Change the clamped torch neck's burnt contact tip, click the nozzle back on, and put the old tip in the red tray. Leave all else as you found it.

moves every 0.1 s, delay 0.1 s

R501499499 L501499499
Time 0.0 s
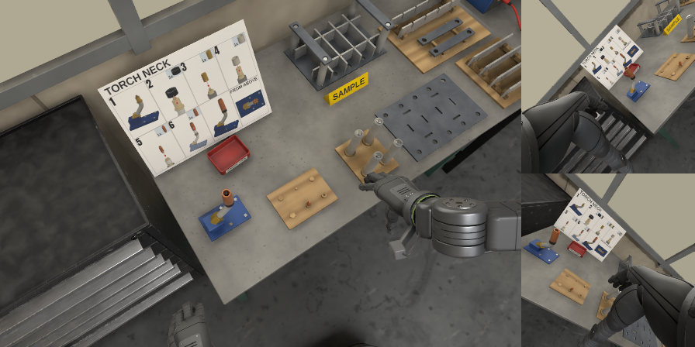C567 R554667300500600500460500592080t513490603i518589604m503589605r489590602l476588586e639614271 L473671243500600500540500409081t513510603i518411604m503411605r489410602l476412586e464612149

B503501502
B510502508
B520505517
B531507525
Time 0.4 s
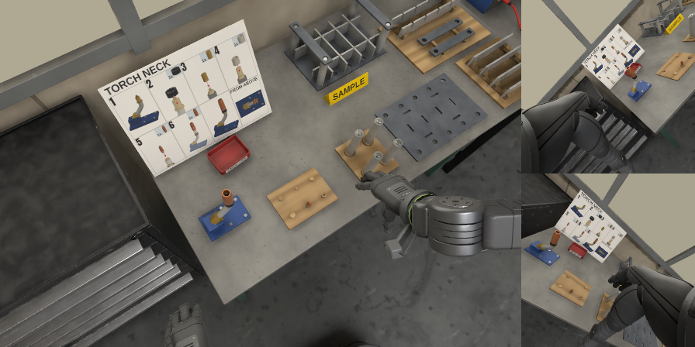C567 R551666300500600500458500591080t513490603i518589604m503589605r489590602l476588586e637614273 L471671242500600500542500409081t513510603i518411604m503411605r489410602l476412586e463611149

B540510531
B546512537
B550513541
B552514542
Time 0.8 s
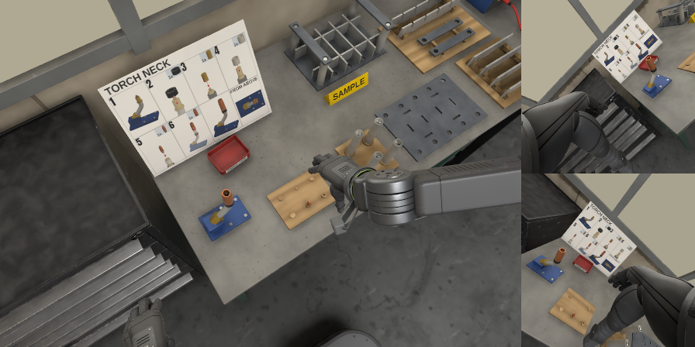C567 R526667311500600499450500587080t513490603i518589604m503589605r489590602l476588586e617615289 L452671245500600500550500414081t513510603i518411604m503411605r489410602l476412586e455611151

B552514542
B549513540
B545511537
R503499499 B538510531
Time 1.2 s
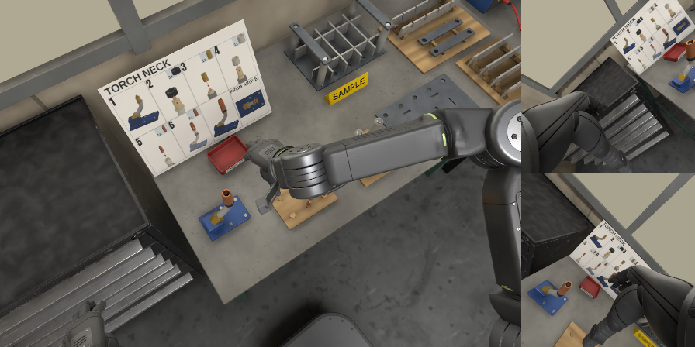C567 R494667318500600500440500580080t513490603i518589604m503589605r489590602l476588586e588614309 L429672245500600500560500420081t513510603i518411604m503411605r489410602l476412586e443612151

B530508524
B520505516
B510502508
hold
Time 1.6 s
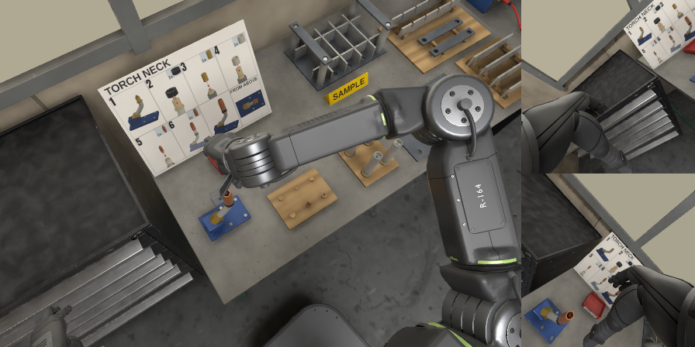C567 R477667321500600500435500576080t513490603i518589604m503589605r489590602l476588586e569614318 L416672243501600500565500424081t513510603i518411604m503411605r489410602l476412586e436612150

hold
hold
hold
hold
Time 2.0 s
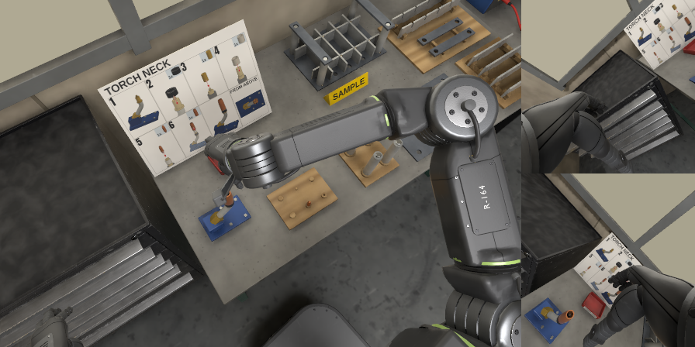C567 R478667321500600500435500576080t513490603i518589604m503589605r489590602l476588586e568614319 L417671243500600500565500424081t513510603i518411604m503411605r489410602l476412586e436612151

hold
hold
hold
hold
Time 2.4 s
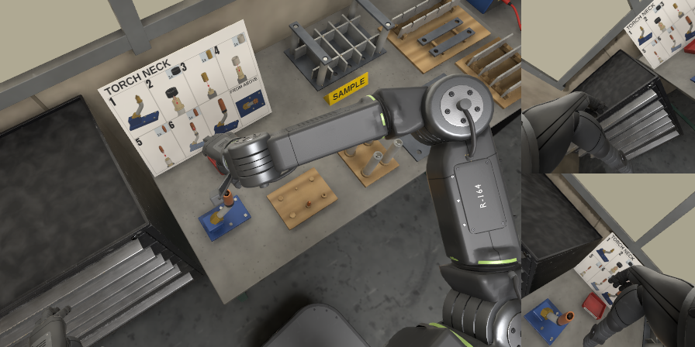C567 R477667321500600500435500576080t513490603i518589604m503589605r489590602l476588586e567614319 L417671243500600500565500424081t513510603i518411604m503411605r489410602l476412586e436612151

hold
hold
hold
Lr500504501
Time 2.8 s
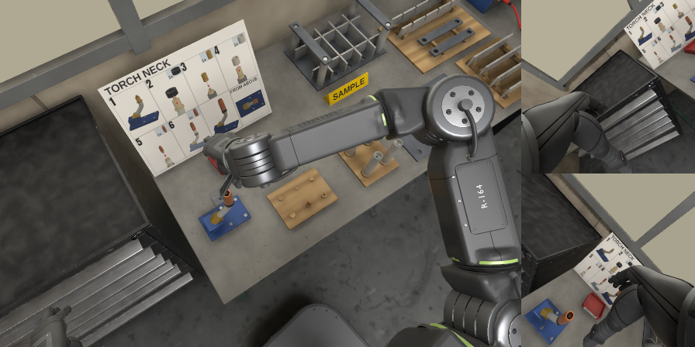C567 R477667321500600500435500576080t513490603i518589604m503589605r489590602l476588586e567614319 L417671243500600500565500424081t513510603i518411604m503411605r489410602l476412586e436612151

Li501500500m501500500r500524499l501513505
Li502500500r501550481l504539502
Lm502500500r502549460l506553481
Lr502528457l505539461
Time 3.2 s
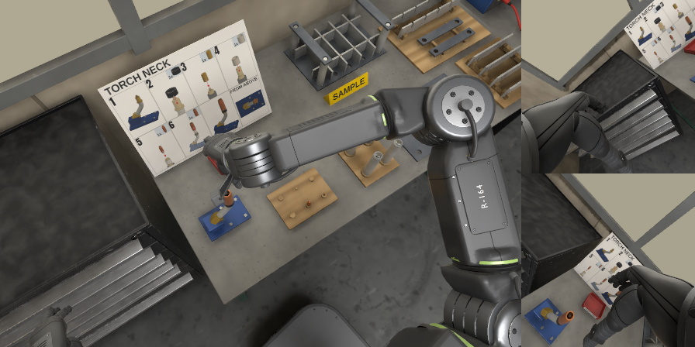C567 R477667321500600500435500576080t513490603i518589604m503589605r489590602l476588586e567614319 L417671243500600500565500424081t513510603i519411604m504411605r490450593l479440591e436612151

Lr501508476l502516466
hold
Lr500500498l500499494
Lr500500498l500499497
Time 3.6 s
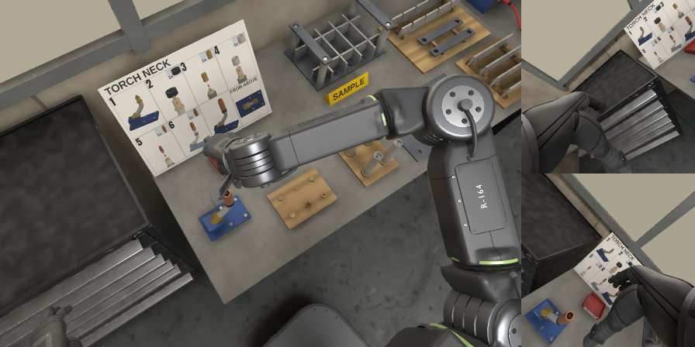C567 R477667321500600500435500576080t513490603i518589604m503589605r489590602l476588586e567614319 L417671243500600500565500424081t513511603i520411604m505411605r491467559l482468553e436612151

Ri499500500m500489500r500496501
Ri497500500m500467492r500476499l501487505 Lr500500498
Ri496500500m501453473r501450481l504461502
Ri496500500m502462461r502451459l506447481
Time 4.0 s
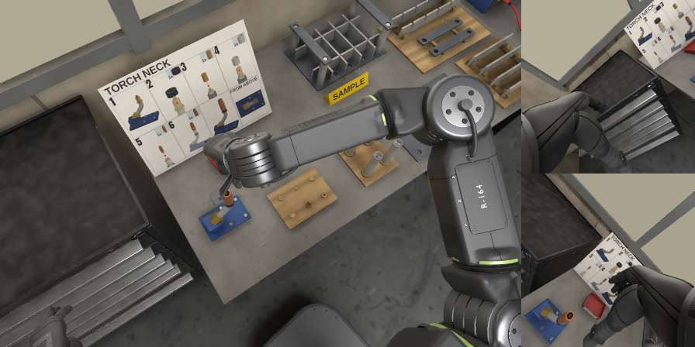C567 R477667321500600500435500576075t513490603i516589604m503565601r489573603l477580590e567614319 L417671243500600500565500424081t513511603i520411604m505411605r491467557l482467550e436612151

Rm502481467r502472457l505461461 Lr500499499
Rm501495483r501493473l502484466
hold
Rr500501497l500501494
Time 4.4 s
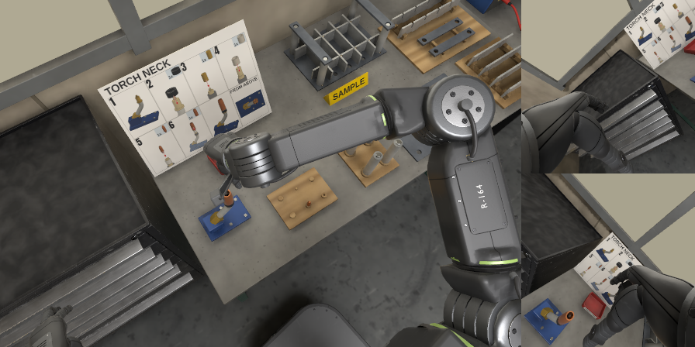C567 R477667321500600500435500576061t513490603i513589604m505537564r491533557l482532554e567614319 L417671243500600500565500424081t513511603i520411604m505411605r491466556l482467550e436612151

Rm500500499r500500499
R501501496497501501500
R500503490491503504500e501502501
R498505481482507507500e504503502
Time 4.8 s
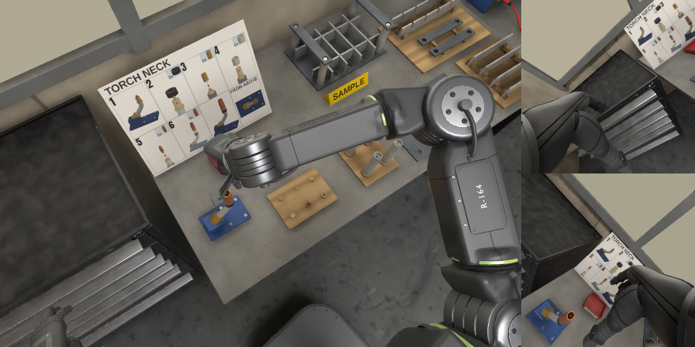C567 R477667320500600498435501576061t513489603i513589604m505537562r491534556l482532551e567614319 L417671243500600500565500424081t513511603i520411604m505411605r491466556l482467550e436612151

R497506472471511511500e507505503
R495504463461516514500e510507504
R492499455450522516500e511507504
R489490451440529517500e513509505
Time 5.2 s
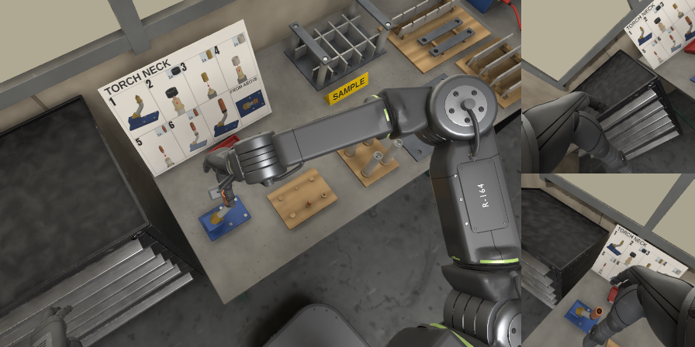C567 R475669310485593467444520581061t513489603i513589604m505537562r491533556l482532550e569616320 L417671243500600500565500424081t513511603i520411604m505411605r491466556l482467550e436612151

R487478452430536517500e515510505
R485465459421542515500e518513506
R484453473413548512500e521515506
R483444492405553508500e523516506
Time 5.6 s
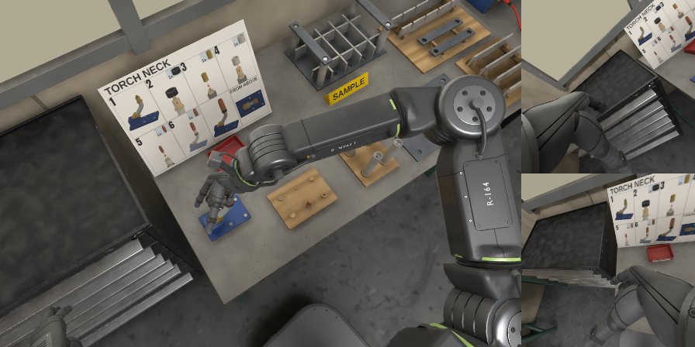C567 R469660293448541425467571562061t513489603i513589604m505537562r491533556l482532550e574618321 L417671243500600500565500424081t513511603i520411604m505411605r491466556l482467550e436612151

R485442515398556505500e523516505
R490448539392558501500e524516504
R498462561388558499500e526518504
R508481577385558497500
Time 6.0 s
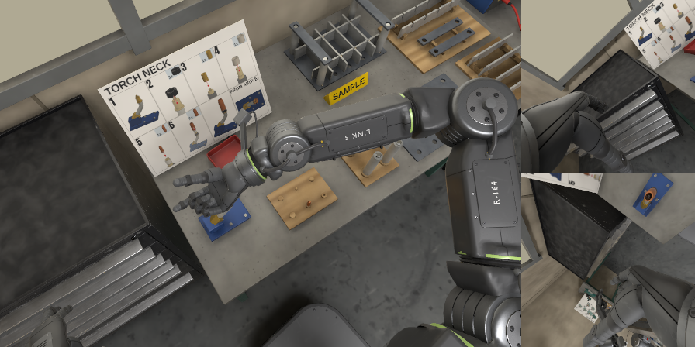C567 R463642297412474461477597487061t513489603i513589604m505537562r491533556l482532550e581622323 L417671243500600500565500424081t513511603i520411604m505411605r491466556l482467550e436612151

R519503584385558497500
R531526582387558497500
R541545573391558498500
R550558558398557498500
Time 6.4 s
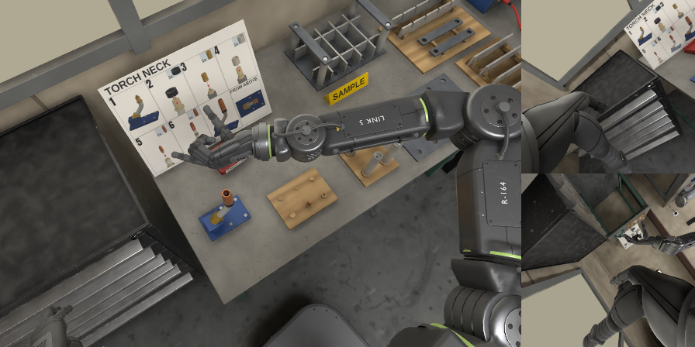C567 R468642330423501563437514423061t513489603i513589604m505537562r491533556l482532550e589627323 L417671243500600500565500424081t513511603i520411604m505411605r491466556l482467550e436611151

R555566542407556497500e521513498
R559570525418553494500e519509497
R559568511430549491500e516507497
R557562499441544489500e514507497
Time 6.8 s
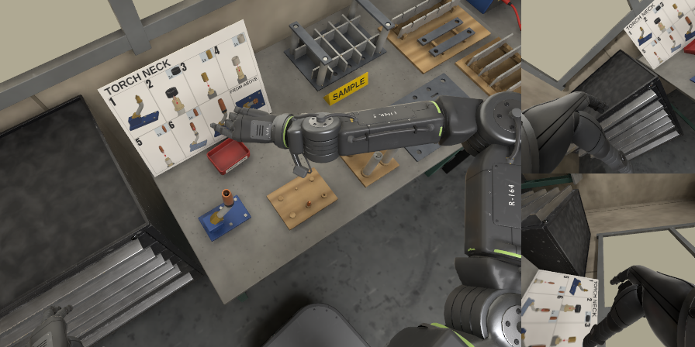C567 R487665343466575557407465490061t513489603i513589604m505537562r491533556l482532550e597632323 L417671243500600500565500424081t513511603i520411604m505411605r491466556l482467550e436611151

R551552491450537488500e512505497
R544542487460531488500
R535531486468524490500
R526521487478518492500
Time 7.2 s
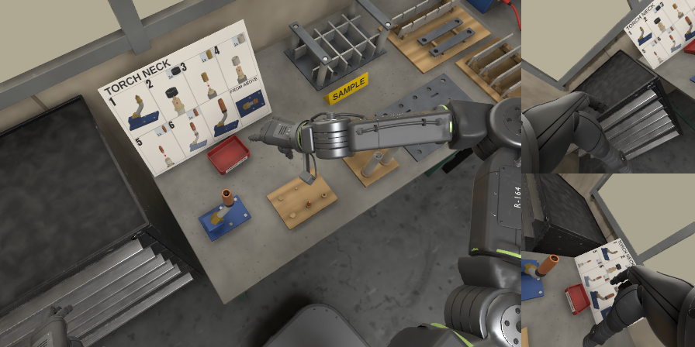C567 R504683340493598516411487544061t513489603i513589604m505537562r491533556l482532550e603634321 L417671243500600500565500424081t513511603i520411604m505411605r491466556l482467550e436611151

R517512491486511495500
hold
hold
hold
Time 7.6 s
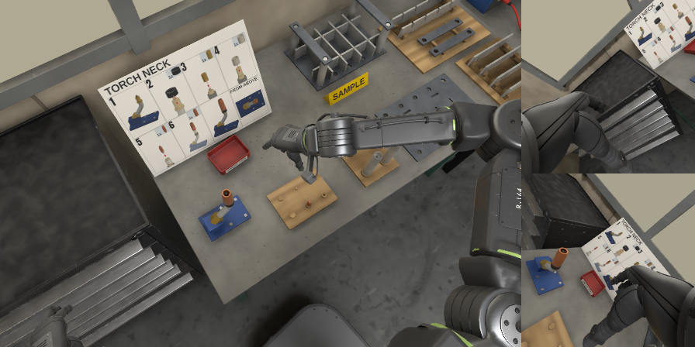C567 R510688337499600500417499556061t513489603i513589604m505537562r491533556l482532550e605635321 L417671243500600500565500424081t513511603i520411604m505411605r491466556l482467550e436611151

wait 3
R501499498
hold
hold
R501499499
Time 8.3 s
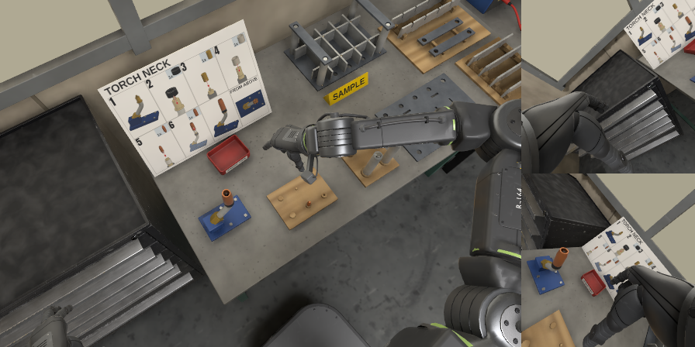C567 R510688336500600500417500556061t513489603i513589604m505537562r491533556l482532550e605635321 L417671243500600500565500424081t513511603i520411604m505411605r491466556l482467550e436611151

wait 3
L499499497501499500500
L494498493502496498500
L487498487504491496500e502508488
R501499499 L480498481506487494500e504512482
L476500475509483492500e505519476
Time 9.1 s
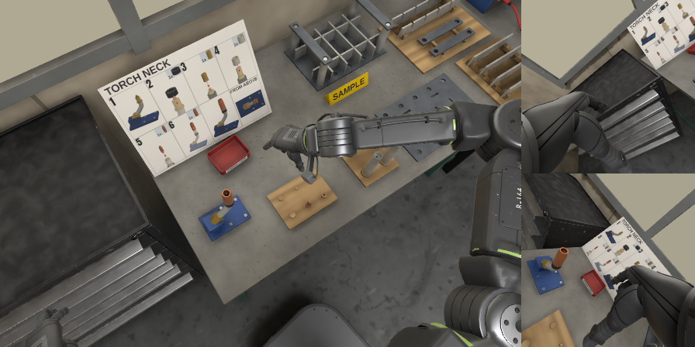C567 R510688336500600500417500556061t513489603i513589604m505537562r491533556l482532550e605635321 L416671242501600501567500426081t513511603i520411604m505411605r491466556l482467550e436613149

L473503472511480489500e506527471
L473509471513478486500e505537472
L475517474515478482500e505546473
L479525481516479480500e503554480
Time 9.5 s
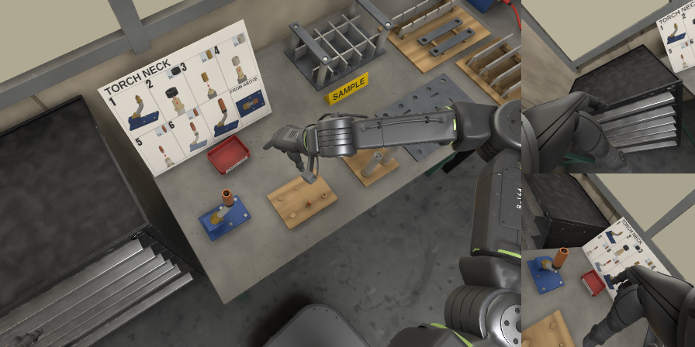C567 R510687336500600500417500556061t513489603i513589604m505537562r491533556l482532550e605635321 L407672234512598515582499443081t513511603i520411604m506411605r491466556l482467550e438622140

Re499500501 L486534493516483479500e500563490
L497543511516489478500e496570504
L509548532515496479500e493574518
L524547557513504481500e488575539
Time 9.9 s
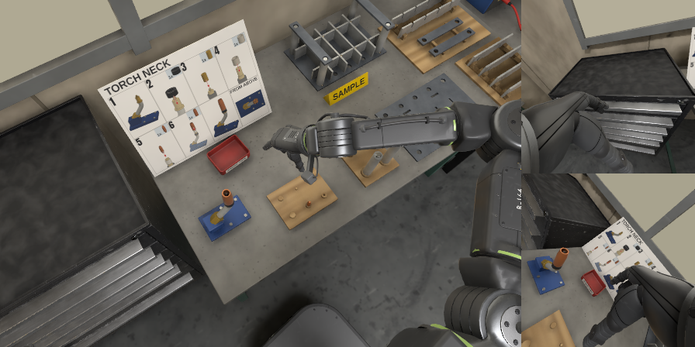C567 R510687336500600500417500556061t513489603i513589604m505537562r491533556l482532550e605635321 L401682231529588537591487460081t513511603i520411604m506411605r491466556l482467550e438642135

L539542581511512485500e484570559
L555532600509519489500e482557577
L571518612507524494500e482540591
L584504615505529500500e485521601
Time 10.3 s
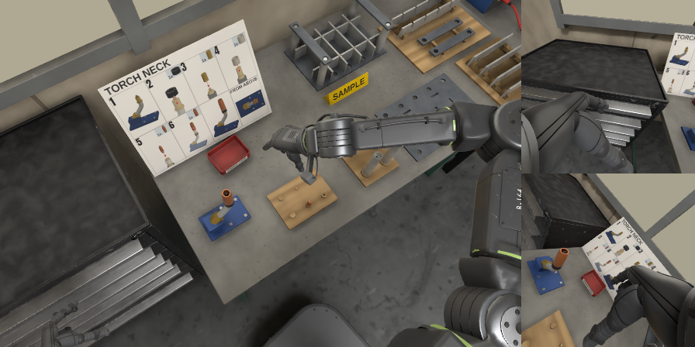C567 R510687336500600500417500556061t513489603i513589604m505537562r491533556l482532550e605635321 L411696253550575544582475449081t513511603i520411604m506411605r491466556l482467550e434665151

L593493610503532507500e489502606
L596485600501533514500e495484607
L594481587499532520500e501468603
L587479572498530525500e508456595
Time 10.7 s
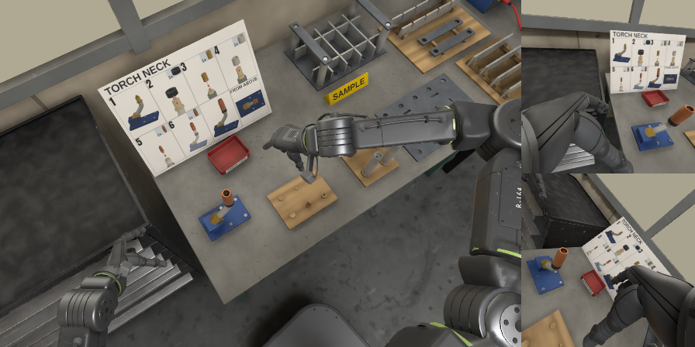C567 R510688337500600500417500556061t513489603i513589604m505537562r491533556l482532550e605634321 L440697290560575527561479423081t513511603i520411604m506411605r491466556l482467550e430669184

L576480557497527529500e515447586
L563482545497524531500e521444574
L549485534497520531500e525443563
L536487526498517530500e526449550
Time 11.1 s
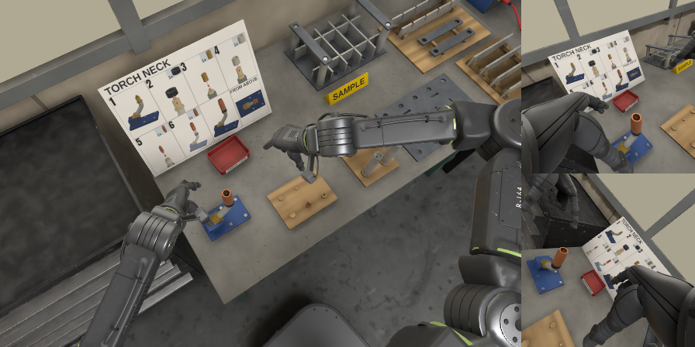C567 R510688337500600500417500556061t513489603i513589604m505537562r491533556l482532550e605634321 L466691311541591507537490408081t513511603i520411604m506411605r491466556l482467550e433653213

L524488519499513527500e525455538
L515489514499510523500e523463529
L509491510500507518500e518473520
L504494506500504512500e513482513
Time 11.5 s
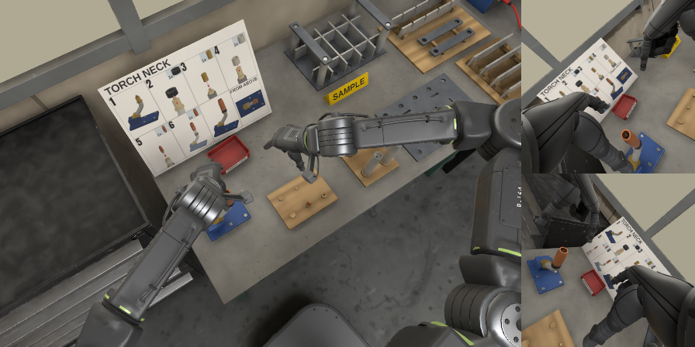C567 R510688337500600500417500556061t513489603i513589604m505537562r491533556l482532550e605634321 L475688319511599500523498403081t513511603i520411604m506411605r491466556l482467550e441637228

L502496502500502507500
L500498499500501503500
hold
L500499498
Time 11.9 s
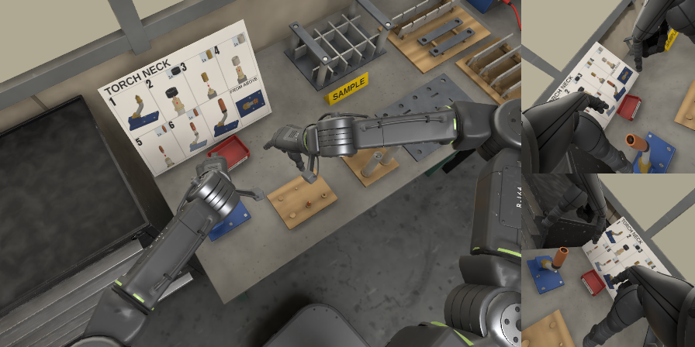C567 R510688337500600500417500556061t513489603i513589604m505537562r491533556l482532550e605634321 L476686321500600500519500402081t513511603i520411604m506411605r491466556l482467550e445632231

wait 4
L500499497
hold
hold
hold
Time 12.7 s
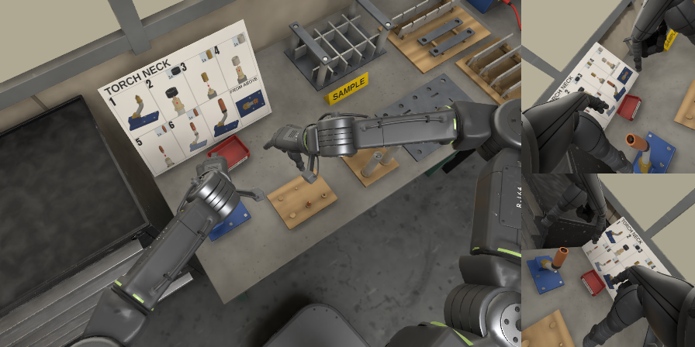C567 R510688337500600500417500556061t513489603i513589604m505537562r491533556l482532550e605634321 L476686320500600500519500402081t513511603i520411604m506411605r491466556l482467550e444632231

L500503498t500499500i500504501m500502500
L500509499t500493501i500510501m500507500
L500520499t500489501i500514501m500512500
L500529499t500485501i500512500m500512500
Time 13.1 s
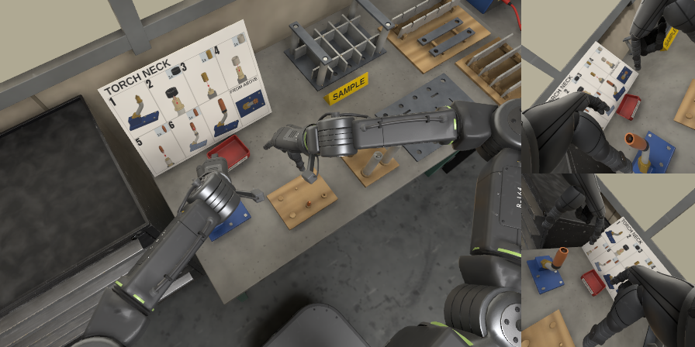C567 R510688337500600500417500556061t513489603i513589604m505537562r491533556l482532550e605634321 L476688320500600500519500402077t513506604i520419606m505415605r491466556l482467550e444633231

L500534499t500487500i500511500m500512500
L500534499t500489500i500504500m500511500
L500533498t500494500i500504500m500505500e503516504
L500530498t500498500i500501500m499500500e503516503
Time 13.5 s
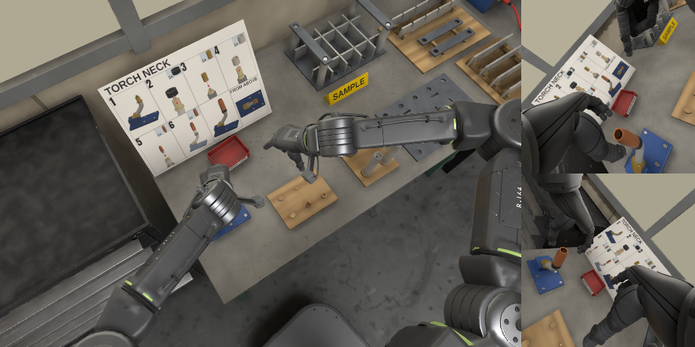C567 R510688337500600500417500556061t513489603i513589604m505537562r491533556l482532550e605634321 L476699321500600500519500402048t513491604i520430606m505430605r491466556l482467550e445639232

L500525498t500491499i500505499m500503499r500500499l501500499e503514503
L501518499t500499500i500501500m500502500r501500500l501500500e502512501
L501511498t500493499i500504499m500505499r500500499l500500499e502507502
L500505498t500504500i500499500m500500501r500500501l500500501
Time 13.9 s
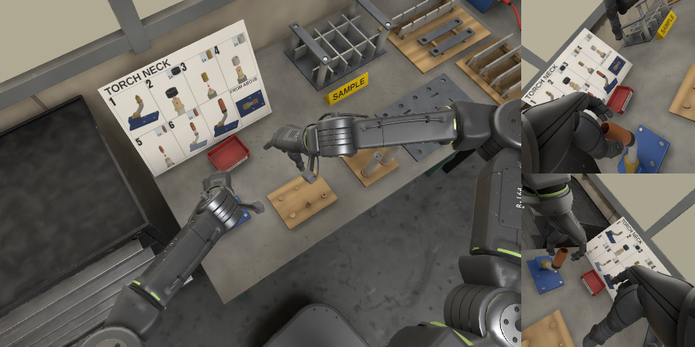C567 R510688337500600500417500556061t513489603i513589604m505537562r491533556l482532550e605635321 L476707321500600500519500402040t513486604i520433605m505432605r492466555l482467550e445644232

Lm500499500l500500501
Ll501500500
hold
Lr500500499
Lt500495500i500505500m500505500
L499499497
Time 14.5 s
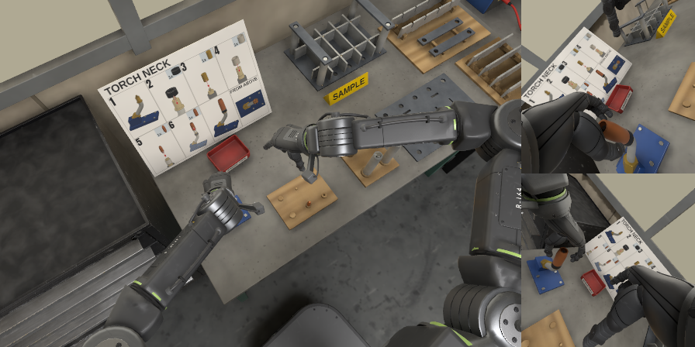C567 R510688337500600500417500556061t513489603i513589604m505537562r491533556l482532550e605635321 L476708320500600500519500402044t513489604i520433605m505432605r492466556l483467550e446644232

Lt500495500i500505500
Lt500496500i500504500m500504500
L500499497t500496500i500504500m500504500
Li500504500m500504500
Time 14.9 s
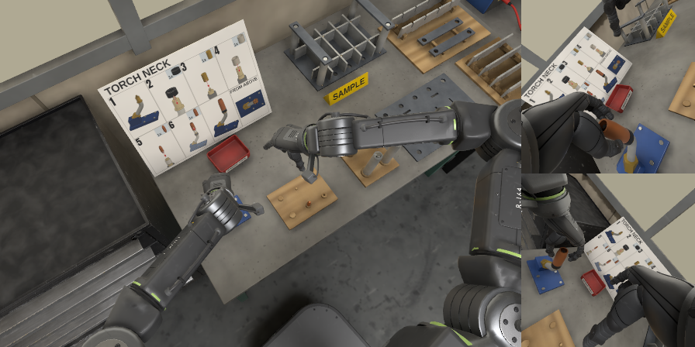C567 R510688337500600500417500556061t513489603i513589604m505537562r491533556l482532550e605635321 L475708320500600500519500402033t513483604i520439605m505438605r492466555l483467550e445644232

Lt500497500i500504500m500504500
Lt500497500i500504500m500504500
Lt500496500i500504500m500504500
Lt500496500i500504500m500504500
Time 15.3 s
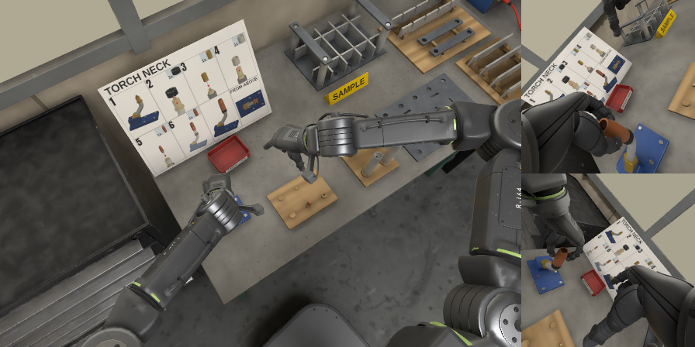C567 R510688337500600500417500556061t513489603i513589604m505537562r491533556l482532550e605635321 L475708320500600500519500402024t513480604i520444605m505443605r492466555l483467550e445644232

Lt500501500i501500500m500504500
Li500499500m500504500
Lt500493498i499503499m500502499
Lt501481495i499509498m500507497r500500498l500500498
L500498498t502477493i499511497m500509496
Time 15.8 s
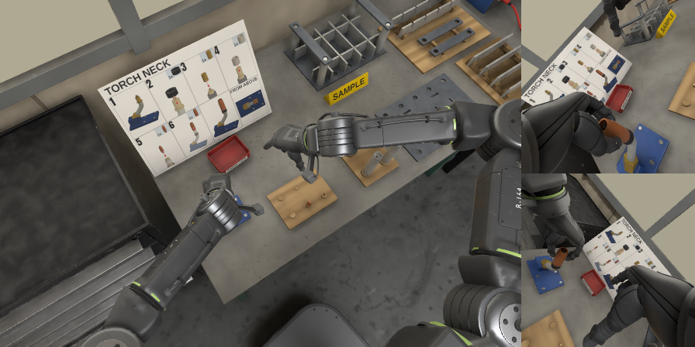C567 R510688337500600500417500556061t513489603i513589604m505537562r491533556l482532550e605635321 L475708320500600500519500402020t513479604i520445605m505447605r492466555l483467550e445644232

L500496499t502479494r500500497l500500498
L500494499i498511497m499510496l500500498
L500492499t503478492i498512496m499511495r500500498
L500490499t503475490i498513495m499512494r500500498l501500498
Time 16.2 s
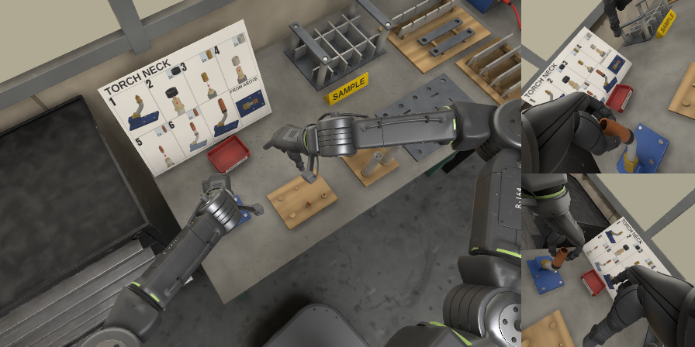C567 R510688337500600500417500556061t513489603i513589604m505537562r491533556l482532550e605635321 L475708320500600500519500402018t512477604i520446605m505447605r492466552l482467547e445644232

L500489498t504472489i498515495m500513494r500500498
L501487498i497515494r500500498l500500498
L501488498t504472488r500500498
L500492498r500499498l500499498
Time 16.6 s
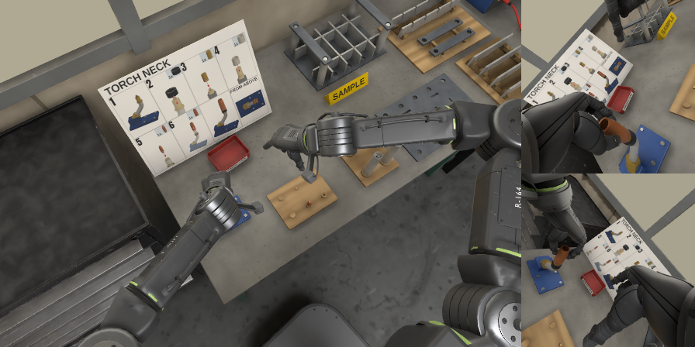C567 R510687337500600500417500556061t513489603i513589604m505537562r491533556l482532550e605635321 L475705320500600500519500402018t513477604i520446605m506447605r492467550l482467545e445643232

hold
hold
L500499498
Lt503472489r499499499l500499499
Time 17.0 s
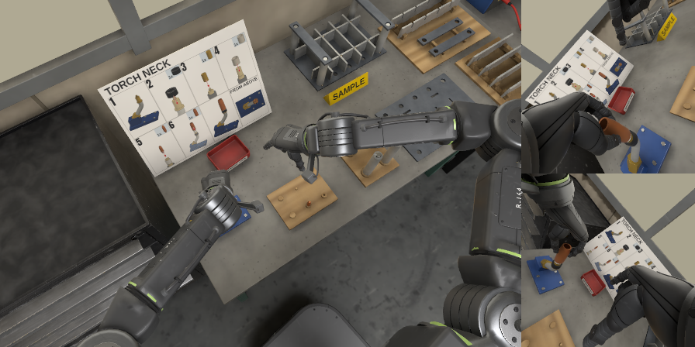C567 R510688337500600500417500556061t513489603i513589604m505537562r491533556l482532550e605635321 L475704320500600500519500402017t513477604i519446605m506447605r492466548l482466543e445642232

hold
hold
hold
Rt500502501i500493502 L500493498t503474490i499514495m498511495r500499499
Rt500508501i500487495 L500484498t502478492i499512496m499509496
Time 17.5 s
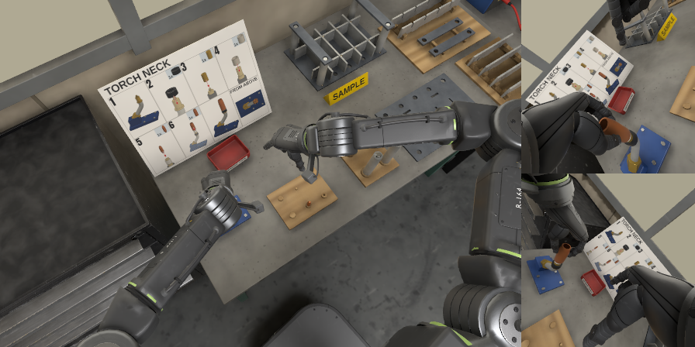C567 R510688337500600500417500556061t513489603i513589604m505537562r491533556l482532550e605635321 L475704320500600500519500402018t513477604i519446605m506447605r491465547l482465543e445642232

Rt500510498i500485490 L500468498t502481494i499510497m499507497
Rt500512494i500488487 L500457496t501483495i498509497e497476495
Rt500508494i500491491 L499460481500504500500t501485496m500506497e488476484
Ri501490496 L498471464500508500500t501486496m500506498e479481472
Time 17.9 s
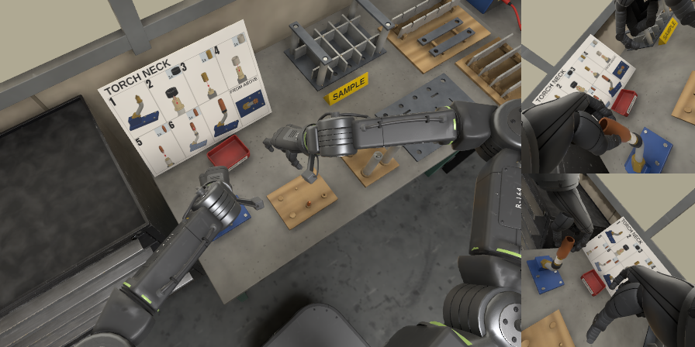C567 R510688337500600500417500556041t512500602i513571595m505537562r491533556l482532550e605635321 L475696320500600500519500402018t513477604i520446605m505447605r491464547l482465542e444638231

Rt501499491i501490499 L496489446500512500500t501486496i499508497m500505498e471491459
R499499497500501499500t500502488i501495500 L495504436500515500500t501486496i499508498e468499450
R495499496500505500500t500509491i500495500 L495518433499516500500t501487497
R490500494500509500500t501510494i501496500 L496529437499517499500i499508498
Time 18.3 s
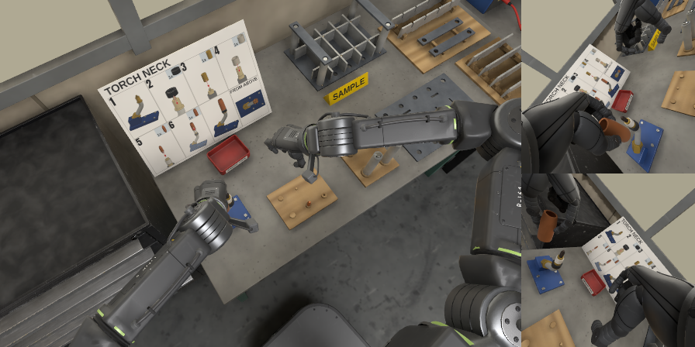C567 R510688337500600500417500556030t513506596i514560592m505537562r491533556l482532550e605634321 L474690306499600501508501400018t513478604i520446605m505447605r491464547l482465542e436633219

R485501492500515500500t501510497 L497544450499514499500t501488497
R480502489500520500500t501510499i500498500 L498556466499510499500i499507498m500504499
R477502488500523500500t500500499i500498499r500500499l500500499 L499566481499507500500e498538493
R475502487501524500500t500498500i500499500 L500569491499505500500e503539502
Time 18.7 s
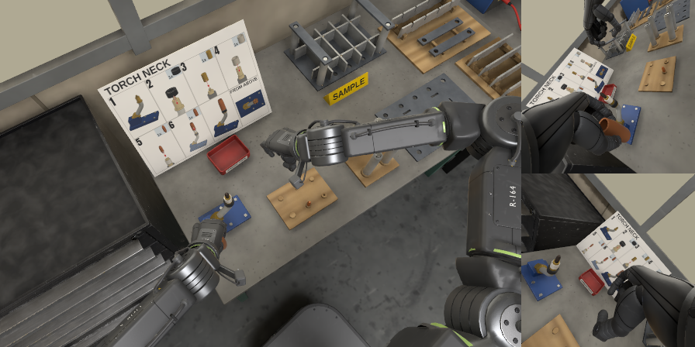C567 R506688334500600499426500567015t514518590i515556592m505537562r491533556l482532550e599634322 L473702289500600501492501400019t513478605i520446605m505447605r491464547l482465542e429640205

R475501487501524500500t500501500e453491504 L501568496499505500500e506538505
R476501487501524500500i500501500l501500500e451485502 L501562497500504500500e507536506
R476501487501524500500t501504500r500500501e450482498 L501548498500503500500e507528505
R477502486500524500500t500501500i500499500e449481495 L501534498e506521504
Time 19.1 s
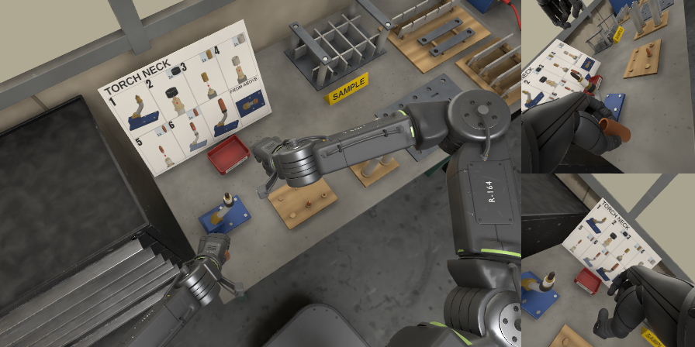C567 R498689331500600500447500585014t514520590i515555591m505537562r491533555l482532550e584632324 L473724287500600499486499401019t513478605i520446606m505447605r491464547l482465542e430652206

R477502487500524500500t500503499i500496499m500500499r500501499l500501499e448482492 L501518499501501500500e503511502
R477503488501523500500t500501500i500499500m500499500r500501500l500501500e449482489
R476505488501522500500t500501500i500501500m500500501e449484486
R476507488501519500500m500500501r500500501l500500501e450484483
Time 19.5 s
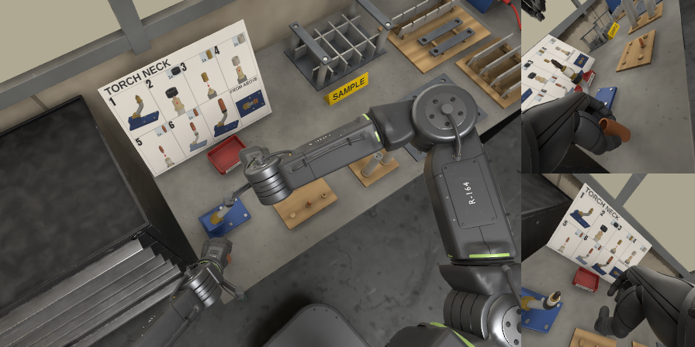C567 R490690327500600499472501596010t514522590i515554591m505536562r492534555l482533549e568626322 L473733287500600500484500401019t513478605i520446606m505447605r491464547l482465542e431658207

R475510486500513500500e453486481
R474512486e457491481
R477512487e466496484
R482511490e473499487 L501499499
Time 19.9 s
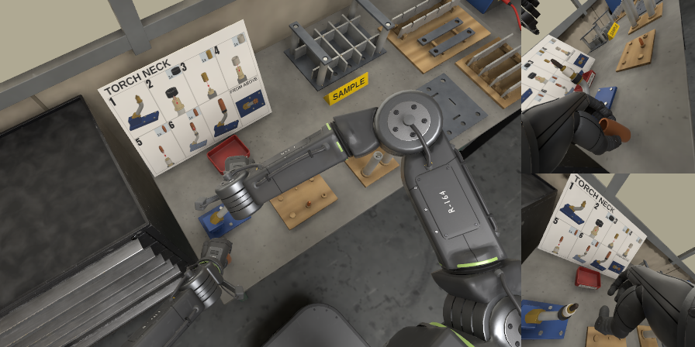C567 R482693323500600500489500599011t514523590i515555591m505536563r492534556l482533550e552621317 L473733287500600500484500401019t513478605i520446606m505447605r491464547l482465542e431658207

R490507494
Lm500504498
hold
hold
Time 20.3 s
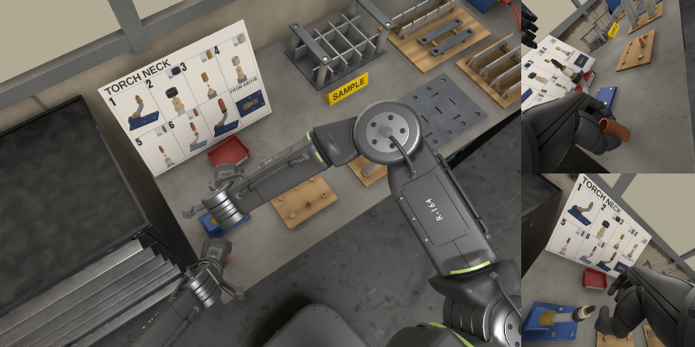C567 R476696320500600500490500599011t514523590i515556591m505536563r492534556l482533550e546620313 L473733287500600500484500401019t513478605i520446606m505447605r491464547l482465542e431658207

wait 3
L501499500
hold
hold
R501505500e495499497
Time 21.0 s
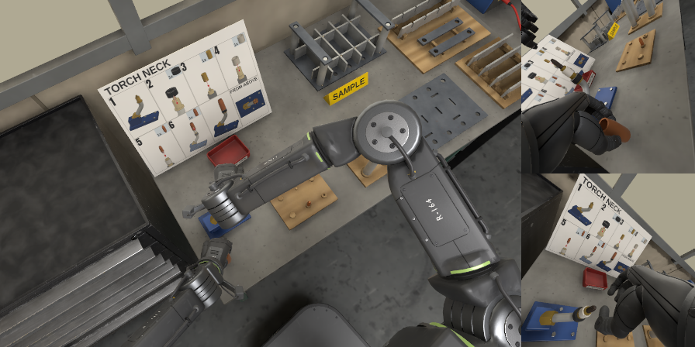C567 R476696320500600500490500599011t514523590i515556591m505536563r492534556l482533550e546620313 L473733287500600500484500401019t513478605i520446605m505447605r491464547l482465542e431658207

R501512500e491497494
R501521500
R501526499
R502526500
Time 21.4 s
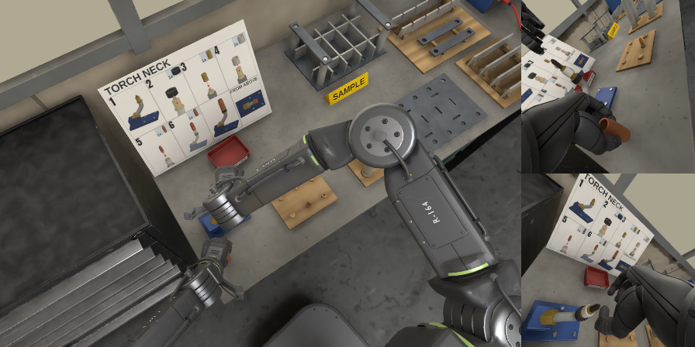C567 R476701321500600500490500599011t514523590i515556591m505536563r492534556l482533550e544619312 L473733287500600500484500401019t513478605i520446605m505447605r491464547l482465542e431658207

R502522499
R502514500
hold
hold
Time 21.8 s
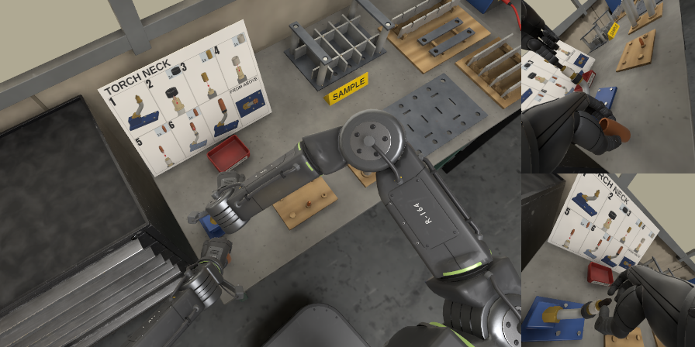C567 R476708321500600500490500599011t514523590i515556591m505536563r492534556l482533550e542624312 L473733287500600500484500401019t513478605i520446605m505447605r491464547l482465542e431658207

hold
R501499499
hold
Rt500505500i500495500
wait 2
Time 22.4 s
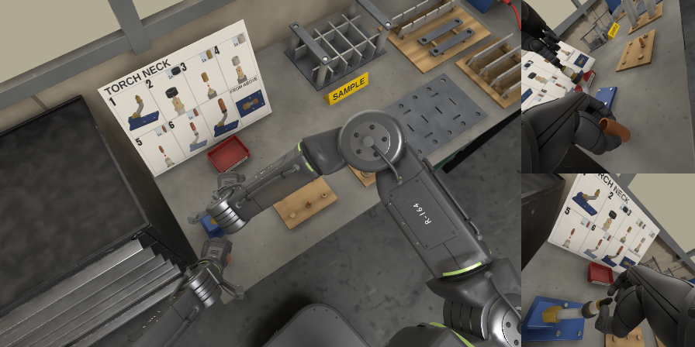C567 R476708321500600500490500599007t514525590i515553591m505536563r492534556l482533550e542624312 L473733287500600500484500401019t513478605i520446606m505447605r491464547l482465542e431658207

Rt500499500i500495500
Rt500497500
Ri500495500
Ri500495500
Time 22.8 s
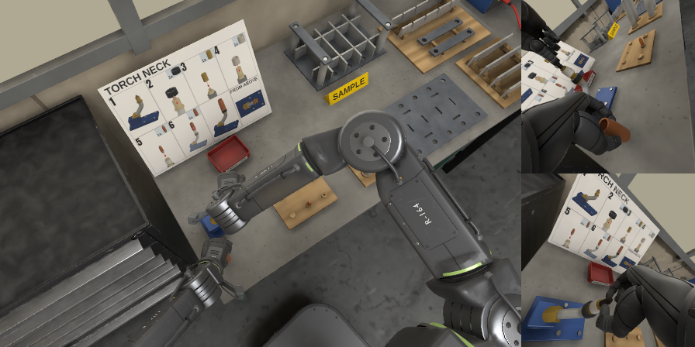C567 R476708321500600500490500599005t514524590i515547592m505536563r492534556l482533550e542624312 L473733287500600500484500401019t513478605i520446606m505447605r491464547l482465542e431658207

Ri500495500 Lt500488497i499508497m500503499
Rt500503499i500498498
Rt501511496i502492494m500500498r500500498l500500498
Rt503518491i504485488m500500497
Rt503522487i505481484r500500497l501500498
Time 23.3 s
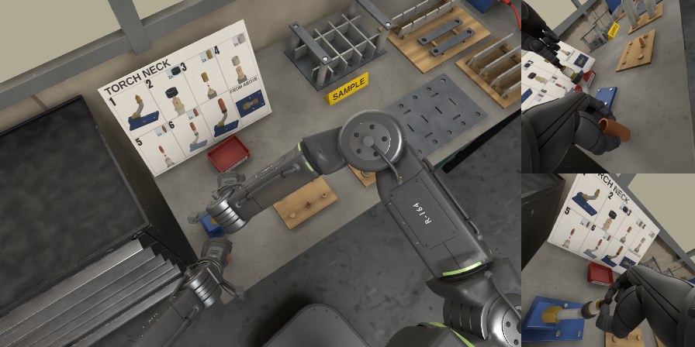C567 R476708321500600500490500599002t514526590i516545591m505536562r492534555l482533550e542624313 L473733287500600500484500401019t512478604i521446605m505447605r491464547l482465542e431658207

R500499499500494500500i505481483m500500497l501501498
R500499499500483500500t503523486i505478482m500500497r500500498 Lt503488497i498508498
R500499499500473500500t503521487i505479484r500500498l500500498
R500500499500467500500t502517491i504483488m500500497r500500498l500500498e526507515
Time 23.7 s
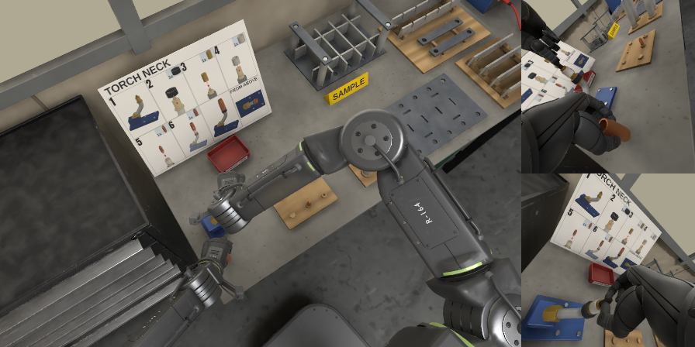C567 R476708321500600500484500599001t514528590i516545592m506537558r492534552l482534547e543624313 L473733287500600500484500401019t512478604i520446605m505447605r491464547l482465542e431658207

R500500499500465500500t501512493i503487491r500500498e532514518
R500500499500464500500m500500497r500500498l500500498
R499500499500464500500t500514492i504485489r500500498
R500500499500464500500t499517490i504483487m500501498r500501498l500501498
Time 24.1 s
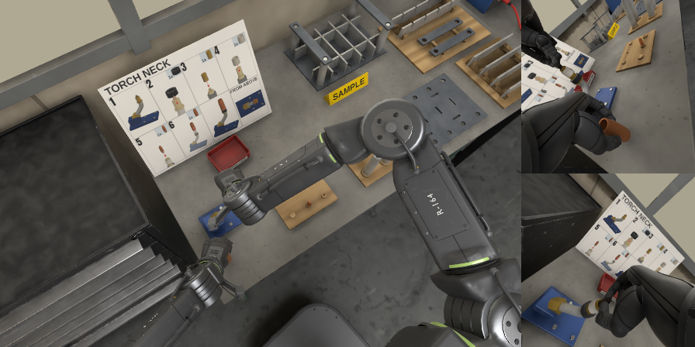C567 R476708321500600500448500585001t517527590i516545592m506537555r492534550l482534545e553627318 L473733287500600500484500401019t513478605i520446605m505447605r491464547l482465542e431658207

R499500498500464500500t499519489i504481485e523509509
R499500498500464500500t499520488i505480484m500501499r500501499
R500500498499464500500t499521486i505479481r500501499e517507506
R500501498499465500500t499522485i506478480e515507505
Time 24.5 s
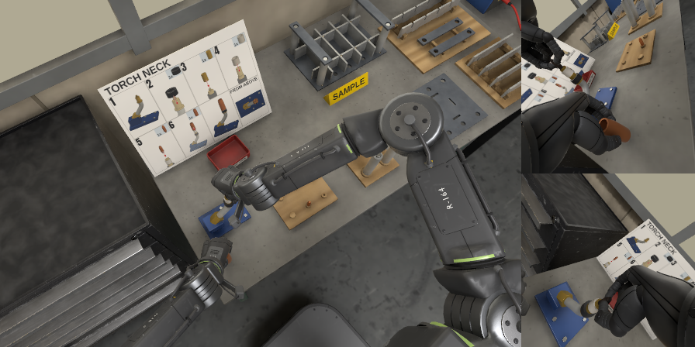C567 R476708321501600500418500557001t518528590i516545592m506538553r492535548l482535543e560628321 L473733287500600500484500401019t513478605i520446605m505447605r491464547l482465542e431658207

R500500498499471501500i506478479
R501500498500482501500
hold
L501499499
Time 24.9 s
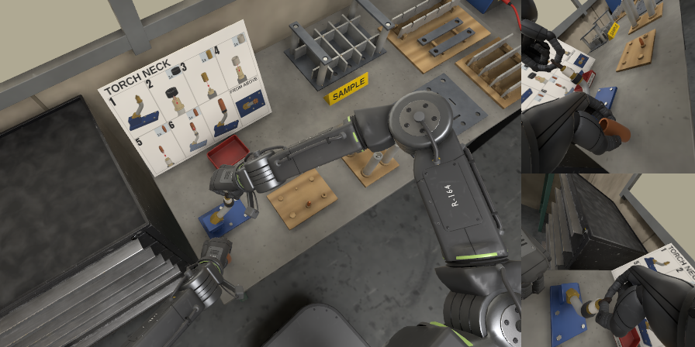C567 R475708321500600500403500526001t516528590i516545592m506538553r492536547l482535543e565629322 L473733287500600500484500401019t513478605i520446605m505447605r491464547l482465542e431658207

hold
hold
R502501499500485499500t500520486i505479481
R501501499500471499500t499516490i504482485e500509501
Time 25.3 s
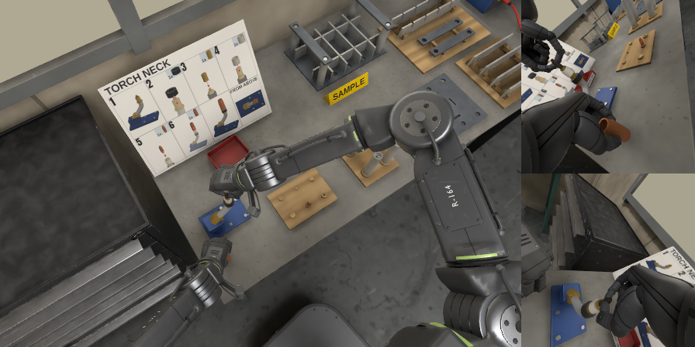C567 R475708321500600500403500524001t516528590i516545593m506538553r492536547l482535543e565629322 L473733287500600500484500401019t513478605i520446605m505447605r491464547l482465542e431658207

R500501499500459500500t499513492i504484488r500501499e508534505
R500501499500450500500t500511494i503486490
R501500499499442500500t500510495i503488492
R501500499499435501500t500509495
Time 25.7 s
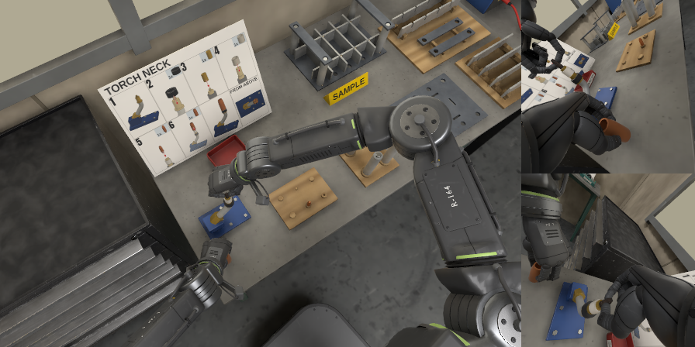C567 R475708321501600501400501493001t514527590i516545592m506538553r492536547l482535543e566636323 L473733287500600500484500401019t513478605i520446605m505447605r491464547l482465542e431658207

R502500499498432501500t500509496i503489493
R502500499497445502500t499508497i502489493e460521487
R502500499498466501500
Ri502489493
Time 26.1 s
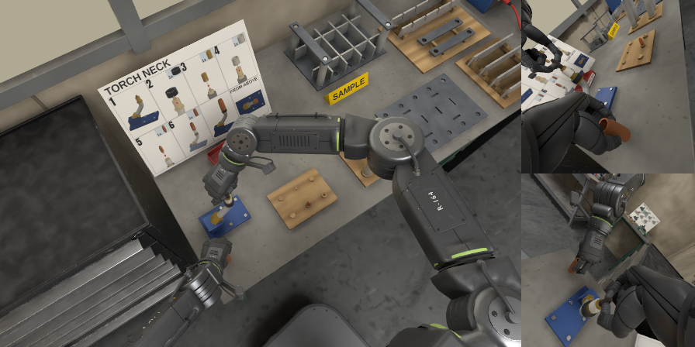C567 R475708320501600501434501424001t514528590i516545592m506538553r492536547l482535543e558649321 L473733287500600500484500401019t513478605i520446605m505447605r491464547l482465542e431658207

Rt500507497i501490494
R502500501500499500500t501507497
hold
hold
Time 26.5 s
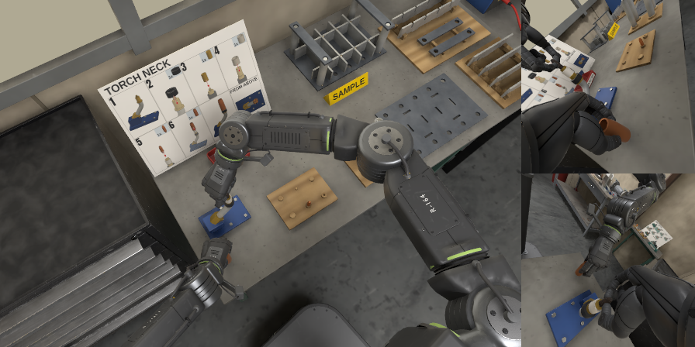C567 R475708320500600500445500417001t513528590i517545592m506538553r492536547l482535543e555649320 L473733287500600500484500401019t513478605i520446605m505447605r491464547l482465542e431658207

R502500502500523500500t501504498i500493496
R503500502500545499500t500501499i500498499e535487511
R503500503501561500500t500499500i500501500
R503500502500564501500t500498500i500501500e528462508 Le501499502
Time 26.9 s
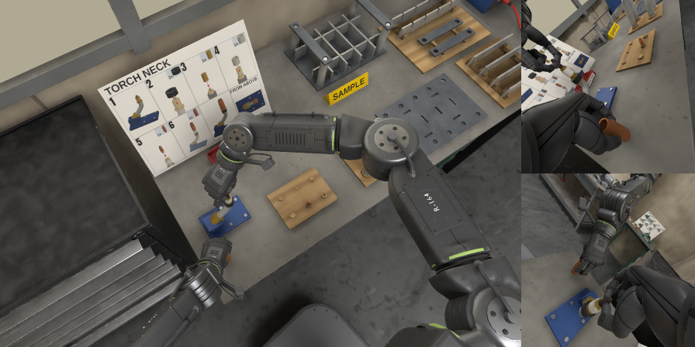C567 R475708320501600501430501429001t513527590i518545592m506538553r492536547l482535543e559648321 L473733287500600500484500401019t513478605i520446605m505447605r491464547l482465542e431658207

R503500501500561502500t500497500i500502500
R503499499499555502500t500497500e501455498
R503498497499550502500i500502499e501479499
R503498496499553501500t500501500
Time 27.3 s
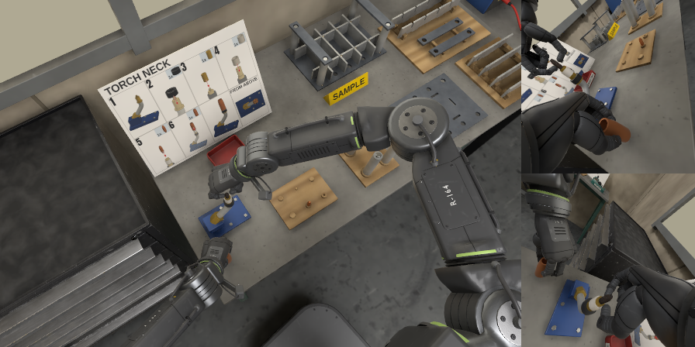C567 R475709322502600501400502491006t513525590i518548592m506538553r492536547l482535543e566634323 L473733287500600500484500401019t513478605i520446605m505447605r491464547l482465542e431658207

R502497499500560502500i500502499
R500497501501552503500i500501500
R499497501502533503500
Ri499502500m500499502r500499501l500500501
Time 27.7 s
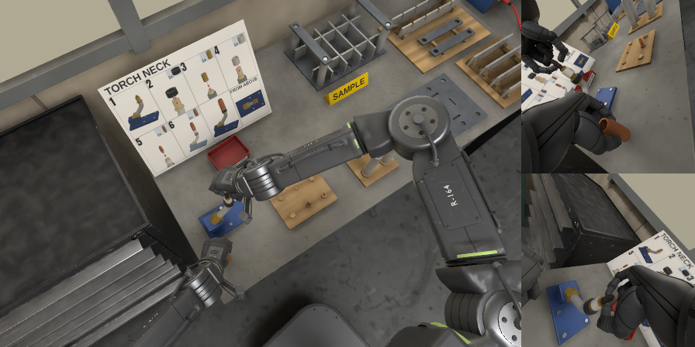C567 R476709321501600499413501550006t513526590i518551591m506538553r492536547l482535543e565635323 L473733287500600500484500401019t513478605i520446605m505447605r491464547l482465542e431657207

Rt501500501i498502500m500499506r500497503l500499503
Rm500498506r500499504
R501499499m500500505
R501499499500507500500t501504500i499496500m500500505r500500506l501499505
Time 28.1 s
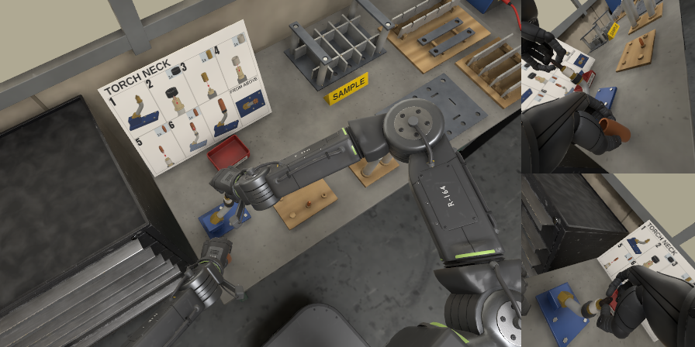C567 R476708321500600500420500560006t513526590i516553592m506536558r492534549l482534545e564636323 L473733287500600500484500401019t513478605i520446605m505447605r491464547l482465542e431657207

R501499499500527500500t501505500i500495500
R502500498499548500500t501502500i500495500e467499490 Lt500488497
R502500498500563500500t500499500i500495500e449485481
R501499498501556500500i500495500e448479478
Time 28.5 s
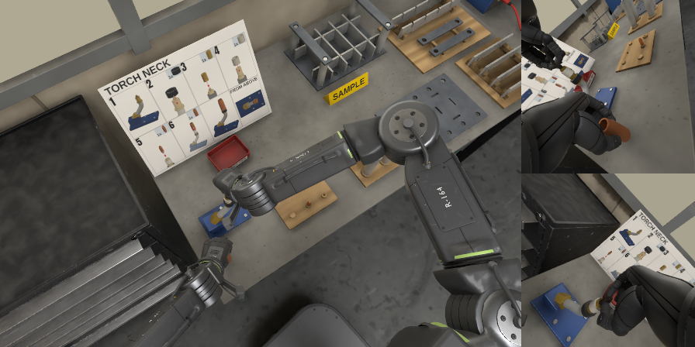C567 R476708321500600499437501577002t514528591i516548592m506536562r492534555l482533550e560637322 L473733287500600500484500401019t513478605i520446605m505447605r491464547l482465542e431657207

R500498499502518499500t501501499i500499499
R500498500501476499500t502506497i501497497m500500498r500500499l500500499e509486502
R501499500501445499500t501509496i501495496m500500497r500500497l500500498
R501498500500433500500t501507497i501496497e538490512
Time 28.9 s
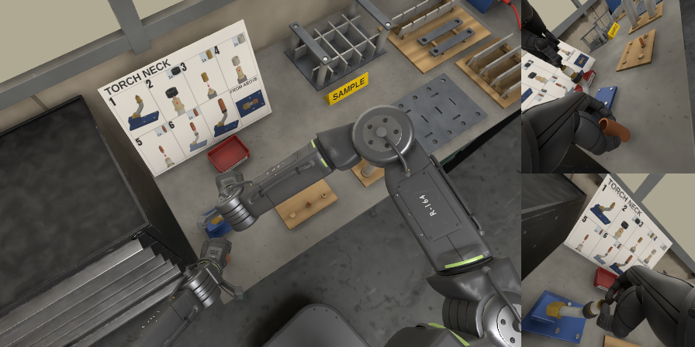C567 R476709321500600500465501594002t514527590i516546591m506536562r492534555l482533550e551631318 L472733287500600500484500401019t512478604i520446605m505447605r491464547l482465542e431658207

R501499500500429500500t500507497i501495498m500500497l501500498e537497511 Lt502488497m500503499
R501499499499430500500t500507497i501494497m500500497r500500498l501500498
R500499500499438501500t500507496i501493496r500500498e517498504
R499498500500447503500t500506497m500500497r500500498l500500498e515517506
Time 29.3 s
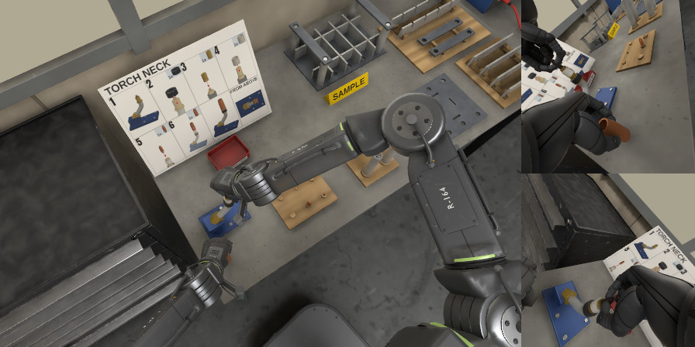C567 R476709320503600500409503542000t515529590i516547591m506536558r492534552l483533547e562628321 L473733287500600500484500401019t512478604i520446605m505447605r491464547l482465542e431658207

R499498501500452503500r500500498l500500498e515543508
R499498501500448502500m500500497r499500498
R500498500499442501500
R500498499498435501500t499507497m500501498r500501498l500501498
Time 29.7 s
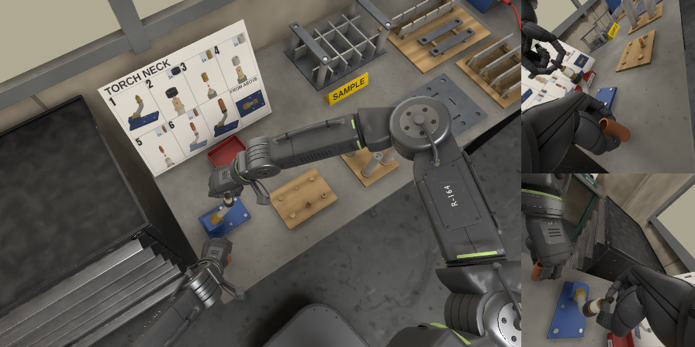C567 R475709321502600501401502484001t516528590i516547591m506536555r492534550l483533545e566637323 L473733287500600500484500401019t512478604i520446605m505447605r491464547l482465542e431658207

R500498498497432502500t499508497i502491496e460533487
R500498498497447502500
R501498498498468502500
Ri500491495r499501499l500501499 Lt503488497
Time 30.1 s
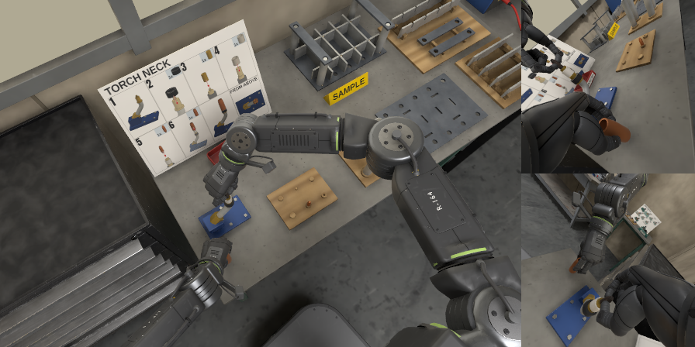C567 R475708320501600501435501424000t516529590i518547592m506537553r492535548l482534543e557649321 L473733287500600500484500401019t512478604i520446605m505447605r491464547l482465542e431658207

hold
Rt500505498i498493496
Rt500502499i497496497
R501499500500508500500t500501499i499497498
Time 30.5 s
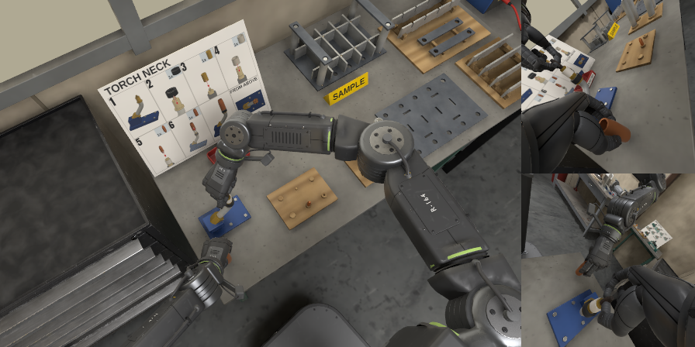C567 R475708320500600500445500417000t514529590i518547592m506537553r491536547l482535543e555650320 L473733287500600500484500401019t513478605i520446605m505447605r491464547l482465542e431658207

R500499502500529500500t500501500i502499500e521491507
R500500502500550500500t500500499i503500500
R501499502501561500500t500499500i502501500
R502499500500563501500t500498500i501502500e523459506 Le500500501
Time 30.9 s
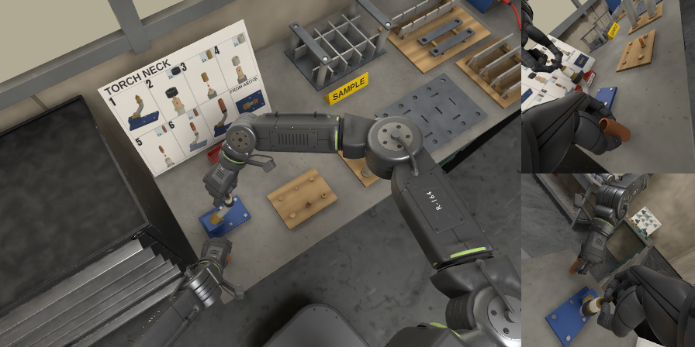C567 R475708321501600501426501433002t514528591i518548593m506537553r491536547l482535543e560647322 L473733287500600500484500401019t513478605i520446605m505447605r491464547l482465542e431657207

R502498499500558502500t500497500i501502500
R503498498499553502500t500498500i499505500m500499503r500500501l500499501e500460498
R503498497499550502500t501500500i498504500m500499505r500500503l500499502e500485499
R502498497499555501500i498502499m500500505r500499503l501498503
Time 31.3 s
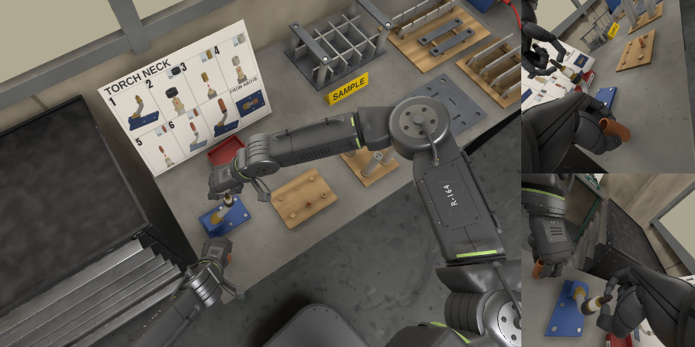C567 R475709321502600501400502495005t514526590i519551592m506537554r491536547l482535543e566633323 L473733287500600500484500401019t513478605i520446605m505447605r491464547l482465542e431657207

R501497499500559502500i498500499m500500505r500498506l501499504
R500497501501547503500m499500504r500499504
Ri499500500r500500503l500500502
R500498500501511501500i499500500m500500502r500500502l500500501
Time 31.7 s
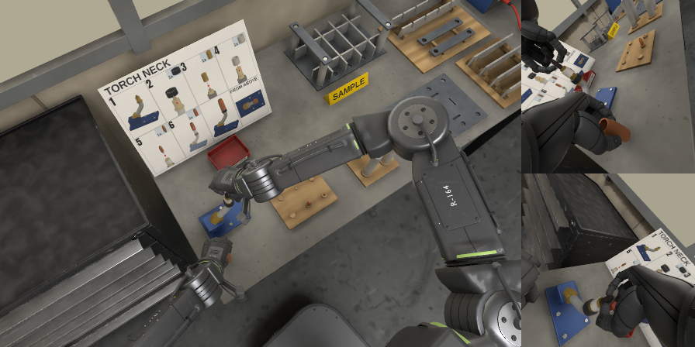C567 R476708321501600499415501552005t515526590i517553592m506536560r491534553l482533547e565635323 L473733287500600500484500401019t513478605i520446605m505447605r491464547l482465542e431657207

Ri499500500l500500501
Ri499500500l500500501
Rr500500501l500500501
R501500499500512500500t500505500i500495500l500500502
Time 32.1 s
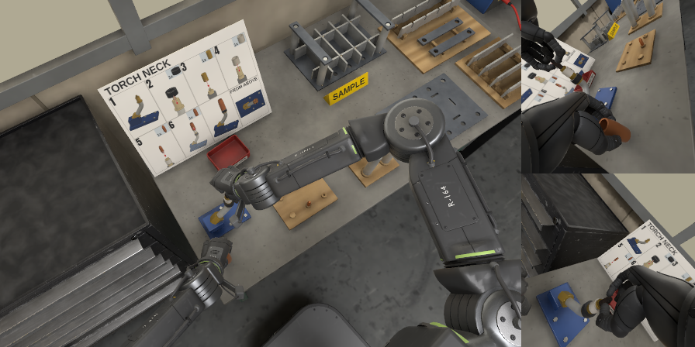C567 R476708321500600500420500560006t515526591i515553592m505536562r491534555l482533548e564636323 L473733287500600500484500401019t513478605i520446605m505447605r491464547l482465542e431657207

R501500499500534500500e477505494
R502500498500554500500t500499500i501495500e459496487
R501500498500566500500i501495500e443485478
R500499499501546500500i500495500e456480481
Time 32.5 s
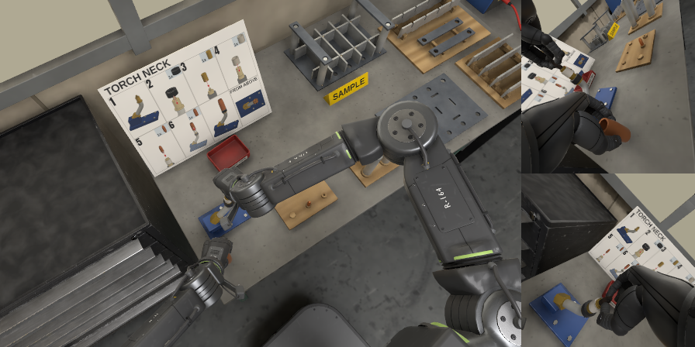C567 R476708321500600499441501581002t514528591i516548592m506536562r491534555l482533550e559636321 L473733287500600500484500401019t513478605i520446605m505447605r491464547l482465542e431657207

R500498499502504499500t501503499i500499499 Lt501488497
R500498500502464499500t501508497i501497497m500500498r500500498l501500498e519488506
R502499500501440500500t501511495i501495495m500500497e535490512
R502499500500431500500t501509496i501495497r500500497
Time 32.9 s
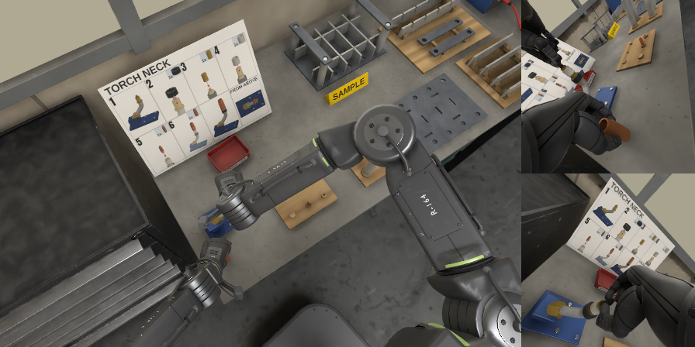C567 R475708321500600500460500592001t515527591i516546591m506536562r491534555l482533550e551631318 L472733287500600500484500401019t513478605i520446605m505447605r491464547l482465542e431657207

R502499500499429500500i501494497m500500497l501500498e534497510
R501499500499432500500t499508496r500500498
R500499500500441501500i501493496m500500497r500500498l500500498e515503504
R499498501500449503500r500500498l500500498e513523506
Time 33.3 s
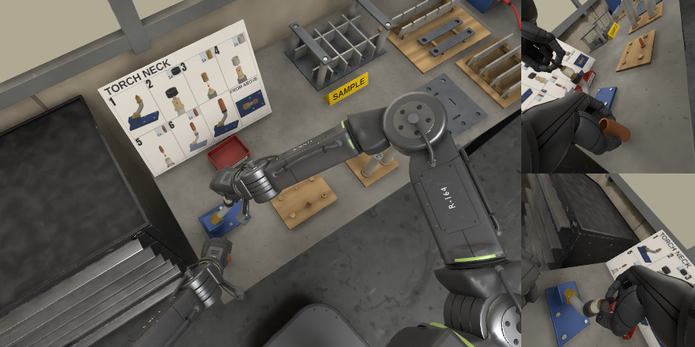C567 R476708320503600499407503537000t516529590i516547591m506537558r492534552l483533547e562628322 L473733287500600500484500401019t513478605i520446605m505447605r491464547l482465542e431657207

R499498501500452503500e515549508
R500499501499447502500m500500497r500500498l500500498
R500499501499440501500
R500499500498433501500
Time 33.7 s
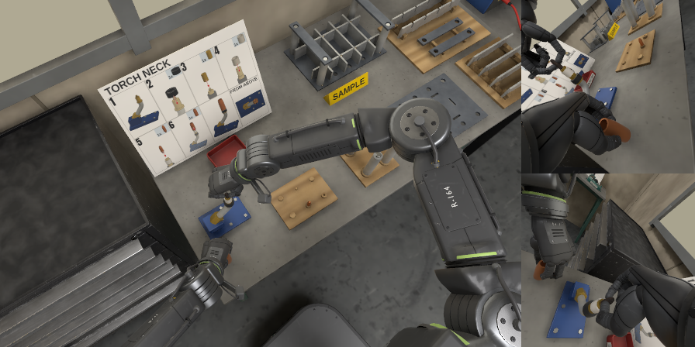C567 R475708320502600501402502480000t516529590i516547591m506537556r492534550l482533545e566638323 L473733287500600500484500401019t513478605i520446605m505447605r491464547l482465542e431658207

R500499499498435502500t498506497m500501499r500501498l500501499e457527487
R500498498497453502500
R500498499498474502500
hold
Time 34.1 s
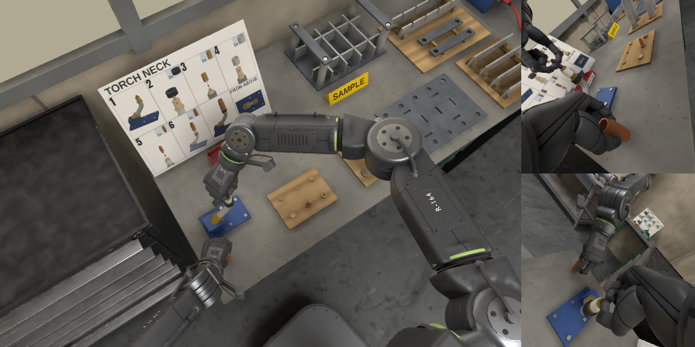C567 R475708320501600501438501422001t516529590i515547591m506537553r492534548l482534544e557649321 L473733287500600500484500401019t513478605i520446605m505447605r491464547l482465542e431658207

hold
hold
R500499500500504500500r500501500
R500499501500523499500t499503499i501496498
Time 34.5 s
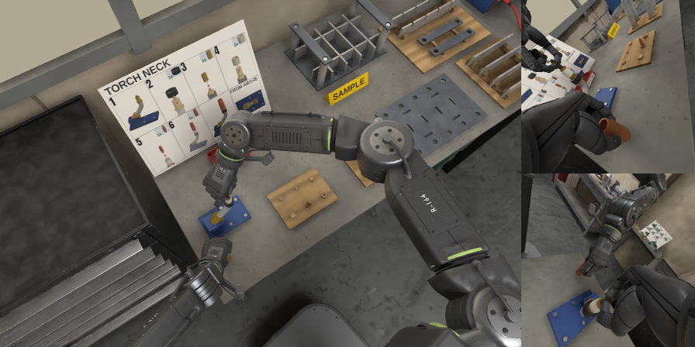C567 R475708320500600500445500417001t516529590i515547591m506537553r492534548l482534543e555650320 L473733287500600500484500401019t513478605i520446605m505447605r491464547l482465542e431658207

R500499502500544499500t501500500i500501500r500499500e530484510
R501499502501559500500t500499500r500499500
R502499501500564501500t500498500i500502500
R502498499500560502500t500497500i500502500
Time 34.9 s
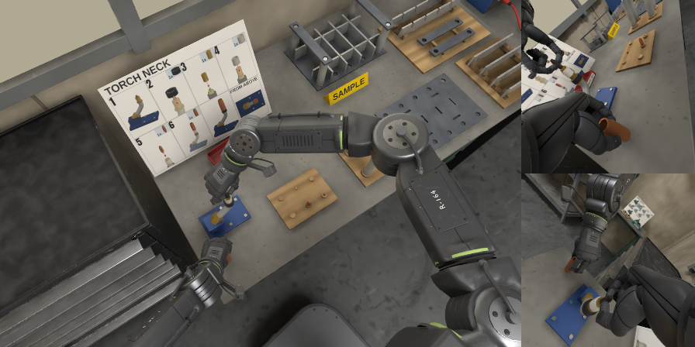C567 R475708321502600501418502443002t516528590i515548592m506537553r492534548l482534543e562645322 L473733287500600500484500401019t513478605i520446605m505447605r491464547l482465542e431657207

R502497498499554502500t500498500e501458498
R502498497499550502500t499500500i499503500m500500502r500500501l500500501e501480499
R502499497499553501500m500499505r500500503l501498502
R501498499500560502500m500500505r500499503l500499504
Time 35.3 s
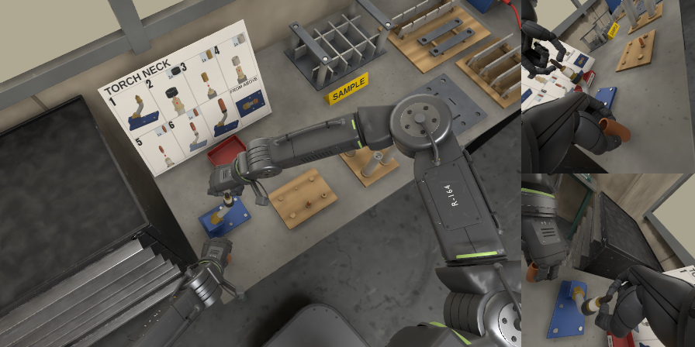C567 R476708321502600500400502504005t516526590i515551592m506537554r492534548l482534544e566633323 L473733287500600500484500401019t513478605i520446605m505447605r491464547l482465542e431657207

R500497501501552503500m500500505r500500505
R499497501502533503500m500500504l500500502
R500498500m500500503l501500501
Rr500500502l501500501
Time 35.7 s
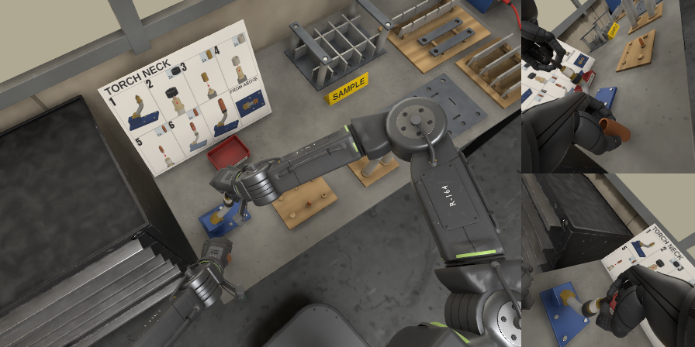C567 R476708321500600499418500557005t515526590i515553592m506537560r492534553l482533547e564636323 L473733287500600500484500401019t513478605i520446605m505447605r491464547l482465542e431657207

Rl500500501
R501499499500501500500l500500502
Rt500501500
hold
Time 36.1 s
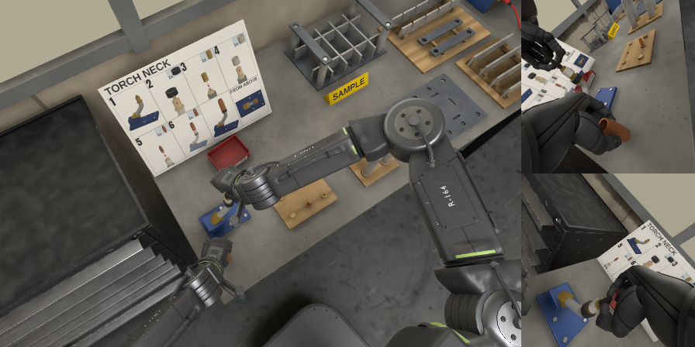C567 R476708321500600500420500560006t515526590i515553592m506537561r492534555l482533549e564636323 L473733287500600500484500401019t513478605i520446605m505447605r491464547l482465542e431657207

hold
R501500499500522500500t500499500i501496500m500500501
R502500499500545499500i501495500e469501491
R502500498500563499500i501495500e449489482
R501499498501562500500i500495500e445480477
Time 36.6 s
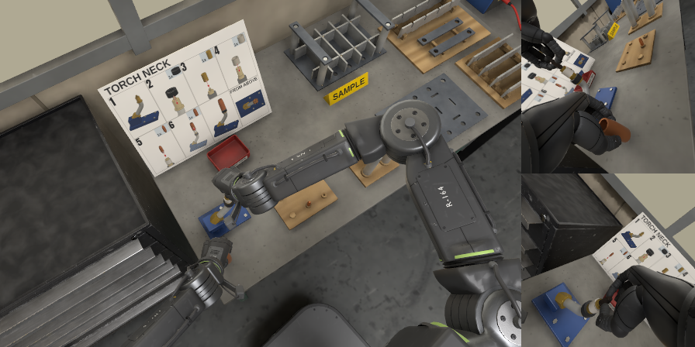C567 R476708321500600499433501575005t515526591i515550592m506537562r492534555l482533550e561637322 L473733287500600500484500401019t513478605i520446605m505447605r491464547l482465542e431657207

R500497498502527500500i500495500
R500498499502483500500i500495500e505484500
R501499500501449500500t500504499i500498498
R502499500500434500500t500507497i501496496m500500497r500500498l500500498e539491513
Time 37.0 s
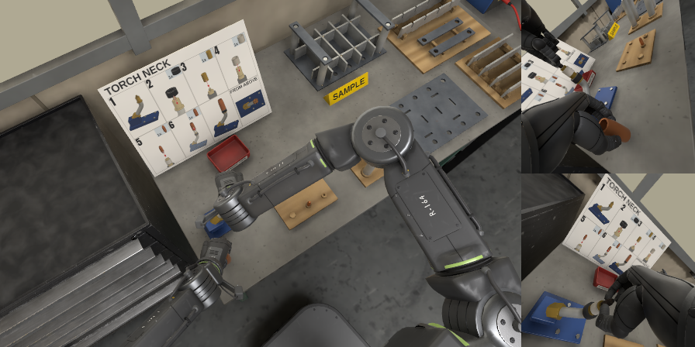C567 R475708321500600500467500595003t515525591i516545593m506537562r492534555l482533550e550631318 L472733287500600500484500401019t513478605i520446605m505447605r491464547l482465542e431657207

R502499499499429500500t501510496i502494495e539497512
R501499499499429500500t500508496r500500497l501500498
R501499499499437501500t500508497i501491495m500500497l501501498e518496504
R500498500500445502500r500500498e513512505
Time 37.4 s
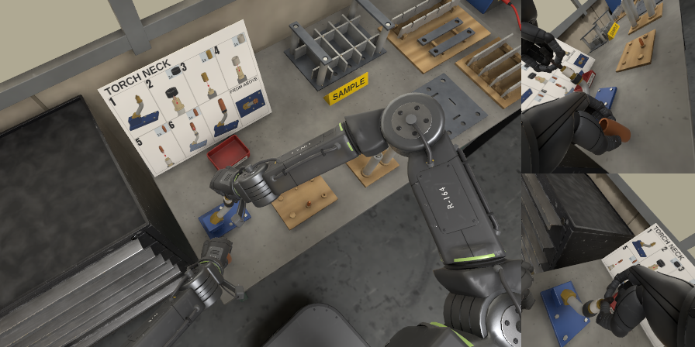C567 R476708321502600499411503545001t515528590i518547592m506537560r492534553l482533548e562628321 L473733287500600500484500401019t513478605i520446605m505447605r491464547l482465542e431657207

R499498500501452503500m500500497r500500498l500500498e514535507
R499498500500449502500m500500497r500500498l500500498e511555506 Le500501500
R500499500499443502500
R500499499498436501500m500500498r500500498l500500498
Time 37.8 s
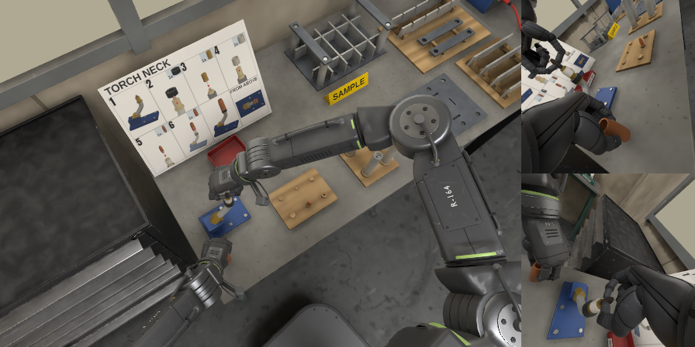C567 R475708321502600501401502487001t515528590i519546592m506537556r492534550l482533546e566636323 L473733287500600500484500401019t513478605i520446605m505447605r491464547l482465542e431658207

R500499498498432501500e461535488
R501499498498443502500m500501498r500501498l500501499
R501499498498464502500
R501499499
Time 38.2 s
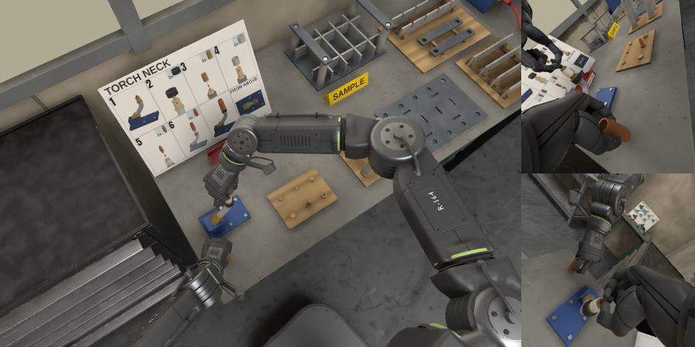C567 R475708320501600501433502425001t515529590i519546592m506537554r492534548l482534544e558649321 L473733287500600500484500401019t513478605i520446605m505447605r491464547l482465542e431658207

hold
Rt502507497i499490494r499501499l500501499
hold
R501499501500505500500t501505497i500492495
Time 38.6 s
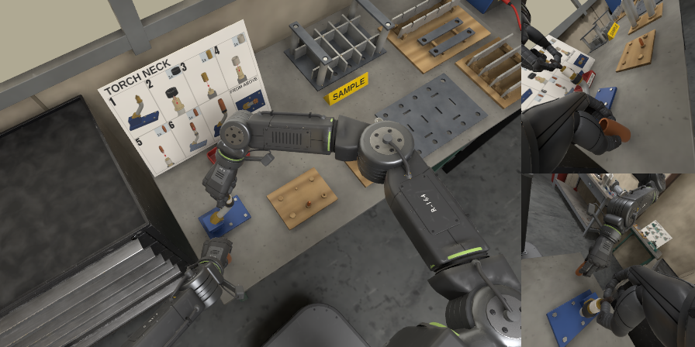C567 R475708320500600500444500417001t515529590i519546592m506538553r492535548l482534543e555650320 L473733287500600500484500401019t513478605i520446605m505447605r491464547l482465542e431658207

R501499502500525500500t499502499i502497498r501500500l500499501e518491507
R501499502500546499500t499500500i503500500r501499501
R502499502501560500500t498499500i501501500
R502499501500563501500t499498500i501502500e525461507 Le500500500
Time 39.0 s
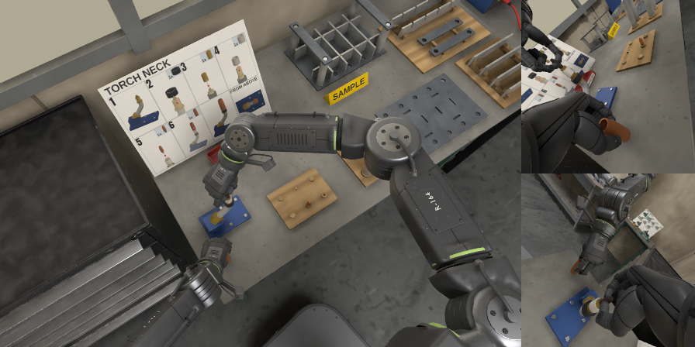C567 R475708320500600500434501425002t516528590i518546592m506538553r492535547l482535543e560648322 L473733287500600500484500401019t513478605i520446605m505447605r491464547l482465542e431658207

R502499500500559502500t500497500i501502500
R502498499499554502500t500497500i500504500m500500501r500500501l500500501e501457498
R503498497499550502500t500499500i500504500e501481499
R502498497499554501500t500501500i499503499m500499504r500500502l500500501
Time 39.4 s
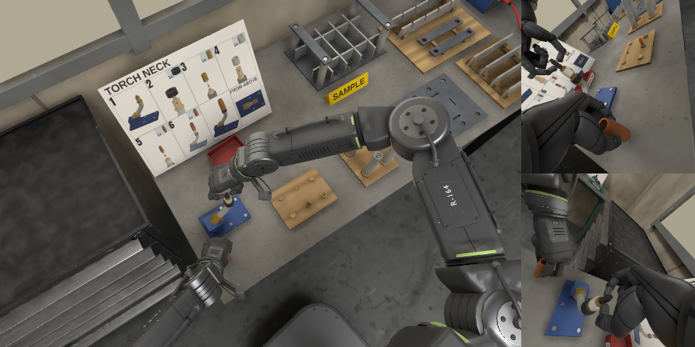C567 R475708321502600501400502492006t515525590i519550593m506538553r492534548l482534544e566634323 L473733287500600500484500401019t513478605i520446605m505447605r491464547l482465542e431658207

R501498499500560502500i497501499m500500505r500498503l500500502
R500497501501550503500m500500505r499499505l501499504
R499497500502531503500m499500505l501499504
Rt499501500i498500500r499501503
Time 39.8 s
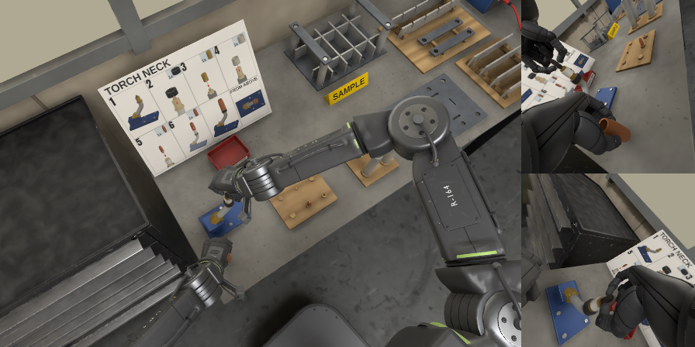C567 R476708321501600499414501551006t515526590i516553592m506538558r492533552l482534546e565635323 L473733287500600500484500401019t513478605i520446605m505447605r491464547l482465542e431658207

Ri499500500m500499503
Rl500500501
Rr500500501
R501500500500509499500t500499500i500496500
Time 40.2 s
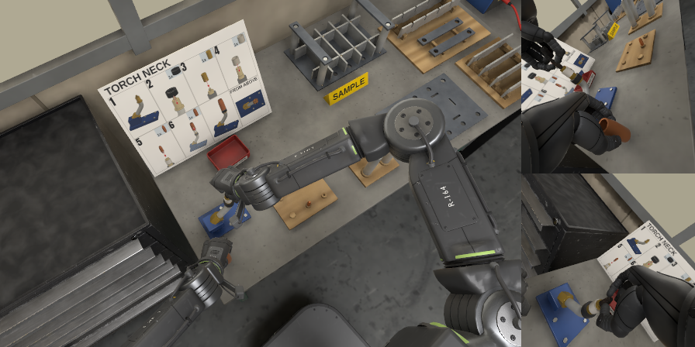C567 R476708321499600500420499560006t514526591i515553592m505537562r491534555l482533549e564636323 L473733287500600500484500401019t513478605i520446605m505447605r491464547l482465542e431658207

R502500499500530499500i500495500
R502500499499550500500i500495500e464499489
R502499498500564500500i500495500e447486480
R501498498501553500500i501495500e451480479
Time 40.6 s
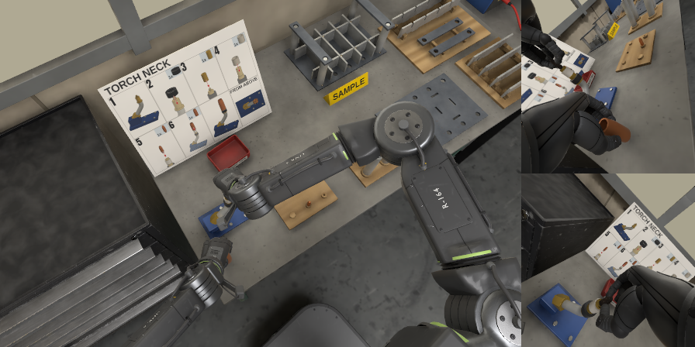C567 R476708321500600499446501584004t514525591i515548592m506536562r491534555l482533550e559637322 L473733287500600500484500401019t513478605i520446605m505447605r491464547l482465542e431658207

R501497499502513500500i501495499
R500498499501472500500t501504499i501498498e512486503
R501499500500443500500t501507497i501495496m500500498r500500498l500500498
R502499500500432500500t501509496i501494495m500500497e538491512
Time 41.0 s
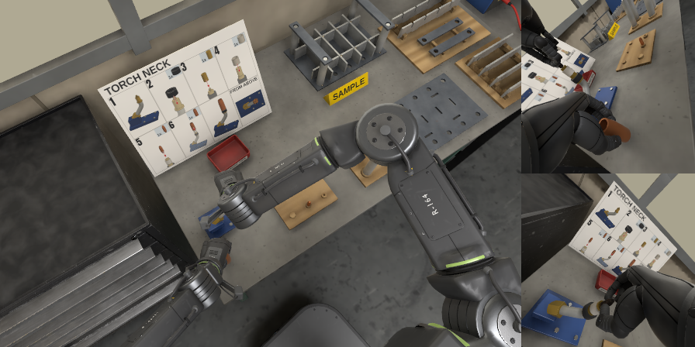C567 R475708321500600500456500590002t515526591i516545592m506536562r491534555l482533550e551631318 L473733287500600500484500401019t513478605i520446605m505447605r491464547l482465542e431658207

R502499499500428500500i501493496r500500497l501500498e537497511
R502499499500431500500m500500497l501500498
R501499500500439501500t499508497i502491495r500500498e515501504
R500498500500448502500m500500497r500500498l500500498e514521506
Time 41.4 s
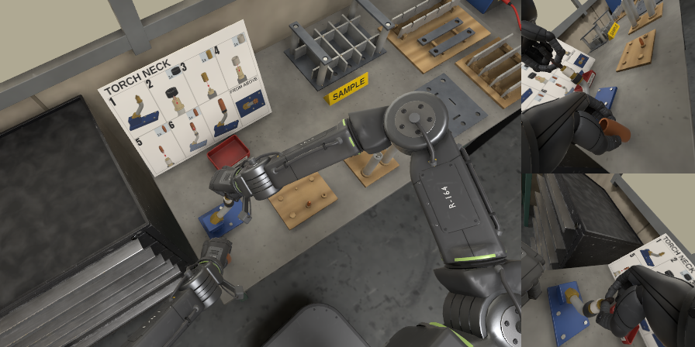C567 R475708320503600499405503532001t516528590i516547592m506537558r492533552l482533547e562628322 L473733287500600500484500401019t513478605i520446605m505447605r491464547l482465542e431658207

R499499500500452503500e516545508
R500499501499448502500m500500497r500500498l500500498
R501499501499441501500
R501499500498434501500m500500498r500501498l500501498
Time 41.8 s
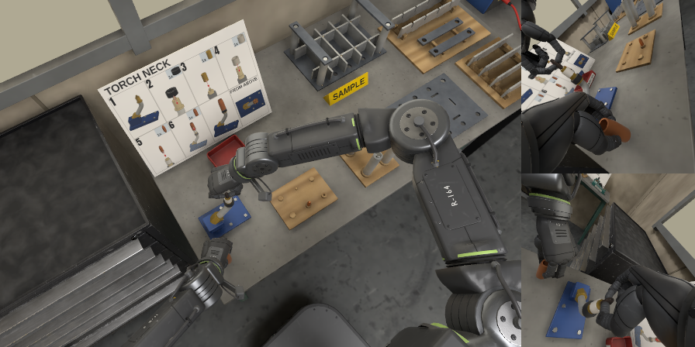C567 R475708320502600501403502475001t516528590i516546592m506537555r492533550l482533545e566638323 L473733287500600500484500401019t513478605i520446605m505447605r491464547l482465542e431658207

R501499499498433502500e458531488
R501499499497449502500
R501499500498470502500m500501499r500501499l500501499
R501499500
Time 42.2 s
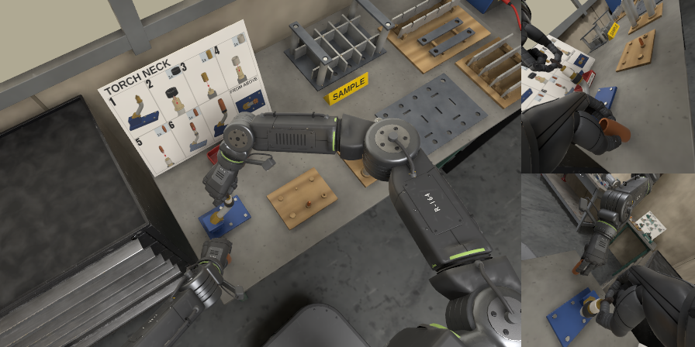C567 R475708320501600500440501420001t516528590i516546592m506537554r492534548l482534543e557649321 L473733287500600500484500401019t513478605i520446605m505447605r491464547l482465542e431658207

hold
hold
Rt498507497r500501499
R500499501500511500500t499504498i501495497
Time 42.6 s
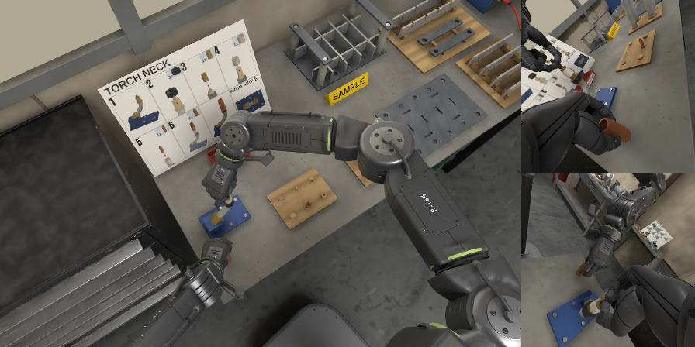C567 R475708320500600500445500417001t516528590i516546592m506538553r492535548l482535543e555650320 L473733287500600500484500401019t513478605i520446605m505447605r491464547l482465542e431658207

R500499502500532500500t500501500i500499500r500499500e524491508
R501499503500551500500t500499500i500501500r500499501
R501499503500561500500t500498500i500502500
R502499501500563501500t500497500i500502500e522459506
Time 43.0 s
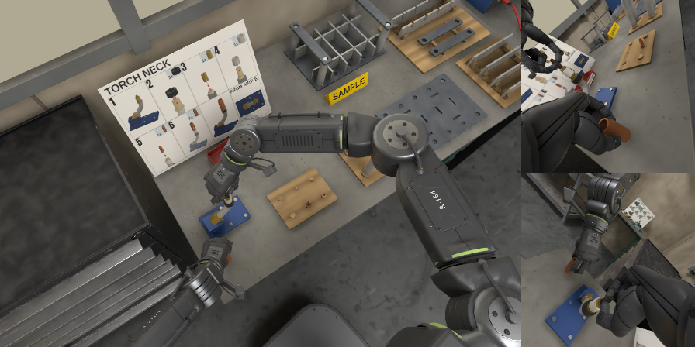C567 R475708321501600501419502442002t516528590i515548593m506538553r492534548l482535543e561647322 L473733287500600500484500401019t513478605i520446605m505447605r491464547l482465542e431658207

R502498499500558502500t500497500i500502500
R503498497499553502500t500499500e500461498
R503499496499550502500t500501500i500503499m500499503r500500502l500499503e500487499
R502499497500556501500t499501500i499503499m500499506r500501504
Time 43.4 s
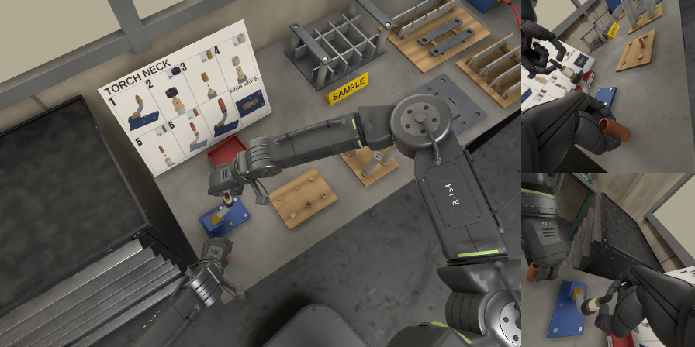C567 R476708321502600500400502503006t516525590i515550592m506538553r492535548l482535543e566634323 L473733287500600500484500401019t513478605i520446605m505447605r491464547l482465542e432657207

R501497500501559502500t499501500m500499506r500499504l501498505
R499496501502545503500m500500505r500500502l500500503
Rm500500504r500500502l500500502
Ri500499500r500500502l500500501
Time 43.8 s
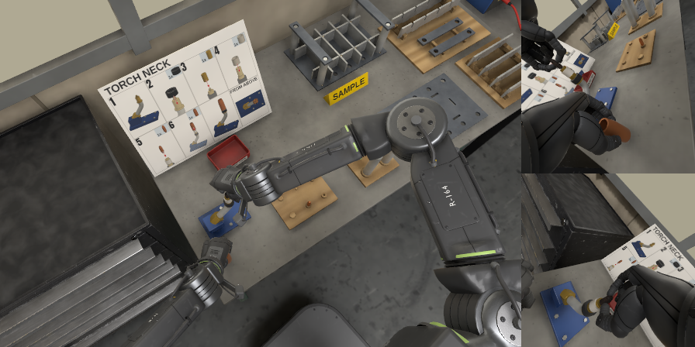C567 R476708321500600500418501557006t515526590i515553592m506536560r492534552l482534548e565636323 L473733287500600500484500401019t513478605i520446605m505447605r491464547l482465542e431658207

Rl500500501
R501499499500501500500r500500502
Rt500501500r500500502l501499502
Rl501499501
Rt500500501
R501500499500514500500t500499500i501495500
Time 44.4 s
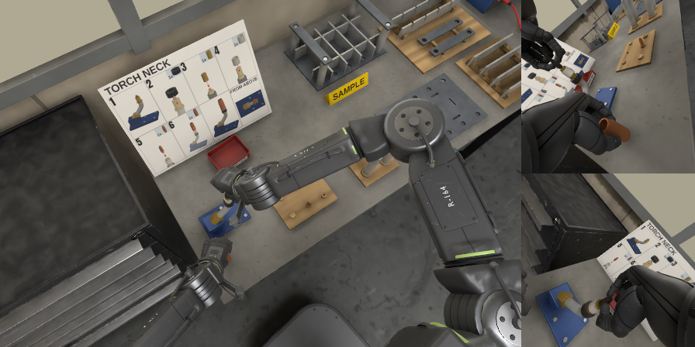C567 R476708321500600500421500561005t515526591i515552592m506536562r492534555l482533550e564636323 L473733287500600500484500401019t513478605i520446605m505447605r491464547l482465542e431658207

R502500499500536500500e477504494
R502500498500556500500i500495500e459496487
R502500498500566500500i500495500e444483478
R501499498501542500500i500495500e459479482
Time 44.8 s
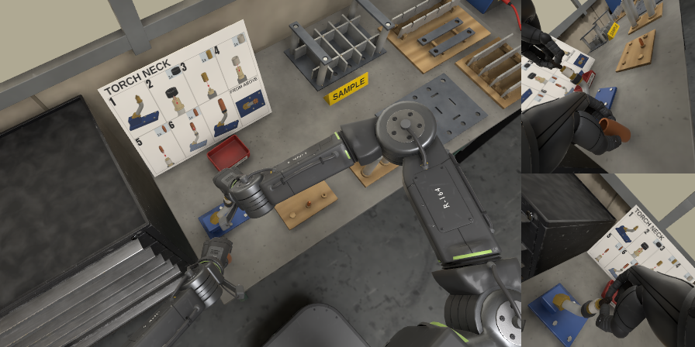C567 R476708321500600499443501582004t514525591i516547592m506536562r492534556l482533550e558637321 L473733287500600500484500401019t513478605i520446605m505447605r491464547l482465542e431658207

R500498500502500500500t500502499i500499499
R500498500501460499500t501506498i501497497m500500499r500500498l500500499e522487507
R502499500500439499500t501509496i502494495m500500497l500500498
R502499500500431500500r500500497
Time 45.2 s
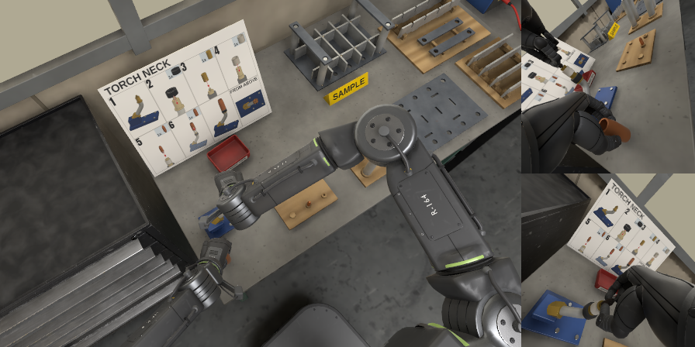C567 R475708321500600500459500591002t515526590i516545591m506536562r492534555l482533550e552631318 L473733287500600500484500401019t513478605i520446605m505447605r491464547l482465542e431658207

R502499499500428500500t500509497i501492496m500500497l501500498
R501499499500433501500m500500497r500500498l501500498e521494505
R501499500500442502500r500500498e514503504
R500499501500450502500t500507497m500500497r500500498l500500498e513525506
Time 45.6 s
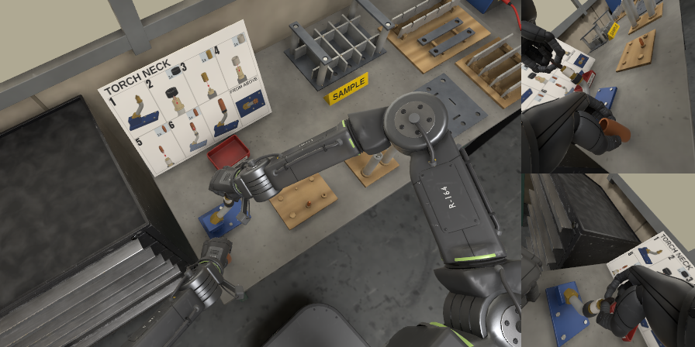C567 R475708320503600500406503535000t515528590i517547592m506536558r492534552l483533547e563628322 L473733287500600500484500401019t513478605i520446605m505447605r491464547l482465542e431658207

R500499501500451502500e514552508
R500499501500446501500m500500497r499500498l500500498
R500499500498439501500
R501500500498433501500m500501498r500500498l500501499e467539491
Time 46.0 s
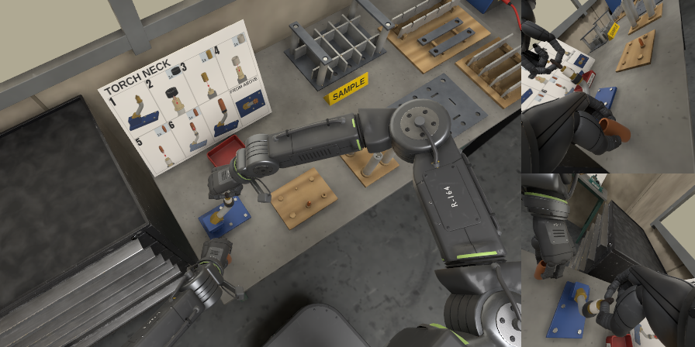C567 R475708320502600501402502478001t516528591i517546592m506536555r492534550l483533545e567639323 L473733287500600500484500401019t513478605i520446605m505447605r491464547l482465542e431658207

R501499499497436502500
R501499499497455502500e464512488
R500499500498476502500
R501499500r500501499l500501499
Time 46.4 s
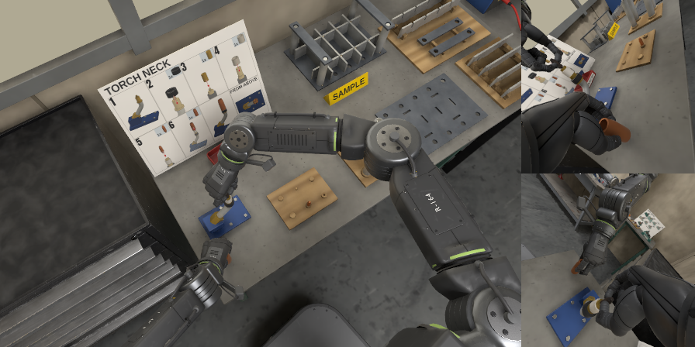C567 R475708320501600500439501421001t517528590i517546592m506537553r492534548l482534544e557650321 L473733287500600500484500401019t513478605i520446605m505447605r491464547l482465542e431658207

hold
hold
R500500502500523499500t499506497
R501500502501545499500t499503499i500496498e531487511
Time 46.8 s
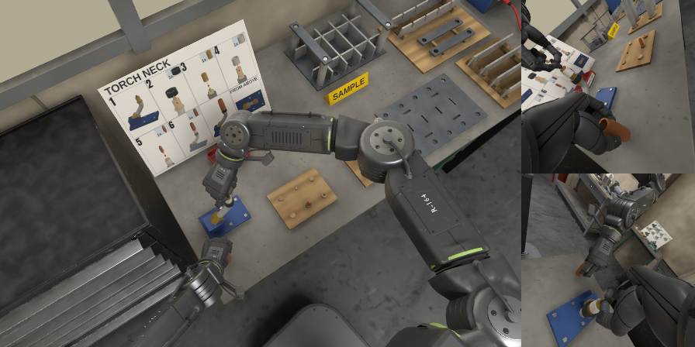C567 R475708320500600500445500417001t516529590i517546592m506537553r492535548l482535543e555649320 L473733287500600500484500401019t513478605i520446605m505447605r491464547l482465542e431658207

R501500503501561500500t500499500i500501500
R502499503500564501500e529462508 Le500500500
R502499502499560502500t500498500i500502500
R502498499499555502500t500497500i500502500e504458499
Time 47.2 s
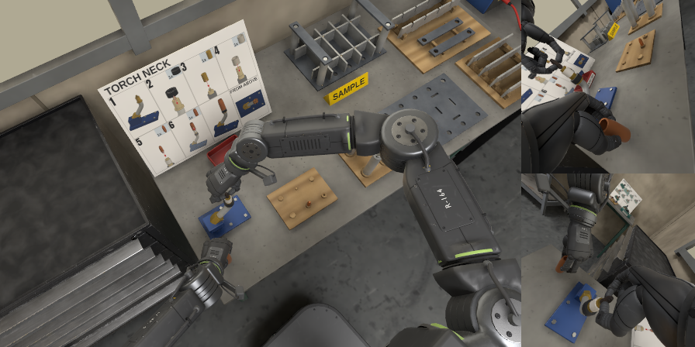C567 R475708321502600502409503459002t516528591i516548593m506537553r492535548l482535543e565643323 L473733287500600500484500401019t513478605i520446605m505447605r491464547l482465542e431658207

R503498497499550502500t500497500i500503500e501479499
R502498496500553501500t500499500i500504500m500500502r500500502l500500501
R502498498500560502500t499501500i499503499m500500505r500499503l500499503
R500497500501552503500
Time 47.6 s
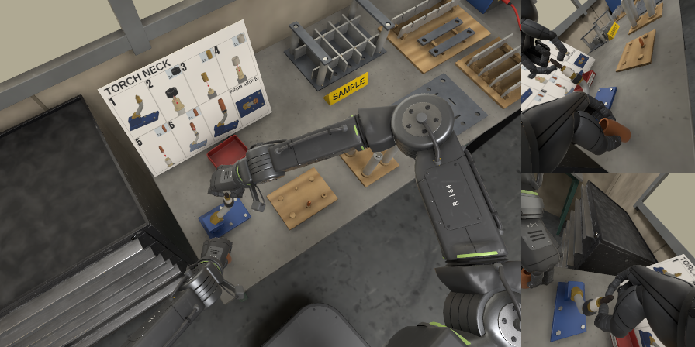C567 R476708321502600499402502519007t516525590i516551593m506537553r492535548l482535543e566633323 L473733287500600500484500401019t513478605i520446605m505447605r491464547l482465542e431658207

R499497501502533503500t499501500m499500505r500499505l500499504
Ri499500500m499500504
R500499500501505500500m500499504l500499503
Rr499500502
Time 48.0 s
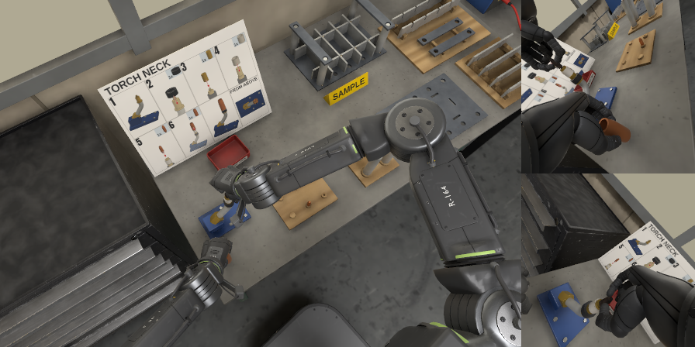C567 R476708321500600500420500560006t515526591i515553592m505537560r492533553l482533548e564636323 L473733287500600500484500401019t513478605i520446605m505447605r491464547l482465542e431658207

Rt499501500
Rl501500501
R501499499500506500500t499500500i500496500
R502500499500527500500i501495500
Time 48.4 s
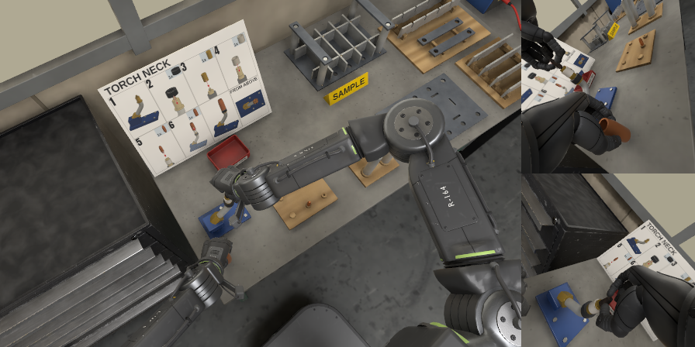C567 R476708321500600500421500561006t514526591i515553592m506536562r491533555l482533550e563636323 L473733287500600500484500401019t513478605i520446605m505447605r491464547l482465542e431658207

R502500498500548500500i500495500e466502490
R502500498500563500500i501495500e448488481
R501499498501556500500i501495500e448479478
R500498499501518500500t501500500i501495500
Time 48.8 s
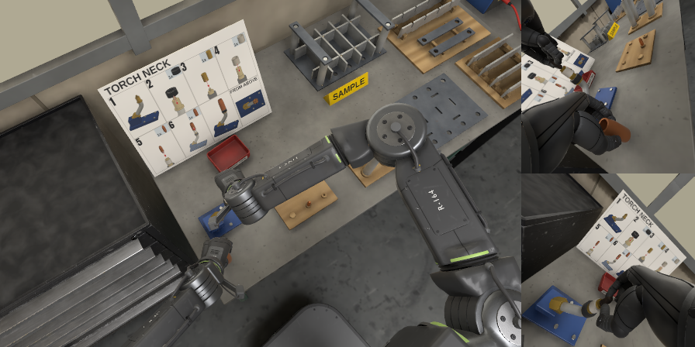C567 R476708321500600499452501588003t514526591i515547592m506536562r491533555l482533550e556636320 L473733287500600500484500401019t513478605i520446605m505447605r491464547l482465542e431658207

R500498499501476500500t501504498i500498498
R501499500500445500500t501508497i500496496m500500498r500501498l500500498e534492512
R502498500500432500500i501496496m500500497r500500497
R502499500500429500500i501495496l501500498
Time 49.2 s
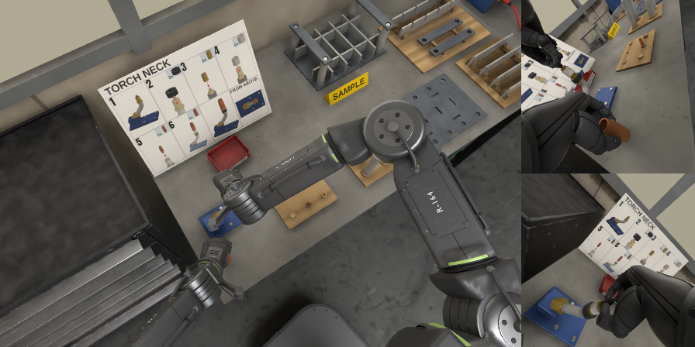C567 R475708321500600499441501581001t515527590i516545591m506536561r491534554l482533549e554631319 L473733287500600500484500401019t513478605i520446605m505447605r491464547l482465542e431658207

R501499499500430500500t500507497i502493496m500500497r500500498l501501498e528496507
R500498500500438501500m500500497r500500498
R500498500500446502500r500500498l500500498e515519506
R499498500500450503500i499491495m500500497r500500498l500500498e514542507
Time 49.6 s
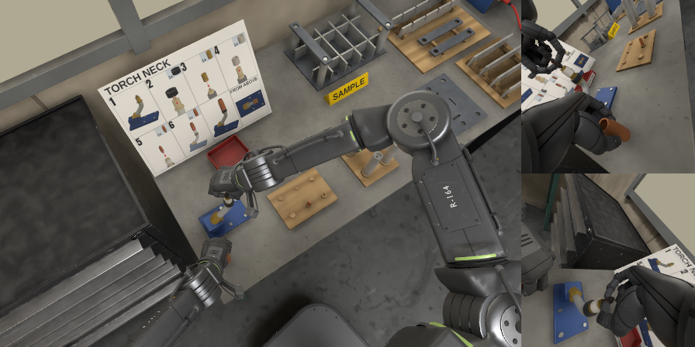C567 R476708320503600500403503525000t515529590i518547592m506536558r491534552l483533547e563628322 L473733287500600500484500401019t513478605i520446605m505447605r491464547l482465542e431658207

R500498500500447502500r500500498
R500498500499440501500
R500498500498434501500m500501498r500501498l500501498
R501499499497433502500e459531487
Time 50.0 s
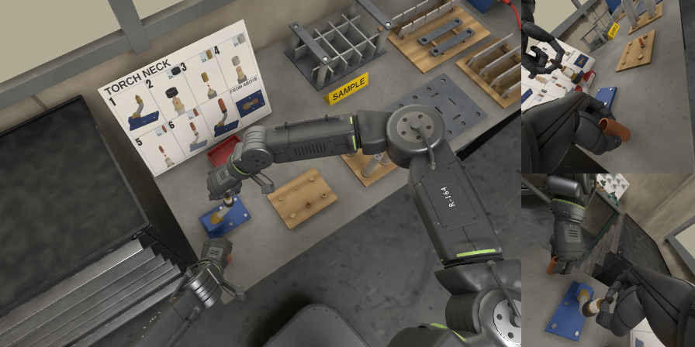C567 R475708320503600502409503458001t516528590i515546592m506536555r492533550l482533545e566642323 L473733287500600500484500401019t513478605i520446605m505447605r491464547l482465542e431658207

R501498499497449502500
R501498499498470502500
R501498500499488501500t498506497r500501499l500501500
hold
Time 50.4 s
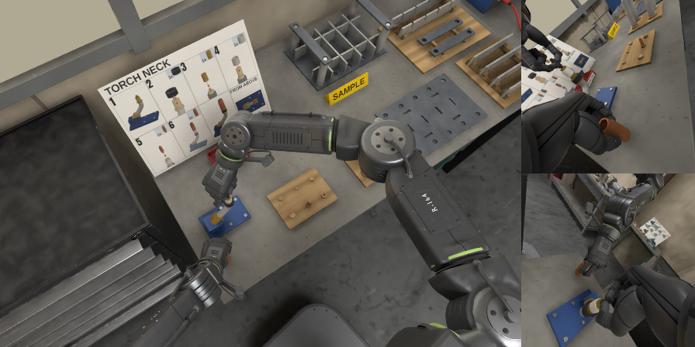C567 R475708320500600500444500417001t516528590i515546592m506537553r492534548l482534543e556649320 L473733287500600500484500401019t513478605i520446605m505447605r491464547l482465542e431658207

hold
hold
R501499501500523500500t499503498i501495497
R501499502500545500500t500501500i500499500e533485511
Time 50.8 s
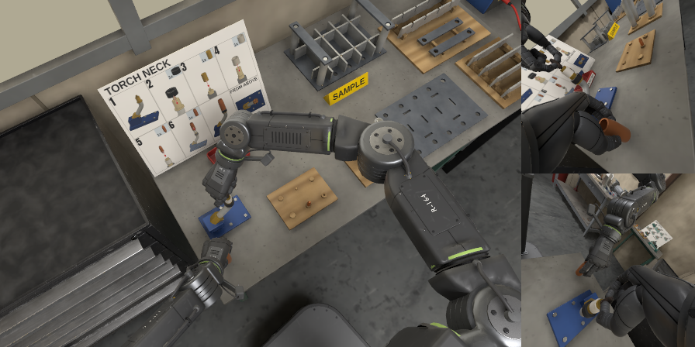C567 R475708320500600500444500417001t516528590i516546592m506537553r492535547l482535543e555650320 L473733287500600500484500401019t513478605i520446605m505447605r491464547l482465542e431658207

R501499503501561500500t500499500i500501500
R502499502500564501500t500498500i500502500
R502499500499560502500t500497500i500502500
R502498498499554502500t500497500i500502500
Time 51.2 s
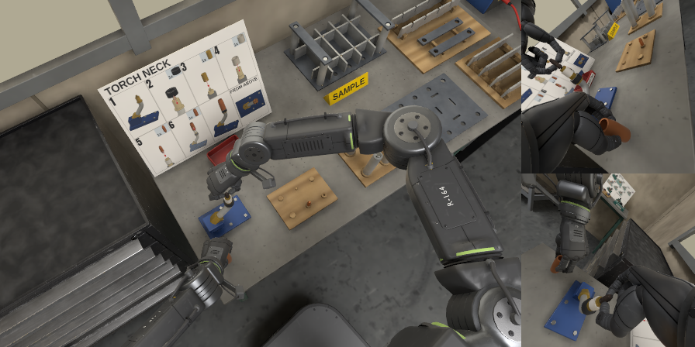C567 R475708321502600502405503468003t516527590i515549592m506537553r492535547l482535543e565643323 L473733287500600500484500401019t513478605i520446605m505447605r491464547l482465542e431658207

R502497497499550502500t500499500e501479499 Lt500488496
R502498497499553501500t499501500i499503499m500499504r500500503l500499503
R502498498500560502500m500499506r500499503
R500497501501552502500m500499506r500499506l501498504
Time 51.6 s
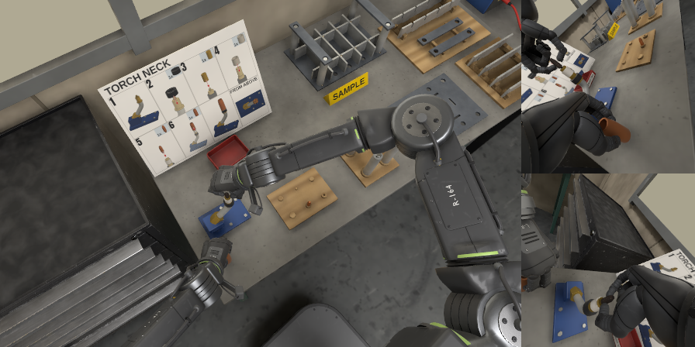C567 R476708321502600499404502526005t515526590i515551592m506537555r492535549l482535545e567634323 L473733287500600500484500401019t512477604i520446605m505446605r491464547l482465542e431658207

R499496501502533503500m500500505l500500503
Rr500500504l500500501 Lt503488497
R501499499501505500500l500500501
R501499499l500500501
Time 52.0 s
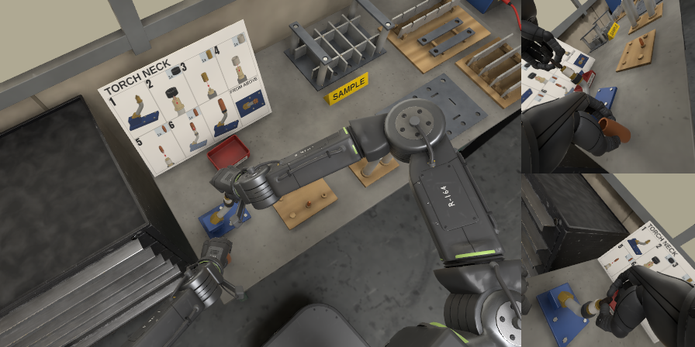C567 R476708321500600500420500560006t515526590i515553591m506536561r492534554l482534548e564636323 L473733287500600500484500401019t512477604i520446605m505446605r491464547l482465542e431658207

Rt500501500l501499502
hold
R501499499500507500500t500503500i501496500m500500501
R501500499500527500500t500499500i501495500
R502500499500548500500t500499500e466501490
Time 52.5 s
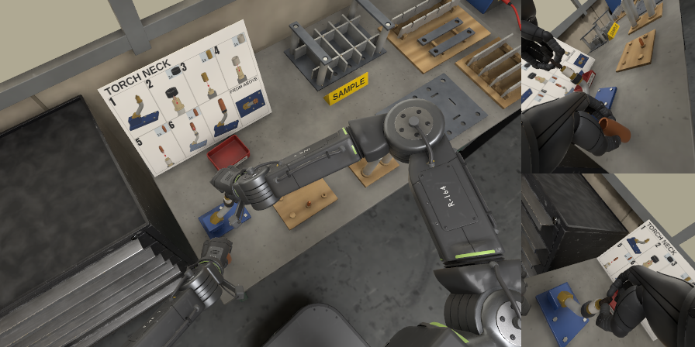C567 R476708321500600500421500562005t515527590i515552592m506536562r492534555l482533550e564636323 L473733287500600500484500401019t513477604i520446605m505446605r491464547l482465542e431658207

R502500498500563500500i500495500e450488482
R501499498501556500500i500495500e450479479
R501498499502518500500i500495500
R500498499501476500500t500503499i500499499e509486502
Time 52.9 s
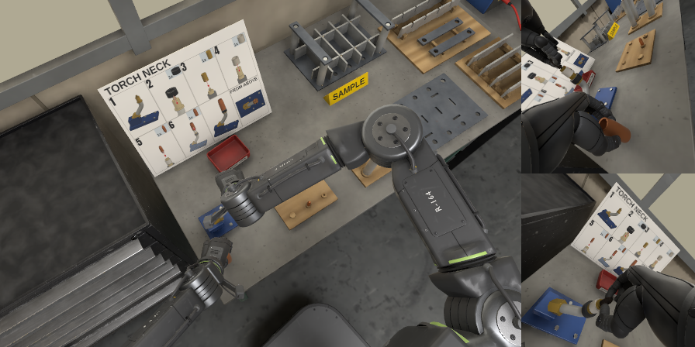C567 R476708321500600499468501595003t515525591i516546592m506536562r492534555l482533550e552634319 L473733287500600500484500401019t513477604i520446605m505446605r491464547l482465542e431658207

R501499500500445500500t501507498i501496497m500500498r500500499l500500499
R502499500500433500500t501510496i502493495m500500497r500500497l500500498e538491512
R502499500500430500500
R501499499500432500500t500509496i501491495m500500497l501500498e527497507
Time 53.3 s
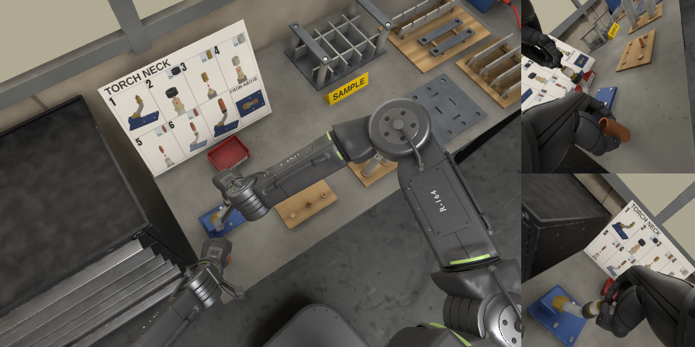C567 R476708321501600499434501575001t516527590i516545592m506536561r492534554l482533549e557630320 L473733287500600500484500401019t513477604i520446605m505446605r491464547l482465542e431658207

R500499499500438501500m500500497r500500498l501500498
R500499500500446502500i499491495r500500498e513514505
R500499500500451502500m500500497r500500498l500500498
R500499500500449502500
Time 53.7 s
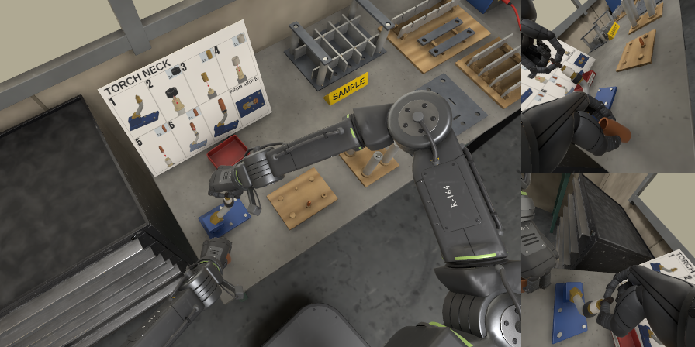C567 R475708320502600500401502512000t515528590i518546592m506536557r492534551l483533546e564629322 L473733287500600500484500401019t513477604i520446605m505446605r491464547l482465542e431658207

R500499500499443501500i500490494m500500497r500500498l500500498
R500499500498437501500
R500499499498433501500e462536488
R501499499497445502500i500491494m500501499r500501498l500501499
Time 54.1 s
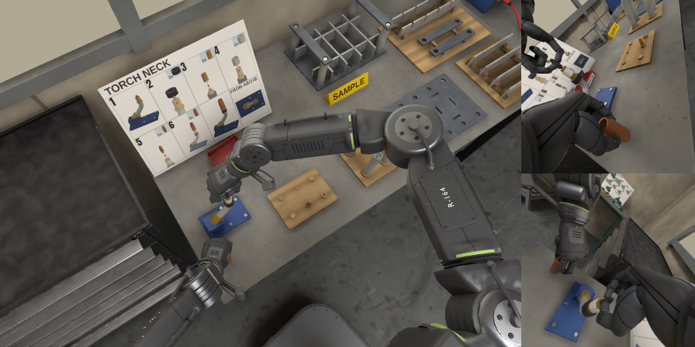C567 R475708320502600502412503452000t516528590i518546592m506536554r492534549l482533544e564643323 L473733287500600500484500401019t513477604i520446605m505446605r491464547l482465542e431658207

R501499499498466502500
hold
hold
Rr499501499l500501500
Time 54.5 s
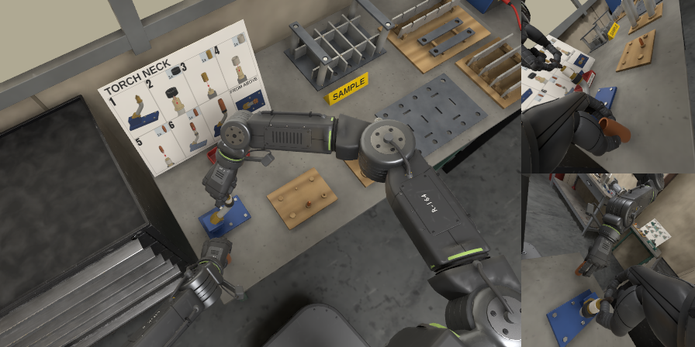C567 R475708320500600500444500417001t516529590i517546592m506537553r492535547l482534543e555649320 L473733287500600500484500401019t513477604i520446605m505446605r491464547l482465542e431658207

hold
R501499501500507500500t500505498i500493496r500501500
R501499501500527500500t500501499i500498499r501500500l500499500e520492507
R501499502500548500500t500499500i500501500r501499500
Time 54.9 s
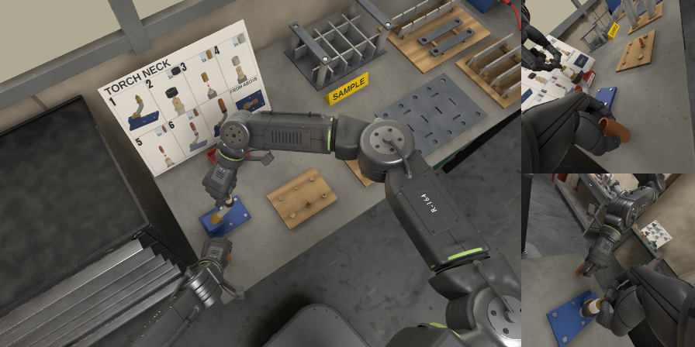C567 R475708320500600500444500417001t516529590i517546592m506537553r491536547l482535543e555649320 L473733287500600500484500401019t513477604i520446605m505446605r491464547l482465542e431658207

R501499502500560500500t500498500i501502500r500499500e533470511
R502500502500563501500i500502500
R502499500500559501500t500497500i500502500
R503498498499553502500t500498500i500502500e499458497
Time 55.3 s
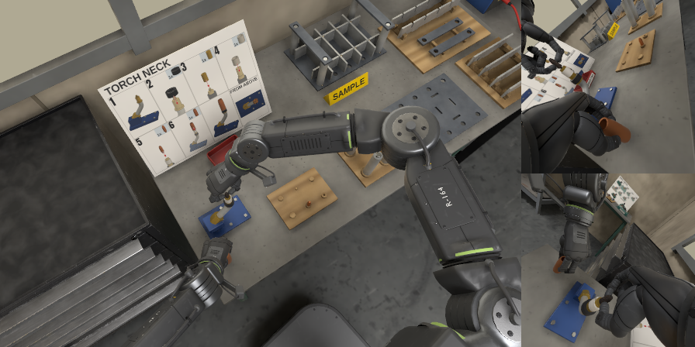C567 R475708321502600502407502462003t516527590i517549592m506537553r492535547l482534543e565641323 L473733287500600500484500401019t513477604i520446605m505446605r491464547l482465542e431658207

R503497496499548502500t499500500i500503500m500500501r500500501l501500501e499479498
R503498497499552501500i499503499m500499505l501499502e499502500
R501498499500559502500m500500505r500499505l500499504
R500498501501550503500t499501500i498501499m500500505r500499503 Lt503489498
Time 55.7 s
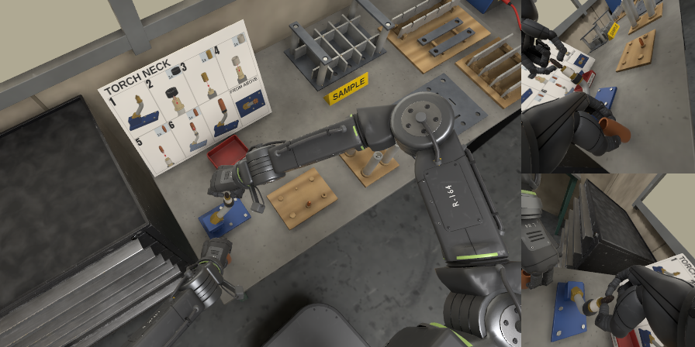C567 R476708321502600500402502520006t516526590i517552592m506537555r492535548l482533544e566631323 L473733287500600500484500401019t513477604i520446605m505446605r491464547l482465542e431658207

R499497501502532503500i499500500m499500505l500500502
Rr499501503l500501503
hold
Rm500500501r500500503l500500501
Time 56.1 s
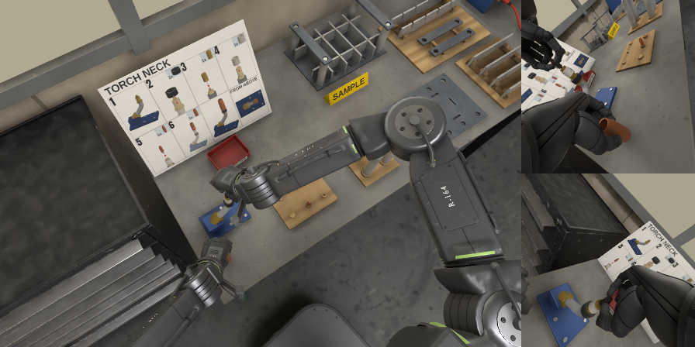C567 R476708321500600500420500560006t515526590i515553592m505536561r492534552l482533547e563634323 L473733287500600500484500401019t514478605i520446605m505447605r491464547l482465542e431658207

Rl500500501
R501500499500508499500t500504500i500495500r500499502l501499501
R501500499500529499500r500500501e481501495
R502500499500550500500t500499500i500495500e464500489 Lt501488497
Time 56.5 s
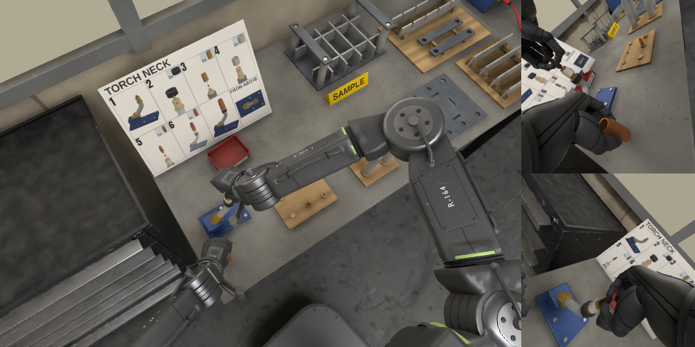C567 R476708321500600500423500564003t515527591i515551592m505536562r492534555l482533550e563635323 L473733287500600500484500401019t514478605i520446605m505447605r491464547l482465542e431658207

R501499498500564500500i500495500e449492481
R501499498501553500500i501495500
R500498499501513500500e483489492
R500499500501472500500t501504499i501498498
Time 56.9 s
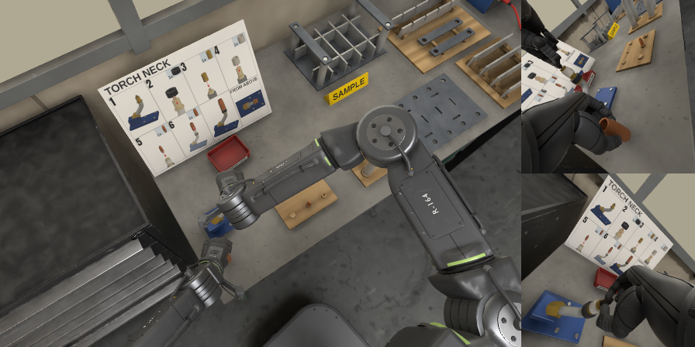C567 R476708321500600499473501596003t514525591i516546593m505536562r492534555l482532550e551633318 L473733287500600500484500401019t513478605i520446605m505447605r491464547l482465542e431658207

R501499500500443500500t501508497i501495496m500500498r500500498l500500498e535491512
R502499500500433500500t501511495i501494495m500500497
R502499499500430500500t501509496r500500497l501500498
R501499499500432500500t500509496i501492495m500500497l501500498e527498507
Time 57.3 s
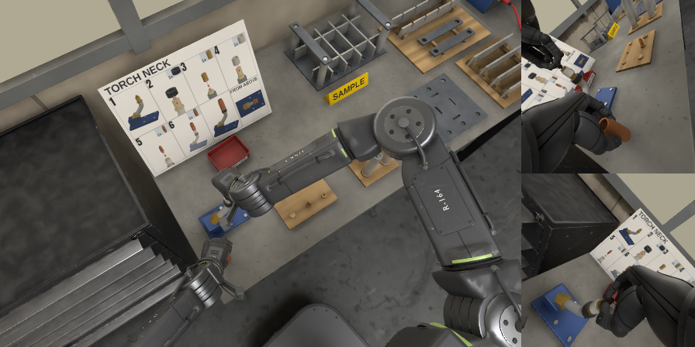C567 R476708321501600499425501566001t516528590i516546592m505536560r492534554l482532548e558630321 L473733287500600500484500401019t513478605i520446605m505447605r491464547l482465542e431658207

R501499500500439501500i502491495r500500498
R500498501500446502500m500500497r500500498l500500498e512517505
R500499501500449502500r500500498l500500498
R499499500499446502500
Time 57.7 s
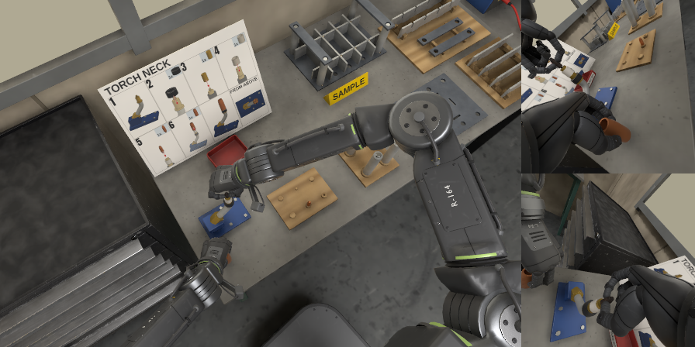C567 R475708321502600501400502503000t515529590i520546592m505537557r492534551l483533546e565630322 L473733287500600500484500401019t513478605i520446605m505447605r491464547l482465542e431658207

R500499499499441501500i497491495m500500498r500500498l500501498
R500499498498436501500
R500499498498434502500e461532487 Lt500488497
R500499499497450502500m500501498r500501498l500501499
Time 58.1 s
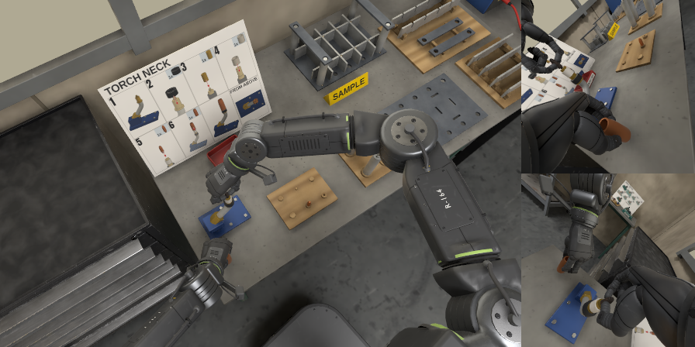C567 R475708320502600502419503441000t515529590i516547592m505537555r492534549l482533544e564645323 L473733287500600500484500401019t513478605i520446605m505447605r491464547l482465542e431658207

R500499499497471502500
hold
R501499500500496500500
Rr499501499l500501499
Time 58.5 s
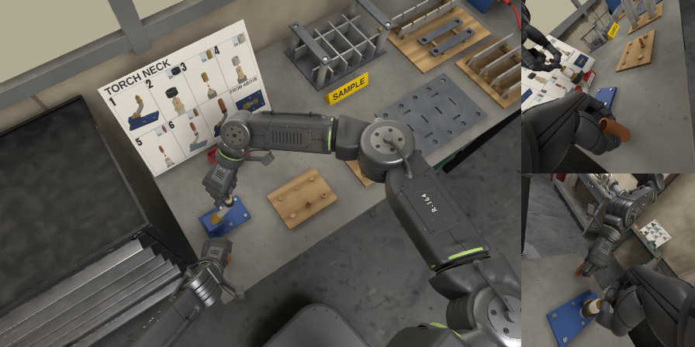C567 R475708320500600500444499417001t516529590i516547592m505538553r492534548l482534543e555649320 L473733287500600500484500401019t512478604i520446605m505447605r491464547l482465542e431658207

hold
hold
R501499501500523500500t500504498i501494497
R501499502500545500500t500501500i500499500e534486511
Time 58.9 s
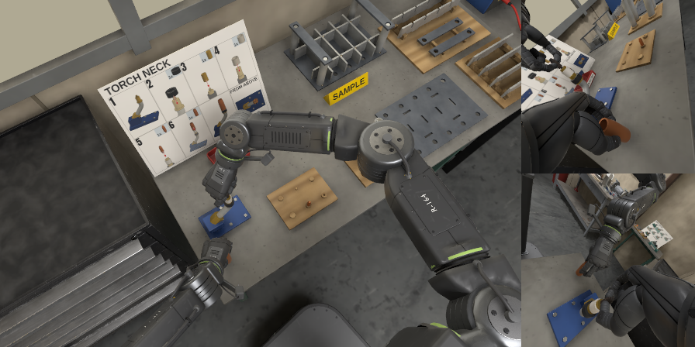C567 R475708320500600500444500417001t516529590i516546592m505538553r491535547l482535542e555649320 L473733287500600500484500401019t512478604i520446605m505447605r491464547l482465542e431658207

R501499503501561500500t500499500i500501500r501500500
R501499502500564501500t500498500i500502500
R502499501499561502500t500497500i500502500e513453502
R502498498499555502500t500497500i500502500l500499501e504459499
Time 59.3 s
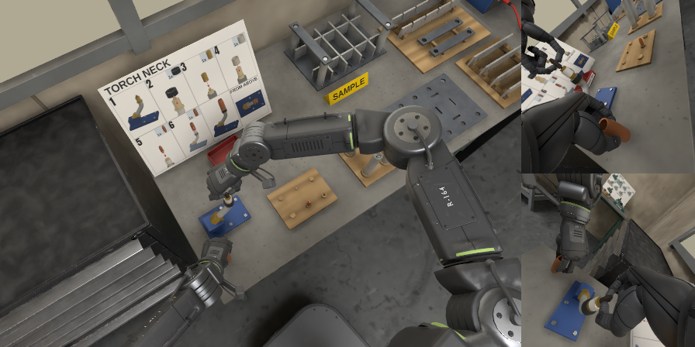C567 R475708321502600502406503467003t516527590i515549593m505538553r492535547l482535542e565643323 L473733287500600500484500401019t512478604i520446605m505447605r491464547l482465542e431658207

R503498497499550502500t499499500i499504500m500500501r499499501e502479499
R503498497499553501500t499501500m500499505r499499503l500500503
R502498499500560502500t499501500i500502499m500500505r500499506l500499503 Lt503488497
R500497501501552503500t499501500m500500505l501499505
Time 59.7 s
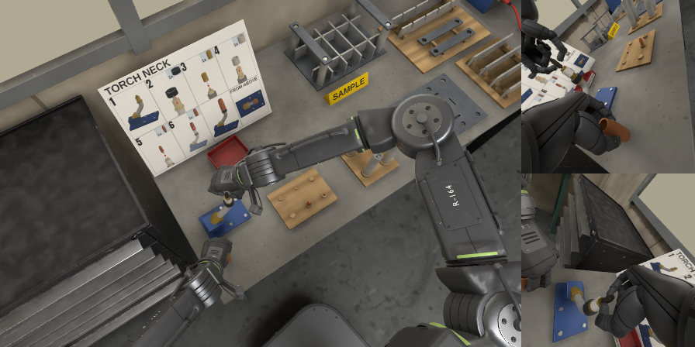C567 R476708321502600499404503527006t516526590i515552593m505537556r492534549l482535544e567633323 L473733287500600500484500401019t512478604i520446605m505447605r491464547l482465542e431658207

R499497501502533503500m500500505
Rr500500502l500500502
Rm500500503l500500501
R501499499r500500502l500500501
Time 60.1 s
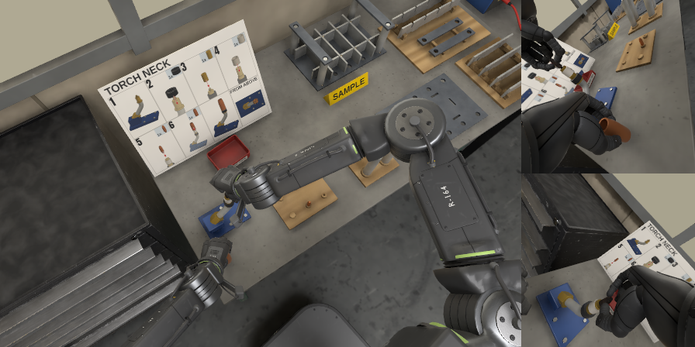C567 R476708321499600500420500560006t515526590i515553592m505537561r492534554l482533548e564636323 L473733287500600500484500401019t513478605i520446605m505447605r491464547l482465542e431658207

hold
R501499499500507500500t500499500i500496500l500499501
R501500499500527499500i500495500
R501500498500549499500i501495500e466499490
R501500497500564500500i501495500e448486481
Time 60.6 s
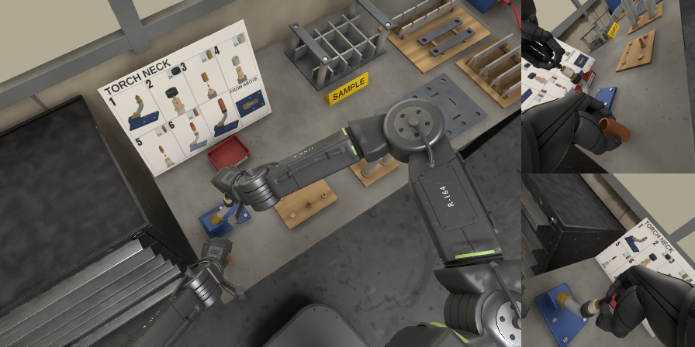C567 R476708321500600500426500567005t515526590i515550592m505537562r492534555l482533550e563636323 L473733287500600500484500401019t513478605i520446605m505447605r491464547l482465542e431658207

R502499498501556500500i501495500e448479478
R501498499502517500500
R500498500501475500500t500504499i500497498m500500499e512486503
R501499500500445500500t501507497i501495495m500500497r500500498l501501498
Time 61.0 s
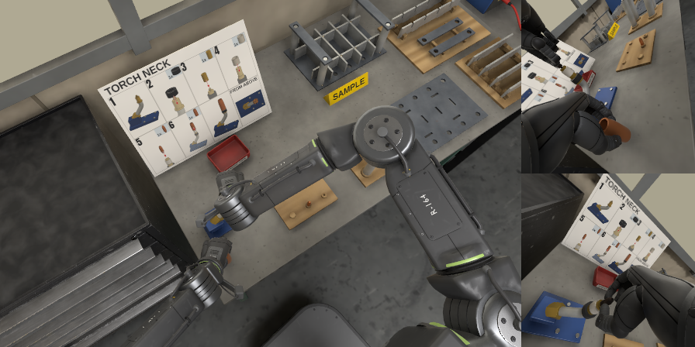C567 R476708321500600500474500596003t515525590i516545593m505537562r492534555l482532550e549632318 L473733287500600500484500401019t513478605i520446605m505447605r491464547l482465542e431658207

R501498500500433500500t501509497i501494495e538491512 Lt501488497
R502499499500429500500m500500497r500500497e537497511
R501499499500430500500t499507497i501493496m500500497l500500498
R501499500500438501500t499508497i502491496r500500498e516499504
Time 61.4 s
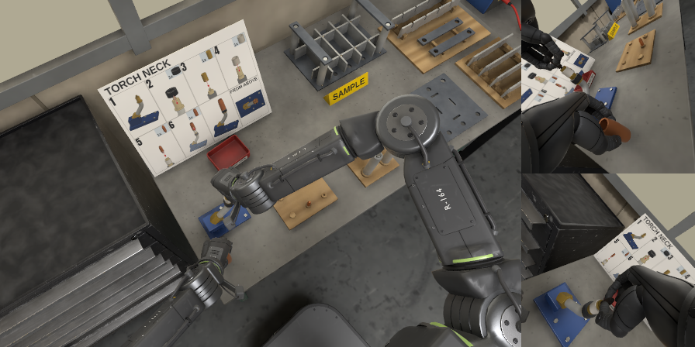C567 R475708321501600499420501560001t516528590i516546591m505537559r492534553l483533548e560629321 L473733287500600500484500401019t513478605i520446605m505447605r491464547l482465542e431658207

R500498500500447502500m500500497r499500498l500500498e514516505
R499498500500452503500r499500498l500500498e515543508
R499499500500448502500
R500499500499442501500t501508496m500500498r500501498l500501498
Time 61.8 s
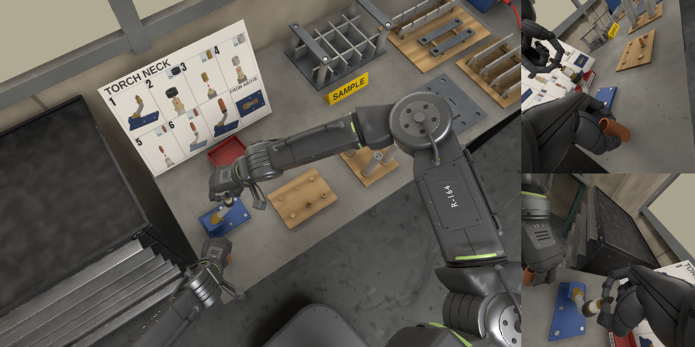C567 R475708321502600501400502498000t514528590i522544592m505537556r492534550l482533546e566632323 L473733287500600500484500401019t513478604i520446605m505447605r491464547l482465542e431658207

R500499499498435501500
R500499499497432501500
R500499498497447502500t502507496i495492494m500501498r500501498l500501499e462519487
R500499498498468502500
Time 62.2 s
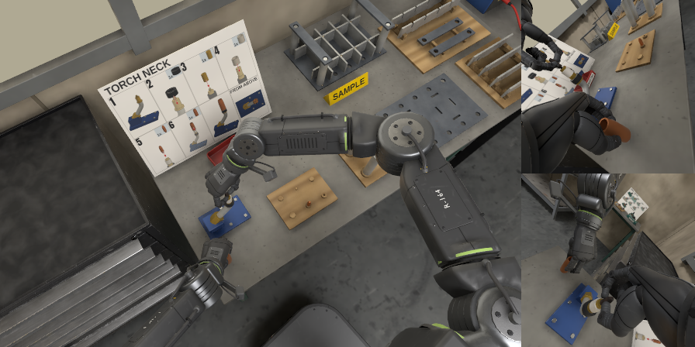C567 R475708320502600501424502435000t514529590i522544592m505537554r492535549l482534544e561648322 L473733287500600500484500401019t513478604i520446605m505447605r491464547l482465542e432657207

R500499499
hold
hold
hold
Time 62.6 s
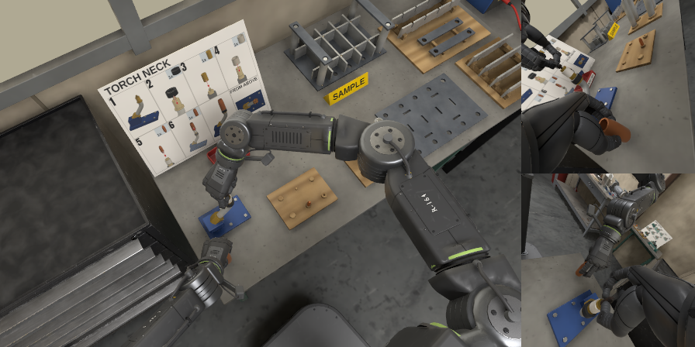C567 R475708320500600500445500417000t515529590i521545592m505538552r492535547l482535543e555650320 L473733287500600500484500401019t513478604i520446605m505447605r491464547l482465542e431658207

R500499501500523500500t502504498i497492495
R500499502501545500500t500501500i499499500e534486511
R501499503501561500500t500499500i500501500
R502499502500564501500t499499500i499502500e528462508 Le500499501
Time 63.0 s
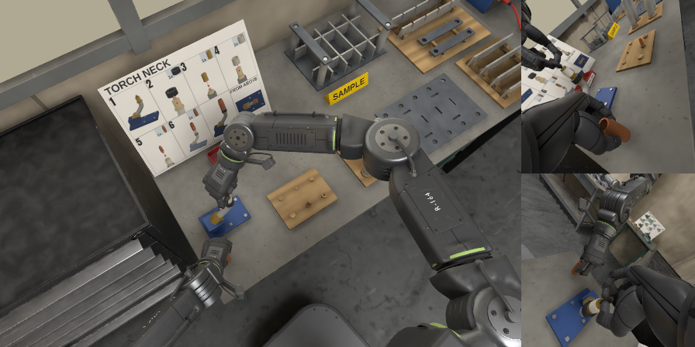C567 R475708320501600501430501429000t516528590i522544592m505538552r492535547l482535543e559648321 L473733287500600500484500401019t513478604i520446605m505447605r491464547l482465542e431658207

R502499501499561502500t499498500i500502500
R502499499499555502500t500497500i501502500e503459499
R503498497499550502500t500497500i498506499m500499504r500498502l500500502e501480499
R503498497499553501500t500499500i497506499
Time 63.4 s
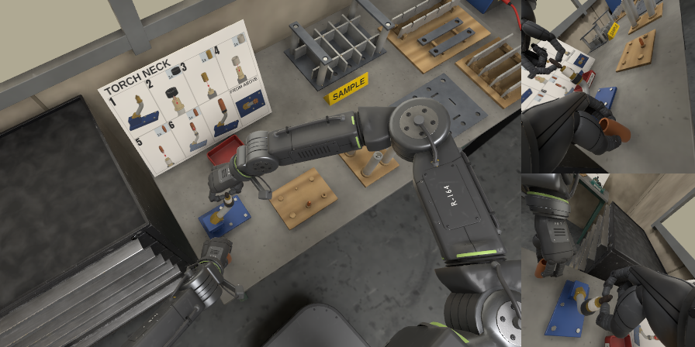C567 R475708322502600501400502491004t515526590i522548593m505538552r492535547l482535543e566635323 L473733287500600500484500401019t513478604i520446605m505447605r491464547l482465542e431658207

R502497499500560502500t500501500i496503499m500499506r500499505l501498504
R500497501501552503500i497500500m500500505l500499503
R498497500502533503500i497499500m500500505r500500503
Rr500500502l501499502
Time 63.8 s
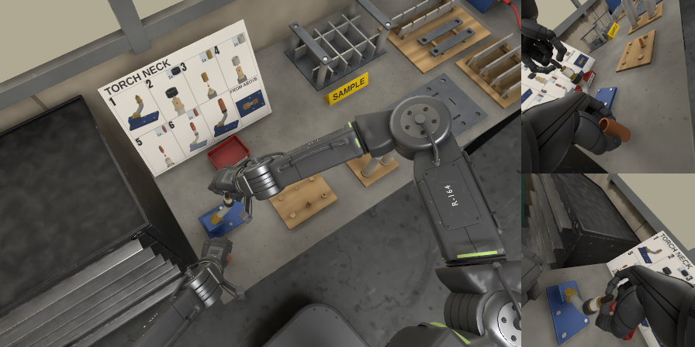C567 R476708321501600499413501550006t515526590i518553592m505537559r492533552l482534547e565635323 L473733287500600500484500401019t513478604i520446605m505447605r491464547l482465542e431658207

Rm500500502r500500502l501499503
Ri499500500
Rt499501501r500500502l500500501
R501499499500507499500t499499500i499496500
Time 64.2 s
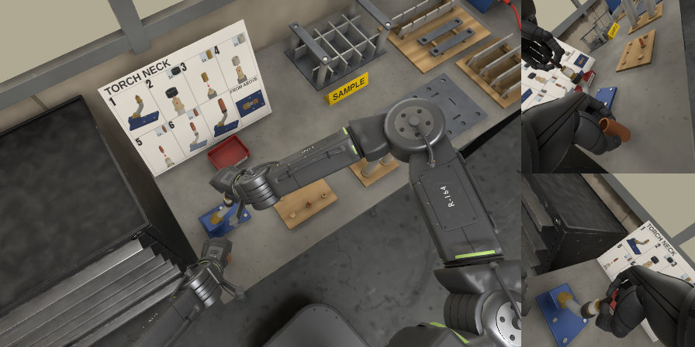C567 R476707321499600500420499560006t515526590i516552592m505537562r492533554l482533550e564636323 L473733287500600500484500401019t513478604i520446605m505447605r491464547l482465542e431658207

R502500499500527499500t500499500i500495500
R502500499500549500500i500495500e466502490
R502500498500563500500i501495500e450489482
R502499498501556500500i501495499e448479478
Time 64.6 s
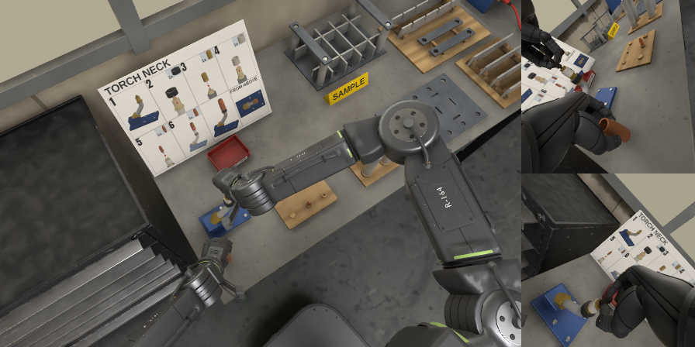C567 R476708321500600499437501577005t515525590i515548592m505537562r492533555l482533550e560637322 L473733287500600500484500401019t513478604i520446605m505447605r491464547l482465542e431658207

R501497499501517500500t500501500i500499499
R500498499501476500500t500505498i500497497m500500499r500501499l500500499
R501499500500445500500t500508497i501494496m500500497r500500497l500500498e534492512
R501499500500433500500t501508497i502493496l501500498
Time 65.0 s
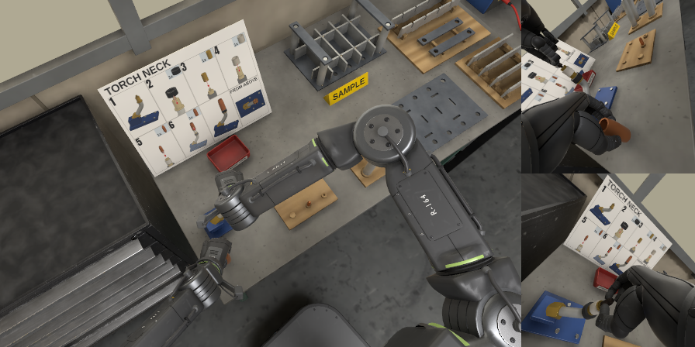C567 R476708321500600499465501594003t515526590i516546591m505537562r492534555l482533550e551631318 L472733287500600500484500401019t513478604i520446605m505447605r491464547l482465542e431658207

R501499500500430500500m500500497l501500498
R501499499500432500500t500507497i501493496m500500497r500500498l501500498e527497507
R501499499500438501500r500500498l500500498
R500499500500446502500m500500497r500500498l500500498e511511504
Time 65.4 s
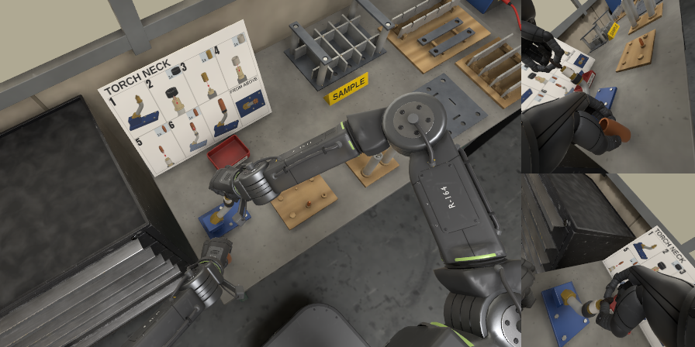C567 R476708321502600499414502552001t516528590i518546591m505537558r492533553l483533547e562629322 L473733287500600500484500401019t513478604i520446605m505447605r491464547l482465542e431658207

R500499501500451503500r500500498l500500498
R500499500500449502500
R500499500499443502500m500500498r500501498l500501498
R500499500498437501500
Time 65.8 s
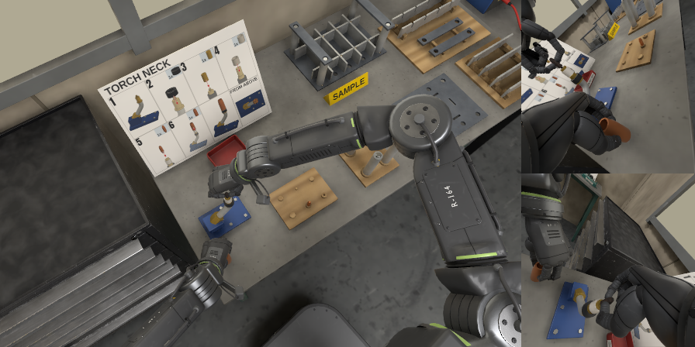C567 R475708320502600501401502485001t516528590i516546591m505537555r492533550l482533545e566635323 L473733287500600500484500401019t513478604i520446605m505447605r491464547l482465542e431658207

R500499499498433501500e463536488
R501499499498445502500
R501499499498466502500i501491495m500501499r499501499l500501499
hold
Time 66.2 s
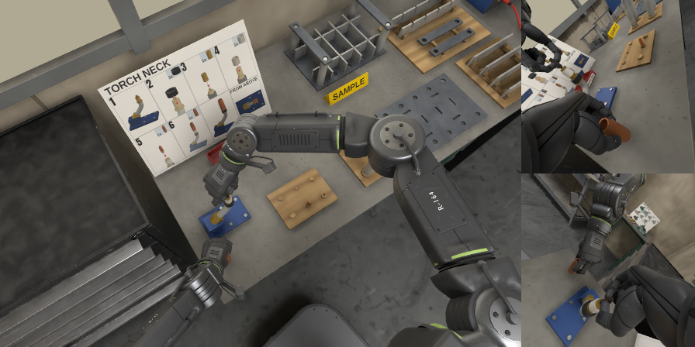C567 R475708320501600501434502425001t516528590i516547592m505537553r492534548l482534543e558648321 L473733287500600500484500401019t513478604i520446605m505447605r491464547l482465542e431658207

hold
hold
Rr500501499
R501499501500507500500t499503499i501494497
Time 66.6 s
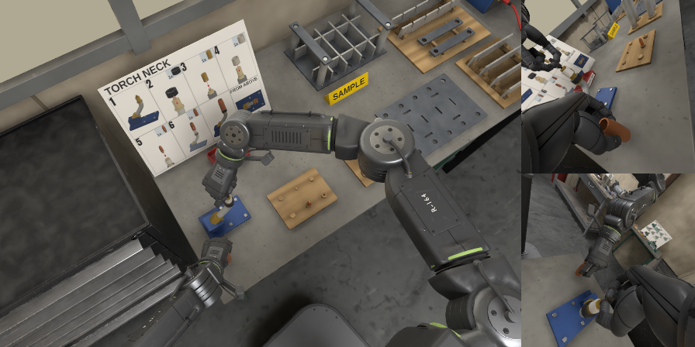C567 R475708320500600500445500417001t516528590i516546592m505538553r491535547l482535543e555649320 L473733287500600500484500401019t513478604i520446605m505447605r491464547l482465542e431658207

R501499502500527500500t500501499i500499499r500500501
R501499502501548500500t500499500i500501500r500499501e534482511
R502499502500560500500t500498500i500502500
R502499501500563501500t500498500i500502500e523457506
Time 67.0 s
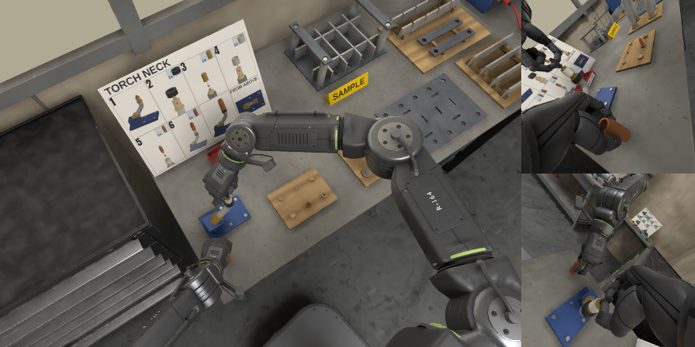C567 R475708320501600501427501432002t516528590i516547592m505538553r491535548l482535543e560647322 L473733287500600500484500401019t513478604i520446605m505447605r491464547l482465542e431658207

R502499500499558502500t500497500i500502500
R502498498499553502500t500499500e497455496
R503498497499548502500t499501500i499503500m500499502r500500501l500500501e497477497
R503498497499553501500m500500505l501498502
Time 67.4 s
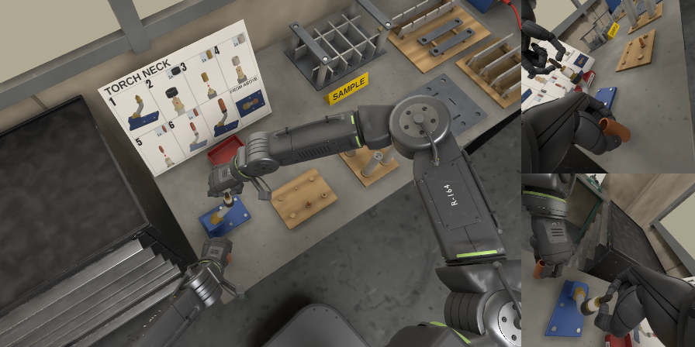C567 R475708321501600501400502493006t516525590i516550592m505538553r491535548l482535543e565632323 L473733287500600500484500401019t513478604i520446605m505447605r491464547l482465542e431658207

R501498499500559501500m500500505r500499505l500498504
R500497501501550502500t499500501m500500505r500499504l500499503
R499497501502531503500m500500504
Rm500499504r500500502l500500503
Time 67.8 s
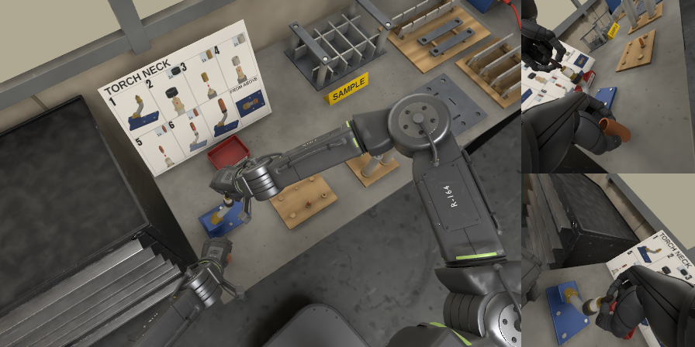C567 R476708321502600499411502545006t515526590i515552592m505537557r492534551l482533546e564632322 L473733287500600500484500401019t513478604i520446605m505447605r491464547l482465542e431658207

Rl500500502
R501499499r500500502
Rl501500501
R501499499500509499500t500505500i500495500r500500502l501500502
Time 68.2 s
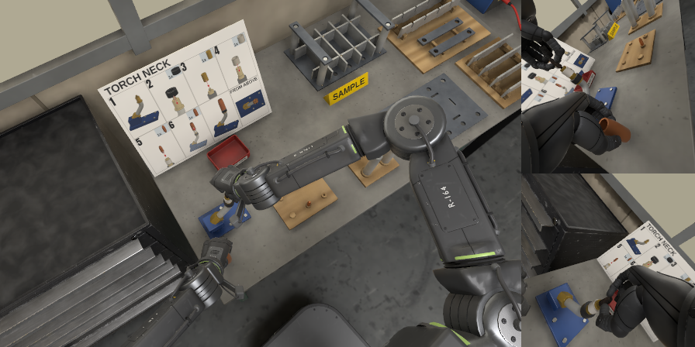C567 R476707321499600500420499560006t515526591i515552592m505536562r492534554l481533548e563633322 L473733287500600500484500401019t513478604i520446605m505447605r491464547l482465542e431658207

R501500499500530499500
R502500498500551500500t500500499i501495500e466504490
R501500498500564500500i501495500e451495482
R501499499501553500500i501495499
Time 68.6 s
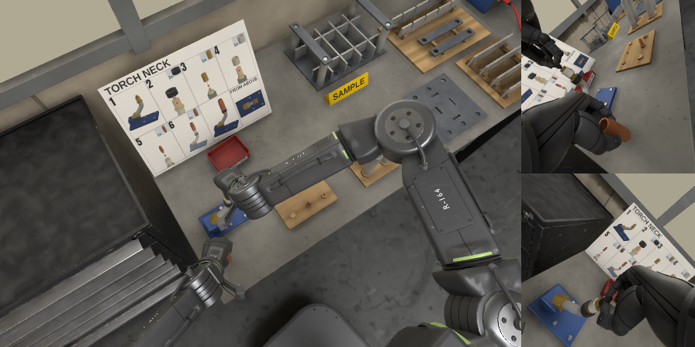C567 R476708321500600499446501584002t514527591i516547592m505536562r492534556l482533550e559634321 L473733287500600500484500401019t513478604i520446605m505447605r491464547l482465542e431658207

R500498499501513500500t501502499i500499499e483489492
R500499499501471500500t501506498i500497498m500500499r500500498l500500498
R500499499500443500500t502510496i501495496m500500497e535491512
R501499500500432500500i501493496r500500497
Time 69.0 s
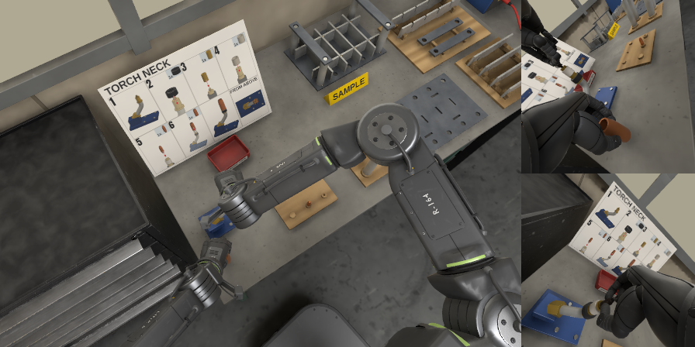C567 R476708321500600499456501590001t514527590i516546592m505536561r492534555l482533549e551631318 L473733287500600500484500401019t513478604i520446605m505447605r491464547l482465542e431658207

R501499500500430500500t501510496i502492495m500500497l501500498
R501499499500432500500m500500497r500500498e527498507
R500499499500439501500r500500498l501500498
R499499499500447502500i498491495m500500497r500500498l500500498e511514504
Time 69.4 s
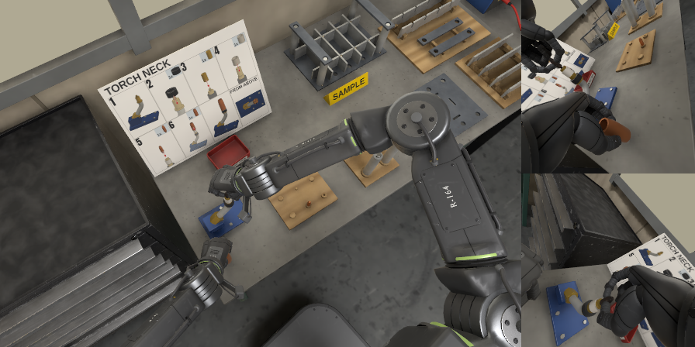C567 R476708321503600500406503533000t514529590i520546592m506536557r492533552l483533547e563629322 L473733287500600500484500401019t513478604i520446605m505447605r491464547l482465542e431658207

R499498500500451502500
R499499500500448502500t502507497m500500498r500500498l500500498
R499499499499443501500
R500499498498436501500i497491494m500501498r500501498l500501498
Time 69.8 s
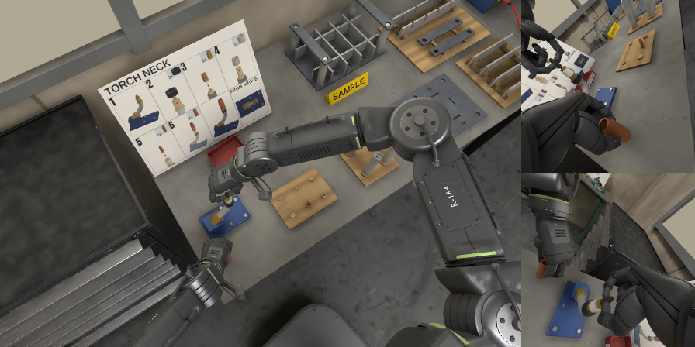C567 R475708321502600502403502475000t514529590i521546592m506536555r492533550l482533545e566636323 L473733287500600500484500401019t513478604i520446605m505447605r491464547l482465542e431658207

R500499498498433501500
R500499498497447502500e463522486
hold
R501499499498487501500r500501499l500501499
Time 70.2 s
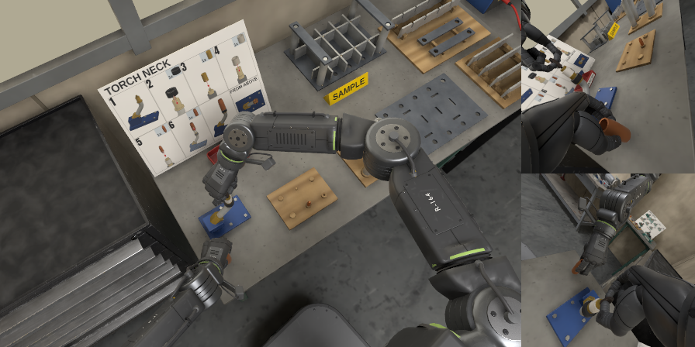C567 R475708320501600501439501420001t516529590i515547592m506537553r492534548l482534543e558649321 L473733287500600500484500401019t513478604i520446605m505447605r491464547l482465542e431658207

hold
hold
hold
R501499501501523500500t500505498i501494497
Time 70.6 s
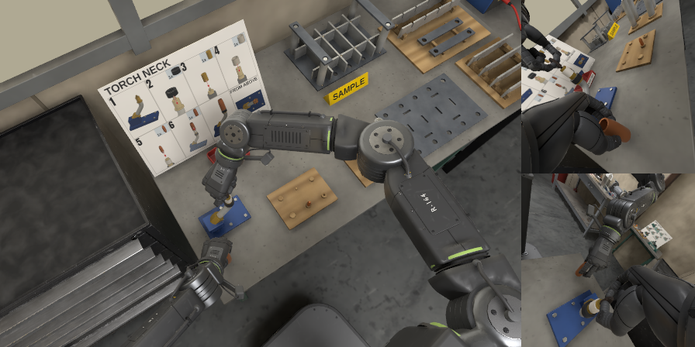C567 R475708320500600499445500417001t516529590i515547592m506537553r492535547l482535543e555649320 L473733287500600500484500401019t513478604i520446605m505447605r491464547l482465542e431657207

R501500502501545500500t500501500i500499500e534486511
R501500502501561500500t500499500i500501500
R502500502500564501500t500498500i500502500
R502500500500560502500t500497500i500502500e511453502
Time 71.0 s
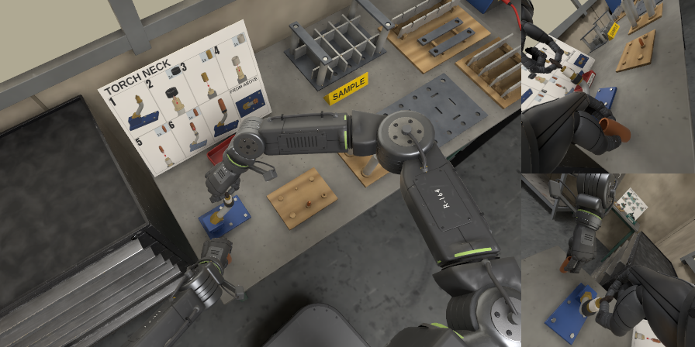C567 R475708321502600501413502451002t517528590i515548593m506537553r492535547l482535543e563645323 L473733287500600500484500401019t513478604i520446605m505447605r491464547l482465542e431657207

R502499498499554502500t500497500i500502500e503458499
R503498497499550502500t500499500i500503500m500500501r500500501l500500501e501478499
R503498496499553501500t499501500i500503499m500499505r500499503l500499503
R502499498500560502500m500500505l501497503
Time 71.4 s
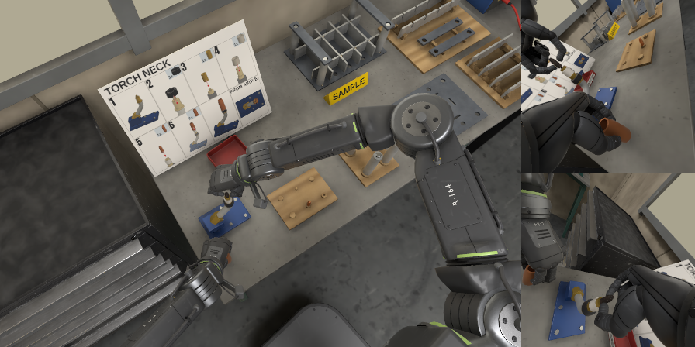C567 R476708321502600500401502511006t517526590i515551592m506537553r492535548l482535543e566633323 L473733287500600500484500401019t513478604i520446605m505447605r491464547l482465542e431657207

R500498501501552503500t498501500m500500505r500499506l500499503
R498497501502533503500m500500505
R499498500l500500501
Rl500500501
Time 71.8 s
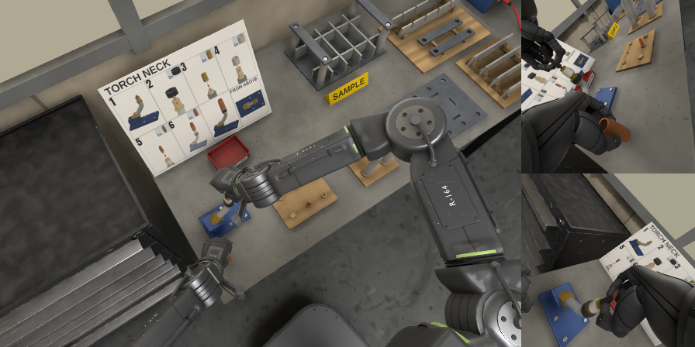C567 R476708321500600500419500559005t515526591i515553592m506537561r492534554l482534547e564636323 L473733287500600500484500401019t513478604i520446605m505447605r491464547l482465542e431657207

Rr500500501l500500501
Rl500500501
R501500499500507500500i500496500m500500501l501499503
R501500499500527499500t501500500i500495500
R502500498499549499500t500499500i500495500e466502490
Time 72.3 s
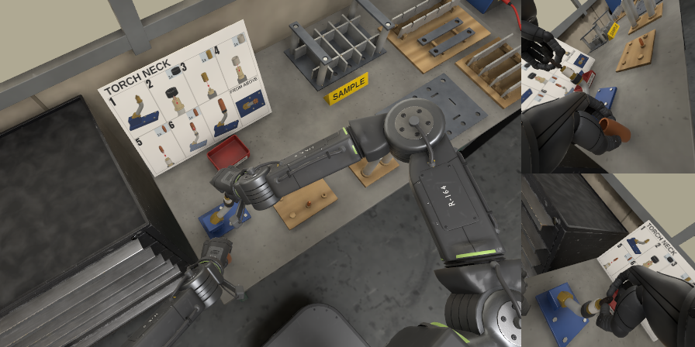C567 R476708321500600500421500561005t514526591i515552592m506537562r492534555l482533548e564636323 L473733287500600500484500401019t513478604i520446605m505447605r491464547l482465542e431657207

R502500498500564500500t500499500i501495500e448488481
R501499498501556500500t499500500i501495500e448479478
R500498499502517500500i500497500
R500497499501475500500t500503499i500498498m500500499e510484502
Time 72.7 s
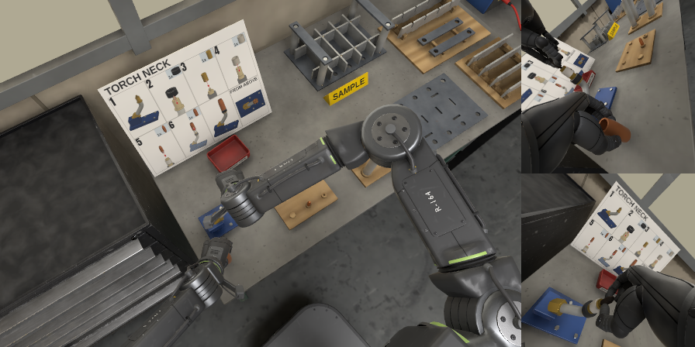C567 R476708321500600499468501595003t514525591i516546592m506537563r492534555l482532550e551634319 L473733287500600500484500401019t513478604i520446605m505447605r491464547l482465542e431658207

R501498500501445500500t502506497i501496496m500500497r500500498l500500498
R502498500500433500500t501507497i501495496e538491512
R502499499500429500500t501507497i501494497m500500497r500500497l501500498e537497511
R501499499500430500500m500500497l501500498e526497507
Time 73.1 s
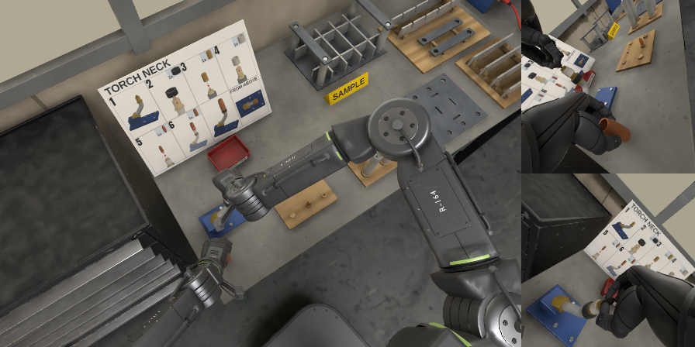C567 R476708321501600500433501575001t516527590i516546591m506537560r492534554l482532549e557629320 L473733287500600500484500401019t513478604i520446605m505447605r491464547l482465542e431658207

R501499499500438501500t499506498r500500498
R500498500500446502500t499505498m500500497r500500498l500500498e513515505
R499498501500452503500e514539507
R500499501499448502500m500500497r500500498l500500498
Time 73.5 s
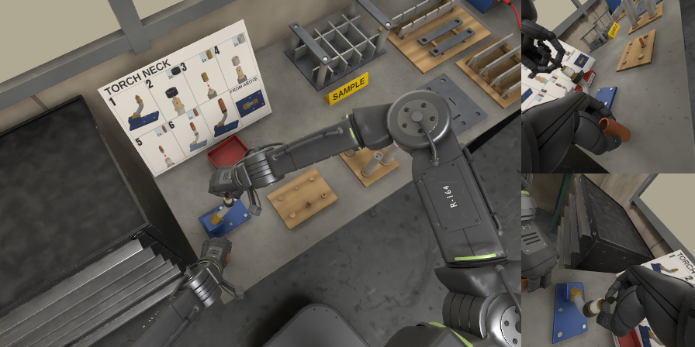C567 R475708320502600500401502511001t515528590i515547592m506537557r492533551l483532547e564629322 L473733287500600500484500401019t513478604i520446605m505447605r491464547l482465542e431658207

R501499500499442501500
R501499500498438501500m500500498r500500498l500501498
R500498499498439502500
R501498499497451502500
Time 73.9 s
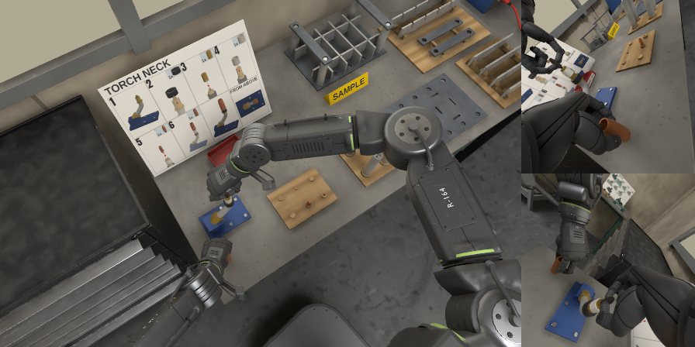C567 R475708320502600502413503452001t516528590i515546592m506537554r492533549l482533544e564645323 L473733287500600500484500401019t513478604i520446605m505447605r491464547l482465542e431658207

R501497499498466502500m500501499r499501499l500501499e473508490
R501497499499482501500
hold
hold
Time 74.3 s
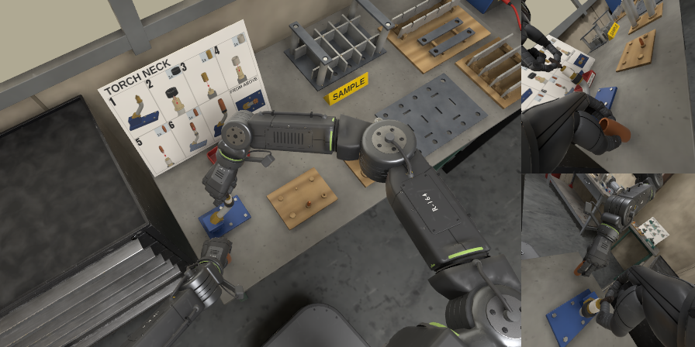C567 R475708320500600500441500419001t516528590i515546592m506537553r492534548l482534543e556650320 L473733287500600500484500401019t513478604i520446605m505447605r491464547l482465542e431657207

Ri502492495r500501499l500501500
hold
hold
R502499500
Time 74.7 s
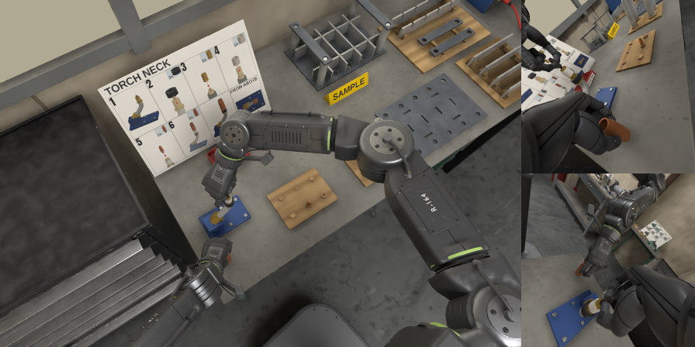C567 R475708320500600500444500417001t515528590i517546592m506538553r492535547l482535543e555649320 L473733287500600500484500401019t513478604i520446605m505447605r491464547l482465542e431657207

R502500500
hold
hold
R501500501500522500500t500502499i500496498r500501500
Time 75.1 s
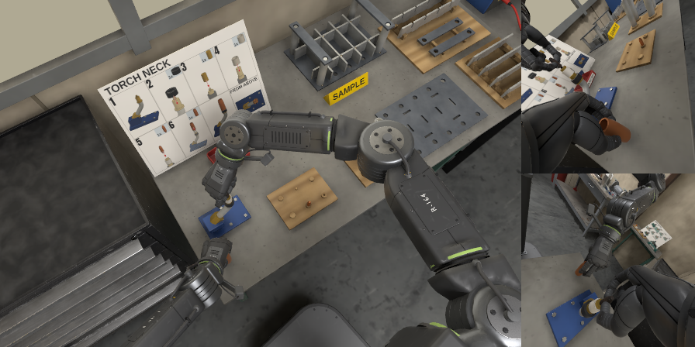C567 R475708320500600500444500417001t515528590i517546592m506538553r492535547l482535543e555649320 L473733287500600500484500401019t513478604i520446605m505447605r491464547l482465542e431657207

R502500501500545499500t500501500i500500501r500500499e532486511
R502500502501561500500t500499500i500501500r500499500
R502499502500564501500t500498500i500502500r500499500
R502499500500560502500t500497500i500502499e511453502
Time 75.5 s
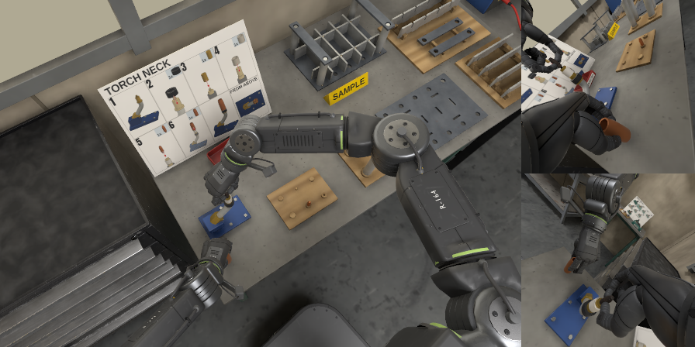C567 R475708321502600501418502443002t515528590i517548593m506538553r492535547l482535543e563646323 L473733287500600500484500401019t513478604i520446605m505447605r491464547l482465542e431658207

R502498498499554502500t500497500i500502499e503458499
R503498496499550502500t500499500e501478499
R503499496499553501500t500501500i499503500m500499504r500500502l500498502e499501500
R502499498500560502500m500500505r500499505l500499502e491512499
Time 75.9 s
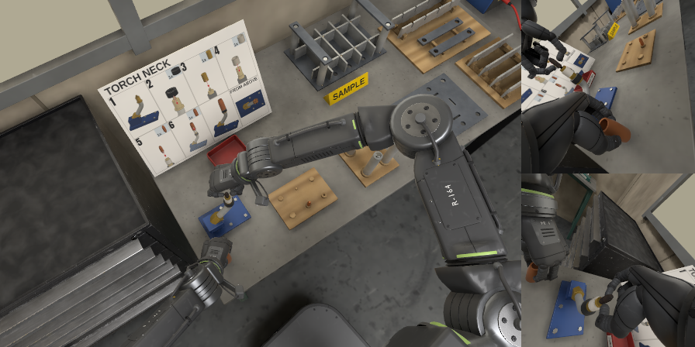C567 R476708321502600500400502505006t515525590i517550592m506538553r492534547l482535543e566633323 L473733287500600500484500401019t513478604i520446605m505447605r491464547l482465542e431657207

R500497501501552503500i499502500m500500506r500499504l500498505
R499496501502533503500i499501499m500500505
Ri499500499m499499504r500501503l500500502
Ri499500500m499499503r500501503l501500501 Lt500488497
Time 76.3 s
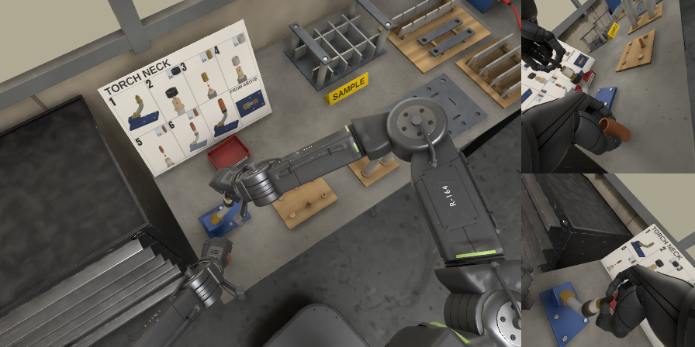C567 R476708321500600499418500557006t515526590i516553592m506537559r492533552l482533547e564636323 L473733287500600500484500401019t513478604i520446605m505447605r491464547l482465542e431658207

Rl501500501
Rm500500501r500500502
R501500499500507500500t500504500i500496500l500500502
R501500499500527500500i500495500
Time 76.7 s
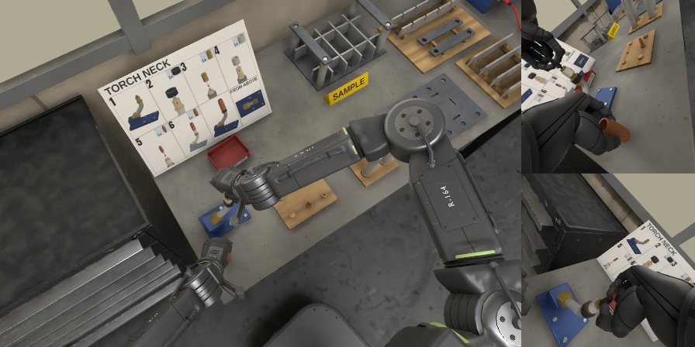C567 R476708321500600500420500560006t515526590i515553592m505536562r492534555l482533549e564636323 L473733287500600500484500401019t512477604i520446605m505447605r491464547l482465542e431657207

R501500498499548500500t499499500i500495500l500500501e466500490
R501500498500563500500t500498500i501495500e448486481
R501499498501556499500i500495500e448478478 Lt503489497
R500498499502518499500i500495499
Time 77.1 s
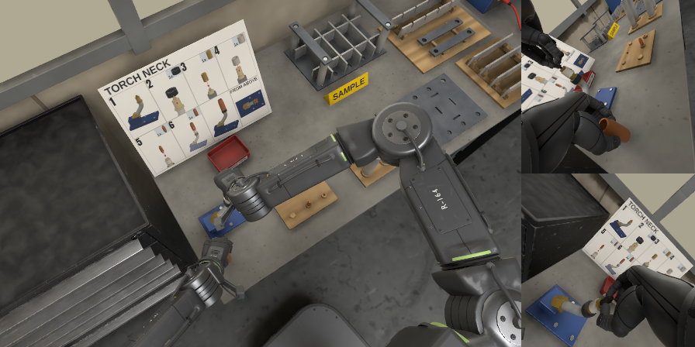C567 R476708321500600498452501588003t514526591i516547592m505536562r492534555l482533550e556636321 L473733287500600500484500401019t512477604i520446605m505447605r491464547l482465542e431658207

R500498500501476500500t500504499i500498498e509486502
R501499500500445500500t501507498i501496497m500500498r500500498l500500498
R502498500500433500500t501507497i501496497m500500497l501500498e540492513
R502499500500429500500t500508497i501495497r500500497e537497511
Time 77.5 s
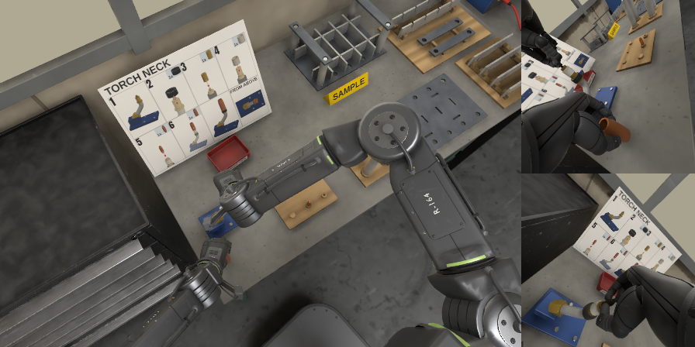C567 R475708321500600499449501586001t515526591i516545591m505536562r492534555l482533550e554630319 L473733287500600500484500401019t513478604i520446605m505447605r491464547l482465542e431657207

R502499499500430500500t499507497i501494497m500500497l501500498e527497507
R501499500500438501500r500500498
R500499501500447502500t499505498m500500497r500500498l500500498e513516505
R499498501500452503500e513539507
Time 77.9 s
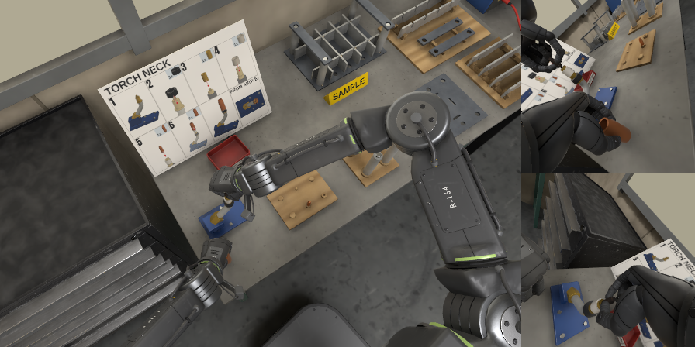C567 R475708320503600500403503525000t516529590i515547592m505536558r492534552l483533547e563628322 L473733287500600500484500401019t513478604i520446605m505447605r491464547l482465542e431658207

R500499501499448502500m500500497r500500498l500500498
R500499501499442501500
R501499500498438501500t498506497m500500498r500500498l500501498
R501499499498439502500
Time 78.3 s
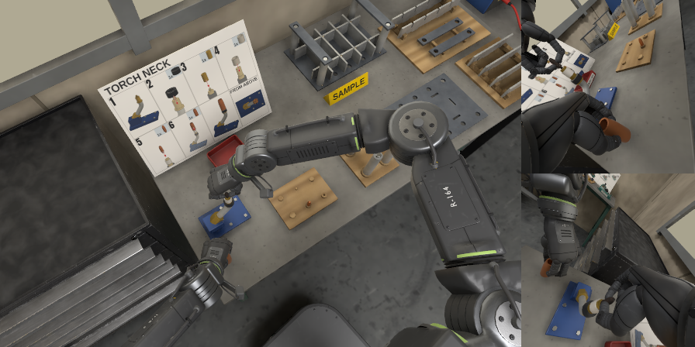C567 R475708320502600502405503468000t516528591i515546592m505536555r492534550l482533545e566641323 L473733287500600500484500401019t513478604i520446605m505447605r491464547l482465542e431658207

R501498499497451502500e464518489
R501497499498466502500m500501499r500501499l500501499
R501497500499482501500
R501497500
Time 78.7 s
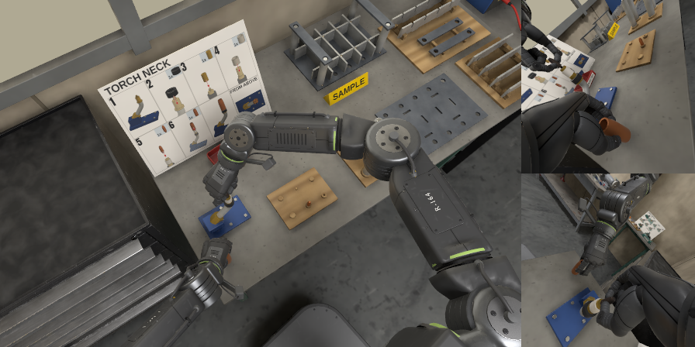C567 R475708320500600500439500421000t515529590i515546592m505537554r492534548l482534544e557649321 L473733287500600500484500401019t513478604i520446605m505447605r491464547l482465542e431658207

R500498500500497500500t499505498r499501499
R500498500
hold
hold
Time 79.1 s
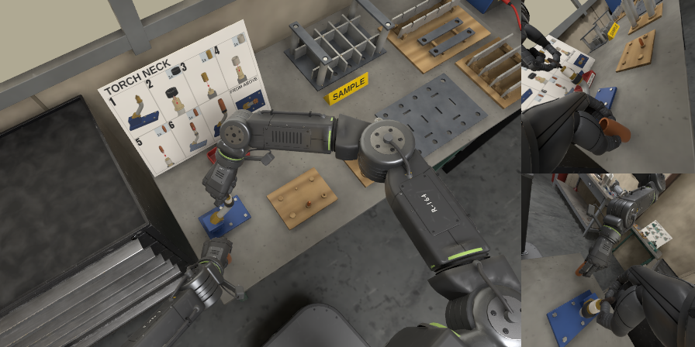C567 R475707320500600500445500417001t515529590i515547592m505537553r492535548l482535543e555649320 L473733287500600500484500401019t513478604i520446605m505447605r491464547l482465542e431658207

R500497500
R501495501
R504491501
R509488501500501500500t500503498i501495497r500501500
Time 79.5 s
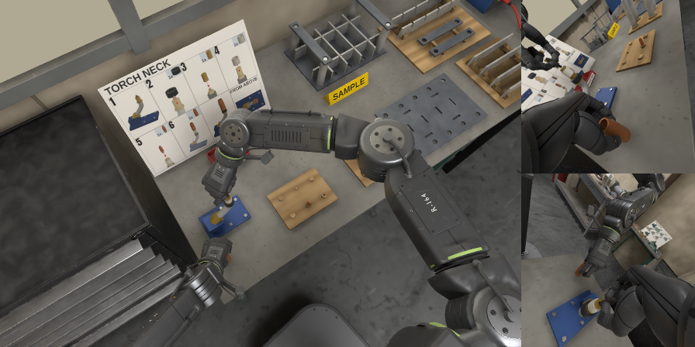C567 R475707320500600500445500417001t514528590i515546592m505537553r491535547l482535543e555649320 L473733287500600500484500401019t513478604i520446605m505447605r491464547l482465542e431658207

R518489502500506500500t500501499i501496498m500500501r500500501l500500501
R527492503500513500500m500500503r500500502l500499502
R535497505500519500500r500499502
R540500506500522500500t500503499
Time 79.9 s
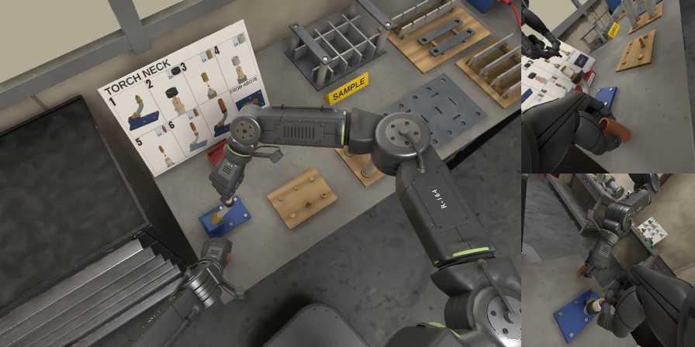C567 R481704321500600500438500422001t514527590i516546592m505537555r491535549l482534544e562647322 L473733287500600500484500401019t513478604i520446605m505447605r491464547l482465542e431658207

R541503507499523500500e553494506
R541504507499523500500t501504498i501496497e551492503
R541505507499524500500t501505498i501495497m500500499r500501499
R541505506500524500500l501501499
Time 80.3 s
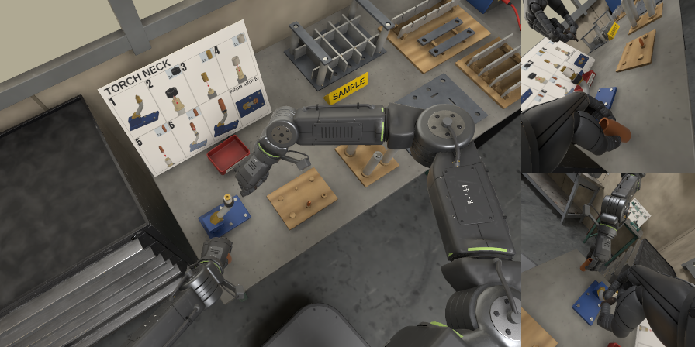C567 R494705324500600500420500441001t514527590i516545592m505537556r491535550l482534545e580645325 L473733287500600500484500401019t513478604i520446605m505447605r491464547l482465542e431657207

R541505506500524500500m500500498r500501498
R541505506500524500500l500501498
R541505506499523500500m500500498
R540505506499523500500
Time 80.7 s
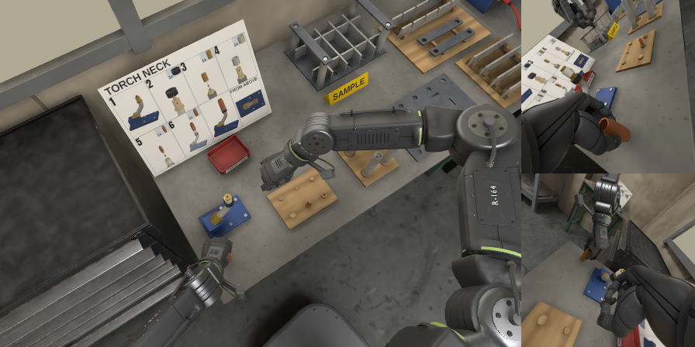C567 R507707327500600501406500465001t514527590i516545592m505537554r491536548l482535543e596643323 L473733287500600500484500401019t513478604i520446605m505447605r491464547l482465542e431657207

R540506506499523500500
R538507506500524500500
R537511506500523500500
R535516505500521499500
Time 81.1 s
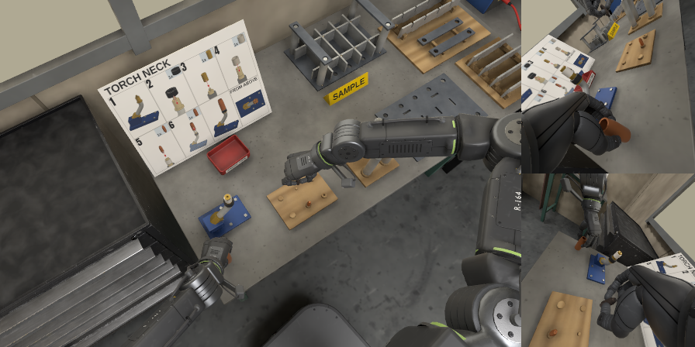C567 R521709329500600500400500492001t514527590i516545592m505537553r491536548l482535543e611642319 L473733287500600500484500401019t513478604i520446605m505447605r491464547l482465542e431657207

R537525506500519499500
R538534506500516500500
R538543506500515500500t501504499i500496498
R534545505500513500500t501503499i500497498m500500502r500500501l501500501
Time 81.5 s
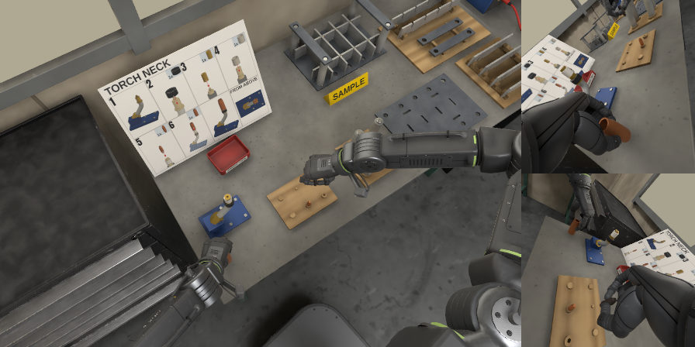C567 R533718332500600500401500513001t514527590i516545592m505537553r491536547l482535543e621644313 L473733287500600500484500401019t513478604i520446605m505447605r491464547l482465542e431657207

R525543503500510499500m500500503r500499502l501499502e501507499
R515538501e495506503
R507530499e490506506
R503523499501501500500t501504499i501496498e490505506
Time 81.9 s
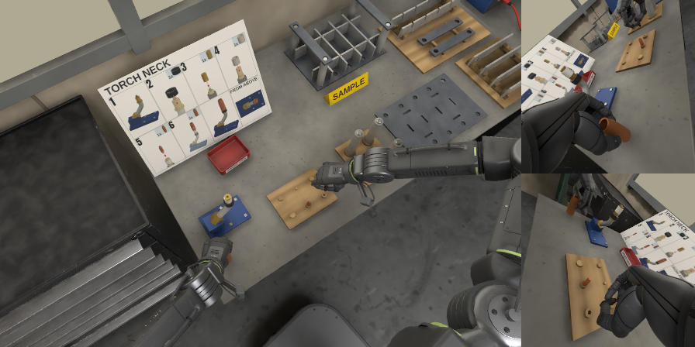C567 R541732333500600499403500524001t514527590i516546592m505537555r492535549l482534545e623647312 L473733287500600500484500401019t513478604i520446605m505447605r491464547l482465542e431657207

R501513499e493503504
Rt501505499i501495498m500500499r500501499e496503502
R500501498l500501499
hold
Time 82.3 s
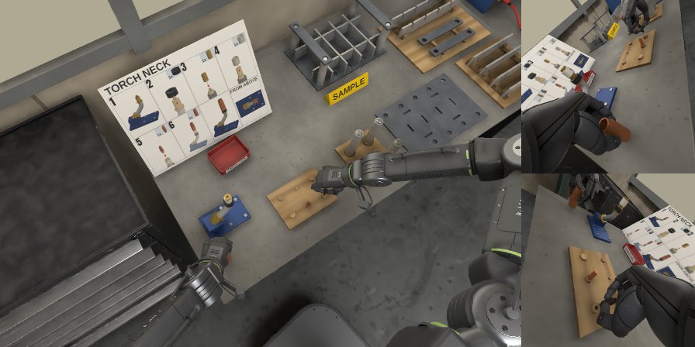C567 R541737333500600500403500524001t515528591i516546592m505537555r492535549l482534545e621648313 L473733287500600500484500401019t513478604i520446605m505447605r491464547l482465542e431657207

hold
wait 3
R499499498
hold
hold
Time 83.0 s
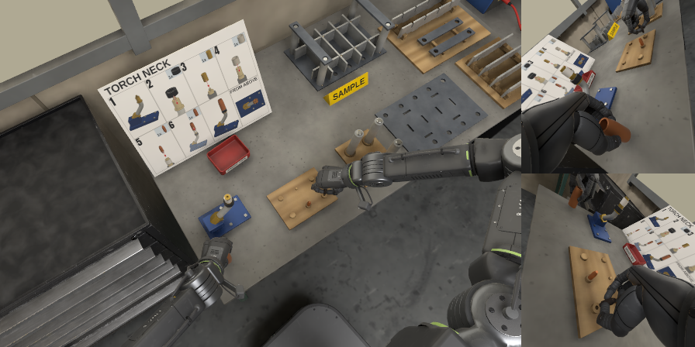C567 R541737333500600500403500524001t515528591i516546593m505537555r492536549l482535544e621648313 L473733287500600500484500401019t513478604i520446605m505447605r491464547l482465542e431657207

hold
hold
R501501498502500500500
R501503499503500501500
R501505499504500501500
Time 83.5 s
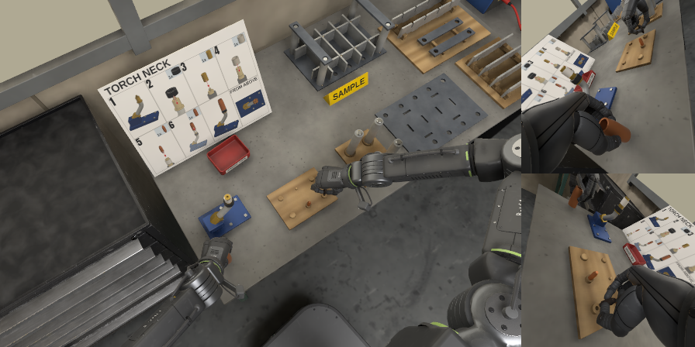C567 R541737333500600501403500524001t515528591i516546593m505537555r492536549l482535544e621649313 L473733287500600500484500401019t513478604i520446605m505447605r491464547l482465542e431657207

R501506499505500501500
R501505498
R500503498
R500502498
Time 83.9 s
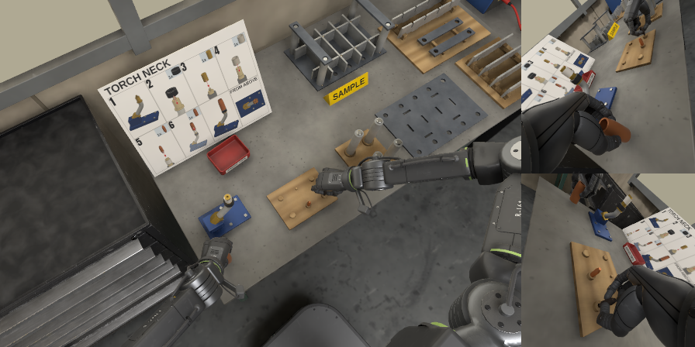C567 R541739333499600505403498524001t515528591i516546593m505537555r492536549l482535544e622650312 L473733287500600500484500401019t513478604i520446605m505447605r491464547l482465542e431657207

hold
R500502499
hold
R500502499
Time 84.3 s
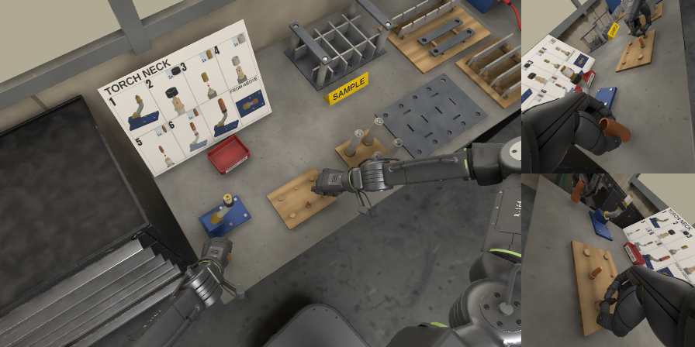C567 R541740333499600506403498524001t515528591i516546593m505537555r492536549l482535544e621651312 L473733287500600500484500401019t513478604i520446605m505447605r491464547l482465542e431657207

hold
R500502498
hold
hold
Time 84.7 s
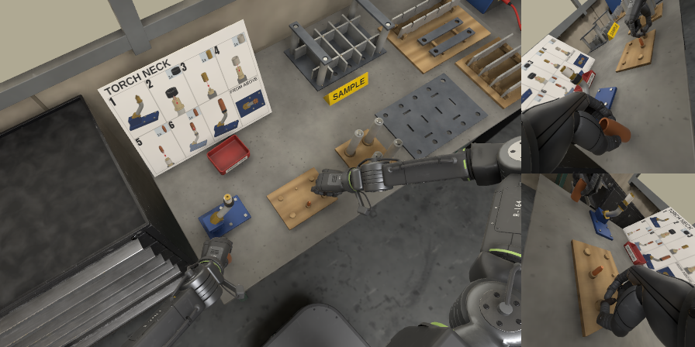C567 R541741333499600506403498524001t515528591i516546593m505537555r492536549l482535544e621651313 L473733287500600500484500401019t513478604i520446605m505447605r491464547l482465542e431657207

R500500499
hold
hold
hold
Rt501502499i500498499
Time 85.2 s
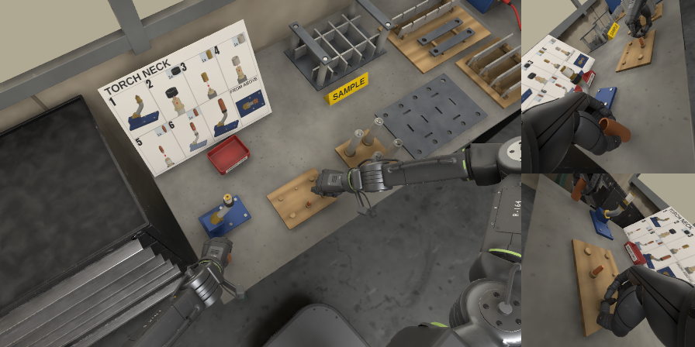C567 R541741333499600506403498524001t515528591i516546593m505537555r492536549l482535544e621651313 L473733287500600500484500401019t513478604i520446605m505447605r491464547l482465542e431657207

Rt499500500i500499500
Rt500499500i500501500
Rt500498500i500502500
Rt500498500i500503500
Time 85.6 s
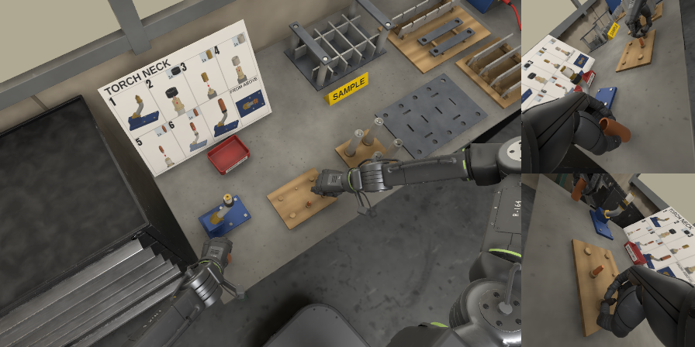C567 R541741333499600506403498524002t514527591i516546593m505537555r492536549l482535544e621651313 L473733287500600500484500401019t513478604i520446605m505447605r491464547l482465542e431657207

Rt500497500i500503500
Rt500494500i499509499m500499503r500499502l500500501
Rt500496500m500500505r500498503
Rt500499499i499505499m500500505r500499502l501498503
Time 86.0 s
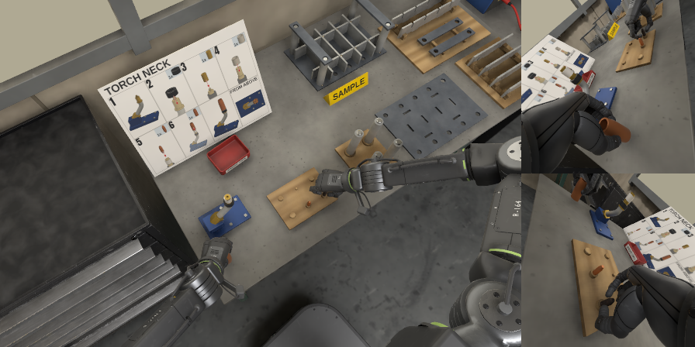C567 R541741333499600506403498524010t515522591i516553592m505537556r492535550l482535544e621651313 L473733287500600500484500401019t513478604i520446605m505447605r491464547l482465542e431657207

Ri499501500m500500504r500500502l500499503
Ri499500500m500500503r500500502
Rt500501500l500500501
R500496498r500500502l500500501
R500492498l500500501
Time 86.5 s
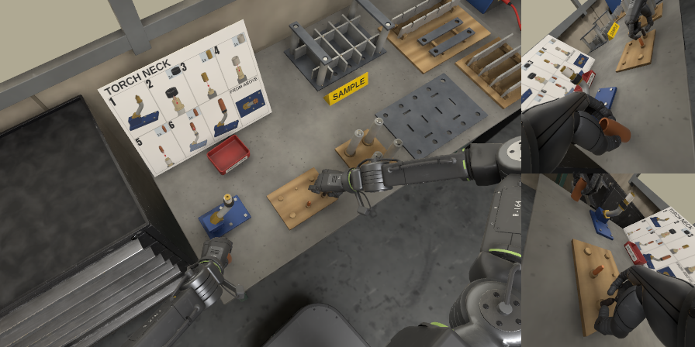C567 R541741333499600506403498524011t515522590i515556592m505537562r492534553l482534548e621651313 L473733287500600500484500401019t513478604i520446605m505447605r491464547l482465542e431657207

R499483498r500500502l500500501
R497473497l500500501
R489470492499500500500
R477477484497500499500
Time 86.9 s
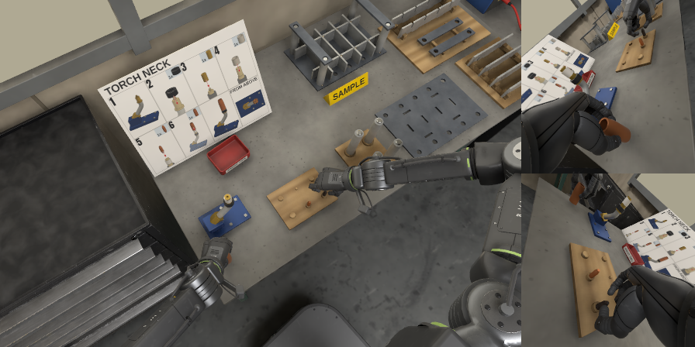C567 R541737333499600506403498524011t515523590i514556592m505537562r492534555l482534549e623650312 L473733287500600500484500401019t513478604i520446605m505447605r491464547l482465542e431657207

R471490480496500499500l501499501
R470504480495500499500
R477515484
R487522490e479512509
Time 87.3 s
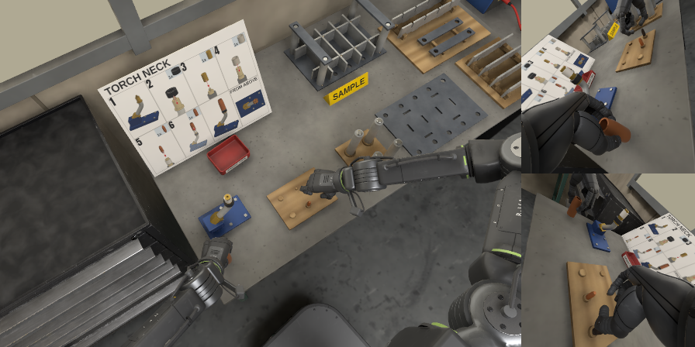C567 R533732328500600502403500525010t515523590i514556592m505537562r492534555l482533550e619650314 L473733287500600500484500401019t513478604i520446605m505447605r491464547l482465542e431657207

R495524494e485510506
R499521497
R500515498
hold
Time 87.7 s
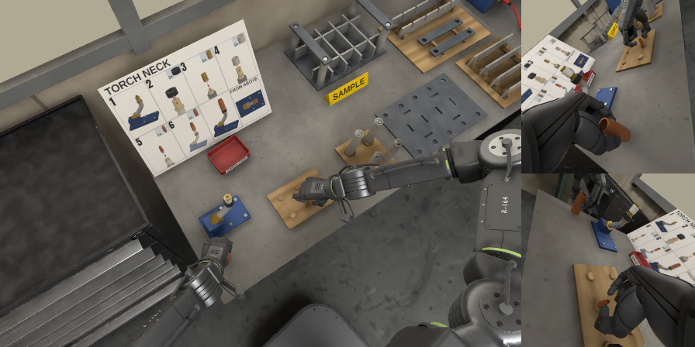C567 R530740326500600500403500525010t515523590i514556592m505537562r492534555l482533550e614653316 L473733287500600500484500401019t513478604i520446605m505447605r491464547l482465542e431657207

hold
hold
hold
Rt500505500i501495500
hold
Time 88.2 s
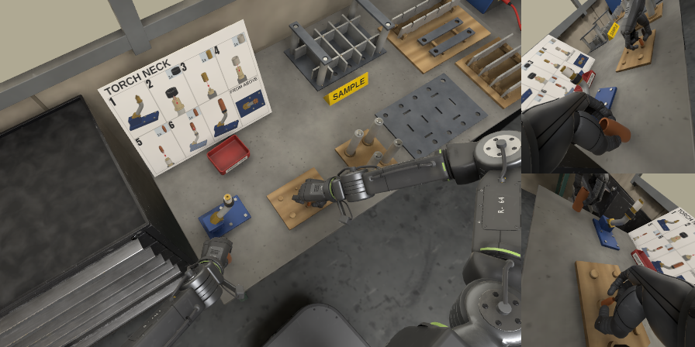C567 R530742326500600500403500525010t515523590i514556592m505537562r492534555l482533550e613654317 L473733287500600500484500401019t513478604i520446605m505447605r491464547l482465542e431657207

Ri500495500
Ri500495500
Ri500495500
Rt500501500i501494500
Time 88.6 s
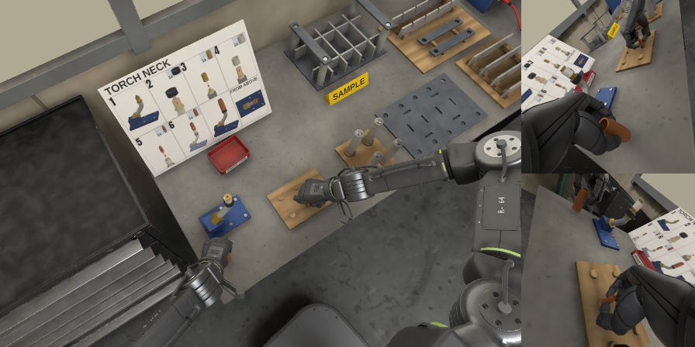C567 R530742326500600500403500524003t515528590i515550592m505537562r492534555l482533550e613654316 L473733287500600500484500401019t513478604i520446605m505447605r491464547l482465542e431657207

Rt500498500i500498499
Rt501502498i501497497m500500499r500500499l500500499
Rt501505497i501496497m500500497r500500497l500500498
hold
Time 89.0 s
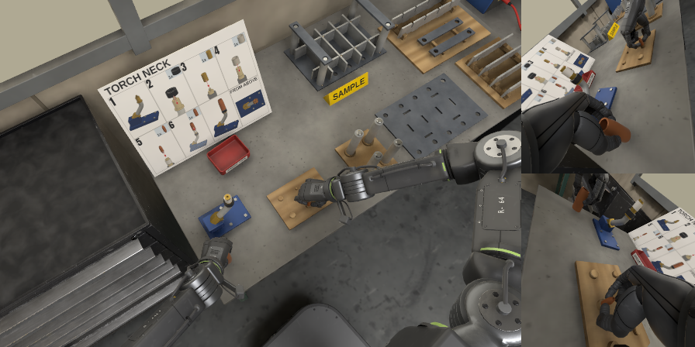C567 R530742326500600500403500524002t515527591i516547592m505537562r492534555l482533550e613654316 L473733287500600500484500401019t513478604i520446605m505447605r491464547l482465542e431657207

R500498499t500505498i500496498m500500497l501500498
R500496499m500500497r500500498l501501498
R500492499i501495498r500500498
R500487498m500500497r500500498l500500498
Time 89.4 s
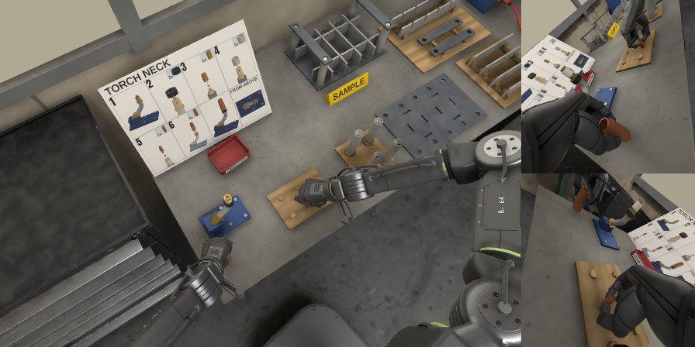C567 R530741326500600500403500524001t515528590i516546591m505537558r492534552l483533547e613654316 L473733287500600500484500401019t513478604i520446605m505447605r491464547l482465542e431657207

R499481498500498500500
R497474498500495500500m500500498r500500498l500500498
R492468498500490500500t501505498m500500498r500500498
R487465497500484500500
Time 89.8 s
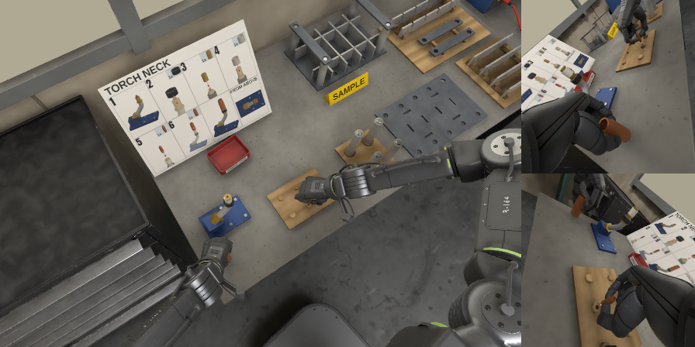C567 R529736326500600500403500523001t514528590i516546592m505537555r492534550l482533545e614651316 L473733287500600500484500401019t513478604i520446605m505447605r491464547l482465542e431657207

R483464497500480500500
R481464497500477500500m500501499r500501499l500501499
R480465497500476500500
R479465496499476500500
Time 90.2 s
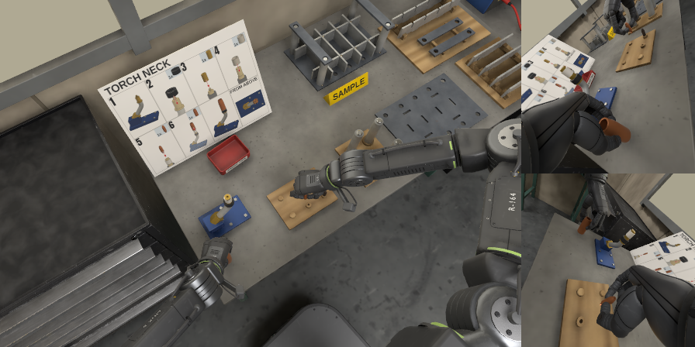C567 R525725325500600501400500503001t515528590i516546592m505537553r492534548l482534544e612645318 L473733287500600500484500401019t513478604i520446605m505447605r491464547l482465542e431657207

R478466496499476500500
R477468495499476500500r499501499l500501499
R475470495500476500500t501503499i500497499l500501500
R472473494500476500500t501504499m500500501r500501500
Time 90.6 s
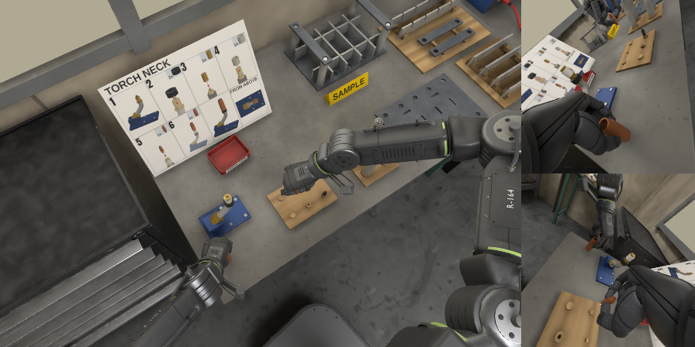C567 R518714325500600500403500476001t515528590i516546592m505538553r492535548l482535543e607642320 L473733287500600500484500401019t513478604i520446605m505447605r491464547l482465542e431657207

R468476494500476500500i501496498l500500501e462496511
R463478494500477500500t501505498e455497510
R458481494500477500500e448498508
R453485493500477501500t501506498i501494498m500500499l500500499e441501506
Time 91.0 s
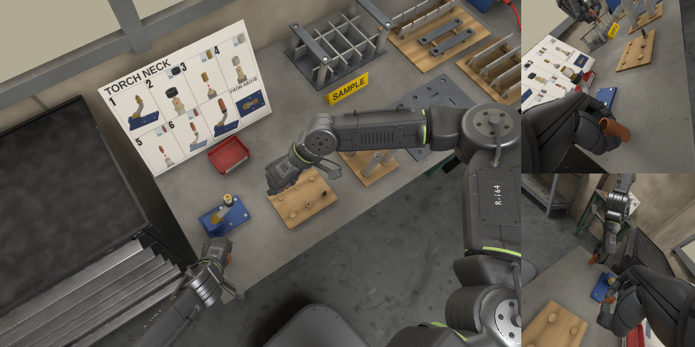C567 R508706323501600500413501450001t515528590i516546592m505538554r492536548l482535543e596640323 L473733287500600500484500401019t513478604i520446605m505447605r491464547l482465542e431657207

R450489493500476501500r499500499
R448491492500476501500
R451494492500478500500
R457497493500481500500
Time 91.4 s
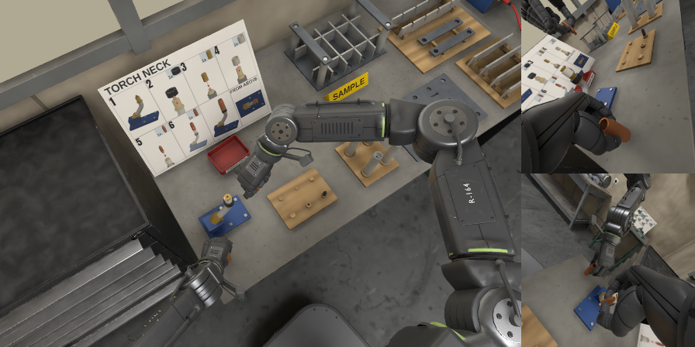C567 R492702322500600500430500429001t515528591i516546593m505538553r491536547l481535543e576641325 L473733287500600500484500401019t513478604i520446605m505447605r491464547l482465542e431658207

R466503494501486500500
R474508495
R482511496
R487512497
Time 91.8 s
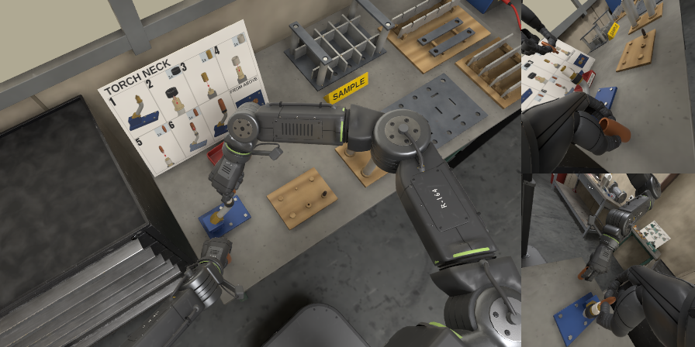C567 R479702320501600500444500417001t515528591i516546593m505538553r491536547l481535543e559644322 L473733287500600500484500401019t513478604i520446605m505447605r491464547l482465542e431658207

R492510498t501505498i500495497
Rt501504499i500497498m500500501r500500501l501500501
Rt501503499m500499502r500499502l501499502
Rm500499503r500499503
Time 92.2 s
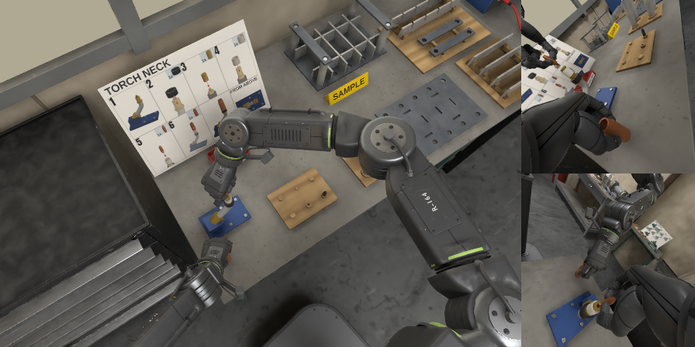C567 R475706320500600500445500417001t515528591i516546593m505538553r491536547l481535543e555647320 L473733287500600500484500401019t513478604i520446605m505447605r491464547l482465542e431658207

R501499499i500497498m500499503l500499502
hold
hold
hold
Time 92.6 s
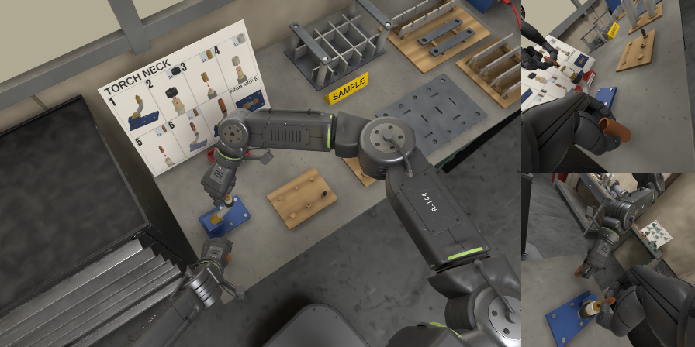C567 R475706320500600500445500417001t516528591i515546592m505537556r491535550l482534545e555647320 L473733287500600500484500401019t513478604i520446605m505447605r491464547l482465542e431658207

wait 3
R502500500
R502501500
hold
hold
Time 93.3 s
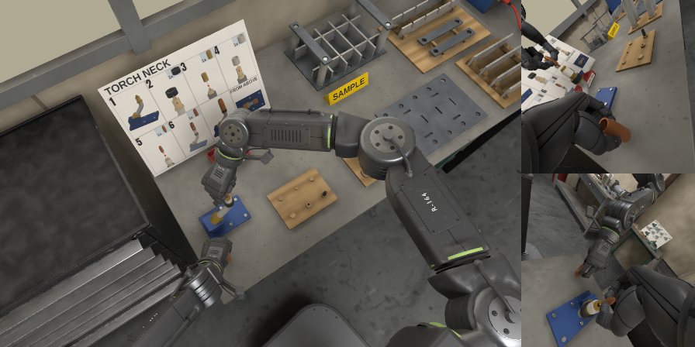C567 R475706320500600500444500417001t516528591i515546592m506537556r491535550l482534545e555647320 L473733287500600500484500401019t513478604i520446605m505447605r491464547l482465542e431658207

hold
R501500498
R501501498e496500499
R501502498e495500499
R501503499e495501499
R501503499e496503499
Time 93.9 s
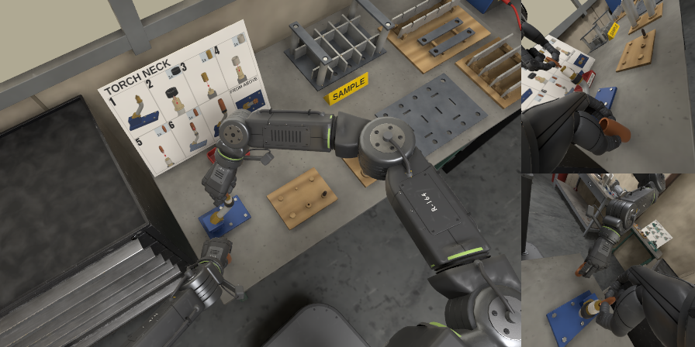C567 R475707320500600500444500417001t516528591i515546592m506537556r491535550l482534545e555647320 L473733287500600500484500401019t513478604i520446605m505447605r491464547l482465542e431657207

R501503499e496504499
Re496503499
Rt499504498m500500501r500500501l501500501
hold
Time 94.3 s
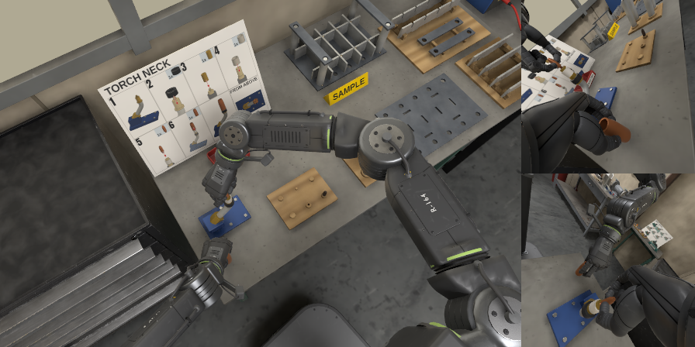C567 R475708320500600500445500417001t516528591i515546592m506537556r491535550l482534545e555647320 L473733287500600500484500401019t513478604i520446605m505447605r491464547l482465542e431658207

hold
R501500499500508500500t500506497i501495497m500501499r500500499l500500499
R501500499500516500500t500508497i501494497m500500498r500500498l500500498
R501500500500528500500t500508496i501493496m500500497e520491507
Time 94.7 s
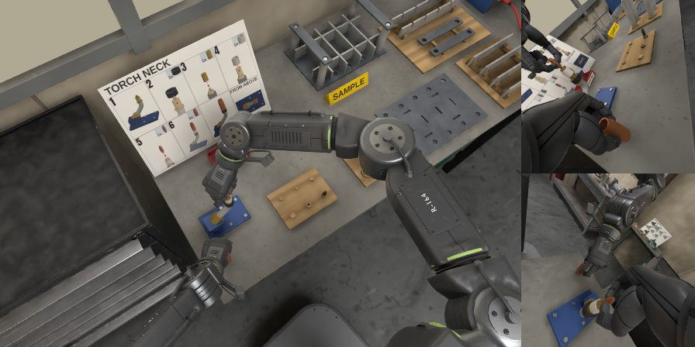C567 R475708320500600500441500419001t516528590i516546592m506537556r491535550l482534546e555647320 L473733287500600500484500401019t513478604i520446605m505447605r491464547l482465542e431658207

R501500501500538500500r500501498l500501498
R501500501500549500500t500509496i501492496m500501498r500501498
R501500501501557501500e517459504
R501500501500554501500m500501499e502446497
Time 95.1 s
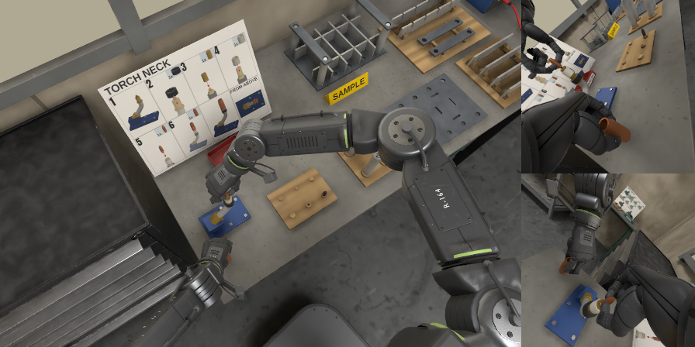C567 R475708320502600501412502452001t515528590i515546592m506537554r491536548l482535543e563643323 L473733287500600500484500401019t513478604i520446605m505447605r491464547l482465542e431657207

R501499500500546502500
R502499500499539501500i502492496e477446484
R503500500499535500500e483466488
R503501498499541500500e500504501
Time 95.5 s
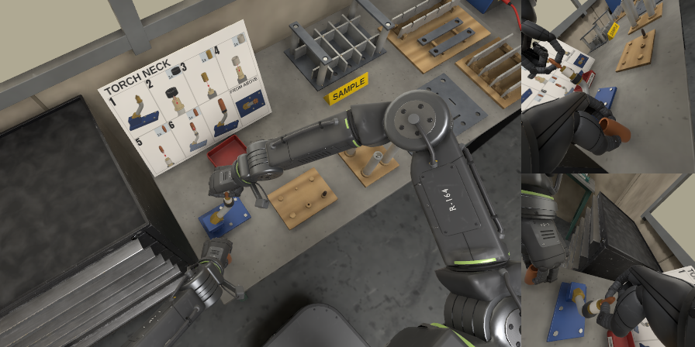C567 R475708320501600501400501504001t515528590i516546592m506538553r491536548l481535543e561624320 L473733287500600500484500401019t513478604i520446605m505447605r491464547l482465542e431658207

R503500499500553500500
R503499500501564502500
R502498501502571502500
R502499500502573502500t503508496i499490494r500501499e462515489
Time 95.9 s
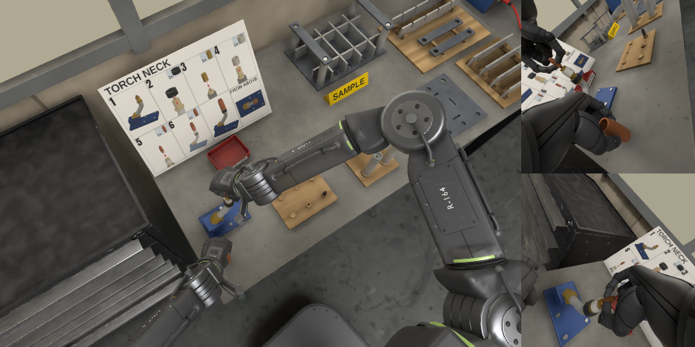C567 R476708320501600499419502559000t514530590i518547593m506538553r491536548l481535543e560626321 L473733287500600500484500401019t513478604i520446605m505447605r491464547l482465542e431657207

R502499500501573501500e450503480
R502499499501558500500e454495478
R502499499501536500500
hold
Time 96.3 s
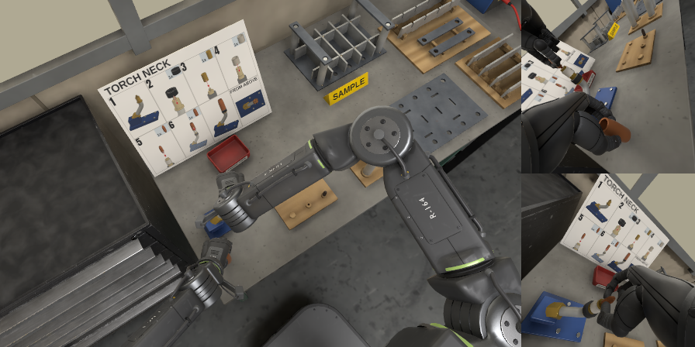C567 R476708320500600500480500598001t515529590i518546593m506538553r491537547l481535543e547628316 L473733287500600500484500401019t513478604i520446605m505447605r491464547l482465542e431657207

hold
hold
hold
R501499500499478499500t502506497i499493495e513495506
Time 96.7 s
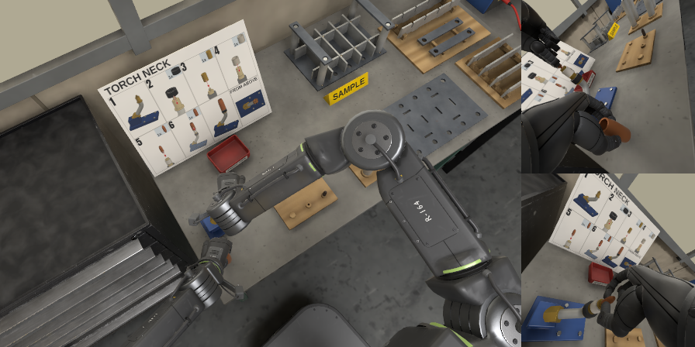C567 R476708320499600500489500599001t515529590i518546593m506538553r491537547l481535543e544628314 L473733287500600500484500401019t513478604i520446605m505447605r491464547l482465542e431657207

R500499500499455499500t500502499i499498499e531498515
R500498500500437500500t500499500i500501500
R500498500500430500500t500499500e549504520
R501499500500429500500t500498500i501502500e545510517
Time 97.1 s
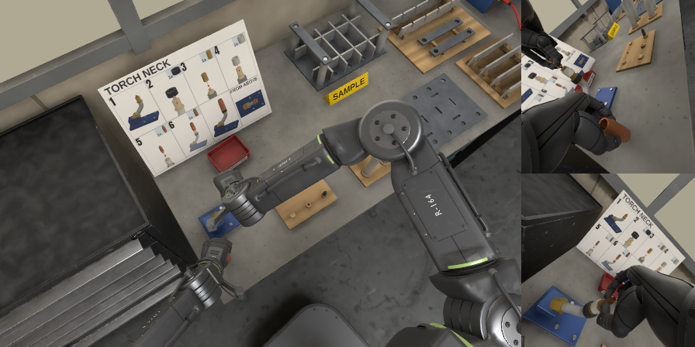C567 R476708321501600500444501583002t515527590i517547593m506538553r491537547l481535543e551627317 L473733287500600500484500401019t513478604i520446605m505447605r491464547l482465542e431657207

R501499499499430500500t500498500i501503500e537512513
R500498499499437501500t500497500i501504500
R498497500499444503500t500499500e516516506
R497496500500451503500t500501500e512533506
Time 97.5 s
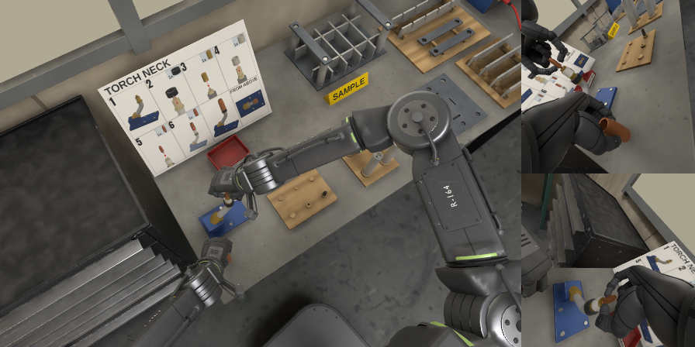C567 R476709320503600500402503521007t515525590i518551593m506538553r491537547l481535543e563629322 L473733287500600500484500401019t513478604i520446605m505447605r491464547l482465542e431657207

R498497499499465503500i499502499m500499504r500498502l500500501e510534505
R500498499499480502500i498501499m500500505r500499503l501498505
Ri498501499m500500505r500498505l500499503
Rm500500505r500499503
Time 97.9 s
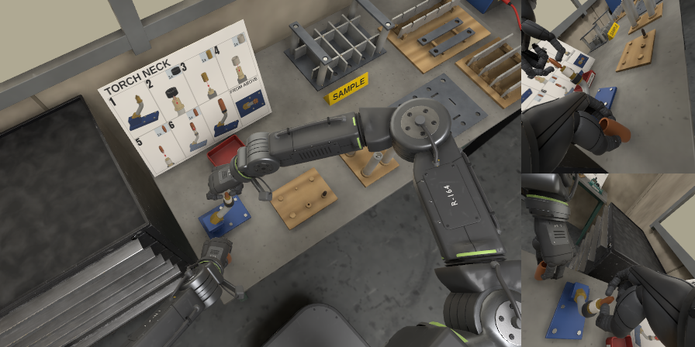C567 R475708321501600500401501484006t515526590i517552592m506537557r492535549l482533546e567637323 L473733287500600500484500401019t513478604i520446605m505447605r491464547l482465542e431658207

Ri499500500r500498503l500500501
Ri499500500m500499503r500499503
R500500499500491500500t500504500i499495500r500500504l501499503e499515501
R500500499500471500500
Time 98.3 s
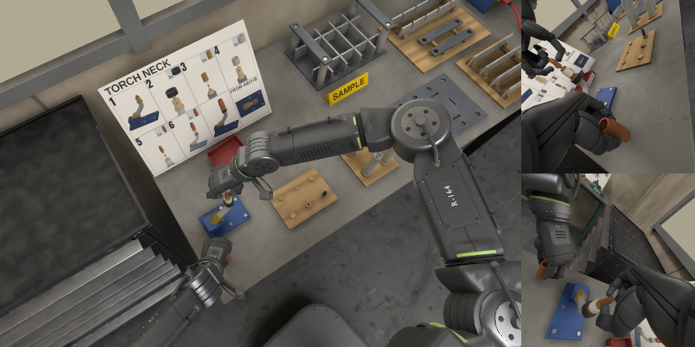C567 R475708321500600500402500483006t515526590i516552592m506537562r492533554l482533547e567638324 L473733287500600500484500401019t513478604i520446605m505447605r491464547l482465542e431658207

R500500498500452500500t500499500i500495500
R500499497500438500500i501495500l500500501
R500499496499445501500t500499500i500499500
R500499497499483501500t500504498i501496497m500500499r500500499l500500499
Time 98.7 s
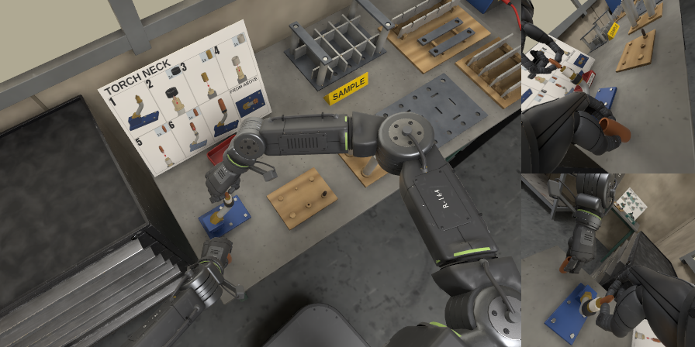C567 R475708321501600501423502436003t515526590i516548592m506536562r492534556l482533550e563647323 L473733287500600500484500401019t513478604i520446605m505447605r491464547l482465542e431658207

R502499499500524501500t500508497i501494495m500500497r500500497l501500498e515493505
R503499501501553500500t500509496i501493495
R504498500500563501500t501508497i501493497m500500497l501500498
R503498499500562502500m500500497r500500498l501500498
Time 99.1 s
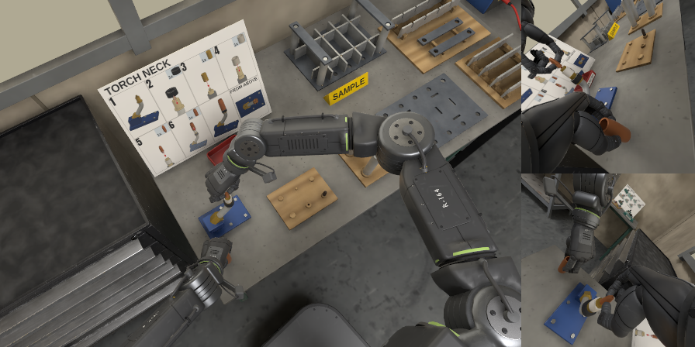C567 R475708321502600501411502454000t514529589i516547591m506536559r492534553l483533548e564647323 L473733287500600500484500401019t513478604i520446605m505447605r491464547l482465542e431658207

R503499498499558502500r500500498e509477502
R503499497499558502500m500500497r500500498l500500498e503496500 Le501498502
R502499498500562502500
R502498498501568502500m500500498r500500498l500500498
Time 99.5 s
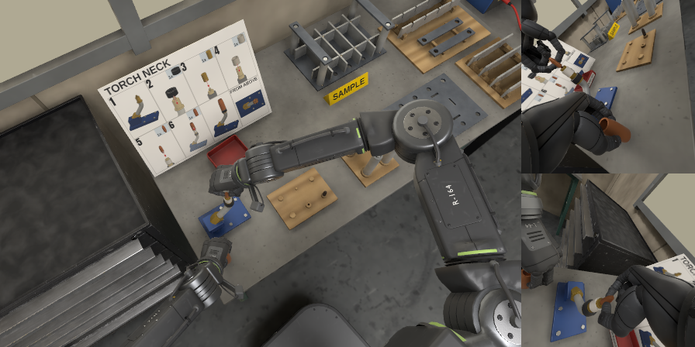C567 R476708321502600499402503520000t514529590i515547591m506537556r492533551l483533546e569639324 L473733287500600500484500401019t513478604i520446605m505447605r491464547l482465542e431657207

R501498498502571502500e468508493
R501498497502572502500m500501498r500500498l500501499e452492487 Le500499501
R501498497502572501500e438475479
R501498497502562500500e441469476
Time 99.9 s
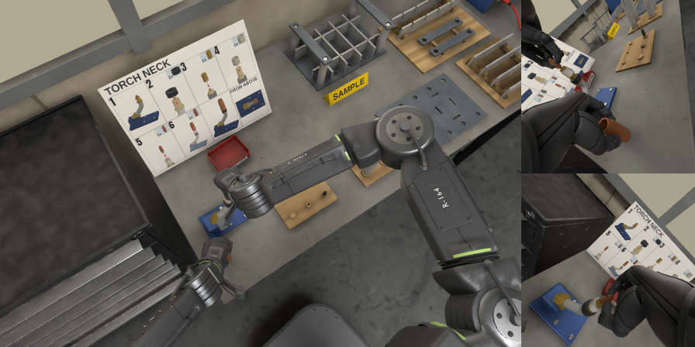C567 R476708321501600498446502584000t514529590i515547592m506537554r492533549l482533544e561641322 L473733287500600500484500401019t513478604i520446605m505447605r491464547l482465542e431657207

R500498498502541500500r500501499l500501499
hold
hold
hold
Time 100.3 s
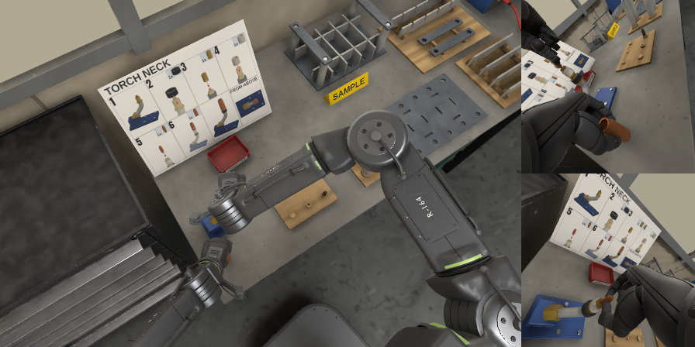C567 R477708320500600499489501599000t513529590i515546592m506537553r492534548l482534543e547634317 L473733287500600500484500401019t513478604i520446605m505447605r491464547l482465542e431657207

R499498499501500500500t503507497i502492495r500501499l500501499
R499498499501497500500t502506497i501494496l500501500
R499498500501479500500t501502499i500498499l500500501e509489503
R498499500500457500500t500499500i499500500r500499501l500499501
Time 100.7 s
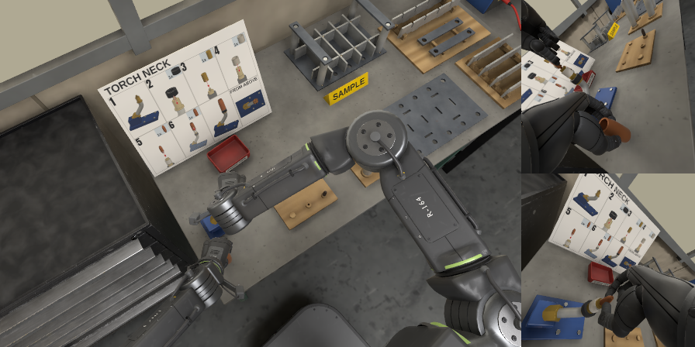C567 R477708321500600500487500599001t513529590i516546592m506537553r492535547l482535543e546633316 L473733287500600500484500401019t513478604i520446605m505447605r491464547l482465542e431657207

R498499500500440500500t500499500i500501500l500499500e536486513
R499499499500432500500t500499500i499502500
R500499499499430500500t501498500i500503500
R501499499499430500500e533502510
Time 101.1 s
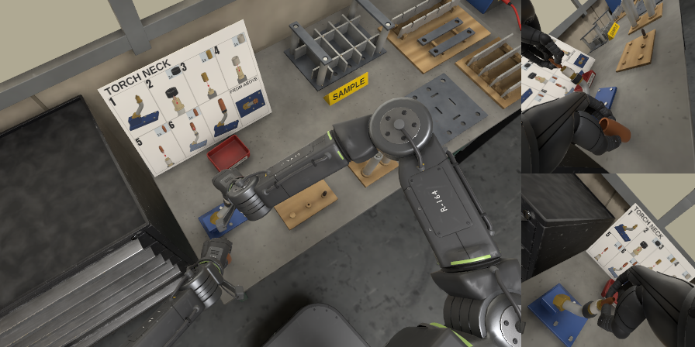C567 R476708321501600500438501578003t513527590i515548592m506537553r492534548l482534543e556629320 L473733287500600500484500401019t513478604i520446605m505447605r491464547l482465542e431657207

R500499499499436501500i499502500
R499498500500443502500t500501500i499503500m500499504r500500503l500500501e515511505
R497497500500450503500e514531506
R498497499500463503500t500501500m500499504 Le500501500
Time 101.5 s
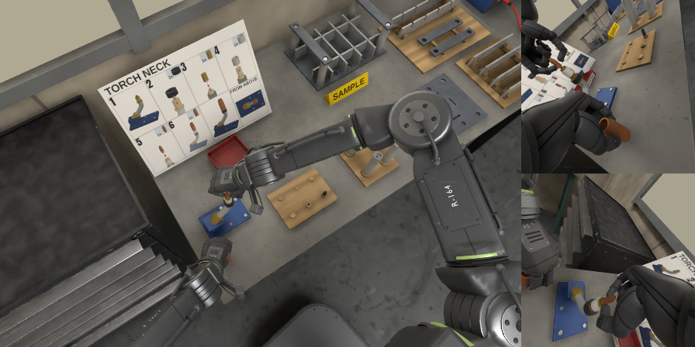C567 R476709320503600500401503515006t514525590i515551592m506537554r492534549l481534543e564629322 L473733287500600500484500401019t513478604i520446605m505447605r491464547l482465542e431657207

Rt501501500m500500504r500500503l501499504
R501499499499491502500r500500502l501499504
hold
Rm500500502r500500502
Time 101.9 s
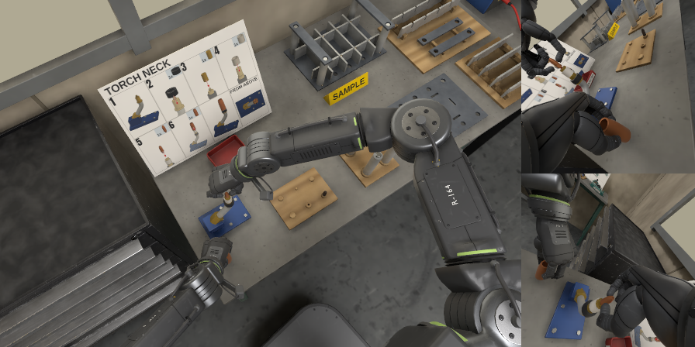C567 R475708321500600500401500483005t514527590i515553592m506536560r492534553l482533547e567638324 L473733287500600500484500401019t513478604i520446605m505447605r491464547l482465542e431657207

Rl500500501
Rl500500501
R500499499500492500500t500504500i501495500m499500502r499500501l500500502
R500500499501474499500e495527498
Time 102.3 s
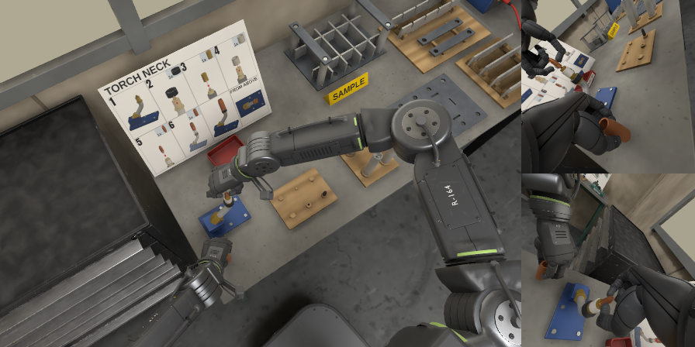C567 R475708321500600500402500482005t514527590i515553592m506536561r492534555l482533549e568638324 L473733287500600500484500401019t513478604i520446605m505447605r491464547l482465542e431657207

R500500498500454499500t500499500i501494500r500500501
R500500497500439500500i500494500
R500500496498442501500t500500499i500499499
R500499497499478501500t501504498i501496497m500500499r500500499l500500499
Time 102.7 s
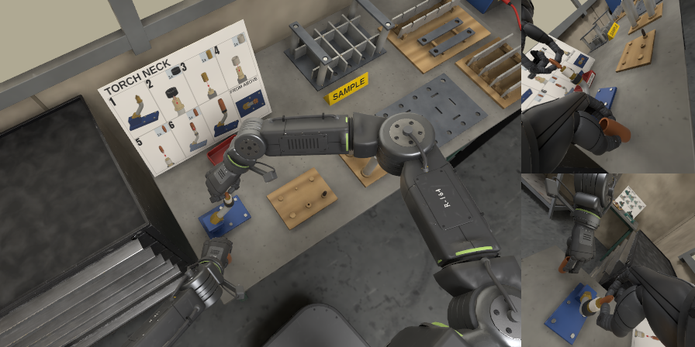C567 R475708321501600501422502437002t514527590i515547593m505536562r492534556l482533550e564647323 L473733287500600500484500401019t513478604i520446605m505447605r491464547l482465542e432657207

R502499499500521501500t501507497i502494495m500500497r500500497l500500498e515493505
R503499500501551500500t501509496i501493495l501500498
R504498500500563501500i501494497m500500497l501500498
R503498499500562501500t501508497i501492497m500500497r500500498l501500498
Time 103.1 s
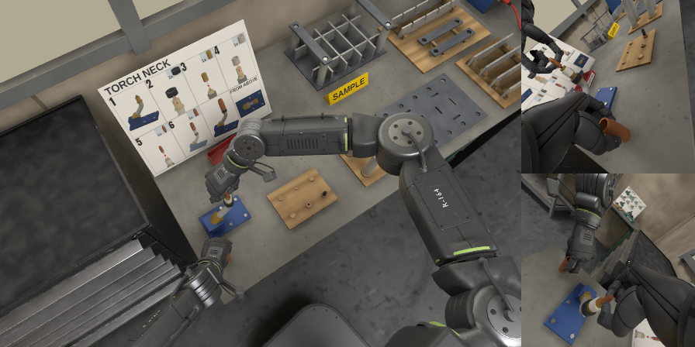C567 R475708321502600501412502453000t514529589i516547591m505536560r492534553l482533548e564648323 L473733287500600500484500401019t513478604i520446605m505447605r491464547l482465542e431657207

R503499498499559502500r500500498e508472502
R502499497499558502500i501492496m500500497r500500498l500500498e503493501
R502499498500562502500
R502498498501567502500m501500497r500500498l500500498
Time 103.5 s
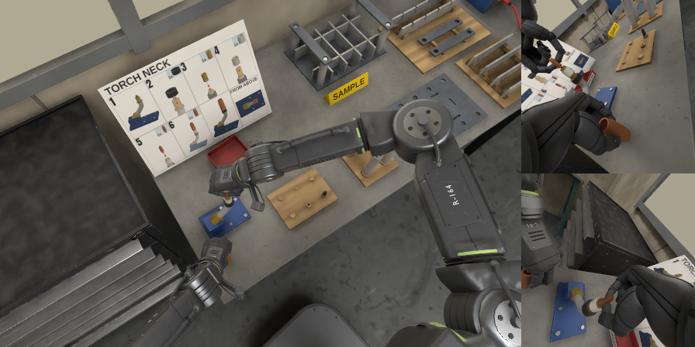C567 R476708321502600499402502519000t513529590i516547592m505536556r492534551l482533546e568639324 L473733287500600500484500401019t513478604i520446605m505447605r491464547l482465542e431657207

R502498498502571502500e468508493
R501498497502572502500m500501498r500500498l500501498e454494488 Le500498501
R501498497502572501500e440476480
R501498498502564501500e440470476
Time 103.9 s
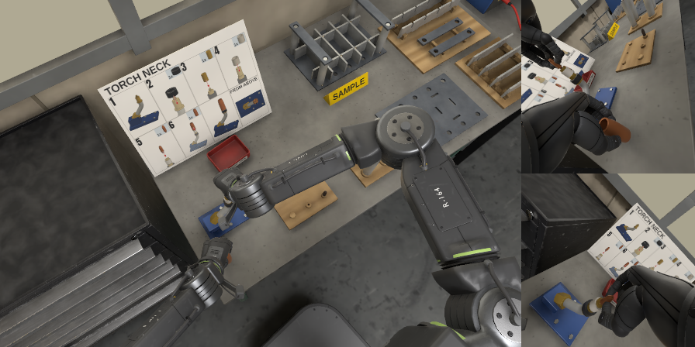C567 R476708321501600498444502583000t513530590i515547592m506537554r492534549l482534544e561641322 L473733287500600500484500401019t513478604i520446605m505447605r491464547l482465542e431657207

R500498498502543500500t503507497m500501499r499501499l500501499
hold
hold
R500498499501502500500
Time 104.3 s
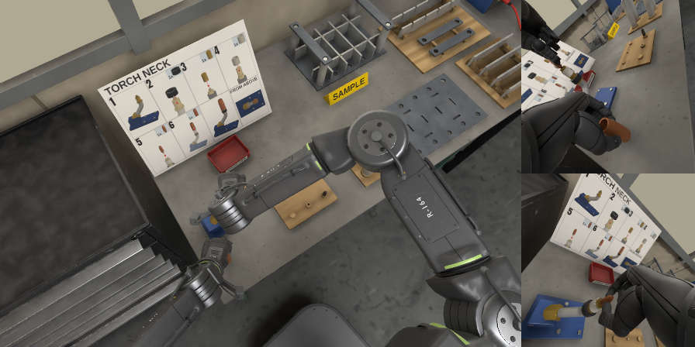C567 R477708320500600499488501599000t513529590i515547592m505538553r491534548l482535543e547634317 L473733287500600500484500401019t513478604i520446605m505447605r491464547l482465542e431657207

Rr500501499
R499498499
R499498499501498500500t502506497i501493497
R498498500500481500500t501503499i500497499e509489503
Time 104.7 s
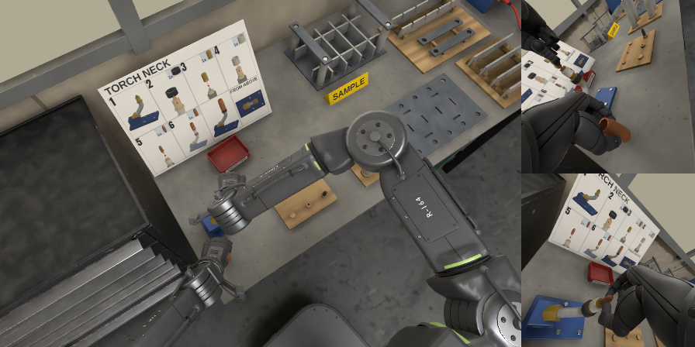C567 R477708320500600500489500599000t513529590i515547592m505538552r491535547l482535543e546634316 L473733287500600500484500401019t513478604i520446605m505447605r491464547l482465542e431657207

R498499500500459500500t500499500i500501500r500499501
R498499500500441500500e535486513
R499499500500432500500t501499500i500502500
R500499500500430500500t501498500i500502500
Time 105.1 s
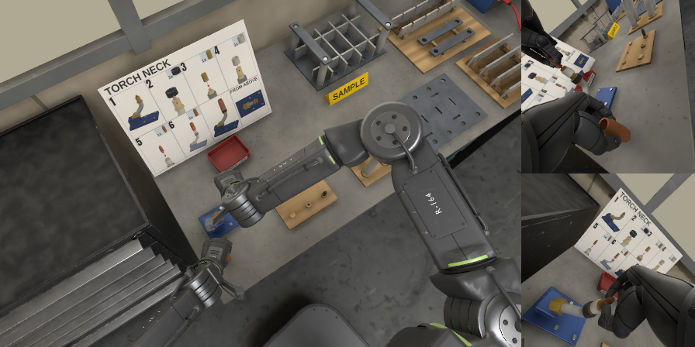C567 R476708321501600500447501585003t513527590i515548592m505538552r492534548l482535543e552630319 L473733287500600500484500401019t513478604i520446605m505447605r491464547l482465542e431657207

R500499499499430500500i500503500e534502510
R500499499499435501500t500498500
R499498499499443502500t500499500i499503500m500499503r500500502l500499502e515511505
R498497500500449503500t501501500m500499506r500500503e514529506
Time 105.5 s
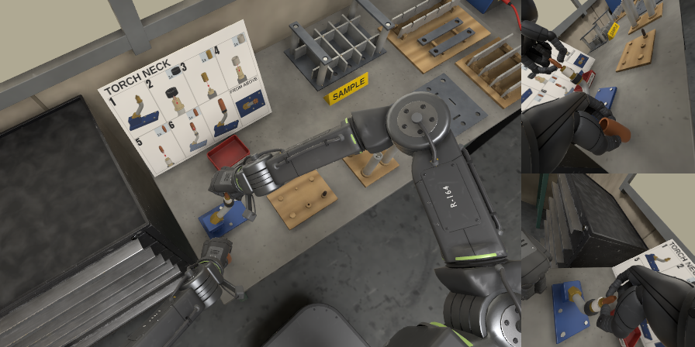C567 R476709320503600500403503524006t513525590i515551592m505538553r492534548l482535543e563629322 L473733287500600500484500401019t513478604i520446605m505447605r491464547l482465542e431657207

R498497500500462503500m500498506r500499503l500499505
Rm500500506r500500505
Rm500500504
R501499498499497501500m500500502
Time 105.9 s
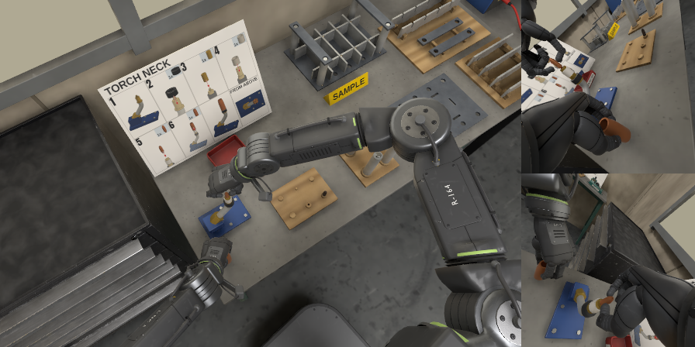C567 R475708321501600501401501484005t514526590i515553592m505536560r492534553l482534548e567637324 L473733287500600500484500401019t513478604i520446605m505447605r491464547l482465542e431657207

Rm500500501r500500502l500500501
Rm500500501
hold
R500500499500494500500t500503500i501495499l501499501
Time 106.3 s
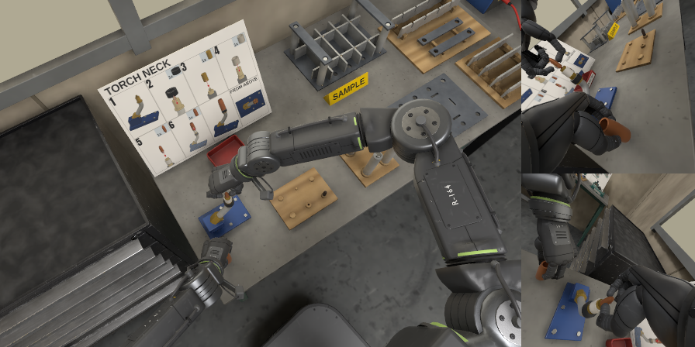C567 R475708320500600500402500482005t514526590i515553592m505536562r492534555l481534549e568638324 L473733287500600500484500401019t513478604i520446605m505447605r491464547l482465542e431657207

R500500499501476499500t500504500i501494499e494528499
R500500498501456499500t500502500
R500499497500440500500t500498500i500495500
R500499497498440501500t500500499i500499499e460527487
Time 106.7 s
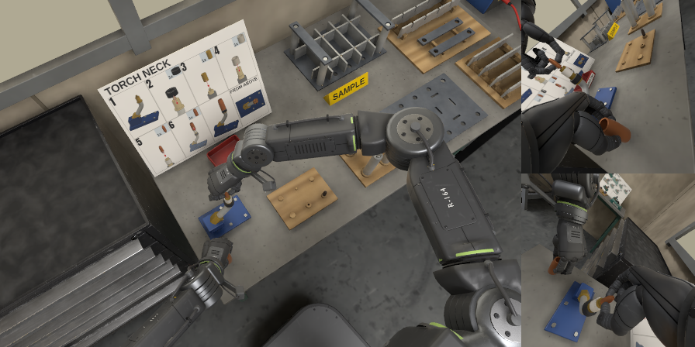C567 R475708321501600501411502455001t515528591i515548592m505536562r492534555l482533550e566644323 L473733287500600500484500401019t513478604i520446605m505447605r491464547l482465542e431658207

R500499497498474501500t501504498i501496498m500500499r500500499l500500499 Lt503489497
R501499498499517501500t501508497i502493496m500500497r500500497l500500498
R503499500501549500500t501508496i501493496e529480509
R504498500501562501500t501507497m500500497l501500498
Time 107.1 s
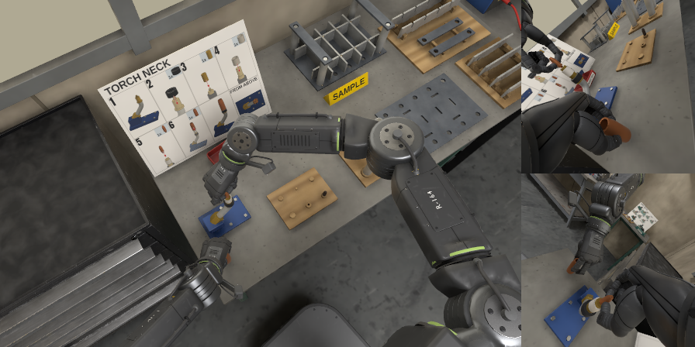C567 R475708321501600500423501436000t514529590i516546591m505536560r492534554l482533548e560650322 L473733287500600500484500401019t514478604i520446605m505447605r491464547l482465542e431657207

R503499499500563501500m500500497r500500498l501501498
R503499498499559502500r500500498e508471502
R503499497499558502500m500500497r500500498l500500498e506497502
R502499497500561502500
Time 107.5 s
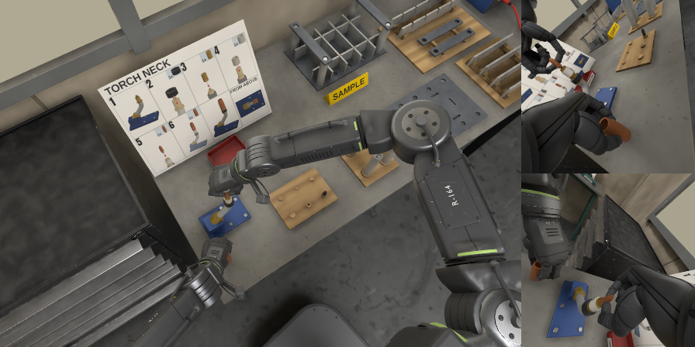C567 R475708321502600500400502501000t514529590i516547591m506536557r492534551l483534546e568639324 L473733287500600500484500401019t514478604i520446605m505447605r491464547l482465542e431657207

R502498498501567502500m500500497r500500498l500500498 Lt500489497
R501498498502571503500e471506494
R501498497502572502500e455494489
R500498497502572502500m500501499r500501498l500501499e441476481 Le501502500
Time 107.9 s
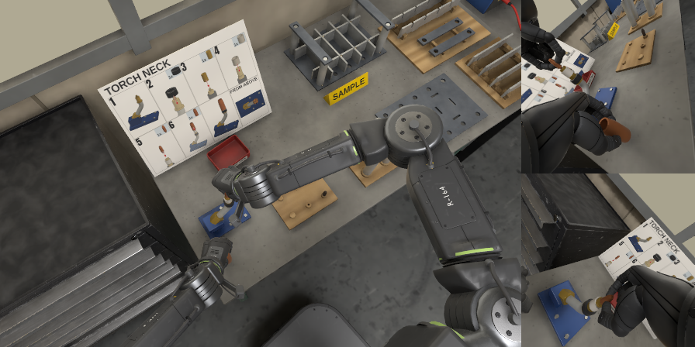C567 R476708321502600498427502568000t514530589i516547591m506536554r492534549l482533544e565642323 L473733287500600500484500401019t513478604i520446605m505447605r491464547l482465542e431657207

R500498497502565501500e439469476
R500497498503545500500
R499497498502524500500
Rt503508497i502492497r500501499l500501499
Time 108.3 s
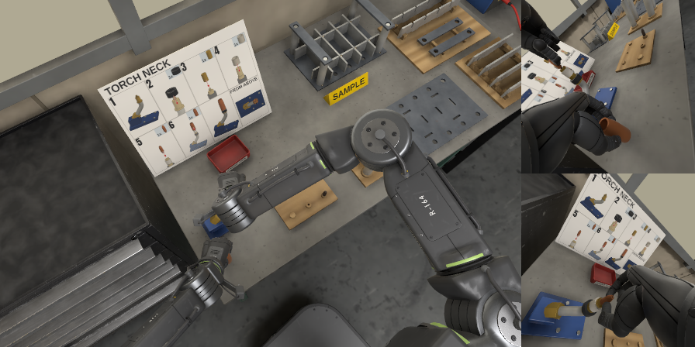C567 R477708320500600499485501599000t513529590i516547591m506537553r492534548l482534543e549635318 L473733287500600500484500401019t513478604i520446605m505447605r491464547l482465542e431658207

hold
hold
R498499500501478500500t503508496i500492495r499501500e511489504
R497499500500455500500t501504498i499496498
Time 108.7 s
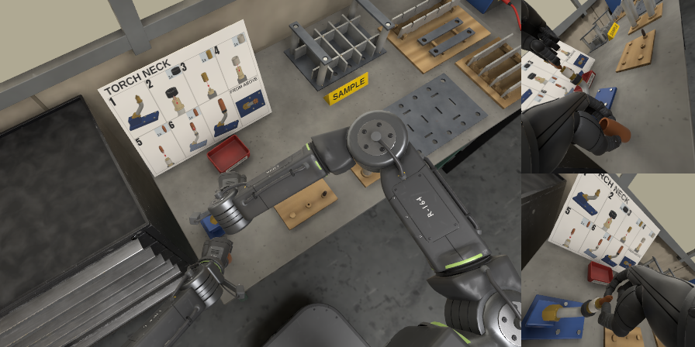C567 R477708321500600500488500599000t513529590i518546592m506537553r492535547l482535542e547634316 L473733287500600500484500401019t513478604i520446605m505447605r491464547l482465542e431658207

R497499500500436500500t501500500i499500500r500499500e539485514
R498499499500430500500t500499500i500502500r501499500
R499499498500428500500t501499500
R500500497499429500500t501498500i501503500
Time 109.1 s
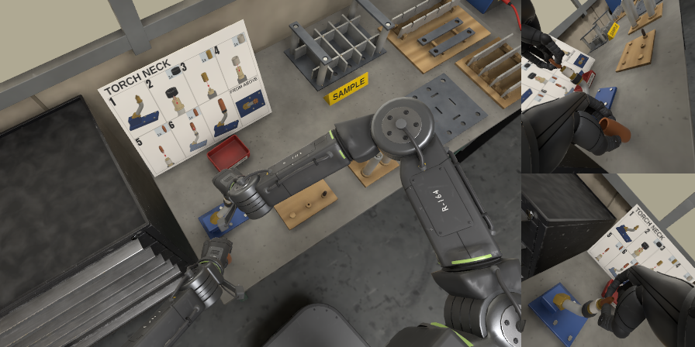C567 R476708321501600500436501577002t513527591i517547592m506537553r492535547l482535542e556630320 L473733287500600500484500401019t513478604i520446605m505447605r491464547l482465542e431658207

R500499498499437501500t501497500i501503500
R498497500499446503500t500498500e511508504
R497496500500454503500t500501500e514531507
R498497500499466503500i499502500m500499504r500499502l500499501e513538507
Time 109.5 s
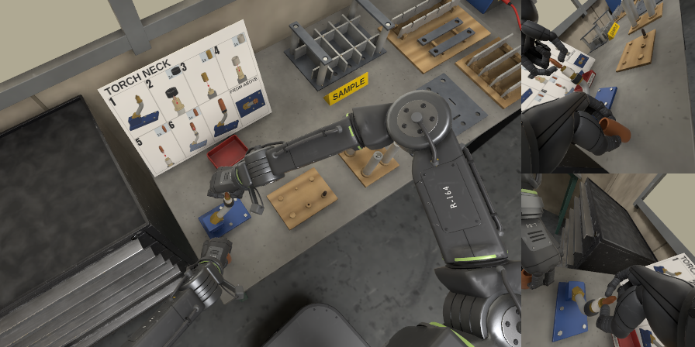C567 R475708320502600500400502507006t514525590i518551592m506537553r492535547l482535542e563627322 L473733287500600500484500401019t513478604i520446605m505447605r491464547l482465542e431658207

R501498500499480502500i498502500m500500505r499499505l500498504
Rt501501500m500500505
R501498498500497501500m500500504
Rm500500503r500500503l500500501
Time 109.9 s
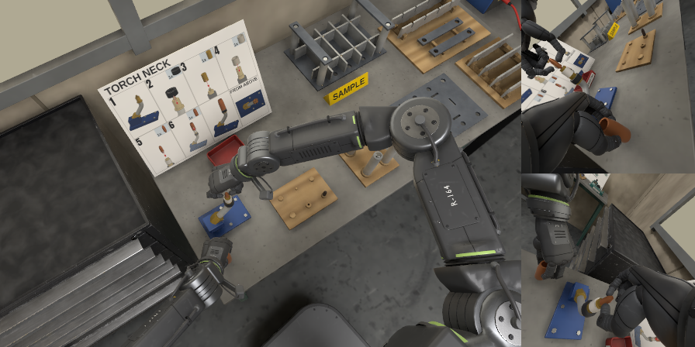C567 R475708321500600500401500483006t514526591i516553592m506537558r492534552l482533546e567636323 L473733287500600500484500401019t513478604i520446605m505447605r491464547l482465542e431658207

Ri499500500m500500503l500500501
hold
R500500499500494500500t500504500i500496500m500500502r500500502l501499504
R500500499501475499500t500505500i500495500e496531500 Le500500500
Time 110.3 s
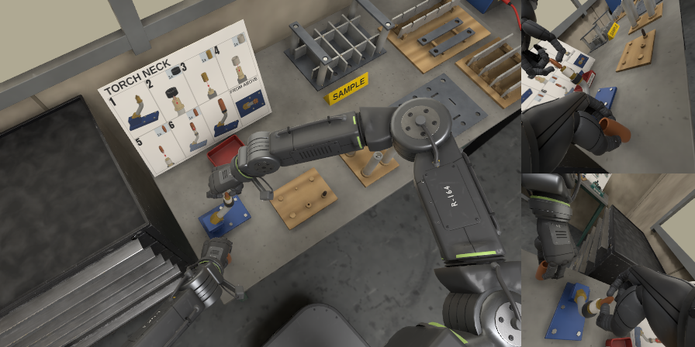C567 R475708320500600500402500483005t514526591i515553592m506537561r492534554l481533547e567636323 L473733287500600500484500401019t513478604i520446605m505447605r491464547l482465542e431658207

R500500498500454499500t500499500i501494500
R500500498500438500500i501494499
R500500497498441501500t500500499i500499499
R500499497498478501500t501504498i501496497m500500499r500500499l500501499e485510495
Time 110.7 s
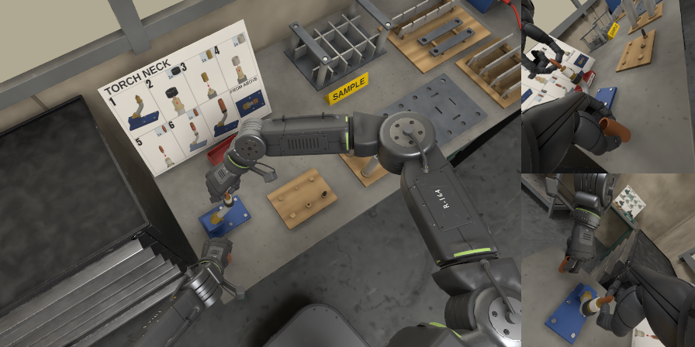C567 R475708321502600501416502446002t514527591i515548593m506537562r492534555l482532550e564647323 L473733287500600500484500401019t513478604i520446605m505447605r491464547l482465542e431658207

R501499498499520501500t501508497i501494496m500500497r500500497l500500498
R503499500501550500500t501509496i501493496l501500498
R503498500501561501500m500500497l501500498e525464507 Le500500500
R503498499500560501500m500500497r500500498l501500498
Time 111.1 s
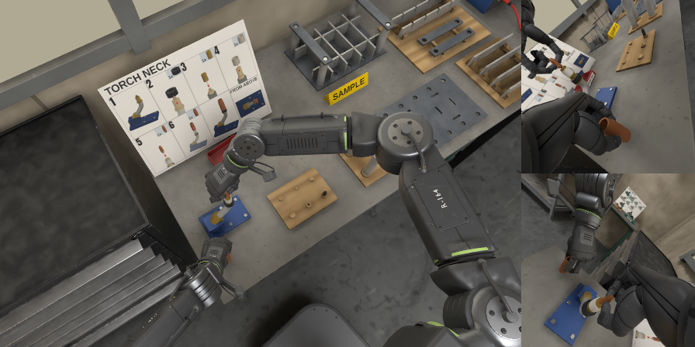C567 R475708321502600501412502452000t514529590i516547591m506537560r492534553l483533548e564647323 L473733287500600500484500401019t513478604i520446605m505447605r491464547l482465542e431658207

R503499498499556502500r500500498l500500498e504464500
R503499497499553502500m500500497r500500498l500500498e503486500
R502499497500557501500
R502498498501564501500m500500498r500500498l500500498
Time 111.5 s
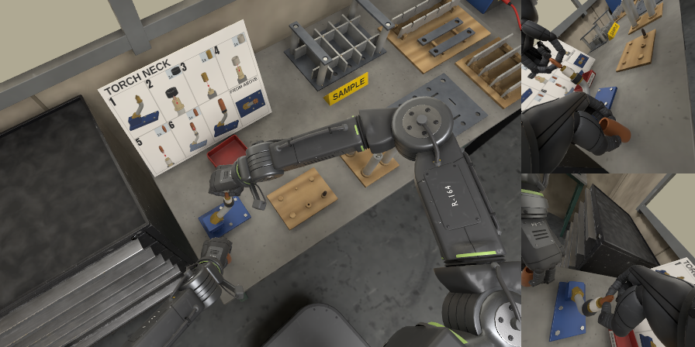C567 R476708321502600499401502514000t513530590i515547591m506537556r492533551l482533546e567636323 L473733287500600500484500401019t513478604i520446605m505447605r491464547l482465542e431659207

R501498498502570502500t502506497m500500498r500500498
R501498498502572502500e461504490
R501498497502572502500e445489482
R500498497502568501500m500501499r500501499l500501499e439474475
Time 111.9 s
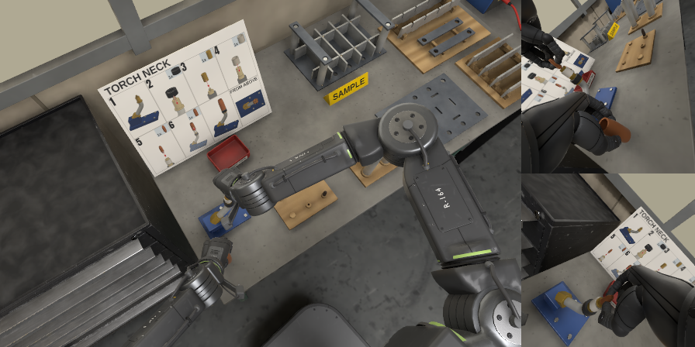C567 R477709321501600498439502580000t514530590i515547591m506537554r492533549l482533544e562639322 L473733287500600500484500401019t513478604i520446605m505447605r491464547l482465542e431659207

R500497498502549500500e450477477
R499497498502528500500
hold
Rt503507497r500501499l500501499
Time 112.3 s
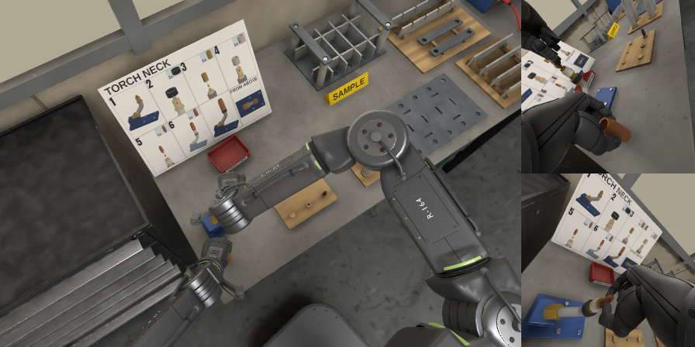C567 R477708320500600499488501599000t513529590i516547591m506538553r492534548l482534544e547632316 L473733287500600500484500401019t513478604i520446605m505447605r491464547l482465542e431659207

hold
R499498499
R499498500501487500500t502504498i501497498e504492501
R498498500501466500500t500500499i500499500r500499501l500499501
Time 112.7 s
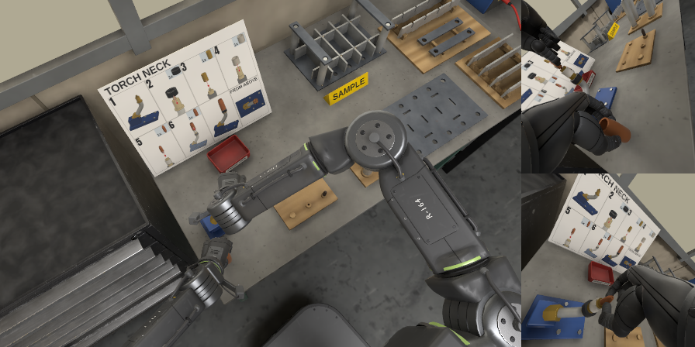C567 R477708320500600499489501599000t513529590i516547591m506538553r492535547l482535543e546632316 L473733287500600500484500401019t513478604i520446605m505447605r491464547l482465542e431659207

R498498500500445500500t500499500i500501500e532487512
R498499500500434500500t500499500i499502500
R500499499499430500500t501498500i500503500
R500499498499428500500e539505513
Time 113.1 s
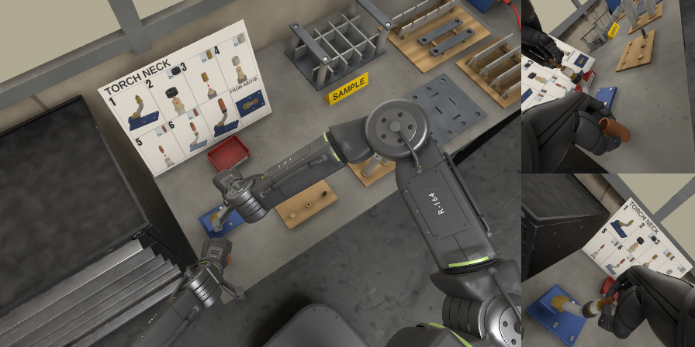C567 R476708321501600500436501577003t512527590i515548591m506538553r492534548l482534544e554628319 L473733287500600500484500401019t513478604i520446605m505447605r491464547l482465542e431659207

R500499499499432501500
R499498500500441502500t501500500i500502500m500499503r500500502l500500501e518509506
R498497500500449503500t501501500m500499504l501499503e513524506
R498498500500459503500m500500505e514539507
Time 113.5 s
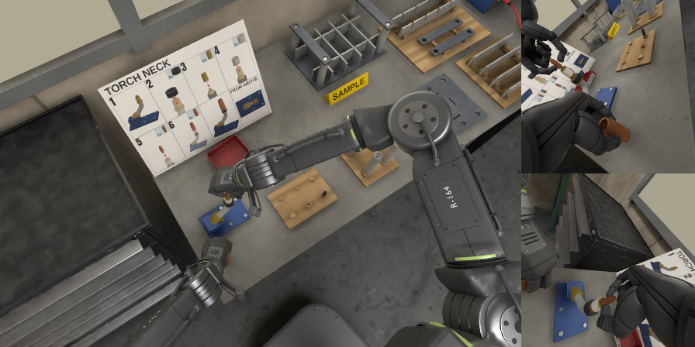C567 R476709320502600500401502513005t514526590i515551592m506537555r492534549l481534544e564629322 L473733287500600500484500401019t513478604i520446605m505447605r491464547l482465542e431659207

R499498499499473502500i499501500m500500505r500500502l501500503
Rl500500502
Rr500500502l500500502
Rm500500501
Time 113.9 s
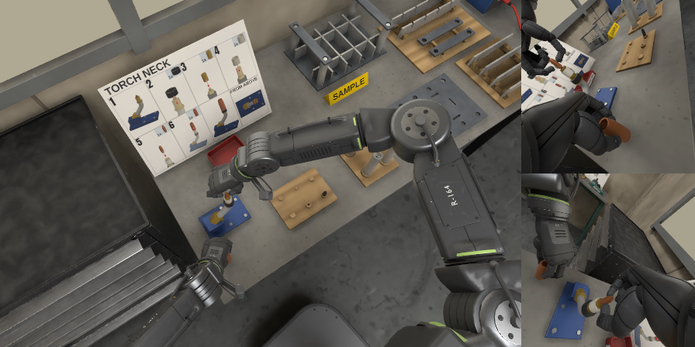C567 R475708321501600500401501483005t514526590i515552592m506537560r492534552l482533548e567638324 L473733287500600500484500401019t513478604i520446605m505447605r491464547l482465542e431658207

Rm499500501r500500502l500500502
R500499498500499500500t500501500i500498500m499500502r499500503
R500500499500483500500t501505500i501495500e498522500 Le500500501
R500500498500461500500m500500501r500500502
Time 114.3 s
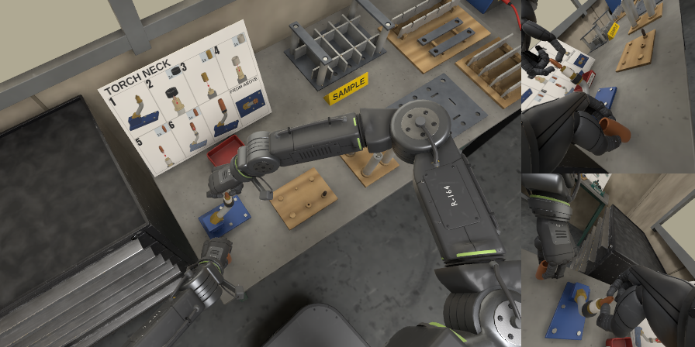C567 R475708321501600500402501482004t514527590i515551592m505537562r492534554l482533550e567639324 L473733287500600500484500401019t513478604i520446605m505447605r491464547l482465542e431658207

R500500498500443500500t500499500i500495500
R500499497499434501500i500497500
R500499496498461501500t500501499i501497498r500500499
R501499497499504501500t500506497i501494496m500500498r500500498l500500498e502499501
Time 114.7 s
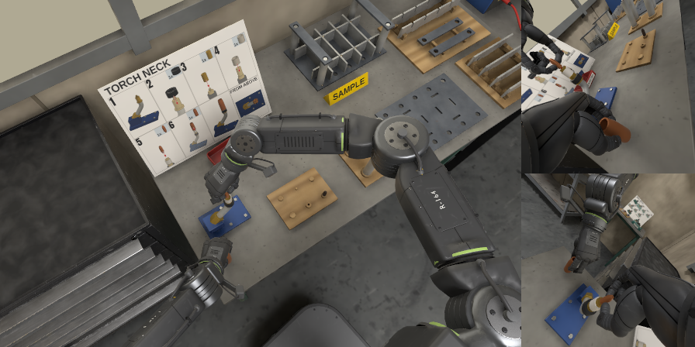C567 R475708321501600501429501430002t514527590i515548593m505537562r492534556l482533550e562649322 L473733287500600500484500401019t513478604i520446605m505447605r491464547l482465542e431659207

R502499499500542500500t501509496i501492495m500500497r500500497l501500498
R503498500501560500500t501507497i501495497
R503498500500563501500t502507497i501494497m500500497r500500498l501501498
R503499498500559502500r500500498
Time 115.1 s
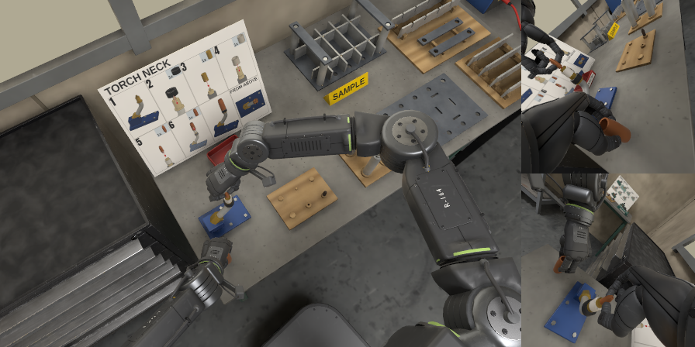C567 R475708321502600501407503463000t514529590i516547591m505537559r492534553l483533548e565647323 L473733287500600500484500401019t513478604i520446605m505447605r491464547l482465542e431659207

R503499497499556502500m500500497r500500498l500500498e505480501
R503499497500558502500r500500498l500500498
R502498497500564502500
R501498498502569502500m500500498r500500498l500500498
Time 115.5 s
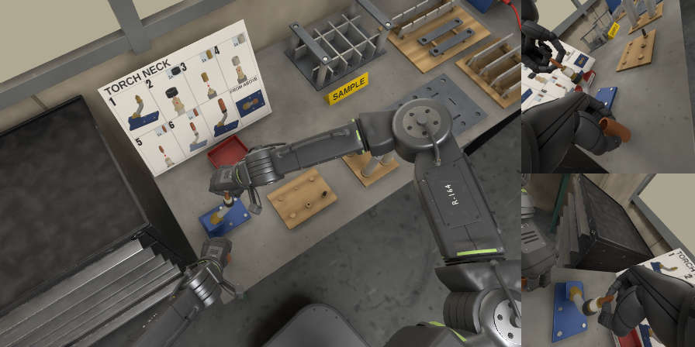C567 R476709321503600499404503527000t514530589i515547591m505537556r492534550l482533545e568638324 L473733287500600500484500401019t513478604i520446605m505447605r491464547l482465542e431658207

R501498497502572502500e463509492
R501498497502572502500e448490484
R500498497502571501500m500501498r500501499l500501499e437473476
R500498498502554500500e447473477
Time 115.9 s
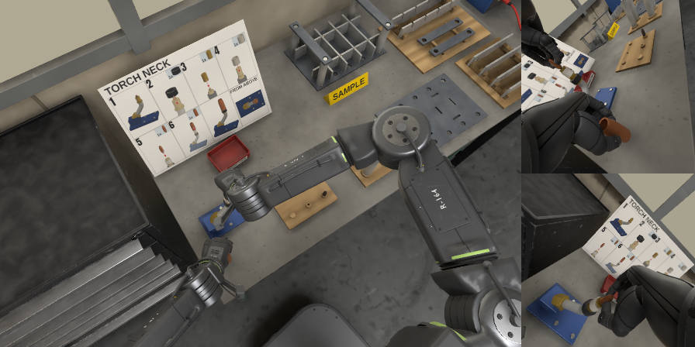C567 R477709321500600498453502588000t514530589i516547591m505537554r492534549l482533544e559640322 L473733287500600500484500401019t513478604i520446605m505447605r491464547l482465542e431658207

R499497498502532500500
R499498499502513500500t502508497i501492496r499501499l500501499
hold
hold
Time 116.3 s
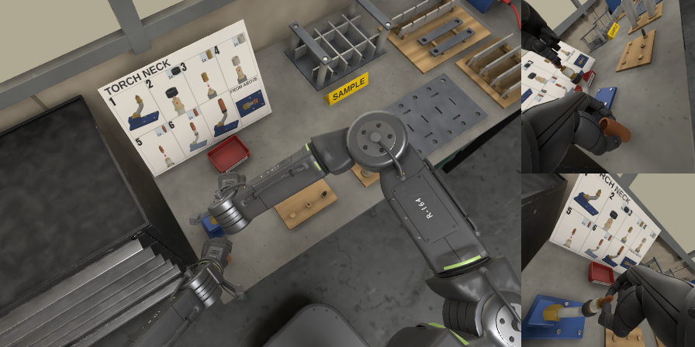C567 R477708320500600500489500599000t513529590i515546592m505538553r492535548l482535543e547634316 L473733287500600500484500401019t513478604i520446605m505447605r491464547l482465542e431658207

hold
R499498500500477500500t502505498i501495498e511490504
R498499500500455500500t500501500i500499500
R498499500500436500500t500499500i500501500e538487514
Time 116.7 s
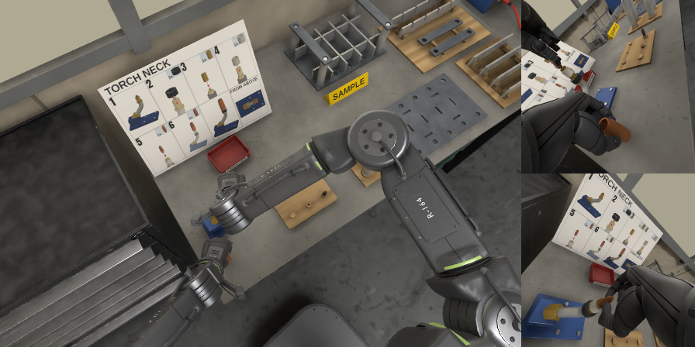C567 R477708321500600500485500599000t513529590i515546592m505538553r491535547l482535543e547633316 L473733287500600500484500401019t513478604i520446605m505447605r491464547l482465542e431659207

R498499499500430500500t501499500i500502500
R499499499500429500500t501498499i500502499
R500500498499431500500t500498500i499503500e533504510
R500498499499437501500t500498500
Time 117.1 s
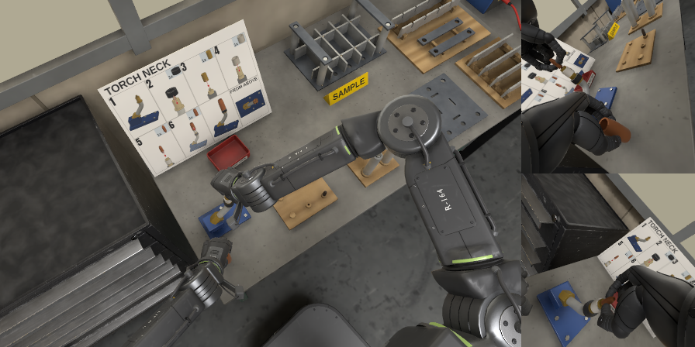C567 R476709320502600500416502554004t513526590i515549592m505538553r491535547l482535543e559629321 L473733287500600500484500401019t513478604i520446605m505447605r491464547l482465542e431658207

R499497500499444502500t500499500i500501500e516516506
R498497500500451503500t500501500e512532506
R498497499500465503500i500502500m500500501r500500501l500500501
R500498499499480503500t501501500m500499505r500498503l501498502
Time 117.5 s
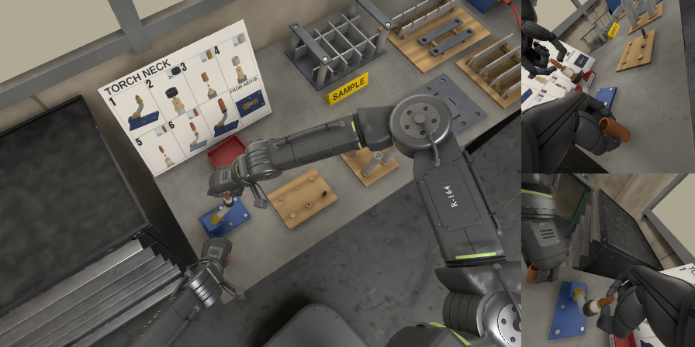C567 R475708320502600501400502494006t513526590i515550592m505538553r491535547l482535543e566633323 L473733287500600500484500401019t513478604i520446605m505447605r491464547l482465542e431658207

Rm500498506r500499505l500499503
R501499499m500499506
Rm500500504r500499503l500500502
Rm500501503r500500502l501499504
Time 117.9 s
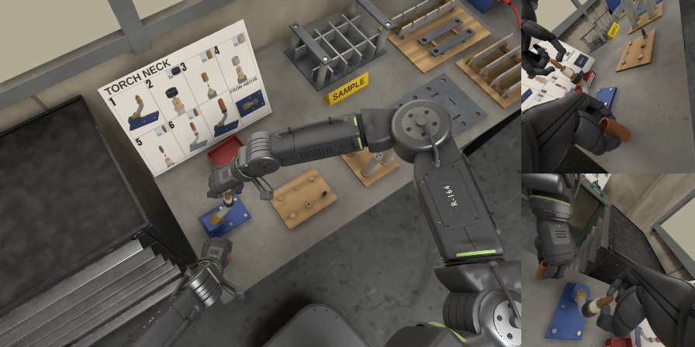C567 R475708321500600500401500483005t514526590i515552592m505536559r491534552l482534546e568639324 L473733287500600500484500401019t513478604i520446605m505447605r491464547l482465542e431659207

R500500499500490500500t501505501i501495500m500501502r500500503l501499504e498515500 Le500500500
R500500499501470499500m500500502
R500500498500450499500t500499500i500494500m500500501
R499500497500436500500i500494499
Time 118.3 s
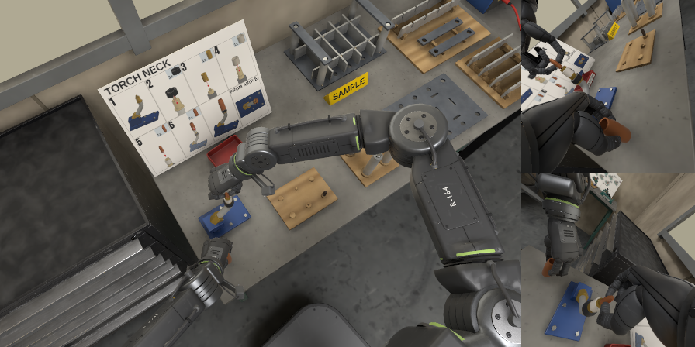C567 R475708321501600501406501466001t515529591i516549592m505537562r491534555l482533550e567642324 L473733287500600500484500401019t513478604i520446605m505447605r491464547l482465542e431659207

R499499496498447501500t500502498i500497498
R500499497499487502500t501506497i501495496m500500498r500500498l500500498
R502499499500528501500t501509496i501493495m500500497e519491506
R504499500501555500500t501508497i501495497r500500497
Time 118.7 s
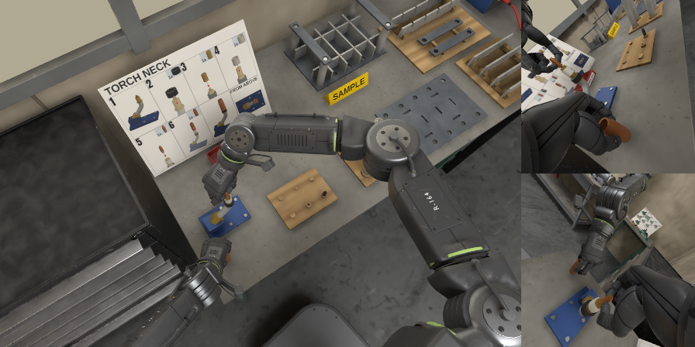C567 R474709320501600500429501429001t515528590i516546591m505537561r491534554l482533549e559651321 L473734287500600500484500401019t513478604i520446605m505447605r491464547l482465542e431659207

R504498500500563501500i501495497m500500497l501500498
R503498499500561501500t502507497i501493497r500500498
R502499497499556502500m500500497r500500498l501500498e506472501
R502499497499556502500r500500498l500500498e500491500
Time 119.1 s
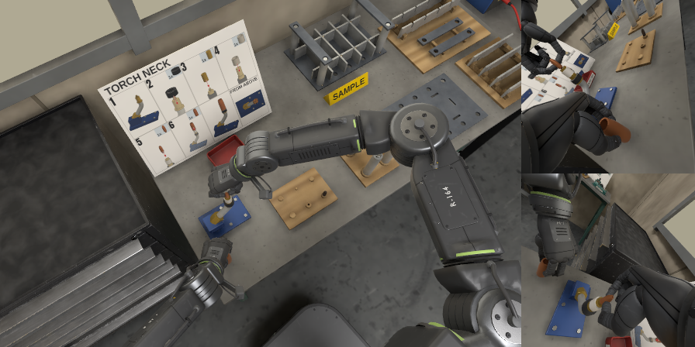C567 R475709321502600501401502490000t514530590i515547591m505537558r492534552l483533547e568641324 L473733287500600500484500401019t513478604i520446605m505447605r491464547l482465542e431659206

R502499497500561502500
R502498497501567502500m500500498r500500498l500500498
R501498497502571502500e470511494
R501498497502572502500e453498487
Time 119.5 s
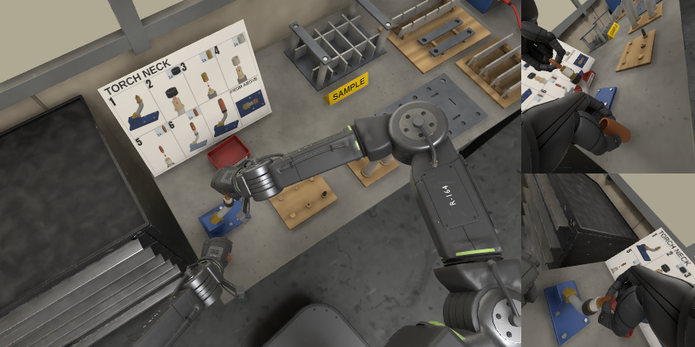C567 R476709321502600499417502556000t514530590i515547592m506537555r492533550l482533544e567640324 L473733287500600500484500401019t513478604i520446605m505447605r491464547l482465542e431659207

R500498497502572501500i502493496m500501498r500501499l500501499e439480479
R500498497502562500500e442471476
R499498498502541500500
R499498498502520500500
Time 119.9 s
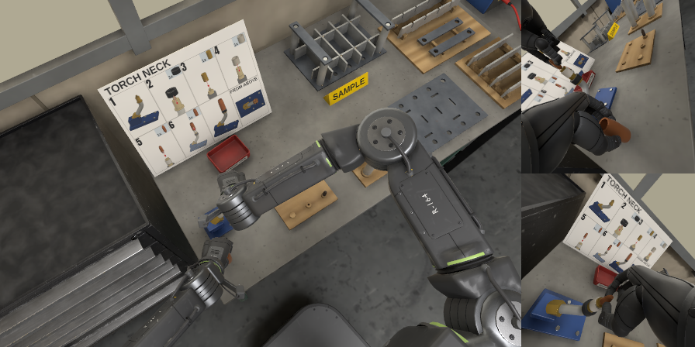C567 R477709321500600498478502598000t513529590i517547592m506538553r492534548l482534543e551636319 L473733287500600500484500401019t513478604i520446605m505447605r491464547l482465542e431659207

R499498499r500501499l500501500
hold
hold
R498498500501477500500t503506497i500494496e509489503
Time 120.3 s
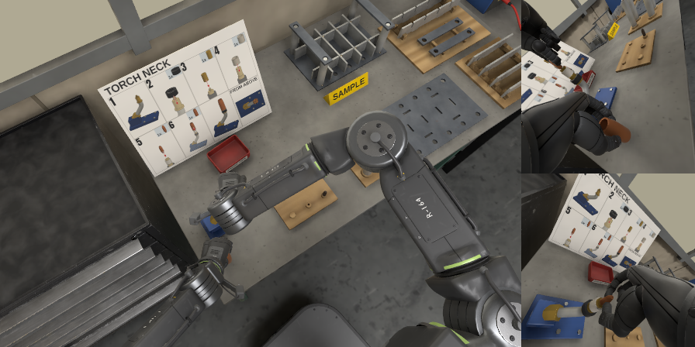C567 R477709320500600499489501599000t513529590i517547592m506538553r492535548l482535543e547634316 L473733287500600500484500401019t513478604i520446605m505447605r491464547l482465542e431659207

R497498500500455500500t501502499i500498499
R497498500500436500500t500499500i500501500e539486514
R498499499500430500500t500499500
R499499499500429500500t500499500i500502500
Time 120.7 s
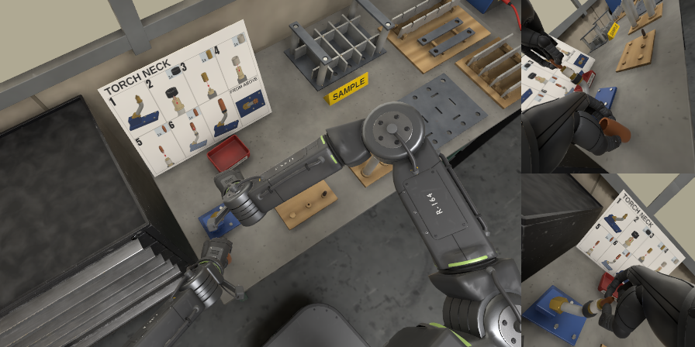C567 R476708321501600499444501583002t512528590i517547592m506538553r492535548l482535543e553631319 L473733287500600500484500401019t513478604i520446605m505447605r491464547l482465542e431659207

R500500498499431501500t500498500i500503500e531501509
R500498499499437501500e521503506
R499497500499444502500t501499500i500503500m500500501r500500501l500499501
R498497500500451503500t502501500i499502500m500499504r500500503l500499503e512531506
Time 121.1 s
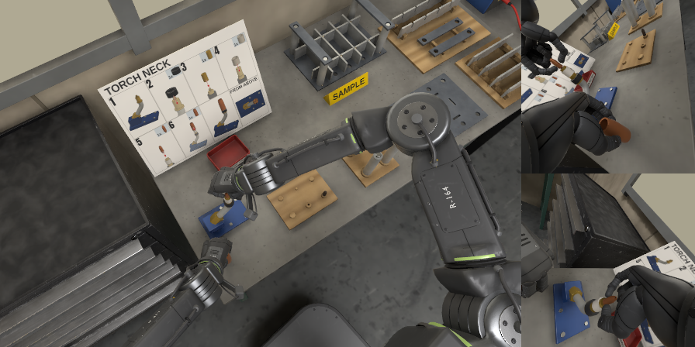C567 R476709320503600500402503521005t512526590i517550592m506538553r492535548l482535543e563630322 L473733287500600500484500401019t513478604i520446605m505447605r491464547l482465542e431659207

R498497500500465503500t502501500m500498506r500499503
Ri498501500m500499506r500499505l501499505
R501499499499492502500m500500504r500499504
Rr500499502
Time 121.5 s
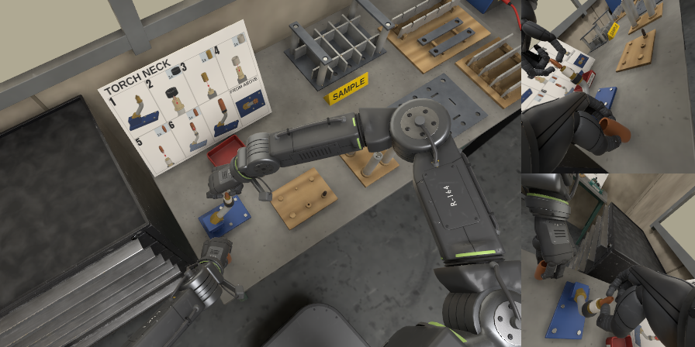C567 R475708321501600501401501484005t514526590i516552592m506536559r492534552l482533548e567637323 L473733287500600500484500401019t513478604i520446605m505447605r491464547l482465542e431659207

Rr500500501
R500499499500500500500m500500501r500500501
hold
hold
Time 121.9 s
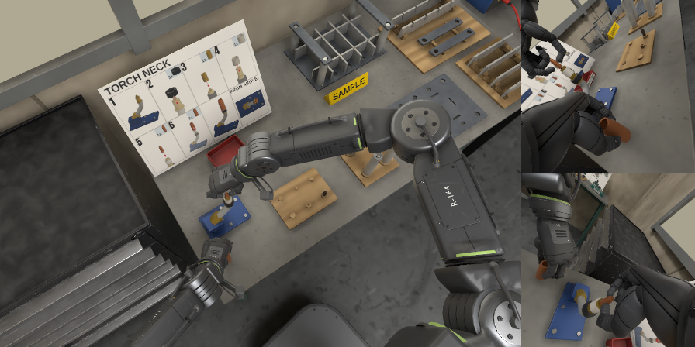C567 R475708321500600500402500483005t514526590i515552592m506536561r492534554l482533549e568638324 L473733287500600500484500401019t513478604i520446605m505447605r491464547l482465542e431659207

R500500498501479499500t500504500i500495500m500500501r500500501l500500501e497526499 Le500500500
R500500498501457499500
R501500497500439500500t500499500i500495500
R500499497498436501500i501495500
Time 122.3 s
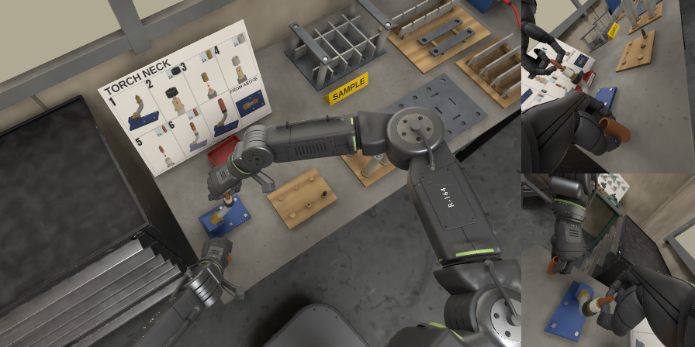C567 R475708321502600502410502457001t514528591i515549592m506536562r492534555l482533550e566644323 L473733287500600500484500401019t513478604i520446605m505447605r491464547l482465542e431659206

R500499496498469501500t500500499i500498499e479514493
R501499498499512501500t501505498i501496497m500500499r500500499l500500499e509497502
R503499500500547500500t501509496i501494495m500500497r500500497l500500498
R504498500501562501500t501508497e529468509
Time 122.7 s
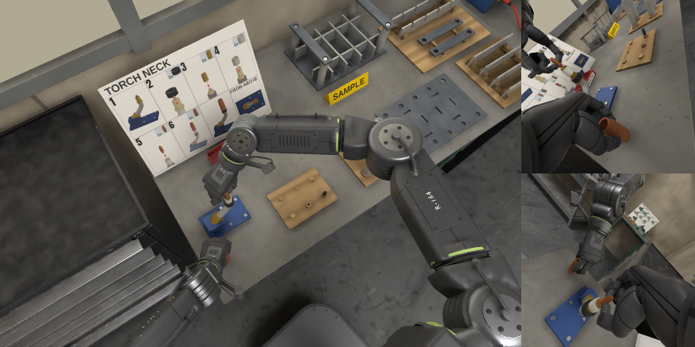C567 R475709321501600501424501435001t514528590i516546591m506536561r492534555l482533550e560651322 L473733287500600500484500401019t513478604i520446605m505447605r491464547l482465542e431659206

R503498499500563501500i501494497m500500497l501500498e518460505
R503498498500558502500m500500497r500500498l501500498
R502498497499555502500r500500498e502483500
R502498497500559502500m500500497r500500498l500500498 Le500498503
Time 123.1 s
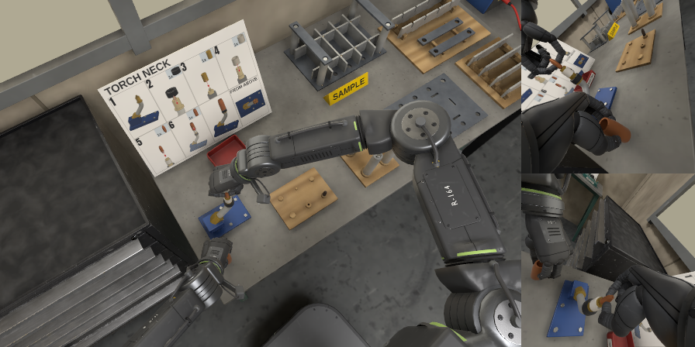C567 R475709321502600501400502499000t514530590i516547591m506536557r492534552l483533547e568639324 L473733287500600500484500401019t513478604i520446605m505447605r491464547l482465542e431659206

R502498497500565502500r500500498l500500498e490516499
R501497498502570502500e476514496
R501498497502572502500m500501498r500501498l500500498e461507490
R500498497502572502500t503507497i502491496e446486483
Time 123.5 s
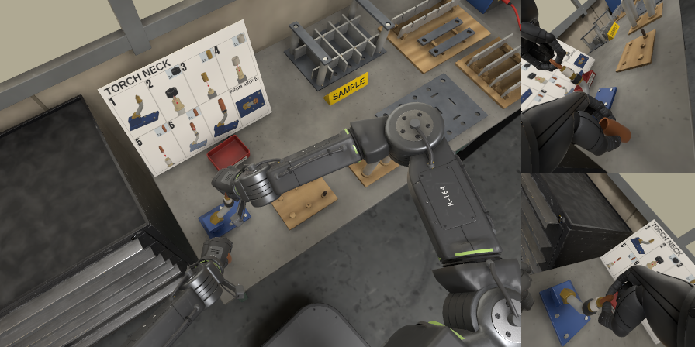C567 R476709321502600498424502565000t513530590i515547591m506536555r492534550l482533545e565641323 L473733287500600500484500401019t513478604i520446605m505447605r491464547l482465542e431658207

R500498497502568501500e439473476
R500497498502549500500
R499498498502528500500m500501499r499501499l500501499e469486485
hold
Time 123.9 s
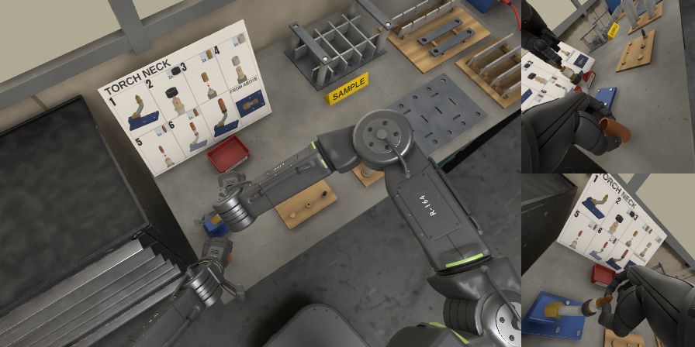C567 R477709321500600499484501599000t513529590i518546592m506537553r492534548l482533544e549635318 L473733287500600500484500401019t513478604i520446605m505447605r491464547l482465542e431658207

hold
hold
hold
R498498499500477500500t502504498i499496497e511490504
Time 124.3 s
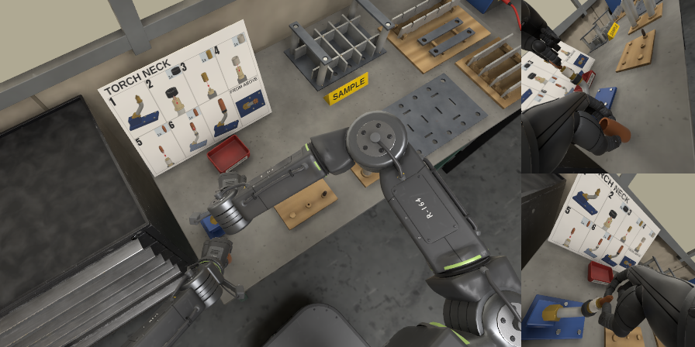C567 R477709321500600500489500599001t513529590i518546592m506538553r491535548l482534543e546634316 L473733287500600500484500401019t513478604i520446605m505447605r491464547l482465542e431658207

R497499500500454500500t500501500i500499500
R497499500500436500500t500499500i500501500e538488514
R498499499500430500500t501498500i501502500
R499499498500429501500t501498500i501503500
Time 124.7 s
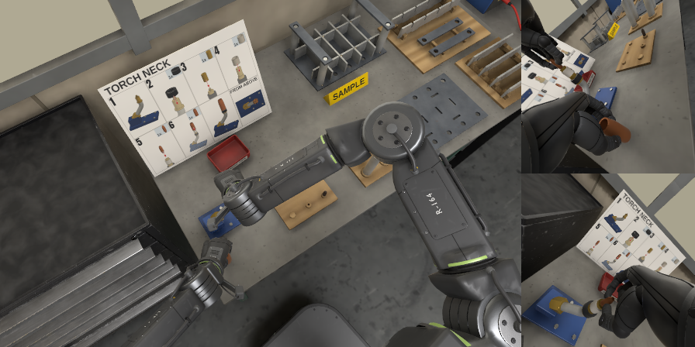C567 R476709321501600499444501583002t512527590i517547592m506538553r491535547l482534543e553631319 L473733287500600500484500401019t513478604i520446605m505447605r491464547l482465542e431658207

R500499498499431501500t501498500i501503500e533504510
R500498499499437502500t500498500
R499497500500444502500t501500500i499503500m500499504r500498502l500499503e513513505
R498497500500451503500t501501500i498503500m500500505r500499505e513531506
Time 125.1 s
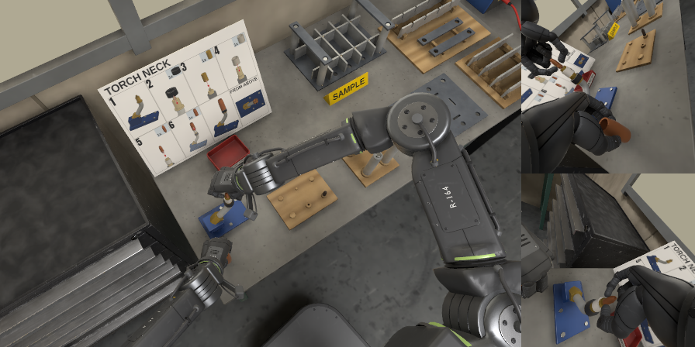C567 R476709320503600499402503521006t513525590i518550592m506538553r491535548l482534543e564630322 L473733287500600500484500401019t513478604i520446605m505447605r491464547l482465542e431658207

R498497499500465503500i497502500m500500505l500499505
R500498500499480502500t501501500m500500505r500500503
Rr500500502l501499502
Rm500499503r500500502l501500501
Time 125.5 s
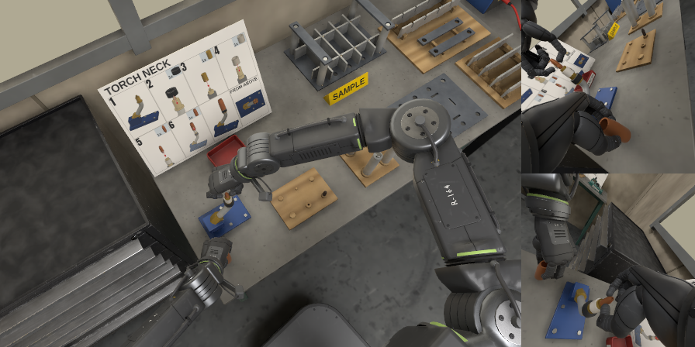C567 R475708321501600500401501484006t514526590i515553592m506538559r491534553l482533548e567638324 L473733287500600500484500401019t513478604i520446605m505447605r491464547l482465542e431658207

Rl500500501
Rr500500502l500500501
R500500498500491500500t500504500i500495500m500500501l500500501e499514500 Le500500500
R500500498501472500500
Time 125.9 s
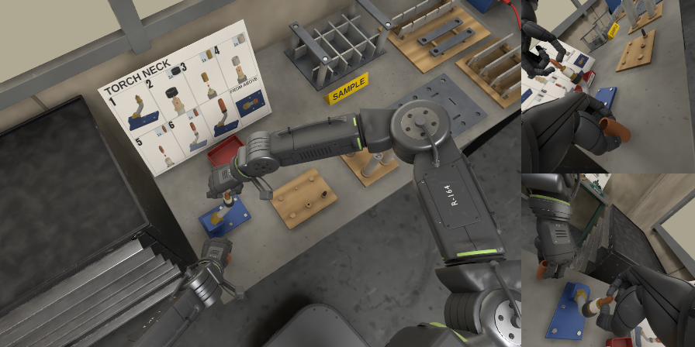C567 R475708321500600500402500483005t514526590i515552592m506537562r491534555l482532549e567639324 L473733287500600500484500401019t513478604i520446605m505447605r491464547l482465542e431658207

R500500498500452500500t500499500i500495500
R500500497500438500500i501495500
R500499496498444501500t500501499i500497499
R500499497499482501500t501506497i501495496m500500498r500500498l500501499
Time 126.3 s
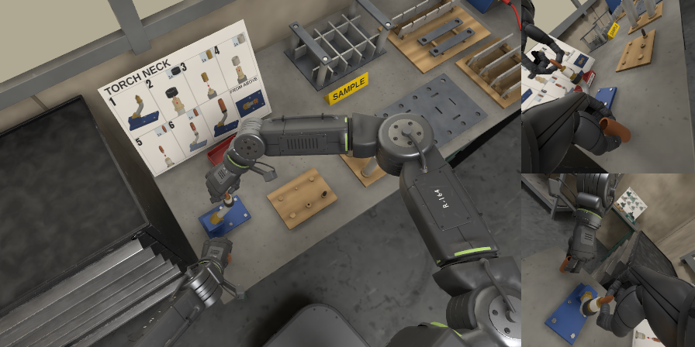C567 R475708321501600501423502436003t514527591i515547593m506537562r491534555l482532550e563648322 L473733287500600500484500401019t513478604i520446605m505447605r491464547l482465542e431658207

R501499499500524501500t501509496i502493494m500500497l501500498e515492505
R503499500501553500500r500500497l501500498
R504498500501563501500t501508497i501493497m500500497l501500498
R503498499500562502500r500500498l501500498
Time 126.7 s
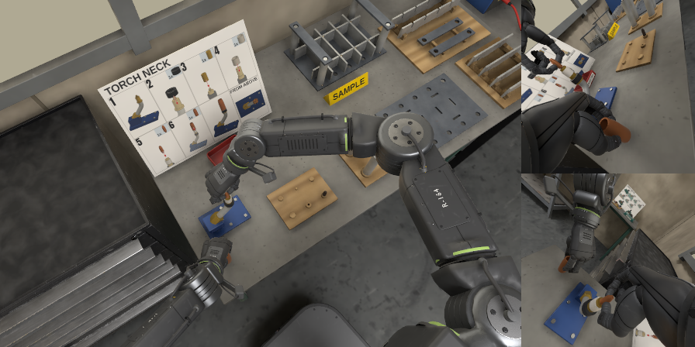C567 R475709321502600501411502454000t514529590i517547591m506537559r492534553l482533548e564648323 L473733287500600500484500401019t513478604i520446605m505447605r491464547l482465542e431658207

R503499498499559502500m500500497r500500498e511481503
R502499497499558502500r500500498l500500498
R502499498500563502500
R502498498501568502500m500500498r500500498l500500498
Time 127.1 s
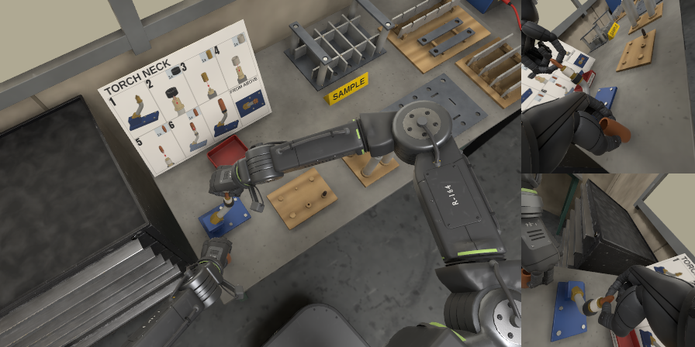C567 R476709321503600500401503512000t513529590i515547592m506537556r492534551l483533546e569640324 L473733287500600500484500401019t513478604i520446605m505447605r491464547l482465542e431658207

R501498498502571503500e469510493
R501498497502572502500e453496488
R501498497502572501500m500501498r500501498l500501499e440478480 Le500499501
R500498497502562501500e441472477
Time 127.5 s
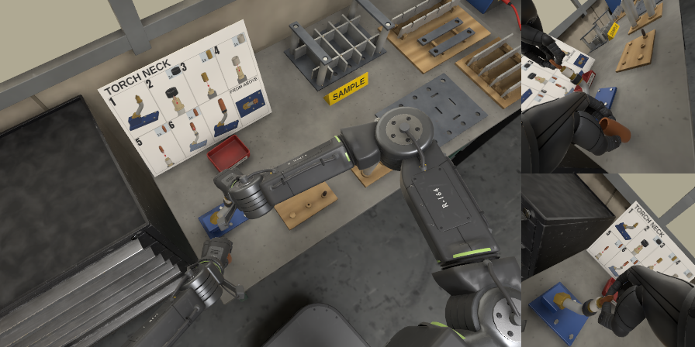C567 R477709321501600498446502584000t514529590i515547592m506537554r492534549l482533544e561642322 L473733287500600500484500401019t513478604i520446605m505447605r491464547l482465542e431658207

R500498498503541500500
R499498499502520500500
hold
hold
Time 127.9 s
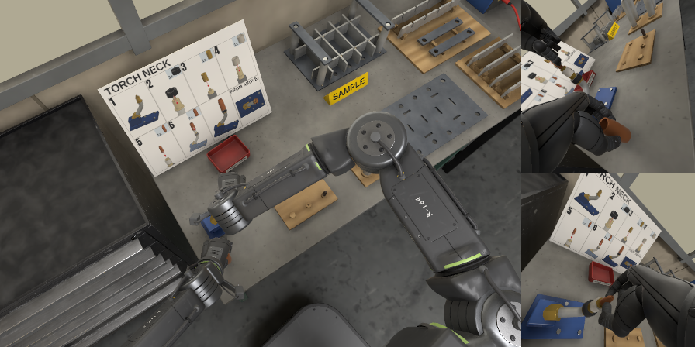C567 R477709320500600500489500599000t513529590i515547592m506538553r492534548l482534543e547635317 L473733287500600500484500401019t513478604i520446605m505447605r491464547l482465542e431658207

R500498499
Rt504508496r500501499l500501500
hold
R499498499500497501500t503506497i501494497r500501500e499494499
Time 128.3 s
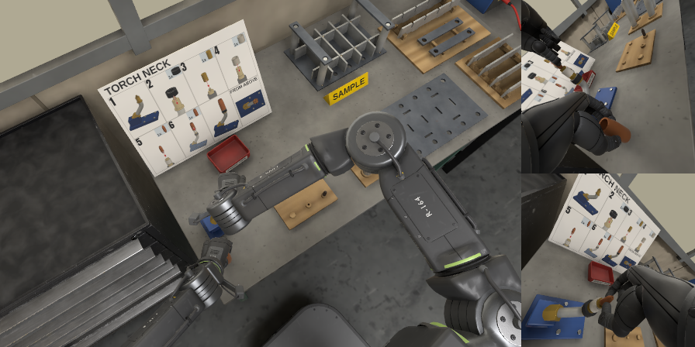C567 R477709320501600500489500599000t513529590i515546592m506538553r492535547l482534543e547635317 L473733287500600500484500401019t513478604i520446605m505447605r491464547l482465542e431658207

R498498500500479501500t500502499i500498499r500500501e508483502
R498499500500457500500t499500500i500501500r500499500l500499500
R498499500500440500500t500499500r500499500
R499499499500432500500t501499500i500502500
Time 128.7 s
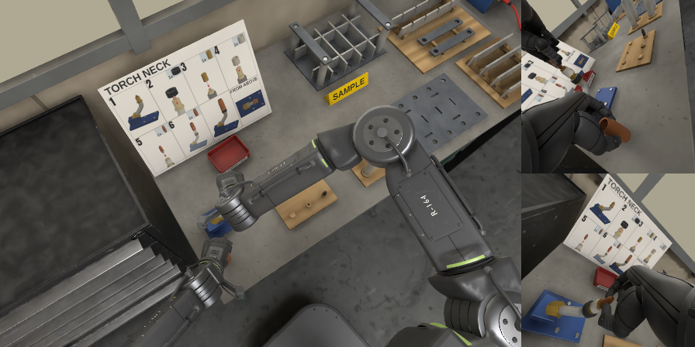C567 R476709321501600500463501593002t512528590i515547592m506538553r492535547l482534543e549631317 L473733287500600500484500401019t513478604i520446605m505447605r491464547l482465542e431658207

R500499499500429501500t501498500i500502500
R501500498499428501500t500497500i499503500
R500499499499435501500
R498497500500445502500t500500499i500503500m500499502r500500501l501500501e510504503
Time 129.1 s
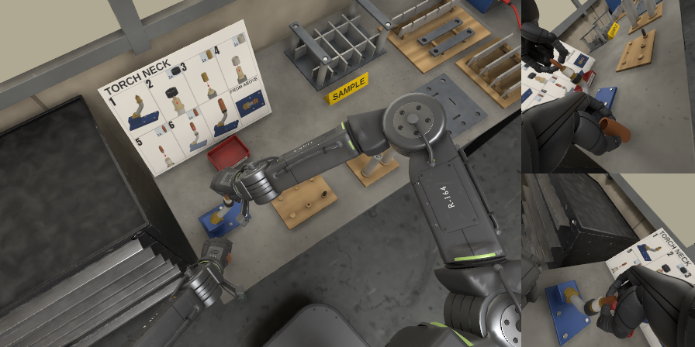C567 R476709320503600499408503538006t513525590i515550592m506538553r492534547l481534543e562630322 L473733287500600500484500401019t513478604i520446605m505447605r491464547l482465542e431658207

R497496500500453503500t500502500e512528506
R498497500500464503500t501502500m500499503r500500502l501499502e514539507
R500498499499478502500m500500505r500499505l500498502
R501498500499490502500l500499504
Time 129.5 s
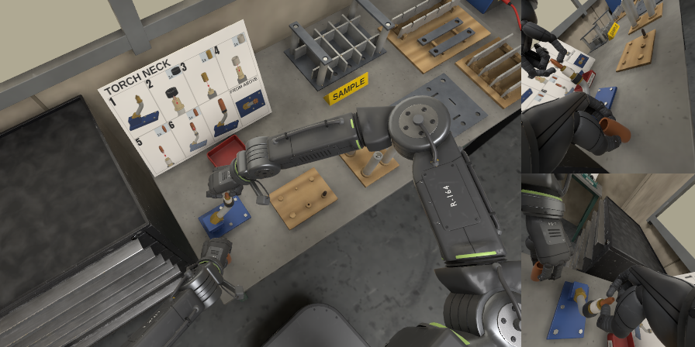C567 R475709320501600501401501488006t514526590i515552592m506537556r492534549l482533545e566634323 L473733287500600500484500401019t513478604i520446605m505447605r491464547l482465542e431658207

R501499499r500500503l500500503
hold
Rm499500502r500500501l500500501
R500499498500495500500t501502500i500496499m499500503r500500502l500500502
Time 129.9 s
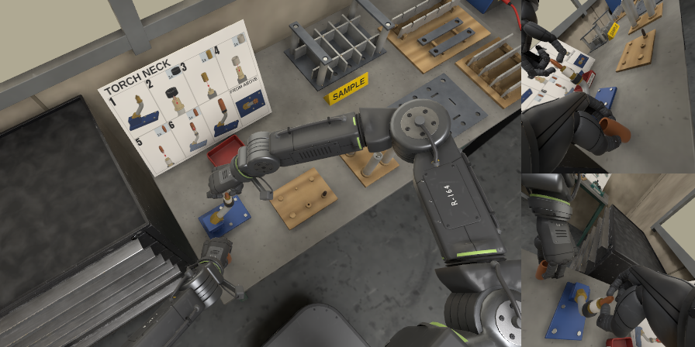C567 R475709321500600500401500483006t514526590i515553592m506537559r492534553l482533548e567638324 L473733287500600500484500401019t513478604i520446605m505447605r491464547l482465542e431658207

R500499499501478499500t500504500i500494499e495526499
R500499498500458499500t500502500
R500500497500441500500t500499500i500495500m500500501
R500500497499437501500t500499500i500499500
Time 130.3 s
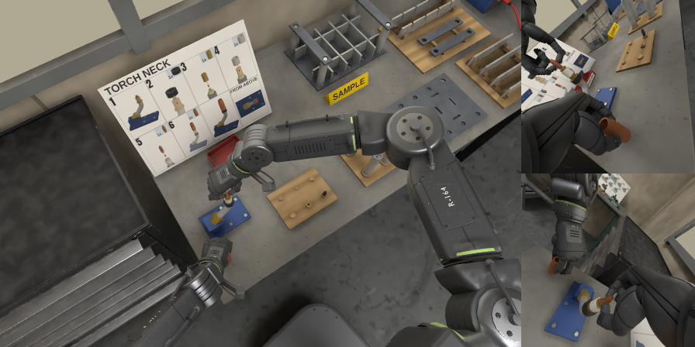C567 R475708321502600501410502457002t514528591i515548592m505537562r492534555l482532550e566643323 L473733287500600500484500401019t513478604i520446605m505447605r491464547l482465542e431658207

R500500497499470502500t501503498i501497498m500500499e480514493
R501499498499513501500t501507497i501494496m500500497r500500498l501500498
R503498499500547500500t501508496i501493495e529479509
R504498500500560500500i501494497m500500497r500500497
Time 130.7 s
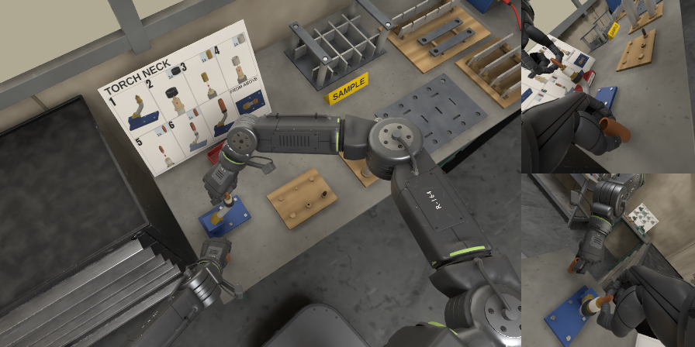C567 R475709321501600501424501435000t514528590i516546591m505537560r492534554l482533549e560650321 L473733287500600500484500401019t513478604i520446605m505447605r491464547l482465542e431658207

R503498499500561501500t501508497i501493497m500500497l501500498
R503498498500557502500t502507497r500500498e507465502
R503499497500555502500m500500497r500500498l500500498e504486501
R502499497500558502500r500500498l500500498
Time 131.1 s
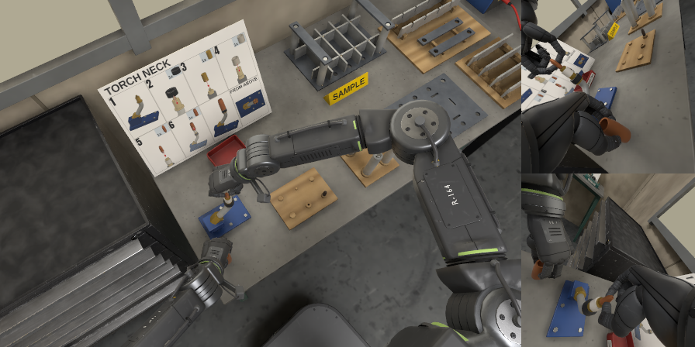C567 R475709321502600501400502497000t513529590i515547591m505537557r492534551l483533547e567639324 L473733287500600500484500401019t513478604i520446605m505447605r491464547l482465542e432657207

R502498498500564502500
R502498498501569502500m500500498r499500498l500501498
R501498497502572502500e461505491
R501498496502572501500e445486483
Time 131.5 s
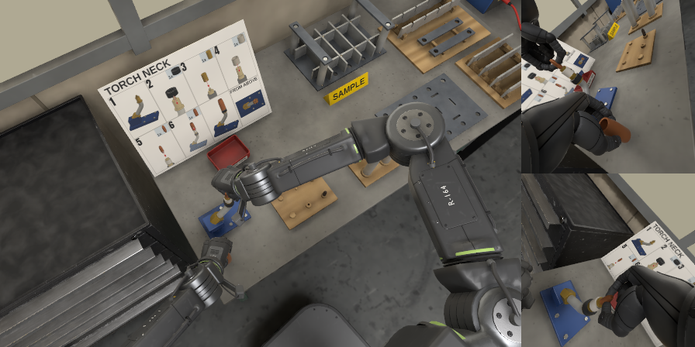C567 R476709321502600498423502564000t514529590i515547591m505537554r492534549l482533544e566641323 L473733287500600500484500401019t513478604i520446605m505447605r491464547l482465542e431658207

R500498497502570501500m500501499r500501499l500501499e435469475
R500498497503552501500
R499498498503530500500e468483484
hold
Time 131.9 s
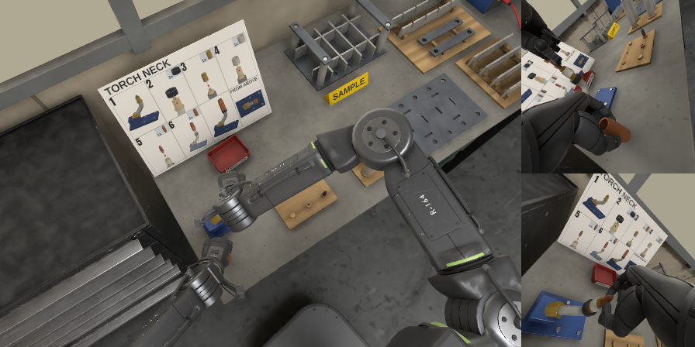C567 R477709321500600499483501599000t513529590i515547592m505538553r492534548l482534543e549635318 L473733287500600500484500401019t513478604i520446605m505447605r491464547l482465542e431658207

R499498499r500501499l500501499
hold
hold
R498498500500477500500t502504498i501496497e513490505
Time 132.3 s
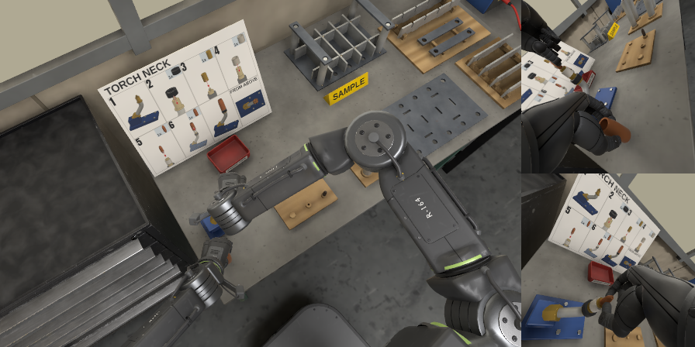C567 R477709321500600500489500599000t513529590i515546592m505538553r492535547l482535542e546633316 L473733287500600500484500401019t513478604i520446605m505447605r491464547l482465542e431658207

R498498500500454500500t500501500i500499500
R498499500500436500500t500499500i500501500l500499501e540487515
R498499499500430500500t501499500i500502500
R499499499499428500500t501498499i500503499e540500513
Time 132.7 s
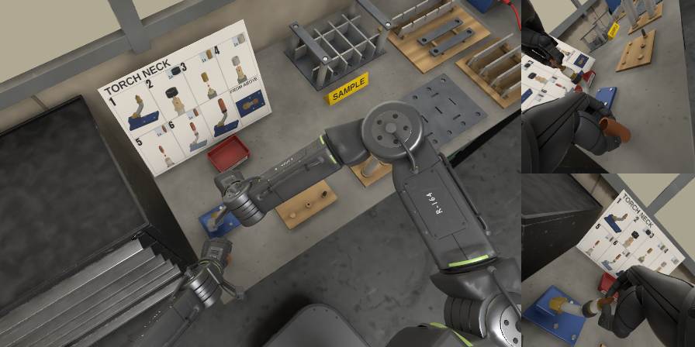C567 R476709321501600500444501583002t512527590i515547592m505538553r492535547l482535543e552630319 L473733287500600500484500401019t513478604i520446605m505447605r491464547l482465542e431658207

R500499498499429501500t500498500
R500499499499436502500t500498500e519500505
R499498500500445503500t500499500i499503500m500499502r500500501l501500501e514513505
R497497500500453503500t500501500e512532506
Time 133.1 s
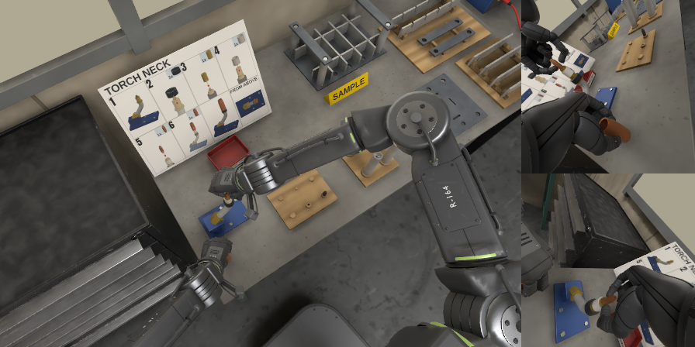C567 R476709320503600500402503520006t513525590i515550591m505538553r492535547l481534543e563629322 L473733287500600500484500401019t513478604i520446605m505447605r491464547l482465542e431658207

R498497500500466503500t501501500m500499503r500500502l500500501
R500498499499480502500m500500505r500500503l500500501
Rr500500503
Rm500500503r500500503l500500501
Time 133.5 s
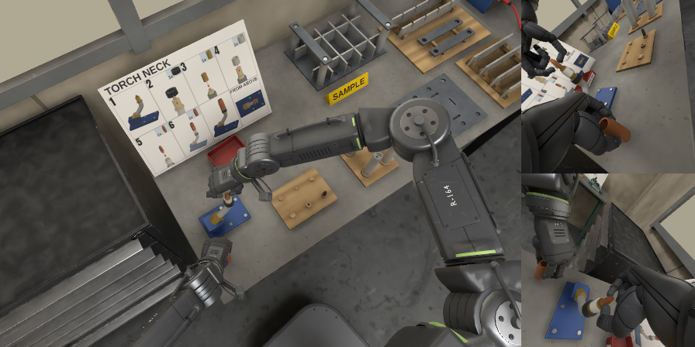C567 R475709321500600500401500484006t514526590i515552591m505536558r492535550l482534545e567637323 L473733287500600500484500401019t513478604i520446605m505447605r491464547l482465542e431658207

Rm500500502l501498503
Rm500500502r500500502
R500499499500493500500t501504501i501496501m500500503r500499504l500499504e500514501
R500500499500474499500l500500503
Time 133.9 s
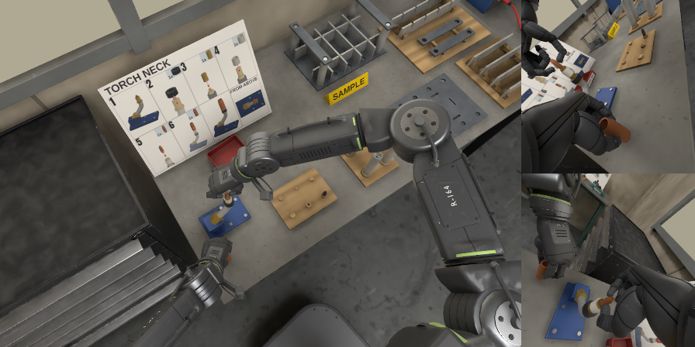C567 R475709321500600500402500482005t514526590i515553591m505536560r492535553l482532548e567638324 L473733287500600500484500401019t513478604i520446605m505447605r491464547l482465542e431658207

R500500498500454500500t501499500i501495500
R500500497500439500500i500494500
R500499496499442501500i500497500
R500499497499478501500t500503499i500497498m500500499r500500499
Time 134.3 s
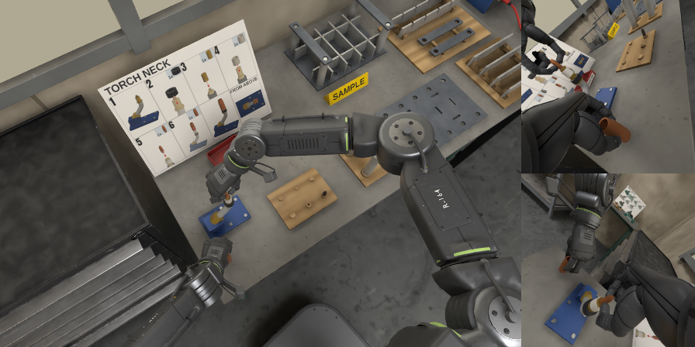C567 R475709321501600501422502438003t515526590i515548593m505536562r492534556l482533550e563647323 L473733287500600500484500401019t513478604i520446605m505447605r491464547l482465542e431658207

R501499499500520501500t500507498i501495496m500500498r500500497l500500498e512494504
R503499501501550500500t501510496i502493495m500500497l501500498
R504498500501561501500t501508497i501495497m500500497l501500498
R503498499500560502500t501507497i501493496m500500497r500500498l501500498
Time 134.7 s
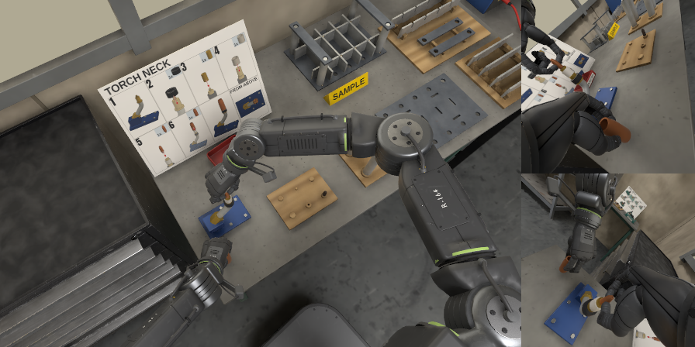C567 R475709321502600501412502452000t514529590i516547591m505536560r492534553l482533548e563648323 L473733287500600500484500401019t513478604i520446605m505447605r491464547l482465542e431658207

R503499498499557502500m500500497r500500498e509472502
R502499497499555502500r500500498l500500498e504493501
R502499498500559502500m500500497r500500498l500500498
R502498498501565502500
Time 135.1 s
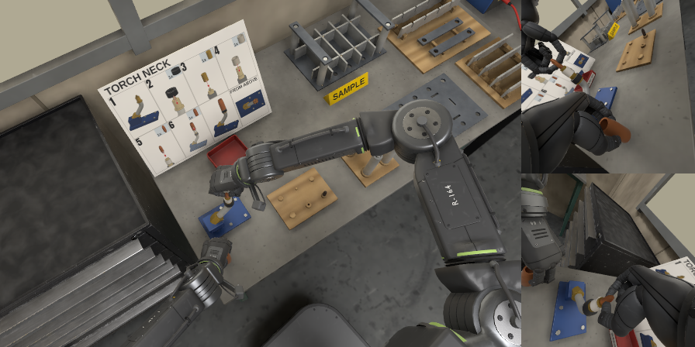C567 R476709321502600500401502516000t514529590i515547591m505536556r492534551l483533546e568639324 L473733287500600500484500401019t513478604i520446605m505447605r491464547l482465542e431658207

R501498498501570502500i501493496m500500498r500500498l500501498e472509494
R501498497502572502500e456499490
R501498497502572501500t502506497m500501498r499501498e443482482
R500498498502567500500e438471476
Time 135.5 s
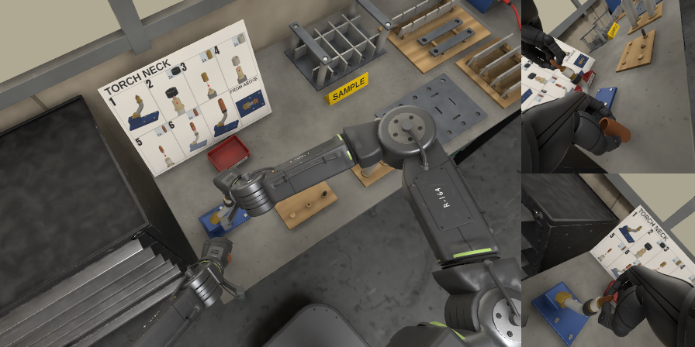C567 R476709321501600498441502581000t514530590i515547591m505536554r492534549l482533544e562642323 L473733287500600500484500401019t513478604i520446605m505447605r491464547l482465542e431658207

R500498498502547500500
R500497499502526500500
Rt503508497i502492497r500501499l500501499
hold
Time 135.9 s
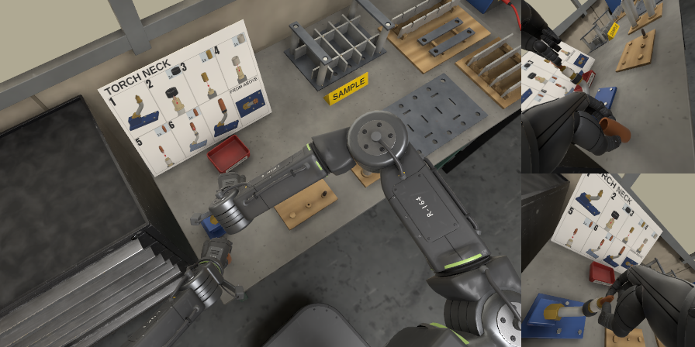C567 R477709320500600499488501599000t513529590i516547591m505537553r491535548l482534544e547635317 L473733287500600500484500401019t513478604i520446605m505447605r491464547l482465542e431658207

R499498499
hold
R498499499501486500500t501504498i499496498e504491501
R498499500501464500500t500500499i499500500
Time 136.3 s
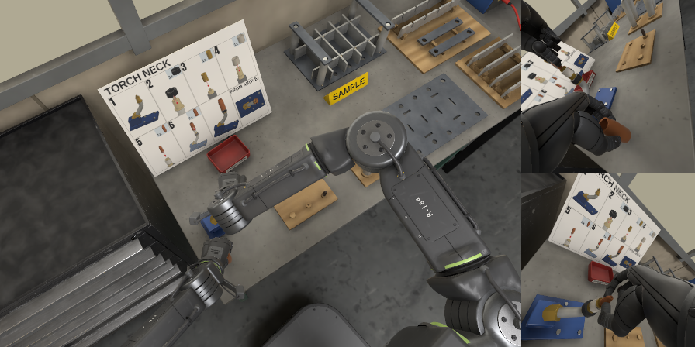C567 R477709321500600499489501599000t514529590i518546592m505537553r491536547l482535543e547635317 L473733287500600500484500401019t513478604i520446605m505447605r491464547l482465542e431658207

R498499500500444500500t500499500i499501500e535485513
R498499499500433500500t501498500i501502500
R500499499500429500500t501498500i501503500
R501500498499427500500t501498500i501503500
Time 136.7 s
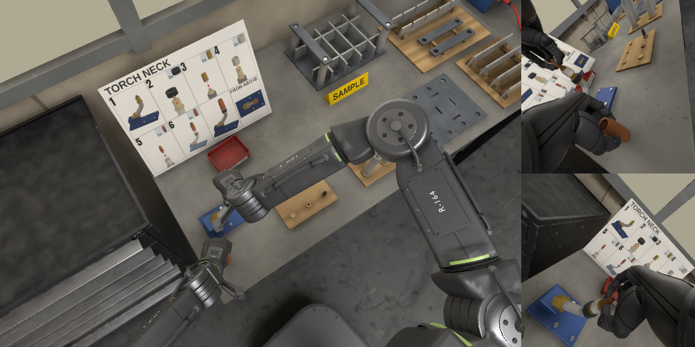C567 R476709321501600500435501576004t513526591i517548592m505537553r491536547l482535543e555631320 L473733287500600500484500401019t513478604i520446605m505447605r491464547l482465542e431658207

R501499499499433501500t500498500
R499497500499443502500t501500500i498503500m500499504r500500503l500499503e510496502
R497496501500452503500t501501500i499503499m500499505e510519505
R497497500500461503500t500502500i498502499r500500503l500499503e514537507
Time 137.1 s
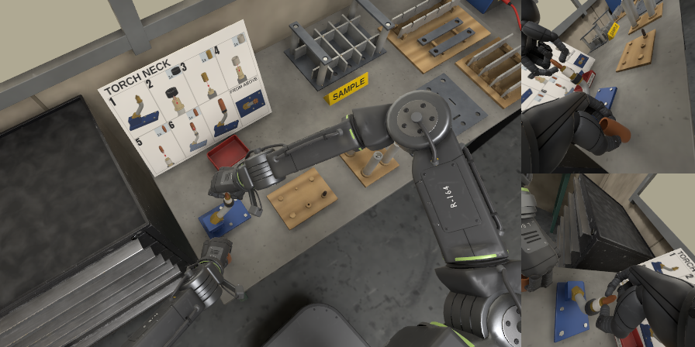C567 R476709320502600500401502512006t514525590i517551592m505537555r491535549l482534544e563628322 L473733287500600500484500401019t513478604i520446605m505447605r491464547l482465542e431658207

R499498499500473502500t500501500m500500504r500500503l500499503
Rt500501500i499500500m500500504r500500502l501499503
hold
Rr500500501
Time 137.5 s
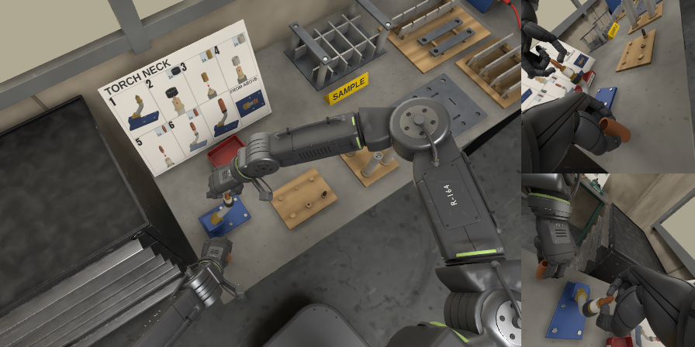C567 R475709321501600500401501483006t514526591i515553591m505536560r492535552l482533548e566637323 L473733287500600500484500401019t513478604i520446605m505447605r491464547l482465542e431658207

Rm500500501r500500501l500500501
Ri499499500m500500502r500498503l500500502
R500500499500486500500t500504500i500495500e499521500 Le500500500
R500500499500465500500r500499502
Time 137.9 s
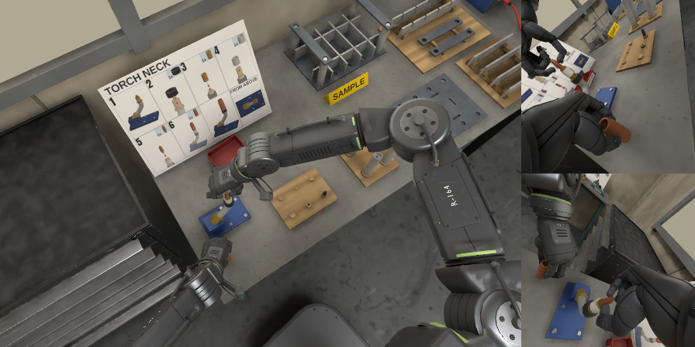C567 R475709320500600500402500482005t514526591i515552592m505536562r492534555l482532550e567637323 L473733287500600500484500401019t513478604i520446605m505447605r491464547l482465542e431658207

R500500498500446500500t500499500i501495500
R500499497499435500500i501495500
R500499496498455501500t500500499i500498499
R500499497499496501500t501505498i501496497m500500498r500500498l500501498e496503499
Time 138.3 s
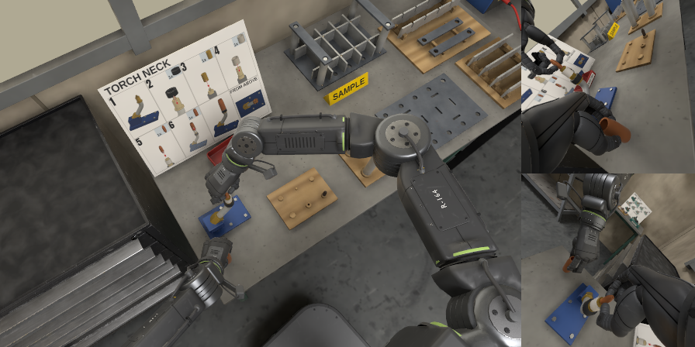C567 R475709321501600501427502432003t514527591i516548592m505536563r492534556l482532551e562648322 L473733287500600500484500401019t513478604i520446605m505447605r491464547l482465542e431658207

R502499499500535501500t501508496i501494495m500500497l501500498
R503498500501556500500t501509496i501494496r500500497l501500498
R503498500500561501500i501494497m500500497l501500498e521461506 Le500500500
R503498499500558502500i501493497m500500497r500500498e508457502
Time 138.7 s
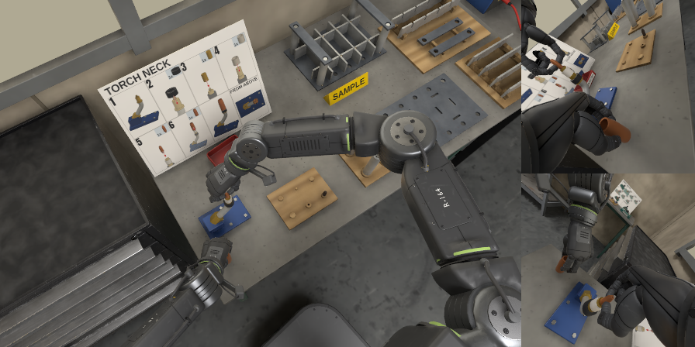C567 R475709321502600501413502451000t514529589i516547591m505536560r492534554l483533549e564646323 L473733287500600500484500401019t513478604i520446605m505447605r491464547l482465542e431658207

R503498498500554502500r500500498l500500498
R503498497499555502500m500500497r500500498l500500498
R502498497500560502500
R502498498501567502500m500500497r500500498l500500498
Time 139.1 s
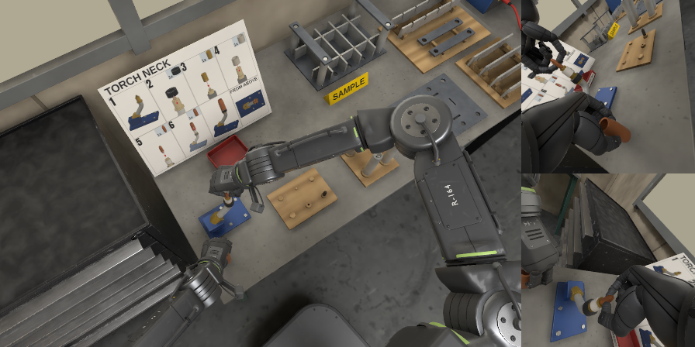C567 R476709321502600500402502521000t514529590i515547591m506536556r492534551l482533546e567634323 L473733287500600500484500401019t513478604i520446605m505447605r491464547l482465542e431658207

R501498498502571502500
R501498498502572502500e455503487
R500498497502572501500m500501499r500501498l500501499e441486478
R500498497502562501500e444475475
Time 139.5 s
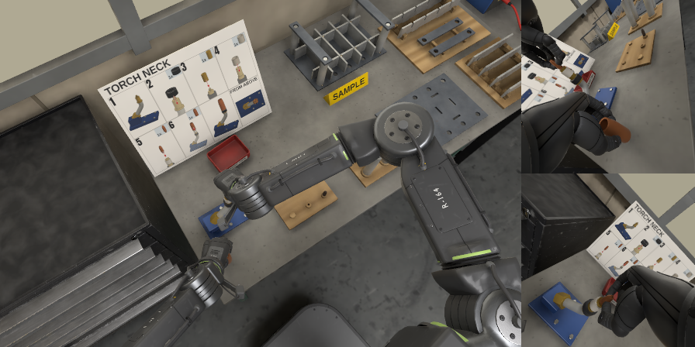C567 R477709321501600498446502584000t514529590i515547591m506536554r492534549l482533544e559637322 L473733287500600500484500401019t513478604i520446605m505447605r491464547l482465542e431658207

R500497498502540500500
R500497499502520500500
hold
R500498499
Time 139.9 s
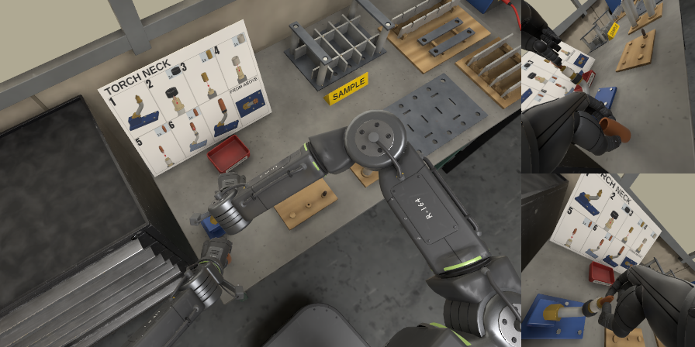C567 R477709320500600500488500599000t513529590i516547591m506537553r492534548l482534544e546631316 L473733287500600500484500401019t513478604i520446605m505447605r491464547l482465542e431658207

hold
R499498499500497500500t502506497i501494497r500501500l500501499e499497499
R499498500500479500500t501502499i501498499l500501500e509490503
R498498500500457500500t500499500i500501500r500499500l500500501
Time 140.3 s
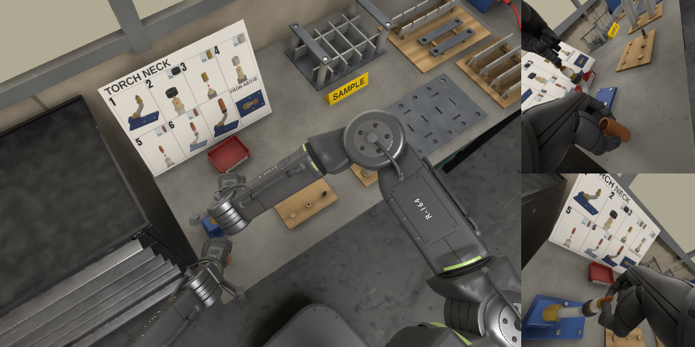C567 R477709320500600500487500599000t513529590i516547592m506537553r492535548l482535543e545631315 L473733287500600500484500401019t513478604i520446605m505447605r491464547l482465542e431658207

R498499500500439500500t500499500r500499500l500499501
R499499499499432500500t500499500i499502500l500499500
R500499499499429500500t501498500i500503500e542503515
R501500498499429500500
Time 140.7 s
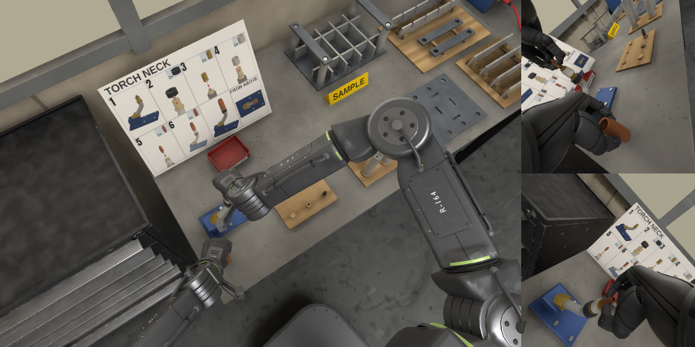C567 R476709321502600500430501571003t513527590i515548592m506537553r492534548l481534544e555628319 L473733287500600500484500401019t513478604i520446605m505447605r491464547l482465542e431658207

R500499499499436502500i500503500m500500501r500500501l500500501
R498497500500446503500t500501500m500499504r500500503e512506504
R497496500500454504500t500501500e514529507
R498497500500464503500t501501500m500500504r500500503l500500502e514538507
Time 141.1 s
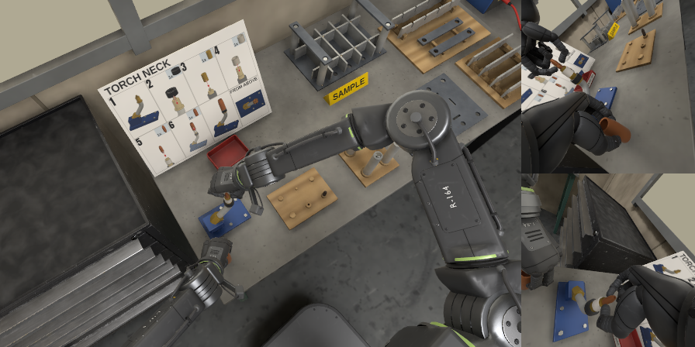C567 R476709320502600500400502509006t513526590i515552592m506537556r492534550l481534545e563627322 L473733287500600500484500401019t513478604i520446605m505447605r491464547l482465542e431658207

R500498500499477502500m500500504r500500503l501500503
hold
Rm500500502
Rm500500502r500500502l500500501
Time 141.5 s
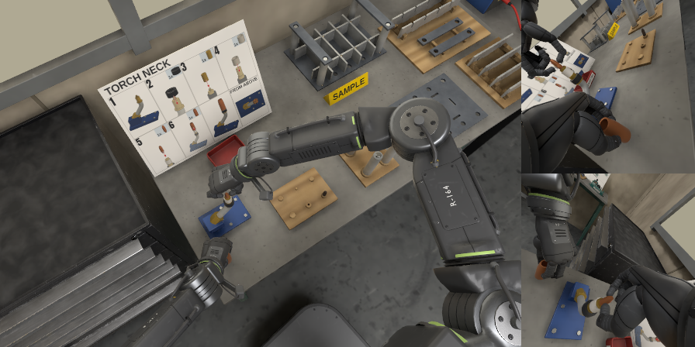C567 R475709321500600500401500483005t514526590i515552592m506536560r492534553l482534547e566636323 L473733287500600500484500401019t513478604i520446605m505447605r491464547l482465542e431659207

R501500498l500500501
Rl500500501
Rl500500501
Rl500499501
R501500498r500500501l500499501
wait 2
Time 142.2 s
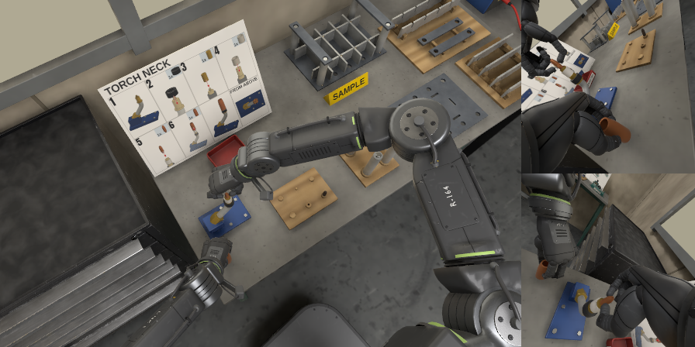C567 R475709321500600500401500483005t514526590i515552592m506536562r492534555l482533549e567637323 L473733287500600500484500401019t513478604i520446605m505447605r491464547l482465542e431659207

hold
R500500499501479499500t500505500i500495500e498528500 Le500500500
R500500499500457499500
R500500498500438500500t500499500i500495500
R500499497498436501500i501495500
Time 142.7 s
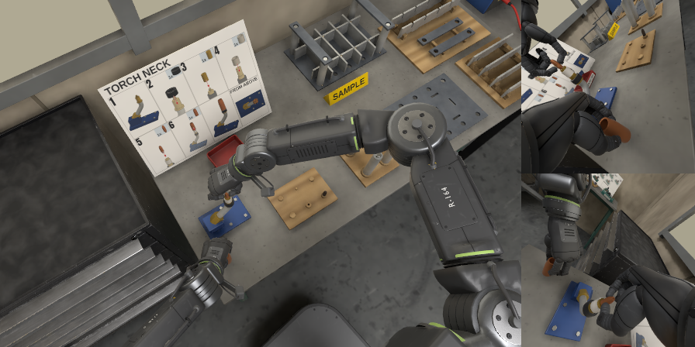C567 R475709321502600501406502466002t514528591i515549592m506536562r492534555l482533550e566643323 L473733287500600500484500401019t513478604i520446605m505447605r491464547l482465542e431659207

R500499496498469502500t501501498i501497498e479514494
R501499498499513501500t501506497i501494496m500500498r500500498l501500498e507495503
R503499500500546500500t501509496i501493495m500500497
R504498500501560500500t501508497i501495497r500500497
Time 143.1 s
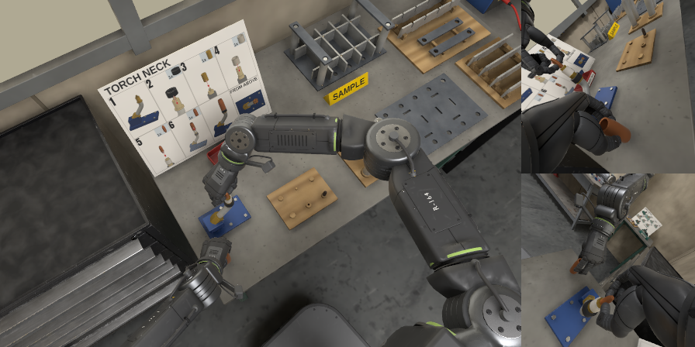C567 R474709320501600500432500427001t515527590i516546592m506536562r492534555l482533550e560650322 L473734287500600500484500401019t513478604i520446605m505447605r491464547l482465542e431659206

R503498499500560501500i501494496m500500497l501500498
R503498498500557502500r500500498e505460500
R503498497499553502500m500500497r500500498l500500498e503481500
R503498497500556502500r499500498l500500498
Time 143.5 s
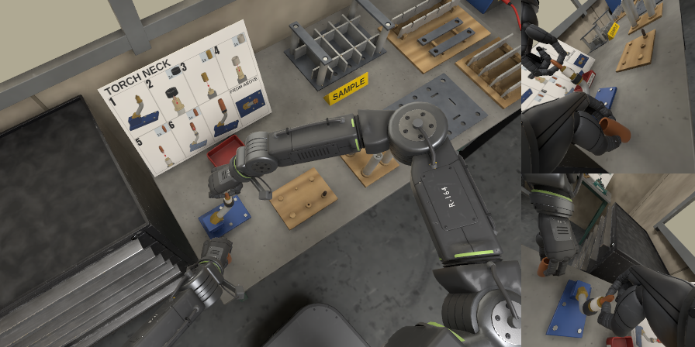C567 R475709321502600501402503481000t514529590i516547591m506536558r492534552l483533547e567638323 L473733287500600500484500401019t513478604i520446605m505447605r491464547l482465542e431659206

R502498498500563502500
R501498498502569502500m500500498r500500498l500501498
R501497498502572502500e463508491
R501498497502572502500e449491484
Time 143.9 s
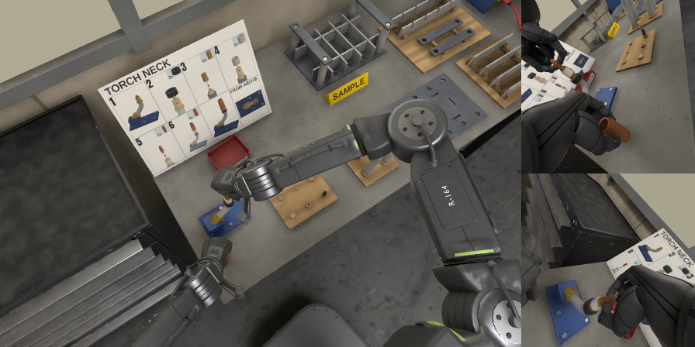C567 R476709321502600499416503554000t514530589i515547591m506536555r492533550l482533545e565639323 L473733287500600500484500401019t513478604i520446605m505447605r491464547l482465542e431659207

R501498497502571501500t502507497i502491496m500501498r500501499l500501499e439477476
R500497497503554500500e447475476
R499497498503532500500
R499498498502513500500r499501499
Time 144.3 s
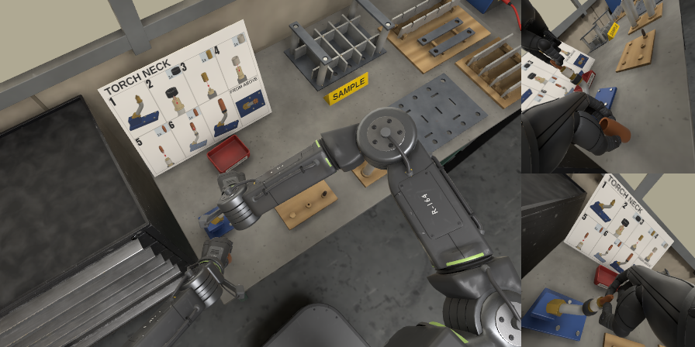C567 R477709321500600498478502597000t512530590i517547591m506537553r492534548l482534543e549634318 L473733287500600500484500401019t513478604i520446605m505447605r491464547l482465542e431659207

hold
hold
Rt505508496r500501499l500501500
R498498499500492500500t503505498i499495497e502494500
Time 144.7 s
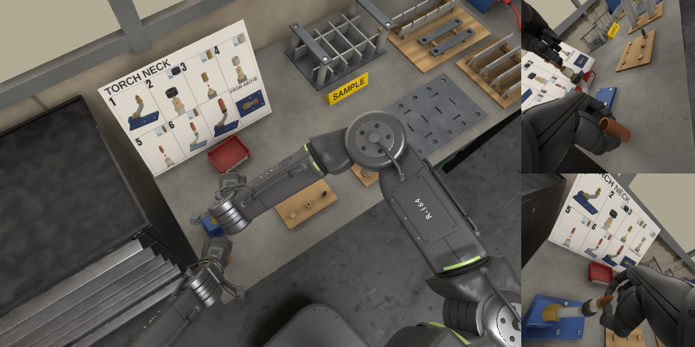C567 R477709321500600500489500599000t511529590i518546592m506537553r491535548l482535543e546633316 L473733287500600500484500401019t513478604i520446605m505447605r491464547l482465542e431659207

R498498499500471500500t501501500i500499500r500499500l500499500e516489506
R497499499500449500500t500499500i500501500r500499500l500499500e529487511
R498499499500435500500t501498500i501502500
R499499499500430500500t501498500i501502500
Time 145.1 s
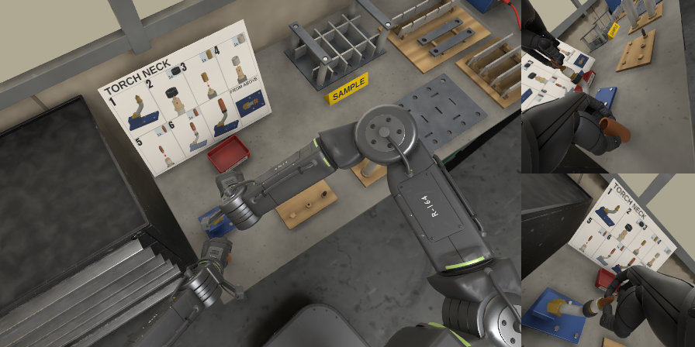C567 R476709321501600500456501590002t511528590i517547592m506537553r491535547l482534543e550630317 L473733287500600500484500401019t513478604i520446605m505447605r491464547l482465542e431659207

R500499498499429500500t501498500i501503500e541506514
R500499499499431501500t500497500
R500498500499439502500t501499500i499503500m500499503r500500502l501500501
R498497501500448503500t502501500m500500505r500499503l501499504e512517505
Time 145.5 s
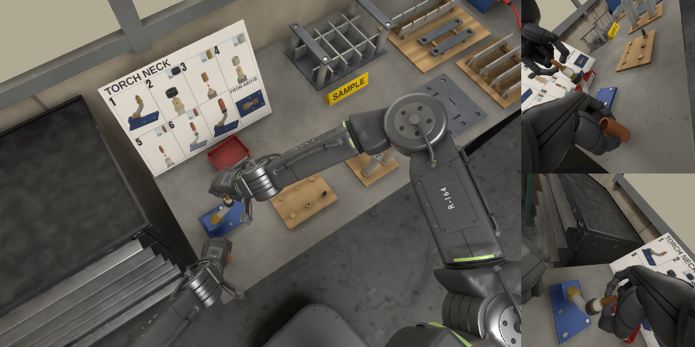C567 R476710320503600499405503531006t512525590i518550592m506537553r491535547l482534543e562630322 L473733287500600500484500401019t513478604i520446605m505447605r491464547l482465542e431659206

R497497500500457503500i498502500m500499506e514537507
R498498499499470503500m500500505r500500505
R501499499499484502500t501500500i498500500m500500504r500500504
Rl500500501
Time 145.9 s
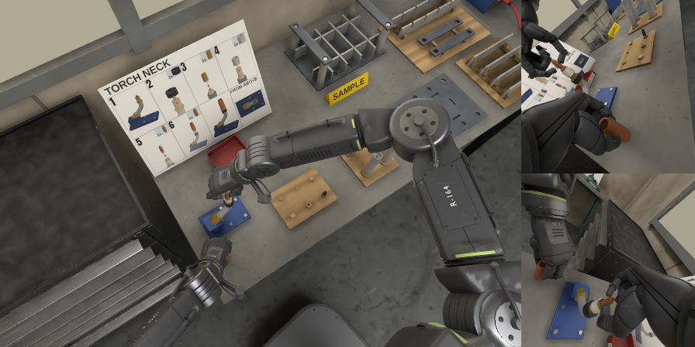C567 R475709320501600500401501485006t514526591i516552592m506536559r492534552l482533547e567637323 L473733287500600500484500401019t513478604i520446605m505447605r491464547l482465542e431659207

Rr500500502l500500501
Rm499500501l500500501
Rl500500501
Rr500500501l500500501
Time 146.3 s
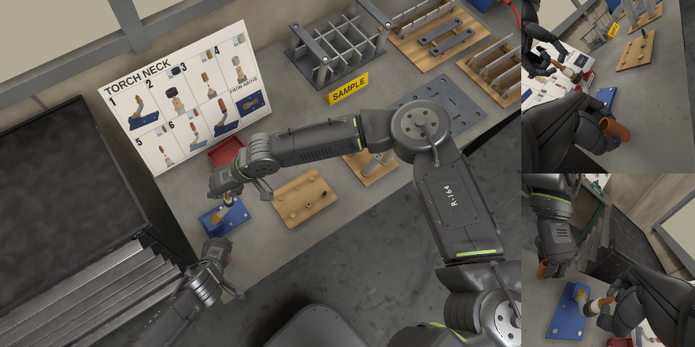C567 R475709320500600500401500483005t514526590i515552592m505537562r492534555l482533548e568639324 L473733287500600500484500401019t513478604i520446605m505447605r491464547l482465542e431658207

R500499499500495500500t500503500i500496500m500500501l500500502
R500499499500477499500t501505500i501495500e495527499
R500499498500457499500i501494500
R500500498500441500500t500499500i501494500
R500499497499437501500t500502498i500496497
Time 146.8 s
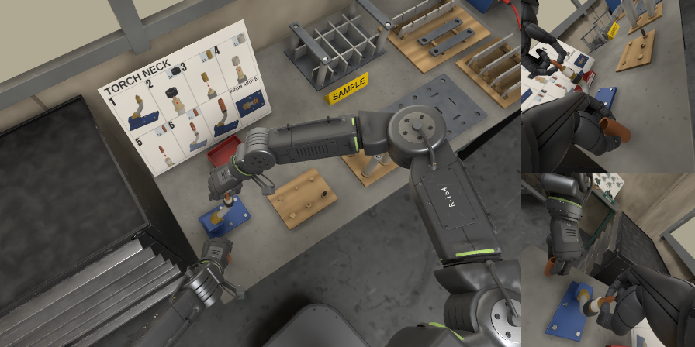C567 R475709321501600501407502464001t515529591i516548593m505536562r492534556l482533550e566645323 L473733287500600500484500401019t513478604i520446605m505447605r491464547l482465542e431659207

R500499497499465502500t501512493i502487491m500500498r500500498l501500498e475514492
R501499497499503501500t503520487i505481484m500500497
R502498499500534500500t503522485i505480483r500500497
R503498499500548500500t503522486i504481485m500500497l500500498e528480508
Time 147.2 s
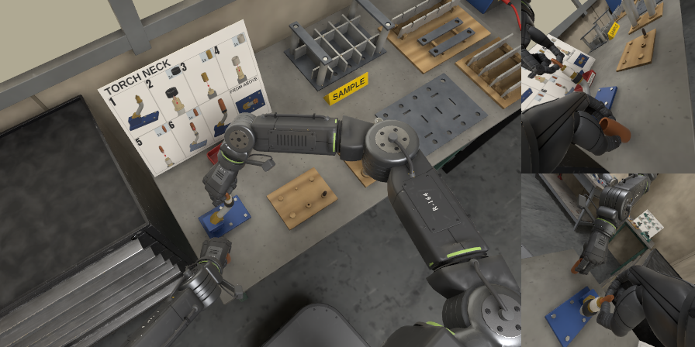C567 R475709320500600500432500427000t515529590i516546592m505537561r492534554l482533549e559651321 L472733287500600500484500401019t513478604i520446605m505447605r491464547l482465542e431659207

R502498500500548501500t504523485i505479483r500500498
R502499500500543501500t506523484m500500497r500500498l500500498
R502499500500539501500i505479482r500500498l501500498e505470502 Le500500501
R502499499500536501500m500500497r500500498
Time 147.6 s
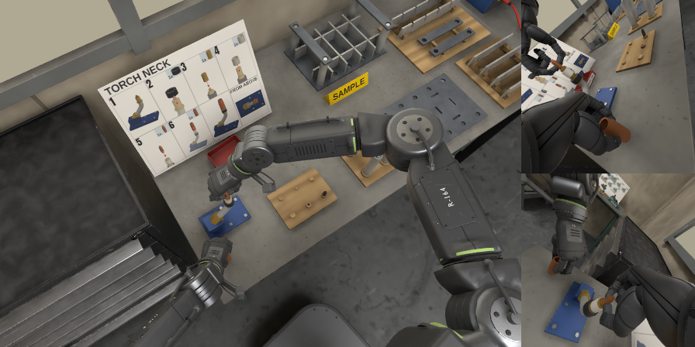C567 R475709320501600501405501470000t511530590i516547592m505537557r492534552l482533546e567644324 L473733287500600500484500401019t513478604i520446605m505447605r491464547l482465542e431658207

R502499499500536501500r500500498l500501498
R502499499500534501500t508522485i505480483m500500498r500500498
R501499499500526501500t508518488i504483487m500500498r500501498l500500498
Rm500501498l500501499
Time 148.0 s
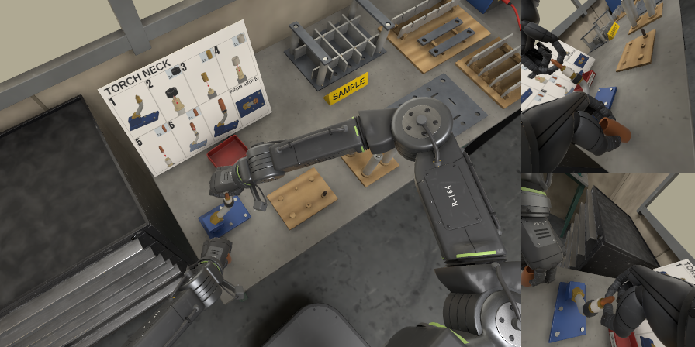C567 R475709321501600500401501511000t510530590i516546592m505537554r492533549l482534544e567636323 L473733287500600500484500401019t513478604i520446605m505447605r491464547l482465542e431658207

R501499499l500501499e497498499
Rt509520486i505482485r500501499
Rt509522484i505480484
Rt509523483i505479483
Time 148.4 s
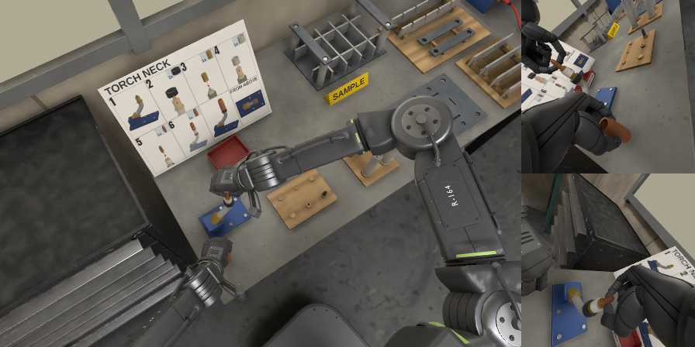C567 R475709321500600500403500523000t510530590i516546592m505538553r492534548l482535543e567635323 L473733287500600500484500401019t513478604i520446605m505447605r491464547l482465542e431659207

Rr499501499
R501499498500493500500t506514492i503487492r500501500
R501500498500478499500t500501499i500499499r500499500
R500500498500463499500t500499500i500501500r500499500
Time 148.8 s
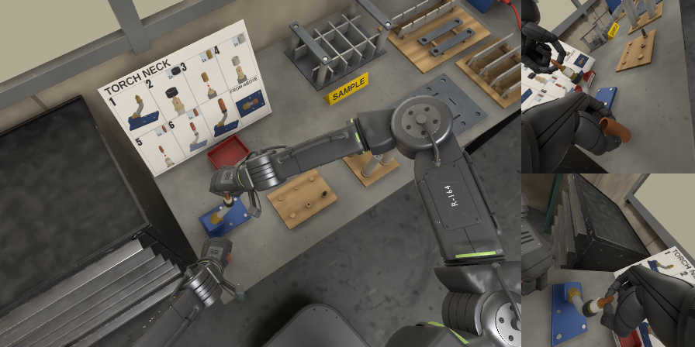C567 R475709321500600500403500523000t510530590i516546592m505538553r492535547l482535543e567635323 L473733287500600500484500401019t513478604i520446605m505447605r491464547l482465542e431659207

R500500498500451500500t500498500i500502500e501535502 Le500500500
R499499498500444501500t500497500i500502500
R500498498498448502500t500497500i500502500
R500498497498464503500t501495500i499506499m500499503r500500502l500499501
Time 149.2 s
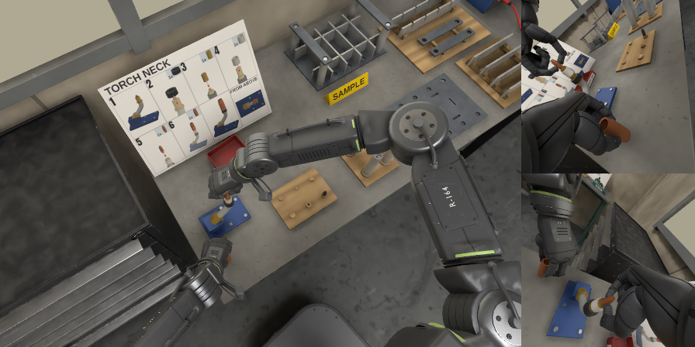C567 R475709321502600501403502475002t510528590i515549592m505538553r492535547l482535543e567642324 L473733287500600500484500401019t513478604i520446605m505447605r491464547l482465542e431659206

Rt503497500m500499506r500499505l500498505
R500499497500493501500t503499500i499503500m500499507r500499504l500499504
Rt503501500m500500505
Rm500500504r500501503l500500501
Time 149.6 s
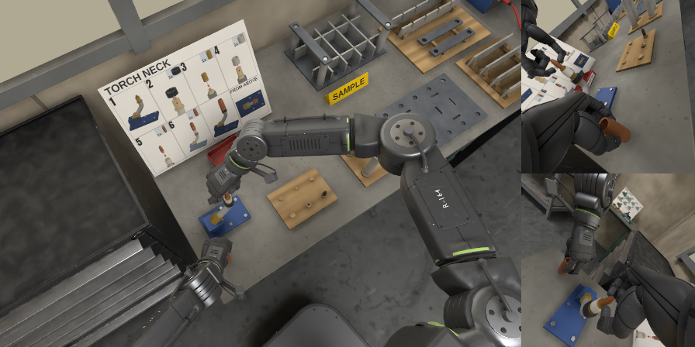C567 R475709320500600499416499446008t513524590i515554591m505536558r492534551l482533546e565649323 L473733287500600500484500401019t513478604i520446605m505447605r491464547l482465542e431659206

Rm500500502l500500501
Rm500500502r500501503l500500501
Rr500500502l500500501
Rt501504500i501494500l501499502
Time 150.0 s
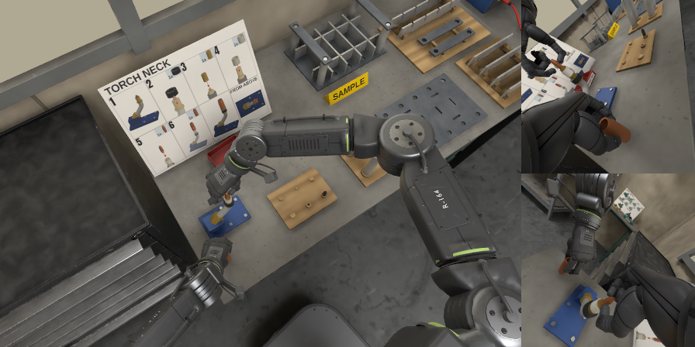C567 R475709320500600500416500445007t514525590i515554592m505536562r492535554l481534548e564649323 L473733287500600500484500401019t513478604i520446605m505447605r491464547l482465542e431659206

Rr500499501l501499502
Rt500504500i501494499
R501499499t500498500i501494500
hold
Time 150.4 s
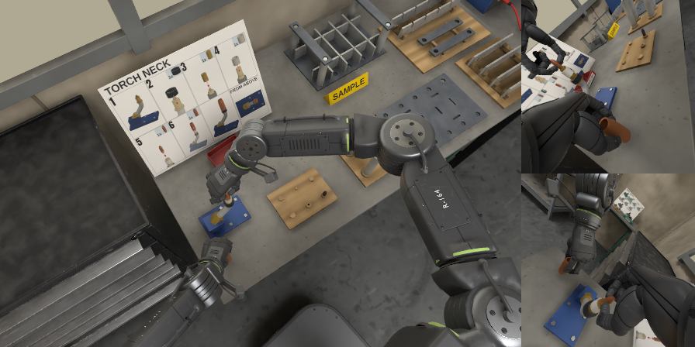C567 R475709320500600500416500445002t515527591i516548592m505536562r492534556l482533550e564649323 L473733287500600500484500401019t513478604i520446605m505447605r491464547l482465542e431659206

Rt500502498i500496498
Rt501514493i502488491m500500498r500500498l500501499
Rt502519490i503484487m500500497l500500498
R502499500500505500500t502513493i503488491r500500497l501500498
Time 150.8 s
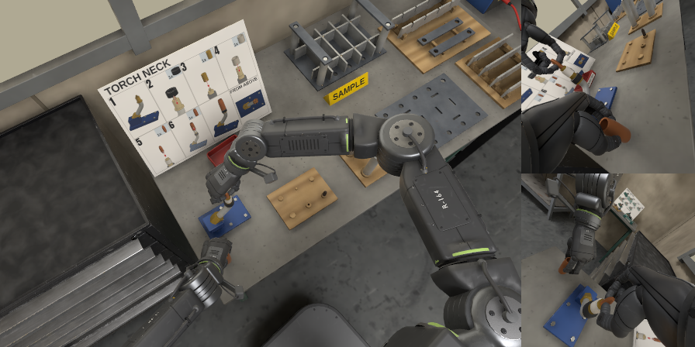C567 R475709320500600500416500445001t515528590i516545592m505536561r492534555l482533549e564649323 L473733287500600500484500401019t513478604i520446605m505447605r491464547l482465542e431659206

R502499500500515500500t502515492i503486490m500500497l501500498
R502500500501525500500t502516491i503484489r500500498l501500498
R502500500501531500500t503519490i504482487m500500497r500500498l500500498e508478503
R502500501500533500500t504521487i505480484r500500498l500500498
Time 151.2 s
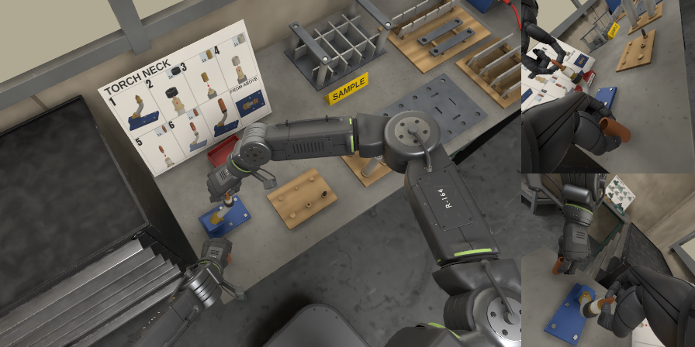C567 R475709320500600500408500461000t513528590i516546592m505536558r492533552l483533547e566647323 L473733287500600500484500401019t513478604i520446605m505447605r491464547l482465542e431659206

R502500501500534500500t505523485i505479482m500500497r500500498l500500498
R502500501500534500500t506524483i505477480r500500498
R502500501500534500500m500500498r500500498l500501498
R503500501500534501500m500501498r500501498
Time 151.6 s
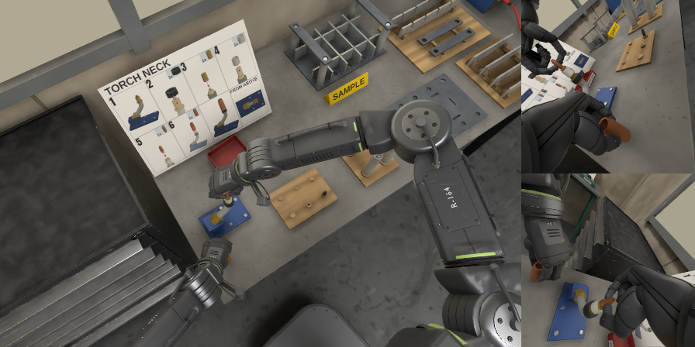C567 R475709320501600500400501498000t511529590i516546592m505536555r492533550l482533545e567638324 L473733287500600500484500401019t513478604i520446605m505447605r491464547l482465542e431659206

R503500501500534501500
R503500501500534501500
R502500501500534500500
R502500501500529500500t509523482r499501499l500501499
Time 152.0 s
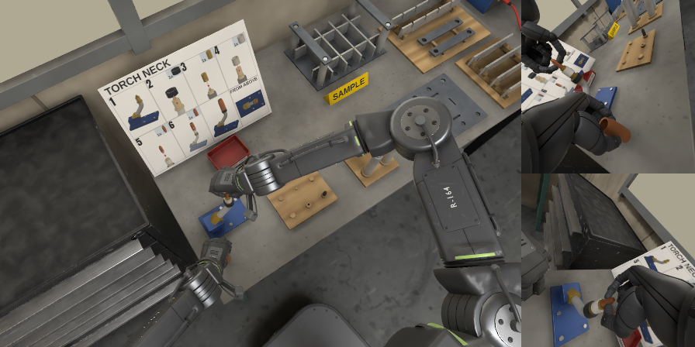C567 R475709320500600500406500535000t510529590i516546592m505537553r492534548l482534543e566635323 L473733287500600500484500401019t513478604i520446605m505447605r491464547l482465542e431659206

R502500500501519500500
hold
hold
R502500500500501500500
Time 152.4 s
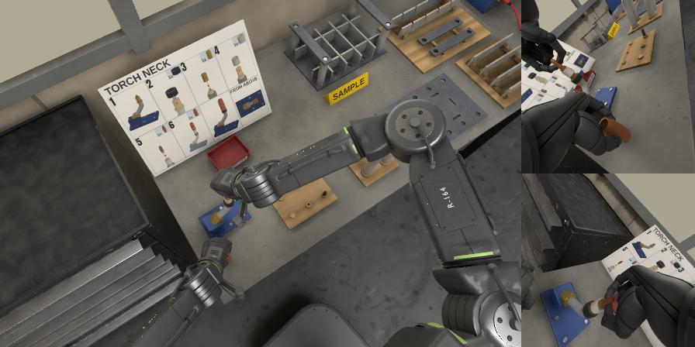C567 R475709321500600500416500554000t509529590i516546592m505537553r491535547l482535542e565637323 L473733287500600500484500401019t513478604i520446605m505447605r491464547l482465542e431659207

Rt511523482r500501500
Rt509520487i503481484 Lt502488497i499509497m500504499
Rt504508496i501491495 L501493499t503485496i499511496m500505498
R502499500t500499500i500501500r500499500 L501485499500499500500t503484496i498512496m500506498
R502494499 L501469500500498500500
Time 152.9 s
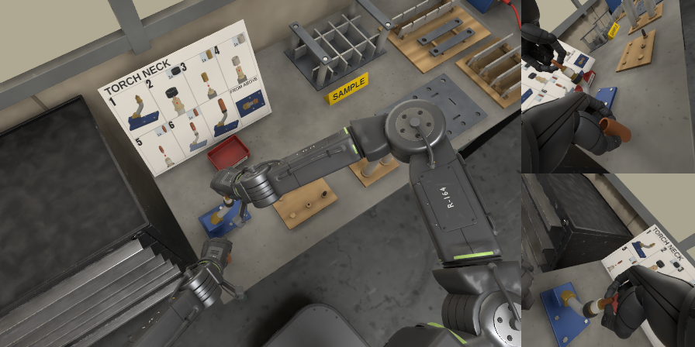C567 R475709321500600500416500554000t509529590i516546592m505537553r491536547l482535542e565637323 L473732287500600500484500401018t513478604i521446605m505448605r491464547l482465542e431659206

R502487499t500498500i500502500e500491499 L502455500500497500500e495472499
R502475499t500497500i500502500e502484499 L501441499500497500500e494463498
R503466501t501495500i500506500m500500501r500500501l500500501e506479499 L501433499500496500500e495458497
R508468504500494500500t503494500i499509499m500499505r500499503l501498502 L501429502500496500500
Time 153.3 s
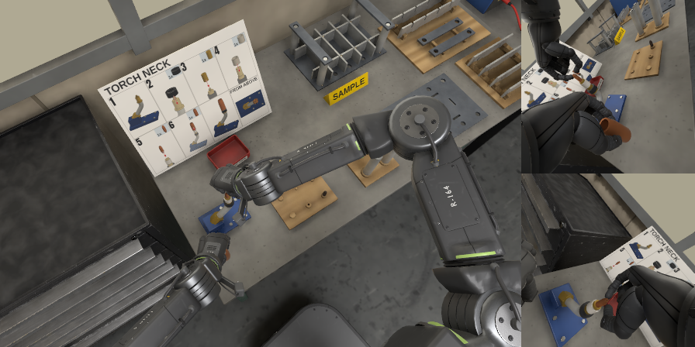C567 R476704321500600500416500554004t509527590i516549592m505537553r492535547l482535542e565634323 L473718287500600500488500401018t514478605i520446605m506448605r491464547l482465542e429651205

R513477509500487500500t504497500i499506499m500500505l500499503 L502428507499495500500
R519488514500480500500m500500505r500499505l501498504 L503434520499493500500
R522495518500477500500t502500500i499500500m500500505r500500504l500499505 L504443536499489500500t501483496m499504499
R524498520500476500500i499500500r500500503 L505458551500486500500e522476543
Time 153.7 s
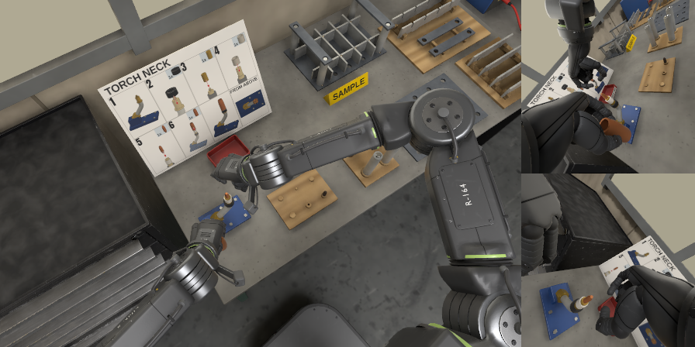C567 R479697323500600500410500544011t513523590i515556592m505537558r492533551l482533546e572630323 L473698289500600500493500400018t514478605i520446605m506448605r491464547l482465542e429638206

R525499520500476500500r500500503 L505471561500484500500
R525499519500476500500m500500501r500500502l500500501 L506482562500484500500
R524498519500476500500 L505489557501486500500
R524498519500476500500 L504501542501489500500
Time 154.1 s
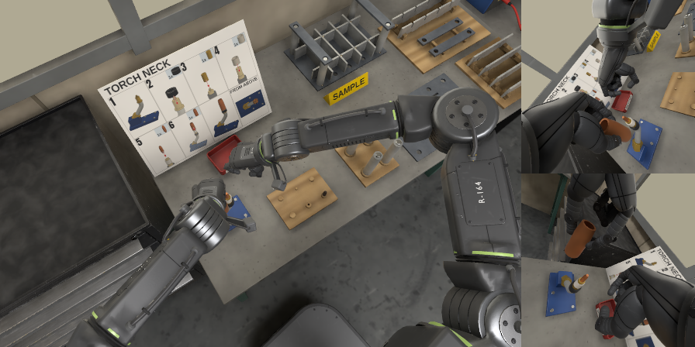C567 R488697331500600500401500515011t514523590i514556592m505537562r492533555l482532549e581631324 L475686310501600499511499401018t513478605i520446605m505448606r491464547l482465542e437632221

R523498518500476500500 L502513527
R521499515500478500500 L501522513
R517498512500481501500e508510500 L500527504
R511498507500487501500e504506500 L499526500
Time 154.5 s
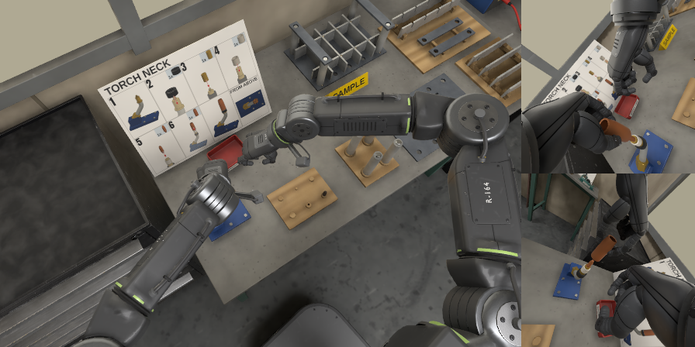C567 R496697337500600500401500489011t514523590i514556592m505537562r492534555l482532550e588636324 L476690320501600499519499402018t513478605i520446605m505448606r491464547l482465542e444634230

L500523498
L500515498
hold
hold
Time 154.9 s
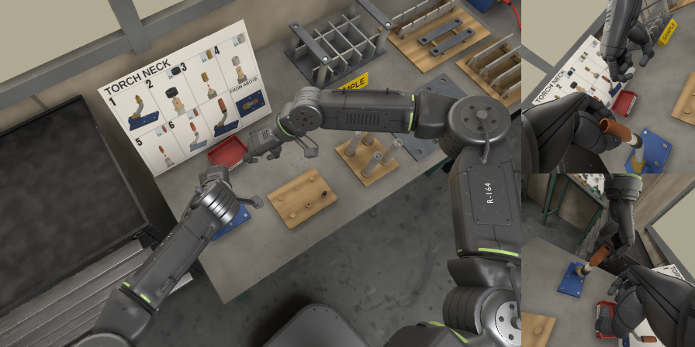C567 R498696339499600500402499481011t514523590i514556592m505537562r492534555l482532550e590637324 L475697320501600500519499402018t513478605i520446605m505448606r491464547l482465542e444639231

hold
hold
Lt501483494
hold
R499499498 L499498498
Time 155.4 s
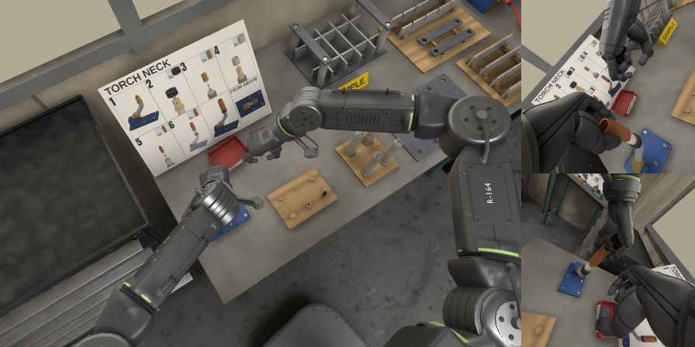C567 R498696339499600500402499481011t514523590i514556592m505537562r492534555l482532550e590637324 L476698320501600500519500402018t512477605i520446605m505448606r491464547l482465542e444639231

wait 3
L500499498
hold
hold
L500500498
L499502498
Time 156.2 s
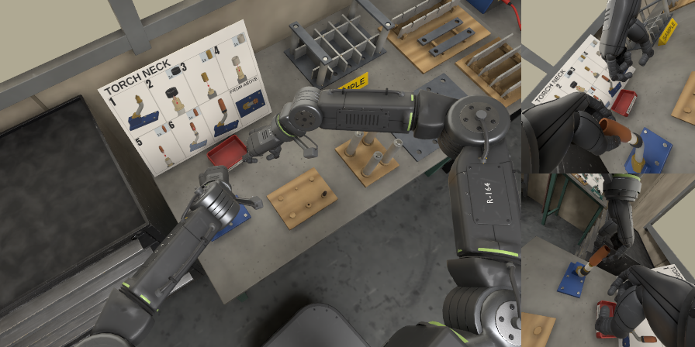C567 R497696339500600500402499481011t514523590i514556592m505537562r492534555l482532550e589637324 L475697320501600500519500402018t512477604i520446605m505448606r491464547l482465542e444639231

L498504498
L498505499
L499505499t502484496
L500506499
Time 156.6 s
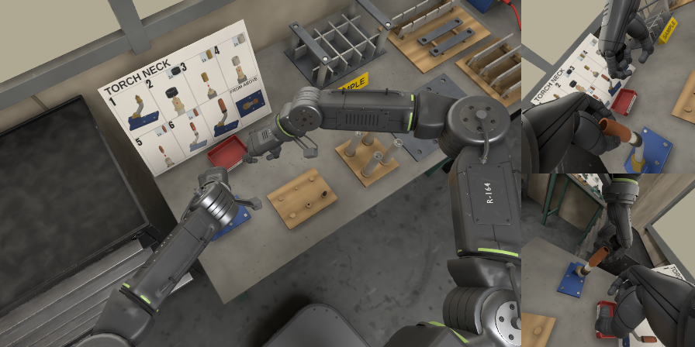C567 R497696339500600500402499481011t514523590i514556592m505537562r492534555l482532550e589637324 L475699320501600500519500402018t512477604i520446605m505448606r491464547l482465542e444640231

L500506498
L500506498
L500506498e503501503
L500506498
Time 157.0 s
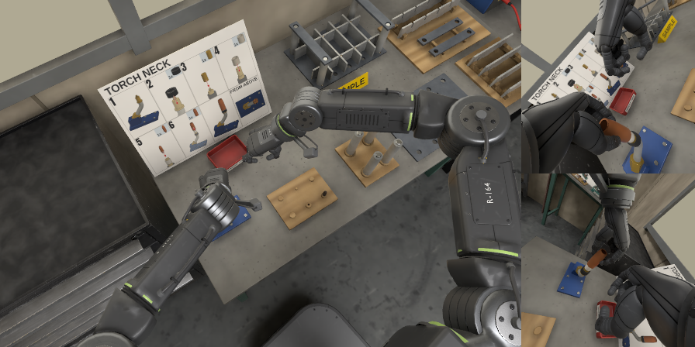C567 R497696339500600500402499481011t514523590i514556592m505537562r492534555l482532550e589637324 L475701320501600500519500402018t512478605i520446605m505448606r491464547l482465542e444641231

L500505498
L500505498
L500506498
L500506498
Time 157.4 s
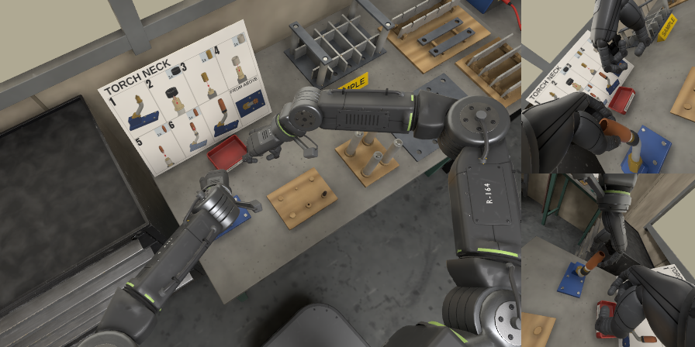C567 R497696339499600500402499481011t514523590i514556592m505537562r492534555l482532550e590637324 L475703320501600500519500402018t512478605i520446605m505448606r491464547l482465542e444641231

L500505498
hold
hold
Lt503483496
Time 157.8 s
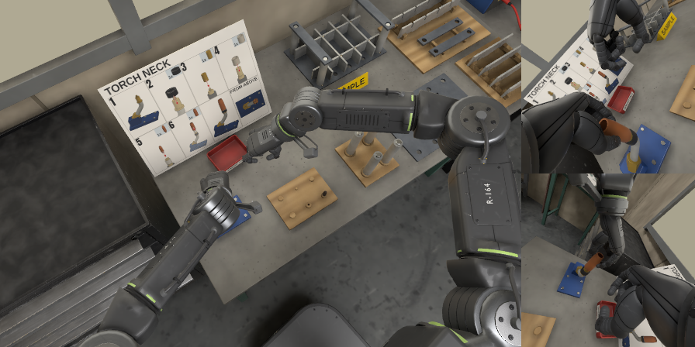C567 R497696339499600500402499481011t514523590i514556592m505537562r492534555l482532550e590637324 L475705320501600500519500402018t512478605i520446605m505448606r491464547l482465542e444643231

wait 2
L500503499t504480493i499513496m500506497
L500506499t505472489i498517494m500510495
L500509499t505471488m500511495
L500511498t504471488i496519493m500512495
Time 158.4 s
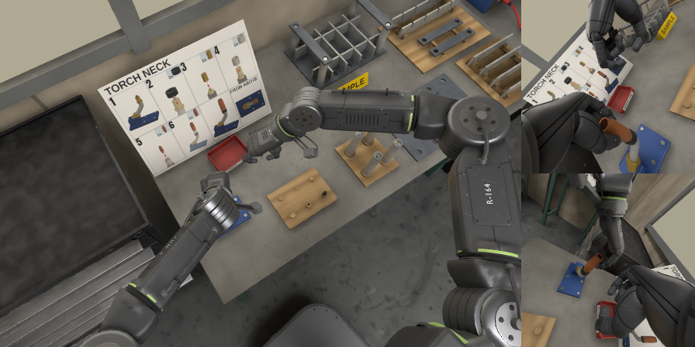C567 R497696339499600500402499481011t514523590i514556592m505537562r492534555l482532550e589637324 L475706320501600500519500402017t513477605i521446605m505448605r491464547l482465542e445643232

L500511498
L500511498
L500510499
hold
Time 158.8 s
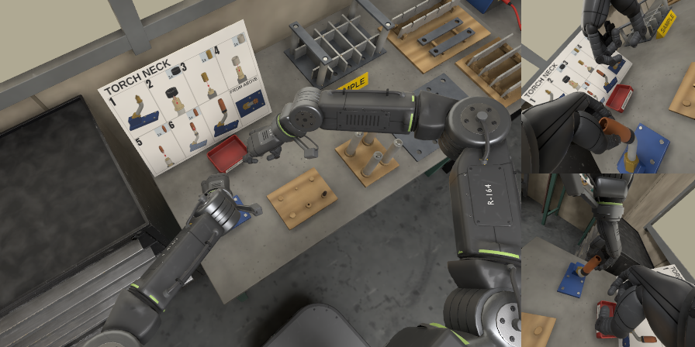C567 R498696339499600500402499481011t514523590i514556592m505537562r492534555l482532550e589637324 L475708320501600500519500402017t513477605i519446606m505449605r491464547l482465542e445645232

hold
L500503498
L500499498
L500497498
L500495499
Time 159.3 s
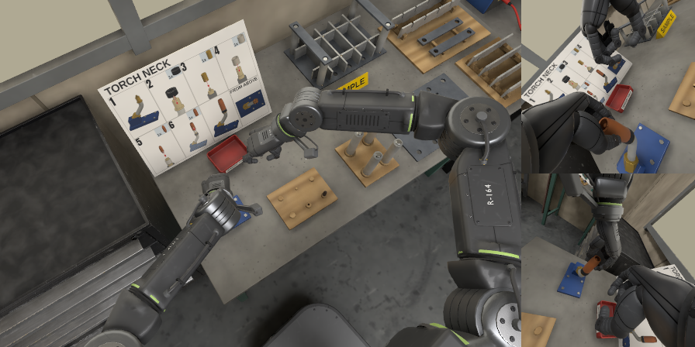C567 R497696339499600500402499481011t514523590i514556592m505537562r492534555l482532550e589637324 L475708320501600500519500402017t513477605i518446606m505449605r491464547l482465542e445645232

hold
hold
hold
R505502497500502500500 L500498498t501484495i500510497m500505498
R512506496500503500500 L500499498t501500500i500501500m500501500
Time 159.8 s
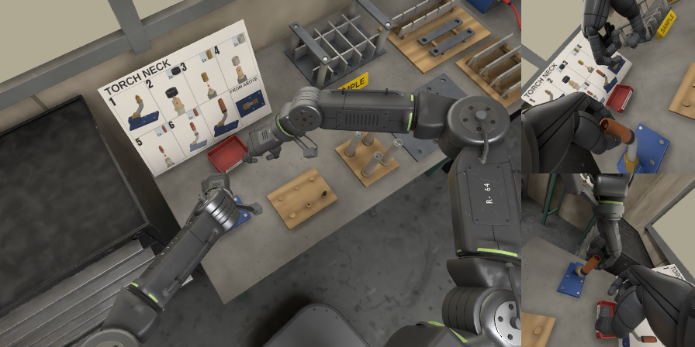C567 R497696339500600500402499481011t514523590i514556592m505537562r492534555l482532550e590637324 L475708320501600500519499402017t513477605i518446606m505449605r491464547l482465542e445644232

R524513495500507500500 Lt500501500i500499500m500499500
R535520494500510500500 L500498498t500501500i499498500m500498500
R546527493500513499500 L500494498t500501500i499498500m500498500
R552531492500515499500 L500487498t500502500i499498500m500497500
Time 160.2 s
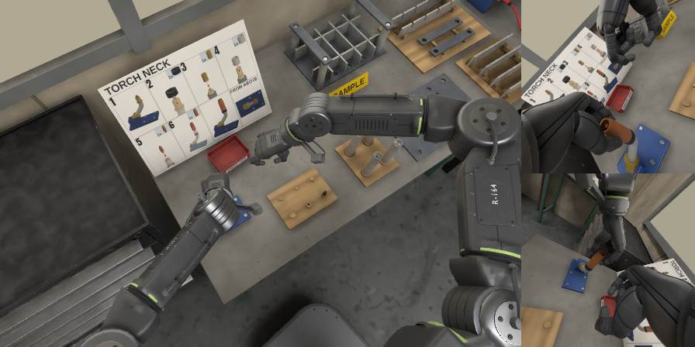C567 R504700338500600500401500487011t514523590i514556592m505537562r492534555l482532550e596638323 L475707320501600500519500402021t513480605i519444606m505447606r491464547l482465542e445644232

R556533491500515500500 L500474498t500507499i500493499m500491499r500501503l500502502
R557534490500516500500e546509482 L499463496t500510499i501488499m500486499l500502504e497479496
R557535490500516500500 L496458485t499507500i501491500r500501506l500501503e490474487
R555535490500516500500 L492460471i501495500m500494500r500500504l500500505e483474477
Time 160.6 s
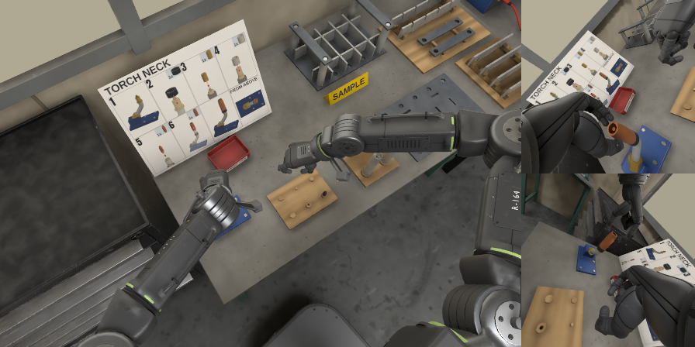C567 R521711336500600500400500505011t514523590i514556592m505537562r492534555l482532550e612641318 L475701320500600500519500402035t513486604i518437605m505438605r492465549l482467544e444641231

R546536491500514500500 L487467455r500500502e475479464
R536535493500511499500 L484473446r500500502e472482455
R524535495499507499500 L483479443e474485453
R515535496 L484483447l501500501
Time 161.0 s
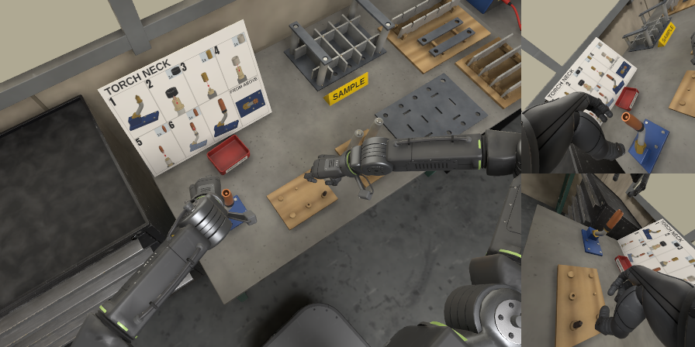C567 R538723334499600500402499521011t514523590i514556592m505537562r492534555l482532550e624644312 L472689308500600501519501402044t512489605i519433605m505432605r492465553l482467549e437633220

R508535498 L488487459499500500500r500500501
R504534498 L492491471
R501529499501500500500 L496495483
R500523499 Lr500501501
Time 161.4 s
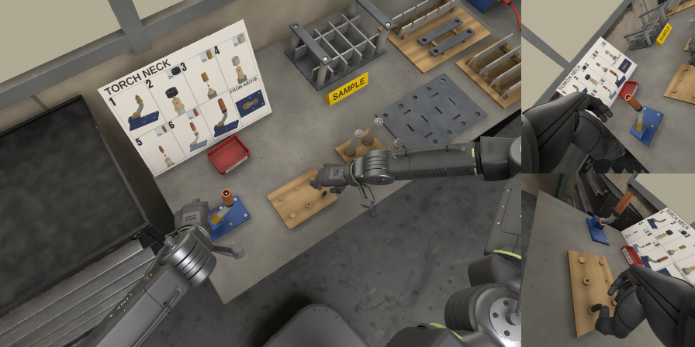C567 R541733333500600499403500524011t514523590i514556592m505537562r492534555l482532550e622647313 L467684295500600501519501402044t512489605i519432605m505432605r492465554l482467550e430630207

R500513499
R500506499
hold
hold
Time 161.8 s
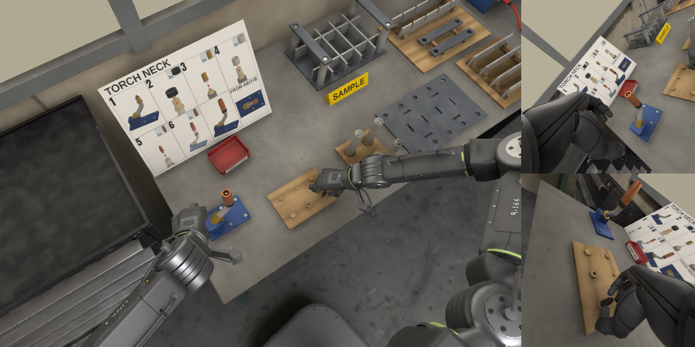C567 R542741333500600500403500524011t514523590i514556592m505537562r492534555l482532550e620649314 L467684292500600500519500402044t512489605i519432605m505432605r492466555l482467550e430629206

hold
Rt501505500i501495500
hold
Ri501495500
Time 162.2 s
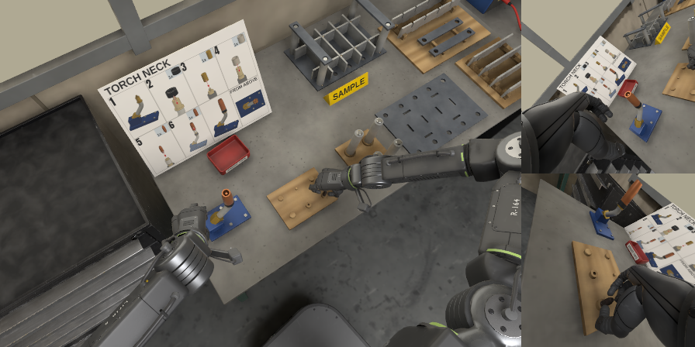C567 R542741333500600500403500524007t514525590i515553592m505537562r492534555l482532550e620650314 L467684292500600500519500402044t512489605i519432605m505432605r492466556l482467550e430629206

Ri500495500
Rt500501500i500495500
Rt500501500i500495500
Rt500498500i500499500
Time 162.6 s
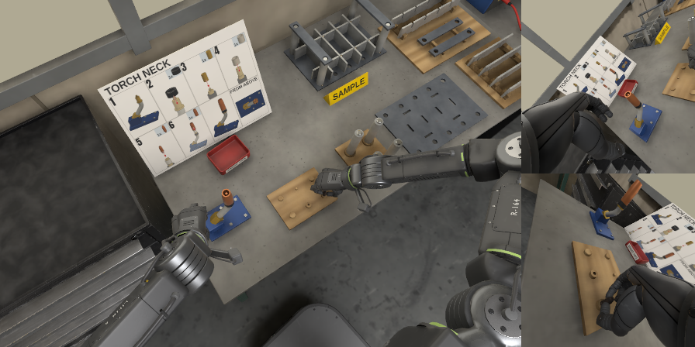C567 R542741333500600500403500524002t515527590i515548592m505537562r492534555l482532550e620650314 L467684292500600500519500402044t512489605i519432605m505432605r492466556l482467550e430629206

Rt500501499i500498498m500500499r500500499
Rt501504498i501496497m500500497r500500497l501500498
hold
R500498499t501505498i501496498m500500497
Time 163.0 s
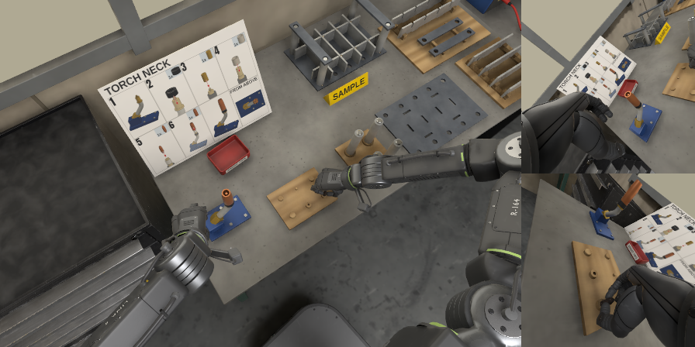C567 R542741333500600500403500524001t515527590i516546591m505537560r492534554l482532549e620650314 L467684292500600500519500402044t512489605i519432605m505432605r492466556l482467550e430629206

R500496498t500505498m500500497r500500498l501500498
R500491498r500500498
R500486498i500495498m500500497r500500498l500500498
R499479499r500500498l500500498
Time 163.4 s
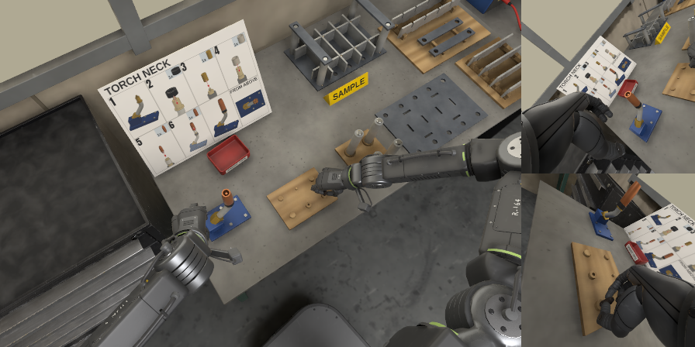C567 R542740333500600500403500524001t515528590i516547591m505537557r492533551l483532546e620649314 L467684292500600500519500402044t512489605i519432605m505432605r492466556l482467550e430629206

R498471500
R488468504500501500500m500500498r500501498l500501498
R474472510500503500500
R459481517500505500500
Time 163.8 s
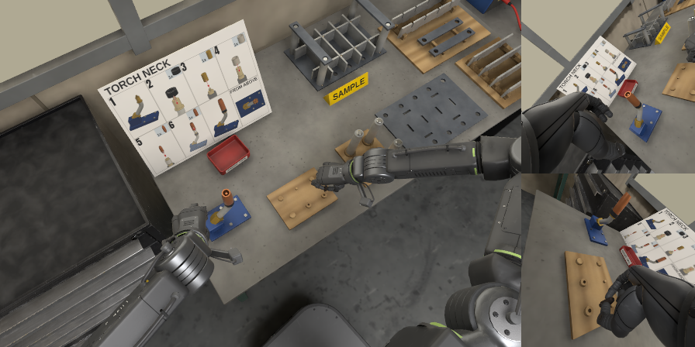C567 R540731334500600500403500525001t515528590i516546592m506537554r492534549l482533544e623647312 L467684292500600500519500402044t512489605i519432605m505432605r492466556l482467550e430629206

R448489523500506500500m500501499r500501499l500501499
R441494526500507500500
R438497527500508500500
R437498527501508500500
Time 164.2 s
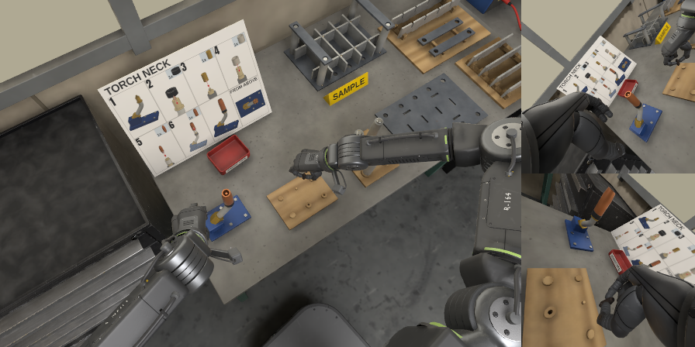C567 R523727342501600499405501531001t515528590i516546592m506538553r492535548l482534543e611646319 L466684292500600500519500402044t512489605i519432605m505432605r492466556l482467550e430629206

R436497527501508501500r499501499l500501500
R436497528501508501500e433505510
R436497528501508501500
R436497528501508501500
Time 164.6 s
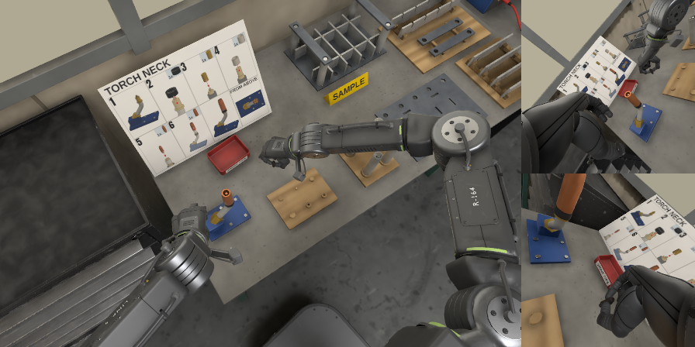C567 R502727351501600499408501540001t515528590i516546592m506538553r491536547l482535543e590649324 L467684292500600500519500402044t512489605i519432605m505432605r492466556l482467550e430629206

R436499528502508500500
R440503527502507500500
R446510524
R457514519501503501500
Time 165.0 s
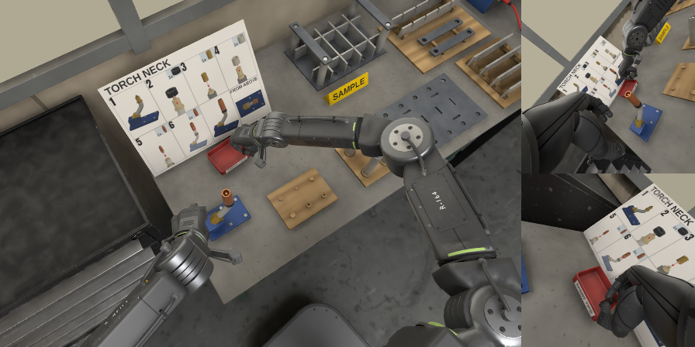C567 R482727361501600499412501547001t515528590i515546592m506538553r491536547l482535543e568652323 L466684292500600500519500402044t512489605i519432605m505432605r492466556l482467550e430630206

R470516512
R484513507
hold
R499503501
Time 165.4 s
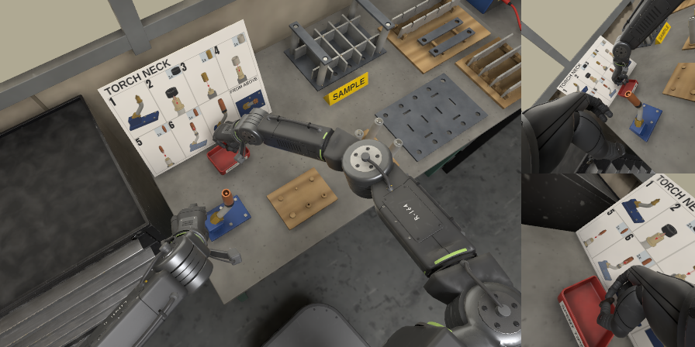C567 R472732365500600499412501548001t515528590i515546592m506538553r491536547l482535543e551661316 L466684292500600500519500402044t512489605i519432605m505432605r492466556l482467550e430630206

hold
hold
R501499498501500500500
hold
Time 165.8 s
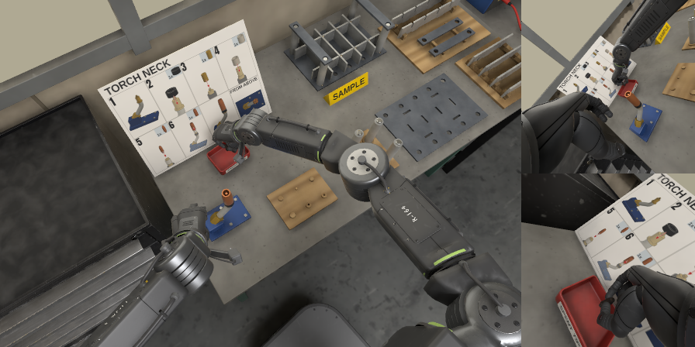C567 R471733366500600499413500548001t515528590i515546592m506538553r491536547l482535543e549662315 L466684292500600500519500402044t512489605i519432605m505432605r492466556l482467550e430630205

hold
hold
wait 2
R502498498
R503498498
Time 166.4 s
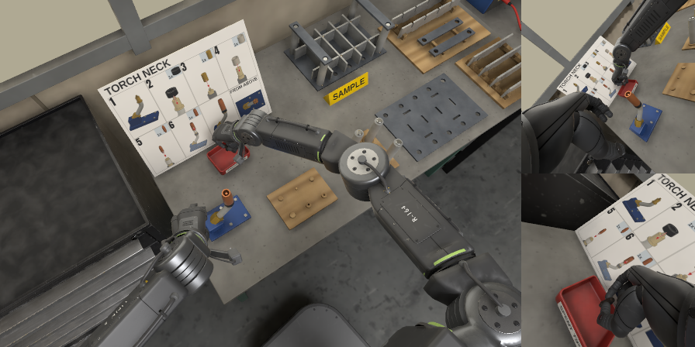C567 R471733366500600500412500548001t515528590i515546592m506538553r491536547l482535543e549662315 L466684292500600500519500402044t512489605i519432605m505432605r492466556l482467550e430630206

hold
hold
hold
hold
R501503498
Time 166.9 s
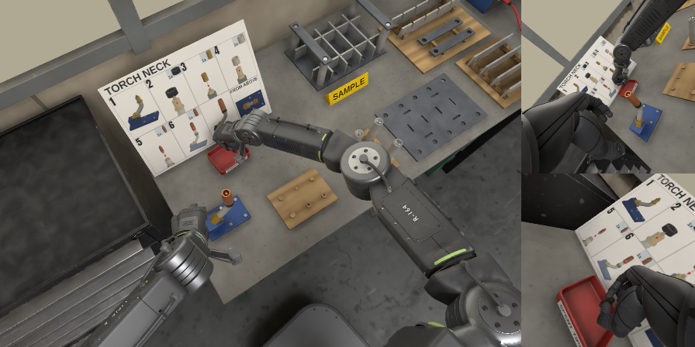C567 R472733366500600500413500548001t515528590i515546592m506538553r491536547l482535543e550662316 L466684292500600500519500402044t512489605i519432605m505432605r492466556l482467550e430630206

R501509498
R501517498
R501523498t502505499
R501523498
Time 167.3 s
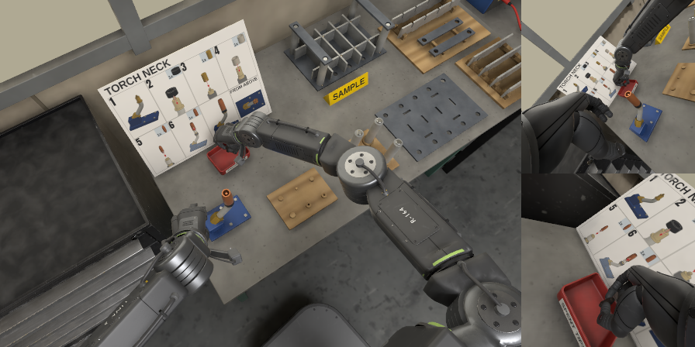C567 R472735366500600500413500548001t515528590i515546592m506538553r491536547l482535543e548664314 L466684292500600500519500402044t512489605i519432605m505432605r492466556l482467550e430630206

R501519498
R502511497
hold
hold
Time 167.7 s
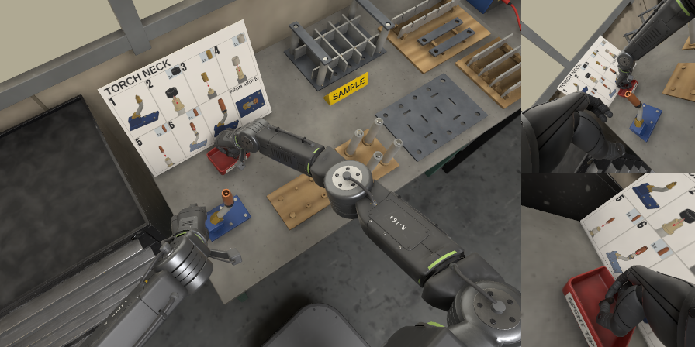C567 R471743366500600500412500548001t516528590i515546592m506538553r491536547l482535543e543670309 L466684292500600500519500402044t512489605i519432605m505432605r492466556l482467550e430630206

hold
R502499498t500502499i501497499
Rt499500500i500499500
Rt500499500i500501500
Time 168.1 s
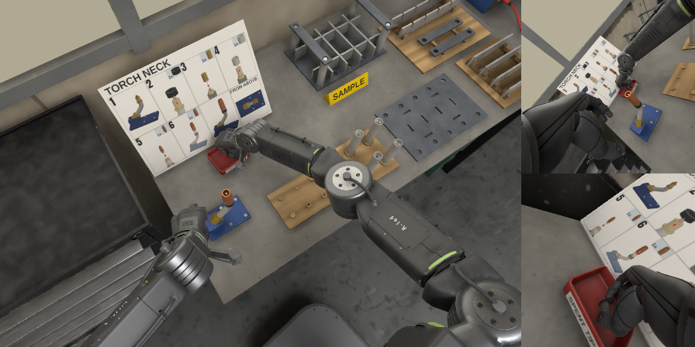C567 R472743366500600500413500548001t516528590i516547592m506538553r491536547l482535543e543670309 L466684292500600500519500402044t512489605i519432605m505432605r492466556l482467550e430630206

Rt500498500i499502500
Rt501498500i500503500
R502498498t500497500i499503500
Rt499495500i499507500m500499503r500500502l500499502
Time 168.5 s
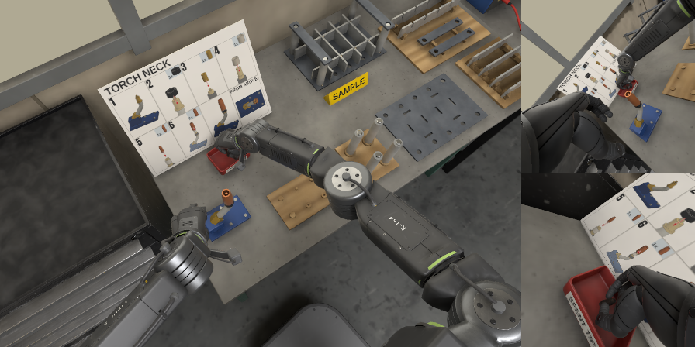C567 R472743366500600500413500548005t516526590i515549592m506538553r491536547l482535543e543670309 L466684292500600500519500402044t512489605i519432605m505432605r492466556l482467550e430630206

Rt499497500m500499506r500499503
Rt499499500m500499506r500499506l501498505
Ri500502500m500500505l500499502
Ri500502500m500500504l500500501
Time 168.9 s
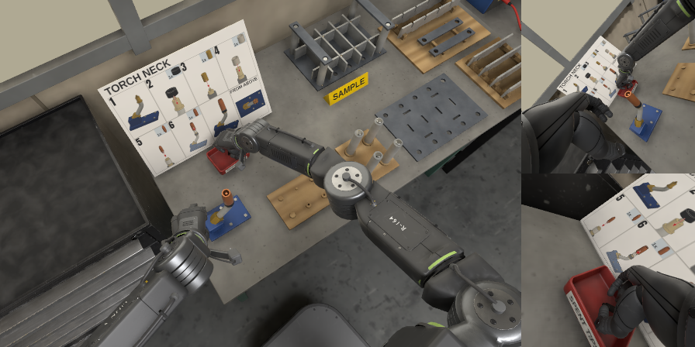C567 R472743366500600500413500548010t515523590i514555592m506536558r491535551l482534546e543670309 L466684292500600500519500402044t512489605i519432605m505432605r492466556l482467550e430630206

Rr500500502l500500501
R502494498
R502488498
R502476498r500500501l500500501
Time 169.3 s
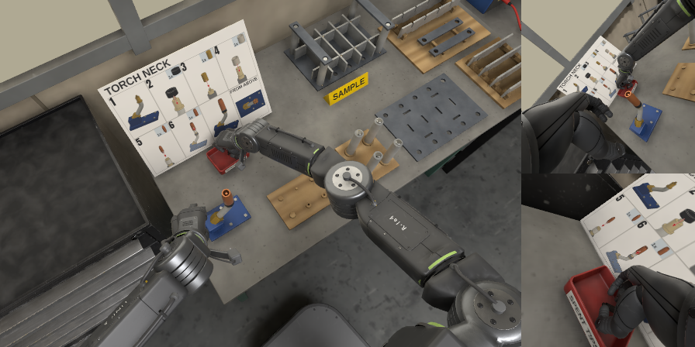C567 R472742366500600500412500548010t515523590i515556592m506536562r491534554l482533548e543670309 L466684292500600500519500402044t512489605i519432605m505432605r492466556l482467550e430630206

R502463497l500500501e521471521
R507452495i500499500r500499501l501500501e528460526
R513445491l501500501
R523443486
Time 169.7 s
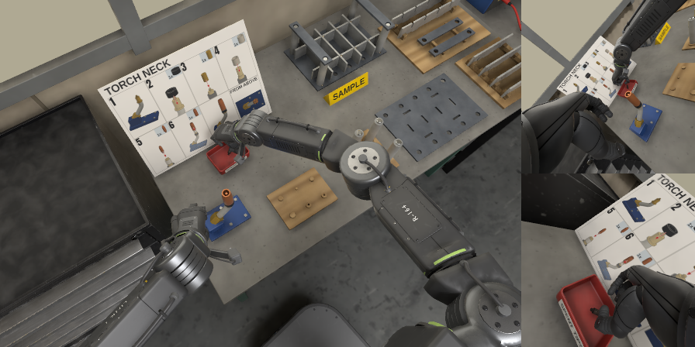C567 R472731366500600501413500548010t515523590i514556592m506536562r491534555l482533549e550662316 L466684292500600500519500402044t512489605i519432605m505432605r492466556l482467550e430629206

R533444481l500500501
R539447478
R541451477
R535459479e543470505
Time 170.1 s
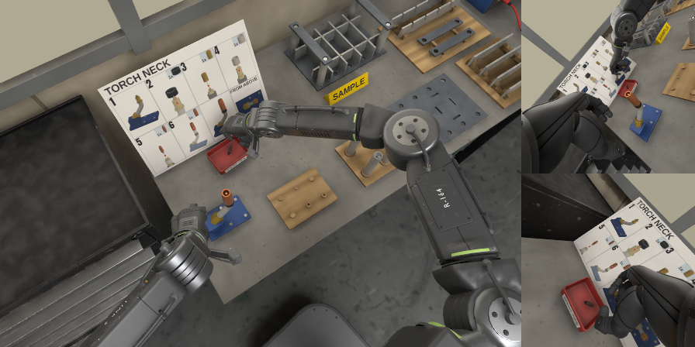C567 R482713360500600501413499549010t515523590i515555592m506536562r491534556l482533550e567646323 L466684292500600500519500402044t512489605i519432605m505432605r492466556l482467550e430629206

R526469484e530480502
R516481489e518487500
R508490494
hold
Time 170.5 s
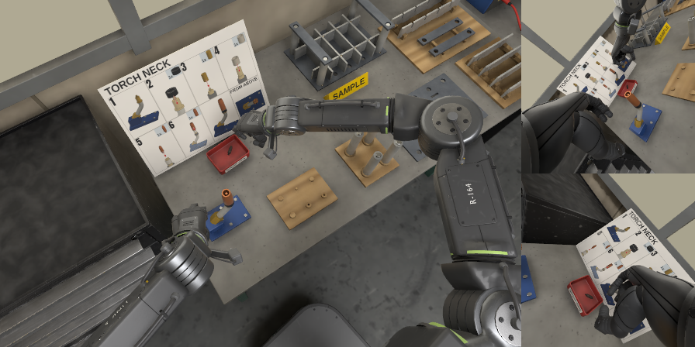C567 R490703356500600501413499549010t515523590i515555592m506536562r491534556l482533550e580638325 L467684292500600500519500402044t512489605i519432605m505432605r492466556l482467550e430630206

hold
hold
hold
hold
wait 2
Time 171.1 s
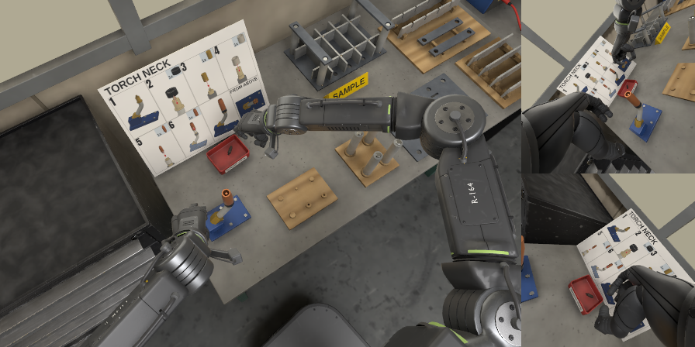C567 R491703356500600500413500548010t515523590i515555592m506536562r491534556l482533550e581637325 L467684292500600500519500402044t512489605i519432605m505432605r492466556l482467550e430629206

R499500499
hold
R500499499
hold
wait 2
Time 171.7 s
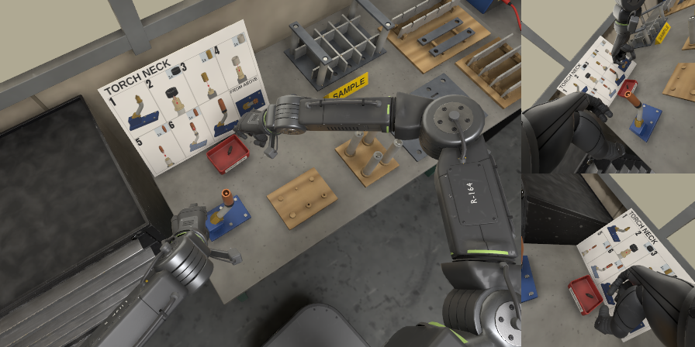C567 R490703356500600500413500548010t515523590i515555592m506536562r491534556l482533550e580637325 L466684292500600500519500402044t512489605i519432605m505432605r492466556l482467550e430629206

hold
hold
hold
hold
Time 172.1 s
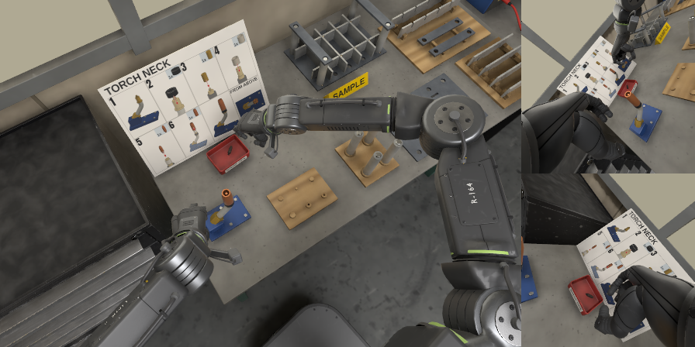C567 R490703356500600500412500548010t515523590i515555592m506536562r491534556l482533550e580637325 L466684292500600500519500402044t512489605i519432605m505432605r492466556l482467550e430629206

hold
hold
hold
hold
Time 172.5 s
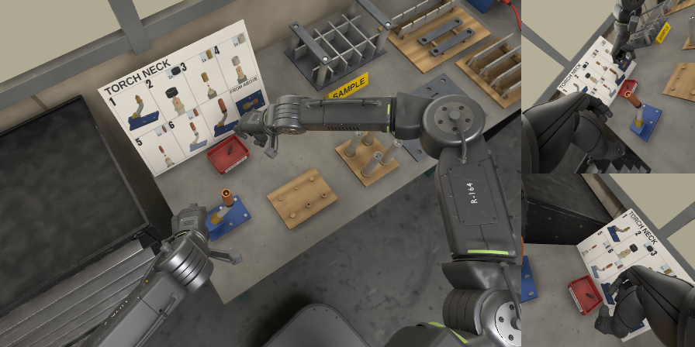C567 R490703356500600500412500548010t515523590i515555592m506536562r491534556l482533550e580637325 L466684292500600500519500402044t512489605i519432605m505432605r492466556l482467550e430629206

done
